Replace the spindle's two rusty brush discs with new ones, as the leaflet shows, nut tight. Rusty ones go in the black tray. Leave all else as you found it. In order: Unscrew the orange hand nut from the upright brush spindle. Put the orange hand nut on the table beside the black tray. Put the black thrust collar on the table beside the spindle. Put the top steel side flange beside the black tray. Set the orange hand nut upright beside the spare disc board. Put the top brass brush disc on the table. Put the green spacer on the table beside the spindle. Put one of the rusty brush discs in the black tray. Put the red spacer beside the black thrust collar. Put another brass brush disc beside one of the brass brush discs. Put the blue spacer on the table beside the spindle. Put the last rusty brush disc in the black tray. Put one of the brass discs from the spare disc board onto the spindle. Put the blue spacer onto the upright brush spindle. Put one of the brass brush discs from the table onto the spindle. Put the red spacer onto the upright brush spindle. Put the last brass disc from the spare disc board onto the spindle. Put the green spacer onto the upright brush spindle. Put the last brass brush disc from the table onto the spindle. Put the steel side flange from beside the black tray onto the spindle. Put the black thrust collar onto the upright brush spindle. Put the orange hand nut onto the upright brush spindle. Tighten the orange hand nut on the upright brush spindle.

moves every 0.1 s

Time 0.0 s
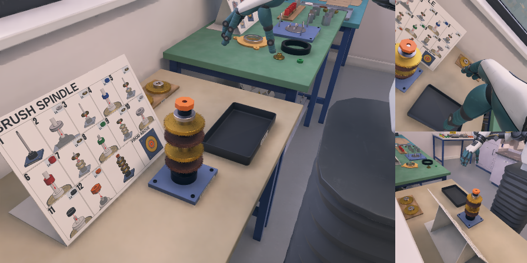C535 R532573446500600500408500539096t515488623i521606624m504606625r487607622l472604602e624543470

R498498498
Rm500498500
Ri498500500m500481499r500489501l500498501
Ri496500500m500456485r500458494l502476507
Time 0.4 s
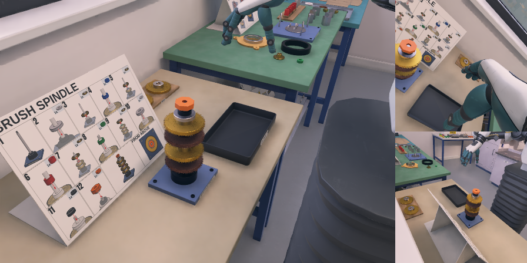C535 R532573446500600500408500539096t515488623i520606624m504594625r487600622l472602603e624543470

Ri495500500m502445462r502437467l506446496
R499499498m502459456r503449447l507439468
Ri498500500m502482469r502476456l505461455
Rr501496479l501489465
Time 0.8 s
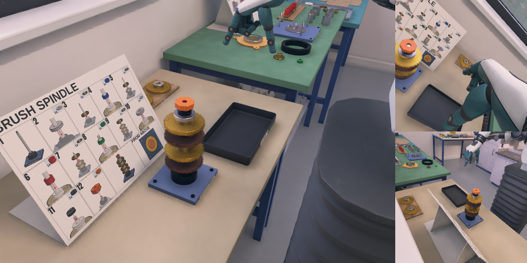C535 R532573446500600500408500539071t515488623i516604624m506544580r490540572l479538570e624543470

Rm500499493l500501483
Rr500500498
Rr500501496l501500497 B499499501
B497498505
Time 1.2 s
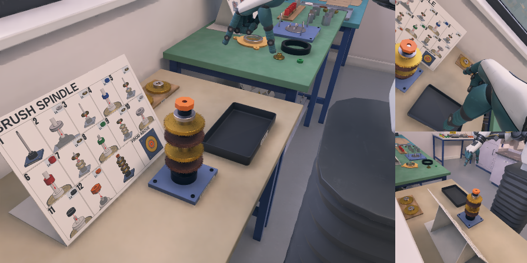C535 R532573446500600500408500539072t515488623i516605624m506544575r490540568l479539560e624543470

Rr500500498 B495495510
Rr500500499 B492492515
B490489520
B487487525
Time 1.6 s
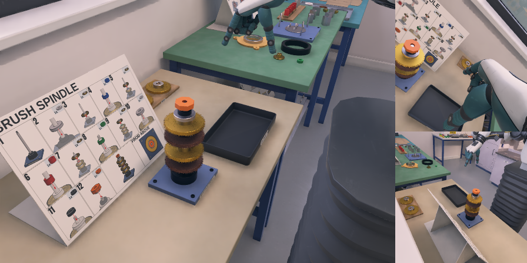C535 R532573445500600500406500534072t515488623i516605624m506543575r490540566l479539560e623542473

B484484530
B481481534
R500498498 B480479538
B478477542
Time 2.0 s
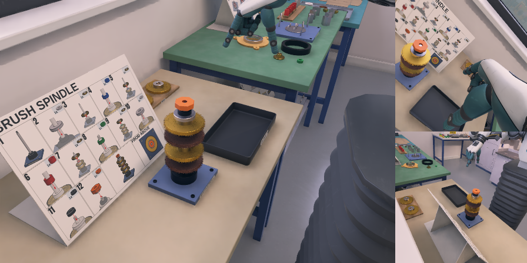C535 R533573443500600500403500525072t515488623i516605624m506543575r490540566l479539560e621542479

B476474546
B474472550
B473471553
B472469556
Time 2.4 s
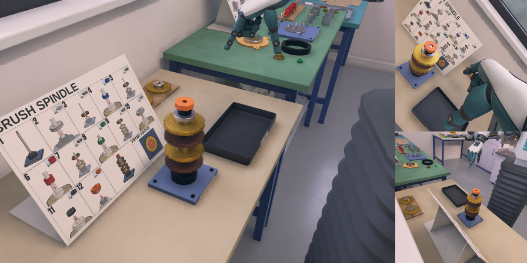C535 R534573441500600500401500510072t515488623i516605624m506543575r490540566l479539560e616542489

B470468558
B469467560
B468466562
B468465563
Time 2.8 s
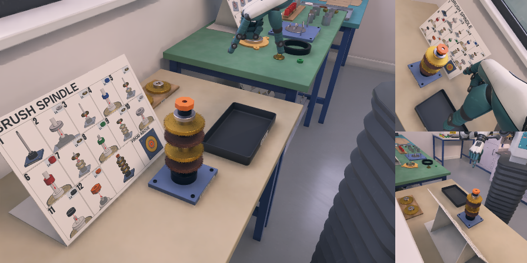C535 R536573438500600500400500493072t515488623i516605624m506543575r490540566l479539560e608542500

B467464564
B467463565
B467463565
B467464564
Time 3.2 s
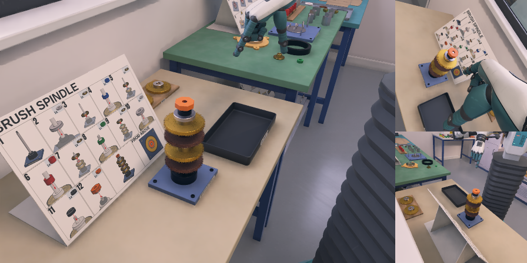C535 R538573436500600500403500475072t515488623i516605624m506543575r490540566l479539560e598542510

B467464565
B468465563
B469466562
B469467560
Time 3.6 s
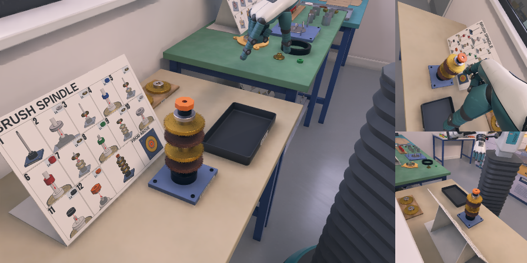C535 R541573434500600500409500458072t515488623i516605624m506543575r490540566l479539560e586543517

B471468557
B472470554
B474472551
B475474549
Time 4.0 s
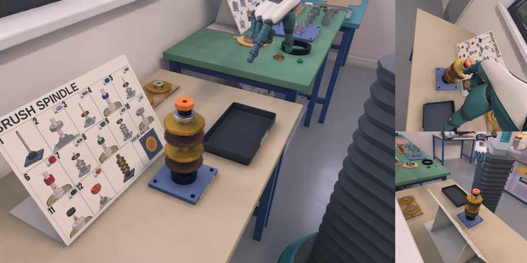C535 R543573433500600500417500444072t515488623i516605624m506543575r490540566l479539560e575543522

B477476544
B479478540
B481480537
B483482532
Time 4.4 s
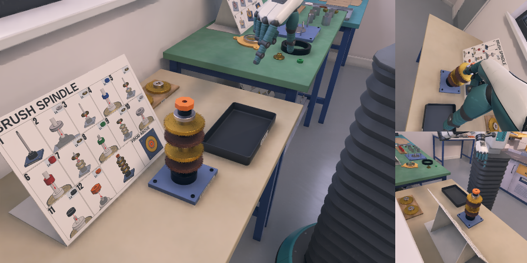C535 R545573432500600500424500435072t515488623i516605624m506543575r490540566l479539560e566543524

B485485527
B488488523
B490491518
B493493513
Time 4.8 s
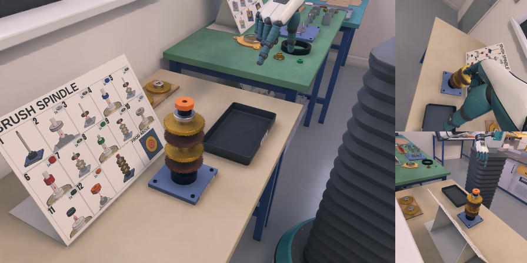C535 R546573432500600500428500431072t515488623i516605624m506543575r490540566l479539560e561543525

B496496508
hold
hold
hold
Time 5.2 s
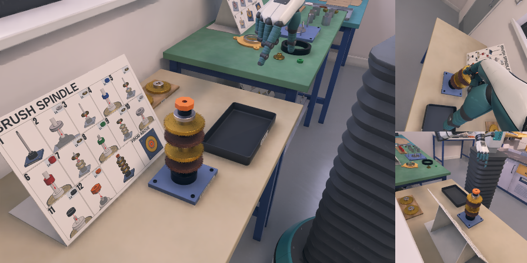C535 R547573431500600500429500430072t515488623i516605624m506543575r490540566l479539560e560543525

hold
hold
hold
R501502498e500498502
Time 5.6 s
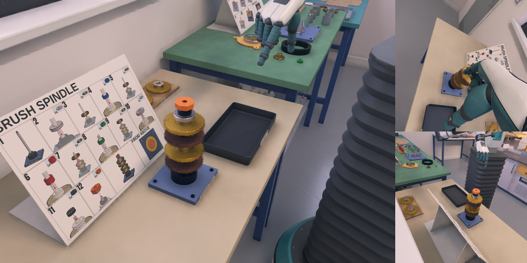C535 R546573432500600500429500430072t515488623i516605624m506543575r490540566l479539560e560543526

R501509498e500505502
R501518497e499513502
R501525498e499516503
R501526498e499514504
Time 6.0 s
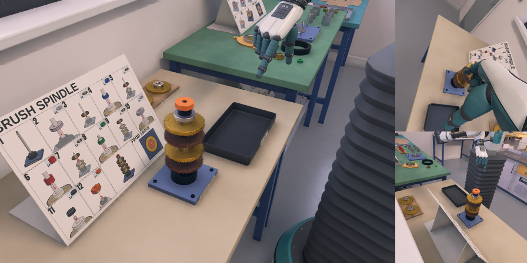C535 R546582431500600500429500430072t515488623i516605624m506543575r490540566l479539560e560548526

R501525498e499512504
R501521498e498511503
R501514498e498507503
hold
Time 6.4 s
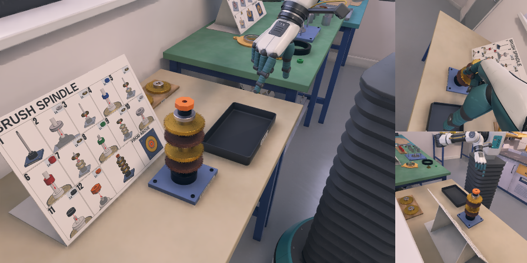C535 R547590431500600500429500430072t515488623i516605624m506543575r490540566l479539560e559555527

hold
hold
hold
hold
hold
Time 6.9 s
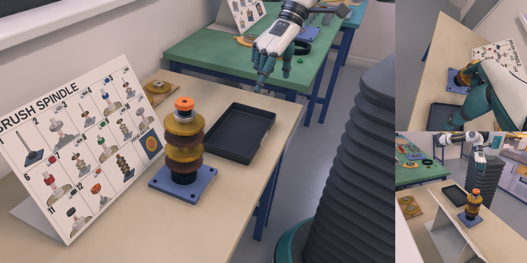C535 R547590431500600500429500430072t515488623i516605624m506543575r490540566l479539560e559555527

hold
R501500498500500499500
R503500498499501498500
R505499497499501497500
R507498497499502495500
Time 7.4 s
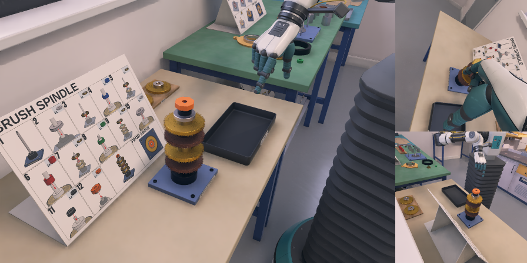C535 R547590431503600499428501431072t515488623i516605624m506543575r490540566l479539560e559553527

R507498496498503493500
R508499496497504491500
R510498496497504490500
R512497496497505488500
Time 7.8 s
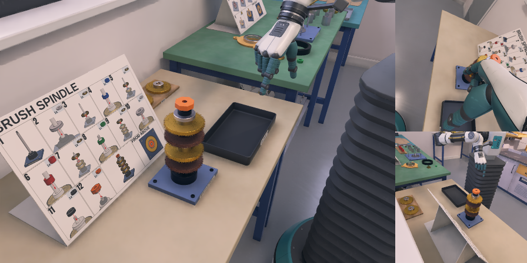C535 R551590431514599495425507434072t515488623i516605624m506543575r490540566l479539560e559552528

R513496495496506486500
R514495494495507484500
R514493493495509483500
R514491492495510482500
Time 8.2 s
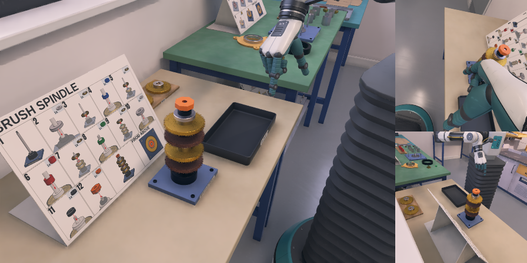C535 R557588429534593487422520441072t515488623i516605624m506543575r490540566l479539560e560546529

R514489491495511480500
R513486490495513479500e500493501
R512484489495514477500e500493500
R509482488495515476500e501489500
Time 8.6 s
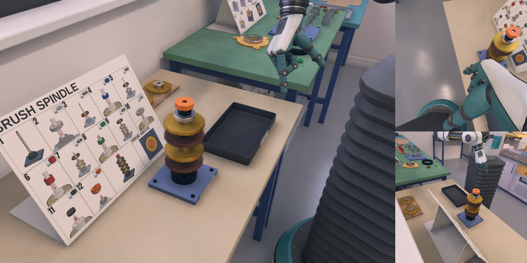C535 R563582426556578472421540453072t515488623i516605624m506543575r490540566l479539560e560543530

R506479487495517474500e500487500
R504476485495519473500
R500474484496520472500
R496473483496522471500
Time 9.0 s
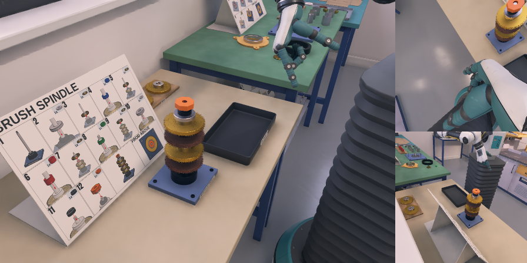C535 R565572420571551451431565469072t515488623i516605624m506543575r490540566l479539560e560535530

R491471482496523470500
R487469482496524470500
R482468482497525468500
R477468483497526468500
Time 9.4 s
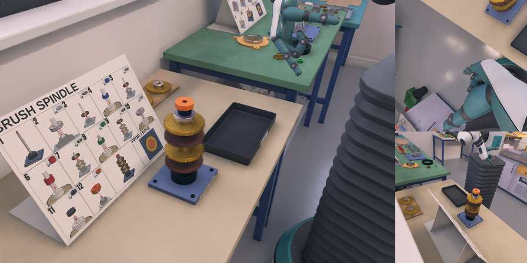C535 R559559413565519426457589485072t515488623i516605624m506543575r490540566l479539560e560528529

R472469483497527467500
R468469484497527467500
R465471485497528466500
R462472486496528465500
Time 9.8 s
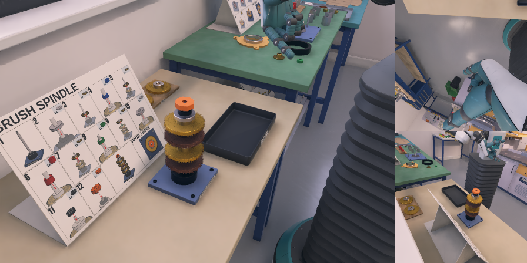C535 R545546406534492406498600491072t515488623i516605624m506543575r490540566l479539560e560522527

R461474488496528465500
R460477490496527466500
R459480492497527465500
R459483495496526465500
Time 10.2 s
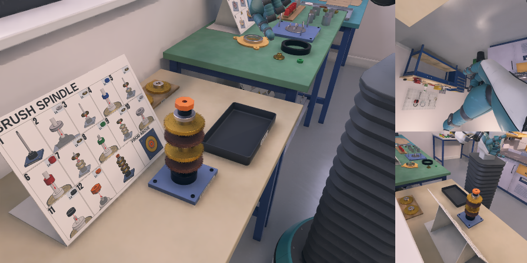C535 R527537402489482402540589479072t515488623i516605624m506543575r490540566l479539560e560515524

R460486497496526465500
R461491499496526465500
R462494500496526465500
R464497502496525466500
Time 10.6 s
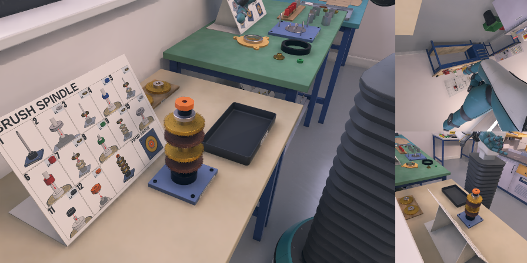C535 R508533402448494415567559455072t515488623i516605624m506543575r490540566l479539560e560508520

R466501504496525466500
R469504506495525466500
R472508507495525467500
R475510508495525467500
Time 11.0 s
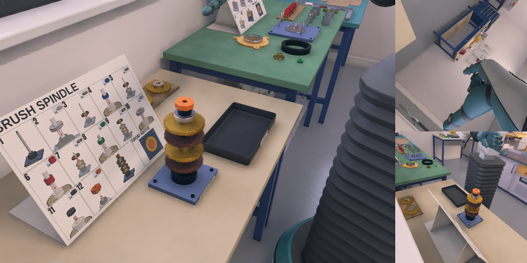C535 R494537405425521437566522429072t515488623i516605624m506543575r490540566l479539560e560502515

R478512509496525468500
R481514510496524468500
R485515510495524470500
R488515510495524470500
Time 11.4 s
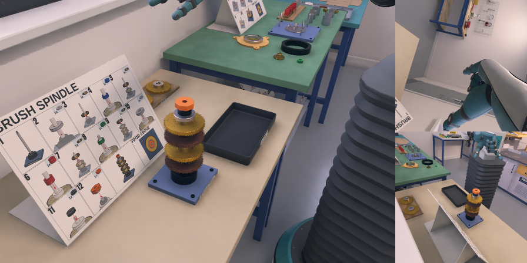C535 R485544411425553461541492409072t515488623i516605624m506543575r490540566l479539560e560497510

R492516509495523472500
R495517509496523473500e501490487
R498517509496522474500e502490487
R502516508496521475500e502491487
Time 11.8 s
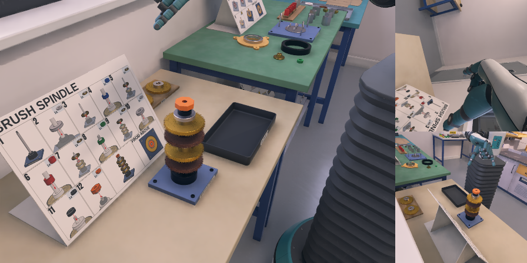C535 R482552415441578479504476403072t515488623i516605624m506543575r490540566l479539560e561493504

R504515508496521476500e501492489
R505515507496520477500e502493489
R507514506496519479500
R508512505497518480500
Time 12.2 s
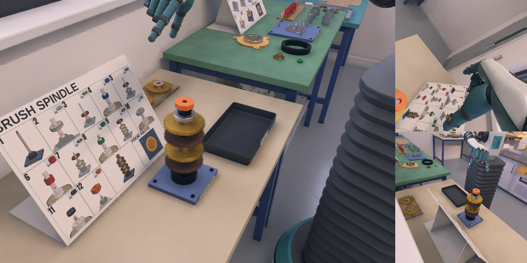C535 R484560419465593486469475408072t515488623i516605624m506543575r490540566l479539560e561490500

R509512505497518481500
R510510503498516483500
R511509503498515484500
R511508502498514485500
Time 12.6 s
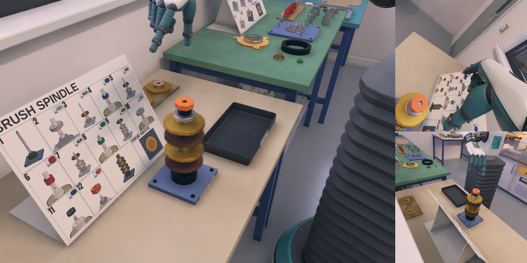C535 R488565421487598488442483420072t515488623i516605624m506543575r490540566l479539560e562488495

R510508502498513486500
R510506501498511488500
R510505501498510490500
R509504501498509491500
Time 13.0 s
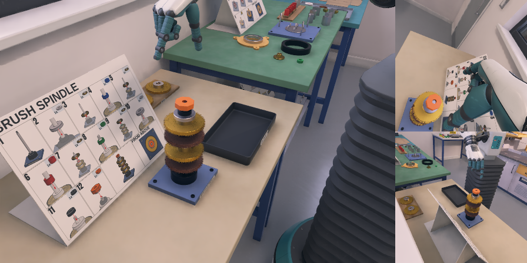C535 R492568421503599486428492431072t515488623i516605624m506543575r490540566l479539560e562486492

R508503501499508492500
R507502500499506494500
R507501500500504495500
R506501500500503496500
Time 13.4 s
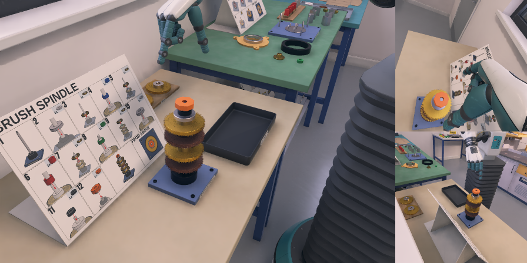C535 R494570421511598484421499438072t515488623i516605624m506543575r490540566l479539560e563485490

R504499500500502498500
hold
hold
hold
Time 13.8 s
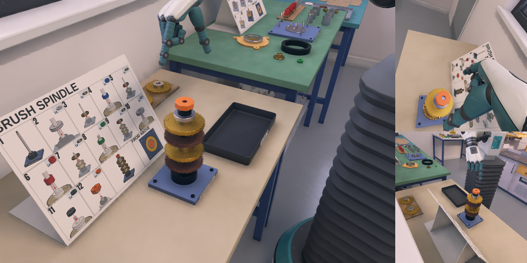C535 R495570421513598484420500440072t515488623i516605624m506543575r490540566l479539560e563485490

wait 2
R503497500
R504497500
hold
R503498500
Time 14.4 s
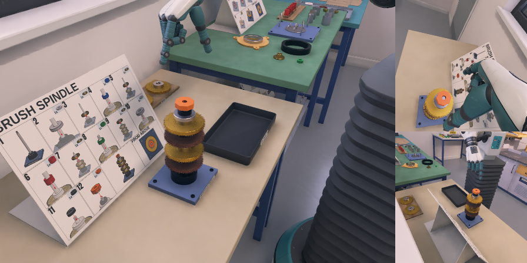C535 R495570421513598484420500440072t515488623i516605624m506543575r490540566l479539560e563485490

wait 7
R502498502
R501497504
R501496507499501500500
R500496510499501499500
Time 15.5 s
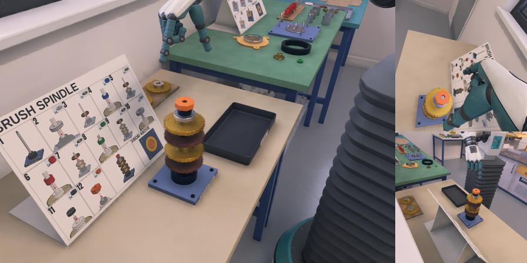C535 R495569422512598483420500440072t515488623i516605624m506543575r490540566l479539560e563486493

R500496513499500499500
R499495515499500500500
R500495516498500500500
R500496518498500499500
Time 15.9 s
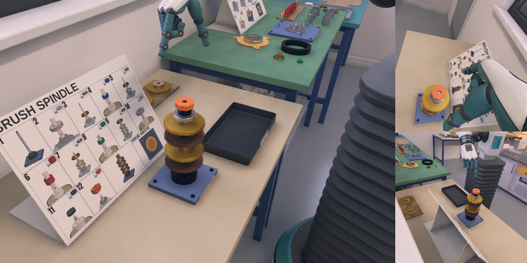C535 R494568428513597481420499440072t515488623i516605624m506543575r490540566l479539560e562490503

R500497518498500499500
R500498518498500499500
R501499517497500500500
R501500516497500500500
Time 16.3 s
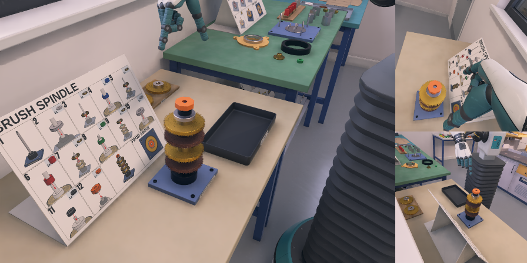C535 R493568435515596478420498440072t515488623i516605624m506543575r490540566l479539560e562500516

R501502514497500500500
R501503512497499500500
R502504508497499500500
R502505504496499501500
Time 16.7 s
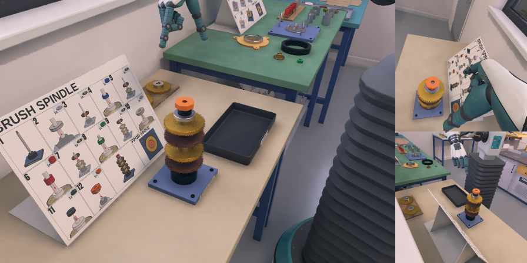C535 R493569440515595473420495440072t515488623i516605624m506543575r490540566l479539560e561517527

R502505501496500501500
R502505497496499501500
R501504494497499501500
R502503490497499501500
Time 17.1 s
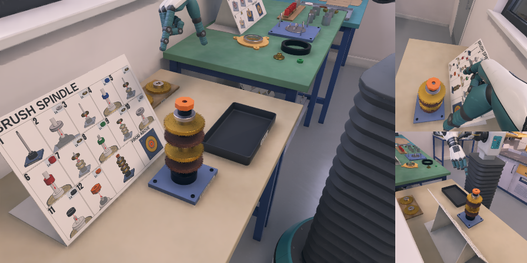C535 R493572440514594468421491439072t515488623i516605624m506543575r490540566l479539560e560535530

R502502487496500502500e494561490
R502500485496500502500e491586485
R502501480495500501500
R502498479496500502500
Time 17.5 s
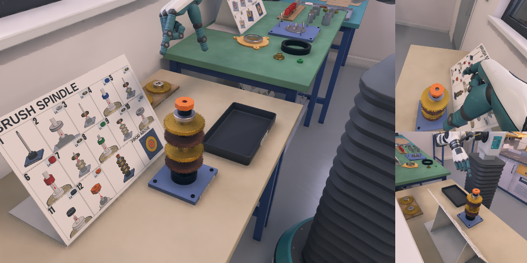C535 R494572434512592463421486440072t515488623i516605624m506543575r490540566l479539560e558557525

R503497481497500502500
R505495481497500502500
R505494483497500501500
R504495485
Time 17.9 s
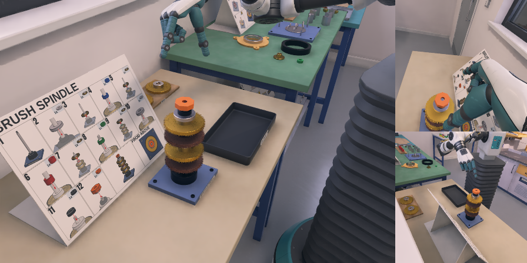C535 R495571427510591459422482441072t515488623i516605624m506543575r490540566l479539560e556569516

R503495486498500501500
R502495488498500501500
R503495491
R503496494499500500500
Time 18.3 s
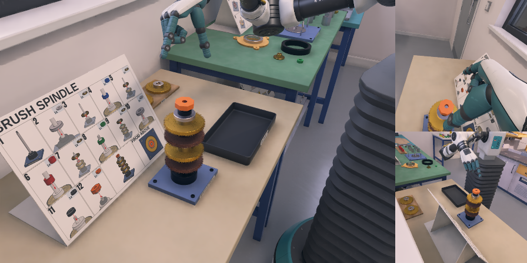C535 R495570422509590457422480441072t515488623i516605624m506543575r490540566l479539560e555575509

R502497496
hold
hold
hold
hold
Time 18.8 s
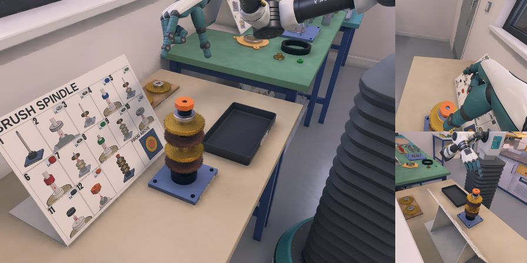C535 R495570421510589456422480441072t515488623i516605624m506543575r490540566l479539560e555576508

R502502499503501501500t500502501i500498501
R502506499507502502500t500512501i500489501
R501509498511503502500i500489501
R501509498514503503500t500513501i500486501
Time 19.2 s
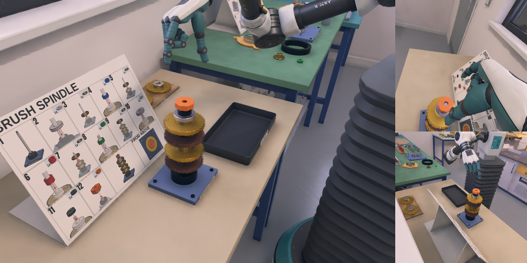C535 R495573422506594466420484442055t515499626i516594625m506543575r490540566l479539560e555581501

R501509497516502503500i499487500
R502510496518501503500t500506499
R502510496518501503500t500508500i500496500
R503509496517500503500t500503500i501496500m500500499
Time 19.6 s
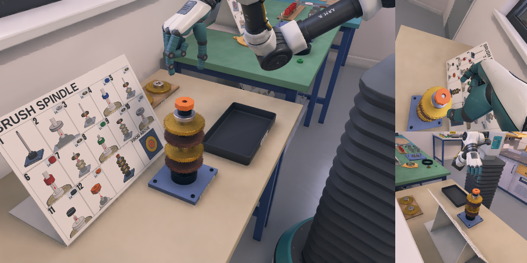C535 R495578421502599488420495441041t515508625i515583626m506543575r490540566l479539560e555588480

R503508497513500503500t501517499i502482498m500500497r500500498l500500498
R502507499510500502500t500502500i500499500m501500500r500500499l500500499
R502504500t500499500i500503500m500500501r500500501
Rt499495500i499510501r500500501l500500501
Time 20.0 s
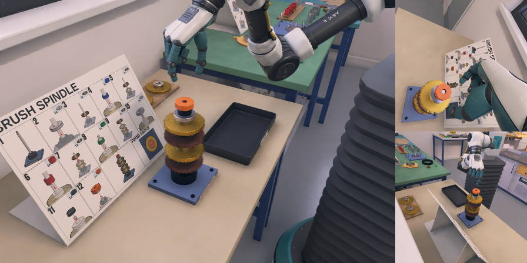C535 R495581421500600500420500440035t515512625i516580625m506543574r490540566l479539559e557591469

hold
hold
hold
R501503497500504500500t500498500i500502500
R501508495500509500500
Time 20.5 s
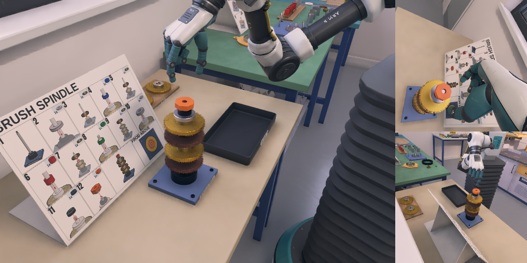C535 R495581421500600500419500442037t515511625i515583626m506544574r490540566l479539560e558591468

R501511493500514500500
R500509494500518500500
R500507495501520500500
R501505496501520501500
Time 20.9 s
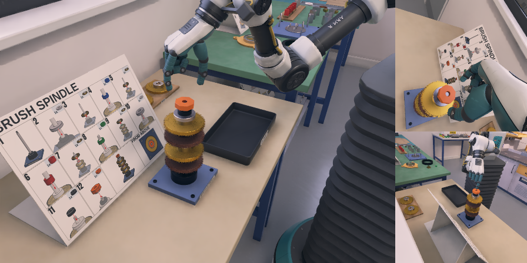C535 R495586418500600500407500462039t515509625i515584626m506544574r490540566l479539560e563595459

R501505497501519501500
R501505498500519500500
R501504498500520500500
R501505497500519500500
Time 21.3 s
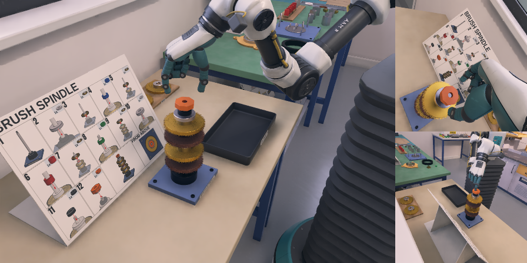C535 R495589417500600500401500489039t515509625i515584626m506544574r490540566l479539560e567596450

R501506497501515501500
R501508498501510501500
R502510500500506500500
R501512501
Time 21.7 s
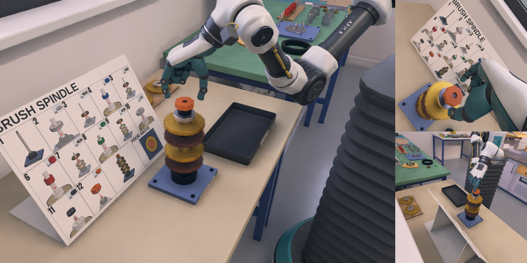C535 R494593417500600500400500505039t515509625i515584626m506544574r490540566l479539560e570597446

R501511500
R501509500
R502504499
hold
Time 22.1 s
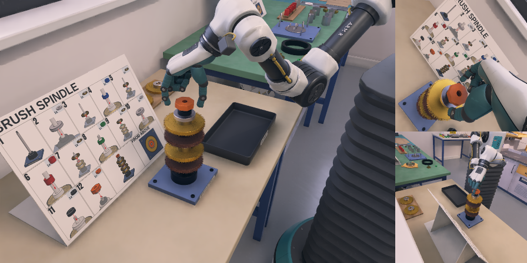C535 R494597417500600500400500506039t515509625i515584626m506544574r490540566l479539560e571599448

hold
hold
R502498501t500504500i500496500
hold
R502499501
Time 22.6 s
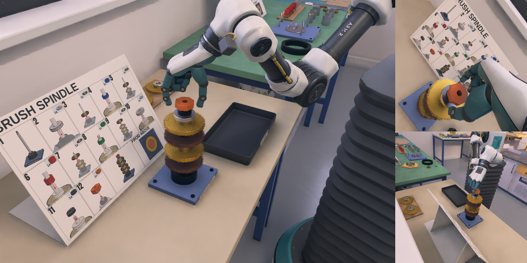C535 R495597417500600500400500506035t515512625i515581626m506544574r490540566l479539560e571599448

Rt500503500i500495500
Rt500503500
Rt500503500i500495500
Rt500504500i500494500
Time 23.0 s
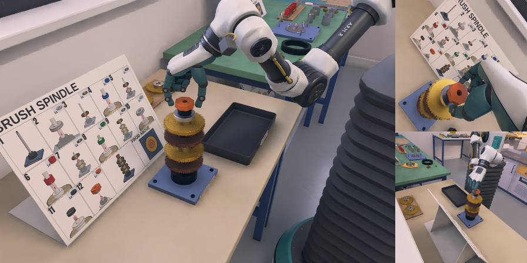C535 R495597417500600500400500506030t515515625i515577626m506544574r490540566l479539560e572599448

Rt500504500i499494500
Rt500505500i499494500
Rt500505500i500498500
Rt500507499i501491498m500500499r500500499l500500499
Rt501514497i502484496m500500497r500500497l500500497
Rt502520495i503477494l501500497
Rt502520495m500500497r500500497
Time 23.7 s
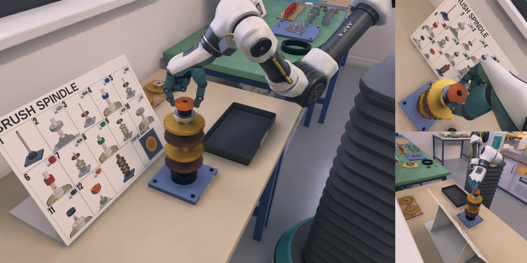C535 R494597417500600500400500506023t515519624i515571626m506543572r490540563l479539557e572599448

Rt502521495i503478494m500500497r500500497l501501498
Rm500500497l501501498
Rm500500497r500500497l500500498
R502497500500496500500m500500497r500500497l500500498
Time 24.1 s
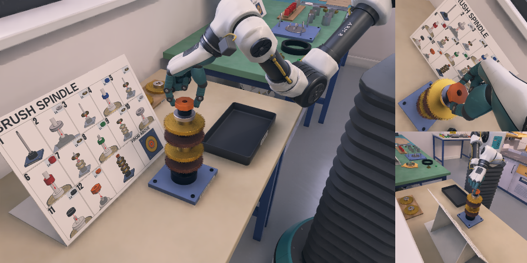C535 R495597417500600500400500505023t515520624i515571626m506544568r490540560l479540554e572599448

R502497499500488500500
R502498499500479500500t501521495m500500497r500501497l500501498
R502497500500472500500
R502497500500468500500
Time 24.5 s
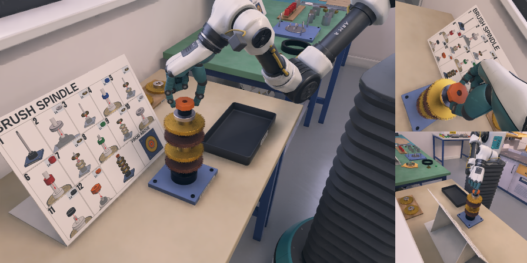C535 R494597417500600500403500474023t516520624i515571626m506544565r490541557l479541552e569600455

R502498499500467500500m500501498r500501499l500501499
R502498499500466500500
R502497499499466500500
R502498500499469500500r499501499
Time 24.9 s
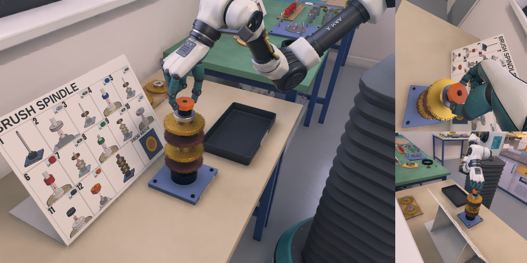C535 R495597417500600500425500433023t515520624i515571626m506545563r490541557l478542551e564598468

R502498500499474500500
R502498499500483500500
R501498500500492500500
hold
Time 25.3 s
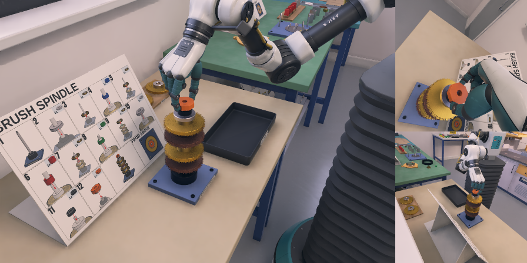C535 R494597416499600500441500419023t515520624i515571626m506545563r490542556l478542551e561595474

R502498500
hold
Rt500516497i502483496r500501500
Rt500505499i501494499
Rt500499500i500501500r500499500
Rt500497500i500503500r500499500
R501499500t500495500i500505500
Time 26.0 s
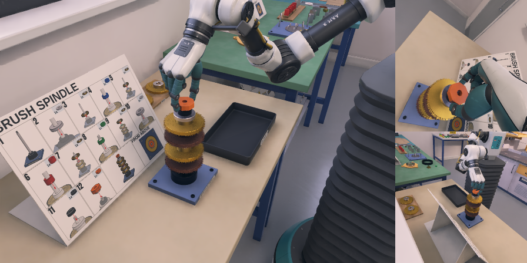C535 R495597416499600500441500420027t515517624i515574626m506545563r490541556l478542551e561595474

Rt500484499i500518499m500499505r500500503l500499501
Rt500475499i500527499m500500506r500499504l501498505
Rt500475499i500526498m500500506r500499507l500499504
Rm500500506l500499503
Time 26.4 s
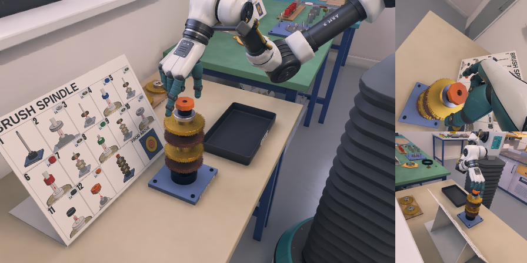C535 R494597417499600500441500419068t515491624i515603624m506544569r490540562l478540555e561595474

Rm500499505r500500504l500500502
Rr500500502
Rm500500502r500500502l501500502
hold
Rl500500502
hold
hold
Rl501499501
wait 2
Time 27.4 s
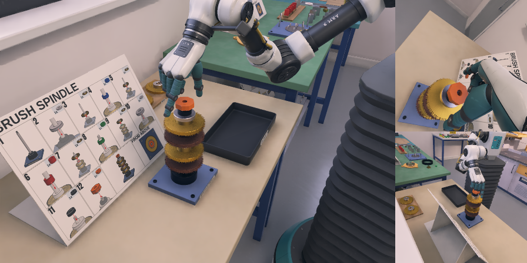C535 R494597417499600500441500419072t515488623i515605624m506544574r490540566l479539560e561595474

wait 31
R503498501
R507498506
R510498511
R512498514500500500500
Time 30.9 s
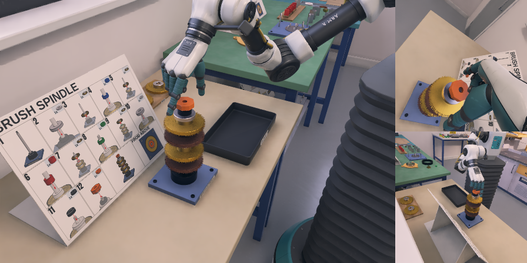C535 R496597419499600500441500420072t515488623i515605624m506544574r490540566l479539560e561595478

R513499513
R520499510
R526498507
R526498509
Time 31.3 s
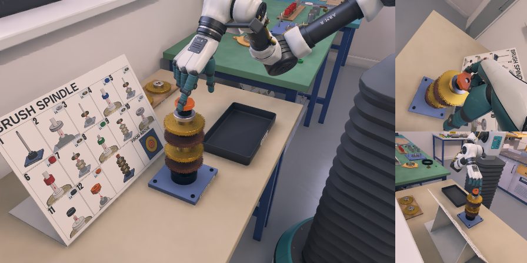C535 R503597423499600500441499419075t515488623i515611621m506544574r490540566l479539560e563596488

R521498515i500493503
R511498522i499492503
R501498525i497491503
R489498522i497492502
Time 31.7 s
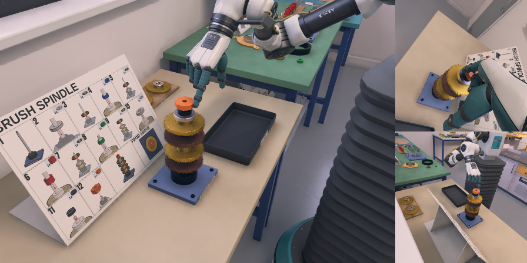C535 R509597429499600500442499418073t515488623i522607624m506544574r490540566l479539560e563589506

R479499516i492494501
R475499504
R477499492i495506498
R486498481i498506498
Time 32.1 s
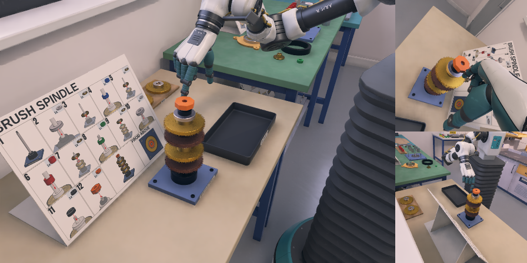C535 R500597433500600500441500419068t515488623i513597626m506544574r490540566l479539560e561587505

R495498475i499509497
R506497475i502510497
R517497476i503509497
R525496486i505502500
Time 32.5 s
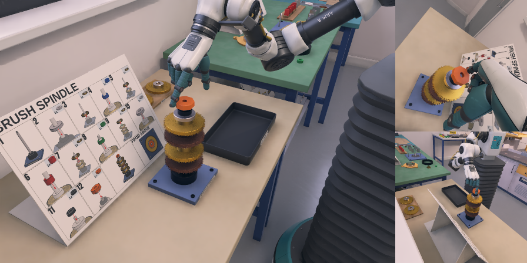C535 R500597425500600500440500420075t515488623i510611620m506544574r490540566l479539560e561594489

R527497498i506497502
R521498512i505493503
R514499520i503489504
R503500523i500487505
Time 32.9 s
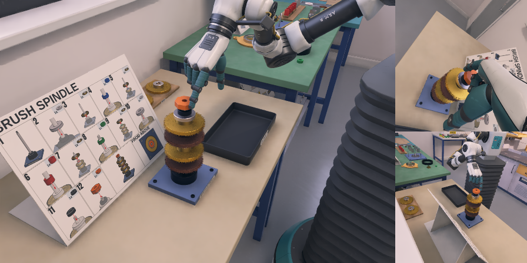C535 R508597426499600500441499419075t515488623i520611621m506544574r490540566l479539560e563593499

R493500523i499486505
R483499516i496487504
R478498508i495493501
R479498495i496503499
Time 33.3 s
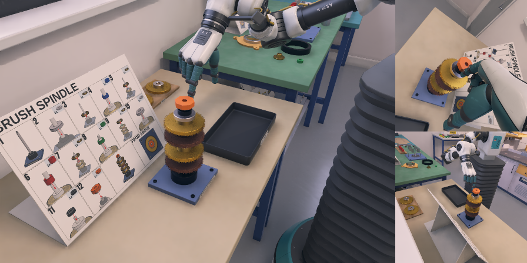C535 R503597434500600500441500419066t515488623i518594627m506544574r490540566l479539560e561585509

R483498486i497510497
R492498478i498515496
R502498474i500518495
R514497476i503517495
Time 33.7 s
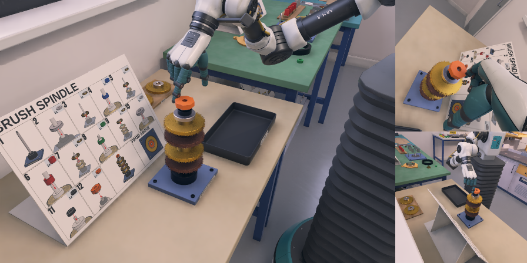C535 R498597429500600500439500421071t515488623i510604623m506544574r490540566l479539560e560592493

R523496480i506509497
R526497495i507500500
R524499507i505495502
R515499518i500494503
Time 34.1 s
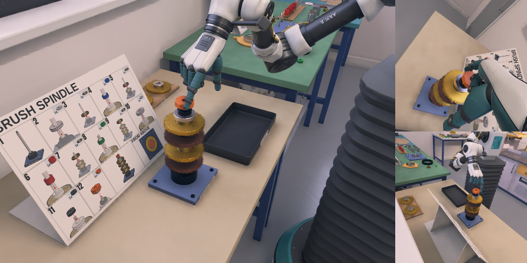C535 R506596423499600500440500420076t515488623i517613620m506544574r490540566l479539560e563595493

R507499522i498492504
R496498522i498490504
R487498519i493489503
R478499512i490491502
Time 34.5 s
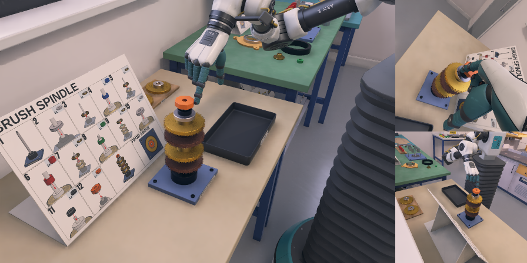C535 R508596432500600500443500418069t515488623i523601626m506544574r490540566l479539560e562585510

R474499502i489499499
R478499489
R486498479
R498498474i500507498
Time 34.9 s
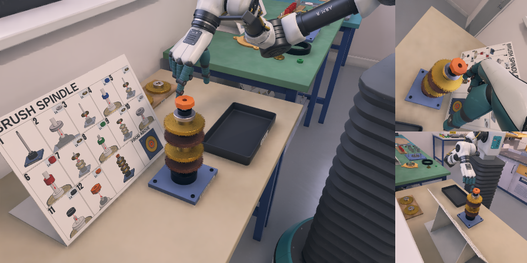C535 R498596431500600500440500420066t515488623i511594626m506544574r490540566l479539560e560589499

R508498473
R509497477i503504499
R505496483i505495502
R501497493i505492503
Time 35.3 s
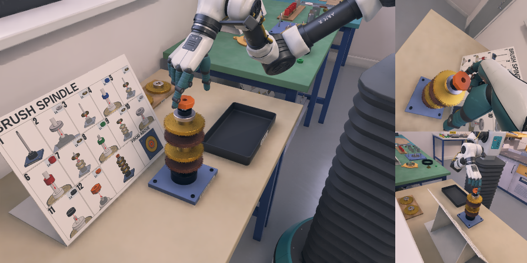C535 R499596422500600500440500420071t515488623i512604623m506544574r490540566l479539560e561595485

Ri504492503
R500499501i503492503
Ri502491503
Ri501490503
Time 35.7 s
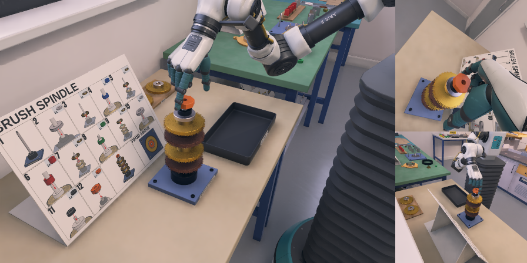C535 R499596422499600500441499419070t515488623i517601625m506544574r490540566l479539560e561595484

Ri500490502
Ri499491502
R511500503
R524500506i499492501
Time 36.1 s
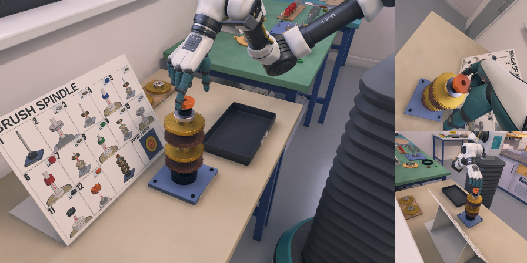C535 R500596422499600500441499419070t515488623i517601625m506544574r490540566l479539560e561595485

R529500513i499490502
R525499520
R511498526
R498499526
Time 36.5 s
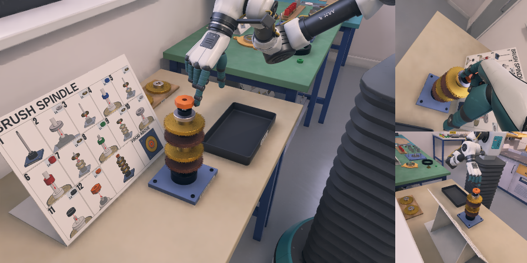C535 R509596428499600500441500419066t515488623i517593627m506544574r490540566l479539560e563591503

R486499518i497500500
R480498507i499510498
R479497494i500513497
R482498485
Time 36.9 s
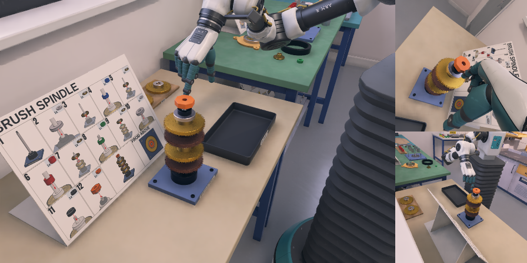C535 R501596433500600500441500420066t515488623i514594627m506544574r490540566l479539560e561586506

R493498477i501514496
R504497472i503515496
R508497473i505514496
R506497478i507506498
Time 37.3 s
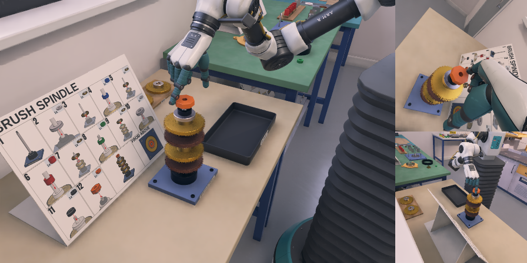C535 R499596425500600500440500420074t515488623i512610621m506544574r490540566l479539560e561594488

R502498490i506501500
R499498498i501498501
Ri499498501
Ri498498500
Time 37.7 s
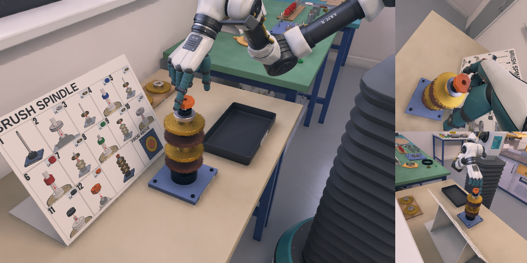C535 R499596422500600500441500419073t515488623i517607623m506544574r490540566l479539560e561594484

hold
Ri499499500
hold
hold
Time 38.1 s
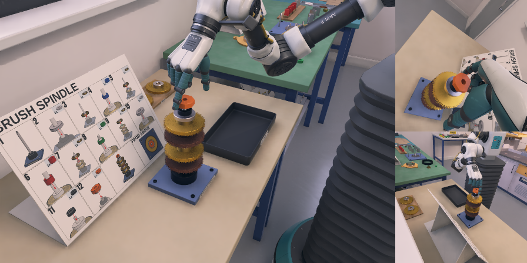C535 R499596422500600500441500419072t515488623i515606623m506544574r490540566l479539560e561595484

R502498499
hold
hold
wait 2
R514498502
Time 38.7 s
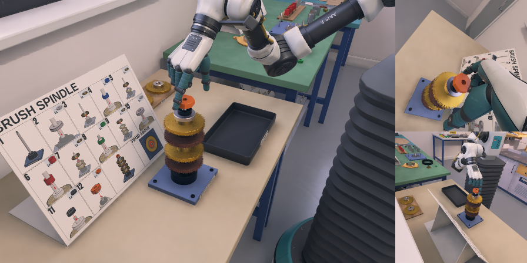C535 R499596422500600500441500419072t515488623i515605623m506544574r490540566l479539560e561595484

R525498506
R527498511
R521498516
R511498522i499493503
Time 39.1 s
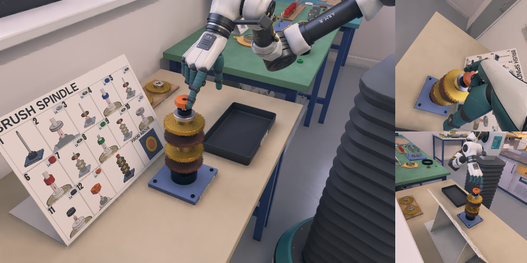C535 R508596425499600500441500419075t515488623i518611621m506544574r490540566l479539560e563594495

R501498525i497491503
R489498522i496491503
R478499516i492491503
R468500508i491497500
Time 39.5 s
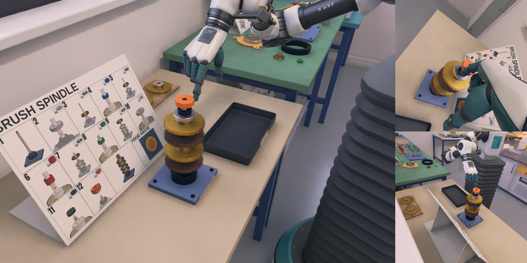C535 R506596433499600500442500418068t515488623i519597627m506544574r490540566l479539560e561584511

R467499498i494504498
R476498484i494507497
R489498473i499508497
R504498469i501508498
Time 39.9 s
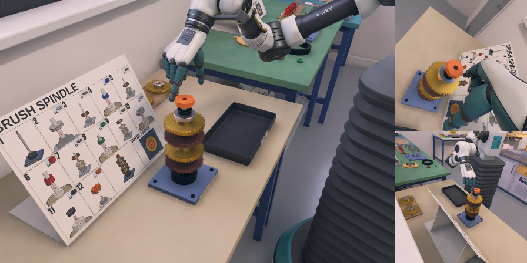C535 R495596429500600500441500419069t515488623i512599625m506544574r490540566l479539560e559590494

R512497473i503507498
R512498485
R506498495500500500500i502504499
Ri501503499
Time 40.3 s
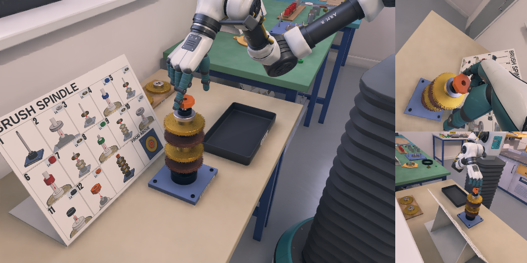C535 R499596421500600500441500419071t515488623i515604624m506544574r490540566l479539560e561595483

Ri500502499
R501498499
R499497495500502500500t500517502i499489502
R494496489500505500500i500482502
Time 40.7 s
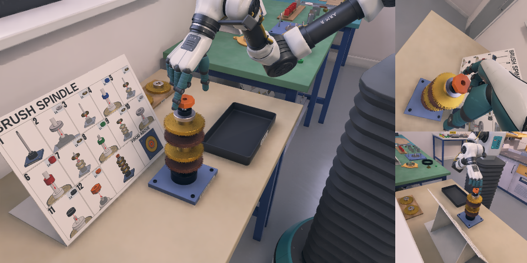C535 R498596421500600500440500420067t515491624i515603624m506544574r490540566l479539560e560595482

R491496487500508500500i500483501
R493497489500509500500t500509499i500489500
R497498493500512501500t500502500i500498500
R500498497500518501500t500511499i500490500m500500498r500500498l500501498
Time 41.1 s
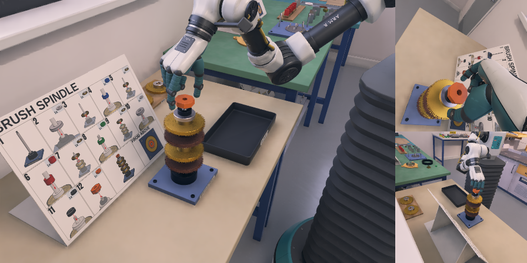C535 R495595417500600500430500428042t515507625i515586625m506544574r490540566l479539560e561596471

R501498500501526500500t500504500i500496500m500500499r500500501l500500499
R501498500501534500500t501511499i501490499m500500498r500500499l500500498
R502498499501539500500t500497500i500504500m500500501r500500501l500500501
R502498499500540501500
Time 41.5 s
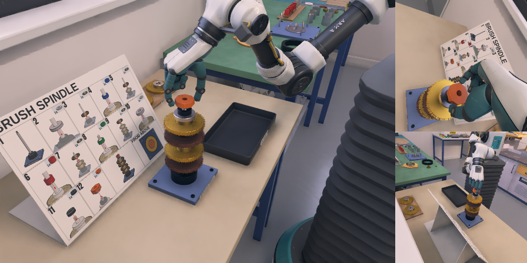C535 R495595417501600500406500465031t516515624i516578625m506544573r490540565l479539558e567599459

R502498500501541501500
R501498500501541500500m500500501
R502498500501538500500
R501498500501532500500
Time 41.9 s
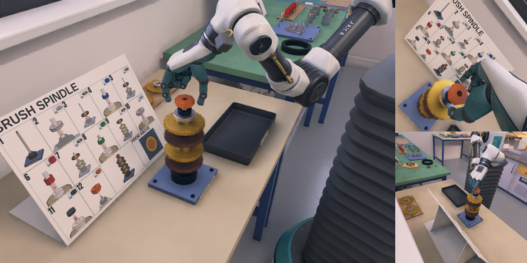C535 R495595416500600499402501520039t515510624i515584625m506544574r490540566l479539559e571597444

R501498500501522501500
hold
hold
R502499500500500500500
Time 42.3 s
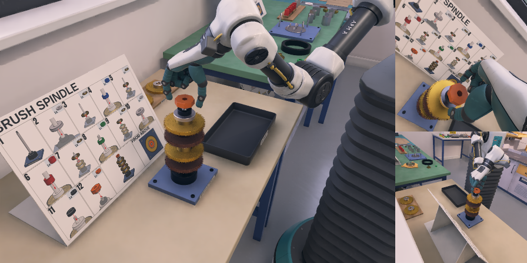C535 R495595416500600500408500539039t515510624i515584625m506544574r490540566l479539559e572595440

R502499500
hold
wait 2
R501498501
hold
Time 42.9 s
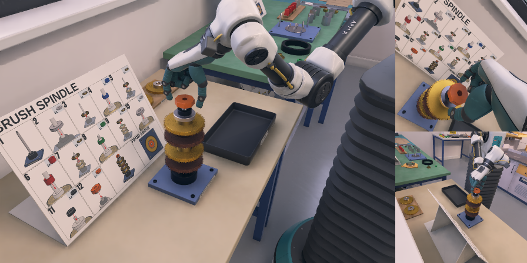C535 R495595417500600500408500539039t515510624i515584625m506544574r490540566l479539559e572595440

R501498501
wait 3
R502499500t500505500i500495500
hold
R502499500t500505500i500495500
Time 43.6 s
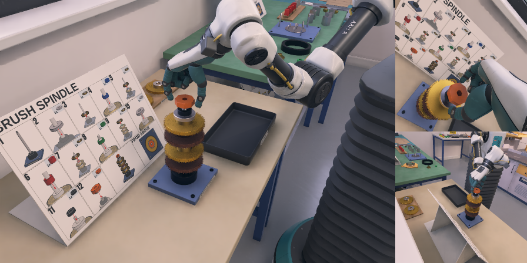C535 R495595417500600500408500539034t515513624i515580626m506544574r490540566l479539559e572595440

Rt500504500i500495500
Rt500503500i500495500
Rt500503500i500495500
Rt500504500i500495500
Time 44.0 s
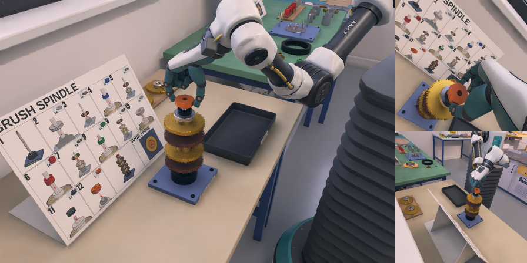C535 R495595417500600500408500539027t515517624i515575626m506544574r490540566l479539559e572595440

Rt500504500i500495500
Rt500501500i500499500
Rt501507499i501493499m500500499r500500499
Rt501514497i501485496m500500497r500500497l500500497
Rt501520495i502479494l501500497
Rt501519496m500500497r500500497
Rt502521496i503480495m500500497r500500497l501501498
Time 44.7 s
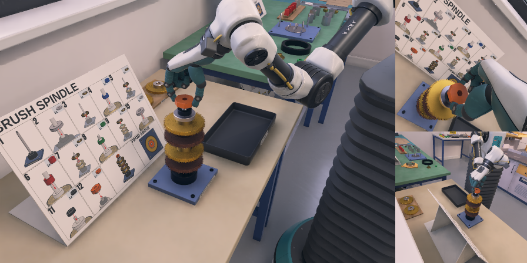C535 R495595417500600500408500539023t515520624i515571625m506544571r490540563l479539556e572595440

R502498500m500500497l501500498
Rm500500497r500500497l500500498
Rt501520495m500500497r500500497l500500498
R501498500500496500500
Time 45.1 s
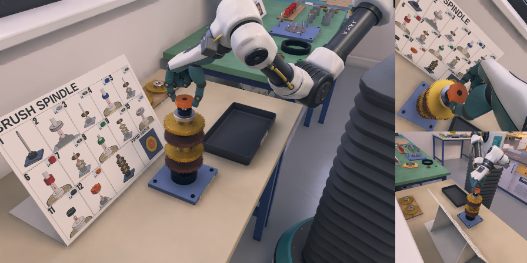C535 R495595417500600500408500539023t515520624i516572625m506544567r490540559l479540554e572595440

R501497500500490500500i502479494m500500497r500501498l500501498
R501497500500483500500
R502497500500479500500
R502497500500473500500m500501498r500501499l500501499
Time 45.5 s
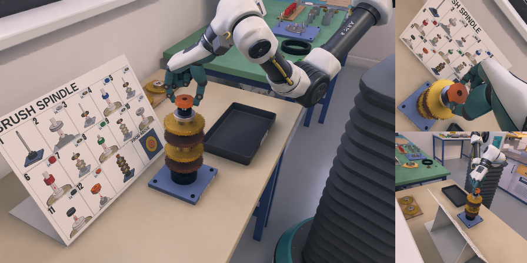C535 R495595417500600500401500515023t516520624i515572625m506544564r490541558l479541552e572597444

R502497500500466500500
R502498500500460500500
R502498500499459500500r499501499
R502497501499459500500
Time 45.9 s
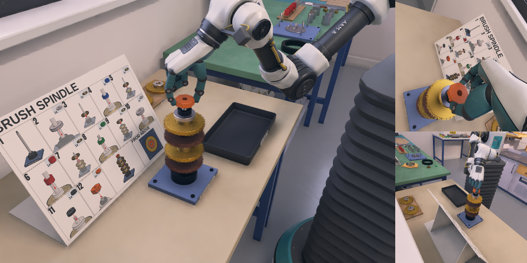C535 R495595417500600500408500462023t516520624i515572625m506545563r490542557l478542552e567599457

R501498501499459500500
R501498500500458500500
R502498500500459500500
R502498501499459499500
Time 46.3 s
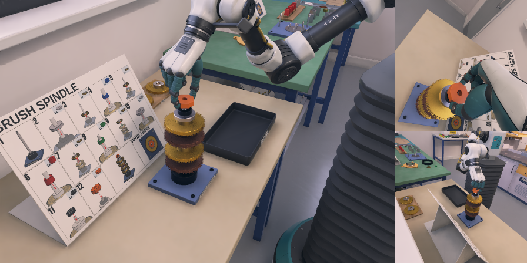C535 R495595416499600501444500417023t516520624i514572625m506545563r490542556l478542551e560595472

R501498501499459499500
R501498501500459499500
R501498501500459500500t499520496r500501499l500500499
R501498501500463500500
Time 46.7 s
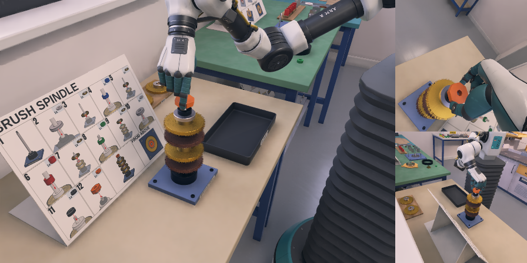C535 R495595416500600500499500400023t516520624i515572625m506545563r490542556l478542551e554586474

R501498501499469500500
R501497501500479500500
R501494501500490499500
R501494501
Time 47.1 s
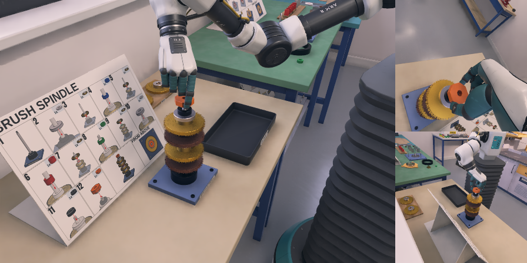C535 R495594417500600500524500403023t514520624i515572625m506545563r490543556l478542551e551581469

R501495501
hold
hold
R501491500
R501484502
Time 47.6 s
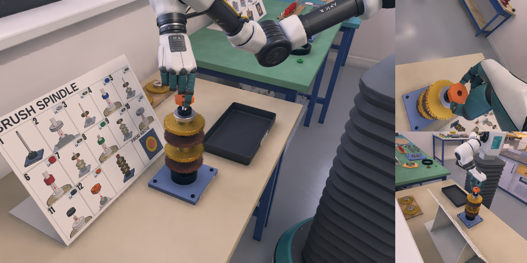C535 R495593417500600500523500403023t514520624i515571625m506545563r490543556l478542551e550580469

R498481510500503501500
R495486521500507501500
R492498535500512500500
R491510545500517500500
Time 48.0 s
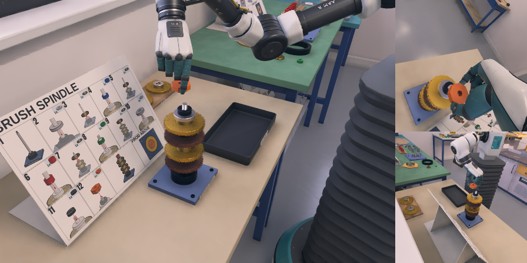C535 R492589424500600500515500401023t514520624i515571625m506545563r490543556l478542551e549578477

R492524546500519500500
R496534541500520500500
R500542533500519500500
R503546529500518500500
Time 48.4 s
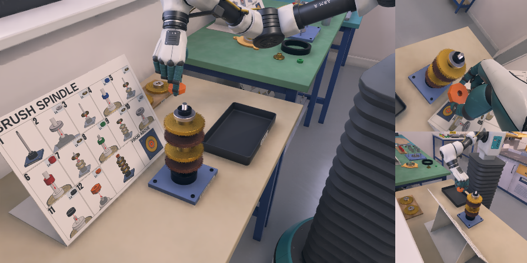C535 R489602442500600500487500401023t514520624i515571625m506545563r490543556l478542551e555580503

R505548524500517500500
R506551523500517500500
R507552521500517500500
R507551519500516501500
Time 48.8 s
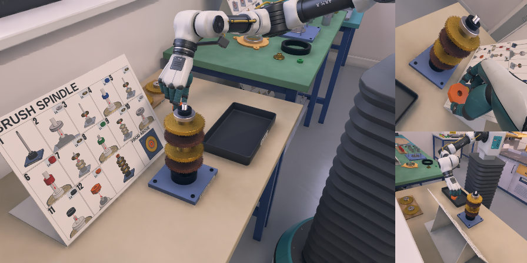C535 R491623451501600500464501407023t513520624i515571625m506545563r490543556l478542551e564579519

R508551519500516501500
R508550520500516501500
R507545518500513500500
R505538515500510500500
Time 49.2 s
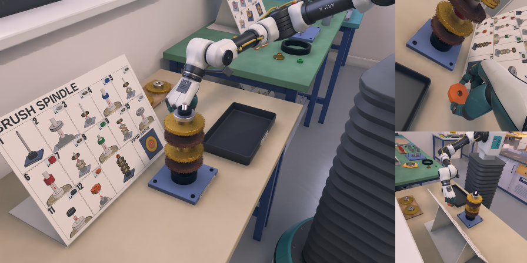C535 R494644459500600500445500417023t513520624i515571625m506545563r490543556l478542551e572584524

R503528508
R502519503
R501509499t503520495i503480495
R500502499
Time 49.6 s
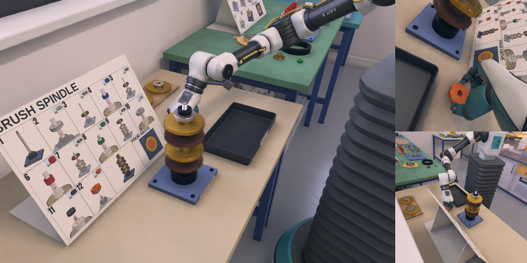C535 R494653462500600500441500419023t514520624i515571625m506545563r490543556l478542551e575590522

hold
R501498500
hold
Rt501510498i501489498
R501499500t499500500i500499500
Rt500498500i500502500
Rt500496500i500504500
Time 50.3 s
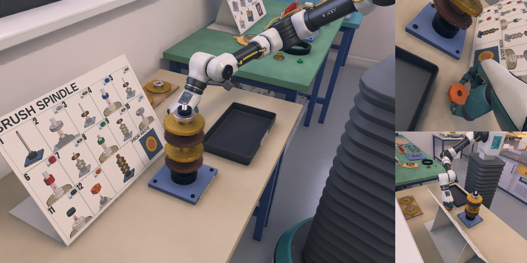C535 R494654462500600500441500419026t514518624i515573625m506545563r490543556l478542551e575590522

Rt500495500i500507500m500499503r500499502l500499501
R501499499t501495500m500500506r500497503l501498505
R501494499t501498500m500500506r500498506l501499504
R501484499i500501500m500500506r500499504l501498504
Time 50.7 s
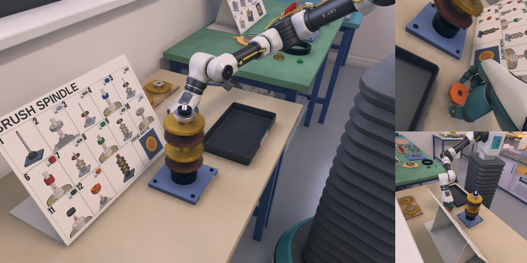C535 R494654462500600500441500419033t514513624i515579625m506544567r490541558l478540553e575590522

R500473496500502500500m500499505l501499504
R499467490500504500500m500499504r500500502l500499504
R499461483499507500500r500500502
R498456477499509499500r500500502l500500502
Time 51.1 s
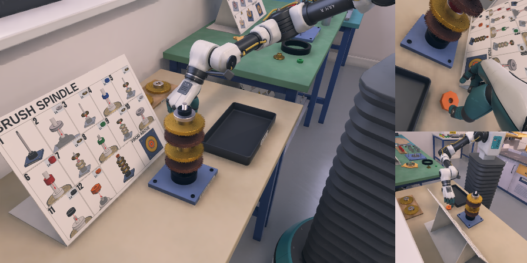C535 R494642458500600500437500423033t515514624i515580625m506543573r490540563l478539558e572584525

R498453475499511499500m500500501r500500502
R499452473499511499500r500500502
R500452473499511499500r500500502
R501452473498511498500
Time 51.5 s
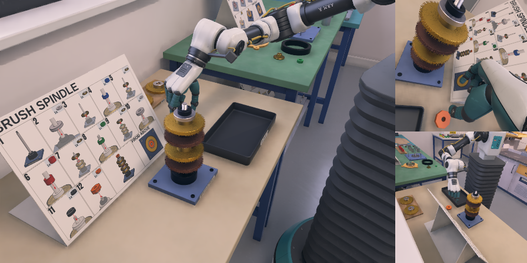C535 R493623448502600498426500433033t515514624i515580625m506543574r490540565l478539560e568584520

R502452473498512498500
R503453473498512499500
R504454471498511499500
R505456469498511498500
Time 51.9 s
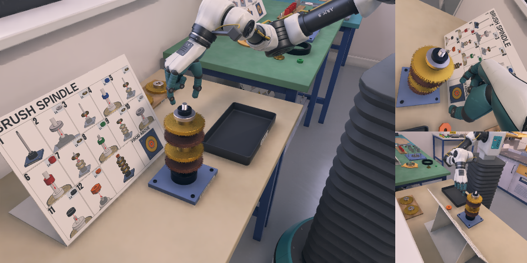C535 R494604437503600494416499446033t515514624i515580625m506543574r490540566l478539560e564591504

R505463465497510498500
R504475462496509498500
R502490463497507498500
R500504470498505498500
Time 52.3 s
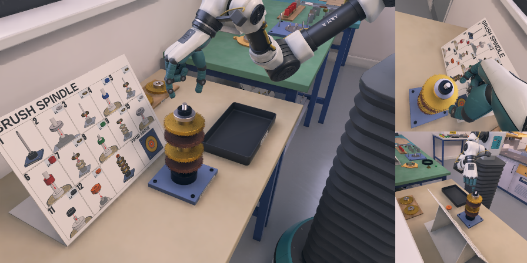C535 R495593422505599488409500458033t515514624i515580625m506543574r490540566l478539560e562597477

R500513481
R500516492
R501514499
hold
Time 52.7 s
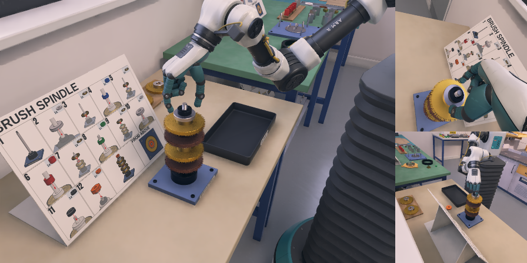C535 R494600417506599488408501460033t515514624i515580625m506543574r490540566l478539560e565600471

hold
hold
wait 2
R502499500t500505500i500495500
R502500500
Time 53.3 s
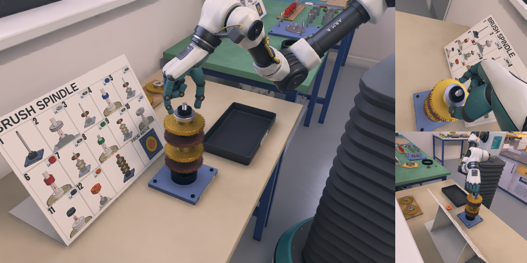C535 R494600417506599488408500460032t515514624i515579625m506543574r490540566l478539560e566600471

Rt500505500i500495500
Rt500504500i500495500
R502498499t500504500i500495500
Rt500504500i500495500
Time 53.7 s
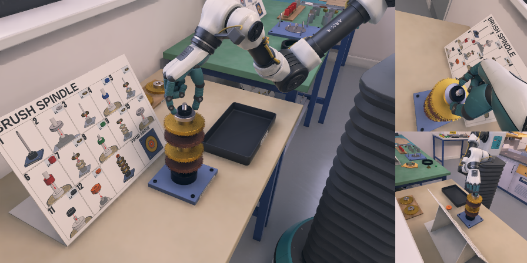C535 R495601417506599488408500460023t515520624i515573626m506543574r490540566l478539560e566600471

Rt500504500i500495500
Rt500504500i500495500
Rt500504500i500494500
Ri500496499
Rt501508498i501491497m500500498r500500498l501501498
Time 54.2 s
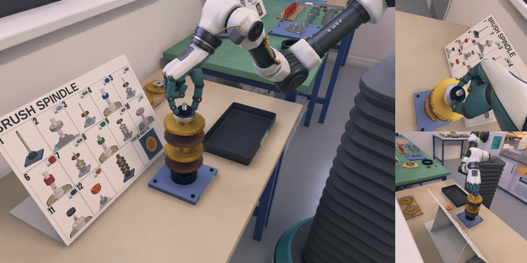C535 R495601417506599488408500460018t515523625i515568626m506543574r490540566l478539560e566600471

Rt501514497i502487496m500500497r500500497
Rm500500497l501501497
Rt501514497i502487497m500500497r500500497
Rm500500497r500500497l500500498
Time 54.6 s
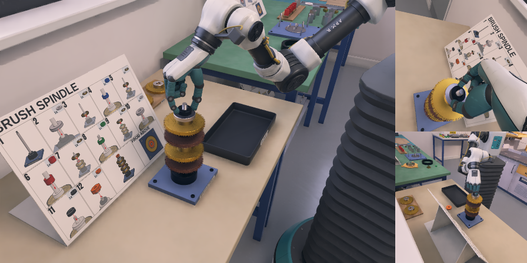C535 R495601417506599488408500460016t515524624i516567625m506543570r490540562l479540556e566600471

Rm500500497l500500498
Rm500500497r500500497l500500498
R501493500
R501484500m500500497r500501497l500501498
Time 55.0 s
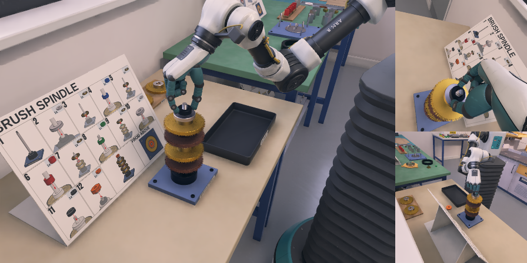C535 R495600417506599488408500460016t515524624i516567625m506543567r490540559l479540554e566600470

R502477500
R502474500m500500497r500501498l500501498
R506479496500498500500t501512497i501489497m500501498r500501498l500501498
R511488489500495500500t500507498i500493498m500501498
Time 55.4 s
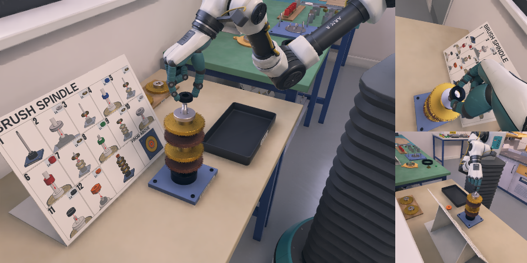C535 R496591416506599488409500458016t516524624i516567625m506544564r490542556l478541551e563597468

R520501480500492500500t500509498i500491498m500501499r500501499
R527511471500490500500t500510498i501490498m500501499r499501500
R530521467500491500500t501512497i502489497
R529528467500493500500t501513497i502487496
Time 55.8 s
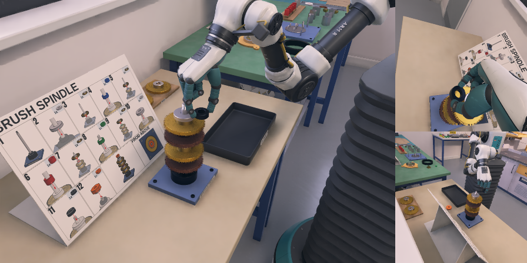C535 R506598404508599488415500447017t516524624i515567625m506545563r490542556l478542551e569601459

R527534470t501514497i502486496
R522537473500500500500
R519542476500504500500
R515545480500507501500
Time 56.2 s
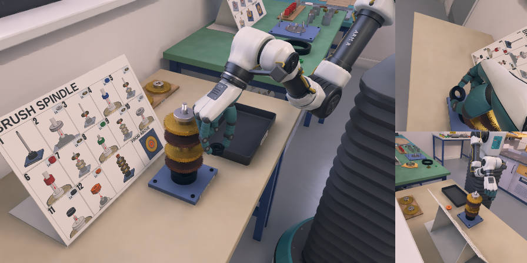C535 R514614394508599488414501449017t516524624i515567625m506545563r489542556l478542551e584609449

R511548483500509501500
R507549487499510501500
R503550493499510500500
R498551498500508500500
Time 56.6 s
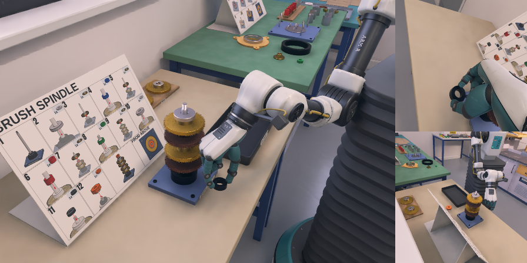C535 R516635389506599487408500461017t516524624i515567625m506545563r489542556l478542551e597614447

R496547502
R497541503500499501500
R499533503
R500523501
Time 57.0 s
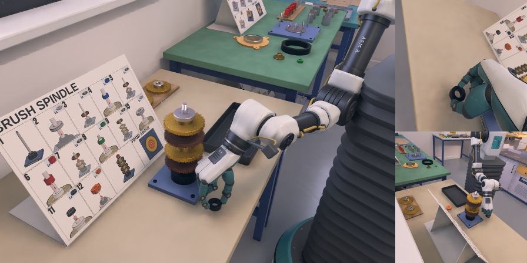C535 R514652390506599487408500461017t516524624i515567625m506545563r489542556l478542551e599616451

R501513500500499500500
R502505500t499509498i501491498r500501499
R501499500t499506499i501495499m500500501r500501500
Rr500500501l501500501
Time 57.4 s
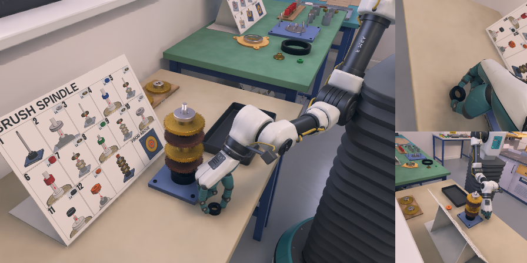C535 R514654390506599487408500460017t515524624i515567625m506545563r490543556l478542551e599616452

Rt500507499i501493499m500499502
Rt500506499i500494499m500500501
R501499500t500502500i500498500m500500499r500500499l500500499
Rt500499500i500501500
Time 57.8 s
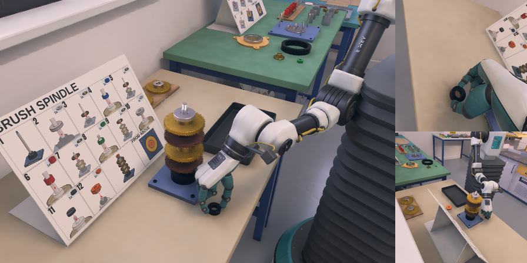C535 R514654390506599487408500460018t515523625i515568626m506545563r490543556l478542551e599616452

Rt500497500i500503500
Rt500495500i500505500
Rt500484500i500518500m500499505r500499504l500499504
R501497500t500484500i500518500m500498507l500499503
R502491500m500499509r500498507l501498506
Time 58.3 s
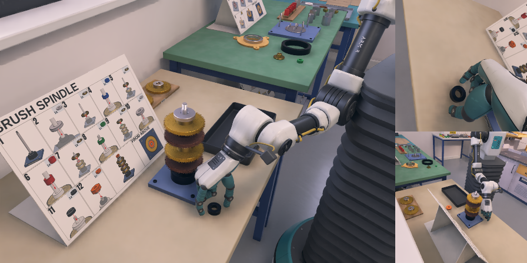C535 R514655390506599487408500460039t515510625i515584626m506544567r490542559l478541554e599616452

R502481499m500500506r500499505l501499503
R501465497m500501504r500499505l500500503
R500453495r500500502l500500502
R499444494500501501500r500500502l501499502
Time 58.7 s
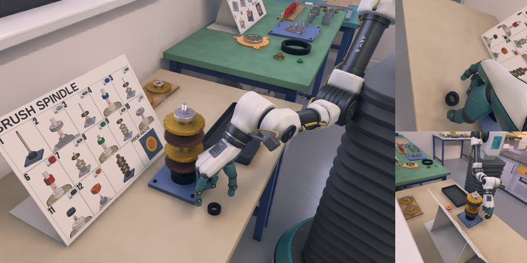C535 R514643389506599487408500460046t515505624i515588626m506544573r490540565l478540558e598615449

R499442496500503500500m500500501l501499502
R497441502500505500500
R494442507500507500500
R489445515500508500500
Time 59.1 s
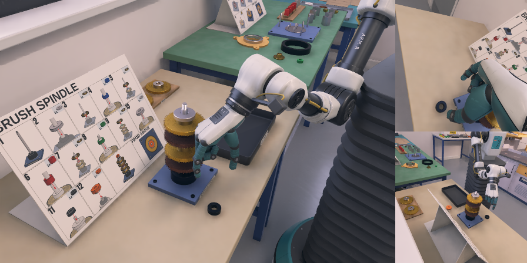C535 R513620389504599486406499466046t515505624i515588626m506544574r490540566l479539559e592610443

R486448522500509500500
R481455530500510500500
R478462536500512499500
R475474542501512499500
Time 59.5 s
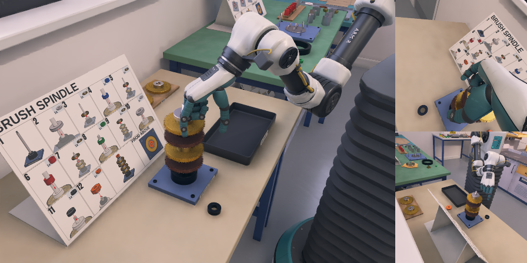C535 R505602400503599486402500480046t515505624i515588626m506544574r490540566l479539559e580604446

R474483544501511500500
R479494538500509500500
R485502527500507500500
R493510514
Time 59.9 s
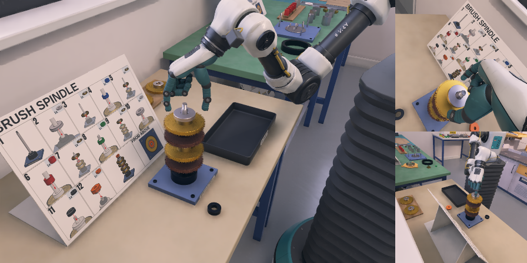C535 R495599416501599486400500493046t515505624i515588626m506544574r490540566l479539559e571602458

R499513504
R502510500
hold
hold
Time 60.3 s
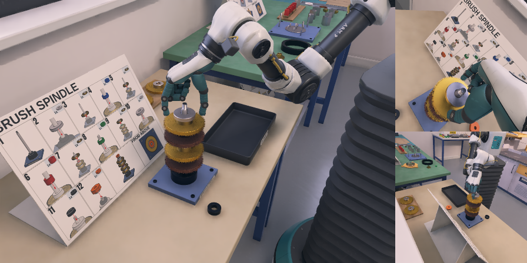C535 R495603417501599486400500494046t515505624i515588626m506544574r490540566l479539559e572604461

hold
Rt500504500i500497500
hold
Rt500504500i500497500
Rt500504500i500496500
Rt500504500
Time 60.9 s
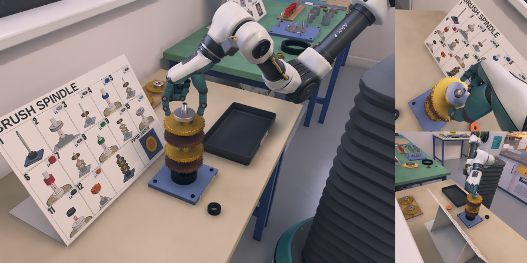C535 R495603417501599486400500494039t515510624i515584626m506544574r490540566l479539559e572604461

Rt500504500i500496500
Rt500504500i500496500
Ri500496500
Rt500503500i500495500
Rt500503500i500495500
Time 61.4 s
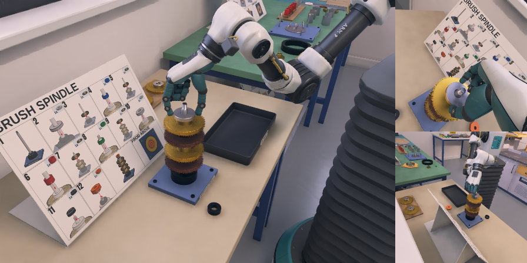C535 R495603417501599486400500494032t515514624i515578626m506544574r490540566l479539559e572604461

Rt500504500i500494500
Rt501500500i500498500
Rt501506499i501493499m500500499r500500499l500500499
Rt501512499i501488498m500500497r500500497l500500498
Rt501515498i502485497l501500497
Ri501486497m500500497r500500497
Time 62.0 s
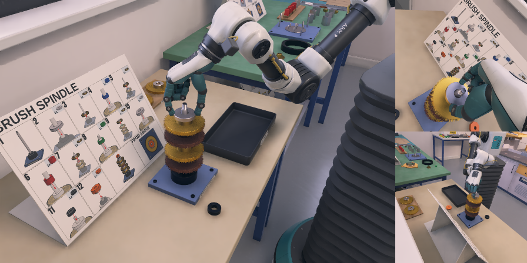C535 R495603417501599486400500494028t515516624i515575626m506544572r490540564l479539558e572604461

R502498500t501516497i502484497m500500497r500500497l501501497
Rm500500497
Rm500500497r500500497l500500498
Rm500500497r500500497l500500498
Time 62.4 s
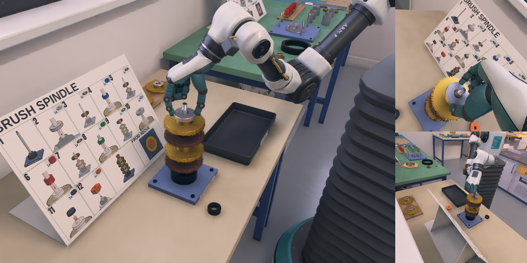C535 R495603417501599486400500494028t515517624i516575626m506544568r490540561l479540555e572604461

hold
Ri501484497m500500497r500501497l500501498
hold
R502497500
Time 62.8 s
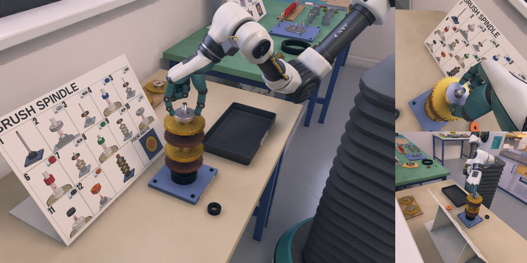C535 R495603417501599486400500494028t515517624i515575626m506544565r490541557l479540552e572604461

R502487500m500501498r500501499l500501499
R501476500
R501467500
R501469502r499501499
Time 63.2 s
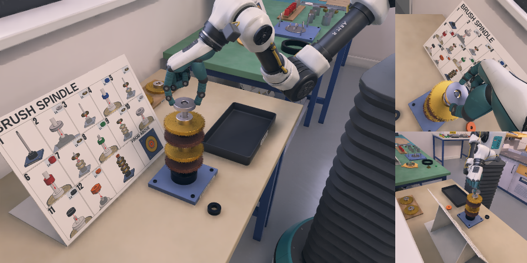C535 R495596417501599486400500494028t515517624i515575626m506545563r490542557l478541551e569601459

R499478510500501500500
R495491521500503500500
R490502536500505500500
R487509545500506500500
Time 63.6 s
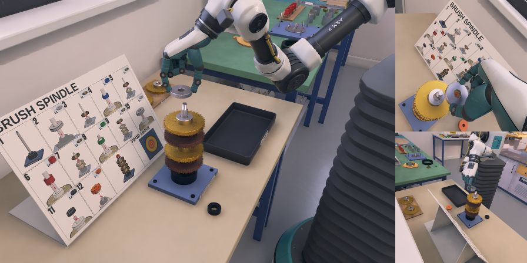C535 R491593427500599486400500499028t515517624i515575626m506545563r490542556l478541551e565599466

R487515550500506501500
R488519549500506501500
R489523546500505500500
R490527544500505500500
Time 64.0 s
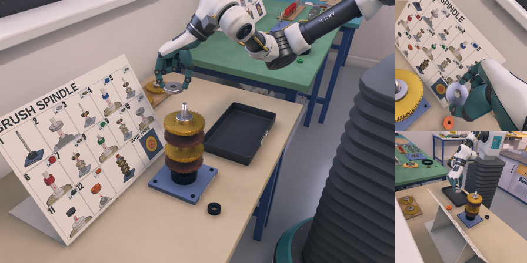C535 R486602447499599486400500506028t515517624i515575626m506545563r490542556l478541551e564595495

R491532541500504500500
R492535537499503500500
R494541534500502500500t501509499i501491498r500501500
R495544531
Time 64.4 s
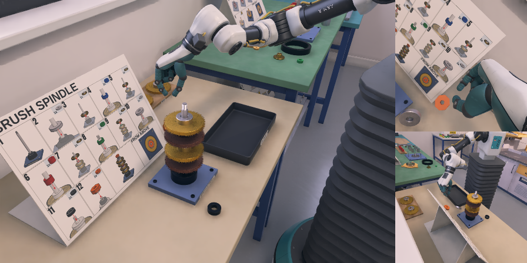C535 R482618462499599486401500510003t516533622i517557622m506545563r490543556l478541551e567586518

R503487491500500500500t499496503i499504503m500499511r501498510l501498509
Rt498496502i498505503
Rt499499502i499503503r500498508
Rt500504501i500497501l500500502
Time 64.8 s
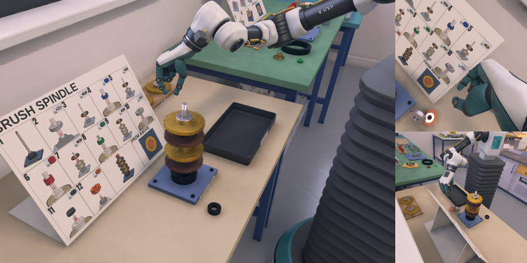C535 R483613458499599486401500510006t515531624i516561626m507544573r490540566l479539560e567587516

Rt500505500i500495500
Rt500506500i501494500
Rt500505500i501494500
Rt500504500i501494500
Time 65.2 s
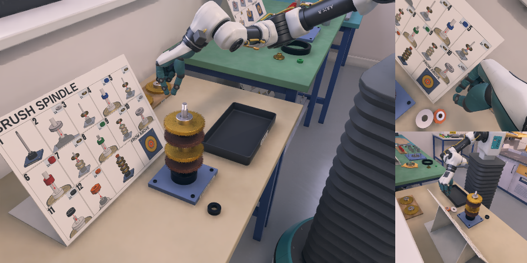C535 R483613458499599486401500510000t515538625i517554626m506544574r490540566l479539560e567587516

R501499498500499500500t499493500i499504500
R503505497501495500500t499480500i498522499
R506511496503491499500t500469500i499533500
R509517495505486498500t500474500i499530498
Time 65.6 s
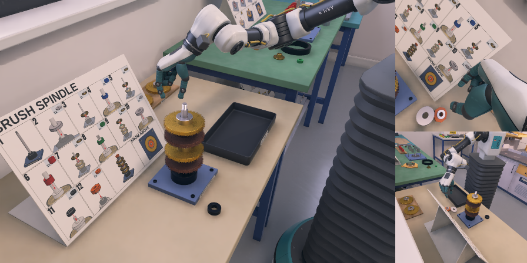C535 R484616457501599489400501502030t515515625i515577626m506544574r490540566l479539560e567588516

R511520493506483498500
R513523492507482498500
R514524491507482498500i500502500
R513525491506481499500
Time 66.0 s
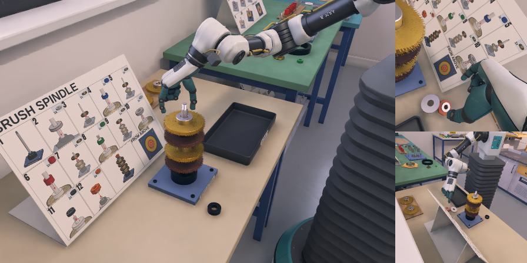C535 R489626455506600499403505477046t515505625i515588625m506544574r490540566l479539560e570592513

R512525492506481500500
R511524493506481500500
R511523493505481500500
R509522494504481500500
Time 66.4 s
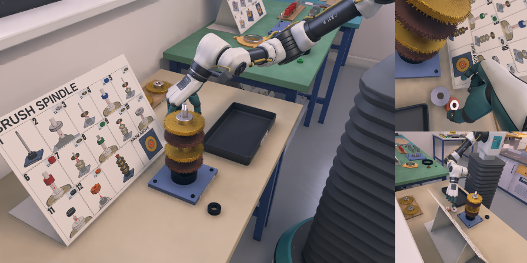C535 R493636452505600508413508452046t515505625i515588625m506544574r490540566l479539560e574598511

R507521495504483501500
R505520496503487501500
R503516498502492501500
R502509499
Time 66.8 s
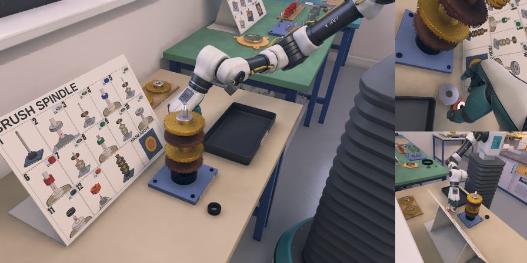C535 R495644451502599513422510438046t515505625i515588625m506544574r490540566l479539560e577601508

hold
hold
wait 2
R501508499
R500516499500500499500
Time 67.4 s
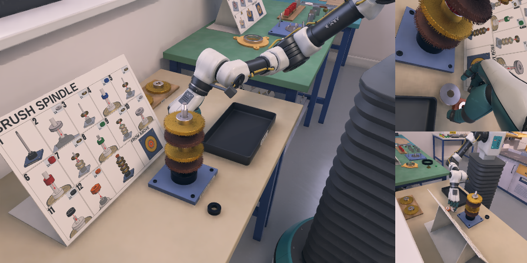C535 R495647451502599512422509438046t515505625i515588625m506544574r490540566l479539560e577602507

R501519499
R500513499
R501507499
hold
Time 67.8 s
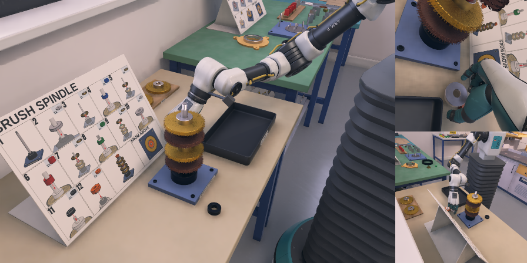C535 R494652451503599512422510438046t515505625i515588625m506544574r490540566l479539560e579605504

hold
R502500500t500503500i500495500
R502502500
Rt500503500
R501500499t500503500i500495500
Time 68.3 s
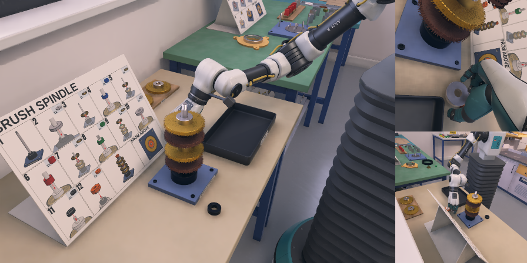C535 R495653451503599512422510439041t515508625i515584625m506544574r490540566l479539560e579605504

Rt500503500i500495500
Rt500503500i500495500
Rt500503500i500495500
Rt500503500i500495500
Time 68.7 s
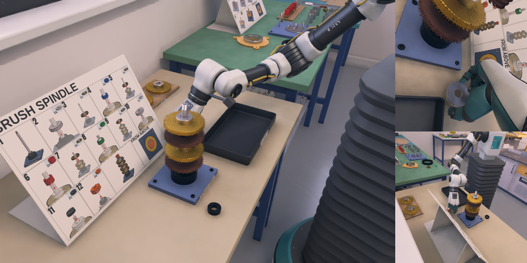C535 R495653451503599512422510438034t515511625i515577626m506544574r490540566l479539560e579605504

Rt500503500i500495500
Rt500504500i500498500
R501498500t500504500i500501500
Rt501500500i500499500
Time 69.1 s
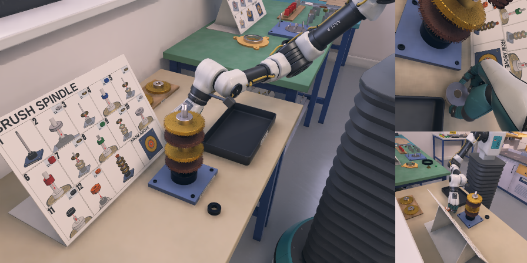C535 R495653451503599512422510438031t515514625i515576626m506544574r490540566l479539560e579605504

Rt501505499i501493499r500500499l500500499
Rt501510499i501487498m500500497r500500497l500500497
Rt501515498i502484497l501500497
Rm500500497r500500497
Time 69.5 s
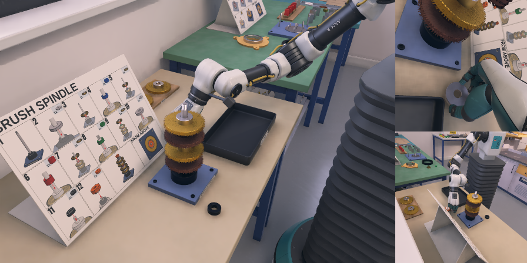C535 R495653451503599512422510438029t515515624i515573625m507544571r490540563l479539557e579605504

Rt501516498i502485497m500500497r500500497l501501497
R501491500m500500497
R501479499m500500497r500500497l500500498
R501472501500498500500m500500497r500501497l500500498
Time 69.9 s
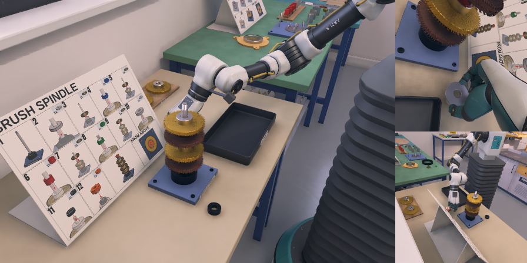C535 R495649451503599512422510438028t515515625i516573625m507544568r490540560l479540554e578604505

R501476504500495499500
R501482507499490499500m500500497r500501498l500501498
R500486510498485499500
R500487512498482499500m500500497r500501498l500501498
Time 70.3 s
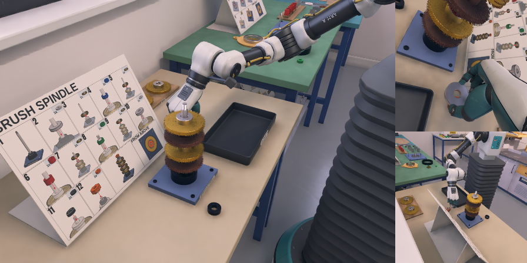C535 R495643454502599511433510426028t515515625i516573625m507544564r490541558l478541552e574596513

R499488513498481499500
R499489514497481498500
R500491514496481498500m500501499r499501499l500501499
R500493516496482497500
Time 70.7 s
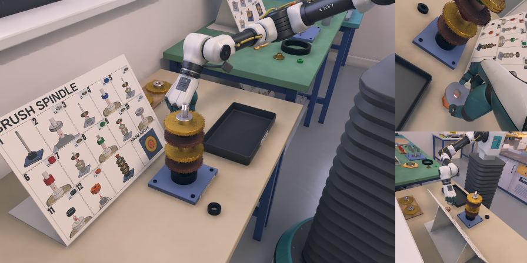C535 R494639460502600508455508411029t515515625i516573625m507545562r490542556l478542551e569584522

R501495517496483496500
R504499521495485495500
R509505526494487494500
R514513532494489494500
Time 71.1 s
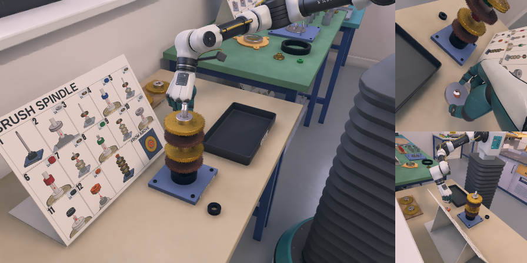C535 R496641469508600502475504403029t515515625i516573625m507545562r490542556l478542551e566575526

R519519537495489494500
R521521535497490495500
R518519527498492497500
R512517515499495498500
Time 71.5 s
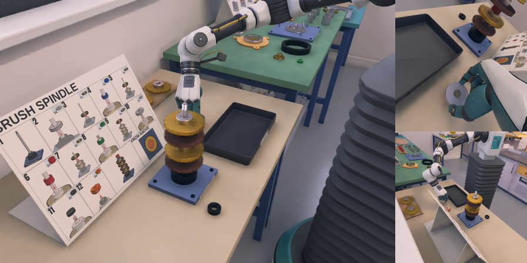C535 R503650482513599498487500401029t515515625i516573625m507545562r490542556l478542551e567571529

R507517507
R503512500
R501505499
R501499499
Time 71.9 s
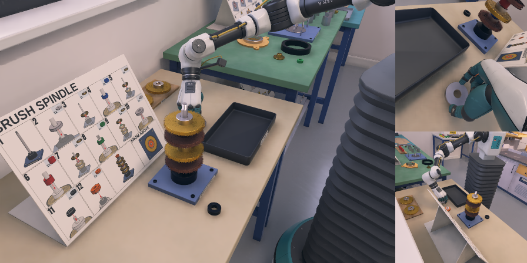C535 R504655483514599498488500401029t515515625i516573625m507545562r490542556l478542551e568576527

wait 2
R501498500t501512499i501489498r500501500
R501499500t500504500i500496500r500501500
Rt500499500i500501500r500499500
Rt500497500i500503500r500499500
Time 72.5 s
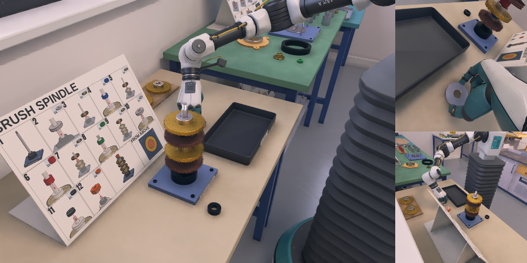C535 R504655483514599499488500401030t515514625i515574626m507545562r490543556l478542551e568577527

Rt500495500i500505500
R501497499t500492500i500511500m500499505r500499504l500498504
R501491499t500494500i500509500m500498507l501497504
R501485499t500499500i500505500m500499508r500499507l500499504
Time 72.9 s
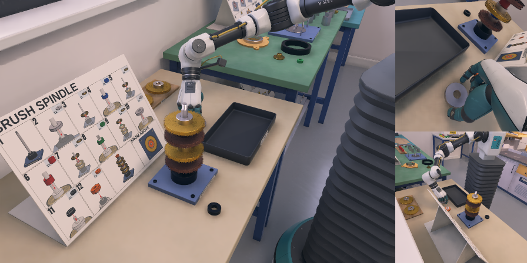C535 R504654483514599498488500401042t515507625i515584626m507544566r490541559l478540553e568576527

R500481497500504499500m500500506l501500502
R498481494499508498500t500502500m500500505r500500504l500500502
R495481491499513497500r500500502
R493482489499517496500r500500502l500500502
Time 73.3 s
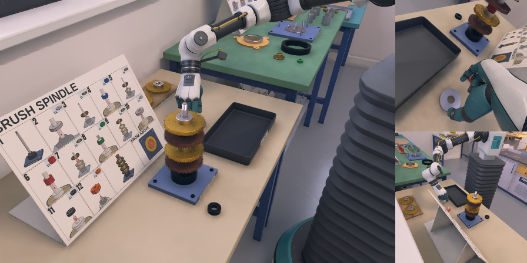C535 R503648481516599497481500402041t515509625i515585626m507543573r490540564l478540556e567568530

R493483488499518495500r500500502
R494485488498518495500l501500502
R494487489497519495500
R494489490497519495500
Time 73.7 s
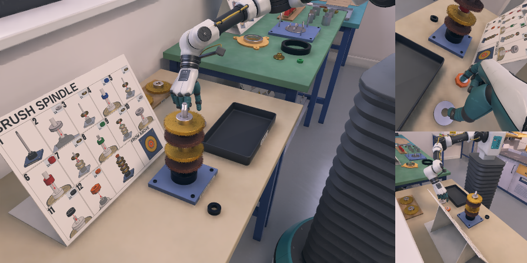C535 R499641476522597489454500411040t515509625i515585626m507543574r490540566l479540558e566562532

R494490490497518495500l500500501
R494491490496518495500
R495494490496518495500l500499501
R495496491495518495500
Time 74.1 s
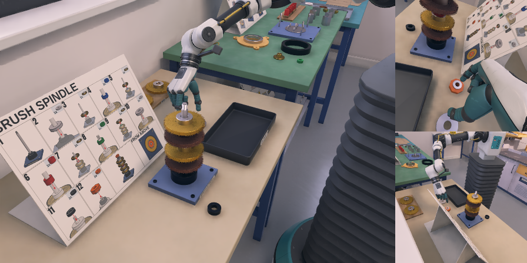C535 R497639472525594478433500426040t515509625i515585626m507543574r490540566l478539559e565558533

R495497492494517496500
R495498493494517496500
R495500492494517495500
R496502493493517495500
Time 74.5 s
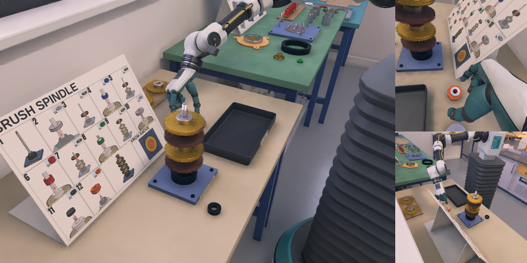C535 R494638468524590464417500445040t515509625i515585626m507543574r490540566l478539560e566559533

R496503494492517496500
R497505495492517496500
R498507494491517497500
R498508495490516497500
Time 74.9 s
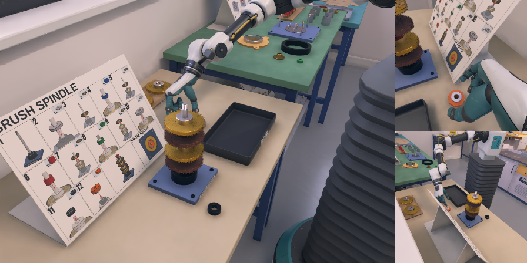C535 R492641465519584449406500466040t515509625i515585626m507543574r490540566l478539560e569565534

R498509496490515498500
R497510496491514498500
R499511497494510499500
R500511498497506500500
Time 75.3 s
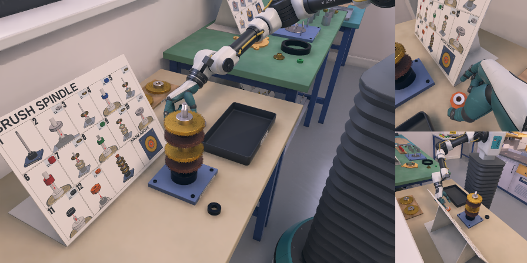C535 R490645464511576436401500484040t515509625i515585626m507543574r490540566l478539560e575576534

R501507498499502500500
hold
hold
hold
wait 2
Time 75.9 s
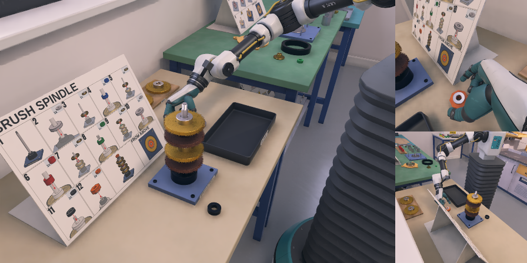C535 R490647464510576435401500485040t515509625i515585626m507543574r490540566l478539560e576579533

hold
hold
R501508499t500503500i500496500
R502517499500499500500
R502518498
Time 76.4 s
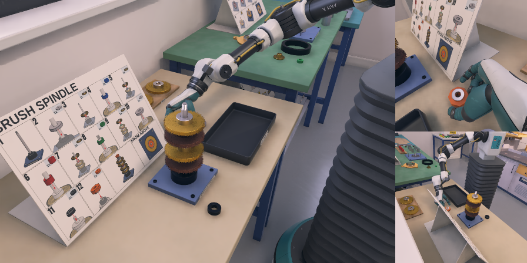C535 R490652464510575435401500485036t515511625i515581626m507543574r490540566l478539560e577583531

R502511498t500503500i500496500
R501505499i500495500
Rt500503500i500495500
R501498499t500503500i500494500
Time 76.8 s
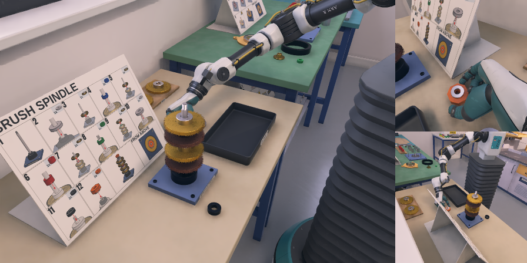C535 R490655463510575435401500484031t515514625i515576626m507543574r490540566l478539560e578586528

Rt500504500i500494500
Rt500504500i500494500
Rt500505500i500493500
Rt500502499i500497499
Rt501508499i501491498m500500499r500500499l501500499
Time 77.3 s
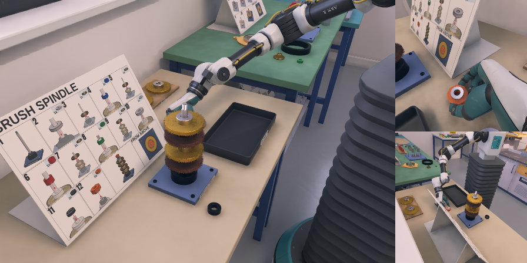C535 R490655463510576435401500484026t515516625i515571626m507543574r490540566l478539560e578586528

Rt501515497i502486496m500500497r500500497l501500497
Rt501519496i502483495
Rm500500497r500500497l501500497
Ri502482495m500500497r500500497l501501497
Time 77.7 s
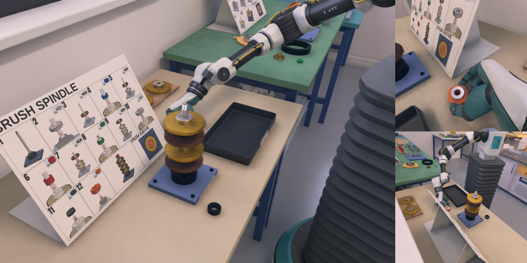C535 R490655463510576435401500484024t515518624i515570625m507543570r490540563l479539556e578586528

Rm500500497
R501496499t502518497m500500497r500500497l500500498
R501493500502500500500m500500497r500501497l500500498
R500491501505501501500
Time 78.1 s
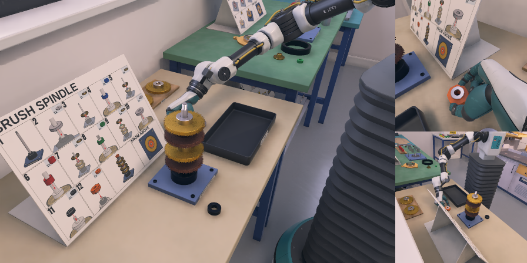C535 R490653464510577437401500485024t515518624i515570625m507543566r490541559l479540553e578585529

R499492502508501501500m500500497r500501497l500501498
R498493503510501502500
R497494504513501502500
R496494506515502502500m500501499r500501499l500501499
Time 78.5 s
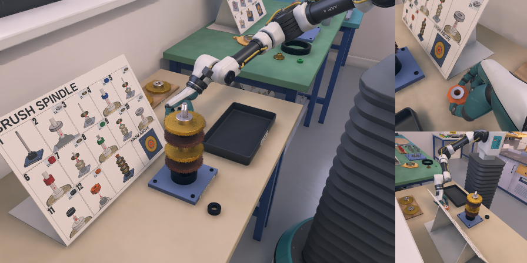C535 R489652466507586449401500486024t515518624i515570625m507543564r490541557l479540552e578585530

R494493507517503503500
R493493509519503503500
R493494510520503503500m500501499r499501499l500501500
R492494510520502502500
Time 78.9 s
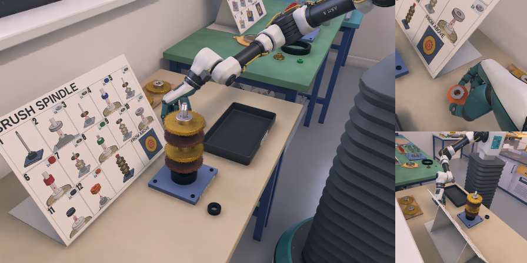C535 R485650471502596474400500490025t515518624i515570625m507545563r490542556l478542551e578587527

R492494510520502502500
R492495510520503502500
R493496510520503502500
R493497509520502502500
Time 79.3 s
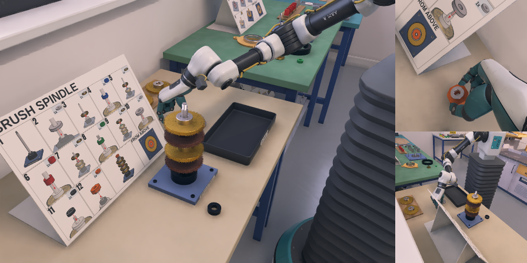C535 R481649477499600501400499494025t515518624i515570625m507545562r490543556l478542551e577594520

R493497508520502501500
R493498508521503501500
R493499508521502501500
R493500508521502501500
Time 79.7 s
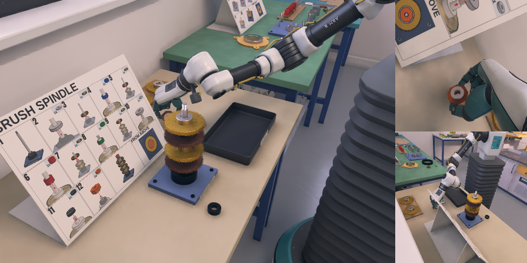C535 R478649481499596529400499497025t515518624i515570625m507545562r490543556l478542551e576602506

R494500507521502501500
R495500506520502501500
R495501505520502501500
R496501505521501501500
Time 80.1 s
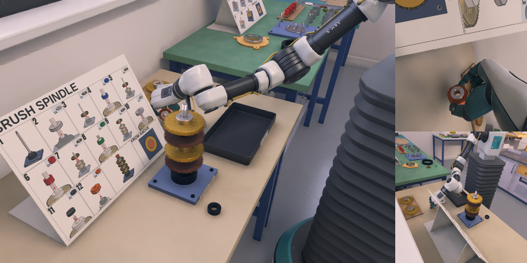C535 R475649485499584555400499500025t515518624i515570625m507545562r490543556l478542551e574606492

R497502504521501501500
R498502503519501500500
R498501502516501500500
R499502501511500501500
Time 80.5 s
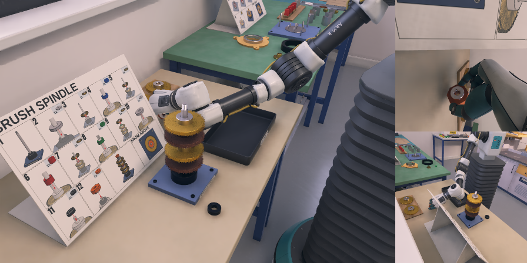C535 R474650487500567574400499501025t515518624i515570625m507545562r490543556l478542551e573606480

R501505501
R502506500
R502503500500500500500
hold
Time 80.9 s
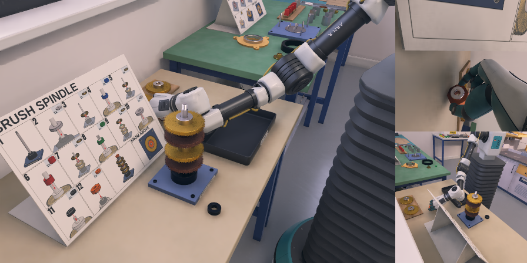C535 R474652487499566576400499500025t515518624i515570625m507545562r490543556l478542551e573606478

hold
Rt501514498i502486497
Rt500505499i500495499
Rt500499500i500501500
Rt500497500i500503500
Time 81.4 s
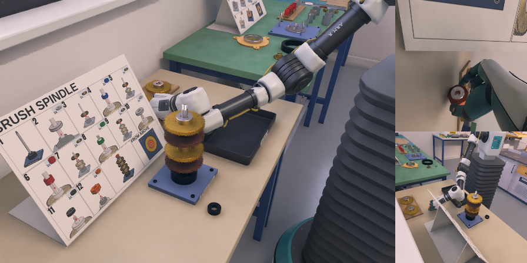C535 R474652487499566575400499500026t514517624i515571625m507545562r490543556l478542551e573606478

Rt501495500i501505500
Rt501488500i500515500m500499505r500500503l501498503
Rt501492500i500513500m500498507r500499504l500499503
Rt500496500i500508500m500499508r500498507l501498505
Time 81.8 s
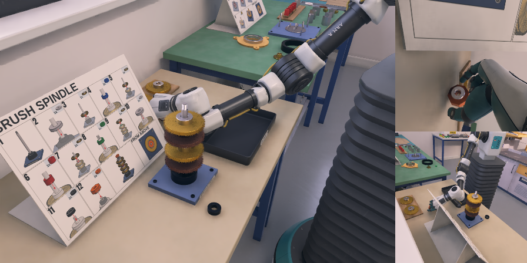C535 R474652487499566575400499500042t515507624i515584626m507544567r490542558l478541553e573606478

Rt500501500m500500506r500499504l500499503
Rm500500505r500501504
Rr500500502l500500502
Rr500500502
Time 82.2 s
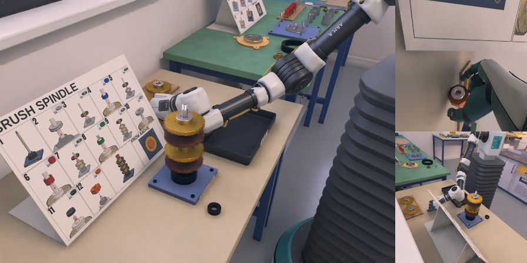C535 R474652487499566575400499500041t515508624i515585626m507543574r490541564l478540557e573606478

hold
R501498500r500500501l501500502
Rr500499501
R501496501496500500500
R501494501490500500500r500499501
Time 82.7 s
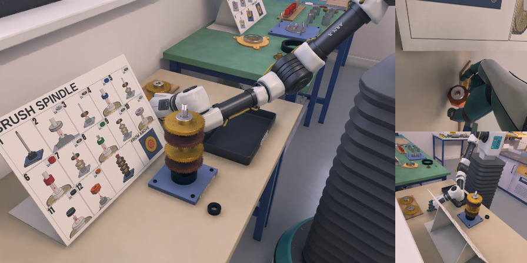C535 R474652487499568573400499501041t515508624i515585626m507543574r490540566l479540559e573606479

R502492503485500500500
R502492503482500500500
R502491504480500500500
R501492503480500500500
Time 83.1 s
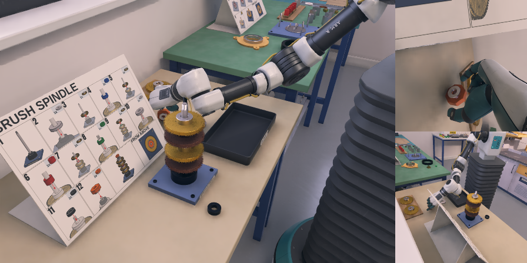C535 R474650488499584554400499501041t515508624i515585626m507543574r490540566l479540559e574606490

R501492503480500500500
R502493503479500500500
R502493503479500500500
R502494503480500500500
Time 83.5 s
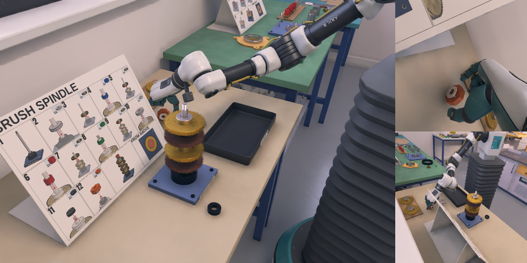C535 R474649488499596528400499501041t515508624i515585626m507543574r490540566l479540559e574600505

R501495503480500500500
R501496503479500500500
R501497503479500500500
R502497504479500500500
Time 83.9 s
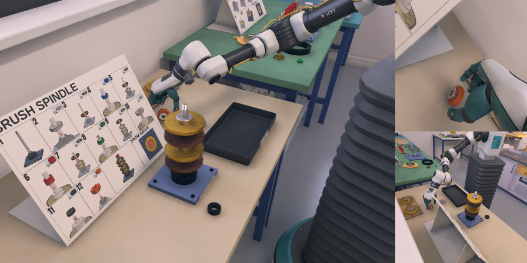C535 R474648488499600499400499501041t515508624i515585626m507543574r490540566l479540559e574591520

R502498504479500500500
R501499504480500500500
R501500503480500500500
R501501503480500500500
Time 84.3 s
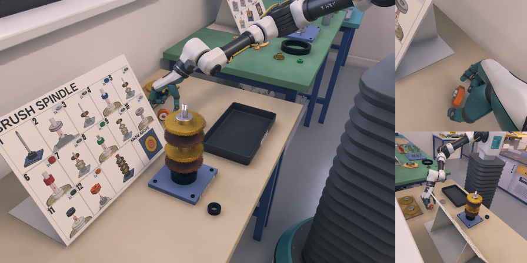C535 R475649488500596471400500501041t515508624i515585626m507543574r490540566l479540559e573581529

R502501503482500500500
R502501503485500500500
R502500502487500501500
R502500501489500500500
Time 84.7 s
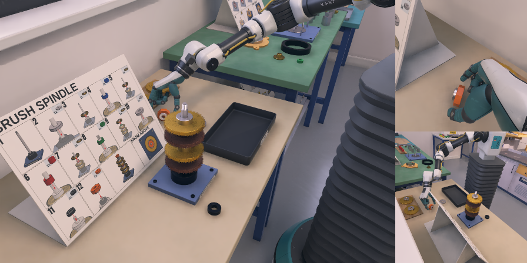C535 R475649489499587451400499501041t515508624i515585626m507543574r490540566l479540559e573577531

R502501501490500500500
R502500500491500500500
R502501500491500500500
R502500500491500500500
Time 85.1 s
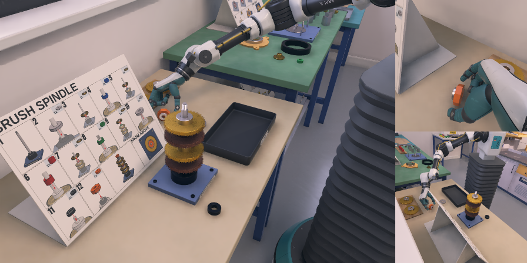C535 R475650489499580440400500501041t515508624i515585626m507543574r490540566l479540559e572576531

R502501500491500499500
R502500500491500500500
R501500499492500500500
R501499499493500500500
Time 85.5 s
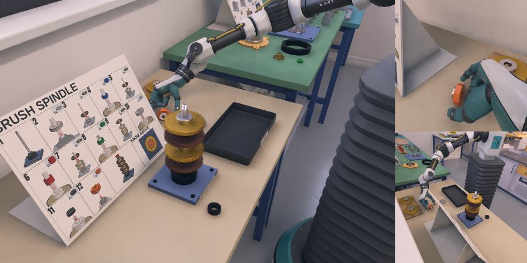C535 R475651489499573431400500501041t515508624i515585626m507543574r490540566l479540559e570577529

hold
hold
R502498499500500500500
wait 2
R501498502500499500500
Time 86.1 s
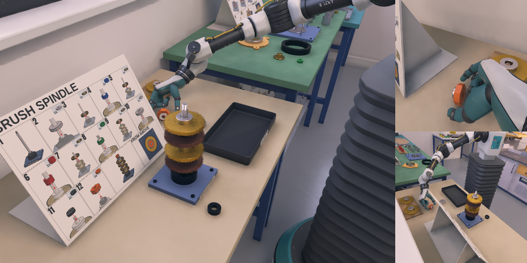C535 R475651489499571429400500501041t515508624i515585626m507543574r490540566l479540559e570578528

R501498503
R501497502
hold
hold
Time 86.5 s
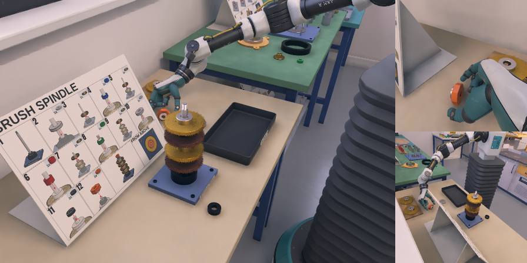C535 R475651490500571429400500500041t515508624i515585626m507543574r490540566l479540559e569578527

hold
R501499499t500505500i500495500
hold
R501499499
Rt500504500i500495500
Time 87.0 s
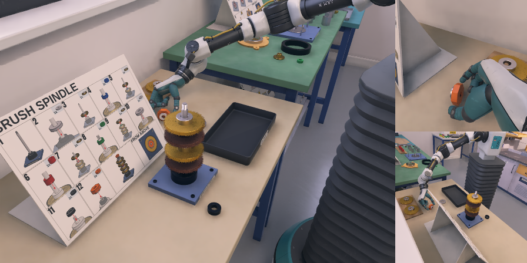C535 R475651490500571429400500500035t515512624i516581626m507543574r490540566l479540559e569578527

Ri500495500
Rt500503500i500495500
Rt500504500i500495500
Rt500504500i500495500
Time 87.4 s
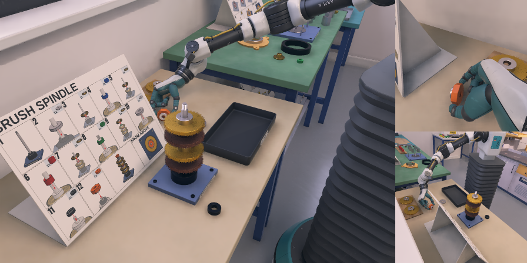C535 R475651490500571429400500500028t515516624i516575626m507543574r490540566l479540559e569578527

Rt500504500i500495500
Rt499500500i500499500
Rt500506499i500494498m500500499r500500499
Rt501512498i501487497m500500497r500500497l500500498
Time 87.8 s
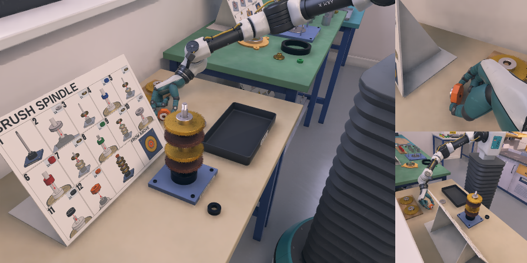C535 R475651490500571429400500500025t515518624i515572625m507543574r490540566l479540559e569578527

Rt502518497i502483496
Rt501517497m500500497r500500497l501500497
Rt501518496i502483496m500500497r500500497
Rm500500497l501501498
Rm500500497r500500497l500500498
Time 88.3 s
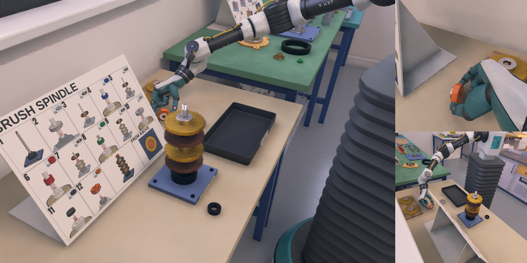C535 R475651490500571429400500500023t515519624i515571625m507543569r490540561l479540555e569578527

R501496500501500500500
R501492499503500500500t501517497m500500497r500501497l500500498
R502491498505500500500
R502492498508500500500m500500497r500501498l500501498
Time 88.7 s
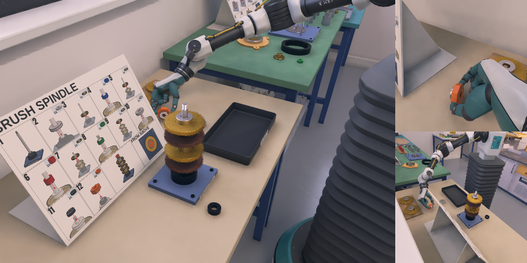C535 R475650490500574433400500500023t515519624i515571625m507543565r490541558l478540553e570576529

R502495498509500500500
R501495498509500501500
R501496497509500501500m500501499r500501499l500501499
R501496497509500500500
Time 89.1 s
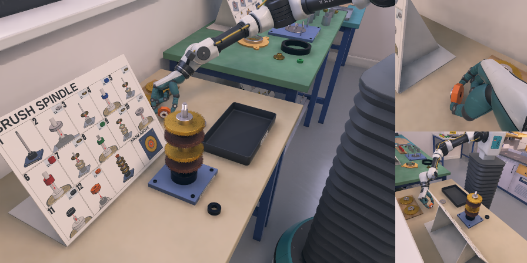C535 R475649490500582443400500500023t515519624i515571625m507544563r490541557l478541552e571574531

R501496496509500500500
R501497497509500500500m500501499r500501499l500500499
R502497497510500500500
R501496497511500500500
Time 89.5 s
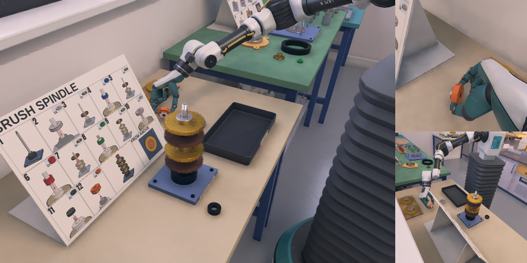C535 R475649490501589454400501500024t515519624i515571625m507545562r490542556l478542551e572576531

R502496496513500501500
R501496496516500501500
R502496495518500500500
R501496495519500500500
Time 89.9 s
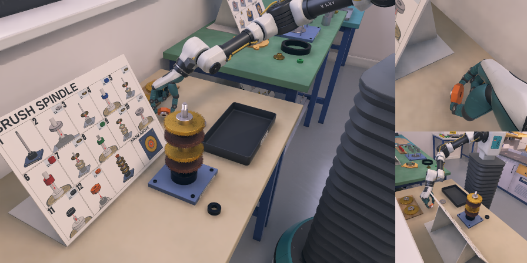C535 R475648490500596472400500500024t515519624i515571625m507545562r490542556l478542551e573579530

R501497495519500500500
R500498496520500501500
R500498496520500501500
R501499495520500500500
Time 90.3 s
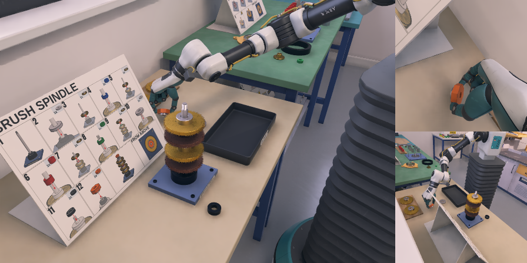C535 R474648489500600503400500500024t515519624i515571625m507545562r490542556l478542551e573589522

R501500495520500500500
R501501495520500500500
R501502496520500500500
R501502496520500500500
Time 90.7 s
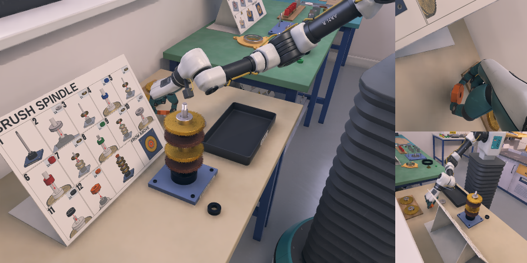C535 R474649489500595530400500500024t515519624i515571625m507545562r490542556l478542551e573599508

R501502496521500500500
R501502496520500500500
R501503496520500501500
R501504496520500501500
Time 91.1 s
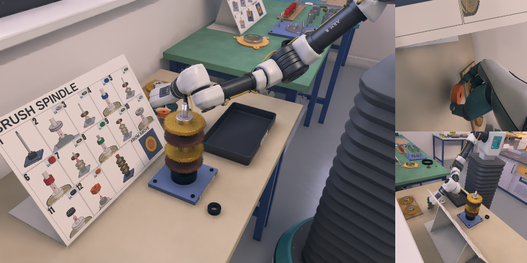C535 R474651488500583555400500500024t515519624i515571625m507545562r490542556l478542551e573605493

R501504497519500500500
R501502498516500500500
R501503498511500500500
R501506499
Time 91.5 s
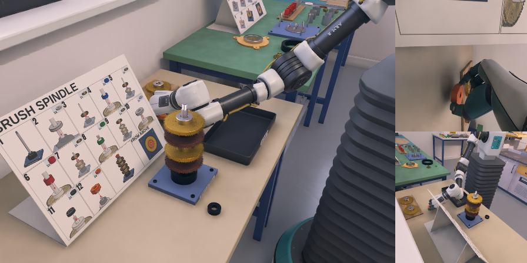C535 R474652488500571570400500500024t515519624i515571625m507545562r490542556l478542551e573606482

R501506500
R502503501500500501500
hold
R502498500
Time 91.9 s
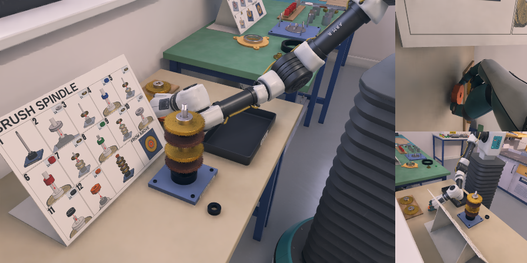C535 R474654488500571570400500500024t514519624i515571625m507545562r490542556l478542551e573607481

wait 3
R501498501
hold
R501498501
R501498501
hold
hold
Rt502513498i502487498
R501499500t501504499i501496499
Rt500499500i500501500
Rt500497500i500503500
Rt500495500i500505500
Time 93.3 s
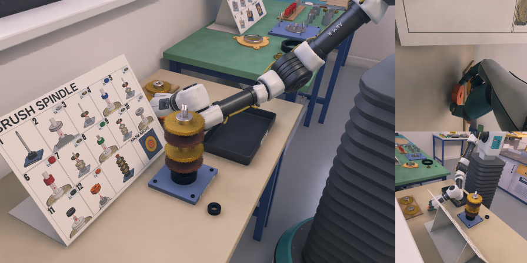C535 R474654488500571570400500500027t514517624i515573625m507545562r490542556l478542551e573606481

R501497500t501492500i500510500m500499505r500500503l501499504
R501488500t500495500m500498507r500499504l500499503
R502477500i499505500m500499508r500498507l501498506
R502463500495503500500i500501500m500500506r500500504l500499503
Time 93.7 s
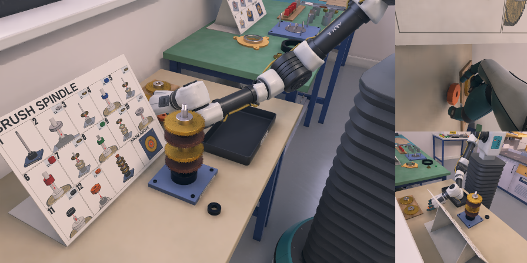C535 R474650488500571570400499500037t515511624i515582625m507543569r490541560l478540554e573606483

R503455499489507500500m499500505r500500504l500500503
R505450497484509501500r500500502l500500502
R509454492483509501500m500500502
R512456487483509502500r500500502
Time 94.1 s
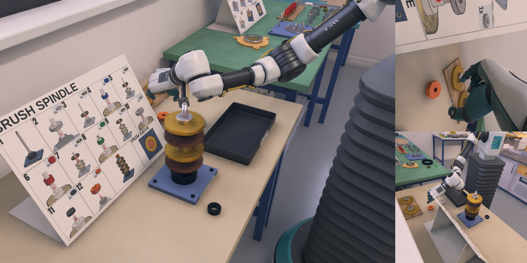C535 R476635487505581558400499509037t515511624i515582625m506543574r490541564l478540558e570602491

R514457483482509502500r500500502l501500501
R516460480482508503500
R517462477482508503500r500499501
R518464473482508504500l500500501
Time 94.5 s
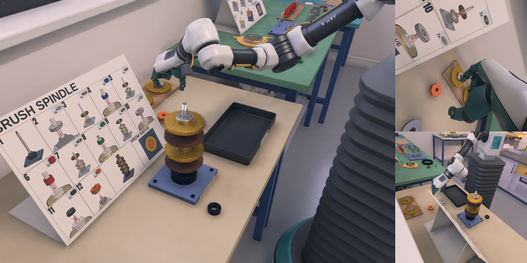C535 R482618478506594533402499522037t515511624i515582625m506544574r490541566l479539559e567598498

R518466470482508504500
R518469467482508504500
R518471465482508505500
R517475462482508506500
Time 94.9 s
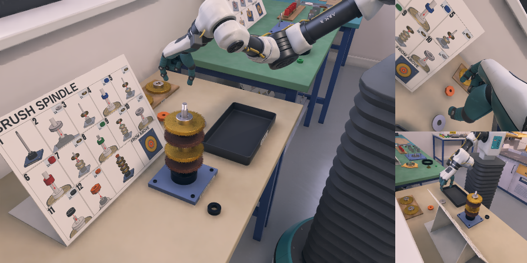C535 R489606464502600508405499532037t515511624i515582625m506544574r490540566l479539560e566596498

R516478460483508506500
R515481457483508506500
R514485455484508507500
R512489453484508508500
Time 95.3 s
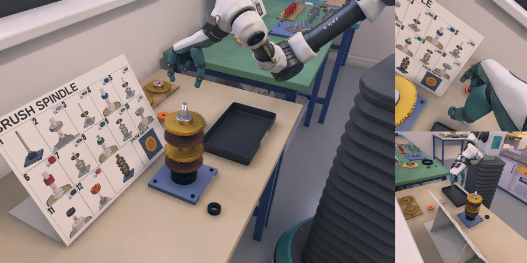C535 R494599446492598484410500543037t515511624i515582625m506544574r490540566l479539560e568602485

R509494451485509508500
R506499449485510508500
R503505450487510508500
R501510459490508507500
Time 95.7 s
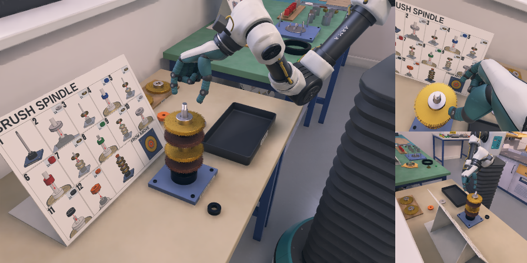C535 R496598425478592467416500555037t515511624i515582625m506544574r490540566l479539560e577608462

R500513472493506505500
R499515487496503503500
R500516496
R501510500
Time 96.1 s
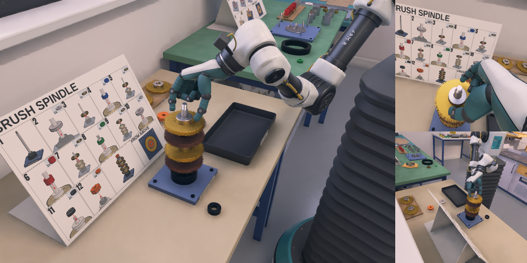C535 R495605417472588462419500559037t515511624i515582625m506544574r490540566l479539560e583610456

hold
hold
hold
hold
R502499500t501505500i500495500
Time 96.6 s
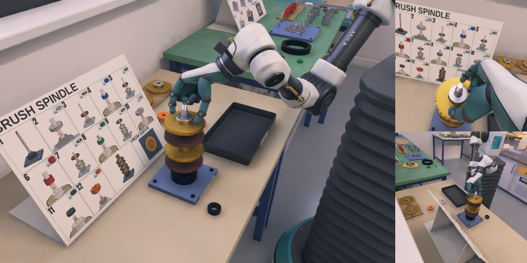C535 R495606417472588462419500559037t515511624i515582625m506544574r490540566l479539560e584611457

R502500500
Ri500495500
Rt500504500i500495500
Ri500495500
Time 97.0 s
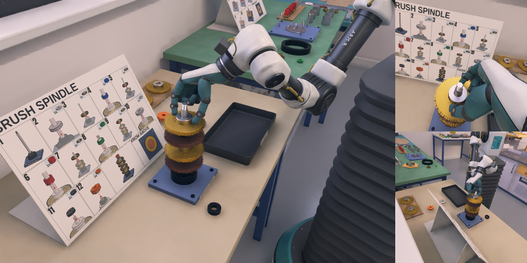C535 R495606417472588462419500559028t515517624i515575625m506544574r490540566l479539560e584611457

Rt500504500i500495500
Rt500504500i500495500
Rt500504500i500495500
Rt500504500i500498500
Rt500501500
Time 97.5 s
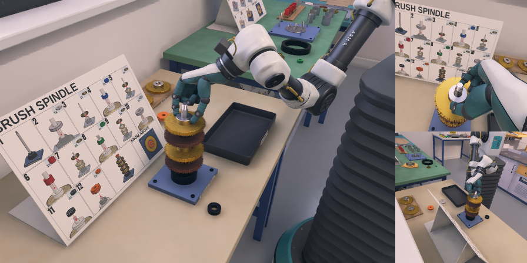C535 R495606417472588462419500559022t515520624i515571626m507544574r490540566l479539560e584611457

Rt500507499i501492498m500500499r500500498l500500499
Rt501514497i502484496m500500497r500500497l500500497
Rt501518496i502481495l501500497
Rm500500497r500500497
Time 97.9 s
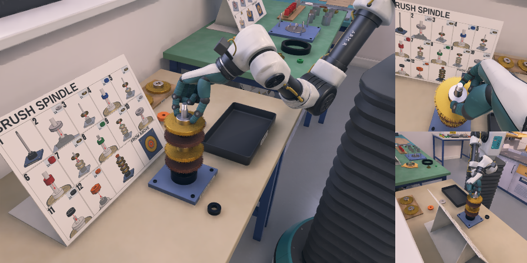C535 R495606417472588462419500559020t515522624i515569625m507544572r491540564l479539557e584611457

Rt501518496i502481495m500500497r500500497l501501498
Rm500500497l500500498
Rm500500497r500500497l500500498
Rm500500497l500500498
Rm500500497r500500497l500501498
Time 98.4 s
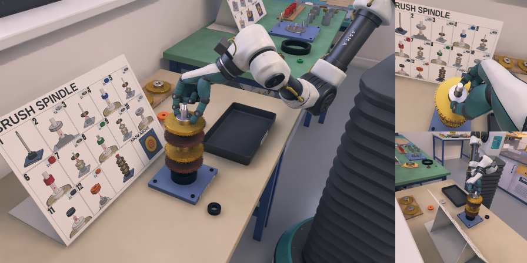C535 R495606417472588462419500559020t515522624i515569625m507544567r491540560l479540554e584611457

hold
R503498500m500500497r499501498l500501498
hold
hold
Rm500501499r500501499l500501499
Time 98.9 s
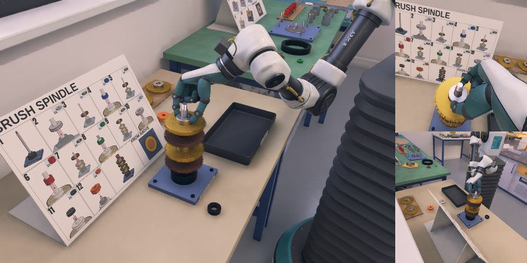C535 R495606417472588462419500559020t515522624i515569625m507544563r490541557l478541552e584611457

hold
R502493500
R502485500r500502499
R502472500
R502462500
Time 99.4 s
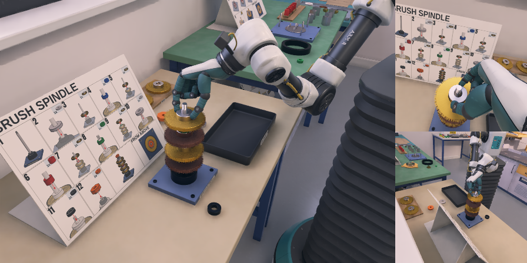C535 R495602417472588462419500559020t515522624i515570625m507545563r490543556l478542551e582610455

R502460499
R502466500
R500474495
R494478486
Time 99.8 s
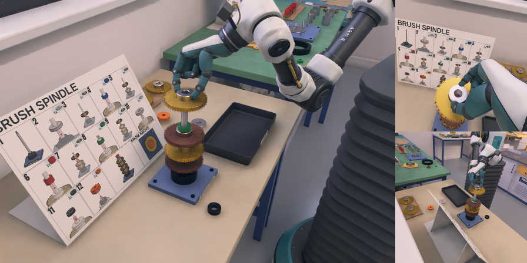C535 R495589417472588462419500559020t514522624i515569625m507545563r490543556l478542551e577604450

R488489473
R483502462
R481518457500499500500
R482529459
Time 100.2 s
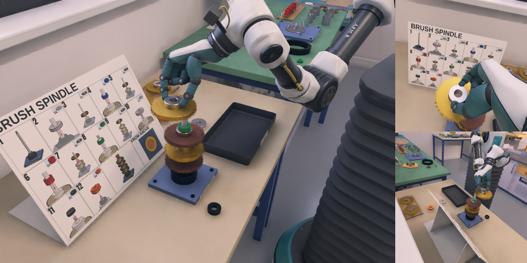C535 R488590403473589462419500559020t514522624i515569625m507545563r490543556l478542551e576598439

R484538465
R487542470
R488545473
R490548475
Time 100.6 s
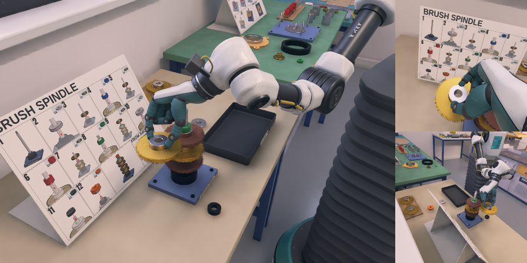C535 R482607390473589462419500558020t514522624i515569625m507545563r490543556l478542551e578596434

R491550479
R492551483
R494553488
R497554493499501501500
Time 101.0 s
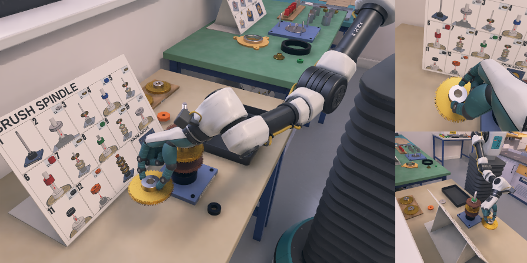C535 R478629382473589462419500558020t514522624i515569625m507545563r490543556l478542551e578594432

R499550498
R500544500
R501532501
R502523501
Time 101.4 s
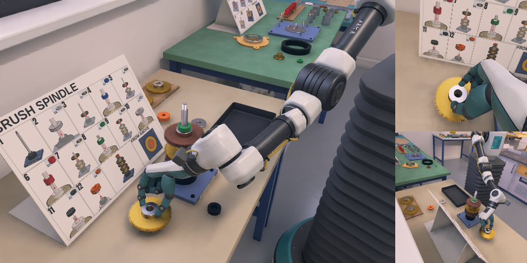C535 R477648381472588462419500559020t514522624i515569625m507545563r490543556l478542551e576591431

R502512501
hold
R501498501
hold
hold
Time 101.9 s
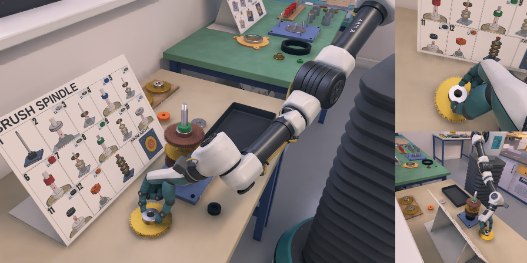C535 R477651381472588462419500559020t514522624i515569625m507545563r490543556l478542551e575590430

hold
hold
R501498501
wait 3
R501499501t501509498i501491498
Rt499500500i500500501
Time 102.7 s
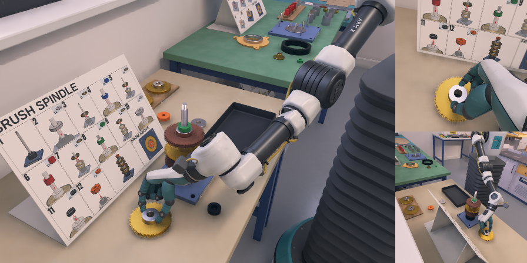C535 R477651381472588462419500559020t515522624i515569625m507545563r490543556l478542551e575590430

Rt500498500i500502500
Rt500496500i500504500
Rt500493500i500509499m500499503r500499502l500499501
R502497500t500493500m500499506r500497503l501498505
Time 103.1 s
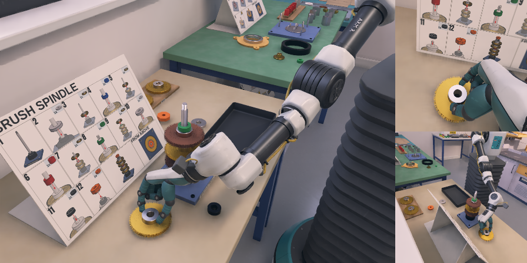C535 R477652382472588462419500559027t514517624i515574625m507545563r490543556l478542551e575590430

R502490500t500497500i500505500r500498506l500499503
R502482500t501501500m500500506r500499504l501498505
R499472499500498500500m500500506l500499504
R496465499500494500500r500500502
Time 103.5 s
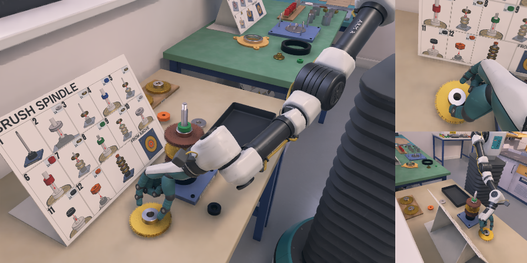C535 R477647381472588462419500559032t515514624i514579625m507544570r490540561l479540556e576592431

R494457500500490500500r500500502
R494453502500488500500r500500502l501500502
R498450505500486500500r500500502
R502451508501484500500r500500502
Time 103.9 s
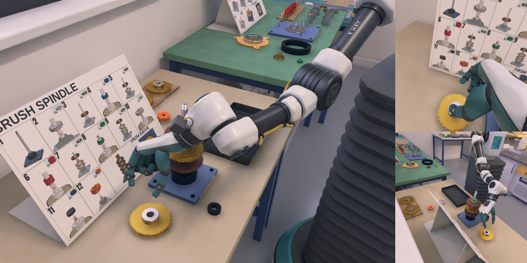C535 R474631382478588458412500547031t515515624i515579625m507544574r490540564l479539559e575594435

R506451513501482500500r500500502
R510451518500481500500
R516454524500481500500
R520456529500480500500
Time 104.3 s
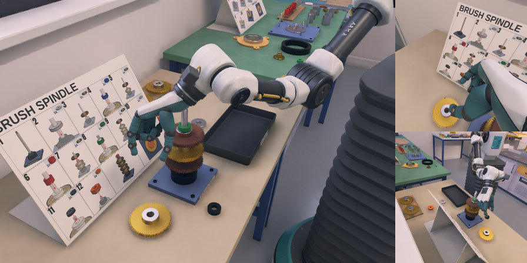C535 R478609389490588454402500521031t515515624i515579625m507544574r490540566l479539560e572598444

R524461533500480500500
R526467537500480500500
R527476540500482499500
R524486540500484499500
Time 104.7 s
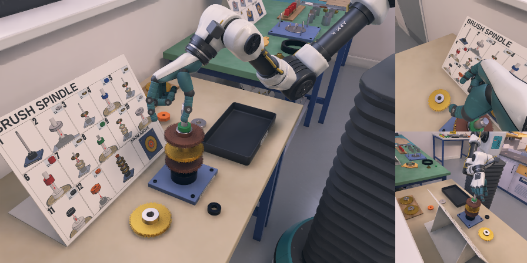C535 R489596403502588453400499494031t515515624i515579625m507544574r490540566l479539560e568601464

R519501537500486499500
R514514533500488499500
R508528523500493499500
R503535513500497499500
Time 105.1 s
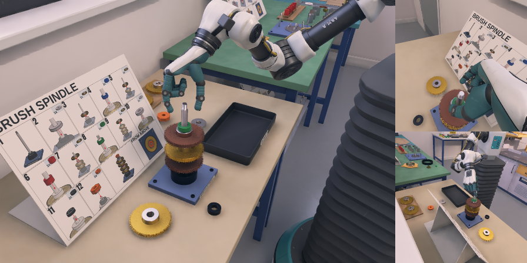C535 R495601416510589455403499477031t515515624i515579625m507544574r490540566l479539560e567600490

R501532505
R500521501
R500511500
hold
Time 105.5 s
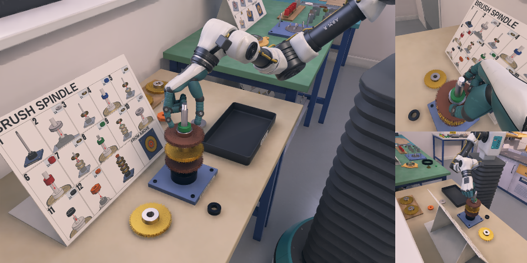C535 R495612417511588455403500477031t515515624i515579625m507544574r490540566l479539560e570602493

R501499500
hold
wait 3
R501498499
R501498498
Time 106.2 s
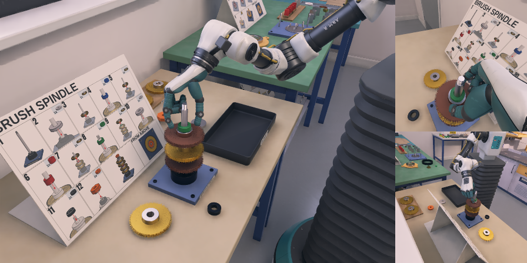C535 R495612418511588455403500477031t515515624i515579625m507544574r490540566l479539560e571603493

hold
hold
hold
R502499501t500505500i501495500
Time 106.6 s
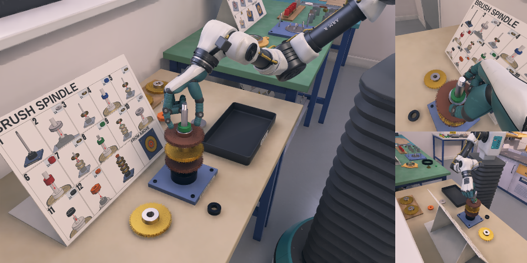C535 R494612417511588455403500477031t515515624i515579625m507544574r490540566l479539560e571603492

R502500501
Ri500495500
Rt500504500i500495500
R501498500t500504500i500495500
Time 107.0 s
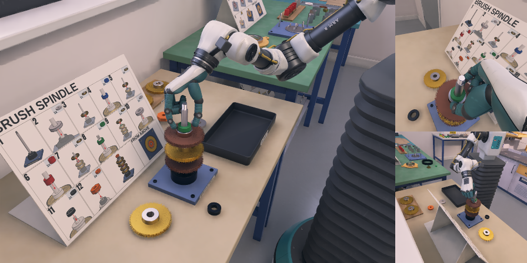C535 R495612417511588455403500477023t515520624i515573625m507544574r490540566l479539560e571603493

Rt500504500i500495500
Rt500504500i500495500
Rt500504500i500495500
Rt499500500i500499500
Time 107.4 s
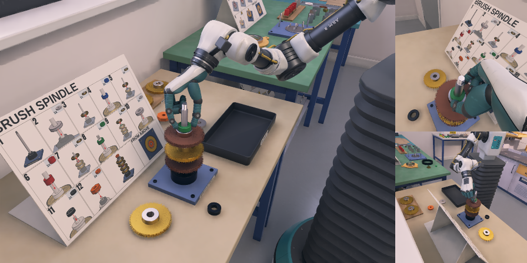C535 R495612418511588455403500477017t515524625i515568626m507544574r490540566l479539560e571603493

Rt500505499i501494499r500500499l500500499
Rt500510497i501489497m500500497r500500497l500500497
Rt501514497i501486496
Rm500500497r500500497l501500497
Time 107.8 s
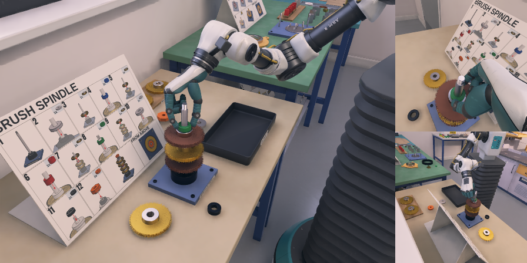C535 R495612418511588455403500477015t515525624i515566625m507544571r490540563l479539557e571603493

Rt502514497i502486496m500500497r500500497l501501497
Rm500500497
Rm500500497r500500497l500500498
Rm500500497r500500497l500500498
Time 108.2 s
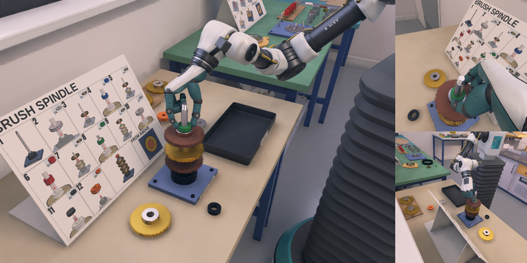C535 R495612418511588455403500477014t515526624i515566625m507544568r491540560l479540554e571603493

R502492500
R502482500m500500497r499501498l500501498
R501469500
R501459500m500500497r499501498l500501498
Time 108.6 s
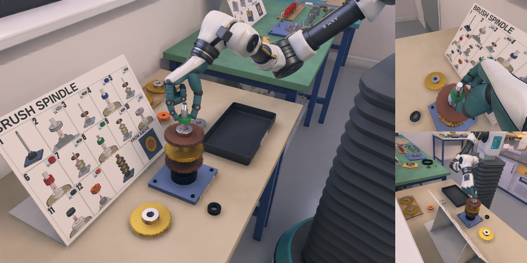C535 R495604418511588454403500477014t515526624i515566625m507544565r490541557l479541552e568601493

R502456500
R502461500
R506470498500499500500m499501499r500502499
R515479495
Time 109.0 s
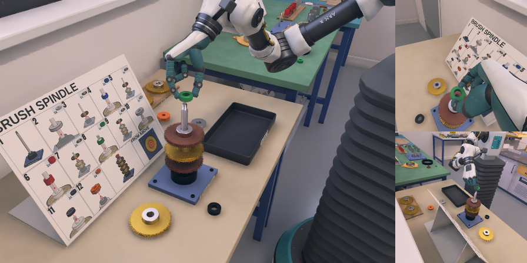C535 R496590417511588455403500476015t515526624i515566625m506544563r490542556l478541551e563595491

R527490493500501500500
R538504493500503500500
R543519495500506500500
R540532497500508500500
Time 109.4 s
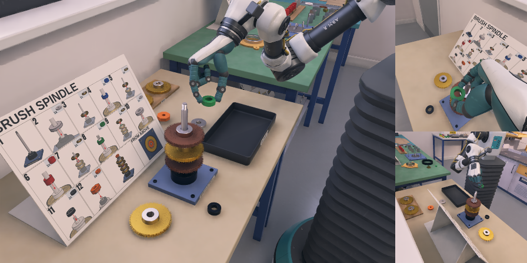C535 R510594415508588454402500482015t515526624i515566625m506545562r490543556l478541551e569602490

R533541499500509500500
R527546500500509500500
R522548500500507500500
R519551498500504500500
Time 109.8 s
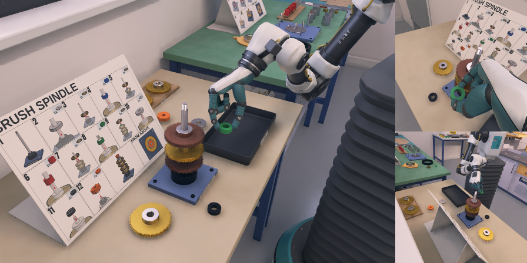C535 R520613415503588453400500493015t515526624i515566625m506545562r490543556l478541551e590616486

R514552493500498500500
R509550486500491500500
R504550484500488500500
R502550486500489500500
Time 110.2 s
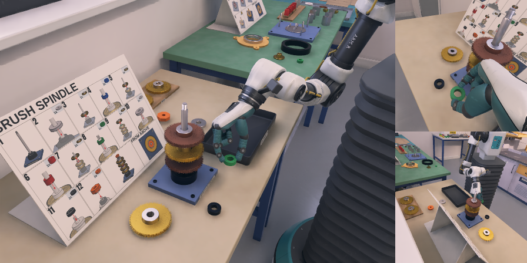C535 R523635410508588454402500482015t515526624i515566625m506545562r490543556l478541551e602620485

R501548491500492500500
R501543495
R501534498
R501524499
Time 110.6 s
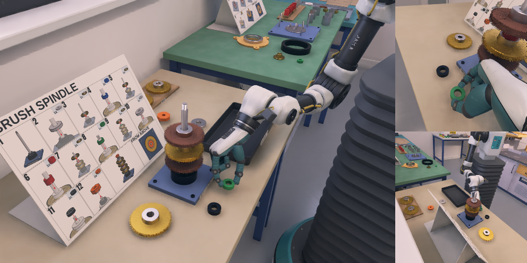C535 R524652408511588454403500477015t515526624i515566625m506545562r490543556l478541551e606621484

R500513500
R500505500
hold
hold
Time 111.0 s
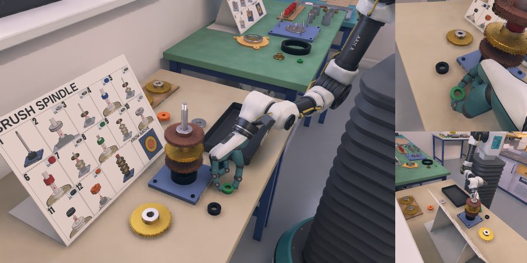C535 R524654408511588454403500477015t515526624i515566625m506545562r490543556l478541551e607622484

hold
R501499500t500507499i501493499
Rt501500500i500499500
Rt500498500i500502500
Rt500496500i500504500
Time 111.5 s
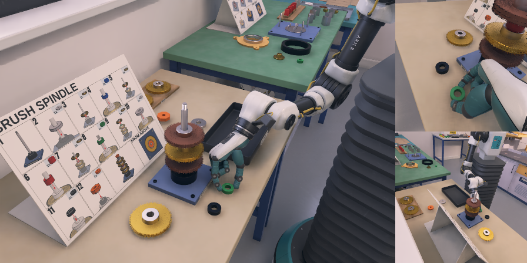C535 R524654409511588454403500477018t515524624i515568626m506545562r490543556l478541551e607622484

Rt500490500i500511500m500500502r500499502l500499502
R501498499t500486500i500515500m500499507r500498506l501497503
R501491499t500490500i500511500m500498508r500499504l500498505
R501483500m500499508r500497504l500499503
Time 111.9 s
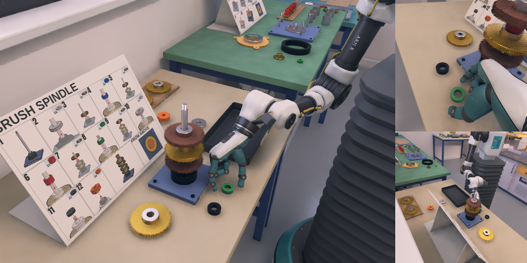C535 R524653408511588454403500477036t515511625i515582626m506543569r490541560l478539555e607622484

R503476503500505500500m500500505r500499505l500500502
R505471506500511500500l501500502
R507466508500516500500m500500502
R507463510500519500500r500500502l501500502
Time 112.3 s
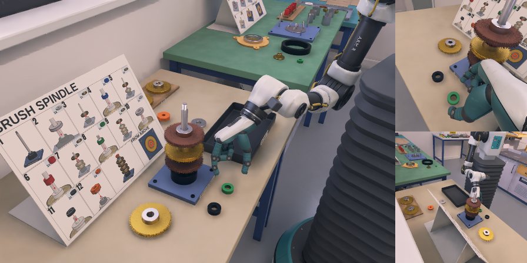C535 R525641411503588453400500493037t515511624i515582626m506543574r490540565l479539557e609622483

R505460511500520500500m500500501r500500501l500500502
R501457512501520500500
R496454512501521500500
R492452512500521500500l500500501
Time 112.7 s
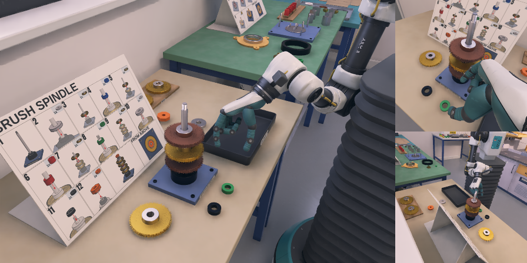C535 R524624417489588454402500522037t515511624i515582626m506543574r490540566l478539559e611623475

R485452511500521500500
R476454510501520500500
R467462506501520500500
R460472501500520500500
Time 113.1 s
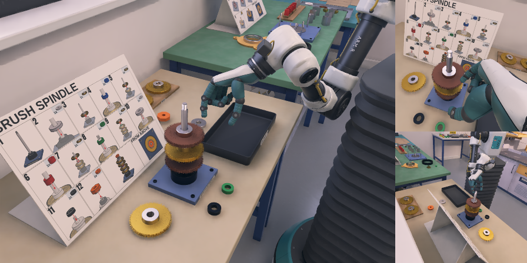C535 R513608420477588459413500548037t515511624i515583626m506543574r490540566l478539560e599619464

R458487496500521500500
R460500493500520500500
R470511491501516500500
R479516492500513500500
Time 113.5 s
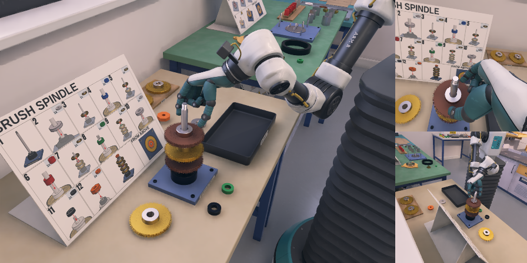C535 R497609418468588466428500569037t515511624i515583626m506543574r490540566l478539560e587612454

R490518495500508501500
R497517498500503501500
R501510500
hold
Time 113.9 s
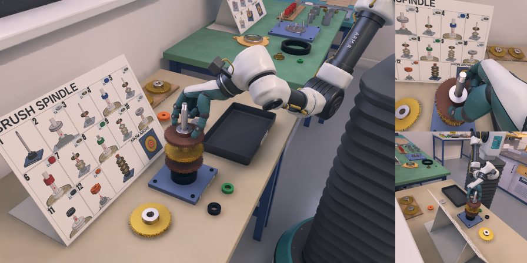C535 R495615417466588468431500572037t515511624i515583626m506543574r490540566l478539560e588612453

hold
R502499500t500505500i500496500
hold
R503499500i500495500
Rt500504500i500495500
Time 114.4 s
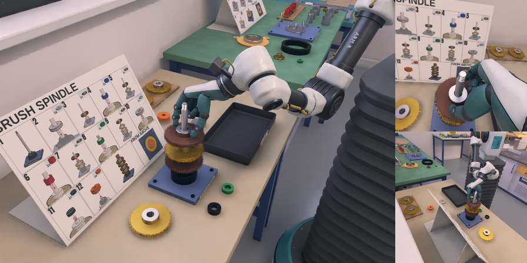C535 R495615417466588467431500572031t515515625i515579626m506543574r490540566l478539560e588612453

R502499500t500504500i500494500
Ri500494500
Rt500504500i500494500
Rt500504500i500494500
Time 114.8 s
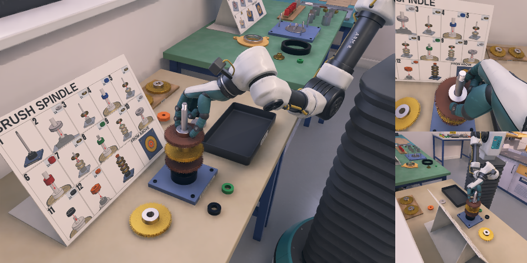C535 R496615417466588467431500572024t515519625i515572626m506543574r490540566l478539560e589612453

Rt500504500i500493500
Rt500505500i500499500
Rt500504499i501494498
Rt500510498i501487497m500500498r500501498l501501498
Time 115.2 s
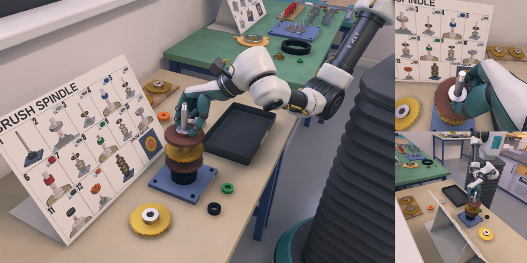C535 R496615417466588467431500572020t515522625i515571626m506543574r490540566l478539560e589612453

Rt501516496i503480494m500500497r500500497
Rt501518495i503479494m500500497l501501497
Rt501519495m500500497r500500497
Rm500500497r500500497l500500498
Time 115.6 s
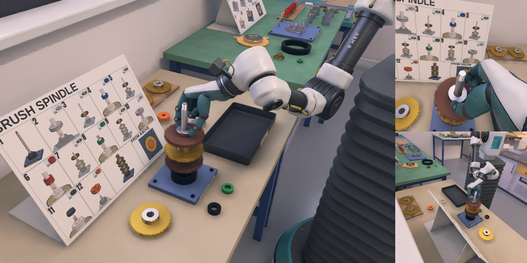C535 R495615417466588467431500572019t515523624i516569625m506543571r490540563l479540557e589612453

Rm500500497r500500497l500500498
R502493500m500500497r500500497l500500498
R502484500
R501472500t502518496m500500497r500501497l500501498
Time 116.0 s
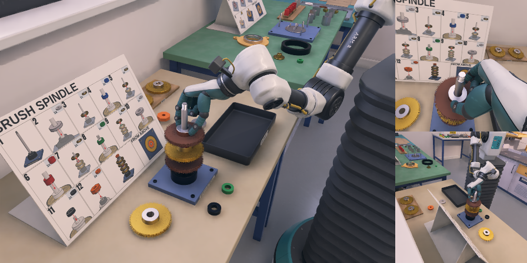C535 R496614417466588468431500572019t515523624i516569625m506544567r490540559l479540554e588612453

R502461500
R502455500m500500497l500501498
R502453500
R502458500m500501498r500501499l500501498
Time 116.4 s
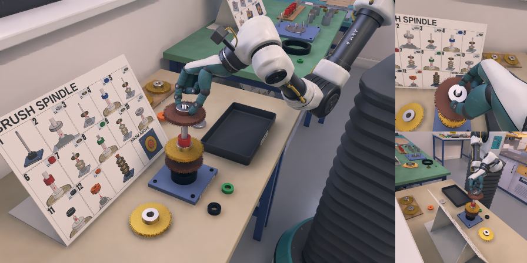C535 R496598417466588467431500572019t515523624i515569625m506544564r490541557l478541552e582607448

R502466500
R507476502500499500500
R517484507500496500500t503519495r499501499
R530495513500492500500
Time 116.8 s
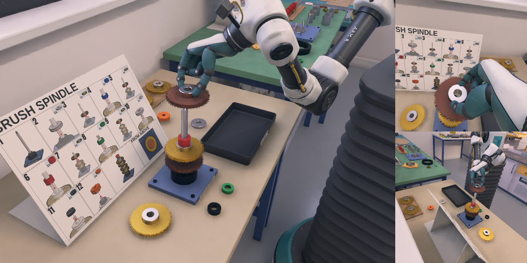C535 R498588418467588467429500571019t515522624i515569625m506545563r490542556l478542551e579604445

R541506519500489500500
R546516523500489500500
R547525525500490500500
R542531526500492500500
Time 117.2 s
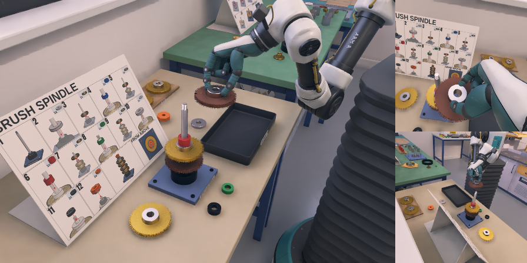C535 R515594427471588462420500560019t516523624i515569625m506545563r490542556l478542551e591615457

R537536527500494500500
R532539529
R527541530500500500500
R522542531500503499500
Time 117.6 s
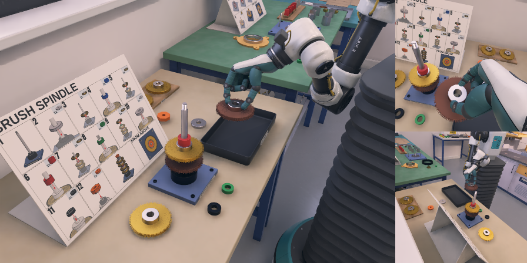C535 R528610439473588461417500556019t516523624i515569625m506545563r490542556l478542551e609622480

R516543533500507499500
R510544533500511500500
R504546533501514500500
R501543526501513500500
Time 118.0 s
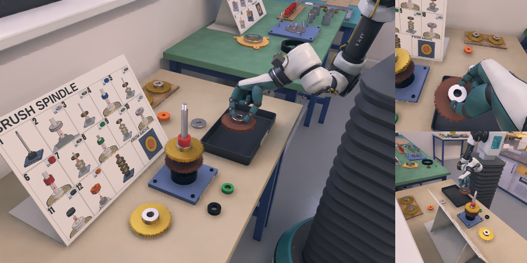C535 R533629453469588465425500566019t516523624i515569625m506545563r490542556l478542551e621619503

R499535515500508500500
R500524506500504500500
R500510501
hold
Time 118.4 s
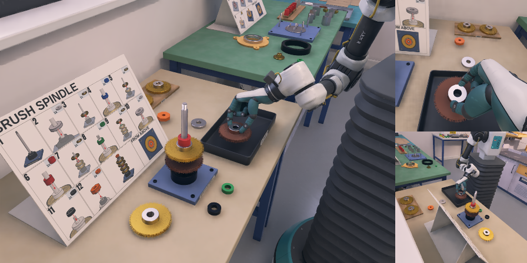C535 R532640457466588467431500572019t516523624i515569625m506545563r490542556l478542551e625618506

hold
hold
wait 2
R500498499
hold
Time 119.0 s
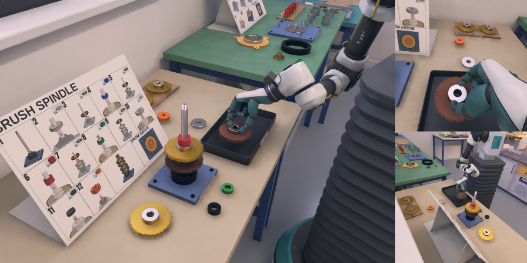C535 R532640457466588467431500572019t516523624i515569625m506545563r490542556l478542551e624618506

hold
R500498499
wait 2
R499511499
R498523500
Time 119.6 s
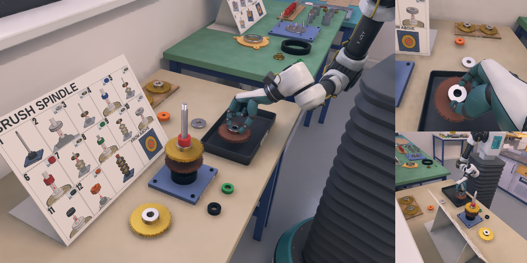C535 R531642457466588467431500572019t516523624i515569625m506545563r490542556l478542551e624618506

R499526501
R499518501
R500509500
R500502500
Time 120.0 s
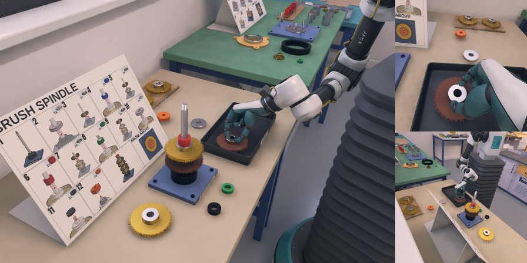C535 R531651458466588467431500572019t516523624i515569625m506545563r490542556l478542551e626618506

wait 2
R500500499t501510498i501490498
Rt500499500i500499500
Rt500498500i500502500
Rt500496500i500504500
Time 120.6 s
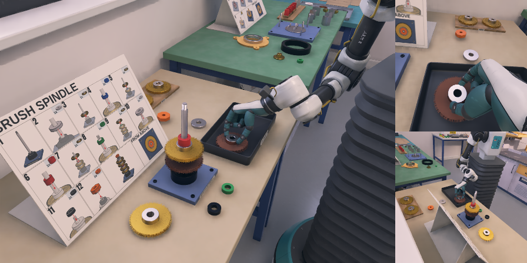C535 R531651458466588467431500572022t516520624i515571626m506545563r490542556l478542551e626618507

Rt500493500i500509500m500499503r500499502l500499501
R501498498m500500506r500498506l501497503
R501492498t500497500i500505500m500498507r500500505l500499504
R500484498m500500506r500499503l501499503
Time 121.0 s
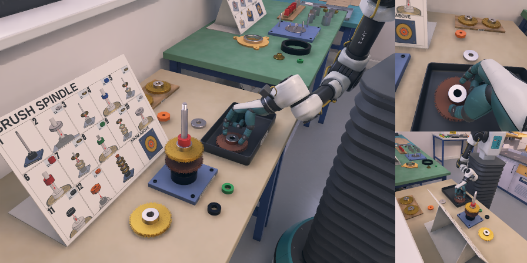C535 R531649458466588467431500572031t516515624i515579626m506543569r490541561l478540554e626618506

R500476492500496500500m500500505r500500502l501499506
R500471484500491500500m500501504r500500502
R498464474500485500500r500500502
R495457468500481500500r500500502
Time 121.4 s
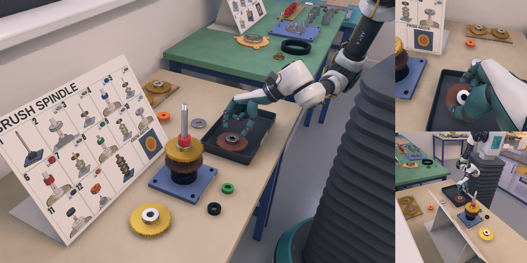C535 R530637450471588462421500561031t516515624i515579626m506544574r490541563l479539559e623618505

R489451467500480500500r500500502
R484451469500480500500r500500502
R479451472500481500500
R475451475500482500500
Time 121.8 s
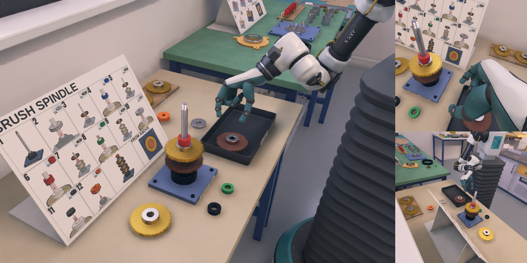C535 R524617438483588456407500537031t516515624i515579626m506544574r490541565l479539559e605617502

R470451478500483500500
R467453480500484500500
R465455481500484500500
R464457481500483501500
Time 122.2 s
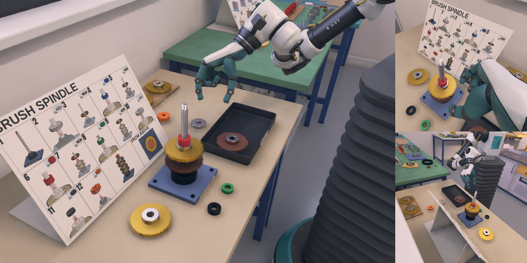C535 R510599430493588454401500514031t516515624i515579626m506544574r490541565l479539559e578604505

R463463479500482501500
R464473478499481500500
R471494477499482500500
R478515479499484500500
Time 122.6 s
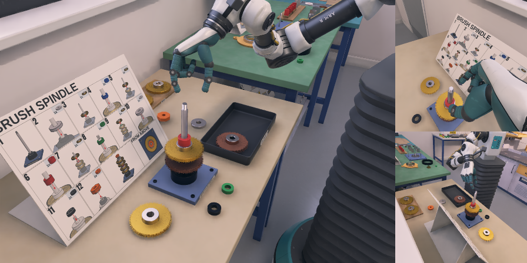C535 R497592422506588453401500488031t516515624i515579626m506544574r490541565l479539559e565595498

R487537482500487500500
R493549488500491501500
R499556493500495501500
R501552497
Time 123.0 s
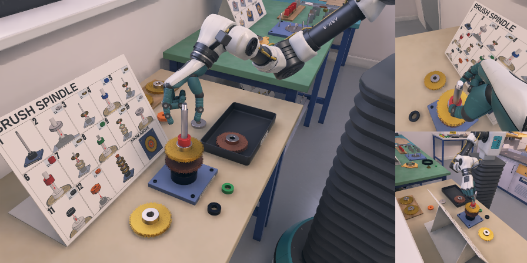C535 R494611417511588455403500476031t516515624i515579626m506544574r490541565l479539559e569601493

R502538499
R501524499
R501513499
R502510500500500500500
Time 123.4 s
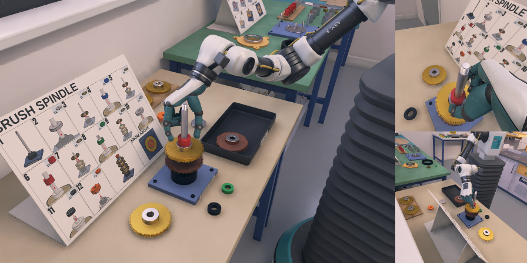C535 R494621417511588454403500477031t516515624i515579626m506544574r490541565l479539559e574606492

R502505500
hold
hold
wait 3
R502497500
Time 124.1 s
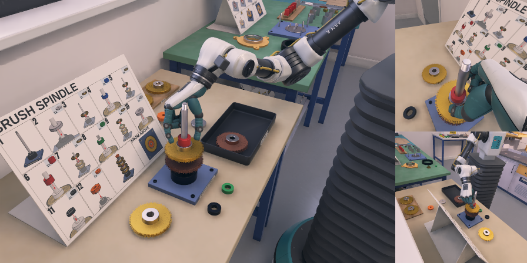C535 R494622417511588454403500477031t516515624i515579626m506544574r490541565l479539559e575606492

hold
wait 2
R501500501t500505500i500495500
hold
R501500501t499505500i500494500
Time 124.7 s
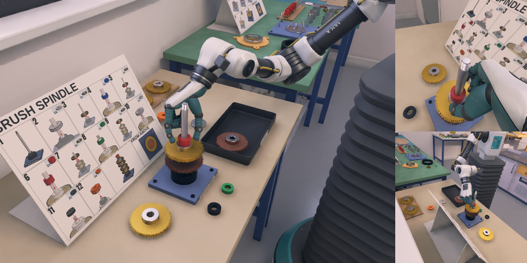C535 R495623417511588454403500477027t516518624i515575626m506544574r490541565l479539559e575606492

Rt499504500i500494500
Rt500504500i500494500
Rt500504500i500494500
Rt500504500i500494500
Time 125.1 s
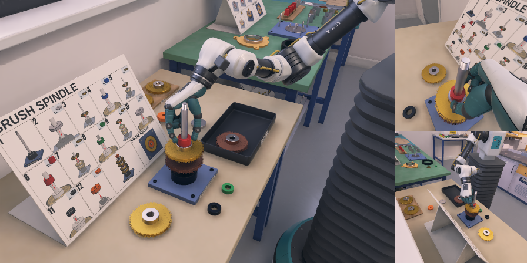C535 R495623418511588454403500477019t515523624i515569626m506544574r490541565l479539559e575606492

Rt500504500i500494500
Rt500501500i500497499
Rt501506499i501492498m500500499
Rt501511497i502488496m500500497r500500497l500500498
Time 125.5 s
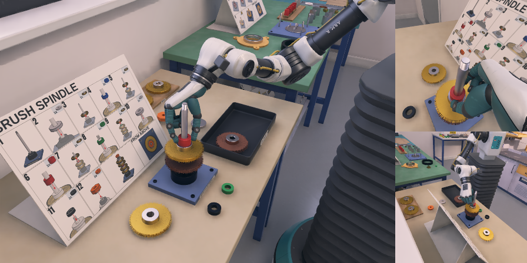C535 R494623418511588455403500477016t515524625i515566626m506544574r490541565l479539559e575606492

Rt501514497i502485496l501500497
Rt501513497m500500497r500500497
Rt501514497i502485496m500500497r500500497l501501497
Rt501512497i501487496m500500497
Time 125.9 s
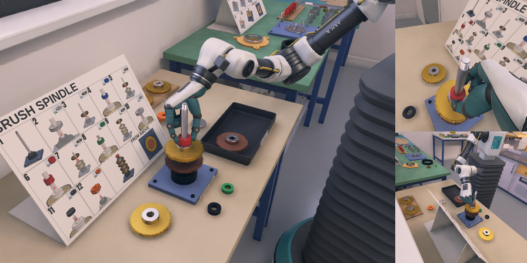C535 R494623418511588455403500477015t515525624i516566626m506544570r490541561l479539556e575606492

Rt501507499i501491498m500500497r500500497l500500498
Rt501506499i500493498m500500497r500501497l500500498
R501492500m500500497l500501498
R501482500
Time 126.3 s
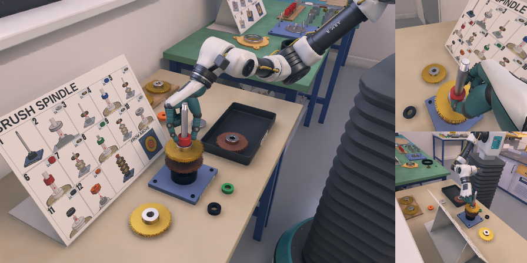C535 R494621418511588455403500477016t515524624i515566625m507544566r490541558l479540553e574606492

R501468500
R502457500
R502450500
R502447500
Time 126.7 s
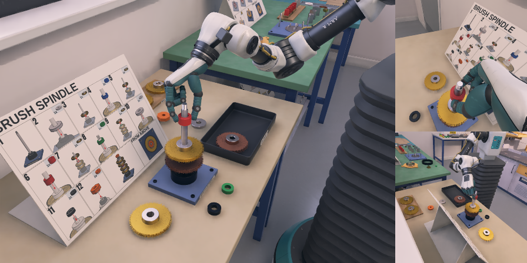C535 R495605418511588454403500477016t515524624i515566625m507544565r490541558l479540553e569601493

R501451500
R502460500
R503473494500498500500
R506486484500495500500
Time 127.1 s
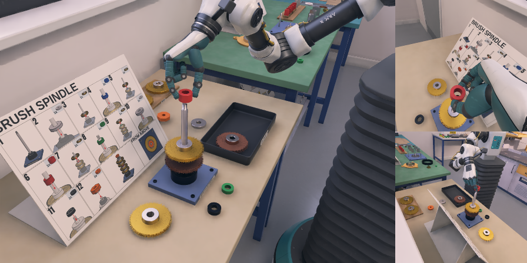C535 R495591416511588455403500475016t515524624i515566625m507544565r490541558l479540553e563595491

R510499471500491500500
R514509459500489500500
R516518453500488500500
R517525454500489500500
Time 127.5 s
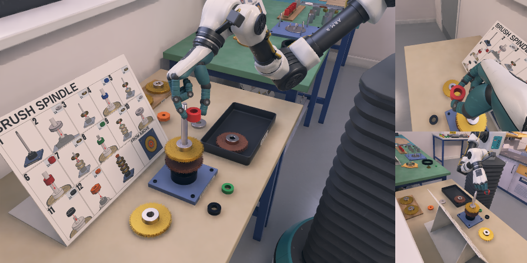C535 R500596400519588457408500460016t515524624i515566625m507544565r490541558l479540553e566600473

R516532459500491501500
R515538465500494501500
R514544472
R512548478500503500500
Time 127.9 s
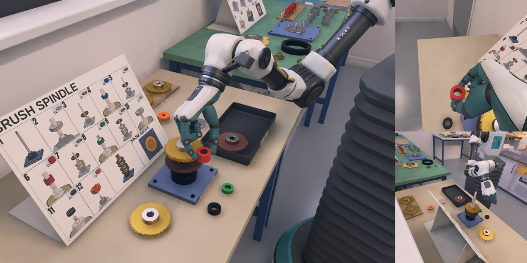C535 R506613386522588459411500454016t515524624i515566625m507544565r490541558l479540553e575606459

R510550482500509500500
R507549484499515500500t500508498i501491498r500501500
R505550485499516501500t501509498i502490498m500501499r500501499l500501499
R503551486500513501500t501511497i502488497m500501498
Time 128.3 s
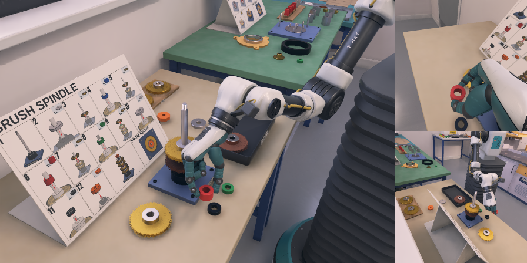C535 R508634380514588455404500471016t515525624i515566626m507545565r490542558l479541552e588612453

R502549488500508500500t501512498i502487497r499501498l500501499
R501544493500504500500t501513497i502486496
R501536498500502501500t501514497m500500499l500500499
R501525500
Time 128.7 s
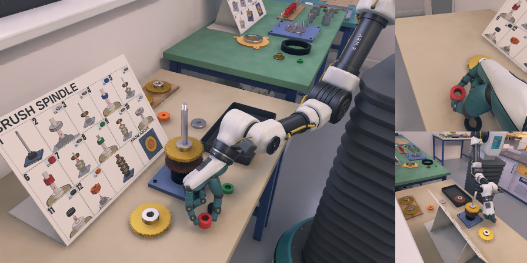C535 R508651377511588454403500476015t514525624i515565626m507545563r489543556l478542551e593613450

R502513500t502512497i502488497
Rt502508498i501492498
R501499500t501506499i500494499m500500501r500500501l501500501
Rt501506499m500500502
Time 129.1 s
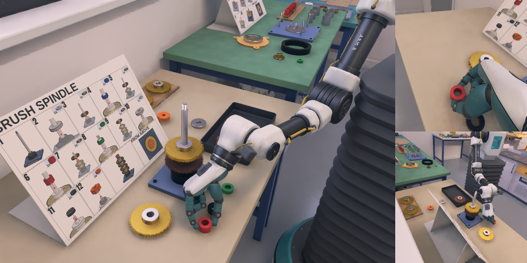C535 R508654377511588454403500476016t515524624i515566626m507545563r490543557l478541551e593614450

Rt501507499m500499502
Ri501493498r500499501
hold
Rt501503499i501496499
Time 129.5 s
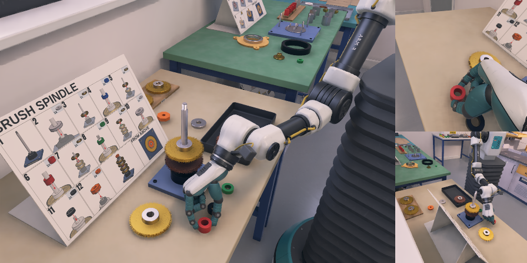C535 R508654377511588454403500476016t515524624i515566626m507544565r490542558l479541552e593614450

R501499500t500501500i500500501r500501499
Rt500498500i500502500
Rt500496500i500504500
Rt500489500i500513499m500500502r500500502l500499502
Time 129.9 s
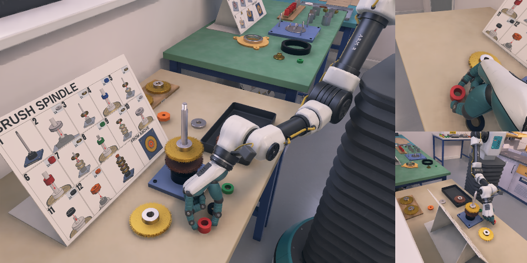C535 R508654377511588454403500476020t515521624i515569626m507544565r490543557l479541552e593614450

Rt500486500i500516499l500500503
R501493500t500491500i500511499m500500506r500497504l500500503
R502483500t500497500m500500506r500499503l500500503
R500468501500501500500m500500506
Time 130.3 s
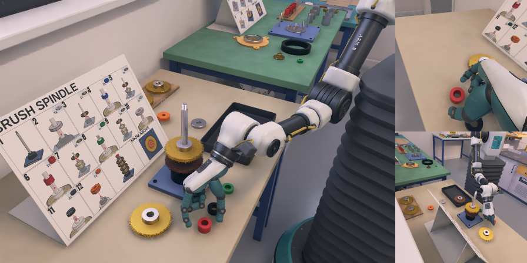C535 R508650377511588454403500476037t515511624i515582625m507544571r490541561l478541556e593614450

R498454503500502500500r500500502l501498503
R494445506500503500500m500500502r500500502l501498503
R493442510500503500500r500500502
R491441514r500500502
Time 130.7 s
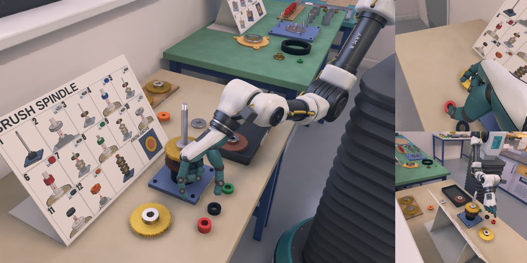C535 R505629380509588453402499480037t515511624i515583625m507544574r490541564l479539559e590612450

R491443518r500500502l500500501
R491444522500498500500
R491447526500497500500r500499501
R490450532500496500500
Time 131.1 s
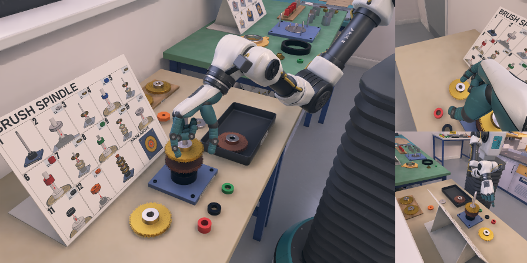C535 R501607390510588454402499478037t515511624i515583625m507544574r490540566l478539560e580608455

R489454537501494499500
R489463543500494500500
R488473549500494500500
R492493549
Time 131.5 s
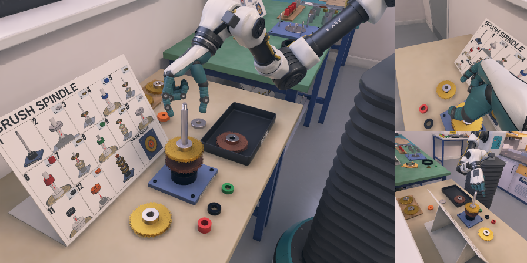C535 R496594408513588455404499471037t515511624i515583625m507544574r490540566l478539560e566601475

R495512542500502500500
R499533529500509500500
R501547514500515500500
R503552502500516500500
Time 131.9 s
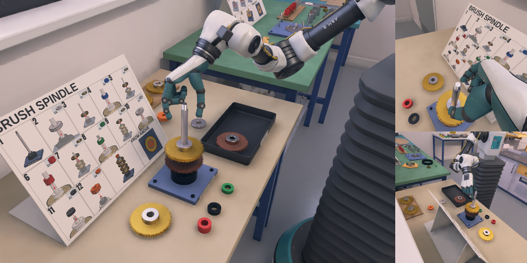C535 R495609418507588453401500484037t515511624i515583625m507544574r490540566l478539560e569601493

R503551497500513500500
R502542496500508500500
R501530498
R501516500
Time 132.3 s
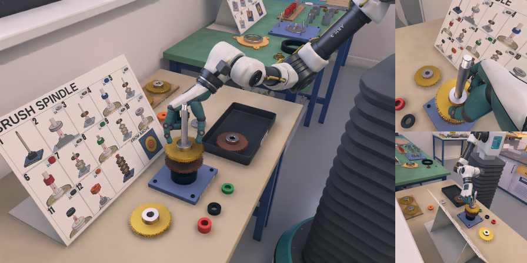C535 R495625417503588453400500494037t515511624i515583625m507544574r490540566l478539560e579610488

R501506501
hold
hold
R502499499t500505500i500495500
hold
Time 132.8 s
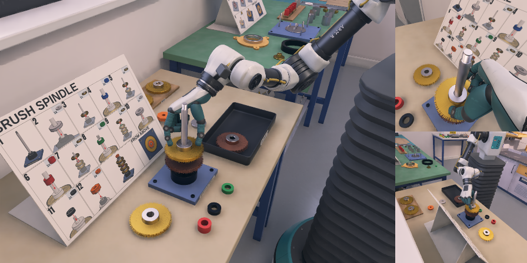C535 R495626417503588453400500494034t515513624i515580625m507544574r490540566l478539560e580610488

R501499499i500495500
Rt500504500i500495500
Ri500495500
Rt500504500i500496500
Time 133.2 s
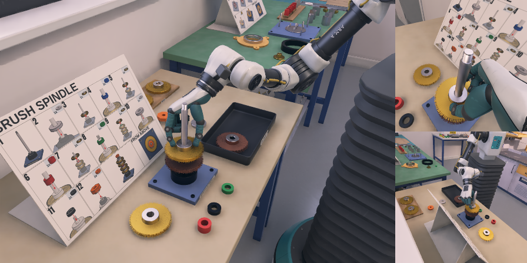C535 R495626417503588453400500494026t515518624i515574625m507544574r490540566l478539560e580610488

Rt500504500i500496500
Rt500504500i500496500
Rt500504500i500496500
Rt500500499i500501500
Rt501507499i501494499l501500499
Rt501514497i502487497m500500497r500500497l501500497
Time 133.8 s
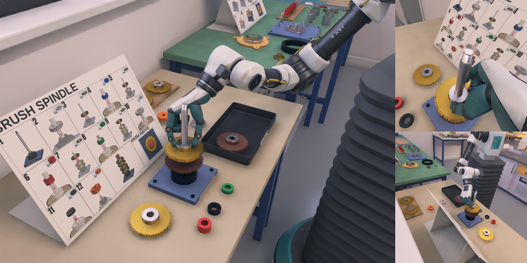C535 R495626417503588453400500494020t515522624i515571625m507544574r490540566l479539559e580610488

Rt501519496i502482496
Rm500500497r500500497l501500497
Ri502482495m500500497r500500497l501500497
Rt502518495m500500497
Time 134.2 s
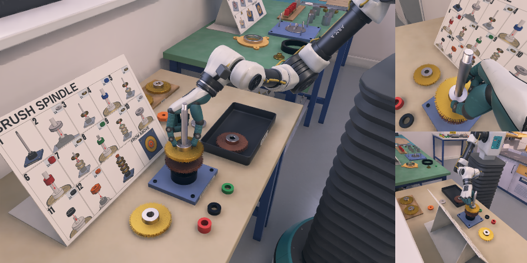C535 R495626417503588453400500494019t515523624i515570625m507544569r490540561l479539555e580610488

Rm500500497r500500497l500500498
R502491500m500500497r500501497l500500498
R502478500
R501461499t502518496m500500497r500501498l500501498
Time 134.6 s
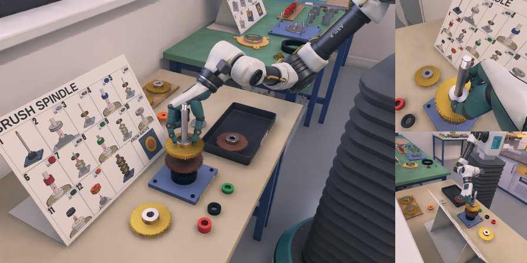C535 R495624417503588453400500494019t515523624i515570625m507544566r490540559l479539553e579610488

R501447500
R501440500
R502437500m500501498r500501499l500501499
R502444500
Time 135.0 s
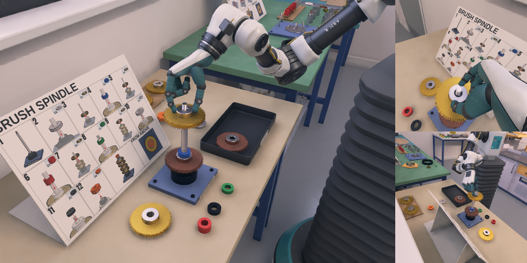C535 R495599417503588453400500494019t515523624i515570625m507545563r490541557l478541552e570603487

R502453500
R502466494r499501499l500501499
R504480483500499500500
R506492469500497500500
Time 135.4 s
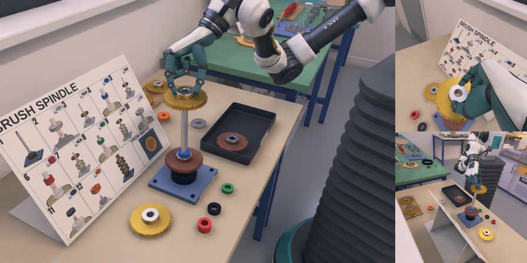C535 R495587413503588453400500493019t515523624i515570625m507545563r490542556l478542551e564599479

R507500456500495500500
R507509448500493500500
R506517447500491500500
R503525451500490501500
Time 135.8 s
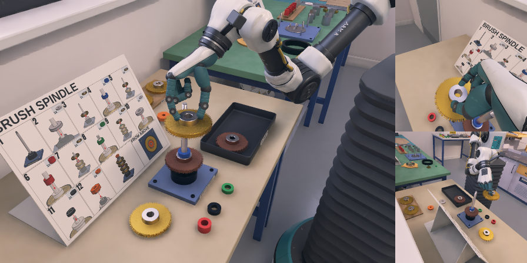C535 R498593393509588454402501482019t515523624i515570625m507545563r490542556l478542551e570601456

R499531457500489501500
R497537461500490501500
R495541464499491500500
R496543466499495500500
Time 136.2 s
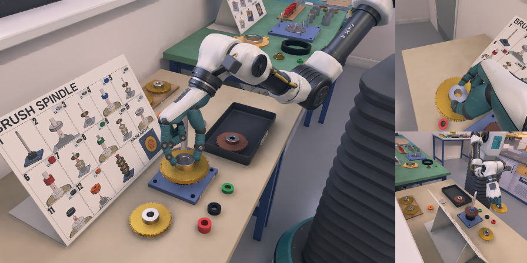C535 R496609377515588456405501469019t515523624i515570625m507545563r490542556l478542551e574600446

R496544467499500501500
R499543466500506501500
R502541465500513501500
R506542466500516501500
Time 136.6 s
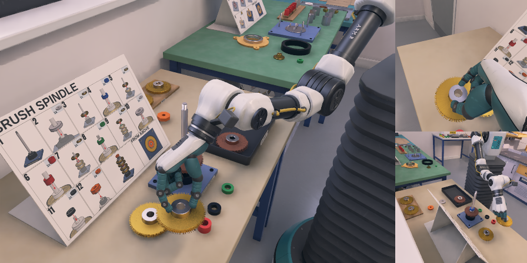C535 R495627362511588455402501478019t515523624i515570625m507545563r490542556l478542551e579598436

R507545471500516501500
R506545480499513501500
R504543489499508501500
R502535497
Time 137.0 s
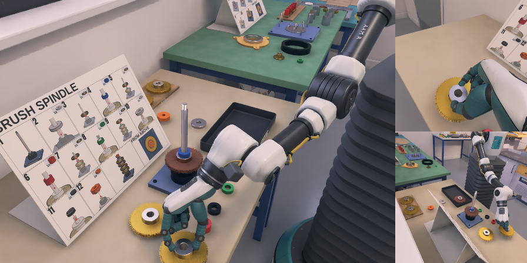C535 R497646354504588453400500492019t515523624i515570625m507545563r490542556l478542551e584596429

R501524500
R500513502
R501504502500501500500
hold
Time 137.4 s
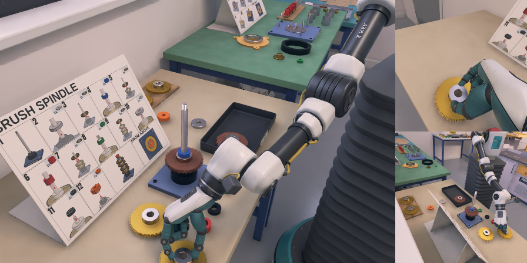C535 R497651355503588453400500493019t515523624i515570625m507545563r490542556l478542551e583595428

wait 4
R501498501
hold
hold
R501499500t501509498i501491498
R501500500t499500500i500499500
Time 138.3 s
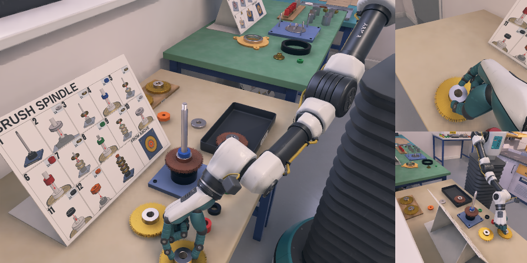C535 R497652355503588453400500493020t515522624i515570625m507545563r490542556l478542551e583594428

Rt500498500i500502500
R502500501t500496500i500504500
Rt500493500i500507500m500499503r500499502l500499501
R502497500t500493500i500507500m500499507r500499506l501497503
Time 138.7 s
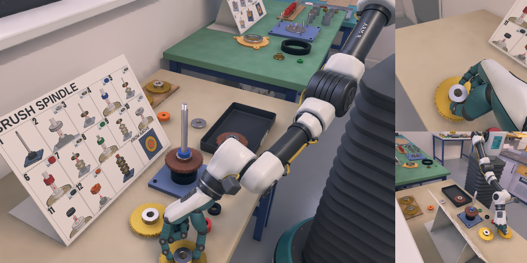C535 R497652355503588453400500493027t515518624i515575625m507544564r490541557l478541551e582594428

R502491500t500494500i500504500m500498507r500500505l501498505
R502482501500501500500m500500506r500499503
R500468506500504500500t500501500m499500505r500500502l500500502
R499457512500507500500r500500502l500501503
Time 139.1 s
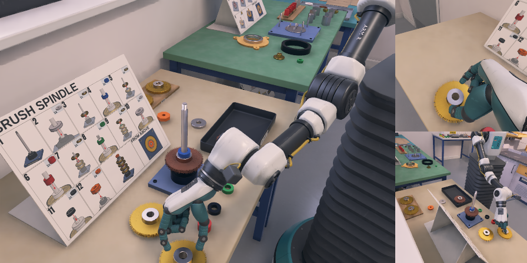C535 R497643356501588453400500497032t515514624i515578625m506543573r490541562l478539556e584597429

R497450519500510501500r500500502
R497449524500512500500m500500501r500500502
R497450529500512500500r500500502l500500501
R498452532500512500500r500500502
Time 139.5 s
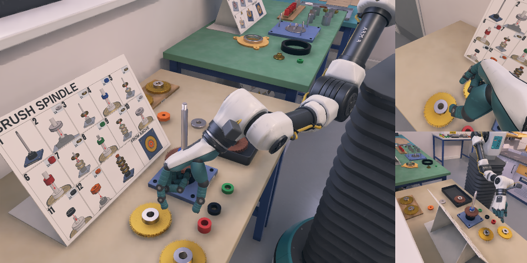C535 R495624367494588453401500513030t515515624i515578625m506543574r490541564l478540558e586600432

R498454536500511500500
R499456538500510500500l501499501
R500459541501509500500
R501462543501509500500
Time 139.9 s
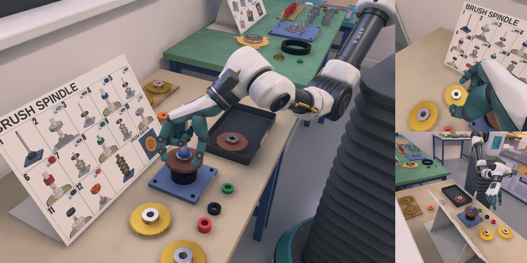C535 R494607382487588454404500527030t515515624i515578625m506543574r490541566l479539559e585602436

R501465545500508500500
R502469548500507500500
R503474552501505499500
R504481552501504499500
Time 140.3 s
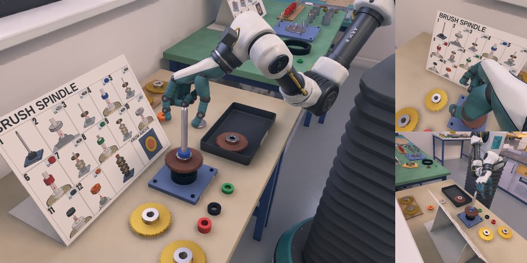C535 R494596402483588456406500535030t515515624i515578625m506543574r490541566l479539559e580605446

R504493549500504500500
R505507542500504500500
R504526529501504500500
R503541515501504500500
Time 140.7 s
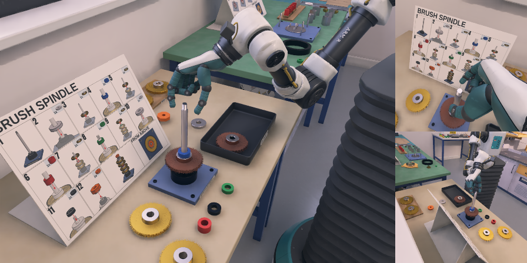C535 R495602418481588457409500541030t515515624i515578625m506543574r490541566l479539559e578609463

R501551504500504500500
R501553499500503500500
R501550498500502500500
R501544499
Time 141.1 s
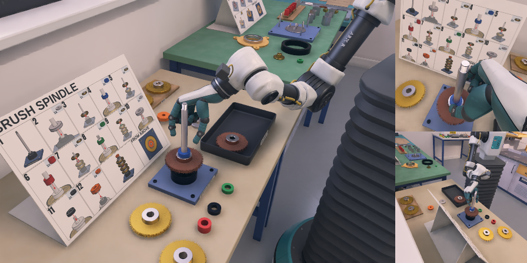C535 R495624417480588458410500544030t515515624i515578625m506543574r490541566l479539559e587615468

R501533500
R501522500
R501509499
hold
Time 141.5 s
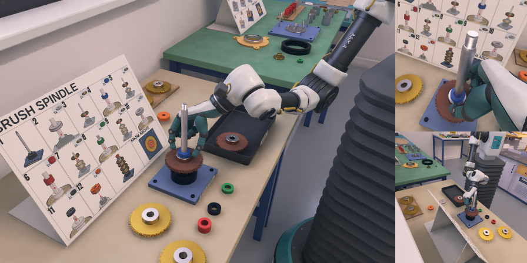C535 R495632417479588458410500544030t515515624i515578625m506543574r490541566l479539559e591617470

R502498500
hold
hold
R501499500t500505500i500495500
hold
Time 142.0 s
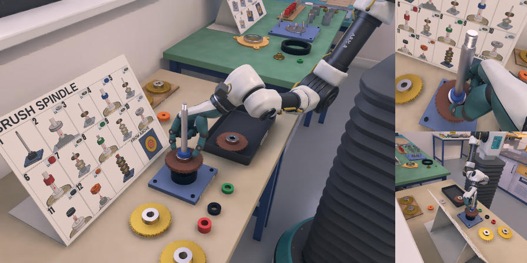C535 R495632418479588458410500544027t515517624i515576625m506543574r490541566l479539559e591617470

R502499500
Rt500504500i500496500
Ri500496500
Rt500504500i500496500
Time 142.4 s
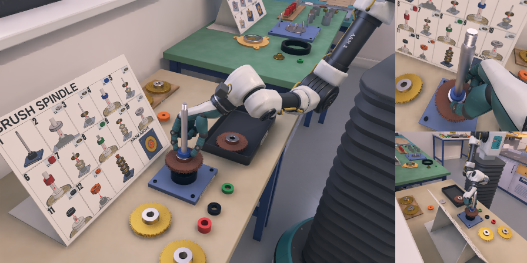C535 R495632418479588458410500544020t515522624i515571625m506543574r490541566l479539559e591617470

Rt500504500i500496500
Rt500504500i500496500
Rt500504500i500496500
Rt500502500i500498500
Rt500506498i500494498m500500498r500500499l500500499
Rt501511497i501489497m500500497r500500497l500500497
Rt501511497i501489497m500500497l501500497
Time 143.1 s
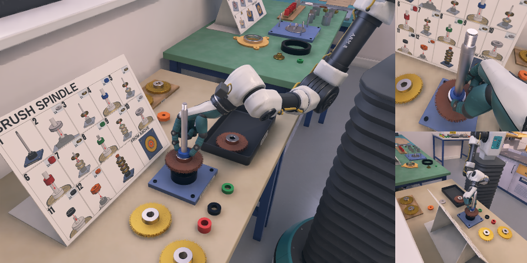C535 R495632418479588458410500544015t515525624i515568625m506543572r490541565l479539558e591617470

Rt501512497i502489497m500500497r500500497
Rt500509498i501491498m500500497r500500497l501501498
Rt500505499i501495499m500500497l500500498
Rm500500497r500500497l500500498
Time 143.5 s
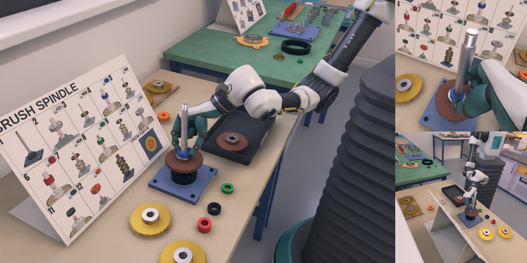C535 R495632418479588458410500544015t515526624i515568625m506543569r490541561l479540555e591617470

R501493500m500500497l500501498
R501483500m500501498r500501498
R501469500
R501458500
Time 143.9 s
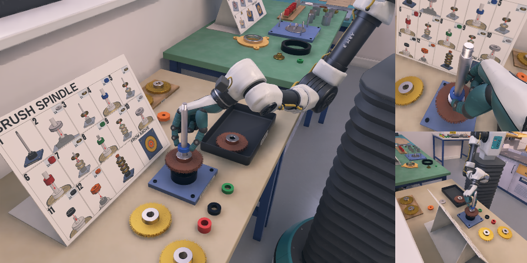C535 R495626418479588458410500544016t515526624i516568625m506544566r490541559l479541553e590616469

R501452499
R501450500i500494499r500501499
R501448500t501505499
R502449500t501506499i500493499
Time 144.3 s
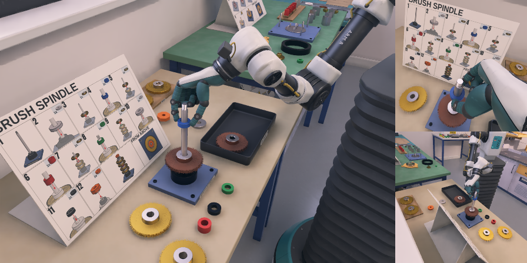C535 R495610418479588458410500544016t515526624i515568625m506544566r490542558l479541553e582612465

R502454499i501494499
R502462500t501505499i501495499
R502474506500501500500
R503488517
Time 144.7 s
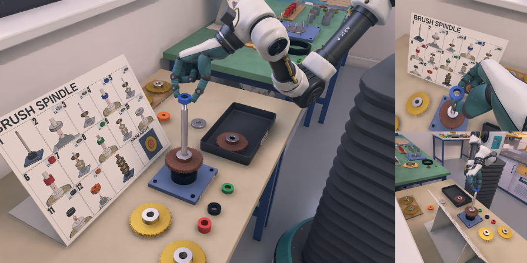C535 R495592418479588458410500544016t515526624i515568625m506544566r490542558l479541553e575606460

R505503530500503500500
R507517540500505500500
R509530541500507500500
R508540535500508500500
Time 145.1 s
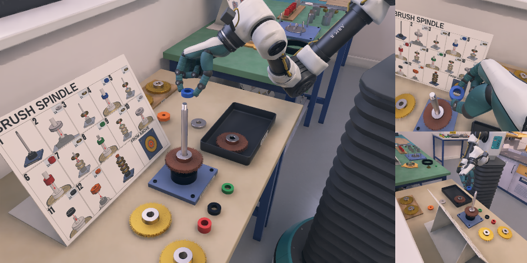C535 R497598433476588459414500550016t516526624i515568625m506544566r490542558l479541553e576609481

R507547523500508500500
R505553512500507500500
R502556504
R499556501501499500500
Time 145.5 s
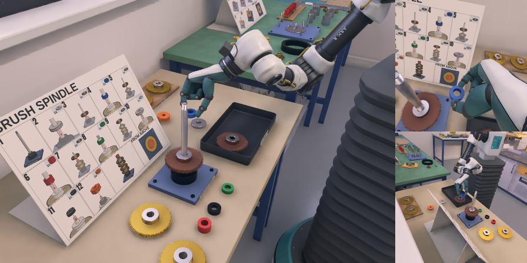C535 R499619439473588461418500558016t516526624i515568625m506544566r490542558l479541553e587614491

R497556504501494500500
R496555511500489500500t500507499i501493498
R497550514499489500500t499508499i501491498m500500499l500501499
R499545512500492501500t499510498i501490498m500500498r499501499
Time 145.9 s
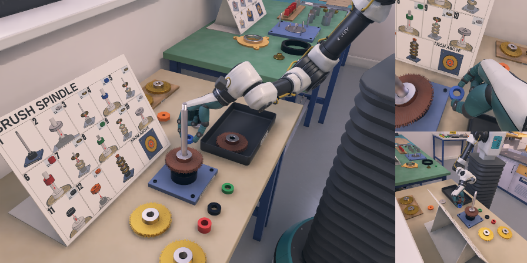C535 R497642443478588459412501548015t515526624i515567625m506544565r490542558l479541553e593614500

R500535505500496501500t500511497i501489497r499501498l500501498
R501525501t502512497i502488497m500501498
R500514499t502511497i502489497
Rt501506499i501494499
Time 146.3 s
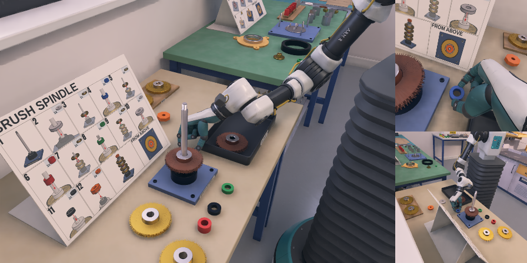C535 R497654444479588458410500545015t515526624i516567625m506545563r490543556l478542551e596615500

R500500499t500505499i500495499m500500501r500500501l500500501
Rm500499502l500499501
hold
Rr500499501l501499501
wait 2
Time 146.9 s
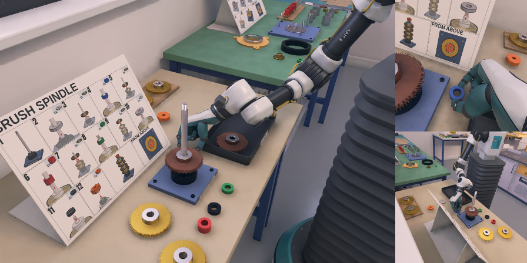C535 R497655444479588458411500545016t515526624i515568626m506544565r490542558l478541553e596616499

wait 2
R501499499t500503500i500497500
R501500499t500499500i500499500
Rt500498500i500502500
Rt500496500i500504500
Rt500489500i500511500m500500502r500500502l500500502
R500499499t500483500i501516500m500499505r500499504l500499504
R500492499t499483499i500516499m500499507r500499504
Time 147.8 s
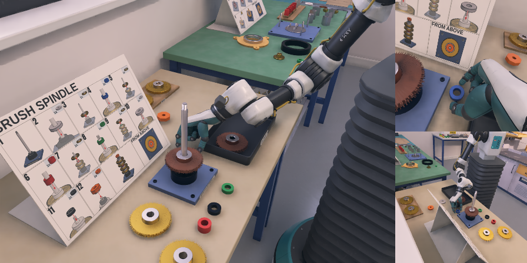C535 R497655444479588458411500545030t515516624i515578626m506544567r490541560l478540554e596616499

R500484499500499500500t499487499i500511499m500500506r500500503l500500503
R499477499500495500500t500497500i500501500m500500504r500500502l500500502
R498474499500490500500t500504501i500496501m500500503r500500502
R497470496500485500500i500495501r500500502l501500501
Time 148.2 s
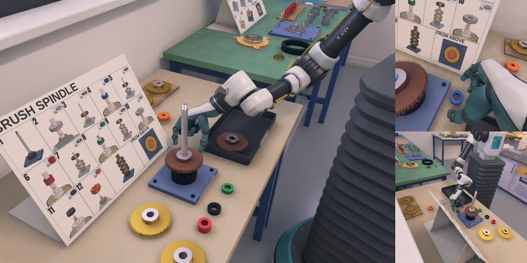C535 R496647444482588457408500539043t515507624i515586625m506543573r490541563l478540558e593613504

R495468493500481500500i500497500r500500502l501500501
R494469490500480500500t500502500
R493469488500479500500
R494473486500480500500r500499501l500499501
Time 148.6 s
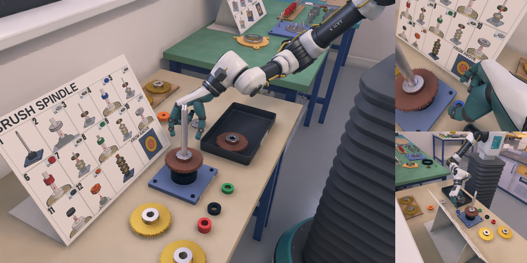C535 R494636440494588453401500512037t515511624i515582625m506543574r490541565l479540559e584604512

R494476485500480500500
R495480485500480500500
R495482485500479500500
R497486486500479500500
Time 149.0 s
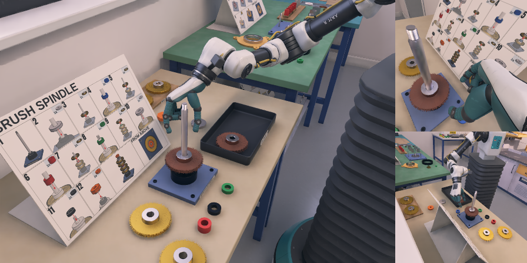C535 R493628434508588454401500483036t515511624i515583625m506543574r490540566l478539560e575598512

R497489486500480500500
R498491486500480500500
R499493486499480500500
R500495487500480500500
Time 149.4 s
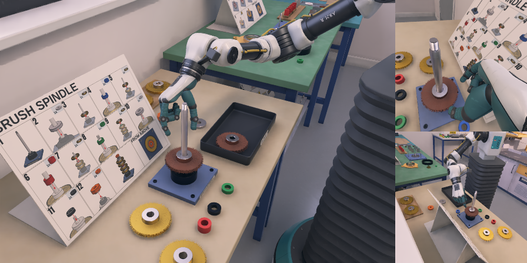C535 R492625429521588458410500456036t515511624i515583625m506543574r490540566l478539560e569595507

R500497487500480501500
R500498487500480501500
R501499488500480500500
R502500488500480500500
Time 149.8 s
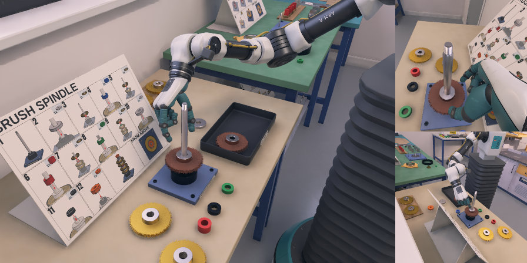C535 R492624424532588465426500433037t515511624i515583625m506543574r490540566l478539560e563594497

R502502488500480500500
R502504489500480501500
R503505489500479501500
R504507490501480500500
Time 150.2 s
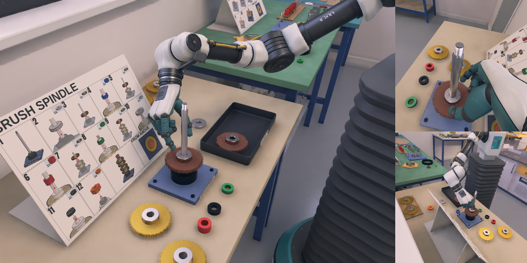C535 R493627420540588475448499414037t515511624i515583625m506543574r490540566l478539560e558592483

R504508490501480500500
R504508492500484500500
R504509494500488501500
R503512498500493501500
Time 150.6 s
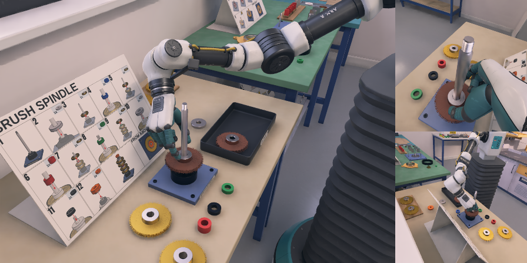C535 R494631417545588485470500405037t515511624i515583625m506543574r490540566l478539560e554586470

R503513500
R502509500
hold
hold
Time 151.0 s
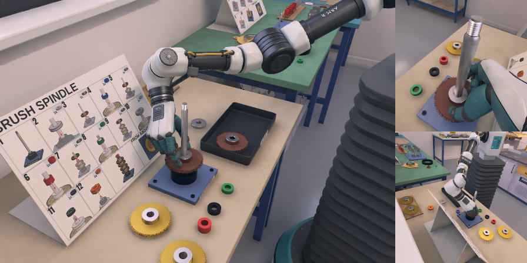C535 R494635416545588487472500404037t515511624i515583625m506543574r490540566l478539560e553585467

hold
hold
R502498501
R503497501
hold
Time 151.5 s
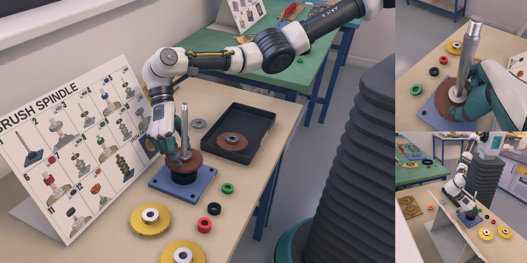C535 R494635417545588487472500404037t515511624i515583625m506543574r490540566l478539560e553585468

hold
hold
R501498501t500504500i500495500
hold
Rt500504500i500495500
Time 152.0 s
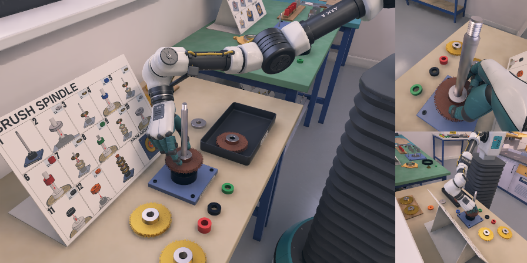C535 R494635417545588487472500404032t515514624i515579625m506543574r490540566l478539560e553585468

R502498501t500504500i500495500
Rt500504500i500495500
Rt500504500i500495500
Rt500504500i500495500
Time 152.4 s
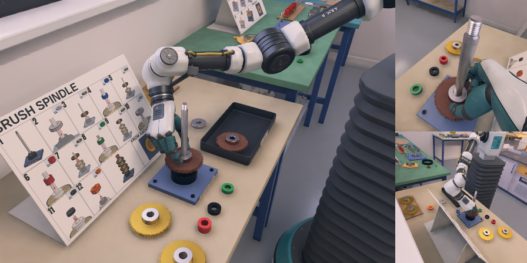C535 R494635417545588487472500404025t515518624i515573625m506543574r490540566l478539560e553585468

Rt500504500i500495500
Rt500504500i499500500
Rt500504500i500501500
Rt500504499i500494499
Rt501511497i502487497m500500497r500500498l501501498
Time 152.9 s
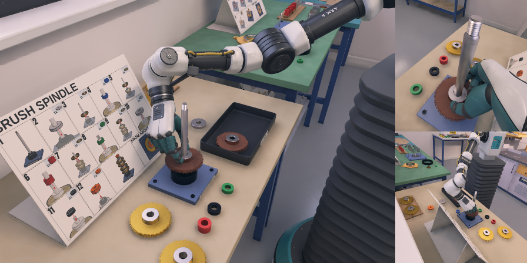C535 R494635417545588487472500404021t515522625i515572626m506543574r490540566l478539560e553585468

Rt501517496i502480495r500500497
R502498500t501518496m500500497l501501497
Rm500500497r500500497
Rm500500497r500500497l500500498
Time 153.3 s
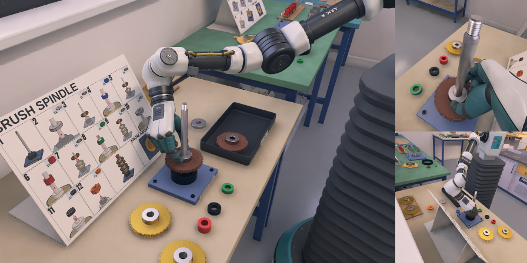C535 R494635417545588487472500404019t515523624i515570625m506543571r490540563l479540557e553585468

Rm500500497l500500498
R502491500m500500497r500500497l500500498
R502479500
R502464500i503482495m500500497r500501497l500501498
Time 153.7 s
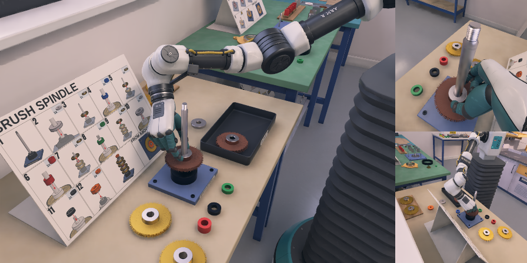C535 R494633417545588487472500404019t515523624i514570625m506543567r490540560l479540554e554585469

R502450500
R502443500
R502442500m500501498r500501498l500501498
R502442500
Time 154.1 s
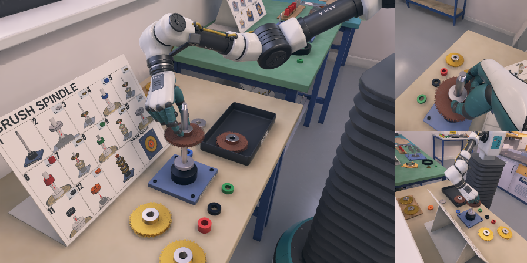C535 R494612417545589487472500404019t514523624i515570625m506544564r490541557l478541552e552583473

R501441500
R502447500t502518495m500501499r500502499
R502455500
R505469506
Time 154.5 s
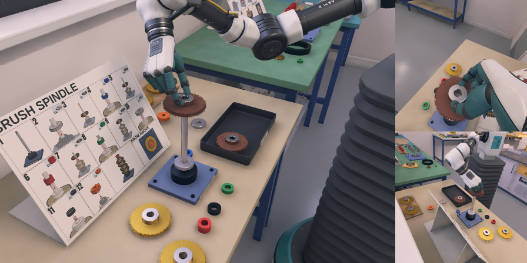C535 R494592417545589487472500404020t514523624i515570625m506545563r490543556l478542551e548576473

R510482514
R517495526500498500500
R525502537500496500500
R530508544500494500500
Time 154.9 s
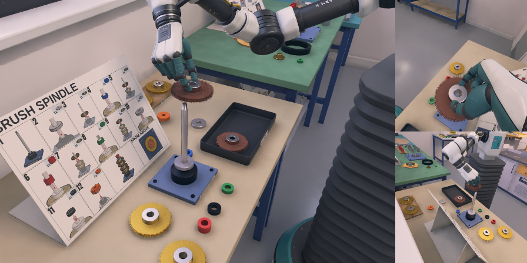C535 R500589426544589488474500403020t515523624i515570625m506545563r490543556l478542551e550578486

R532513545500493499500
R532517543500491499500
R532521540500488499500
R531525538500486499500
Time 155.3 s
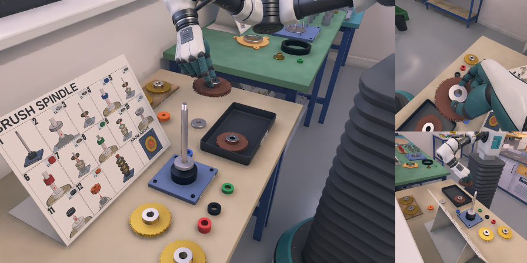C535 R512596444546589494487500401020t515523624i515570625m506545563r490543556l478542551e556572514

R529529536500485500500
R529532535500483500500
R528534533500482500500
R528535531500481499500
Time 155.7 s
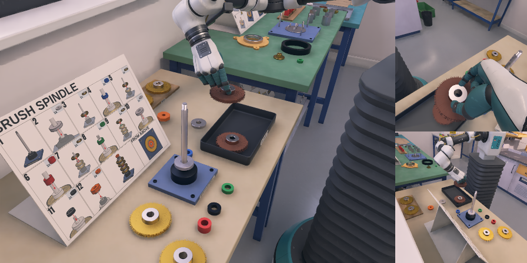C535 R524610459546588505510500401020t515523624i515570625m506545563r490543556l478542551e561562526

R527536530500481500500
R527536531500482500500
R528535532500483500500
R528534532500485500500
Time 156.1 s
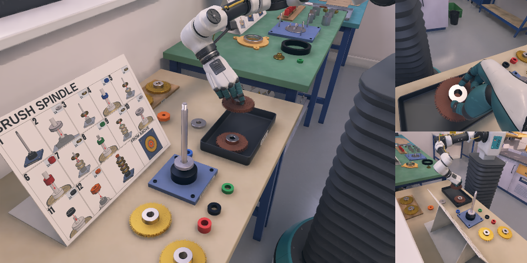C535 R534625472544588516535500406020t515523624i515570625m506545563r490543556l478542551e564561530

R527532532500487500500
R522528527501491500500
R515523518501495500500
R507515508500498500500
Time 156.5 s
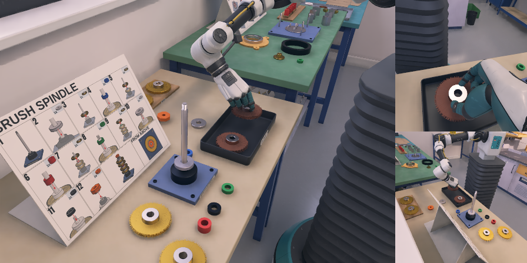C535 R543638483541588522547500412020t515523624i515570625m506545563r490543556l478542551e566559533

R503506503500499500500
hold
hold
hold
R501498499t503518496
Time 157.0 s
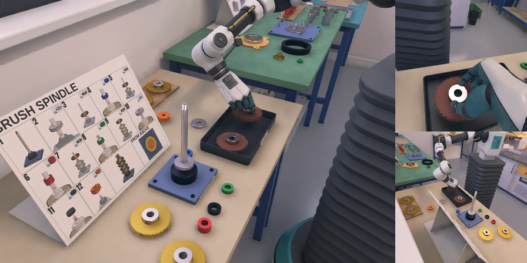C535 R543640484541588522548500412020t515523624i515570625m506545563r490543556l478542551e567562533

R501500499
R501511499
R502522499
R503524498
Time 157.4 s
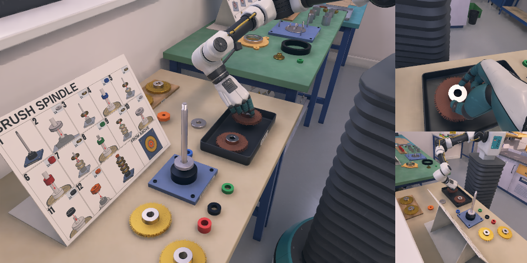C535 R544645484541588522548500412020t516523624i515570625m506545563r490543556l478542551e569570532

R502519498
R501509499
R501502499
hold
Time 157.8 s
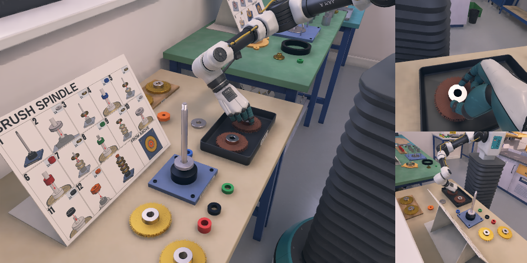C535 R544650484541588522548500412020t516523624i515570625m506545563r490543556l478542551e572578530

hold
hold
hold
R500499499
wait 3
R500500500t500509498i501491498
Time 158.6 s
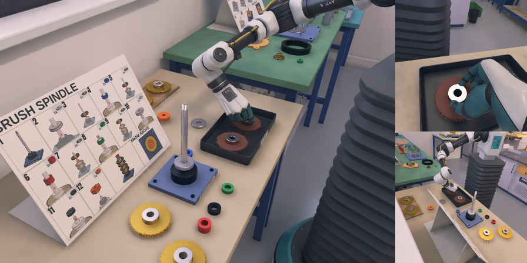C535 R544651483541588522548500412020t516523624i515570625m506545563r490543556l478542551e572578530

Rt500499500i500499500
Rt500498500i500502500
Rt500496500i500504500
Rt500490500i500510500m500499503r500499502l500499501
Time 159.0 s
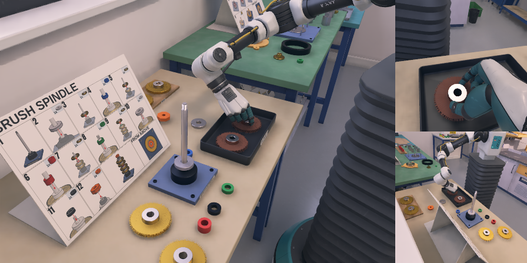C535 R544651484541588522548500412023t516521624i515573625m506545563r490543556l478542551e572578529

R501498499t499490500i500512500m500499506r500496503l500500503
R501491499t499493500i500507500r500499505l500499503
R501484499m500500506r500499503l501498506
R496481499500504500500m500500506r499501505
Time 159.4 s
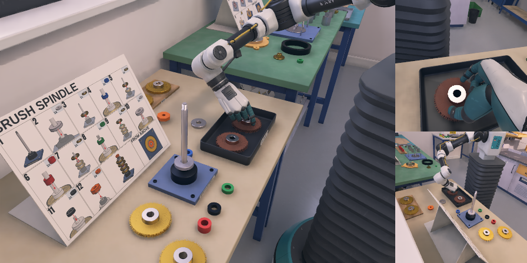C535 R543649484541588522548500412037t516512624i515583625m506544568r490541560l478541554e571575531

R490483498500509500500r500499505l500500503
R483484497500515500500r500499505l500500502
R478485496500518500500r500500502
R476485496500520500500r500500501
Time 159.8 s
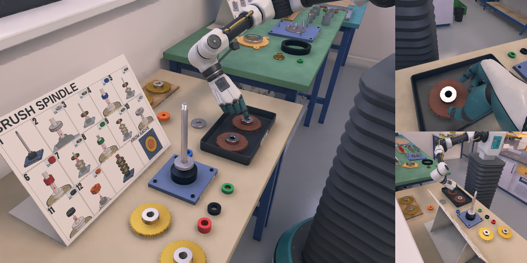C535 R537642482545588515531500405037t515511624i515582625m506544574r490540566l478539559e568566532

R474486495500520500500l501500501
R473487496500520500500
R473489495500520500500
R473490496500520501500
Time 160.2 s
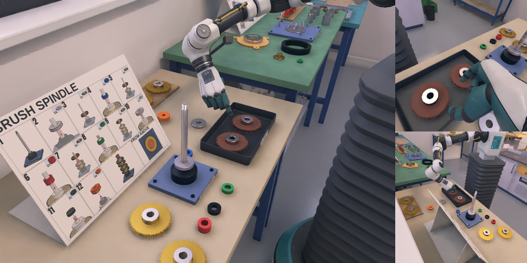C535 R526638480547588502503500400037t515511624i515582625m506544574r490540566l479539560e565562532

R474492496500520501500
R474493497500520500500
R473493496500520500500
R472494497500520500500
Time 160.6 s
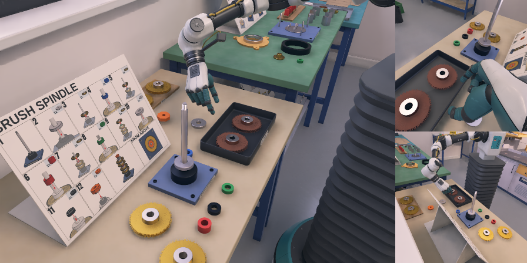C535 R514635478546588488475500403037t515511624i515582625m506544574r490540566l479539560e565561531

R473495498500520501500
R474496498500520501500
R473496499500520501500
R473498499500520500500
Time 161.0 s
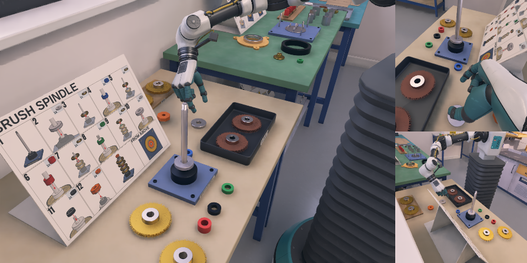C535 R502634477540588476449500414037t515511624i515582625m506544574r490540566l479539560e564561531

R473499500500520500500
R474499500500521500500
R474499501500521501500
R475500502500520501500
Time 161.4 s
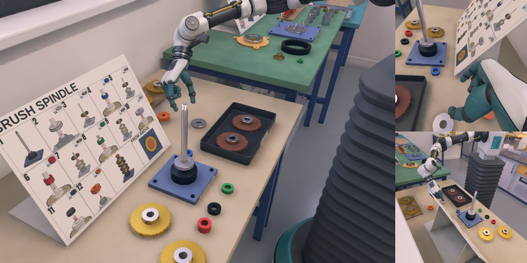C535 R491634477532588465427500432037t515511624i515582625m506544574r490540566l479539560e564564530

R476501503500520501500
R477502504500520501500
R477502506501520500500
R477502507501521500500
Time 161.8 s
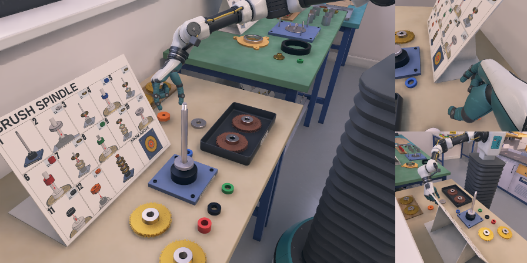C535 R480635479521588458411500455037t515511624i515582625m506544574r490540566l479539560e565567529

R479503508500521501500
R481504509500520501500
R482504510500520500500
R482503511500520500500
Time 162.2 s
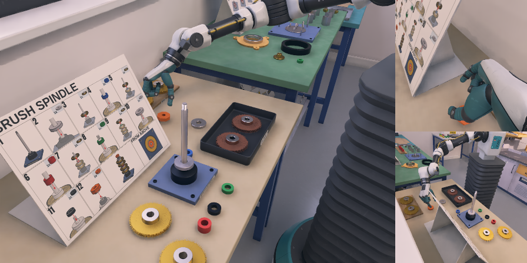C535 R470637482509588453402500483037t515511624i515582625m506544574r490540566l479539560e567573527

R483504513501520501500
R485504515501520501500
R487504517500520500500
R489504519500520500500
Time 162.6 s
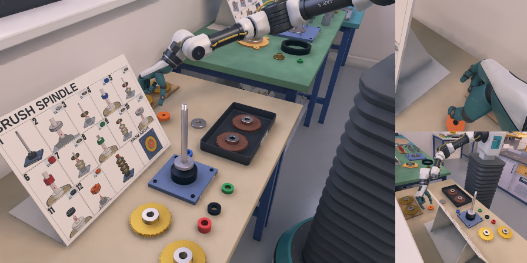C535 R463640489495588453401500510037t515511624i515582625m506544574r490540566l479539560e568579525

R490504520500520500500
R492503522500521501500
R494503524500521501500
R496503527501521500500
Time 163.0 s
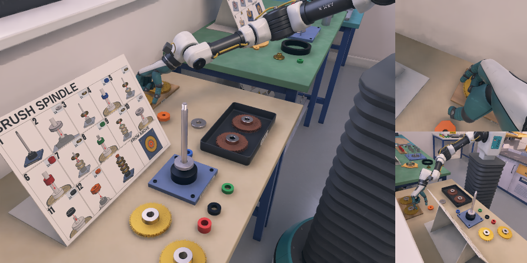C535 R458642498482588456408500538037t515511624i515582625m506544574r490540566l479539560e569583523

R497502528500520500500
R500501530500520500500
R503501533500520500500
R505499535501520500500
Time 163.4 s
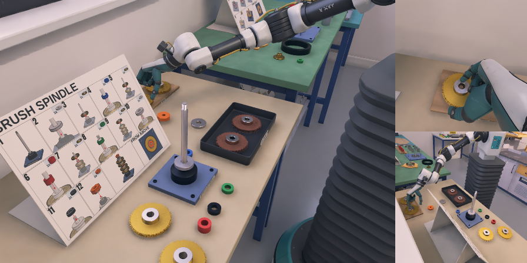C535 R457643511471588463422500562037t515511624i515582625m506544574r490540566l479539560e570584523

R507498537500521500500
R510497540500521500500
R513497542500520500500
R516497543501519500500
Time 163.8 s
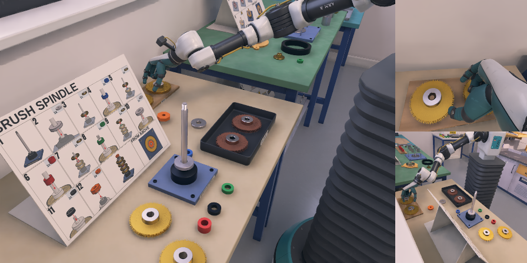C535 R460643528462588473443500582037t515511624i515582625m506544574r490540566l479539560e572581528

R517497540500517500500
R514500529500513500500
R510502518500508500500
R506503507
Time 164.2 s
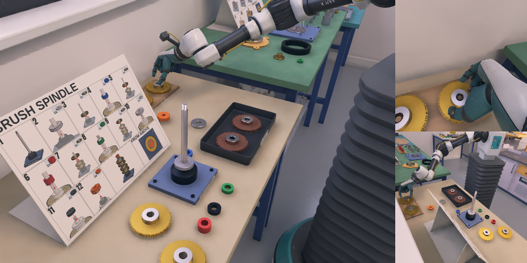C535 R465644541457588480459500591037t515511624i515582625m506544574r490540566l479539560e573576532

hold
hold
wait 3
R502497499
hold
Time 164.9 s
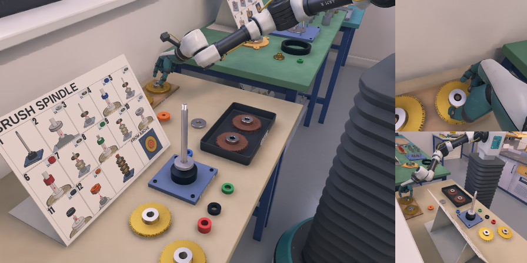C535 R465645541457588481460500592037t515511624i515582625m506544574r490540566l479539560e574576532

R502496499
R502497499
hold
hold
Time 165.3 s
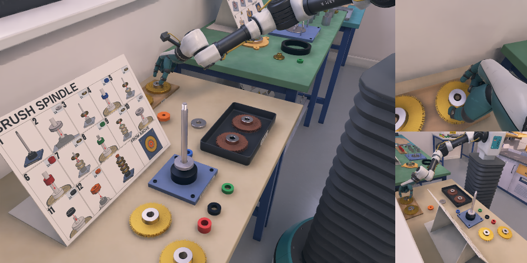C535 R465644541457588481460500592037t515511624i515582625m506544574r490540566l479539560e574576533

R503504499t500505500i500495500
R503510498
R503511498i500495500
R503506498t500504500i500495500
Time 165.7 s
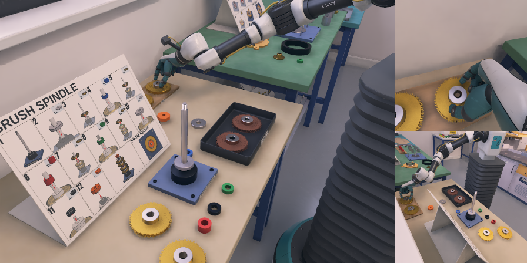C535 R465648541457588481460501592031t515515624i515578625m506544574r490540566l479539560e574580530

R502502499i500495500
Rt500504500i500495500
Rt500504500i500495500
R502497499t500504500i500495500
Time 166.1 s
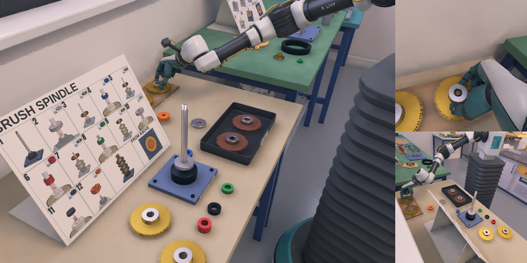C535 R466649541457588481460500592024t515519624i515573625m506544574r490540566l479539560e574581529

Rt500504500i500501500
Rt500502500i500497500
Rt500509498i501490498m500499499r500500498l500500498
Rt501515497i502482496m500500497r500500497
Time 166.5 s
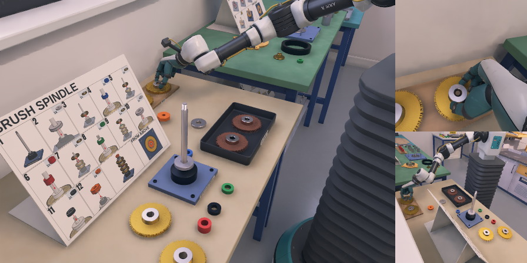C535 R466649541457588481460500592022t515521624i515572626m506544573r490540566l479539559e575581530

Rt501512498i502486497l501500497
Rt501513498i502486497m500500497r500500497
Rt501513497m500500497r500500497l501500498
Rm500500497r500500497l500500498
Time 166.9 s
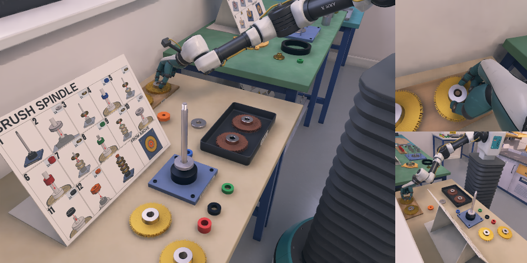C535 R466649541457588481460500592020t515522624i516570625m507544569r490540561l479539556e575581530

Rm500500497r500500497l500500498
hold
Rm500500497r500501497l500501498
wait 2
Rm500501498r499501498l500501498
R501491500
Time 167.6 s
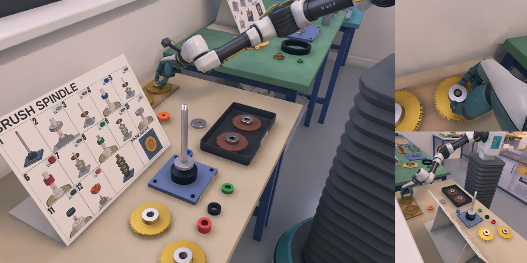C535 R466649541457588481460500592020t515522624i516570625m507544564r490541557l479541552e575581530

R501479500
R502472495501501501500t501514497m500500499r500502499
R504474484501503500500t501515497i501485496
R506481471500504500500t502517496i502483495
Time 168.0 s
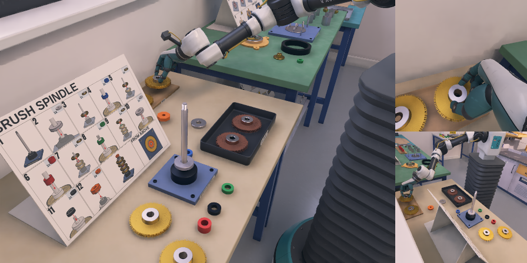C535 R466642539456588482461500592021t515522624i515570625m507545563r490543556l478541551e573572535

R507481459500504500500t502519496i502481495
R509480451500503500500
R509477449
R510475449
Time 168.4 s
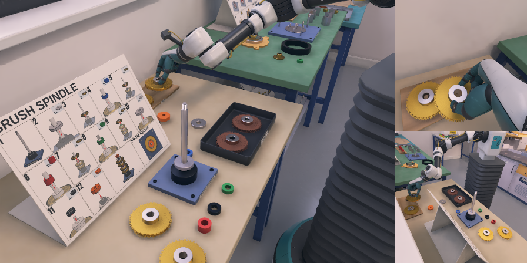C535 R469635520455588484466499594020t516522624i515570625m507545563r490543556l478541551e572570534

R510474451500499499500
R510472452500497500500
R511471452499495500500
R512471454499494500500
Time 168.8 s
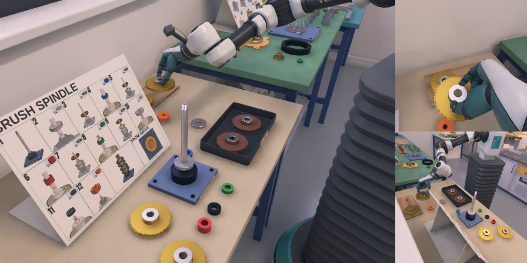C535 R473624501456588483462500593020t516522624i515570625m507545563r490543556l478541551e570573531

R512469454500493500500
R512468453500492500500
R512468454500491500500
R512469454500491500500
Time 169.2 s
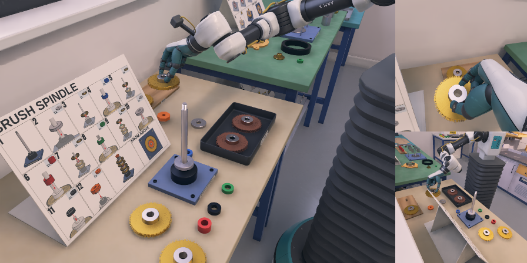C535 R477612482458588478453500588020t516522624i515570625m507545563r490543556l478541551e569582524

R512469455500491500500
R513469454500491500500
R514470455500491500500
R514472454500491500500
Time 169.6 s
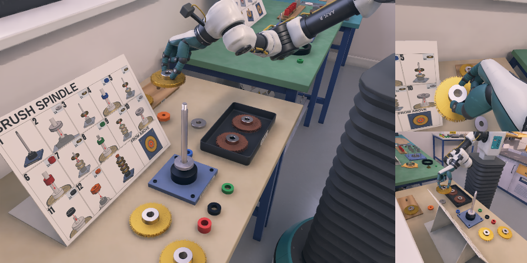C535 R483601464462588473442500582020t516522624i515570625m507545563r490543556l478541551e568595506

R514472453500492500500
R515474451500493500500
R515477451500495501500
R515480450500497501500
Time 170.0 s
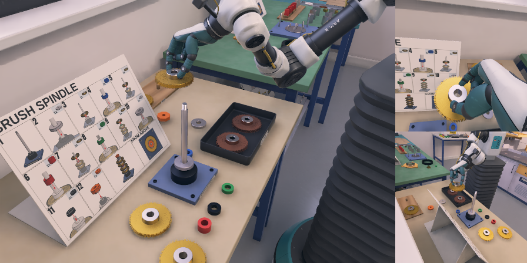C535 R488591444465588469434500575020t516522624i515570625m507545563r490543556l478541551e568603477

R516483448
R515488450500501500500
R514495453500503500500
R511500462500504500500t500519495
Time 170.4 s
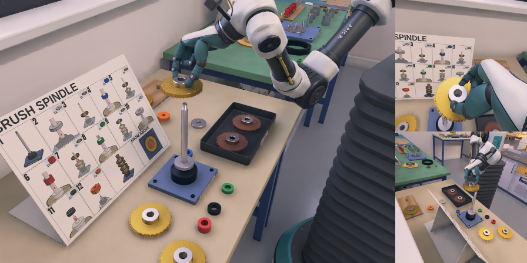C535 R494587424465589470435500576020t516522624i515570625m507545563r490543556l478541551e575602448

R508506476499504500500
R505507489
R502504497
hold
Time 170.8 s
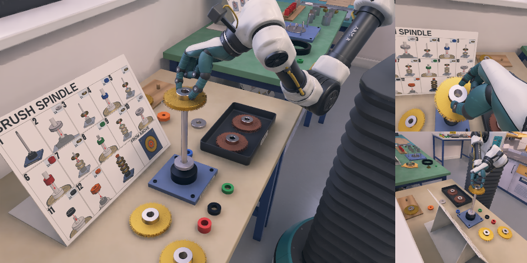C535 R495590417464588471438500578020t515522624i515570625m507545563r490543556l478541551e579602442

hold
hold
R502504500
R501512501
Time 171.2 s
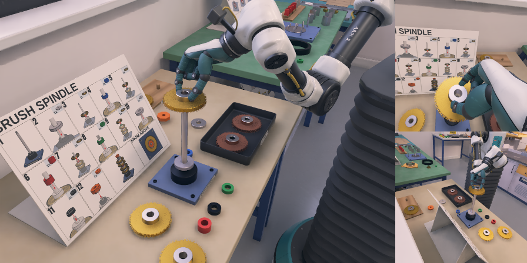C535 R495590417464588470438500578020t515522624i515570625m507545563r490543556l478541551e579602442

R501517501
R501517501
R502523500
R502530500
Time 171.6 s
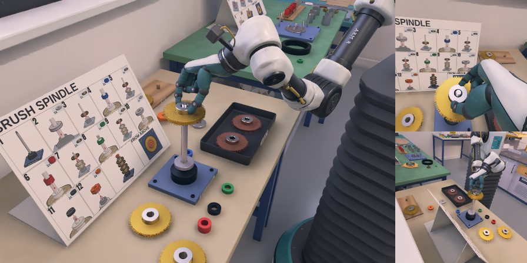C535 R495601417464588470438501578020t514522624i515570625m507545563r490543556l478541551e582606445

R502539500
R502544500
R502548500
R501547500
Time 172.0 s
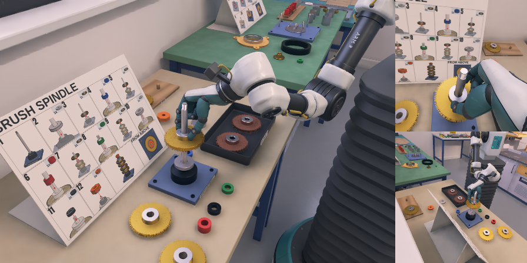C535 R495620417464588471438500578020t514522624i515570625m507545563r490543556l478541551e589612451

R501542500
R502535500500500501500t503518495
R502525500
R502516500
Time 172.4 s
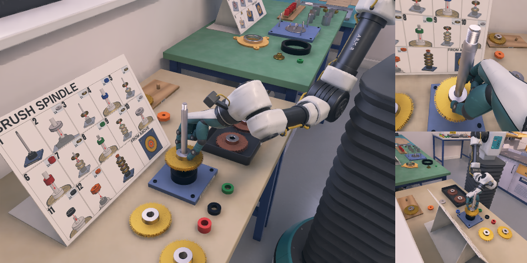C535 R495634417463588471438500578020t515522624i515570625m507545563r490543556l478541551e593615454

R501506500
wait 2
R501500500t500510498i501491498
Rt499500500i499500500
Rt500498500i500502500
Rt500496500i500504500
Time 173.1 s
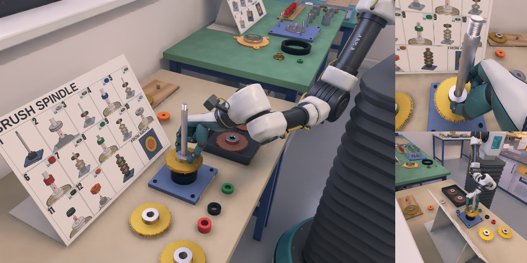C535 R495636417463588471438500578023t515520624i514571625m507545563r490543556l478541551e593615455

Rt500493500i501508500m500499503r500499502l500499501
R502498500t500493500i501508500m500499507r500497503l501497503
R502491500t500494500i501508500m500499508r500498506l500498505
R502484501i500502500m500500506r500499504
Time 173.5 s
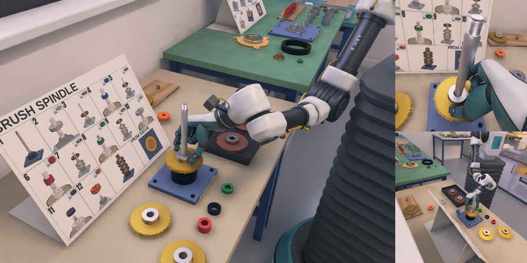C535 R495635417463588471438500578033t515513624i515579625m507543569r490540559l479539554e593615455

R502480506500497500500t500501500i500499500m500500505r500500503l500500502
R504483515500494500500t500502500r500500502l501500502
R506488528500489500500t500503500r500500502
R507493538500485500500r500500502
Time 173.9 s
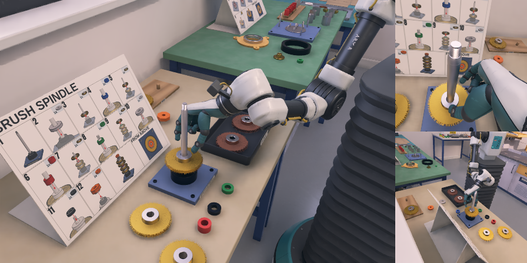C535 R496629423466588468432500573032t515514624i515579625m507543574r490540563l479539557e593616462

R506504543500483500500r500500502l500500502
R503517542500483500500r500500502
R500528535500484500500r500500502
R498531527500485500500l500500501
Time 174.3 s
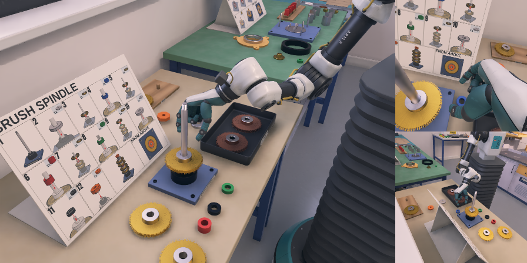C535 R498635439474588461416500555031t515515624i515579625m507543574r490540565l478539559e593616492

R498530517500489500500
R499523509500493500500
R500512502
hold
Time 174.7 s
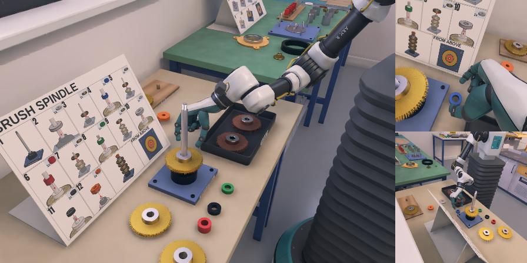C535 R497645444479588458411500545031t515515624i515579625m507543574r490540566l478539560e594613502

R501499499
hold
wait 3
R500499500
hold
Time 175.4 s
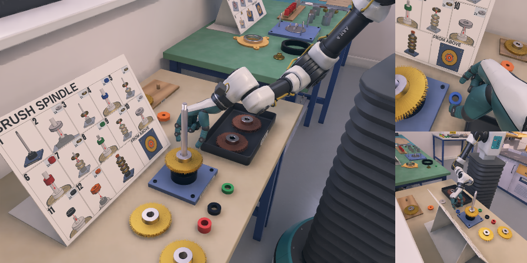C535 R497646444479588458411500545031t515515624i515579625m507543574r490540566l478539560e594614502

hold
hold
R500510498500499501500t500505500i500495500
R499521497
R500523498i500495500
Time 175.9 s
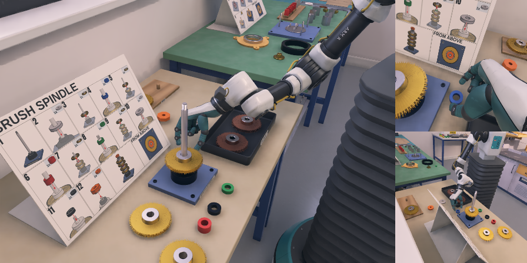C535 R497650444479588458410500544026t515519624i515575625m507543574r490540566l478539560e595615500

R500515498t500504500i500495500
R501508499i500495500
Rt500503500i500495500
Rt499504500i499495500
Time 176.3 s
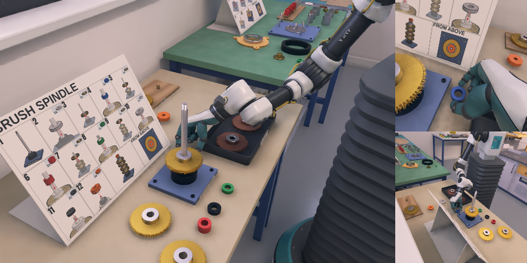C535 R496655443479588458410500544019t516522624i516569625m507543574r490540566l478539560e596616499

Ri499495500
Rt500499500i500499500
Rt500504499i501495498
Rt501510498i502490497m500500497r500500497l501501498
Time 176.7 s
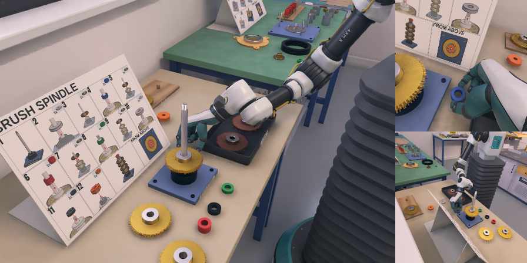C535 R496655443479588458410500544018t515523624i515567625m507543574r490540566l478539560e596616499

Rt501514497i502487497
Rt501514497m500500497r500500497l501501497
Rm500500497r500500497
Rt501511497i501490497m500500497l500500498
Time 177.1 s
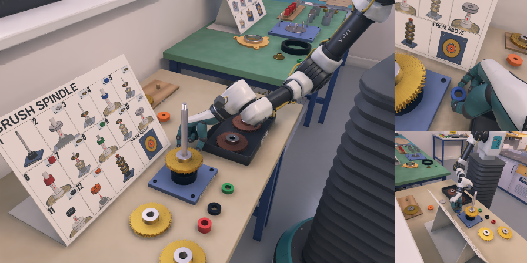C535 R496655443479588458410500544015t515525624i516566625m507544570r490540562l479540557e596616499

Rt500507499i500494499m500500497r500500497l500500498
Rt500505499i500495499m500500497r500500497l500500498
R500495499m500500497r500501498l500501498
R500488500m500501498l500501498
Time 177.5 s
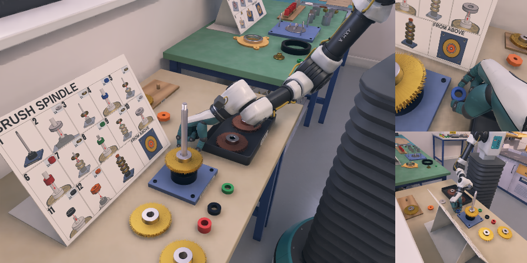C535 R496654443479588458410500544016t515524624i515567626m507544566r490541559l479540554e596616499

R500476499
R501463498
R501452494
R500448490t501506499i501493498r499501500
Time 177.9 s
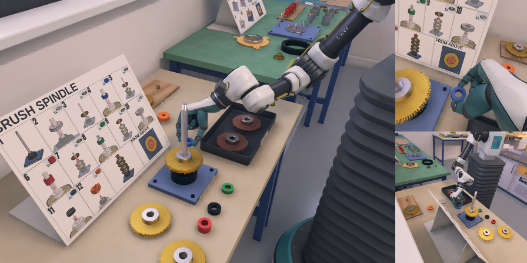C535 R496641443479588458410500544017t515524624i515567626m507545565r490541559l479541553e592613501

R500445487t501508499i501492498r499501499
R500446487t501509498i501491497m500500499r500501498l500501499
R500446489t500508498i501493498r500501498
R501446491t500509498i501492498m500500498
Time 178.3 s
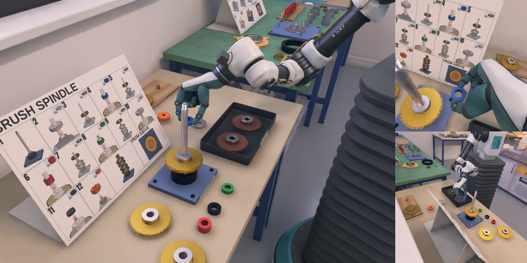C535 R496620438479588458410500544016t516524624i515566625m507545564r490542557l478542552e584610498

R501445491l500500499
R501446490501501500500
R500449483
R499454474
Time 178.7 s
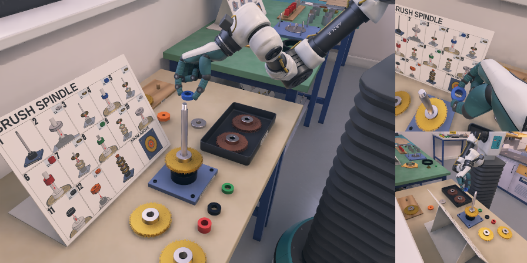C535 R496599434478588458411499545016t515524624i515566625m507545563r490543556l478542551e575607486

R498466466
R498482461500499500500t501510498i502491498
R498497466
R499507478r500501499
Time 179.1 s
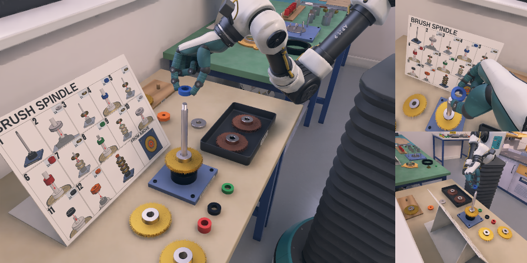C535 R495590419479588458410500544016t515525624i516567625m507545563r490543556l478542551e574605461

R500508491
hold
hold
Rt500505499i500495499
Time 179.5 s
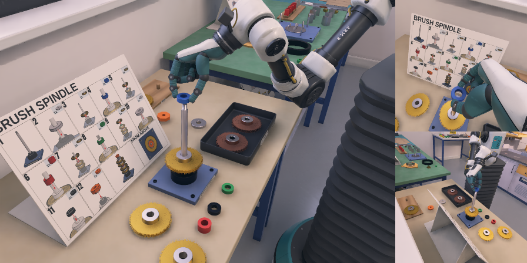C535 R494593417479588458410500544016t515525624i516567625m507545563r490544556l478542551e575606459

Rm500500501r500499501l501500501
Rm500500502r500499502
Rl501499502
R502498500
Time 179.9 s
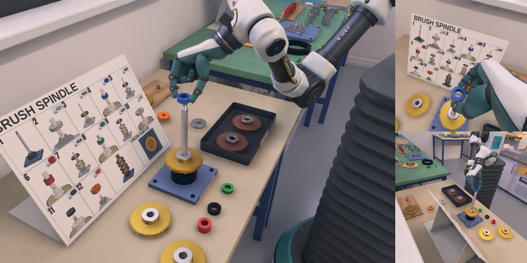C535 R494593417479588458410500544016t515524624i515567625m507545565r490543558l479541552e575606459

R503498501
hold
hold
hold
R501505499
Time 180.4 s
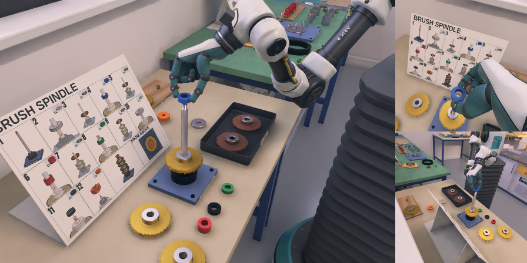C535 R495593417479588458410500544016t515524624i515567625m507545565r490542558l479541553e576606459

R501511498
R502516498
R502515499
R502519500
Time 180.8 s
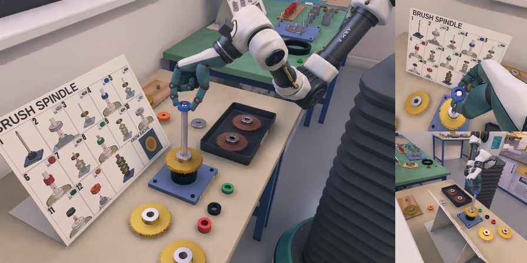C535 R495599417479588458410500544016t515524624i515567625m507545565r490542558l479541553e578609461

R502523500
R502532500
R501540500
R501544500
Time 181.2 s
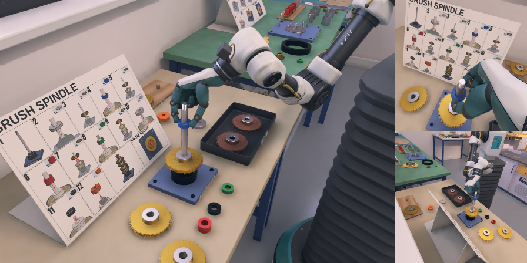C535 R495612417479588458410500544016t515524624i515567625m507545565r490542558l479541553e584613465

R501543500
R502537500
R502530500
R501520500
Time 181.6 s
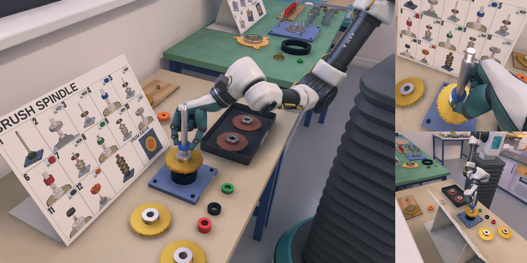C535 R495628417479588458410500544016t515525624i515567625m507545565r490543558l479541553e590616468

R501513500
R501506500
R502502500
hold
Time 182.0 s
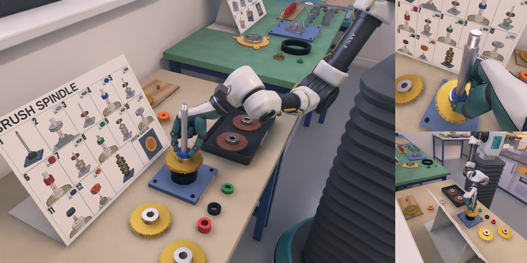C535 R495632417479588458410499544016t515525624i515567625m507545565r490542558l479541553e591617469

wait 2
R501499500t500503500i500497500
Rt499500500i500500501
Rt500498500i500502500
Rt500496500i500504500
Rt500489500i500512499m500499502r500500502l500500502
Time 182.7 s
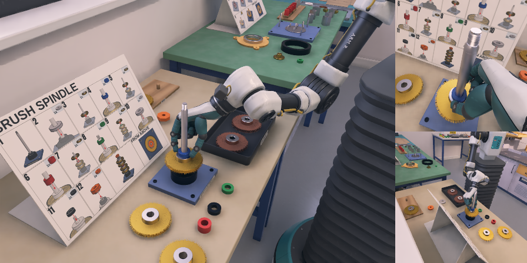C535 R495633417479588458410500544021t515522624i515570626m507545565r490542558l479541553e591617469

Rt500489500i500514500m500499505l500498503
R501491500i500510500m499499507r500497504l501498503
R501481500m499500506r500498504l501498503
R501465502500499500500m500500504r500499504l500500502
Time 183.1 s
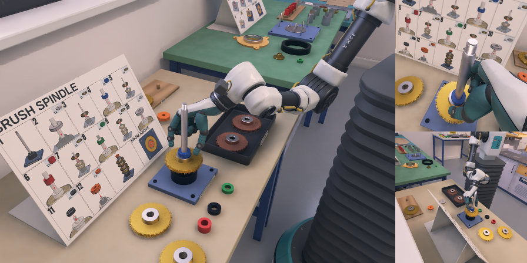C535 R495628417479588458410500544036t515512624i515582626m506543572r490540563l479538557e590616469

R501453505500498500500m500500502r500501503l500500502
R501444505500495500500r500500502
R502443503500492500500m500500501r500500502l500500502
R503445493500489500500
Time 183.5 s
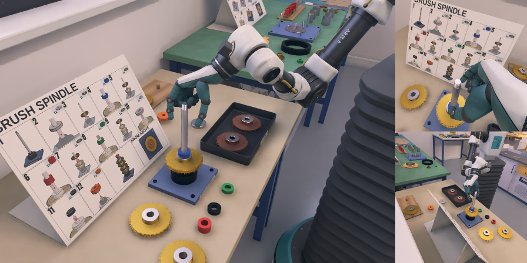C535 R495607419482588456407499537036t515511624i515582626m506543574r490541566l479539559e582612470

R504453482500486500500
R504468465500483500500
R504484454501482500500
R504500446500483500500
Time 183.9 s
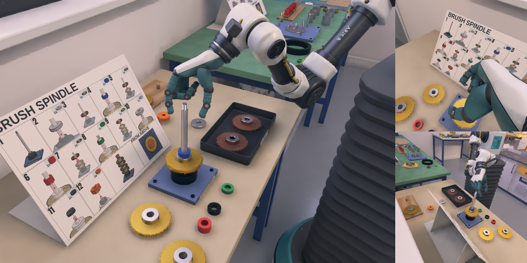C535 R496596404493589454401500514036t515511624i515582626m506543574r490541566l478539559e576607459

R504511446500485500500
R504520448500488500500
R503524450500490500500
R503528453499492501500
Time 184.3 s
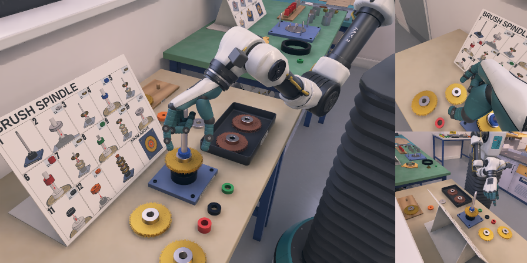C535 R498605382502589454400500497036t515511624i515582626m506543574r490541566l478539559e580604444

R503532454499493501500
R502535456499494500500
R501537458500495500500
R501541462
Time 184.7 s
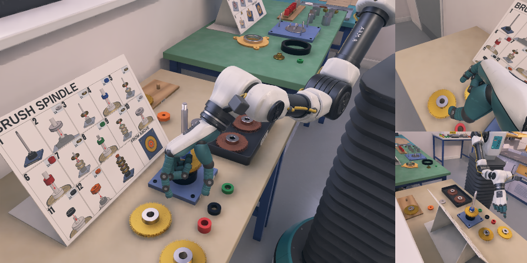C535 R498620364506589454401501488036t515511624i515582626m506543574r490541566l478539559e583601435

R500544466
R499547474499502501500
R498547483499504501500
R499542492500504501500
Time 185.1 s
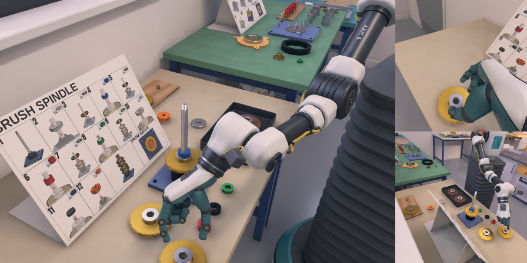C535 R497639354505588454400500491036t515511624i515582626m506543574r490541566l478539559e584597429

R500531499500504501500
R500517502
R501506502
hold
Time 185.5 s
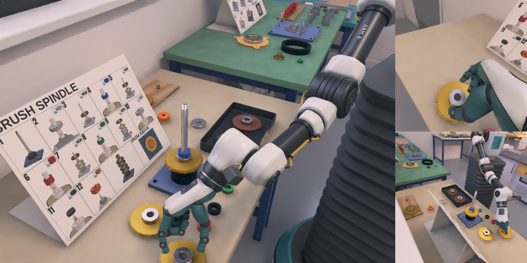C535 R497646355503588453400500493036t515511624i515582626m506543574r490541566l478539559e584596428

hold
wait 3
R500498500
hold
hold
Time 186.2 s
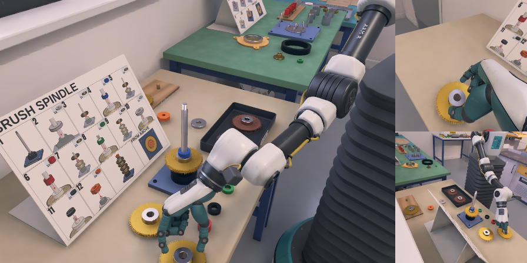C535 R497646355503588453400500493036t515511624i515582626m506543574r490541566l478539559e583595428

hold
R502506501t500505500i500496500
R502513501
R502515501t500505500i500495500
R502509501t500504500i500495500
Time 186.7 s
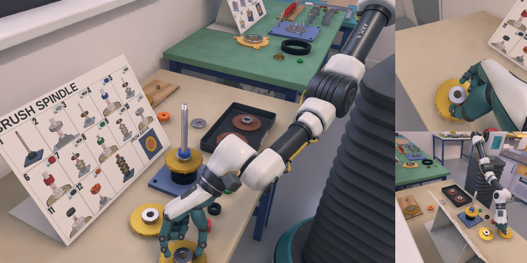C535 R497650355503588453400500493030t515516624i515578626m506543574r490541566l478539559e583595428

R502504501t500504500i500494500
Ri500494500
Rt500503500i500494500
Rt500503500i500494500
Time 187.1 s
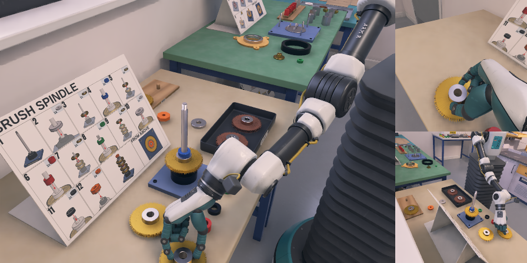C535 R497652355503588453400500493022t515520624i515571626m506543574r490541566l478539559e583595428

Rt500504500i500499499
Rt500504500
Rt500505499i501491498m500500499r500500499
Rt501512498i502484497m500500497r500500497l501501498
Rt501517496i502478495
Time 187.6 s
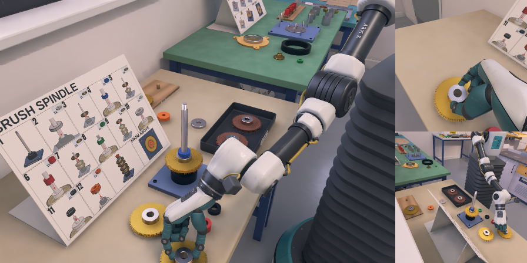C535 R497652355503588453400500493019t515522624i515569625m506543572r490541564l479539558e583595428

Rt501518496i502480495m500500497r500500497l501501497
Rt501519495m500500497r500500497
Rm500500497l500500498
Rm500500497r500500497l500500498
R501495500
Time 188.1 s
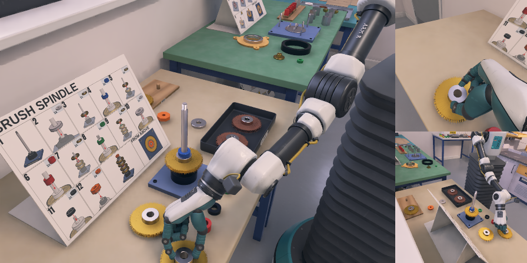C535 R497652355503588453400500493019t515522624i515568625m507543568r490541561l479540555e583595428

R501488500m500500497r500500497l500501498
R501474501
R501458503m500500497r500501497l500501498
R501446510500498500500
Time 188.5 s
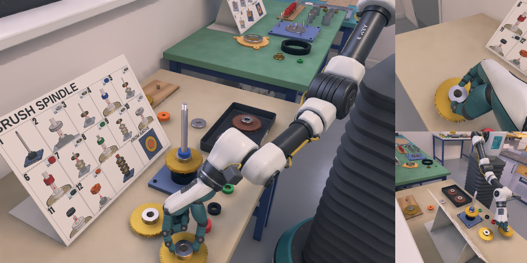C535 R497643355503588453400500494019t514522624i514568626m507543565r490541558l479541553e584597429

R500443518500495500500
R497445526500493500500m500501499r499501499l500501498
R496448531500491500500
R495449534500492500500
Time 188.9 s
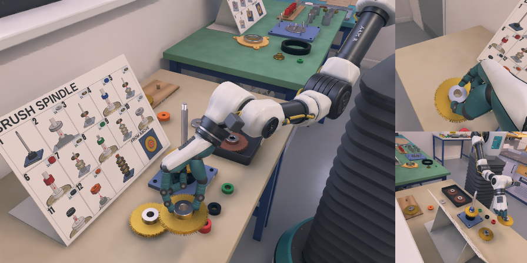C535 R496622365506588454401500485019t514522624i514568626m507544563r490542556l478542551e582600435

R496449534500494500500
R497449536
R499452539
R500457543500502500500
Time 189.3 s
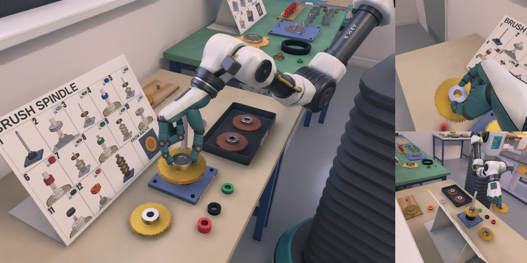C535 R495603379509588454402499480019t514522624i514568626m507544563r490542556l478542551e575600444

R500462547500504499500
R501468551500505499500
R501472554500505500500
R502479554500506500500
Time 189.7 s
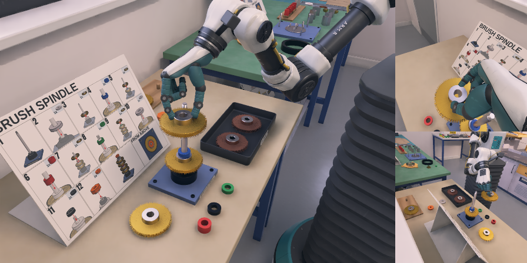C535 R494591399506588453401499487019t514522624i514568626m507544563r490542556l478542551e568600460

R501485553500506500500
R502493543500505500500
R502501526
R502504512500501499500
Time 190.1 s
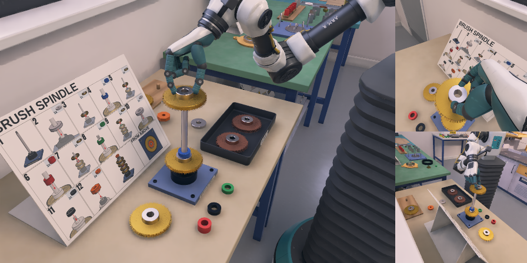C535 R494588417502588453400499493019t514522624i514568626m507544563r490542556l478542551e564599482

hold
hold
hold
hold
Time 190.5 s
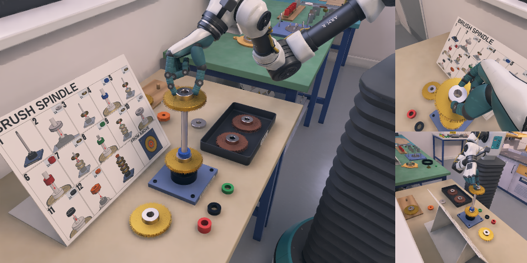C535 R494590417503588453400500494019t514522624i514568626m507544563r490542556l478542551e564598484

R501504501
R501511500
R501515500
R501514500
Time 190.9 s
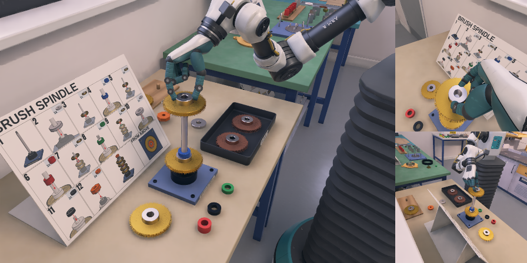C535 R494594417503588453400500493019t514522624i514568626m507544563r490542556l478542551e566600485

R502516500
R502520500
R502529500
R501536500
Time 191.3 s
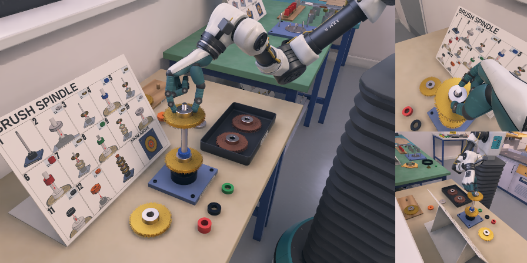C535 R494603418503588453400500493019t514522624i514568626m507544563r490542556l478542551e570603487

R501541500
R501540500
R501534500
R501527500
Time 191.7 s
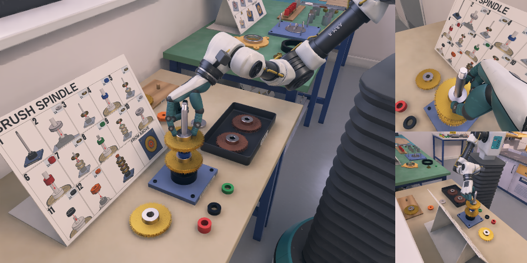C535 R494618417503588453400500493019t514522624i515568626m507544563r490542556l478542551e577608488

R501518500
R502512500
R502505500
R501500500t503519496m500501499r500501500
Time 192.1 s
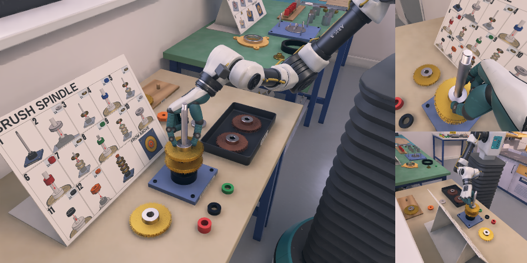C535 R494626417503588453400500493019t514522624i515568626m507544563r490542556l478542551e579610488

R501499500
hold
hold
R501500500t501510498i501491498
Rt499500500i500499500
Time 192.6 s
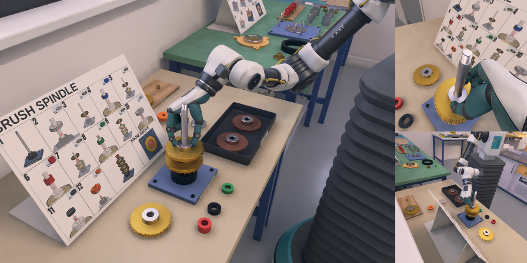C535 R494626418503588453400500493020t515521624i515568626m507545562r490543556l478542550e579610488

Rt500498500i500502500
Rt500496500i500504500
R501500499t500492500i500511500m500499503r500499502l500499501
R501498499t500492500i500512500m500498507r500500504l501498505
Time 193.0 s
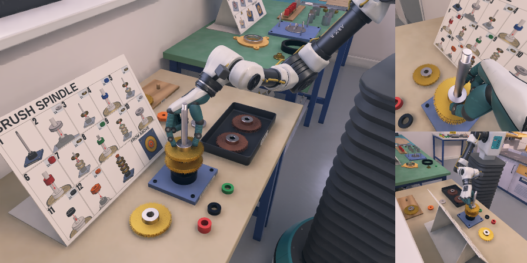C535 R494627418503588453400500494026t515517624i515572626m507545563r490543556l478542551e580610488

R501491499t500493500i501511499m500498508r500499505l500499504
R501482500t500496500m500499507r500499503l501498504
R501466503500499501500t500502500i501500500m500500505r500497504l500499504
R501455505500498500500t500504500i500497500l501499504
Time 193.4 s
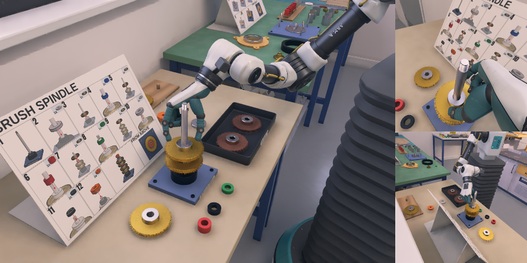C535 R494620418503588453400500493037t515511624i516583625m507543572r490541562l478539556e577608489

R501446504500498500500i499496501r500499503
R503446499500498500500m500501501r500500502
R507453485t500501500l500500501
R511464471500500500500i500499500r500500502
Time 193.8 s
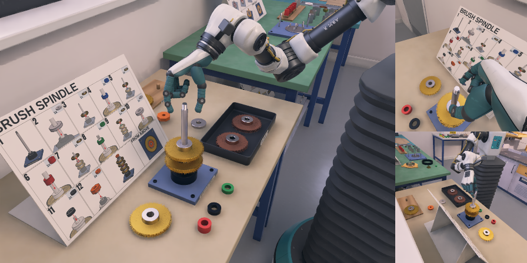C535 R495600417504588453400499491032t515515624i515579626m507544574r490540565l479539559e569602487

R514481457500502500500
R516495451501503500500
R517509449
R516518452500501500500
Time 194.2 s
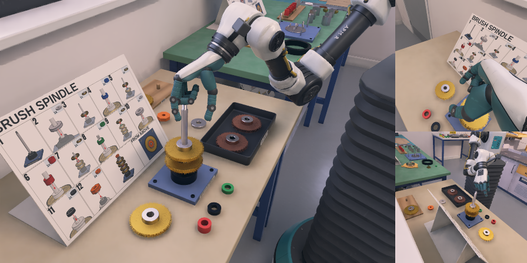C535 R501597399503588453400500494031t515515624i515578626m507544574r490540566l478539559e575606458

R514528457
R513535461500499500500
R511541468500497500500
R510544473500495501500
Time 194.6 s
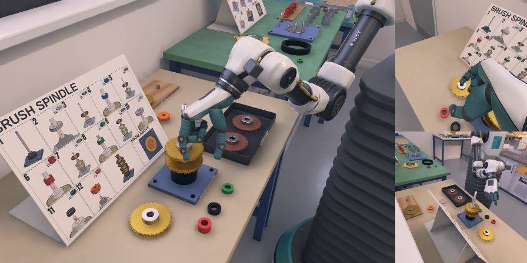C535 R505611383504588454400500492031t515515624i515578626m507544574r490540566l478539559e587608445

R508549481500494501500
R506551487500492500500
R504552494499492500500
R502549500499492500500
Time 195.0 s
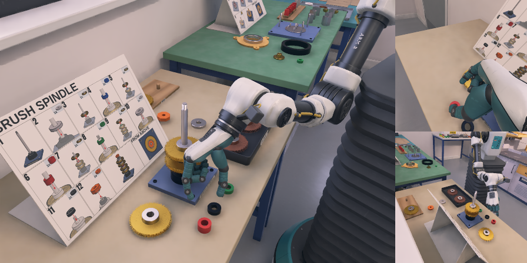C535 R508632376509588454402500482031t515515624i515578626m507544574r490540566l478539559e592612447

R501542503
R500529503500497501500
R501516501
hold
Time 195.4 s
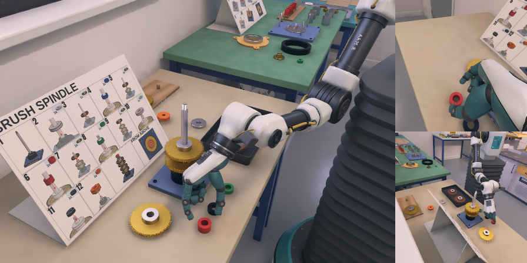C535 R508646377511588455403500476031t515515624i515578626m507544574r490540566l478539559e593613450

hold
hold
R502509500t500505500i500494500
R503519500
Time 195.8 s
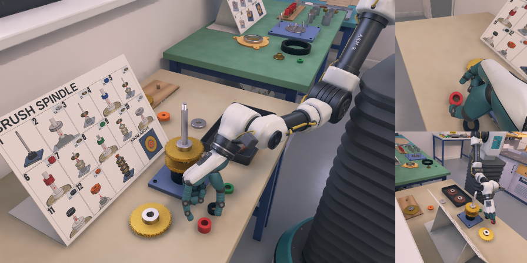C535 R508647377511588455403499476030t515516624i515577626m507544574r490540566l478539559e593613450

R503520500i500494500
R502513500t500504500i500494500
Rt500504500i500494500
R502501500t500504500i500493500
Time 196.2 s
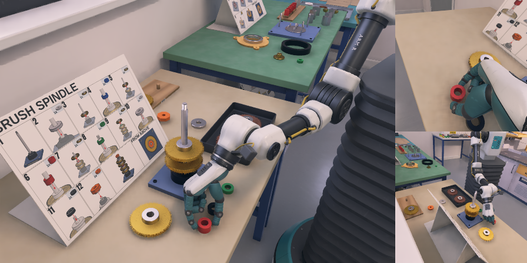C535 R508654377511588455403500476020t515521624i515569626m507544574r490540566l478539559e594614450

Rt500504500i500493500
Rt500504500i501493500
Rt500503500i501496499
Rt500508498i501492497m500500498r500501498l501500499
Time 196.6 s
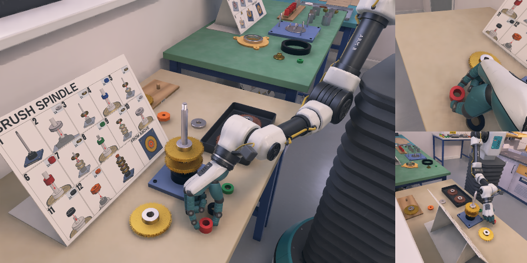C535 R508654377511588455403500476017t515523625i515565626m507544574r490540566l478539559e594614450

Rt501514497i502487496m500500497r500500497l501500497
Ri502487496m500500497
Rt501515497i502486496m500500497r500500497l501500497
Rm500500497r500500497l501500497
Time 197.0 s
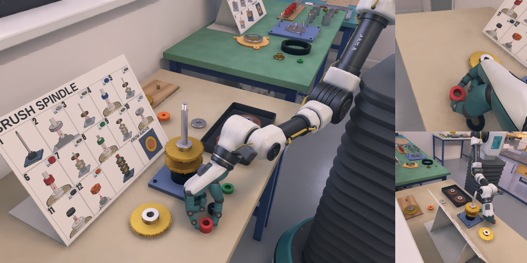C535 R508654377511588455403500476015t515524624i515564626m507544571r490540563l479539557e594614450

Rm500500497r500500497
Rm500500497r500500497l500500498
Rm500500497r500501497l500500498
R501495500
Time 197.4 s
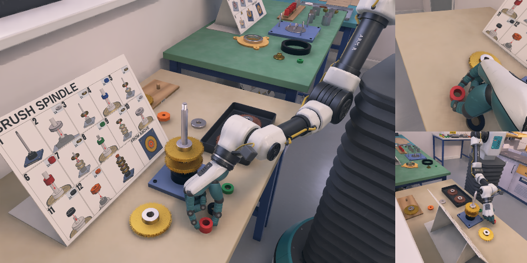C535 R508654377511588455403500476015t515524624i515564626m507544567r490540559l479539553e594614450

R501488500t502515497m500500497r500501498l500501498
R500476502500501500500
R499461507500502500500
R497451513500504500500m500501498r499501499l500501499
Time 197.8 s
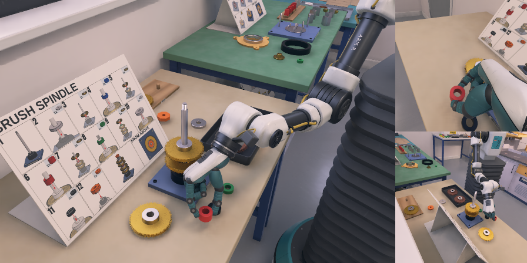C535 R508643379510588454402500478015t515524625i515564626m507544564r490541557l479540552e593614451

R495448519500506500500
R492447519500505500500
R491444514r500501499l500501500
R490443510500499499500
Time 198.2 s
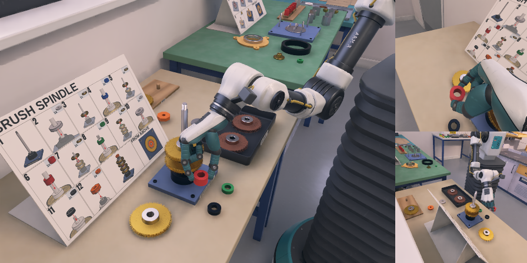C535 R504621386507588454401500484015t515524625i515564626m507545563r490542556l478541551e588612453

R490444511500496499500
R489447519500494500500
R489451528500494500500
R490458537500496500500
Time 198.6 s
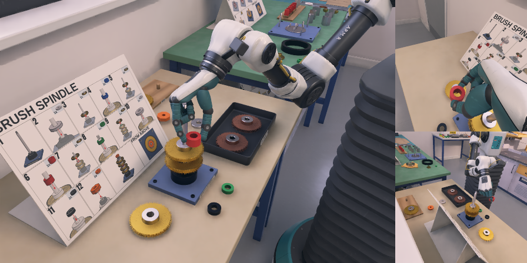C535 R499601394511588454403500477015t515524625i515564626m507545563r490542556l478542551e575606458

R490463543500498500500
R490471546
R491479545
R494488537
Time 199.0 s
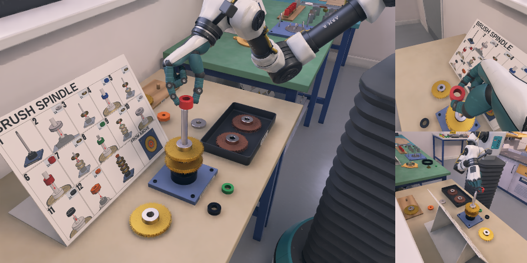C535 R495591413511588454403500476015t515524625i515564626m507545563r490542556l478542551e564598480

R498498524
R500503511
hold
hold
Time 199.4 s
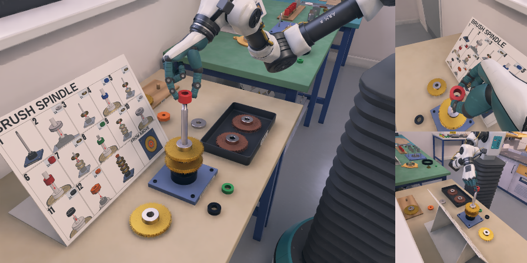C535 R494592417511588454403500476015t515524625i515564626m507545563r490542556l478542551e562595491

hold
hold
R501505501
R501512501
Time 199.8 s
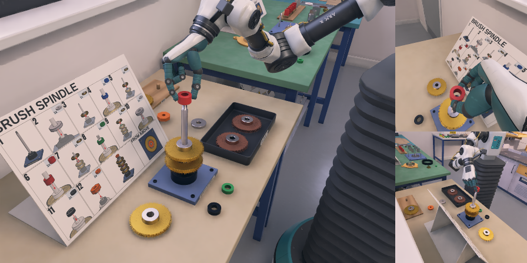C535 R494594418512588454403500476015t515524625i515564626m507545563r490542556l478542551e563595491

R501516500
R501516499
R502519499
R502524500500501500500
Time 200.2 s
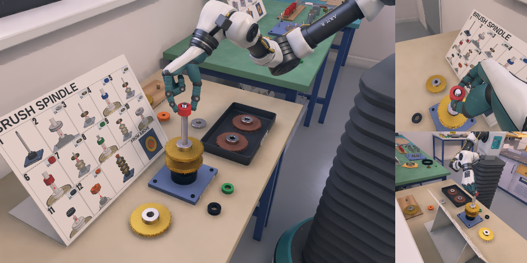C535 R494602417511588454403500476015t515524625i515564626m507545563r490542556l478542551e566598492

R501533500
R501539500
R502538500
R501530500500500501500
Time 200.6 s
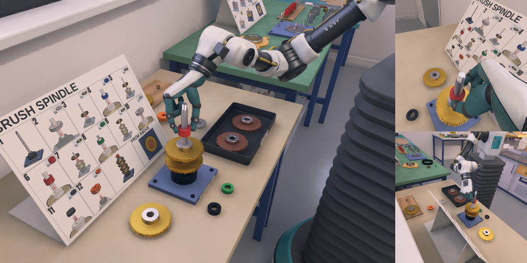C535 R494617417511588454403500477015t515524625i515564626m507545563r490542556l478542551e572603493

R501522500
R502514500
R501506500
R501501499
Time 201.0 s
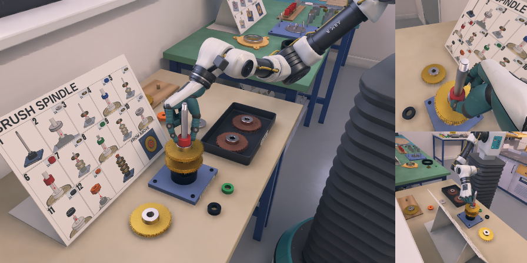C535 R494623418511588454403500476015t515524625i515564626m507545563r490542556l478542551e574606492

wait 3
R501499500t501507498i501493498
R501500500t499500500i500499500
Rt500498500i500502500
Rt500496500i500504500
Rt500491500i500512500m500500502r500499502l500499501
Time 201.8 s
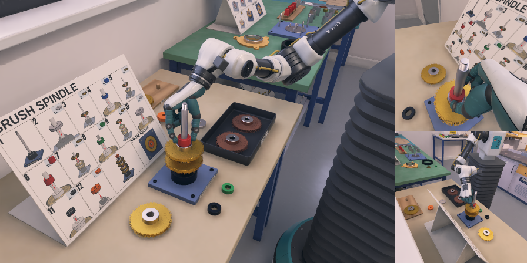C535 R494623418511588454403500477019t515522625i515566626m507545563r490542556l478542551e574606492

R501496499t500486499i500518499m500499506r500497503l500500503
R501487500t500491500i500514500r500499506l501498505
R501480502i500506500m499500506r500499504l500499503
R500485512500503500500m499500505r500500503l501498504
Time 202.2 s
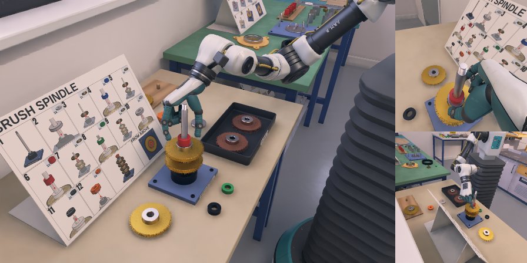C535 R494619418511588454403500477038t515510624i515583626m507544569r490540561l478540555e573605493

R499495524500507500500t500501500m499499505r500500502
R497505539500512500500r500500502l501499503
R494510549500515500500r500500502
R492512553500517500500r500500502l500500502
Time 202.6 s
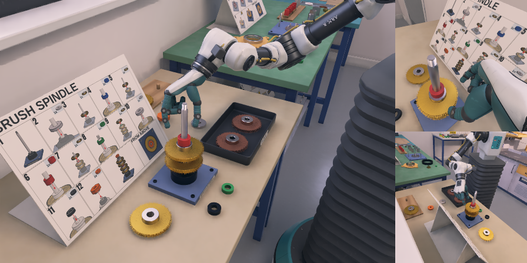C535 R492621432504588453400500491037t515511624i515582626m506543574r490540564l479539558e574598509

R490511553500518500500r500500502
R489509550500517500500
R487509548500517500500
R485509548500518500500
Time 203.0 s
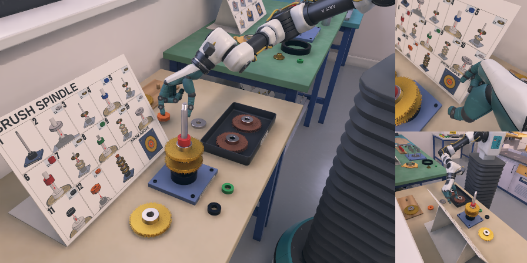C535 R486625453493588453401500515037t515511624i515582626m506543574r490540566l479539560e574583528

R482509549500520500500
R479507549500521500500
R476506548500521500500
R473505548500520500500
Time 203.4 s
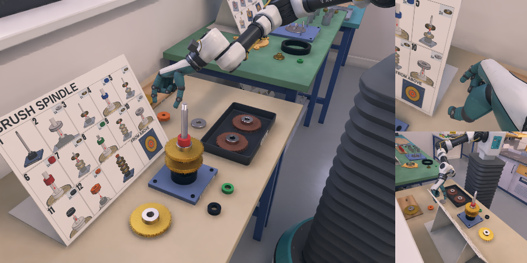C535 R477629473480588457410500543037t515511624i515582626m506543574r490540566l479539560e572573533

R471505546500520500500
R468506546501520500500
R468508545501518500500
R469511545501516500500
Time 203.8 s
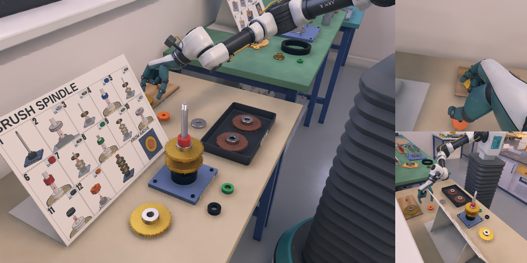C535 R463632493470588464424501565037t515511624i515582626m506543574r490540566l479539560e571580527

R472514544501514501500
R477518541500512501500
R482520536500509500500
R490519524501505500500
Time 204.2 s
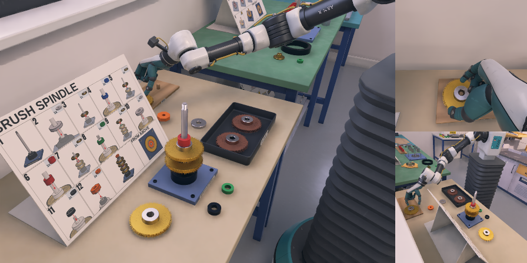C535 R453640510464588469436501577037t515511624i515582626m506543574r490540566l479539560e567587516

R496516513
R500510504501501501500
hold
R502498499
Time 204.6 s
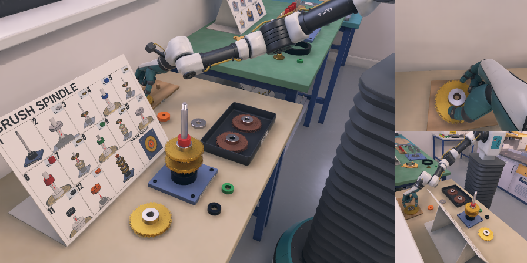C535 R451645514463588471438500578037t515511624i515582626m506543574r490540566l479539560e566590511

hold
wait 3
R502497499
hold
R502497499
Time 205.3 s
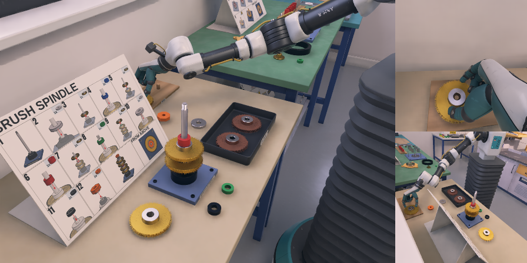C535 R451644514463588471438500578037t515511624i515582626m506543574r490540566l479539560e566589511

hold
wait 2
R502504499t500505500i500496500
R502510499
R502511499i500495500
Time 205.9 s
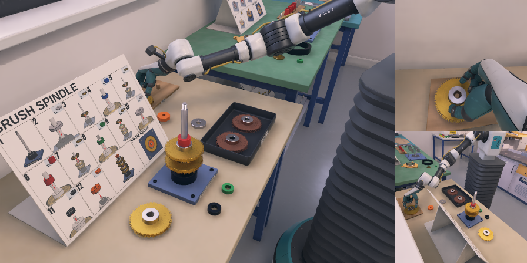C535 R451647514463588471438500578031t515515625i515579626m506543574r490540566l479539560e566590509

R501507499t500504500i500495500
Rt500504500i500494500
R502499500i500494500m500500501
Rt500504500i500494500
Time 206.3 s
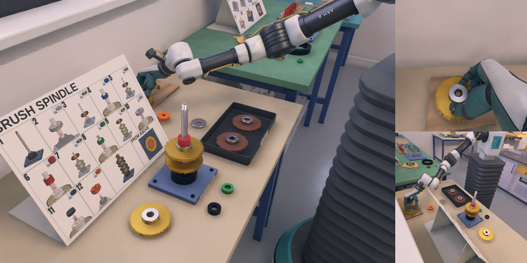C535 R451649514463588471438500578024t516519625i515573626m506543574r490540566l479539560e565591507

Rt500504500i500493500
Rt500504500i500493500
Rt500505500i500498500
Rt500506499i501491498m500500499l500500499
Rt501513497i502485496m500500497r500500497l501500497
Rt501519495i503478493
Ri503480494m500500497r500500497l501501497
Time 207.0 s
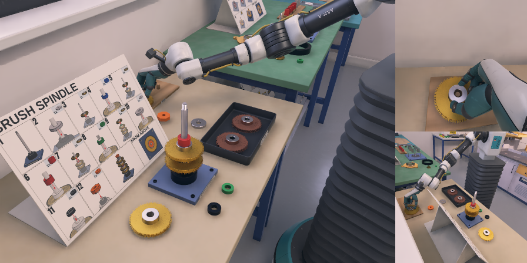C535 R451649514463588471438500578019t516522624i515569626m506543572r490540564l479539557e565591507

Rt501520495i503479494m500500497r500500497l501501497
Rm500500497r500500497
Ri502479494m500500497r500500497l500500498
R502490499m500500497r500500497l500500498
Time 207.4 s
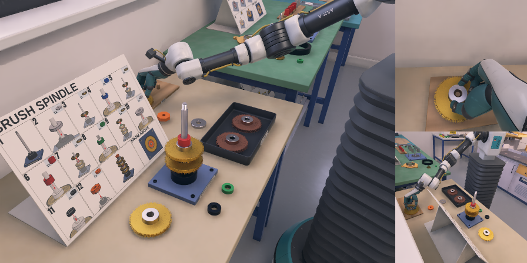C535 R451649514463588471438500578019t515522624i516569626m506543568r490540560l479540554e565591507

R502478500
R503463499500502500500m500500497r500501498l500501498
R505452495500505500500
R508448489500506500500
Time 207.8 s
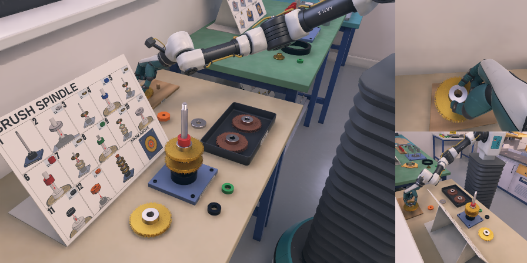C535 R452638513462588472440500580019t515522624i515568626m506543565r490540558l479541552e566587515

R510446483500507500500t502520495m500501498r500501499l500501499
R512448478500506500500
R514449473500505500500
R517454469m500501499r499501499
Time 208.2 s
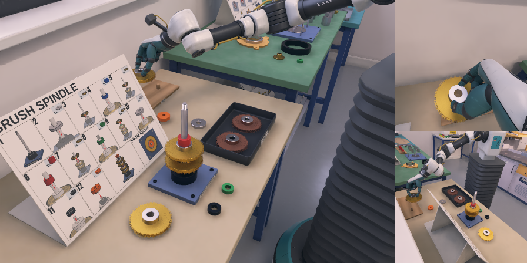C535 R456618505460588476447499585019t515522624i515568626m506544563r490541557l478542551e566577524

R518457465
R519461463
R520464460499499499500
R521468458499498499500
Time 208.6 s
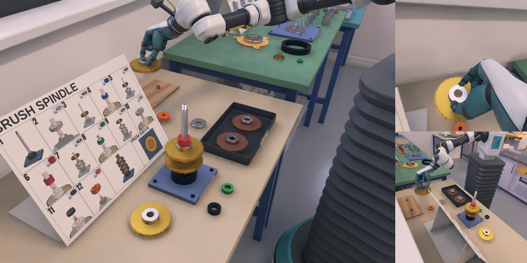C535 R463602490460588476448500585020t515522624i515568626m506545562r490542556l478542551e564572525

R522471456500496500500
R522475454500496500500
R522477453500495500500
R522480451500495500500
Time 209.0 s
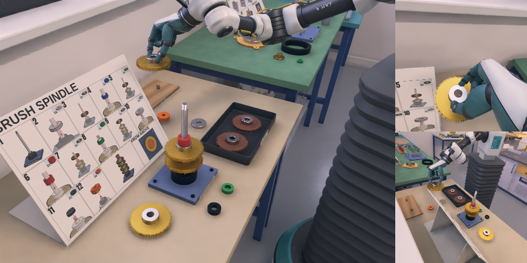C535 R472593472461588473443500582020t515522624i515568626m506545562r490542556l478542551e562585511

R522482451500494500500
R522485450500495500500
R523487450500495500500
R524489449500495500500
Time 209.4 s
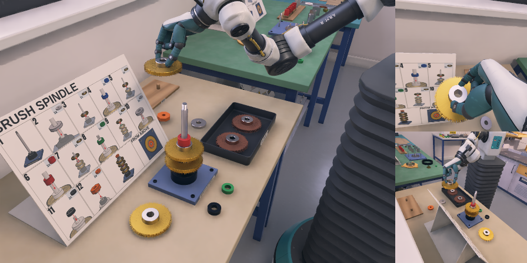C535 R481587452464588471437500578020t515522624i515568626m506545562r490542556l478542551e563597484

R523490451500495500500
R522492451
R522494450499498500500
R522497451500500500500
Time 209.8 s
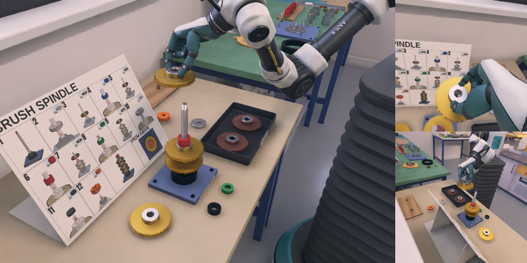C535 R489585431465588469433500575020t515522624i515568626m506545562r490542556l478542551e569601457

R520500456500503500500
R515505467500504500500
R508512482499504501500
R503513494
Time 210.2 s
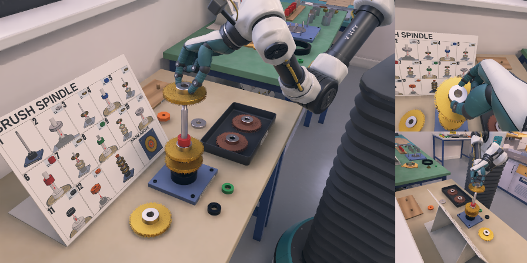C535 R495587418464588471437500578020t515522624i515568626m506545562r490542556l478542551e578601442

R502507499500501500500t503520495i503480494r500501499
hold
hold
hold
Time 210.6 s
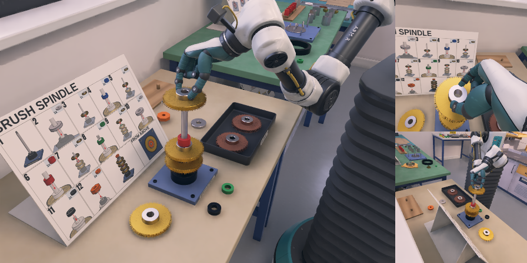C535 R495590417463588471438500578020t516522625i515568626m506545562r490543556l478542551e579602442

R501504500
R501512501
R501517501
R501518500
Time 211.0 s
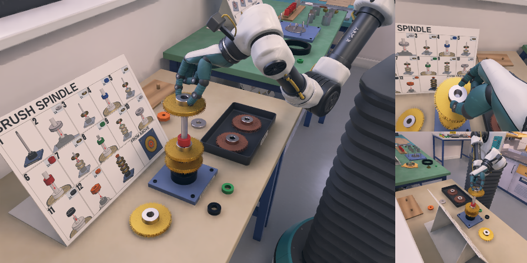C535 R495594417464588471438500578020t516522625i515568626m506545562r490543556l478542551e580604444

R501524500
R502531500
R502534500
R501533500
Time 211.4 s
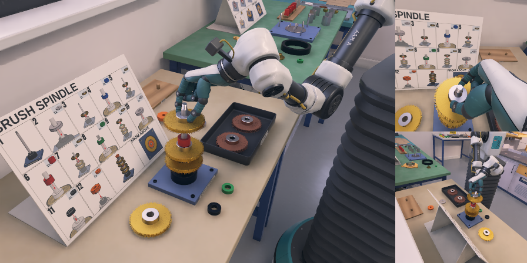C535 R495607417464589471438500578020t516522625i515568626m506545562r490543556l478542551e585609448

R501525500
R502516500
R502507500
hold
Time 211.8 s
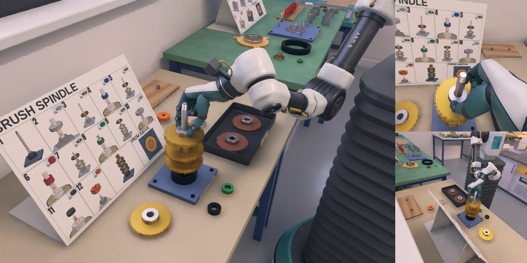C535 R495615417463588471438500578020t516522625i515568626m506545562r490543556l478542551e588611450

hold
R501499500t501515497i502485496
R501500500t500505499i500495499
Rt500499500i500501500
Rt500497500i500503500
Rt500495500i500505500
R501498500t499491500i500511500m500499505r500500503l500499501
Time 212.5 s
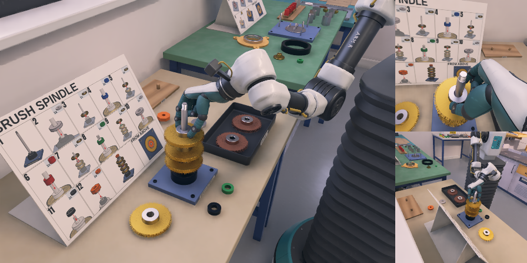C535 R495616417463588471438500578024t516519625i515571626m506545562r490543556l478542551e588611450

R501491500i500511499m500498507r500499504l501498505
R502484500t499494499i501509499m500499508r500498507l500499504
R508481502500496500500t500501500i501501500m500500506r500499504l500499503
R516483504500491500500t500503500i500498500m500500505r500500504l500500502
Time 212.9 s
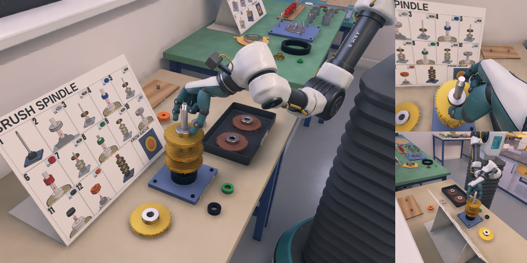C535 R496611417464588470436500577036t515512624i516582625m506544571r490541562l478540555e587611450

R524487506500485500500i500497500r500500502
R530489506500482501500t500502500r500500502l500500502
R533494505500480500500i500499500r500500502
R533498503500479500500r500500502l500500502
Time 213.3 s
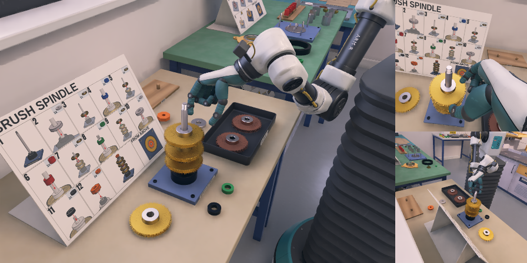C535 R505608420470588464422499563032t515515624i515579625m506543574r490541564l478540557e593616457

R531505501500479500500
R530511499500480500500r500499501l501500501
R527519495499480500500
R523526492500480500500
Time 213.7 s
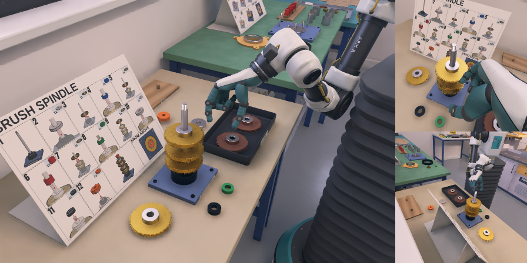C535 R519612419483588456406499535031t515515624i515579625m506543574r490540566l479540559e603620467

R517535488500479499500l500499501
R511538485500479499500
R505541484499479500500
R501540484499480500500
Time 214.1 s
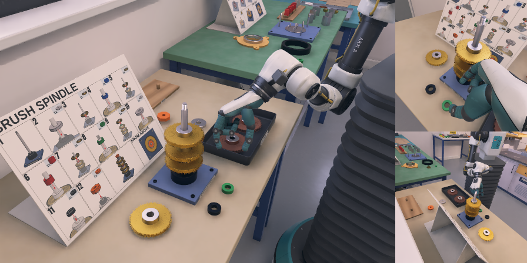C535 R525628413498588453400500505031t515515624i515579625m506543574r490540566l478539560e608622478

R498537486500481500500
R496533488500481500500
R497527492500485500500
R498522495500491500500
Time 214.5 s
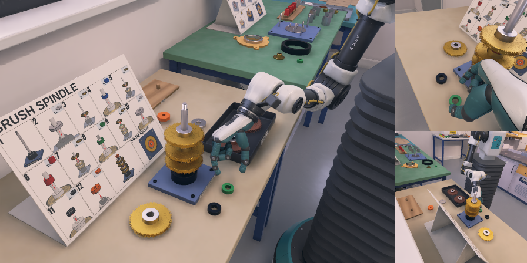C535 R524642409510588454402501480031t515515624i515579625m506543574r490540566l478539560e605621483

R499512498500496501500
hold
hold
hold
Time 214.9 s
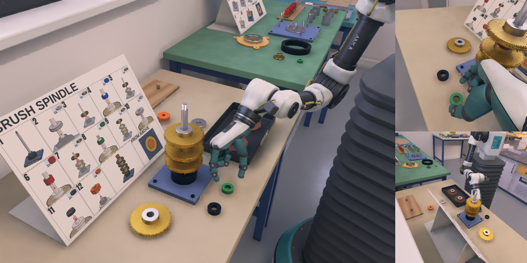C535 R524645408511588455403500476031t515515624i515579625m506543574r490540566l478539560e605621484

hold
hold
R500500499
hold
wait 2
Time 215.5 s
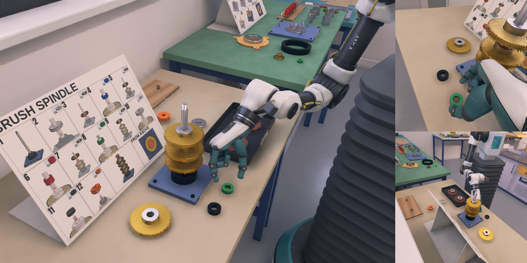C535 R523646408511588455403500477031t515515624i515579625m506543574r490540566l478539560e605621484

R501510500t500505500i500495500
R502521500
R502523500
R501515500t500504500i500496500
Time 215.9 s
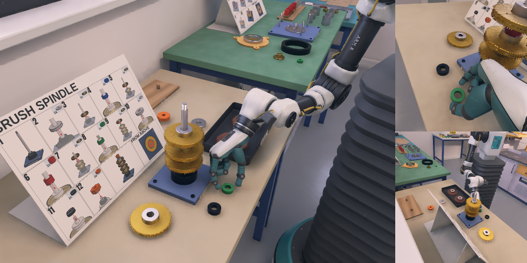C535 R524653408511588455403500476024t515520624i515574625m506543574r490540566l478539560e607622483

R501507500500500500500t500504500i500496500
Rt500504500i500496500
Rt500504500i500496500
Rt500504500i500496500
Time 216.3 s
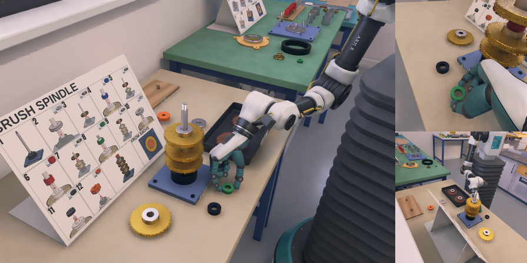C535 R524655408511588454403500476017t515524624i516569625m506543574r490540566l478539560e607622483

Rt499504500i499496500
Rt499505500i499496500
Rt500504499i500496499r500500499l501500499
Rt501509498i501491498m500500497r500500497l501501498
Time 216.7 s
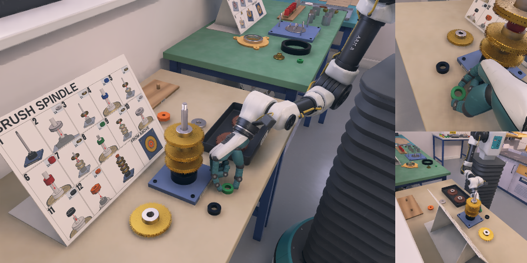C535 R524654408511588454403500476015t515526625i515568625m506543574r490540566l479539559e607622483

Rt501513496i502487496l501500497
Rm500500497r500500497l501500497
Rt501514496i502486496m500500497r500500497l501500497
Rm500500497r500500497
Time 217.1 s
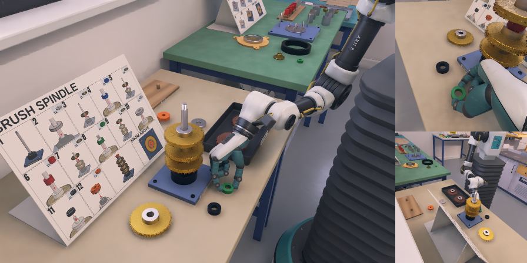C535 R524655408511588455403500476013t515527624i515567625m506543570r490540562l479539556e607622483

Rt502514497i502487497m500500497r500500497l500500498
R500495499m500500497r500500497l500500498
R500488499
R500475500m500500497r500501497l500501498
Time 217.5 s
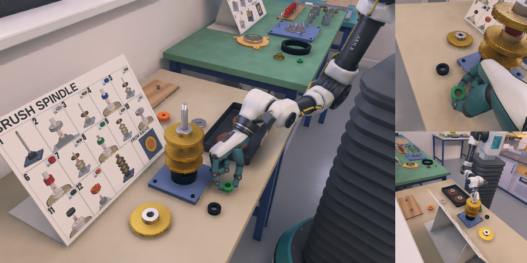C535 R524652408511588454403500477013t515528624i515568625m506543566r490540559l479539553e607622483

R501461500
R500449500500501500500
R500444501i502486496m500501498r500501499l500501499
R499443502500502500500
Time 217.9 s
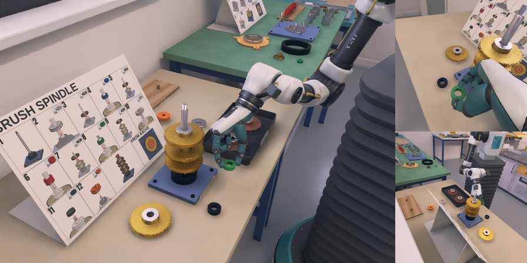C535 R523632409510588454403500478013t515528624i516567625m506544564r490541557l478541552e602620484

R498443503500503500500
R495443505500504500500m500501499r499501499l500501499
R493444506500505500500
R488445506
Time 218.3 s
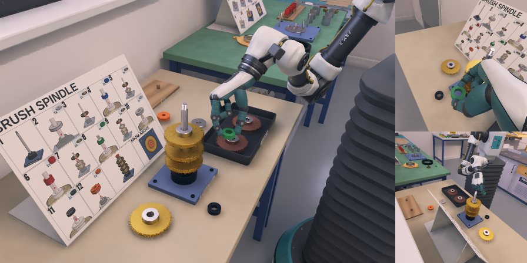C535 R521609411507588453401500484014t515527624i516567625m506545562r490542556l478542551e590616483

R482447504500500500500
R473452505500496499500
R463459507500495499500
R457471509500495500500
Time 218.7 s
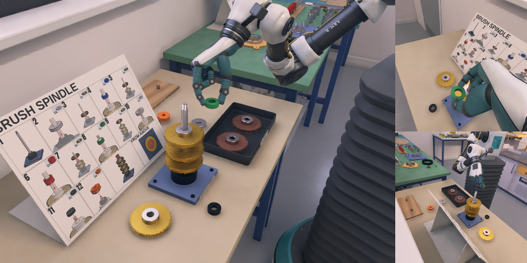C535 R508591414510588454402501479014t515527624i516567625m506545562r490542556l478542551e570604487

R456486510500496500500
R465499510
R479507506
R491509503
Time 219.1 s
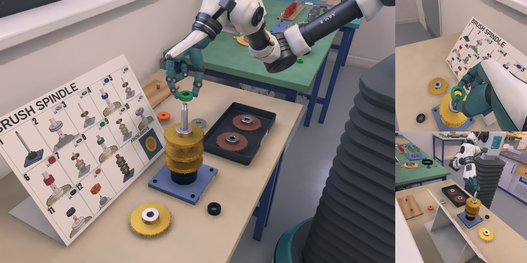C535 R495592417512588454403501477014t515527624i516567625m506545562r490542556l478542551e562595491

R499505500500500501500
R501500500
hold
hold
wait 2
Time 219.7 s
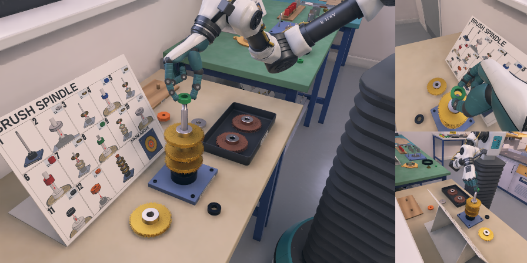C535 R495593417511588454403500477014t515527624i516567625m506545562r490542556l478542551e563596491

R502498500
hold
Rt503513497r500501500
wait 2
R502505499
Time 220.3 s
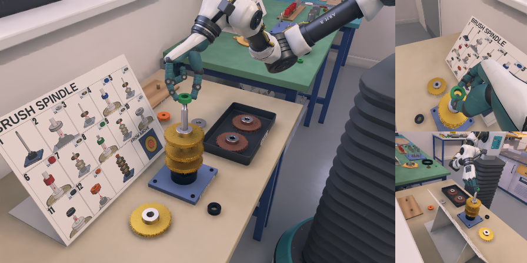C535 R495593417511588454403500477014t516527624i516567625m506545562r490543556l478542551e563596491

R502511499
R502515500
R502515500
R502519500
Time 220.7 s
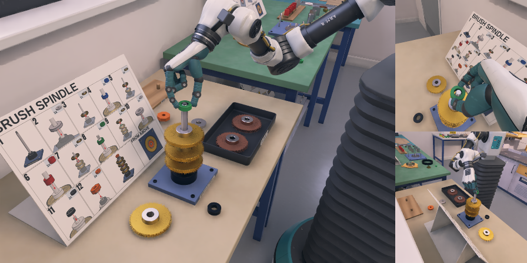C535 R495599417511588455403500477014t516527624i516567625m506545562r490543556l478542551e565598492

R501521499
R502523499
R502522499
R502519500
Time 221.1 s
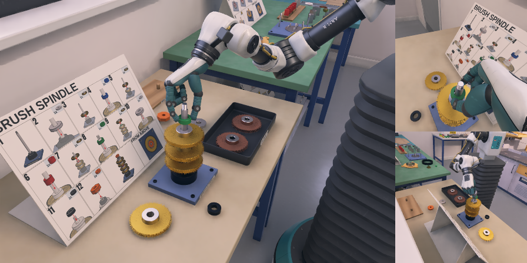C535 R495608417511588454403500477014t516527624i516567625m506545562r490543556l478542551e569601493

R502514499
R502507499
hold
hold
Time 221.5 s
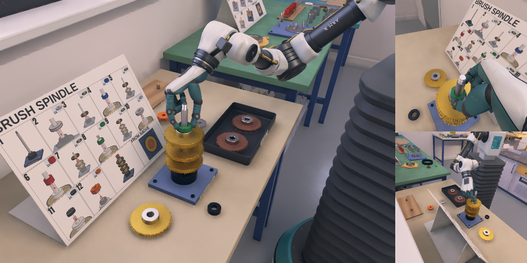C535 R495612417511588454403500477015t516527624i515568625m506545562r490543556l478542551e571603493

Rt501510498i501490498
R501499499t500503499i500497499
Rt500499500i500501500
Rt500497500i500503500
Rt500495500i500505500
R501498500t500483500i500516500m500499505r500500503l500498504
R501491500t500486500i500512500m500498507r500499504l500499503
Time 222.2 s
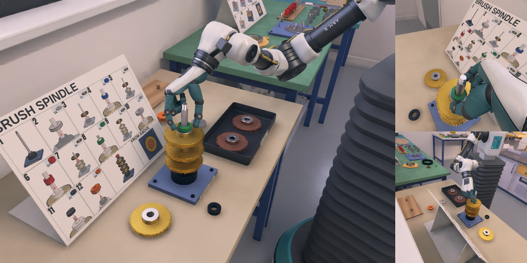C535 R495613417511588454403500477030t515516625i515579625m506544565r490542558l478541553e571603492

R501482500t500491500m500499508r500498507l501498506
R500467496500502500500i500501500m500500506r500499504
R498458492500505500500m500500505r500501504l500500503
R494463484500509501500r500500502l500500502
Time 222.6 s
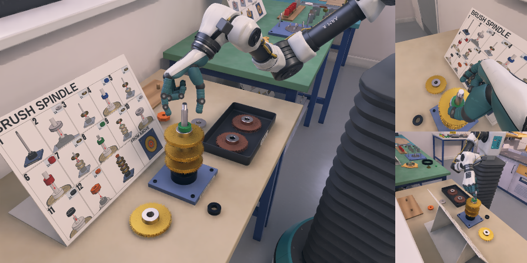C535 R494600415509588454402500481037t515511625i515583625m506544573r490542563l478540557e567600489

R491477477500513500500r500500502
R488494471500515500500
R486507467500517500500r500499501l501500501
R484520465500518500500r500499501
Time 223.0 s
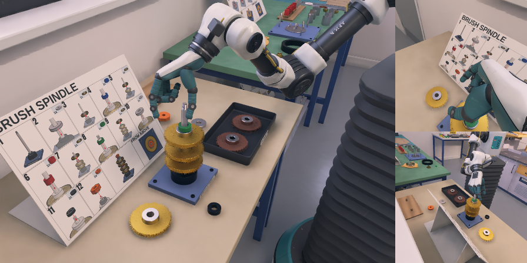C535 R488599403499588452400501503037t515511625i515582625m506543574r490541565l479539559e569602465

R483528463501519500500
R484536464501519501500r500500501
R486539466501519501500
R488542470500518501500
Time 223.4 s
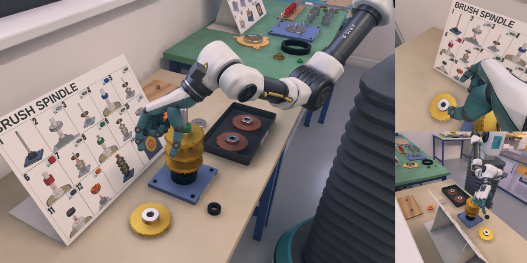C535 R480613389488588455404501528037t515511625i515582625m506543574r490540566l479540559e575600445

R489541474500518501500
R492541480500517501500
R496540484500517501500
R500542491500515501500
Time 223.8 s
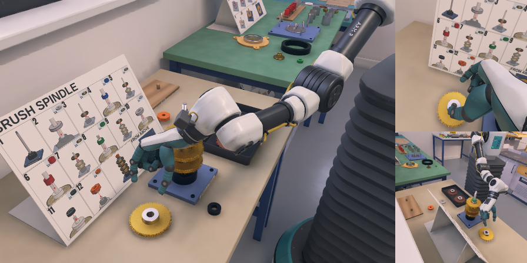C535 R477630381477588459414501550037t515511625i515582625m506543574r490540566l479540559e577595434

R503543496500513501500
R504539500500509501500
R503529501500505500500
R502516502
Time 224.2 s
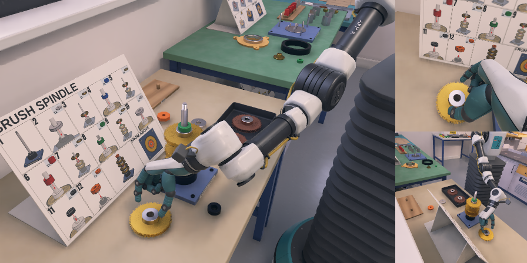C535 R477645381473588462420501559037t515511625i515582625m506543574r490540566l479540559e576592431

hold
R502499501
hold
hold
R502505500t500504500i500495500
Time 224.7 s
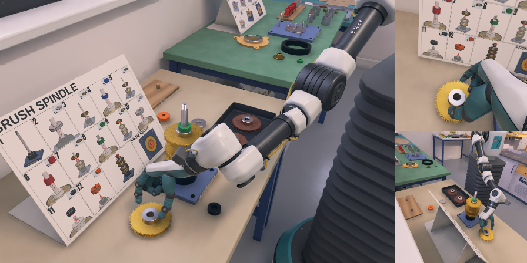C535 R477646381473588462420501559037t515511625i515582625m506543574r490540566l479540559e576592431

R502513500
R502514500t500504500i500495500
R501508500t500504500i500495500
R501503500t500504500i500495500
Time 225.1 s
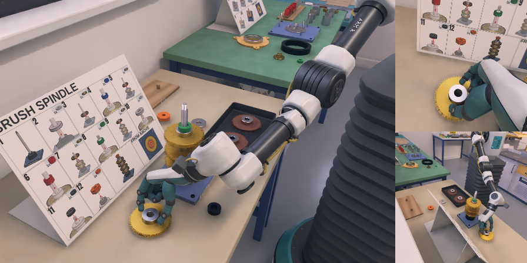C535 R477651381473588462420501559028t516516625i515575625m506543574r490540566l479540559e575590430

Rt500504500i500495500
R502498501t499504500i499495500
Rt499505500i499495500
Rt500505500i500499500
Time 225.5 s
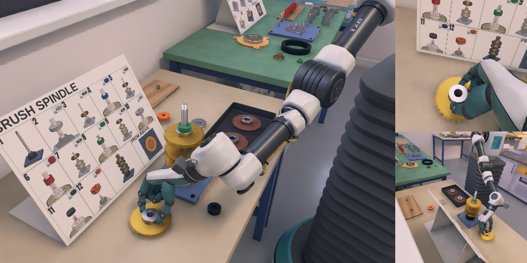C535 R477652381473588462420501559022t515521625i515571626m506543574r490540566l479540559e575589430

Rt500505500
Rt500504499i501494499
Rt501511497i502486497m500500498r500500497l500500498
Rt501517495i502479494m500500497
Rt501518495m500500497r500500497l501500497
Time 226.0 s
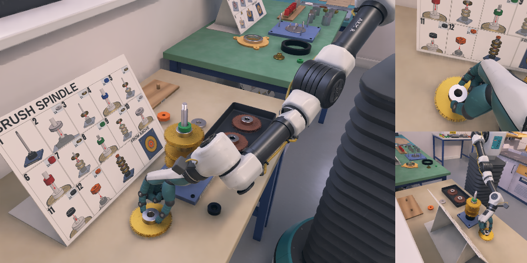C535 R477652381473588462420501559019t515523624i515569625m506543571r490540563l479540557e575589430

Ri502481495m500500497r500500497
Rm500500497r500500497l501500498
Rt502518496m500500497r500500497l500500498
Rm500500497r500500497l500500498
hold
R501497501m500500497r500501497l500501498
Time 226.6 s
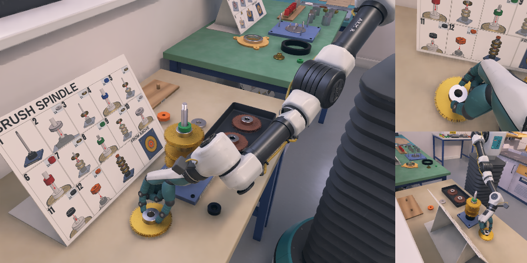C535 R477652381473588462420501559019t515522624i515569625m507544567r490540559l479540554e575589430

hold
hold
R502490501m500501498r500501499l500501499
R502481501
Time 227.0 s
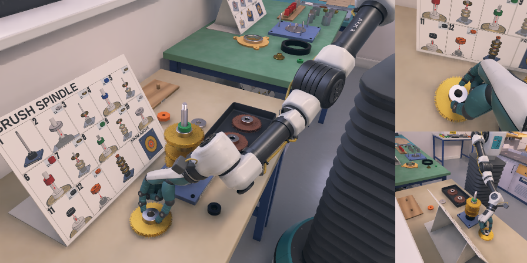C535 R477651382473589462420501559019t515522624i515569625m507544564r490541557l479541552e575590430

R501468500
R502458500m500501499r499501499l500501499
R502449501500502501500
R503447502
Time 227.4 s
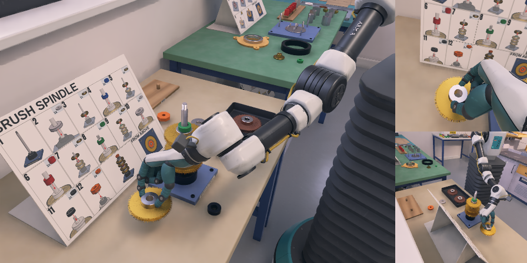C535 R477636382472588462420500560020t515522624i515569625m506545563r490542556l478542551e577594431

R504445505
R506445508500498500500
R508446512500496500500
R510448516500494500500
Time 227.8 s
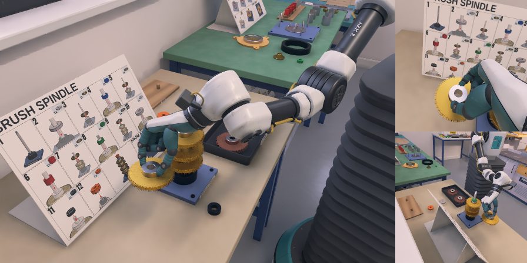C535 R479615385472588462419500559020t515522624i515569625m506545562r490542556l478542551e578595432

R512450520500495500500
R514453524501496500500
R516456528501497500500
R517459532
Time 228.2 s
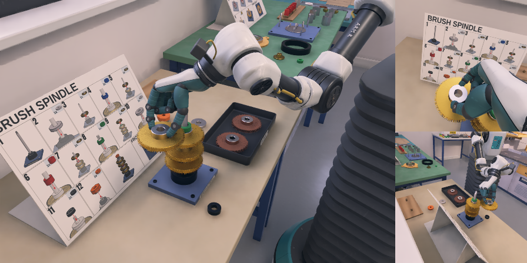C535 R484597394475588460416500554020t515522624i515569625m506545562r490542556l478542551e577596436

R519466538500501500500
R521473542500503500500
R520485542500504500500
R518495538500505499500
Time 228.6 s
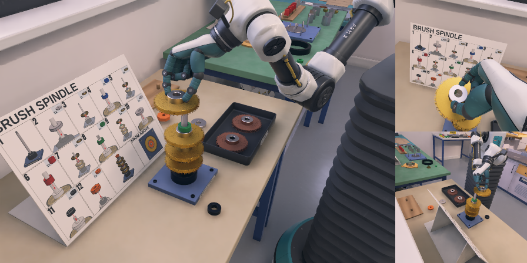C535 R492586410473588460417500556020t515522624i515569625m506545562r490542556l478542551e575600444

R513505527501504499500
R507508514501503500500
R503506505
hold
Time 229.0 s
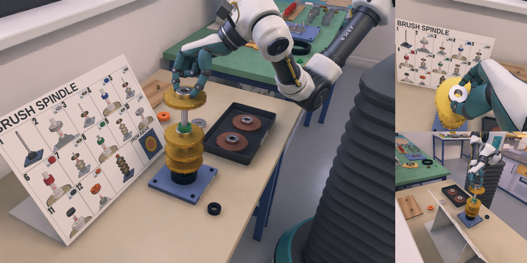C535 R495589418472588462419500559020t515522624i515569625m506545562r490542556l478542551e577604451

hold
hold
R501505500
R501513499
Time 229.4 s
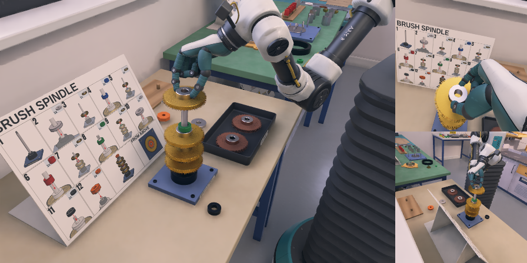C535 R495590418472588462420500559020t515522624i515569625m506545562r490542556l478542551e577605451

R501518499
R502518499
R502521500
R502524500
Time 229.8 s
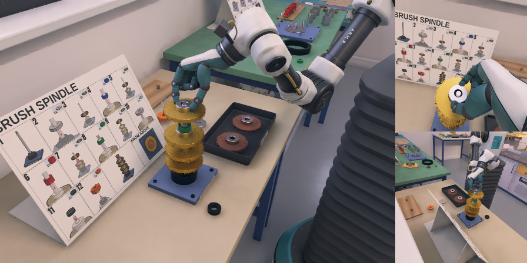C535 R495599417472588462420500559020t515522624i515569625m506545562r490542556l478542551e581608454

R502521500
R502516500
R501507500
R501501500
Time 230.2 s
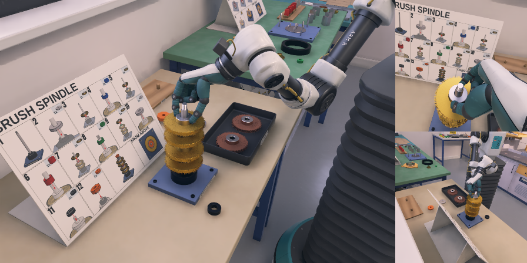C535 R495606417472588462420500559020t515522624i515569625m506545562r490542556l478542551e584611456

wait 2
R502499500t501510498i501491498
R502500500t499500500i500500501
Rt500498500i500502500
Rt500496500i500504500
Rt500490500i500511499m500499503r500499502l500499501
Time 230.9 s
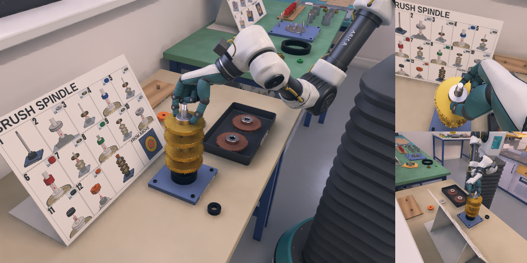C535 R495607417472588462420500559024t515520624i514572625m506545562r490542556l478542551e584611457

R501498500t500481499i501520499m500499506r501497503l501498504
R501492500t500480499i501521499r500499506l500499503
R501484501500499500500t500483499i501513499m500500506r500499504l501498505
R501478507500496500500t500498500i500501500m500500506r500500503l500500503
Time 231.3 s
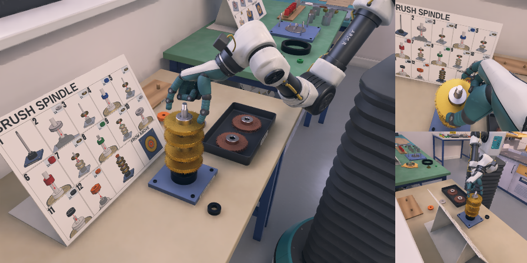C535 R495603418473588462419500559056t515498624i515594624m506544570r490540562l478540556e583610456

R500478515501492499500t500505501i500496501m500499505r500500502l500500503
R496480521502487499500t500507501i500495501r500500502l500500502
R493482524503483498500r500500502
R489486523504480498500m500500501r500500502
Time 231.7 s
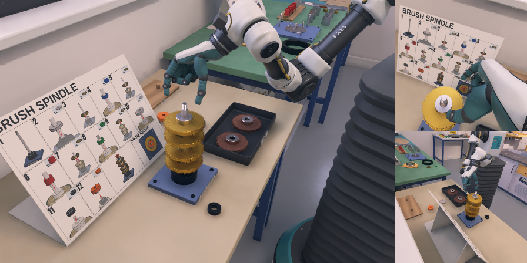C535 R493596426482590461409500542046t515505625i515588625m506543574r490540564l478540558e574607469

R487491520504480499500r500500502l501500501
R486496518504480499500
R486499516504480499500l500499501
R485502516504480499500l500499501
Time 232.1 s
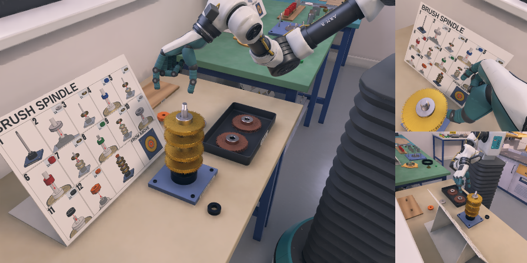C535 R487596433495593463401500515046t515505625i515588625m506543574r490540566l479539559e565598491

R485506515504480500500
R486509515503480500500
R488512514503480501500
R490513515503479501500
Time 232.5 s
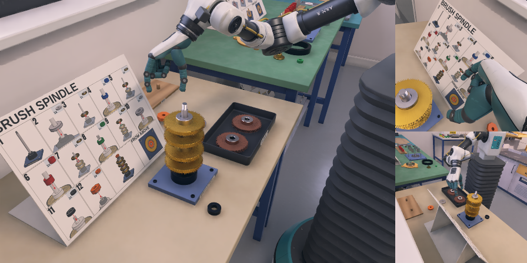C535 R481601440505595468401500486046t515505625i515588625m506543574r490540566l479539560e562588505

R492515515503480501500
R493516515503480501500
R496518515503480502500
R499518516503480502500
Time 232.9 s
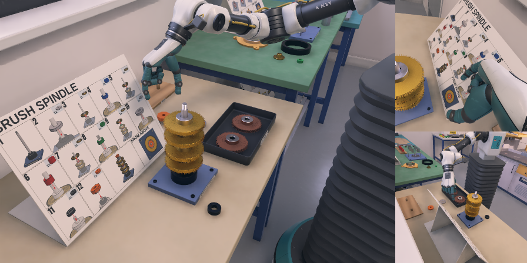C535 R479608446512596475409500458046t515505625i515588625m506543574r490540566l479539560e561582512

R501519518503480502500
R504520519503480502500
R507520519503480502500
R510521520502480502500
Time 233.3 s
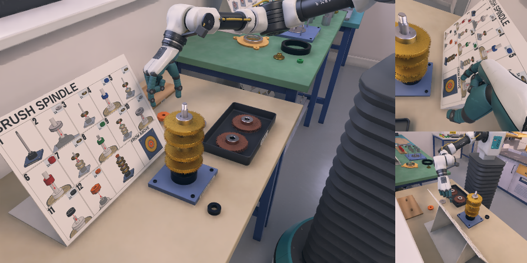C535 R481617454515597483425500434046t515505625i515588625m506543574r490540566l479539560e561578517

R511521520502479502500
R514521522502479503500
R517522523502480503500
R520522525502480502500
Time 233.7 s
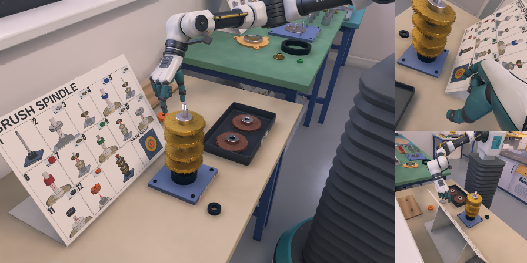C535 R486627464516598490447500415046t515505625i515588625m506543574r490540566l479539560e563573522

R523523526501479502500
R526523527501479502500
R528523529501480502500
R530522528501481502500
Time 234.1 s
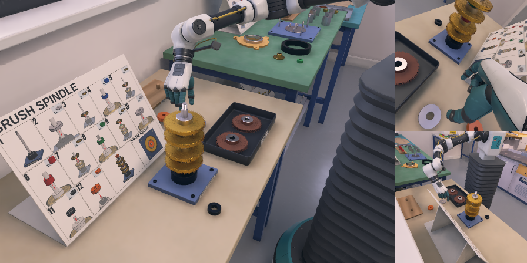C535 R496637475515599495473500404046t515505625i515588625m506543574r490540566l479539560e564568528

R530522527501482502500
R523519520500487501500
R515515512500492500500
R507508504
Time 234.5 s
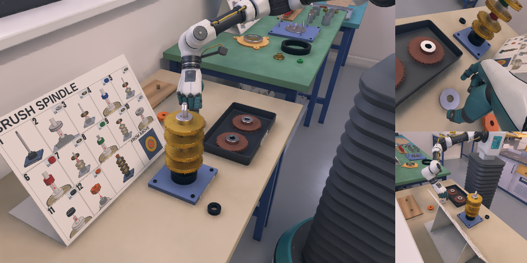C535 R504645483514599498489500401046t515505625i515588625m506543574r490540566l479539560e566565531

hold
hold
hold
R502498500
hold
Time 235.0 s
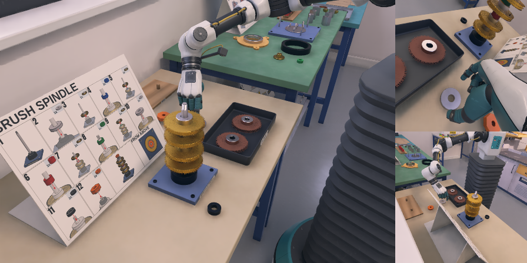C535 R504645483514599498489500401046t515505625i515588625m506543574r490540566l479539560e566566531

R502505500t500504500i500495500
R501516501
R502522501t500504500i500495500
R502519500500500501500t500503500i500495500
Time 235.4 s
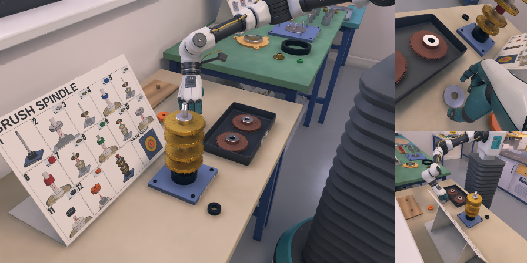C535 R504651483514599498489500401040t515508625i515584625m506543574r490540566l479539560e568573529

R502511500t500503500i500495500
R501504500t500503500i500495500
Rt500504500i500495500
Ri500495500
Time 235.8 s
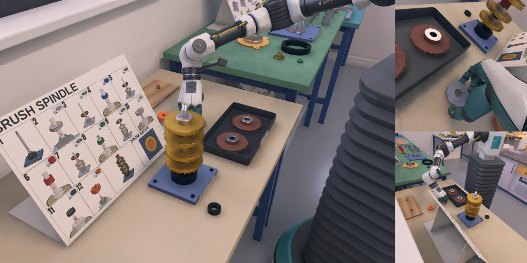C535 R504655483514599498489500401034t515512625i515578625m506543574r490540566l479539560e568576528

Rt500504500i500499500
Rt500504500i500501500
Rt500504500
Rt500502500i500497500
Rt500507499i500491499m500500498r500500499l500500499
Rt501512498i501486498m500500497r500500497l501500497
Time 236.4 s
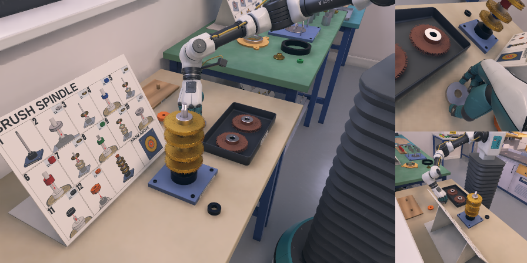C535 R504655483513599498489500401028t515516624i515575625m506543573r490540565l479539559e568576528

Rt501514497i501486497m500500497
Rt501516497i502485497m500500497r500500497l501501497
Ri502485497m500500497r500500497l501500497
Rm500500497l501500498
Rm500500497r500500497l500500498
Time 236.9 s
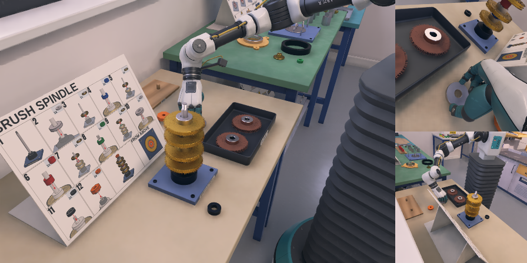C535 R504655483513599498489500401027t515516624i516574625m507543569r490540561l479539555e568576528

hold
R501499499t501515498i501485497m500500497r500501497l500500498
hold
Rm500500497l500501498
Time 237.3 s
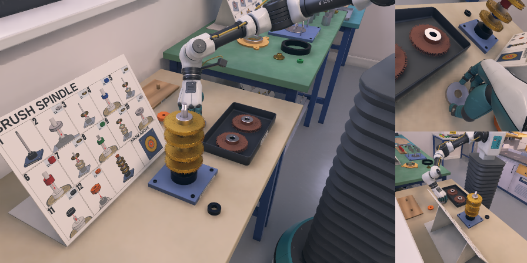C535 R504655483513599498489500401028t515516624i515574625m507544565r490541558l479540553e568576527

hold
Rm500501498r499501499
R502497499
R502492499m500501499r500501499l500501499
R501483498
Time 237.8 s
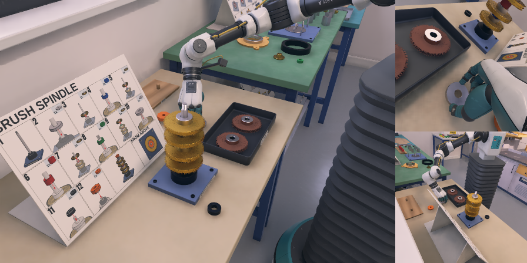C535 R504654483514599498489500401028t515516624i515574625m507545563r490541557l478541552e568575528

R499469493
R497458486r499502499l500501500
R494453478500499500500
R492454472
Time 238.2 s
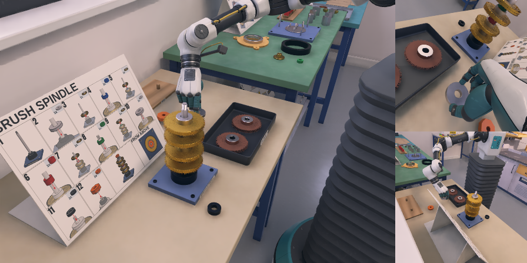C535 R503640478513599499489500401028t515516624i515574625m507545563r490543556l478542551e565563531

R492454470
R492453470500501500500
R493453472
R495452471500502500500
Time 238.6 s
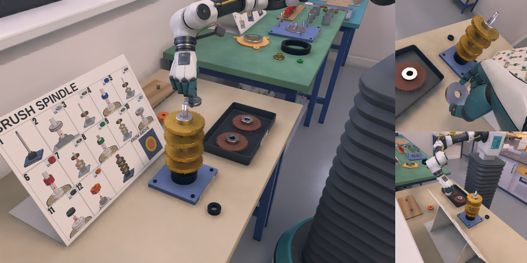C535 R499622466513599499489500401028t515516624i515574625m507545563r489543556l478542551e562561528

R496454470
R497456468500502500500
R498460464
R498462460
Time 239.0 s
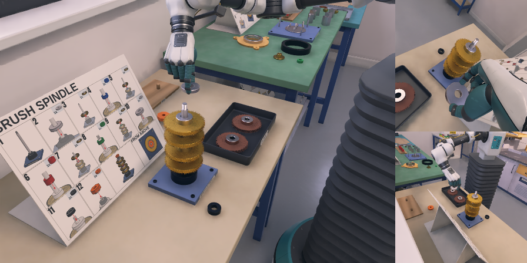C535 R497604454513599498486500401028t515516624i515574625m507545563r489543556l478542551e558568520

R499468455
R498473452
R498478449t500515497
R498482449500499500500
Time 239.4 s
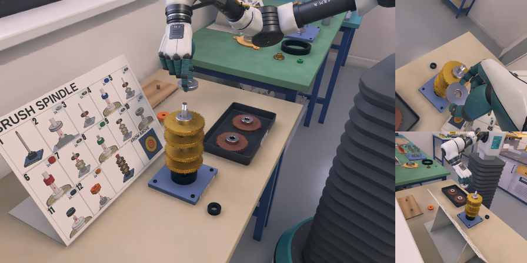C535 R496594435514599498486500401028t515516624i515574625m507545563r489543556l478542551e552579496

R499488452500498500500
R499493458
R500500471500499501500
R501505485
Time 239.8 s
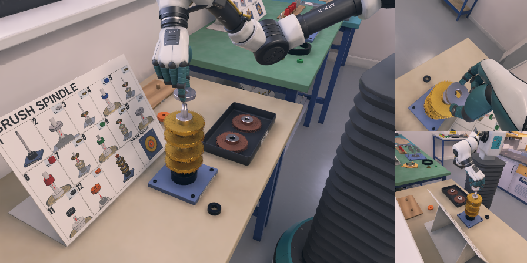C535 R495591417514599499488500401028t514517624i515574625m507545563r489543556l478542551e551581473

R501505495
hold
hold
R502497500
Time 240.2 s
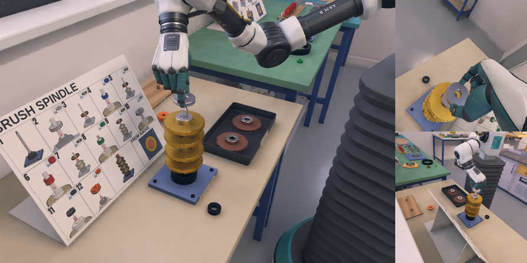C535 R494593416514599498488500401028t514516624i515574625m507545563r489543556l478542551e551582472

hold
R502501500
R502508501
R503514501
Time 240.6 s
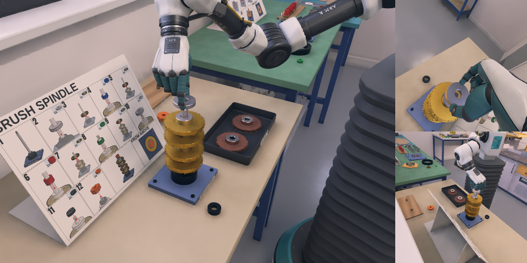C535 R495596416514599498488500401028t514516624i515574625m507545563r489543556l478542551e552583472

R502516500
R502515500
R502515500
R502510500
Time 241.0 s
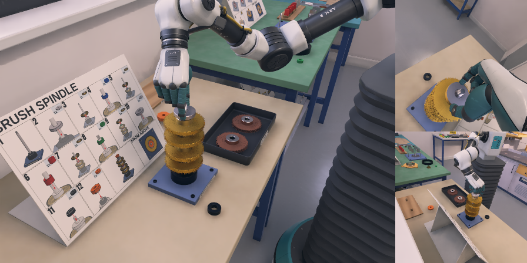C535 R495603416514599498488500401028t514516624i515574625m507545563r489543556l478542551e554586474

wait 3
R501499500t501508499i501492499
Rt500499500i500499500
Rt500498500i500502500
R502499500t500496500i500504500
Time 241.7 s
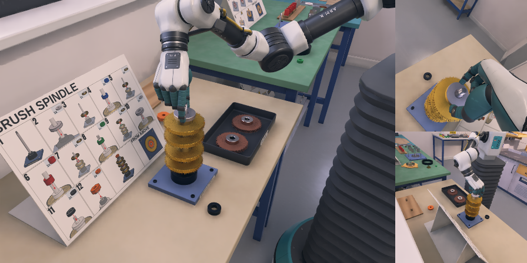C535 R495604416513599498488500401031t514514624i515575625m507545563r489543556l478542551e554587474

Rt500493500i500510500m500499503r500499502l500499501
R502498500m500499506r501496504l501498505
R502491500t500497500i500505500r500499505l500499503
R502484499t501500500m500500506r500499503l501498505
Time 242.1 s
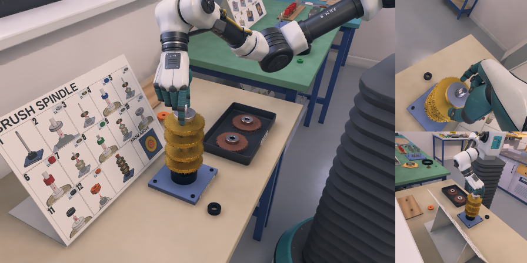C535 R495603416514599498488500401041t514508624i515584625m507544568r490540560l478540554e554586474

R506477493500505500500m500500506r500501504l501499504
R512475486500512500500
R520483475500517500500r500501503
R526496467500519500500r500500502l500500502
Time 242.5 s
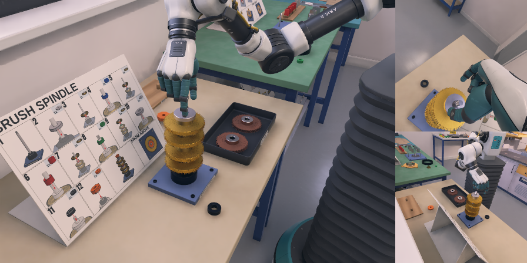C535 R499595411513599496475500403040t515509624i515584625m507544574r490541564l479539558e555588471

R529513464500520500500
R529525465500521500500r500499501
R526535470500521500500r500499501
R521540475500520500500
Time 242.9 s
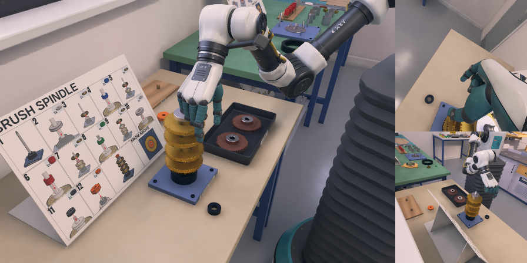C535 R510604397512599492448500415040t515509624i515584625m507544574r490541565l478539560e569601459

R516544481500520500500
R513546485500521500500
R510547490501521501500
R507546494501521501500
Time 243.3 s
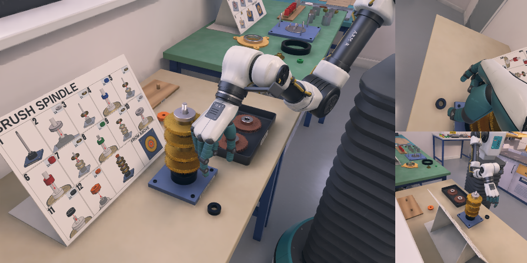C535 R515623390510599489425500434040t515509624i515584625m507544574r490540566l478539560e586611452

R503544497500520501500
R501543499500520501500
R500538501500516501500
R500530502500511500500
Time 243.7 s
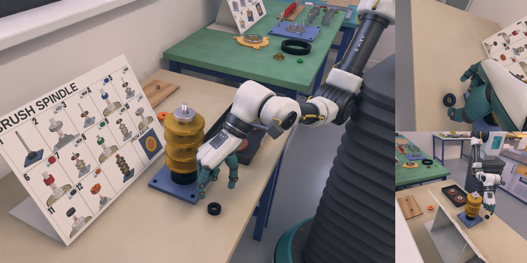C535 R515641389506599487410500456040t515509624i515584625m507544574r490540566l478539560e597615450

R500516502
R500505501
R501499500
hold
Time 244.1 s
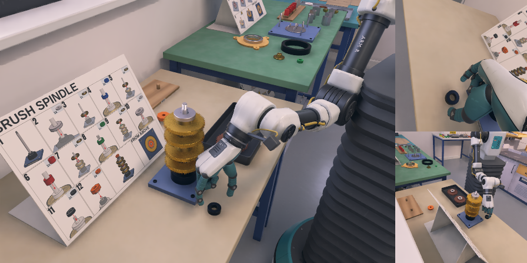C535 R515646390506599487409500460040t515509624i515584625m507544574r490540566l478539560e598615451

hold
R501510500500501501500t500505500i500495500
R500521501
R501523502t500505500i500495500
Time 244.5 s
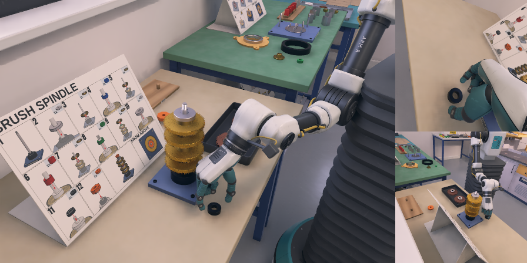C535 R515651390505599487408500460034t515513624i515580625m507544574r490540566l478539560e599616451

R500514501t500504500i500495500
R501507500t500503500i500495500
Rt500504500i500495500
Rt500504500i500495500
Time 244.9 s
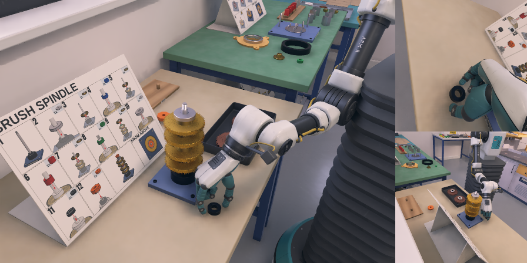C535 R514655390505599487408499460027t515517624i515574625m507544574r490540566l478539560e599616452

Rt500504500i500495500
Rt500504500i500495500
Rt500503500i500495500
Rt500504500i500495500
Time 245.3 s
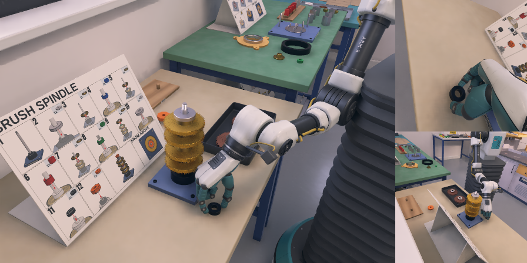C535 R514655390505599487408499460020t515521624i515569626m507544574r490540566l478539560e599616452

Ri500494500
Rt500504500i500499500
Rt500503500i501496499l500500499
Rt500508498i501491497m500500498r500500498l500500498
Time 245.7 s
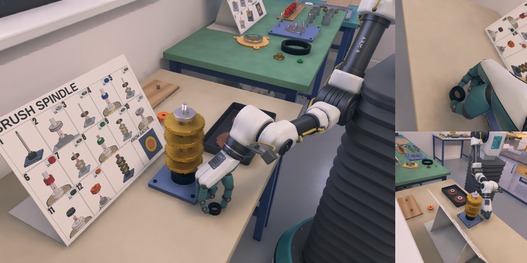C535 R514654390505599487408499460018t516523624i515567626m507544574r490540566l478539559e599616452

Rt501512497i502485496m500500497r500500497l501500497
Rt501513497m500500497
R501494500t501514497m500500497r500500497l501501497
R501488500m500500497r500500497
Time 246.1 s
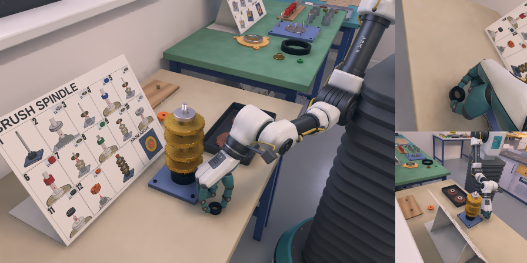C535 R514654390505599487408500460016t516523624i515565625m507544570r490540562l479540556e599616452

R501474500m500500497l500500498
R501459499m500500497r500500497l500500498
R500446499501498500500
R501442499501497500500m500500497r500501497l500501498
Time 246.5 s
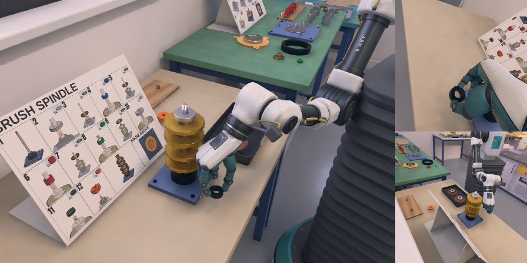C535 R514637390505599488409500459016t516523624i515565625m507544567r490540559l479540554e597615450

R500440500500495500500
R500441502500493500500m500500497l500501498
R497441507500494500500m500501498r500501499
R495441513
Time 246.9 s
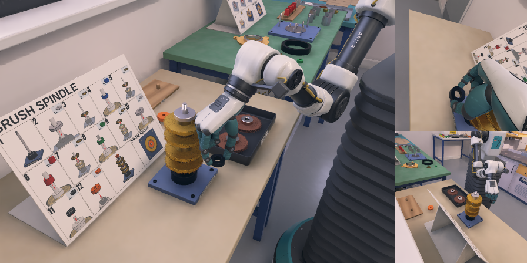C535 R513614392506599488412499452017t516523624i515565625m507544563r490541557l478541552e589610446

R491444519500501499500
R487447524500503499500r499501499l500501499
R482452529501504500500
R478459533501505500500
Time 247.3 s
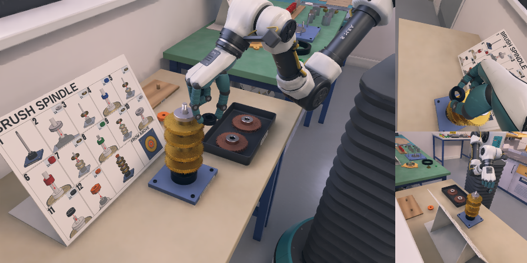C535 R507594402505599488410500456017t516523624i515565625m507545563r490542556l478542551e575603449

R473471536500504500500
R470486537500503500500
R475500530500502500500
R485509519
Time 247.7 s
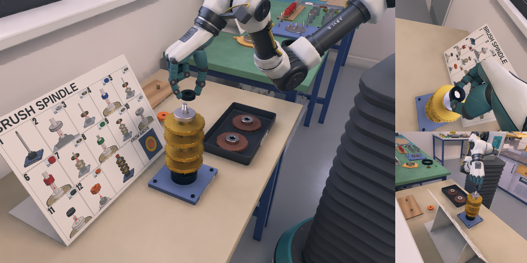C535 R495590415505599488408500460017t516523624i515565625m507545563r490542556l478542551e563596464

R495510507
R500505502
hold
R501498500
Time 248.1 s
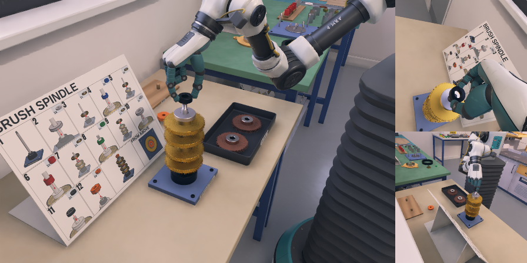C535 R495592416505599488408500460017t516523624i515565625m507545563r490542556l478542551e563597468

hold
R501499500
R501503500
R501509501
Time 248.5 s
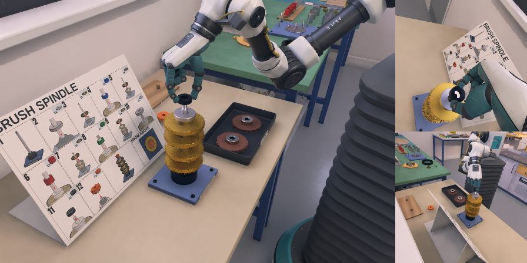C535 R494594417505599488408500460017t516523624i515565625m507545563r490542556l478542551e563597468

R501512501
R501512500
R501511500
R502511500
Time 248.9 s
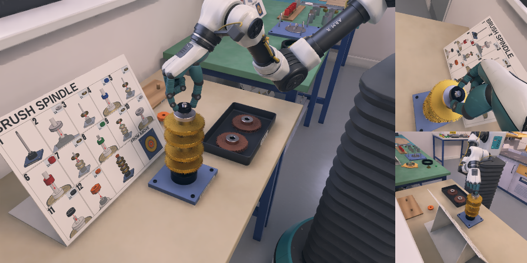C535 R494600417505599488408500460017t516523624i515565625m507545563r490542556l478542551e565600470

R502506500
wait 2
R501499500t500507499i501493499
R501500500t500501500i500499500
Rt500498500i500502500
Rt500496500i500504500
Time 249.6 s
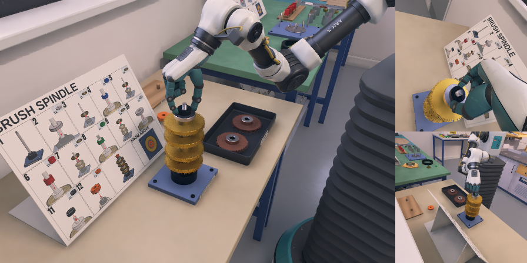C535 R494601417505599487408500460019t516521624i515567626m507545563r490542556l478542551e566601471

Rt500490500i500513500m500499503r500499502l500499501
R501498500t500485500i500520500m500499506r501497503l501497503
R502491500t500491500i500520499r500498506l501498506
R501485501i500507499m499500506r500499504l501499504
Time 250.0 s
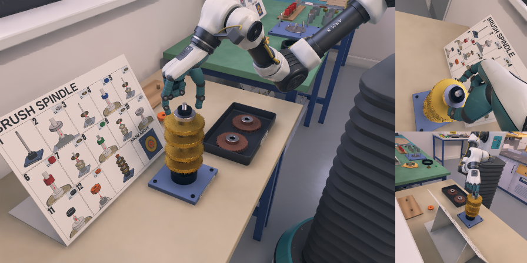C535 R494600417505599488408500460041t516509624i515587625m507544569r490540560l478540555e566600471

R498490509500499500500i500499500m499500505r500500503l500500502
R494503519500497500500m500500504r500500502l500500502
R490516532501494500500m500500503r500500502
R488524540501491501500t499501500r500500502
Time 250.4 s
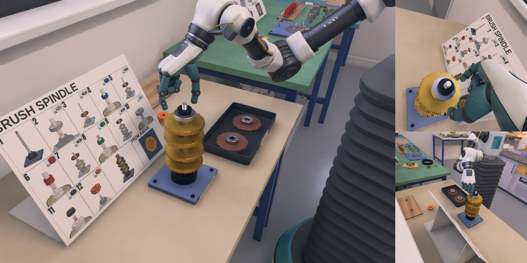C535 R491603426506599489411500455039t516509624i515584625m506544574r490540563l478540557e563598481

R487528545501489501500r500500502l500500502
R489528544501488501500r500500502
R491529545502486502500
R494529545502484502500r500500501
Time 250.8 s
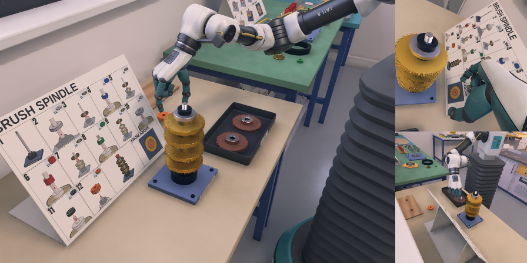C535 R486615444506600493421500439039t515510624i515584625m506544574r490540565l478540559e564589508

R496527547503482503500l501499501
R497524547503483503500
R496522548503488503500
R493521549502494503500
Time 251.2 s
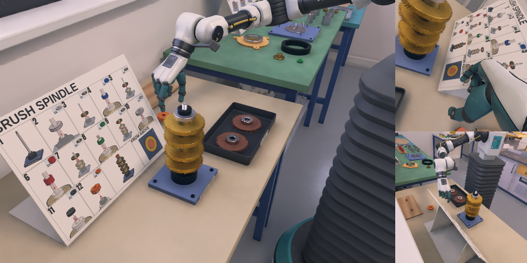C535 R484626464503600498435500424039t515510624i515584625m506544574r490540566l479539560e565572526

R489522548502499503500
R486523547502502502500
R485527545501503501500
R486528540501504501500
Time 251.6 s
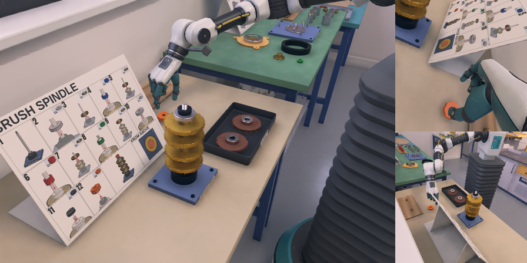C535 R477637483500600499433500426039t515510624i515584625m506544574r490540566l479539560e565567529

R490528528
R495523515501502501500
R499514505
hold
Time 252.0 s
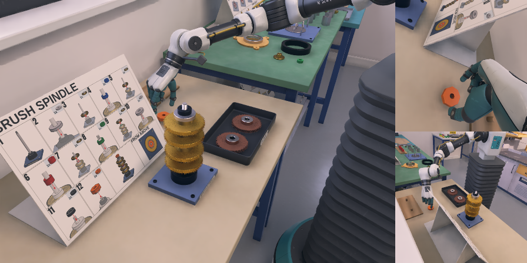C535 R475645489500600500431500427039t515510624i515584625m506544574r490540566l479539560e566576525

hold
hold
R501509501t501505500i500495500
R501520501
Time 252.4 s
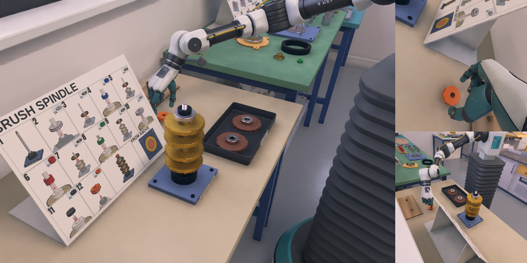C535 R475648490500600500431500427035t515512624i515581625m506544574r490540566l479539560e566577524

R501521499t500504500i499495500
R501514499t500504500i500495500
R501506499i500495500
Rt500503500i500495500
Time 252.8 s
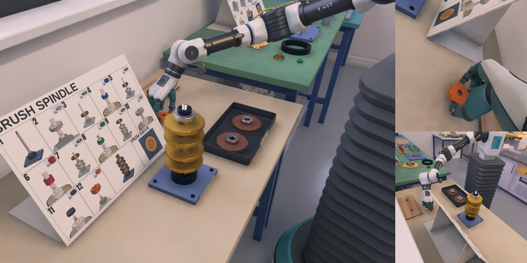C535 R474654490500600500431500427028t515517624i515575625m506544574r490540566l479539560e566583519

Rt500504500i500495500
Rt500504500i500495500
Rt500500501i500499500
Rt500504499i500494499m500500499l500500499
Rt500510498i501489498m500500497r500500498l500500498
Rt501515497i502485497r500500497l501500497
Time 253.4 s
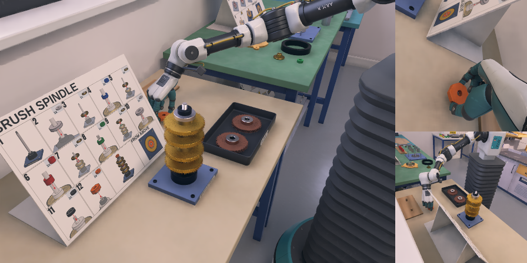C535 R474654490499600500431500427024t515519624i515572625m506544573r490540565l479539559e566583519

Rm500500497r500500497
Rt501515497i501485496m500500497r500500497l501501497
Rm500500497r500500497
Rm500500497r500500497l500500498
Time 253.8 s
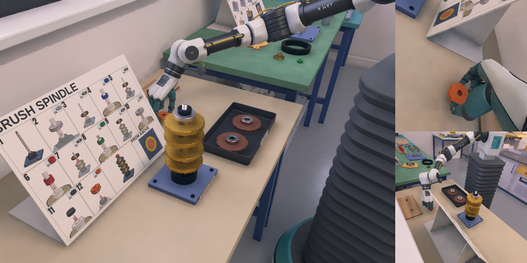C535 R474654490499600500431500427023t515519624i515571625m506544569r490540561l479540556e566583519

Ri502486497m500500497r500500497l500500498
R502494500
R502488500m500500497r500501497l500501498
R503476495500499500500
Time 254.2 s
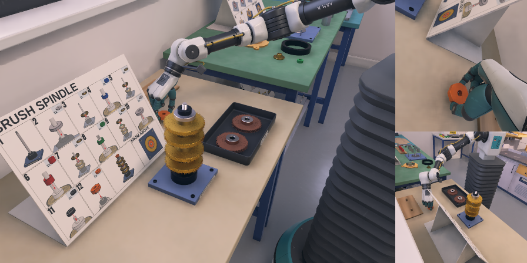C535 R474652490499600500431500427023t515519624i515571625m506544566r490540559l479540553e566582521

R506465486500496500500
R509457476500492500500i502485497m500501498r499501499l500501499
R512456468500488499500
R513457465500485499500
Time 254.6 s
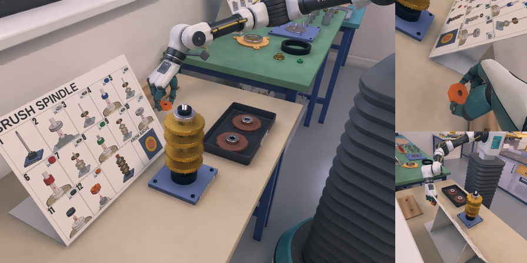C535 R477637482500600500439500421024t515519624i515572625m506545563r490541557l478541552e565572527

R513456464500483500500r500502499l500501499
R512455466500482500500
R512454467500482500500
R511455466499483499500
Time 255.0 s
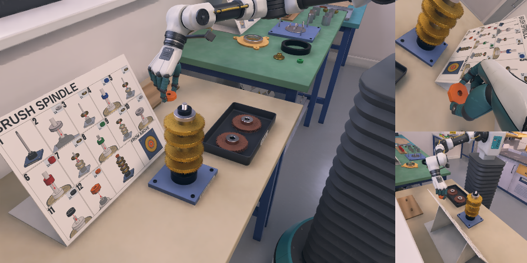C535 R482620467499600501460500408024t515519624i515572625m506545563r490543556l478542551e562567525

R511456464500483499500
R512461461500484500500
R512464458500485500500
R513468454500487500500
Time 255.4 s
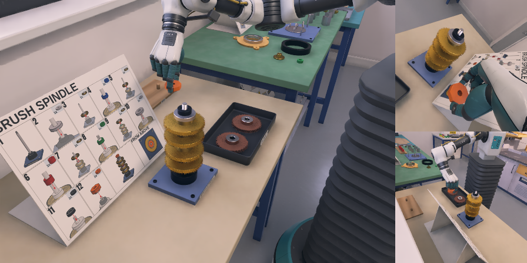C535 R486604452499600500482500402024t515519624i515572625m506545563r490543556l478542551e557574513

R513471451500488499500
R513475451500488499500
R513478450500489500500
R514481451500490500500
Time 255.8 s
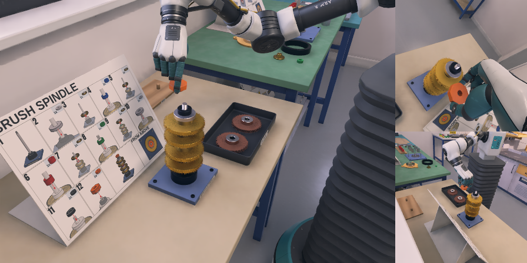C535 R491594432500600500499500400024t515519624i515572625m506545563r490543556l478542551e552580489

R514485454500491500500
R511491463500493500500
R507500477500495500500
R504504490
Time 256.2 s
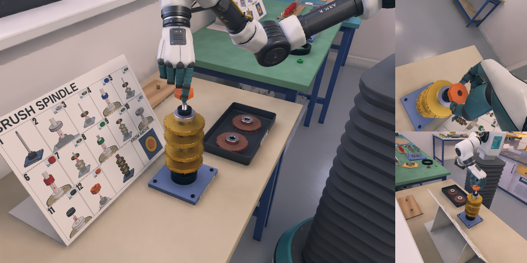C535 R495591417500600500509500400024t515519624i515572625m506545563r490543556l478542551e551581471

hold
hold
hold
hold
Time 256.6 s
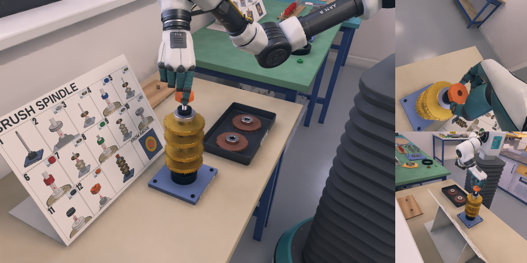C535 R495592416500600500509500400024t515519624i515572625m506545563r490543556l478542551e551582471

R502505500
R502511500500501501500
R502510501500509501500
R502503501500518500500
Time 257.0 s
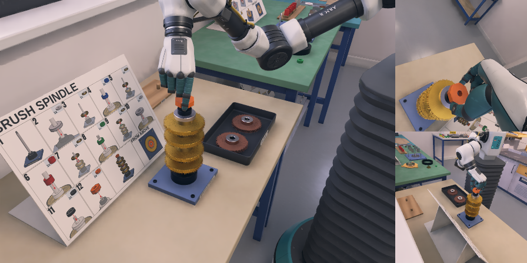C535 R495596416500600500502500400024t515519624i515571625m506545563r490543556l478542551e553584472

R502499500500528500500
R501499500500535500500
R502499500500538500500
R502499500500539500500
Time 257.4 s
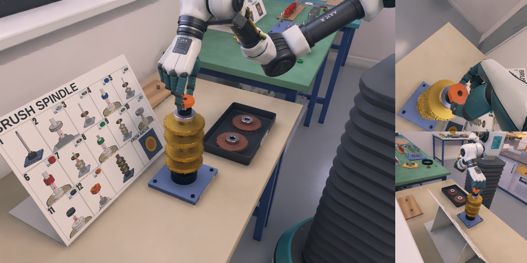C535 R495596416500600500456500410024t514519624i515571625m506545563r490543556l478542551e557591476

R502499500500538500500
R502499500501538500500
R502499500501538500500
R502499500501538500500
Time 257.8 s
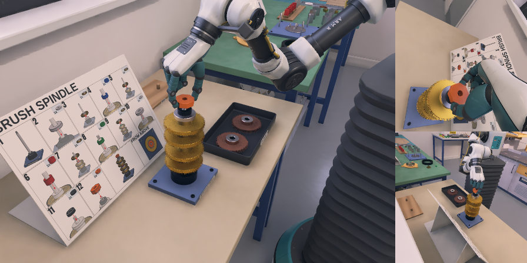C535 R495596416500600499420500440024t513519624i515571625m506545563r490543556l478542551e564598467

R502499500501533500500
R503498500501526500500
R503496500501515500500
R502493500
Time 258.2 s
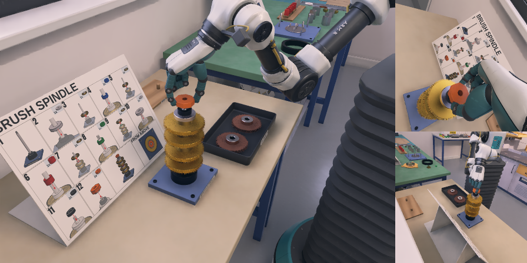C535 R495595416500600500404500473023t513520624i515572626m506545563r490543556l478542551e568600456

R502493500
hold
Rt503515497
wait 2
R502496500t502507499i501492498
R502498500500499500500t499500500i500499500
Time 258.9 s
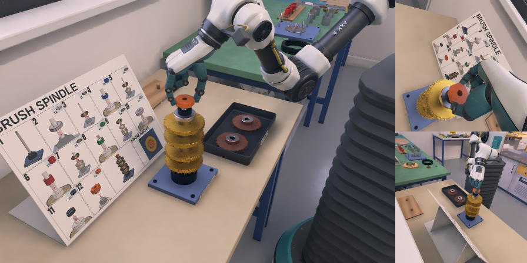C535 R495595416500600500404500473024t514520624i515572626m506545563r490543556l478542551e568599455

R502498500500492500500t500498500i500502500
R502498500500484500500t500496500i500504500
R502499500500476500500t500490500i500511500m500499503r500499502l500499501
R501500500500471500500t501479500i501523499m500500506r500497503l501498505
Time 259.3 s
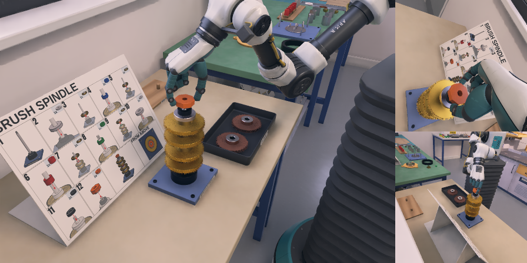C535 R495595416500600500411500455031t514515624i515578626m506544563r490542556l478542551e566599461

R501499500500472500500t501473499i501528498m500500506r500498506l500499503
R502499501500476500500m500500506r500499504l501499506
R506500506500483499500t501489498i500509498m500499505r500500503l501499504
R510500511500488499500m500499504r500500502
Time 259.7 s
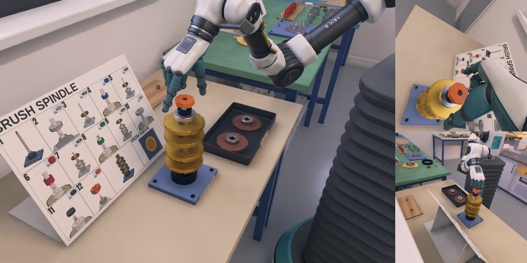C535 R495595417500600501431500428071t515489623i515606624m506544571r490540562l479540557e562596472

R512500514499490500500m500500503r500500502l500500502
R511500515499491500500r500500502l500500501
R505500521500494500500r500500502l500500501
R501499526r500500502
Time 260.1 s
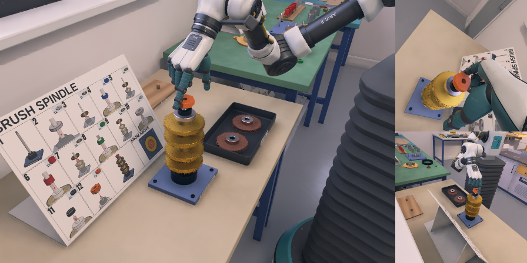C535 R499596423500600500440500420073t515488623i516608623m506544574r490540564l479539559e561594486

R503499527
R510499525i500493503
R520499517i502491504
R526499507i505490504
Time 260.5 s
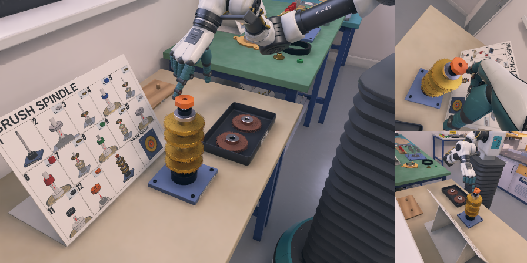C535 R501596433499600501440500420073t515488623i511608622m506544574r490540566l479539559e561586506

R526499493i506493503
R520498482
R509499476i503502500
R499500476i501505499
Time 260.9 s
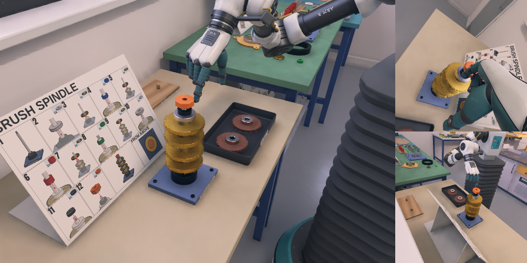C535 R509596429500600500440500420067t515488623i517596626m506544574r490540566l479539559e563591502

R488500480i501510497
R481500487i499511496
R477499497i499511496
R477498508i496509496
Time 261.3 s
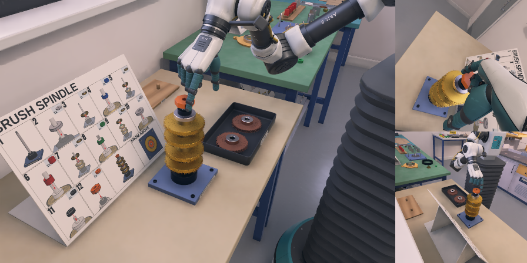C535 R503597423500600500441501419072t515488623i521606623m506544574r490540566l479539559e562595488

R484498518i495504498
R493498523i494499500
R505498524i496493502
R515498520i497486505
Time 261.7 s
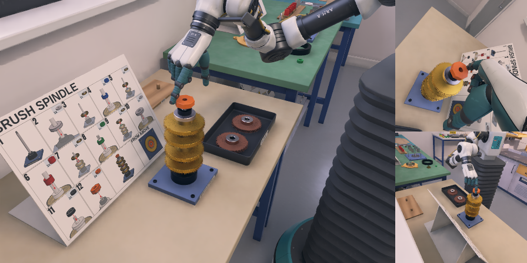C535 R499596430500600501441500420078t515488623i513617618m506544574r490540566l479539559e560589500

R523498509i500483506
R526499498i504482507
R523499486i505487505
R515499478i505493503
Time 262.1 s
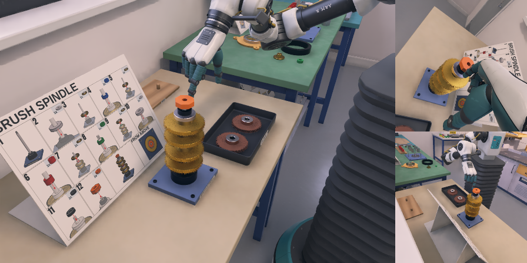C535 R507596432500600500440500420067t515488623i514597626m506544574r490540566l479539559e562587508

R502499476i502505499
R492500479i501510497
R484499486i500512497
R479499494i498515496
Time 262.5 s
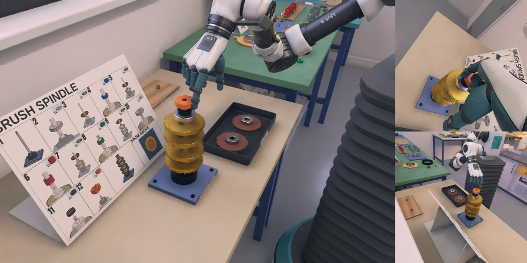C535 R506597423500600500441500419068t515488623i519598626m506544574r490540566l479539559e563596490

R477499506i497512496
R480498516i494506497
R489498523i496501499
R501498525i495496501
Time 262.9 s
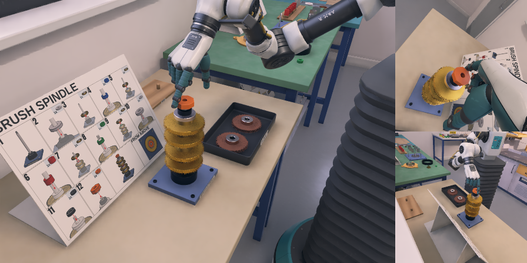C535 R499597427500600500441500419077t515488623i516615619m506544574r490540566l479539559e560592494

R512498521i497492502
R521498514i499488504
R526499502i503486505
R526499491i505487506
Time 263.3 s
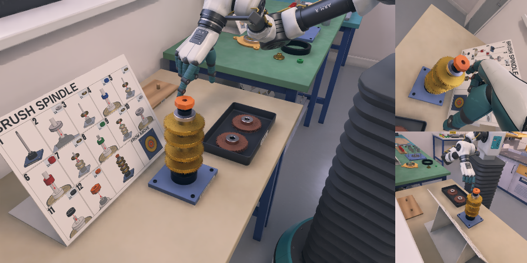C535 R503597434499600501439500421071t515488623i510605622m506544574r490540566l479539559e561585510

R520499479i505490504
R509499475i505495502
R496500477i503496501
R486500482
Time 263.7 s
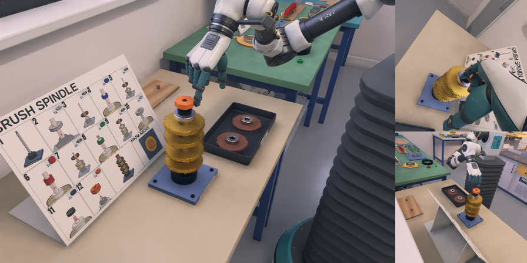C535 R508597425500600500440500420065t515488623i517592627m506544574r490540566l479539559e563595496

R480499492i500508499
R478499500i499515497
R480499501i497516496
R485499499i493507497
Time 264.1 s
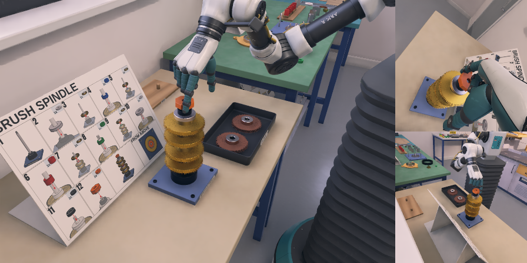C535 R501597422500600500442500419072t515488623i521605624m506544574r490540566l479539559e561595487

R494498498i494500499
Ri495497500
Ri498500500
hold
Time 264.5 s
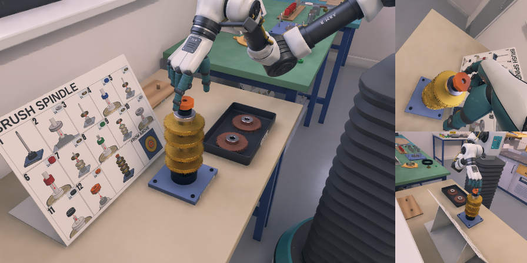C535 R499597422500600501440500420071t515488623i514604623m506544574r490540566l479539559e561595484

Ri501502500
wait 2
R501499500
R501499500
hold
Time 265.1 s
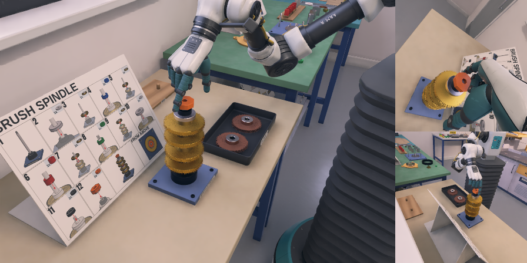C535 R499597422500600501440500420072t515488623i515606623m506544574r490540566l479539559e561595484

hold
hold
R500498512
R499498524499500500500
R504497530i500499501
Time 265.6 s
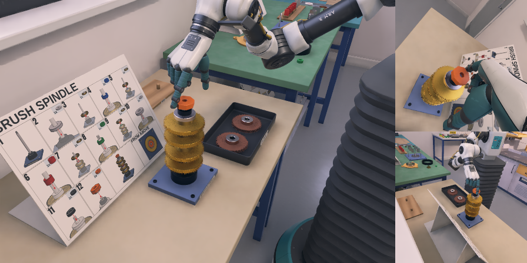C535 R498597427500600500440500420076t515488623i515613620m506544574r490540566l479539559e561593492

R512498526i500493503
R521498515i502489505
R527498503i504487505
R527499489i506490504
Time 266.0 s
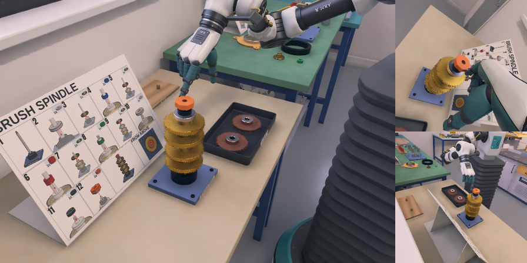C535 R505597434499600500439499421070t515488623i511601624m506544574r490540566l479539559e562584510

R522500479i507495503
R508499474i506503500
R495499475i503505499
R484500481i502509497
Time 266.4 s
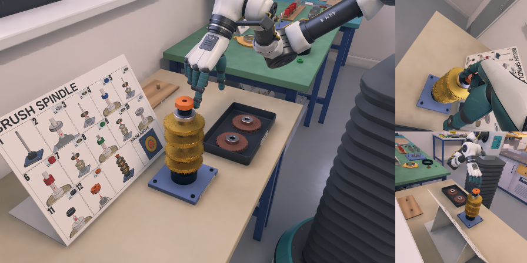C535 R508597424500600499440499420067t515488623i520596627m506544574r490540566l479539559e563594496

R478500491i501512496
R477499504i497510496
R480498515i494505498
R487498522i493498500
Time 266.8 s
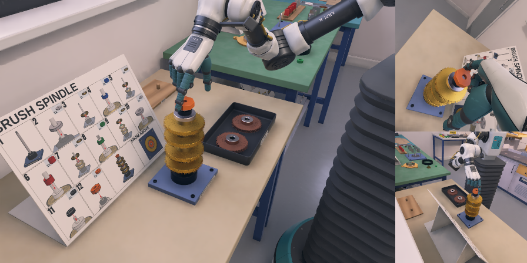C535 R499598426500600500441500419076t515488623i520613621m506544574r490540566l479539559e561593491

R496497525i494490503
R508498523i496485505
R518498517i499483505
R525498507i501485505
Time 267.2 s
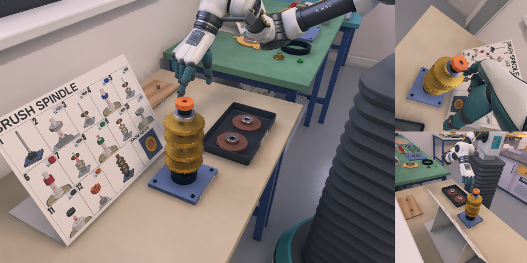C535 R502598434500600500440500420068t515488623i514598625m506544574r490540566l479539559e561585508

R526498497i502493502
R521499488i501506499
R515499482i501511497
R506499478
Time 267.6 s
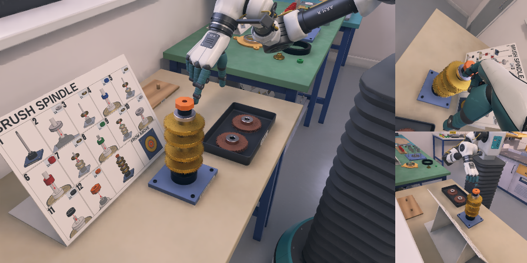C535 R509598430500600500440500420068t515488623i515598625m506544574r490540566l479539559e563588509

R499499477i501507498
R490499479i500510497
R482499484i499511497
R477499493i498510496
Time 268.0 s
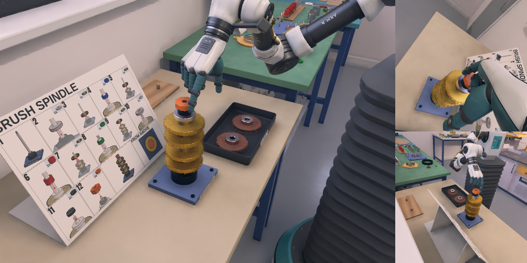C535 R505598422500600499441500419072t515488623i518606624m506544574r490540566l479539559e563596490

R477499501i497508497
R485499504
Ri497500499
Ri498498500
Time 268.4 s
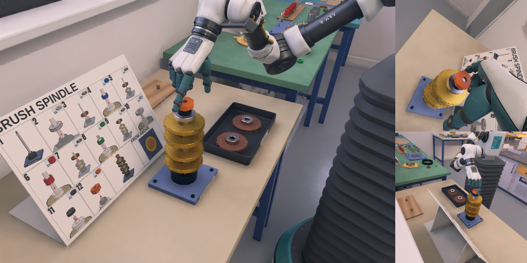C535 R499598423500600500441500420074t515488623i514610622m506544574r490540566l479539559e561595487

Ri500496501
Ri501496502
hold
Ri502496502
R502498501i502495502
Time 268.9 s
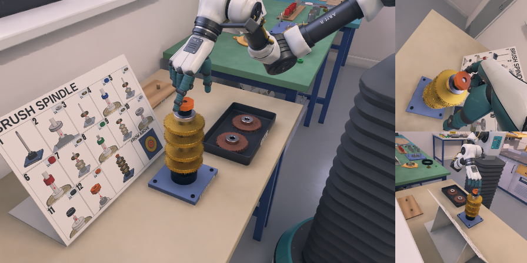C535 R500598423500600500440500420073t515488623i514608622m506544574r490540566l479539559e561595487

R500498498500499500500t500514502i501491504
R494497490501496500500t500518502
R489496482501493500500t500516501i500493502
R490497482500491500500i500499500
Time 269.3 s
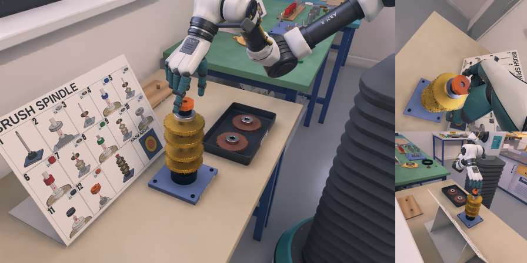C535 R497597420500600500444500417052t515504625i515599626m506544574r490540566l479539559e560595480

R493497488500490500500t500503500i500496501m500500499
R497497495500486501500t500502500i500502499m500499500
R500497499500481501500t500503500i500494499m500499500
R502498501500475500500m500500501
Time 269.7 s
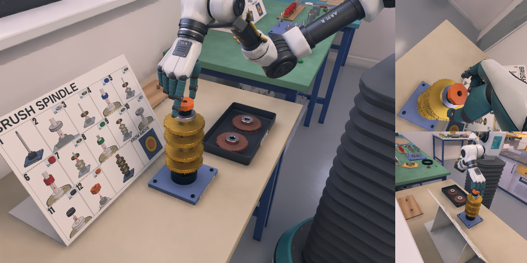C535 R495597416500600500462500408046t515508624i515595627m506543574r490540566l479539559e558592476

R502498500500472500500
R501498499499474500500i500494499
R501497499499480500500t500506500i500497500m500500499
Rt499500500i500499500
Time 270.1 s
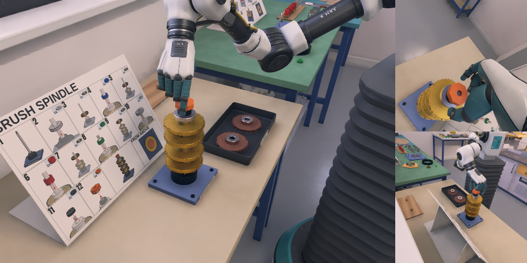C535 R495597416500600500496500400040t515510624i515587625m506543575r490540566l479539559e554586474

Rt500502500i500497500
R502499501500500500500t500506500i500491500m500500498r500500499l500500499
Rt500499500i499500500m500500501r500500501l500499500
Rt500501500i500499500m500500501
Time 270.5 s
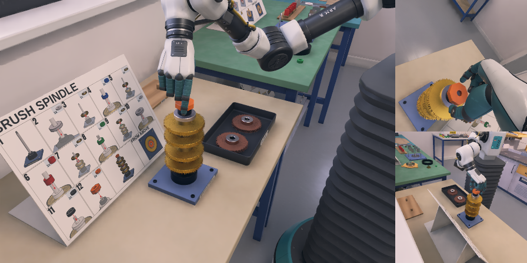C535 R495597416500600500499500400033t515514624i515582626m506543573r490540565l478539559e554586474

Rt500503500i500495500r500500501
R502499500t500503500i500496500
Rt500504500i500496500
R502499501t500504500i500495500
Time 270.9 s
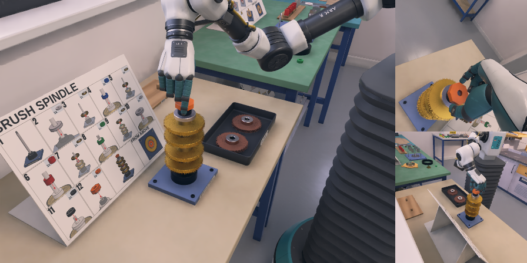C535 R495597416500600500499500400030t515516624i515579626m506543574r490540566l478539559e554586474

hold
Rt500504500i500494500
Rt500504500i500494500
Rt500501500i500498500
Rt501508498i501491498m500500499r500500498l501501499
Rt501516497i502483496m500500497r500500497l501501497
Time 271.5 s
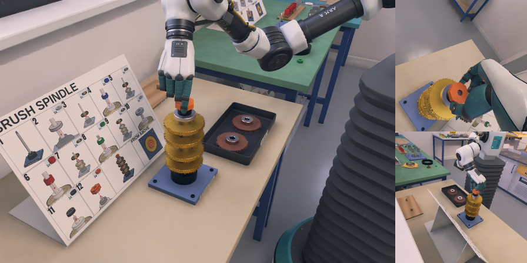C535 R495597417500600500499500400023t515520624i515573625m506543573r490540565l479539558e554586474

Rt501520495i502479494r500500497
Ri502480495m500500497r500500497l501500497
Rt501521495i502479495m500500497r500500497
Rm500500497r500500497l500500498
Rm500500497r500500497l500500498
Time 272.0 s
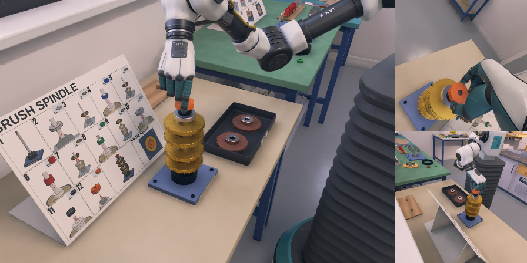C535 R495597417500600500499500400022t515521624i515572625m506543569r490540561l479539555e554586475

hold
Rm500500497r500501497l500501498
hold
Rm500500497l500501498
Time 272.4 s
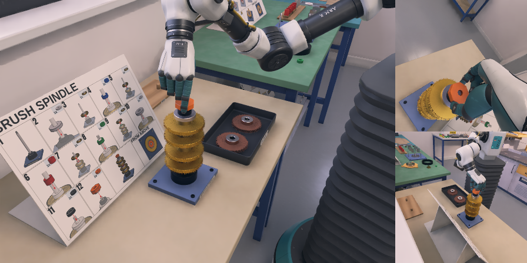C535 R495597417500600500499500400022t515521624i514572625m506543565r490541558l479540552e554586475

R501497500r500501498
hold
Rm500501499r499501499l500501499
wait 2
R501497501500509500500m500501499r500502499
R501497501500517500500
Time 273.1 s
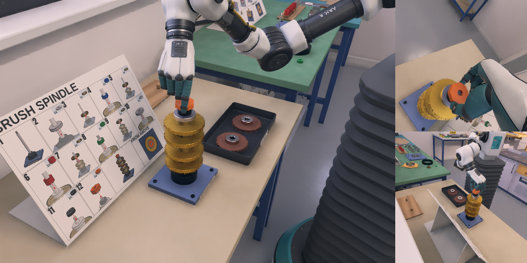C535 R495597417500600499495500400023t515520624i515572625m506545563r490542556l478542551e554587475

R502497501501522501500
R501497500501523501500
R501497500500523500500
R501497500500523500500
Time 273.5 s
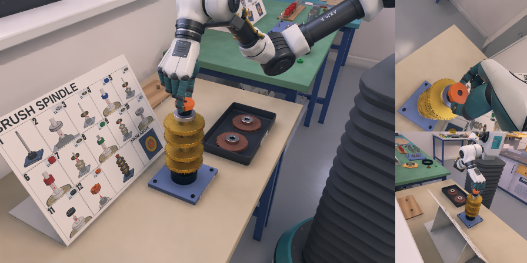C535 R495597417500600500465500406023t513521624i515572626m506545563r490543555l478542551e557591477

R501497501500523500500
R501497501500523501500
R501497501500522501500
R501497501501522500500t505520495
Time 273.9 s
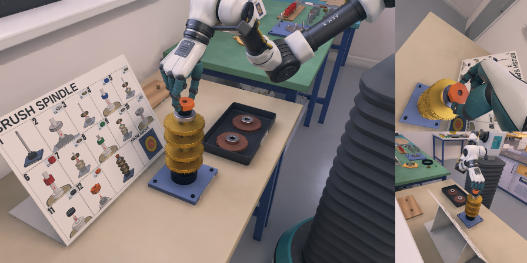C535 R495597416500600499438499422023t512521624i515572626m506545563r490543555l478542551e561596475

R501497501501523500500
R501497501501523500500
R501497501501523500500
R501497501501523500500
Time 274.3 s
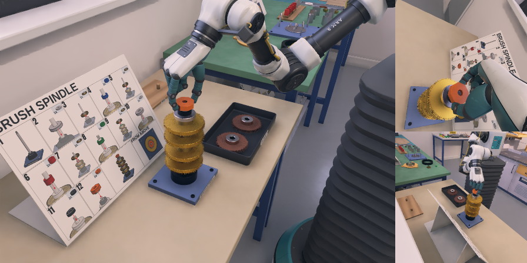C535 R495597416500600499417500445023t512521624i516572626m506545563r490543555l478542551e565599467

R502497501501523500500t507521495
R502497501501523500500
R502497501501523500500
R502497501501522500500t510521495
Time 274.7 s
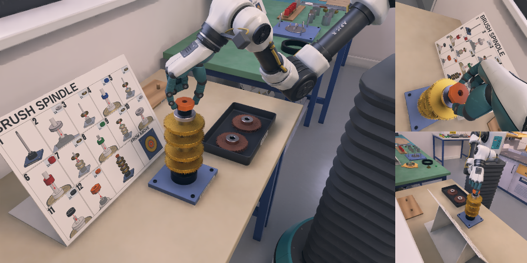C535 R495597416500600500404500472023t510521624i516572626m506545563r490543555l478542551e569600457

R502497501501518500500
R502497502501513500500
R502497502500509500500t513521495
R502497502500508500500
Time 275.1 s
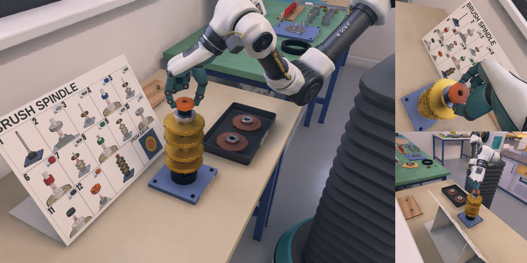C535 R495597416500600499400500491023t510521624i517572626m506545563r490543555l478542551e571600452

R502497501501509500500
R502497501501509500500
R502497501501509500500
R502497501500509500500t514521495i500480494
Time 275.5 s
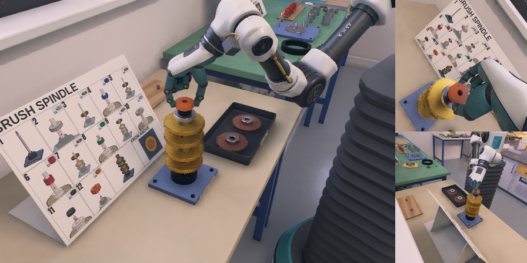C535 R495597417499600500400499501023t511521624i517572626m506545563r490543555l478542551e572600449

R502498500500498500500
hold
hold
hold
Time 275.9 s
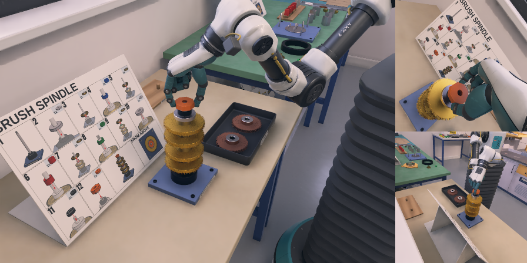C535 R495597417499600500400499498023t513520624i516572625m506545563r490543555l478542551e572600450

hold
R502497500t508512498i500489498
Rt501501500i500499500
Rt500498500i500502500
R502495500t500496500i500504500
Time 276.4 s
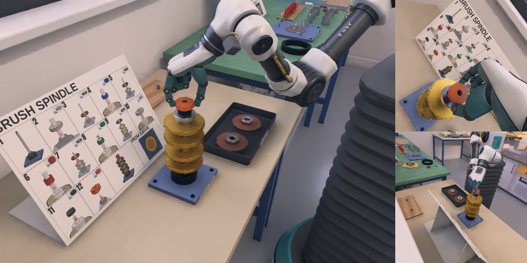C535 R495597417499600500400499498026t512519624i516574626m506545563r490543555l478542551e571600450

R502489499t501491500i500508500m500499502r500499502l500499501
R502480499500500501500t502485500i500517499m500499506r500498504l500499504
R506468498500501504500t502488500i500513500m500498507r500497505l500499503
R511459497500502509500i500507500m500499507r500499506l501499505
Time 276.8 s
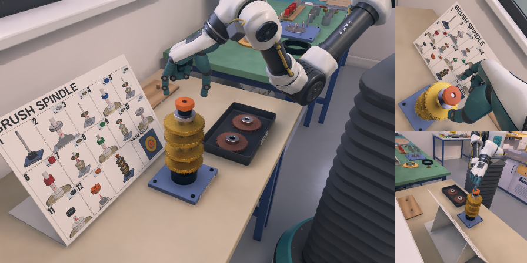C535 R496588416496600500400496500047t514505624i515590625m506543569r490541560l478540554e570597447

R516457495500501512500t501498500m500500506r500499503
R519458494501500513500t501500500r500500502l500500503
R516466495501499510500r500500502l500500502
R511475496500499505500m500500501r500500502
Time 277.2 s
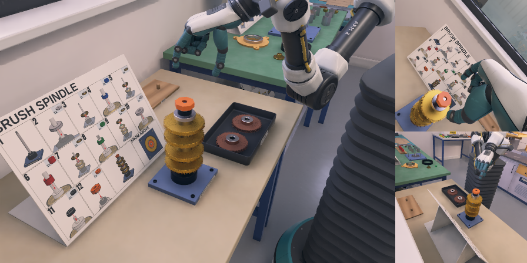C535 R501573414480598500402480500048t515504624i515590626m506544574r490540564l478540558e574595438

R506486499500499502500r500500502
Rr500500502l501500501
hold
hold
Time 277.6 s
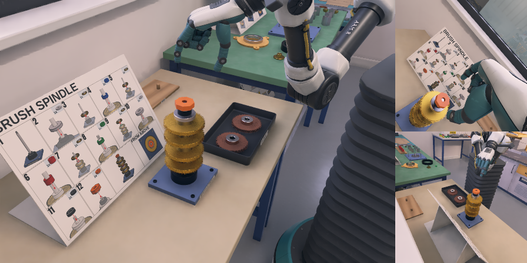C535 R502571414479598500402479499048t515504624i515590626m506543574r490540566l479540559e574594436

Rl500499501
hold
hold
R502498499
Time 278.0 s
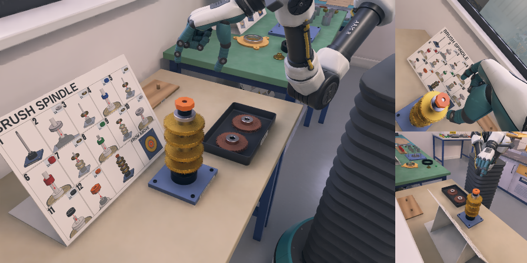C535 R502571414479598500402479499048t515504624i515590626m506543574r490540566l479539560e574594436

hold
hold
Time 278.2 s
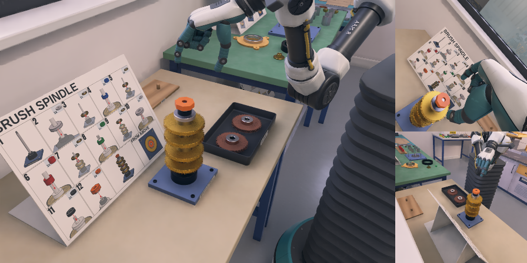C535 R502571414479598500402479499048t515504624i515590626m506543574r490540566l479539560e574594436

hold
hold
hold
hold
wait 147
done
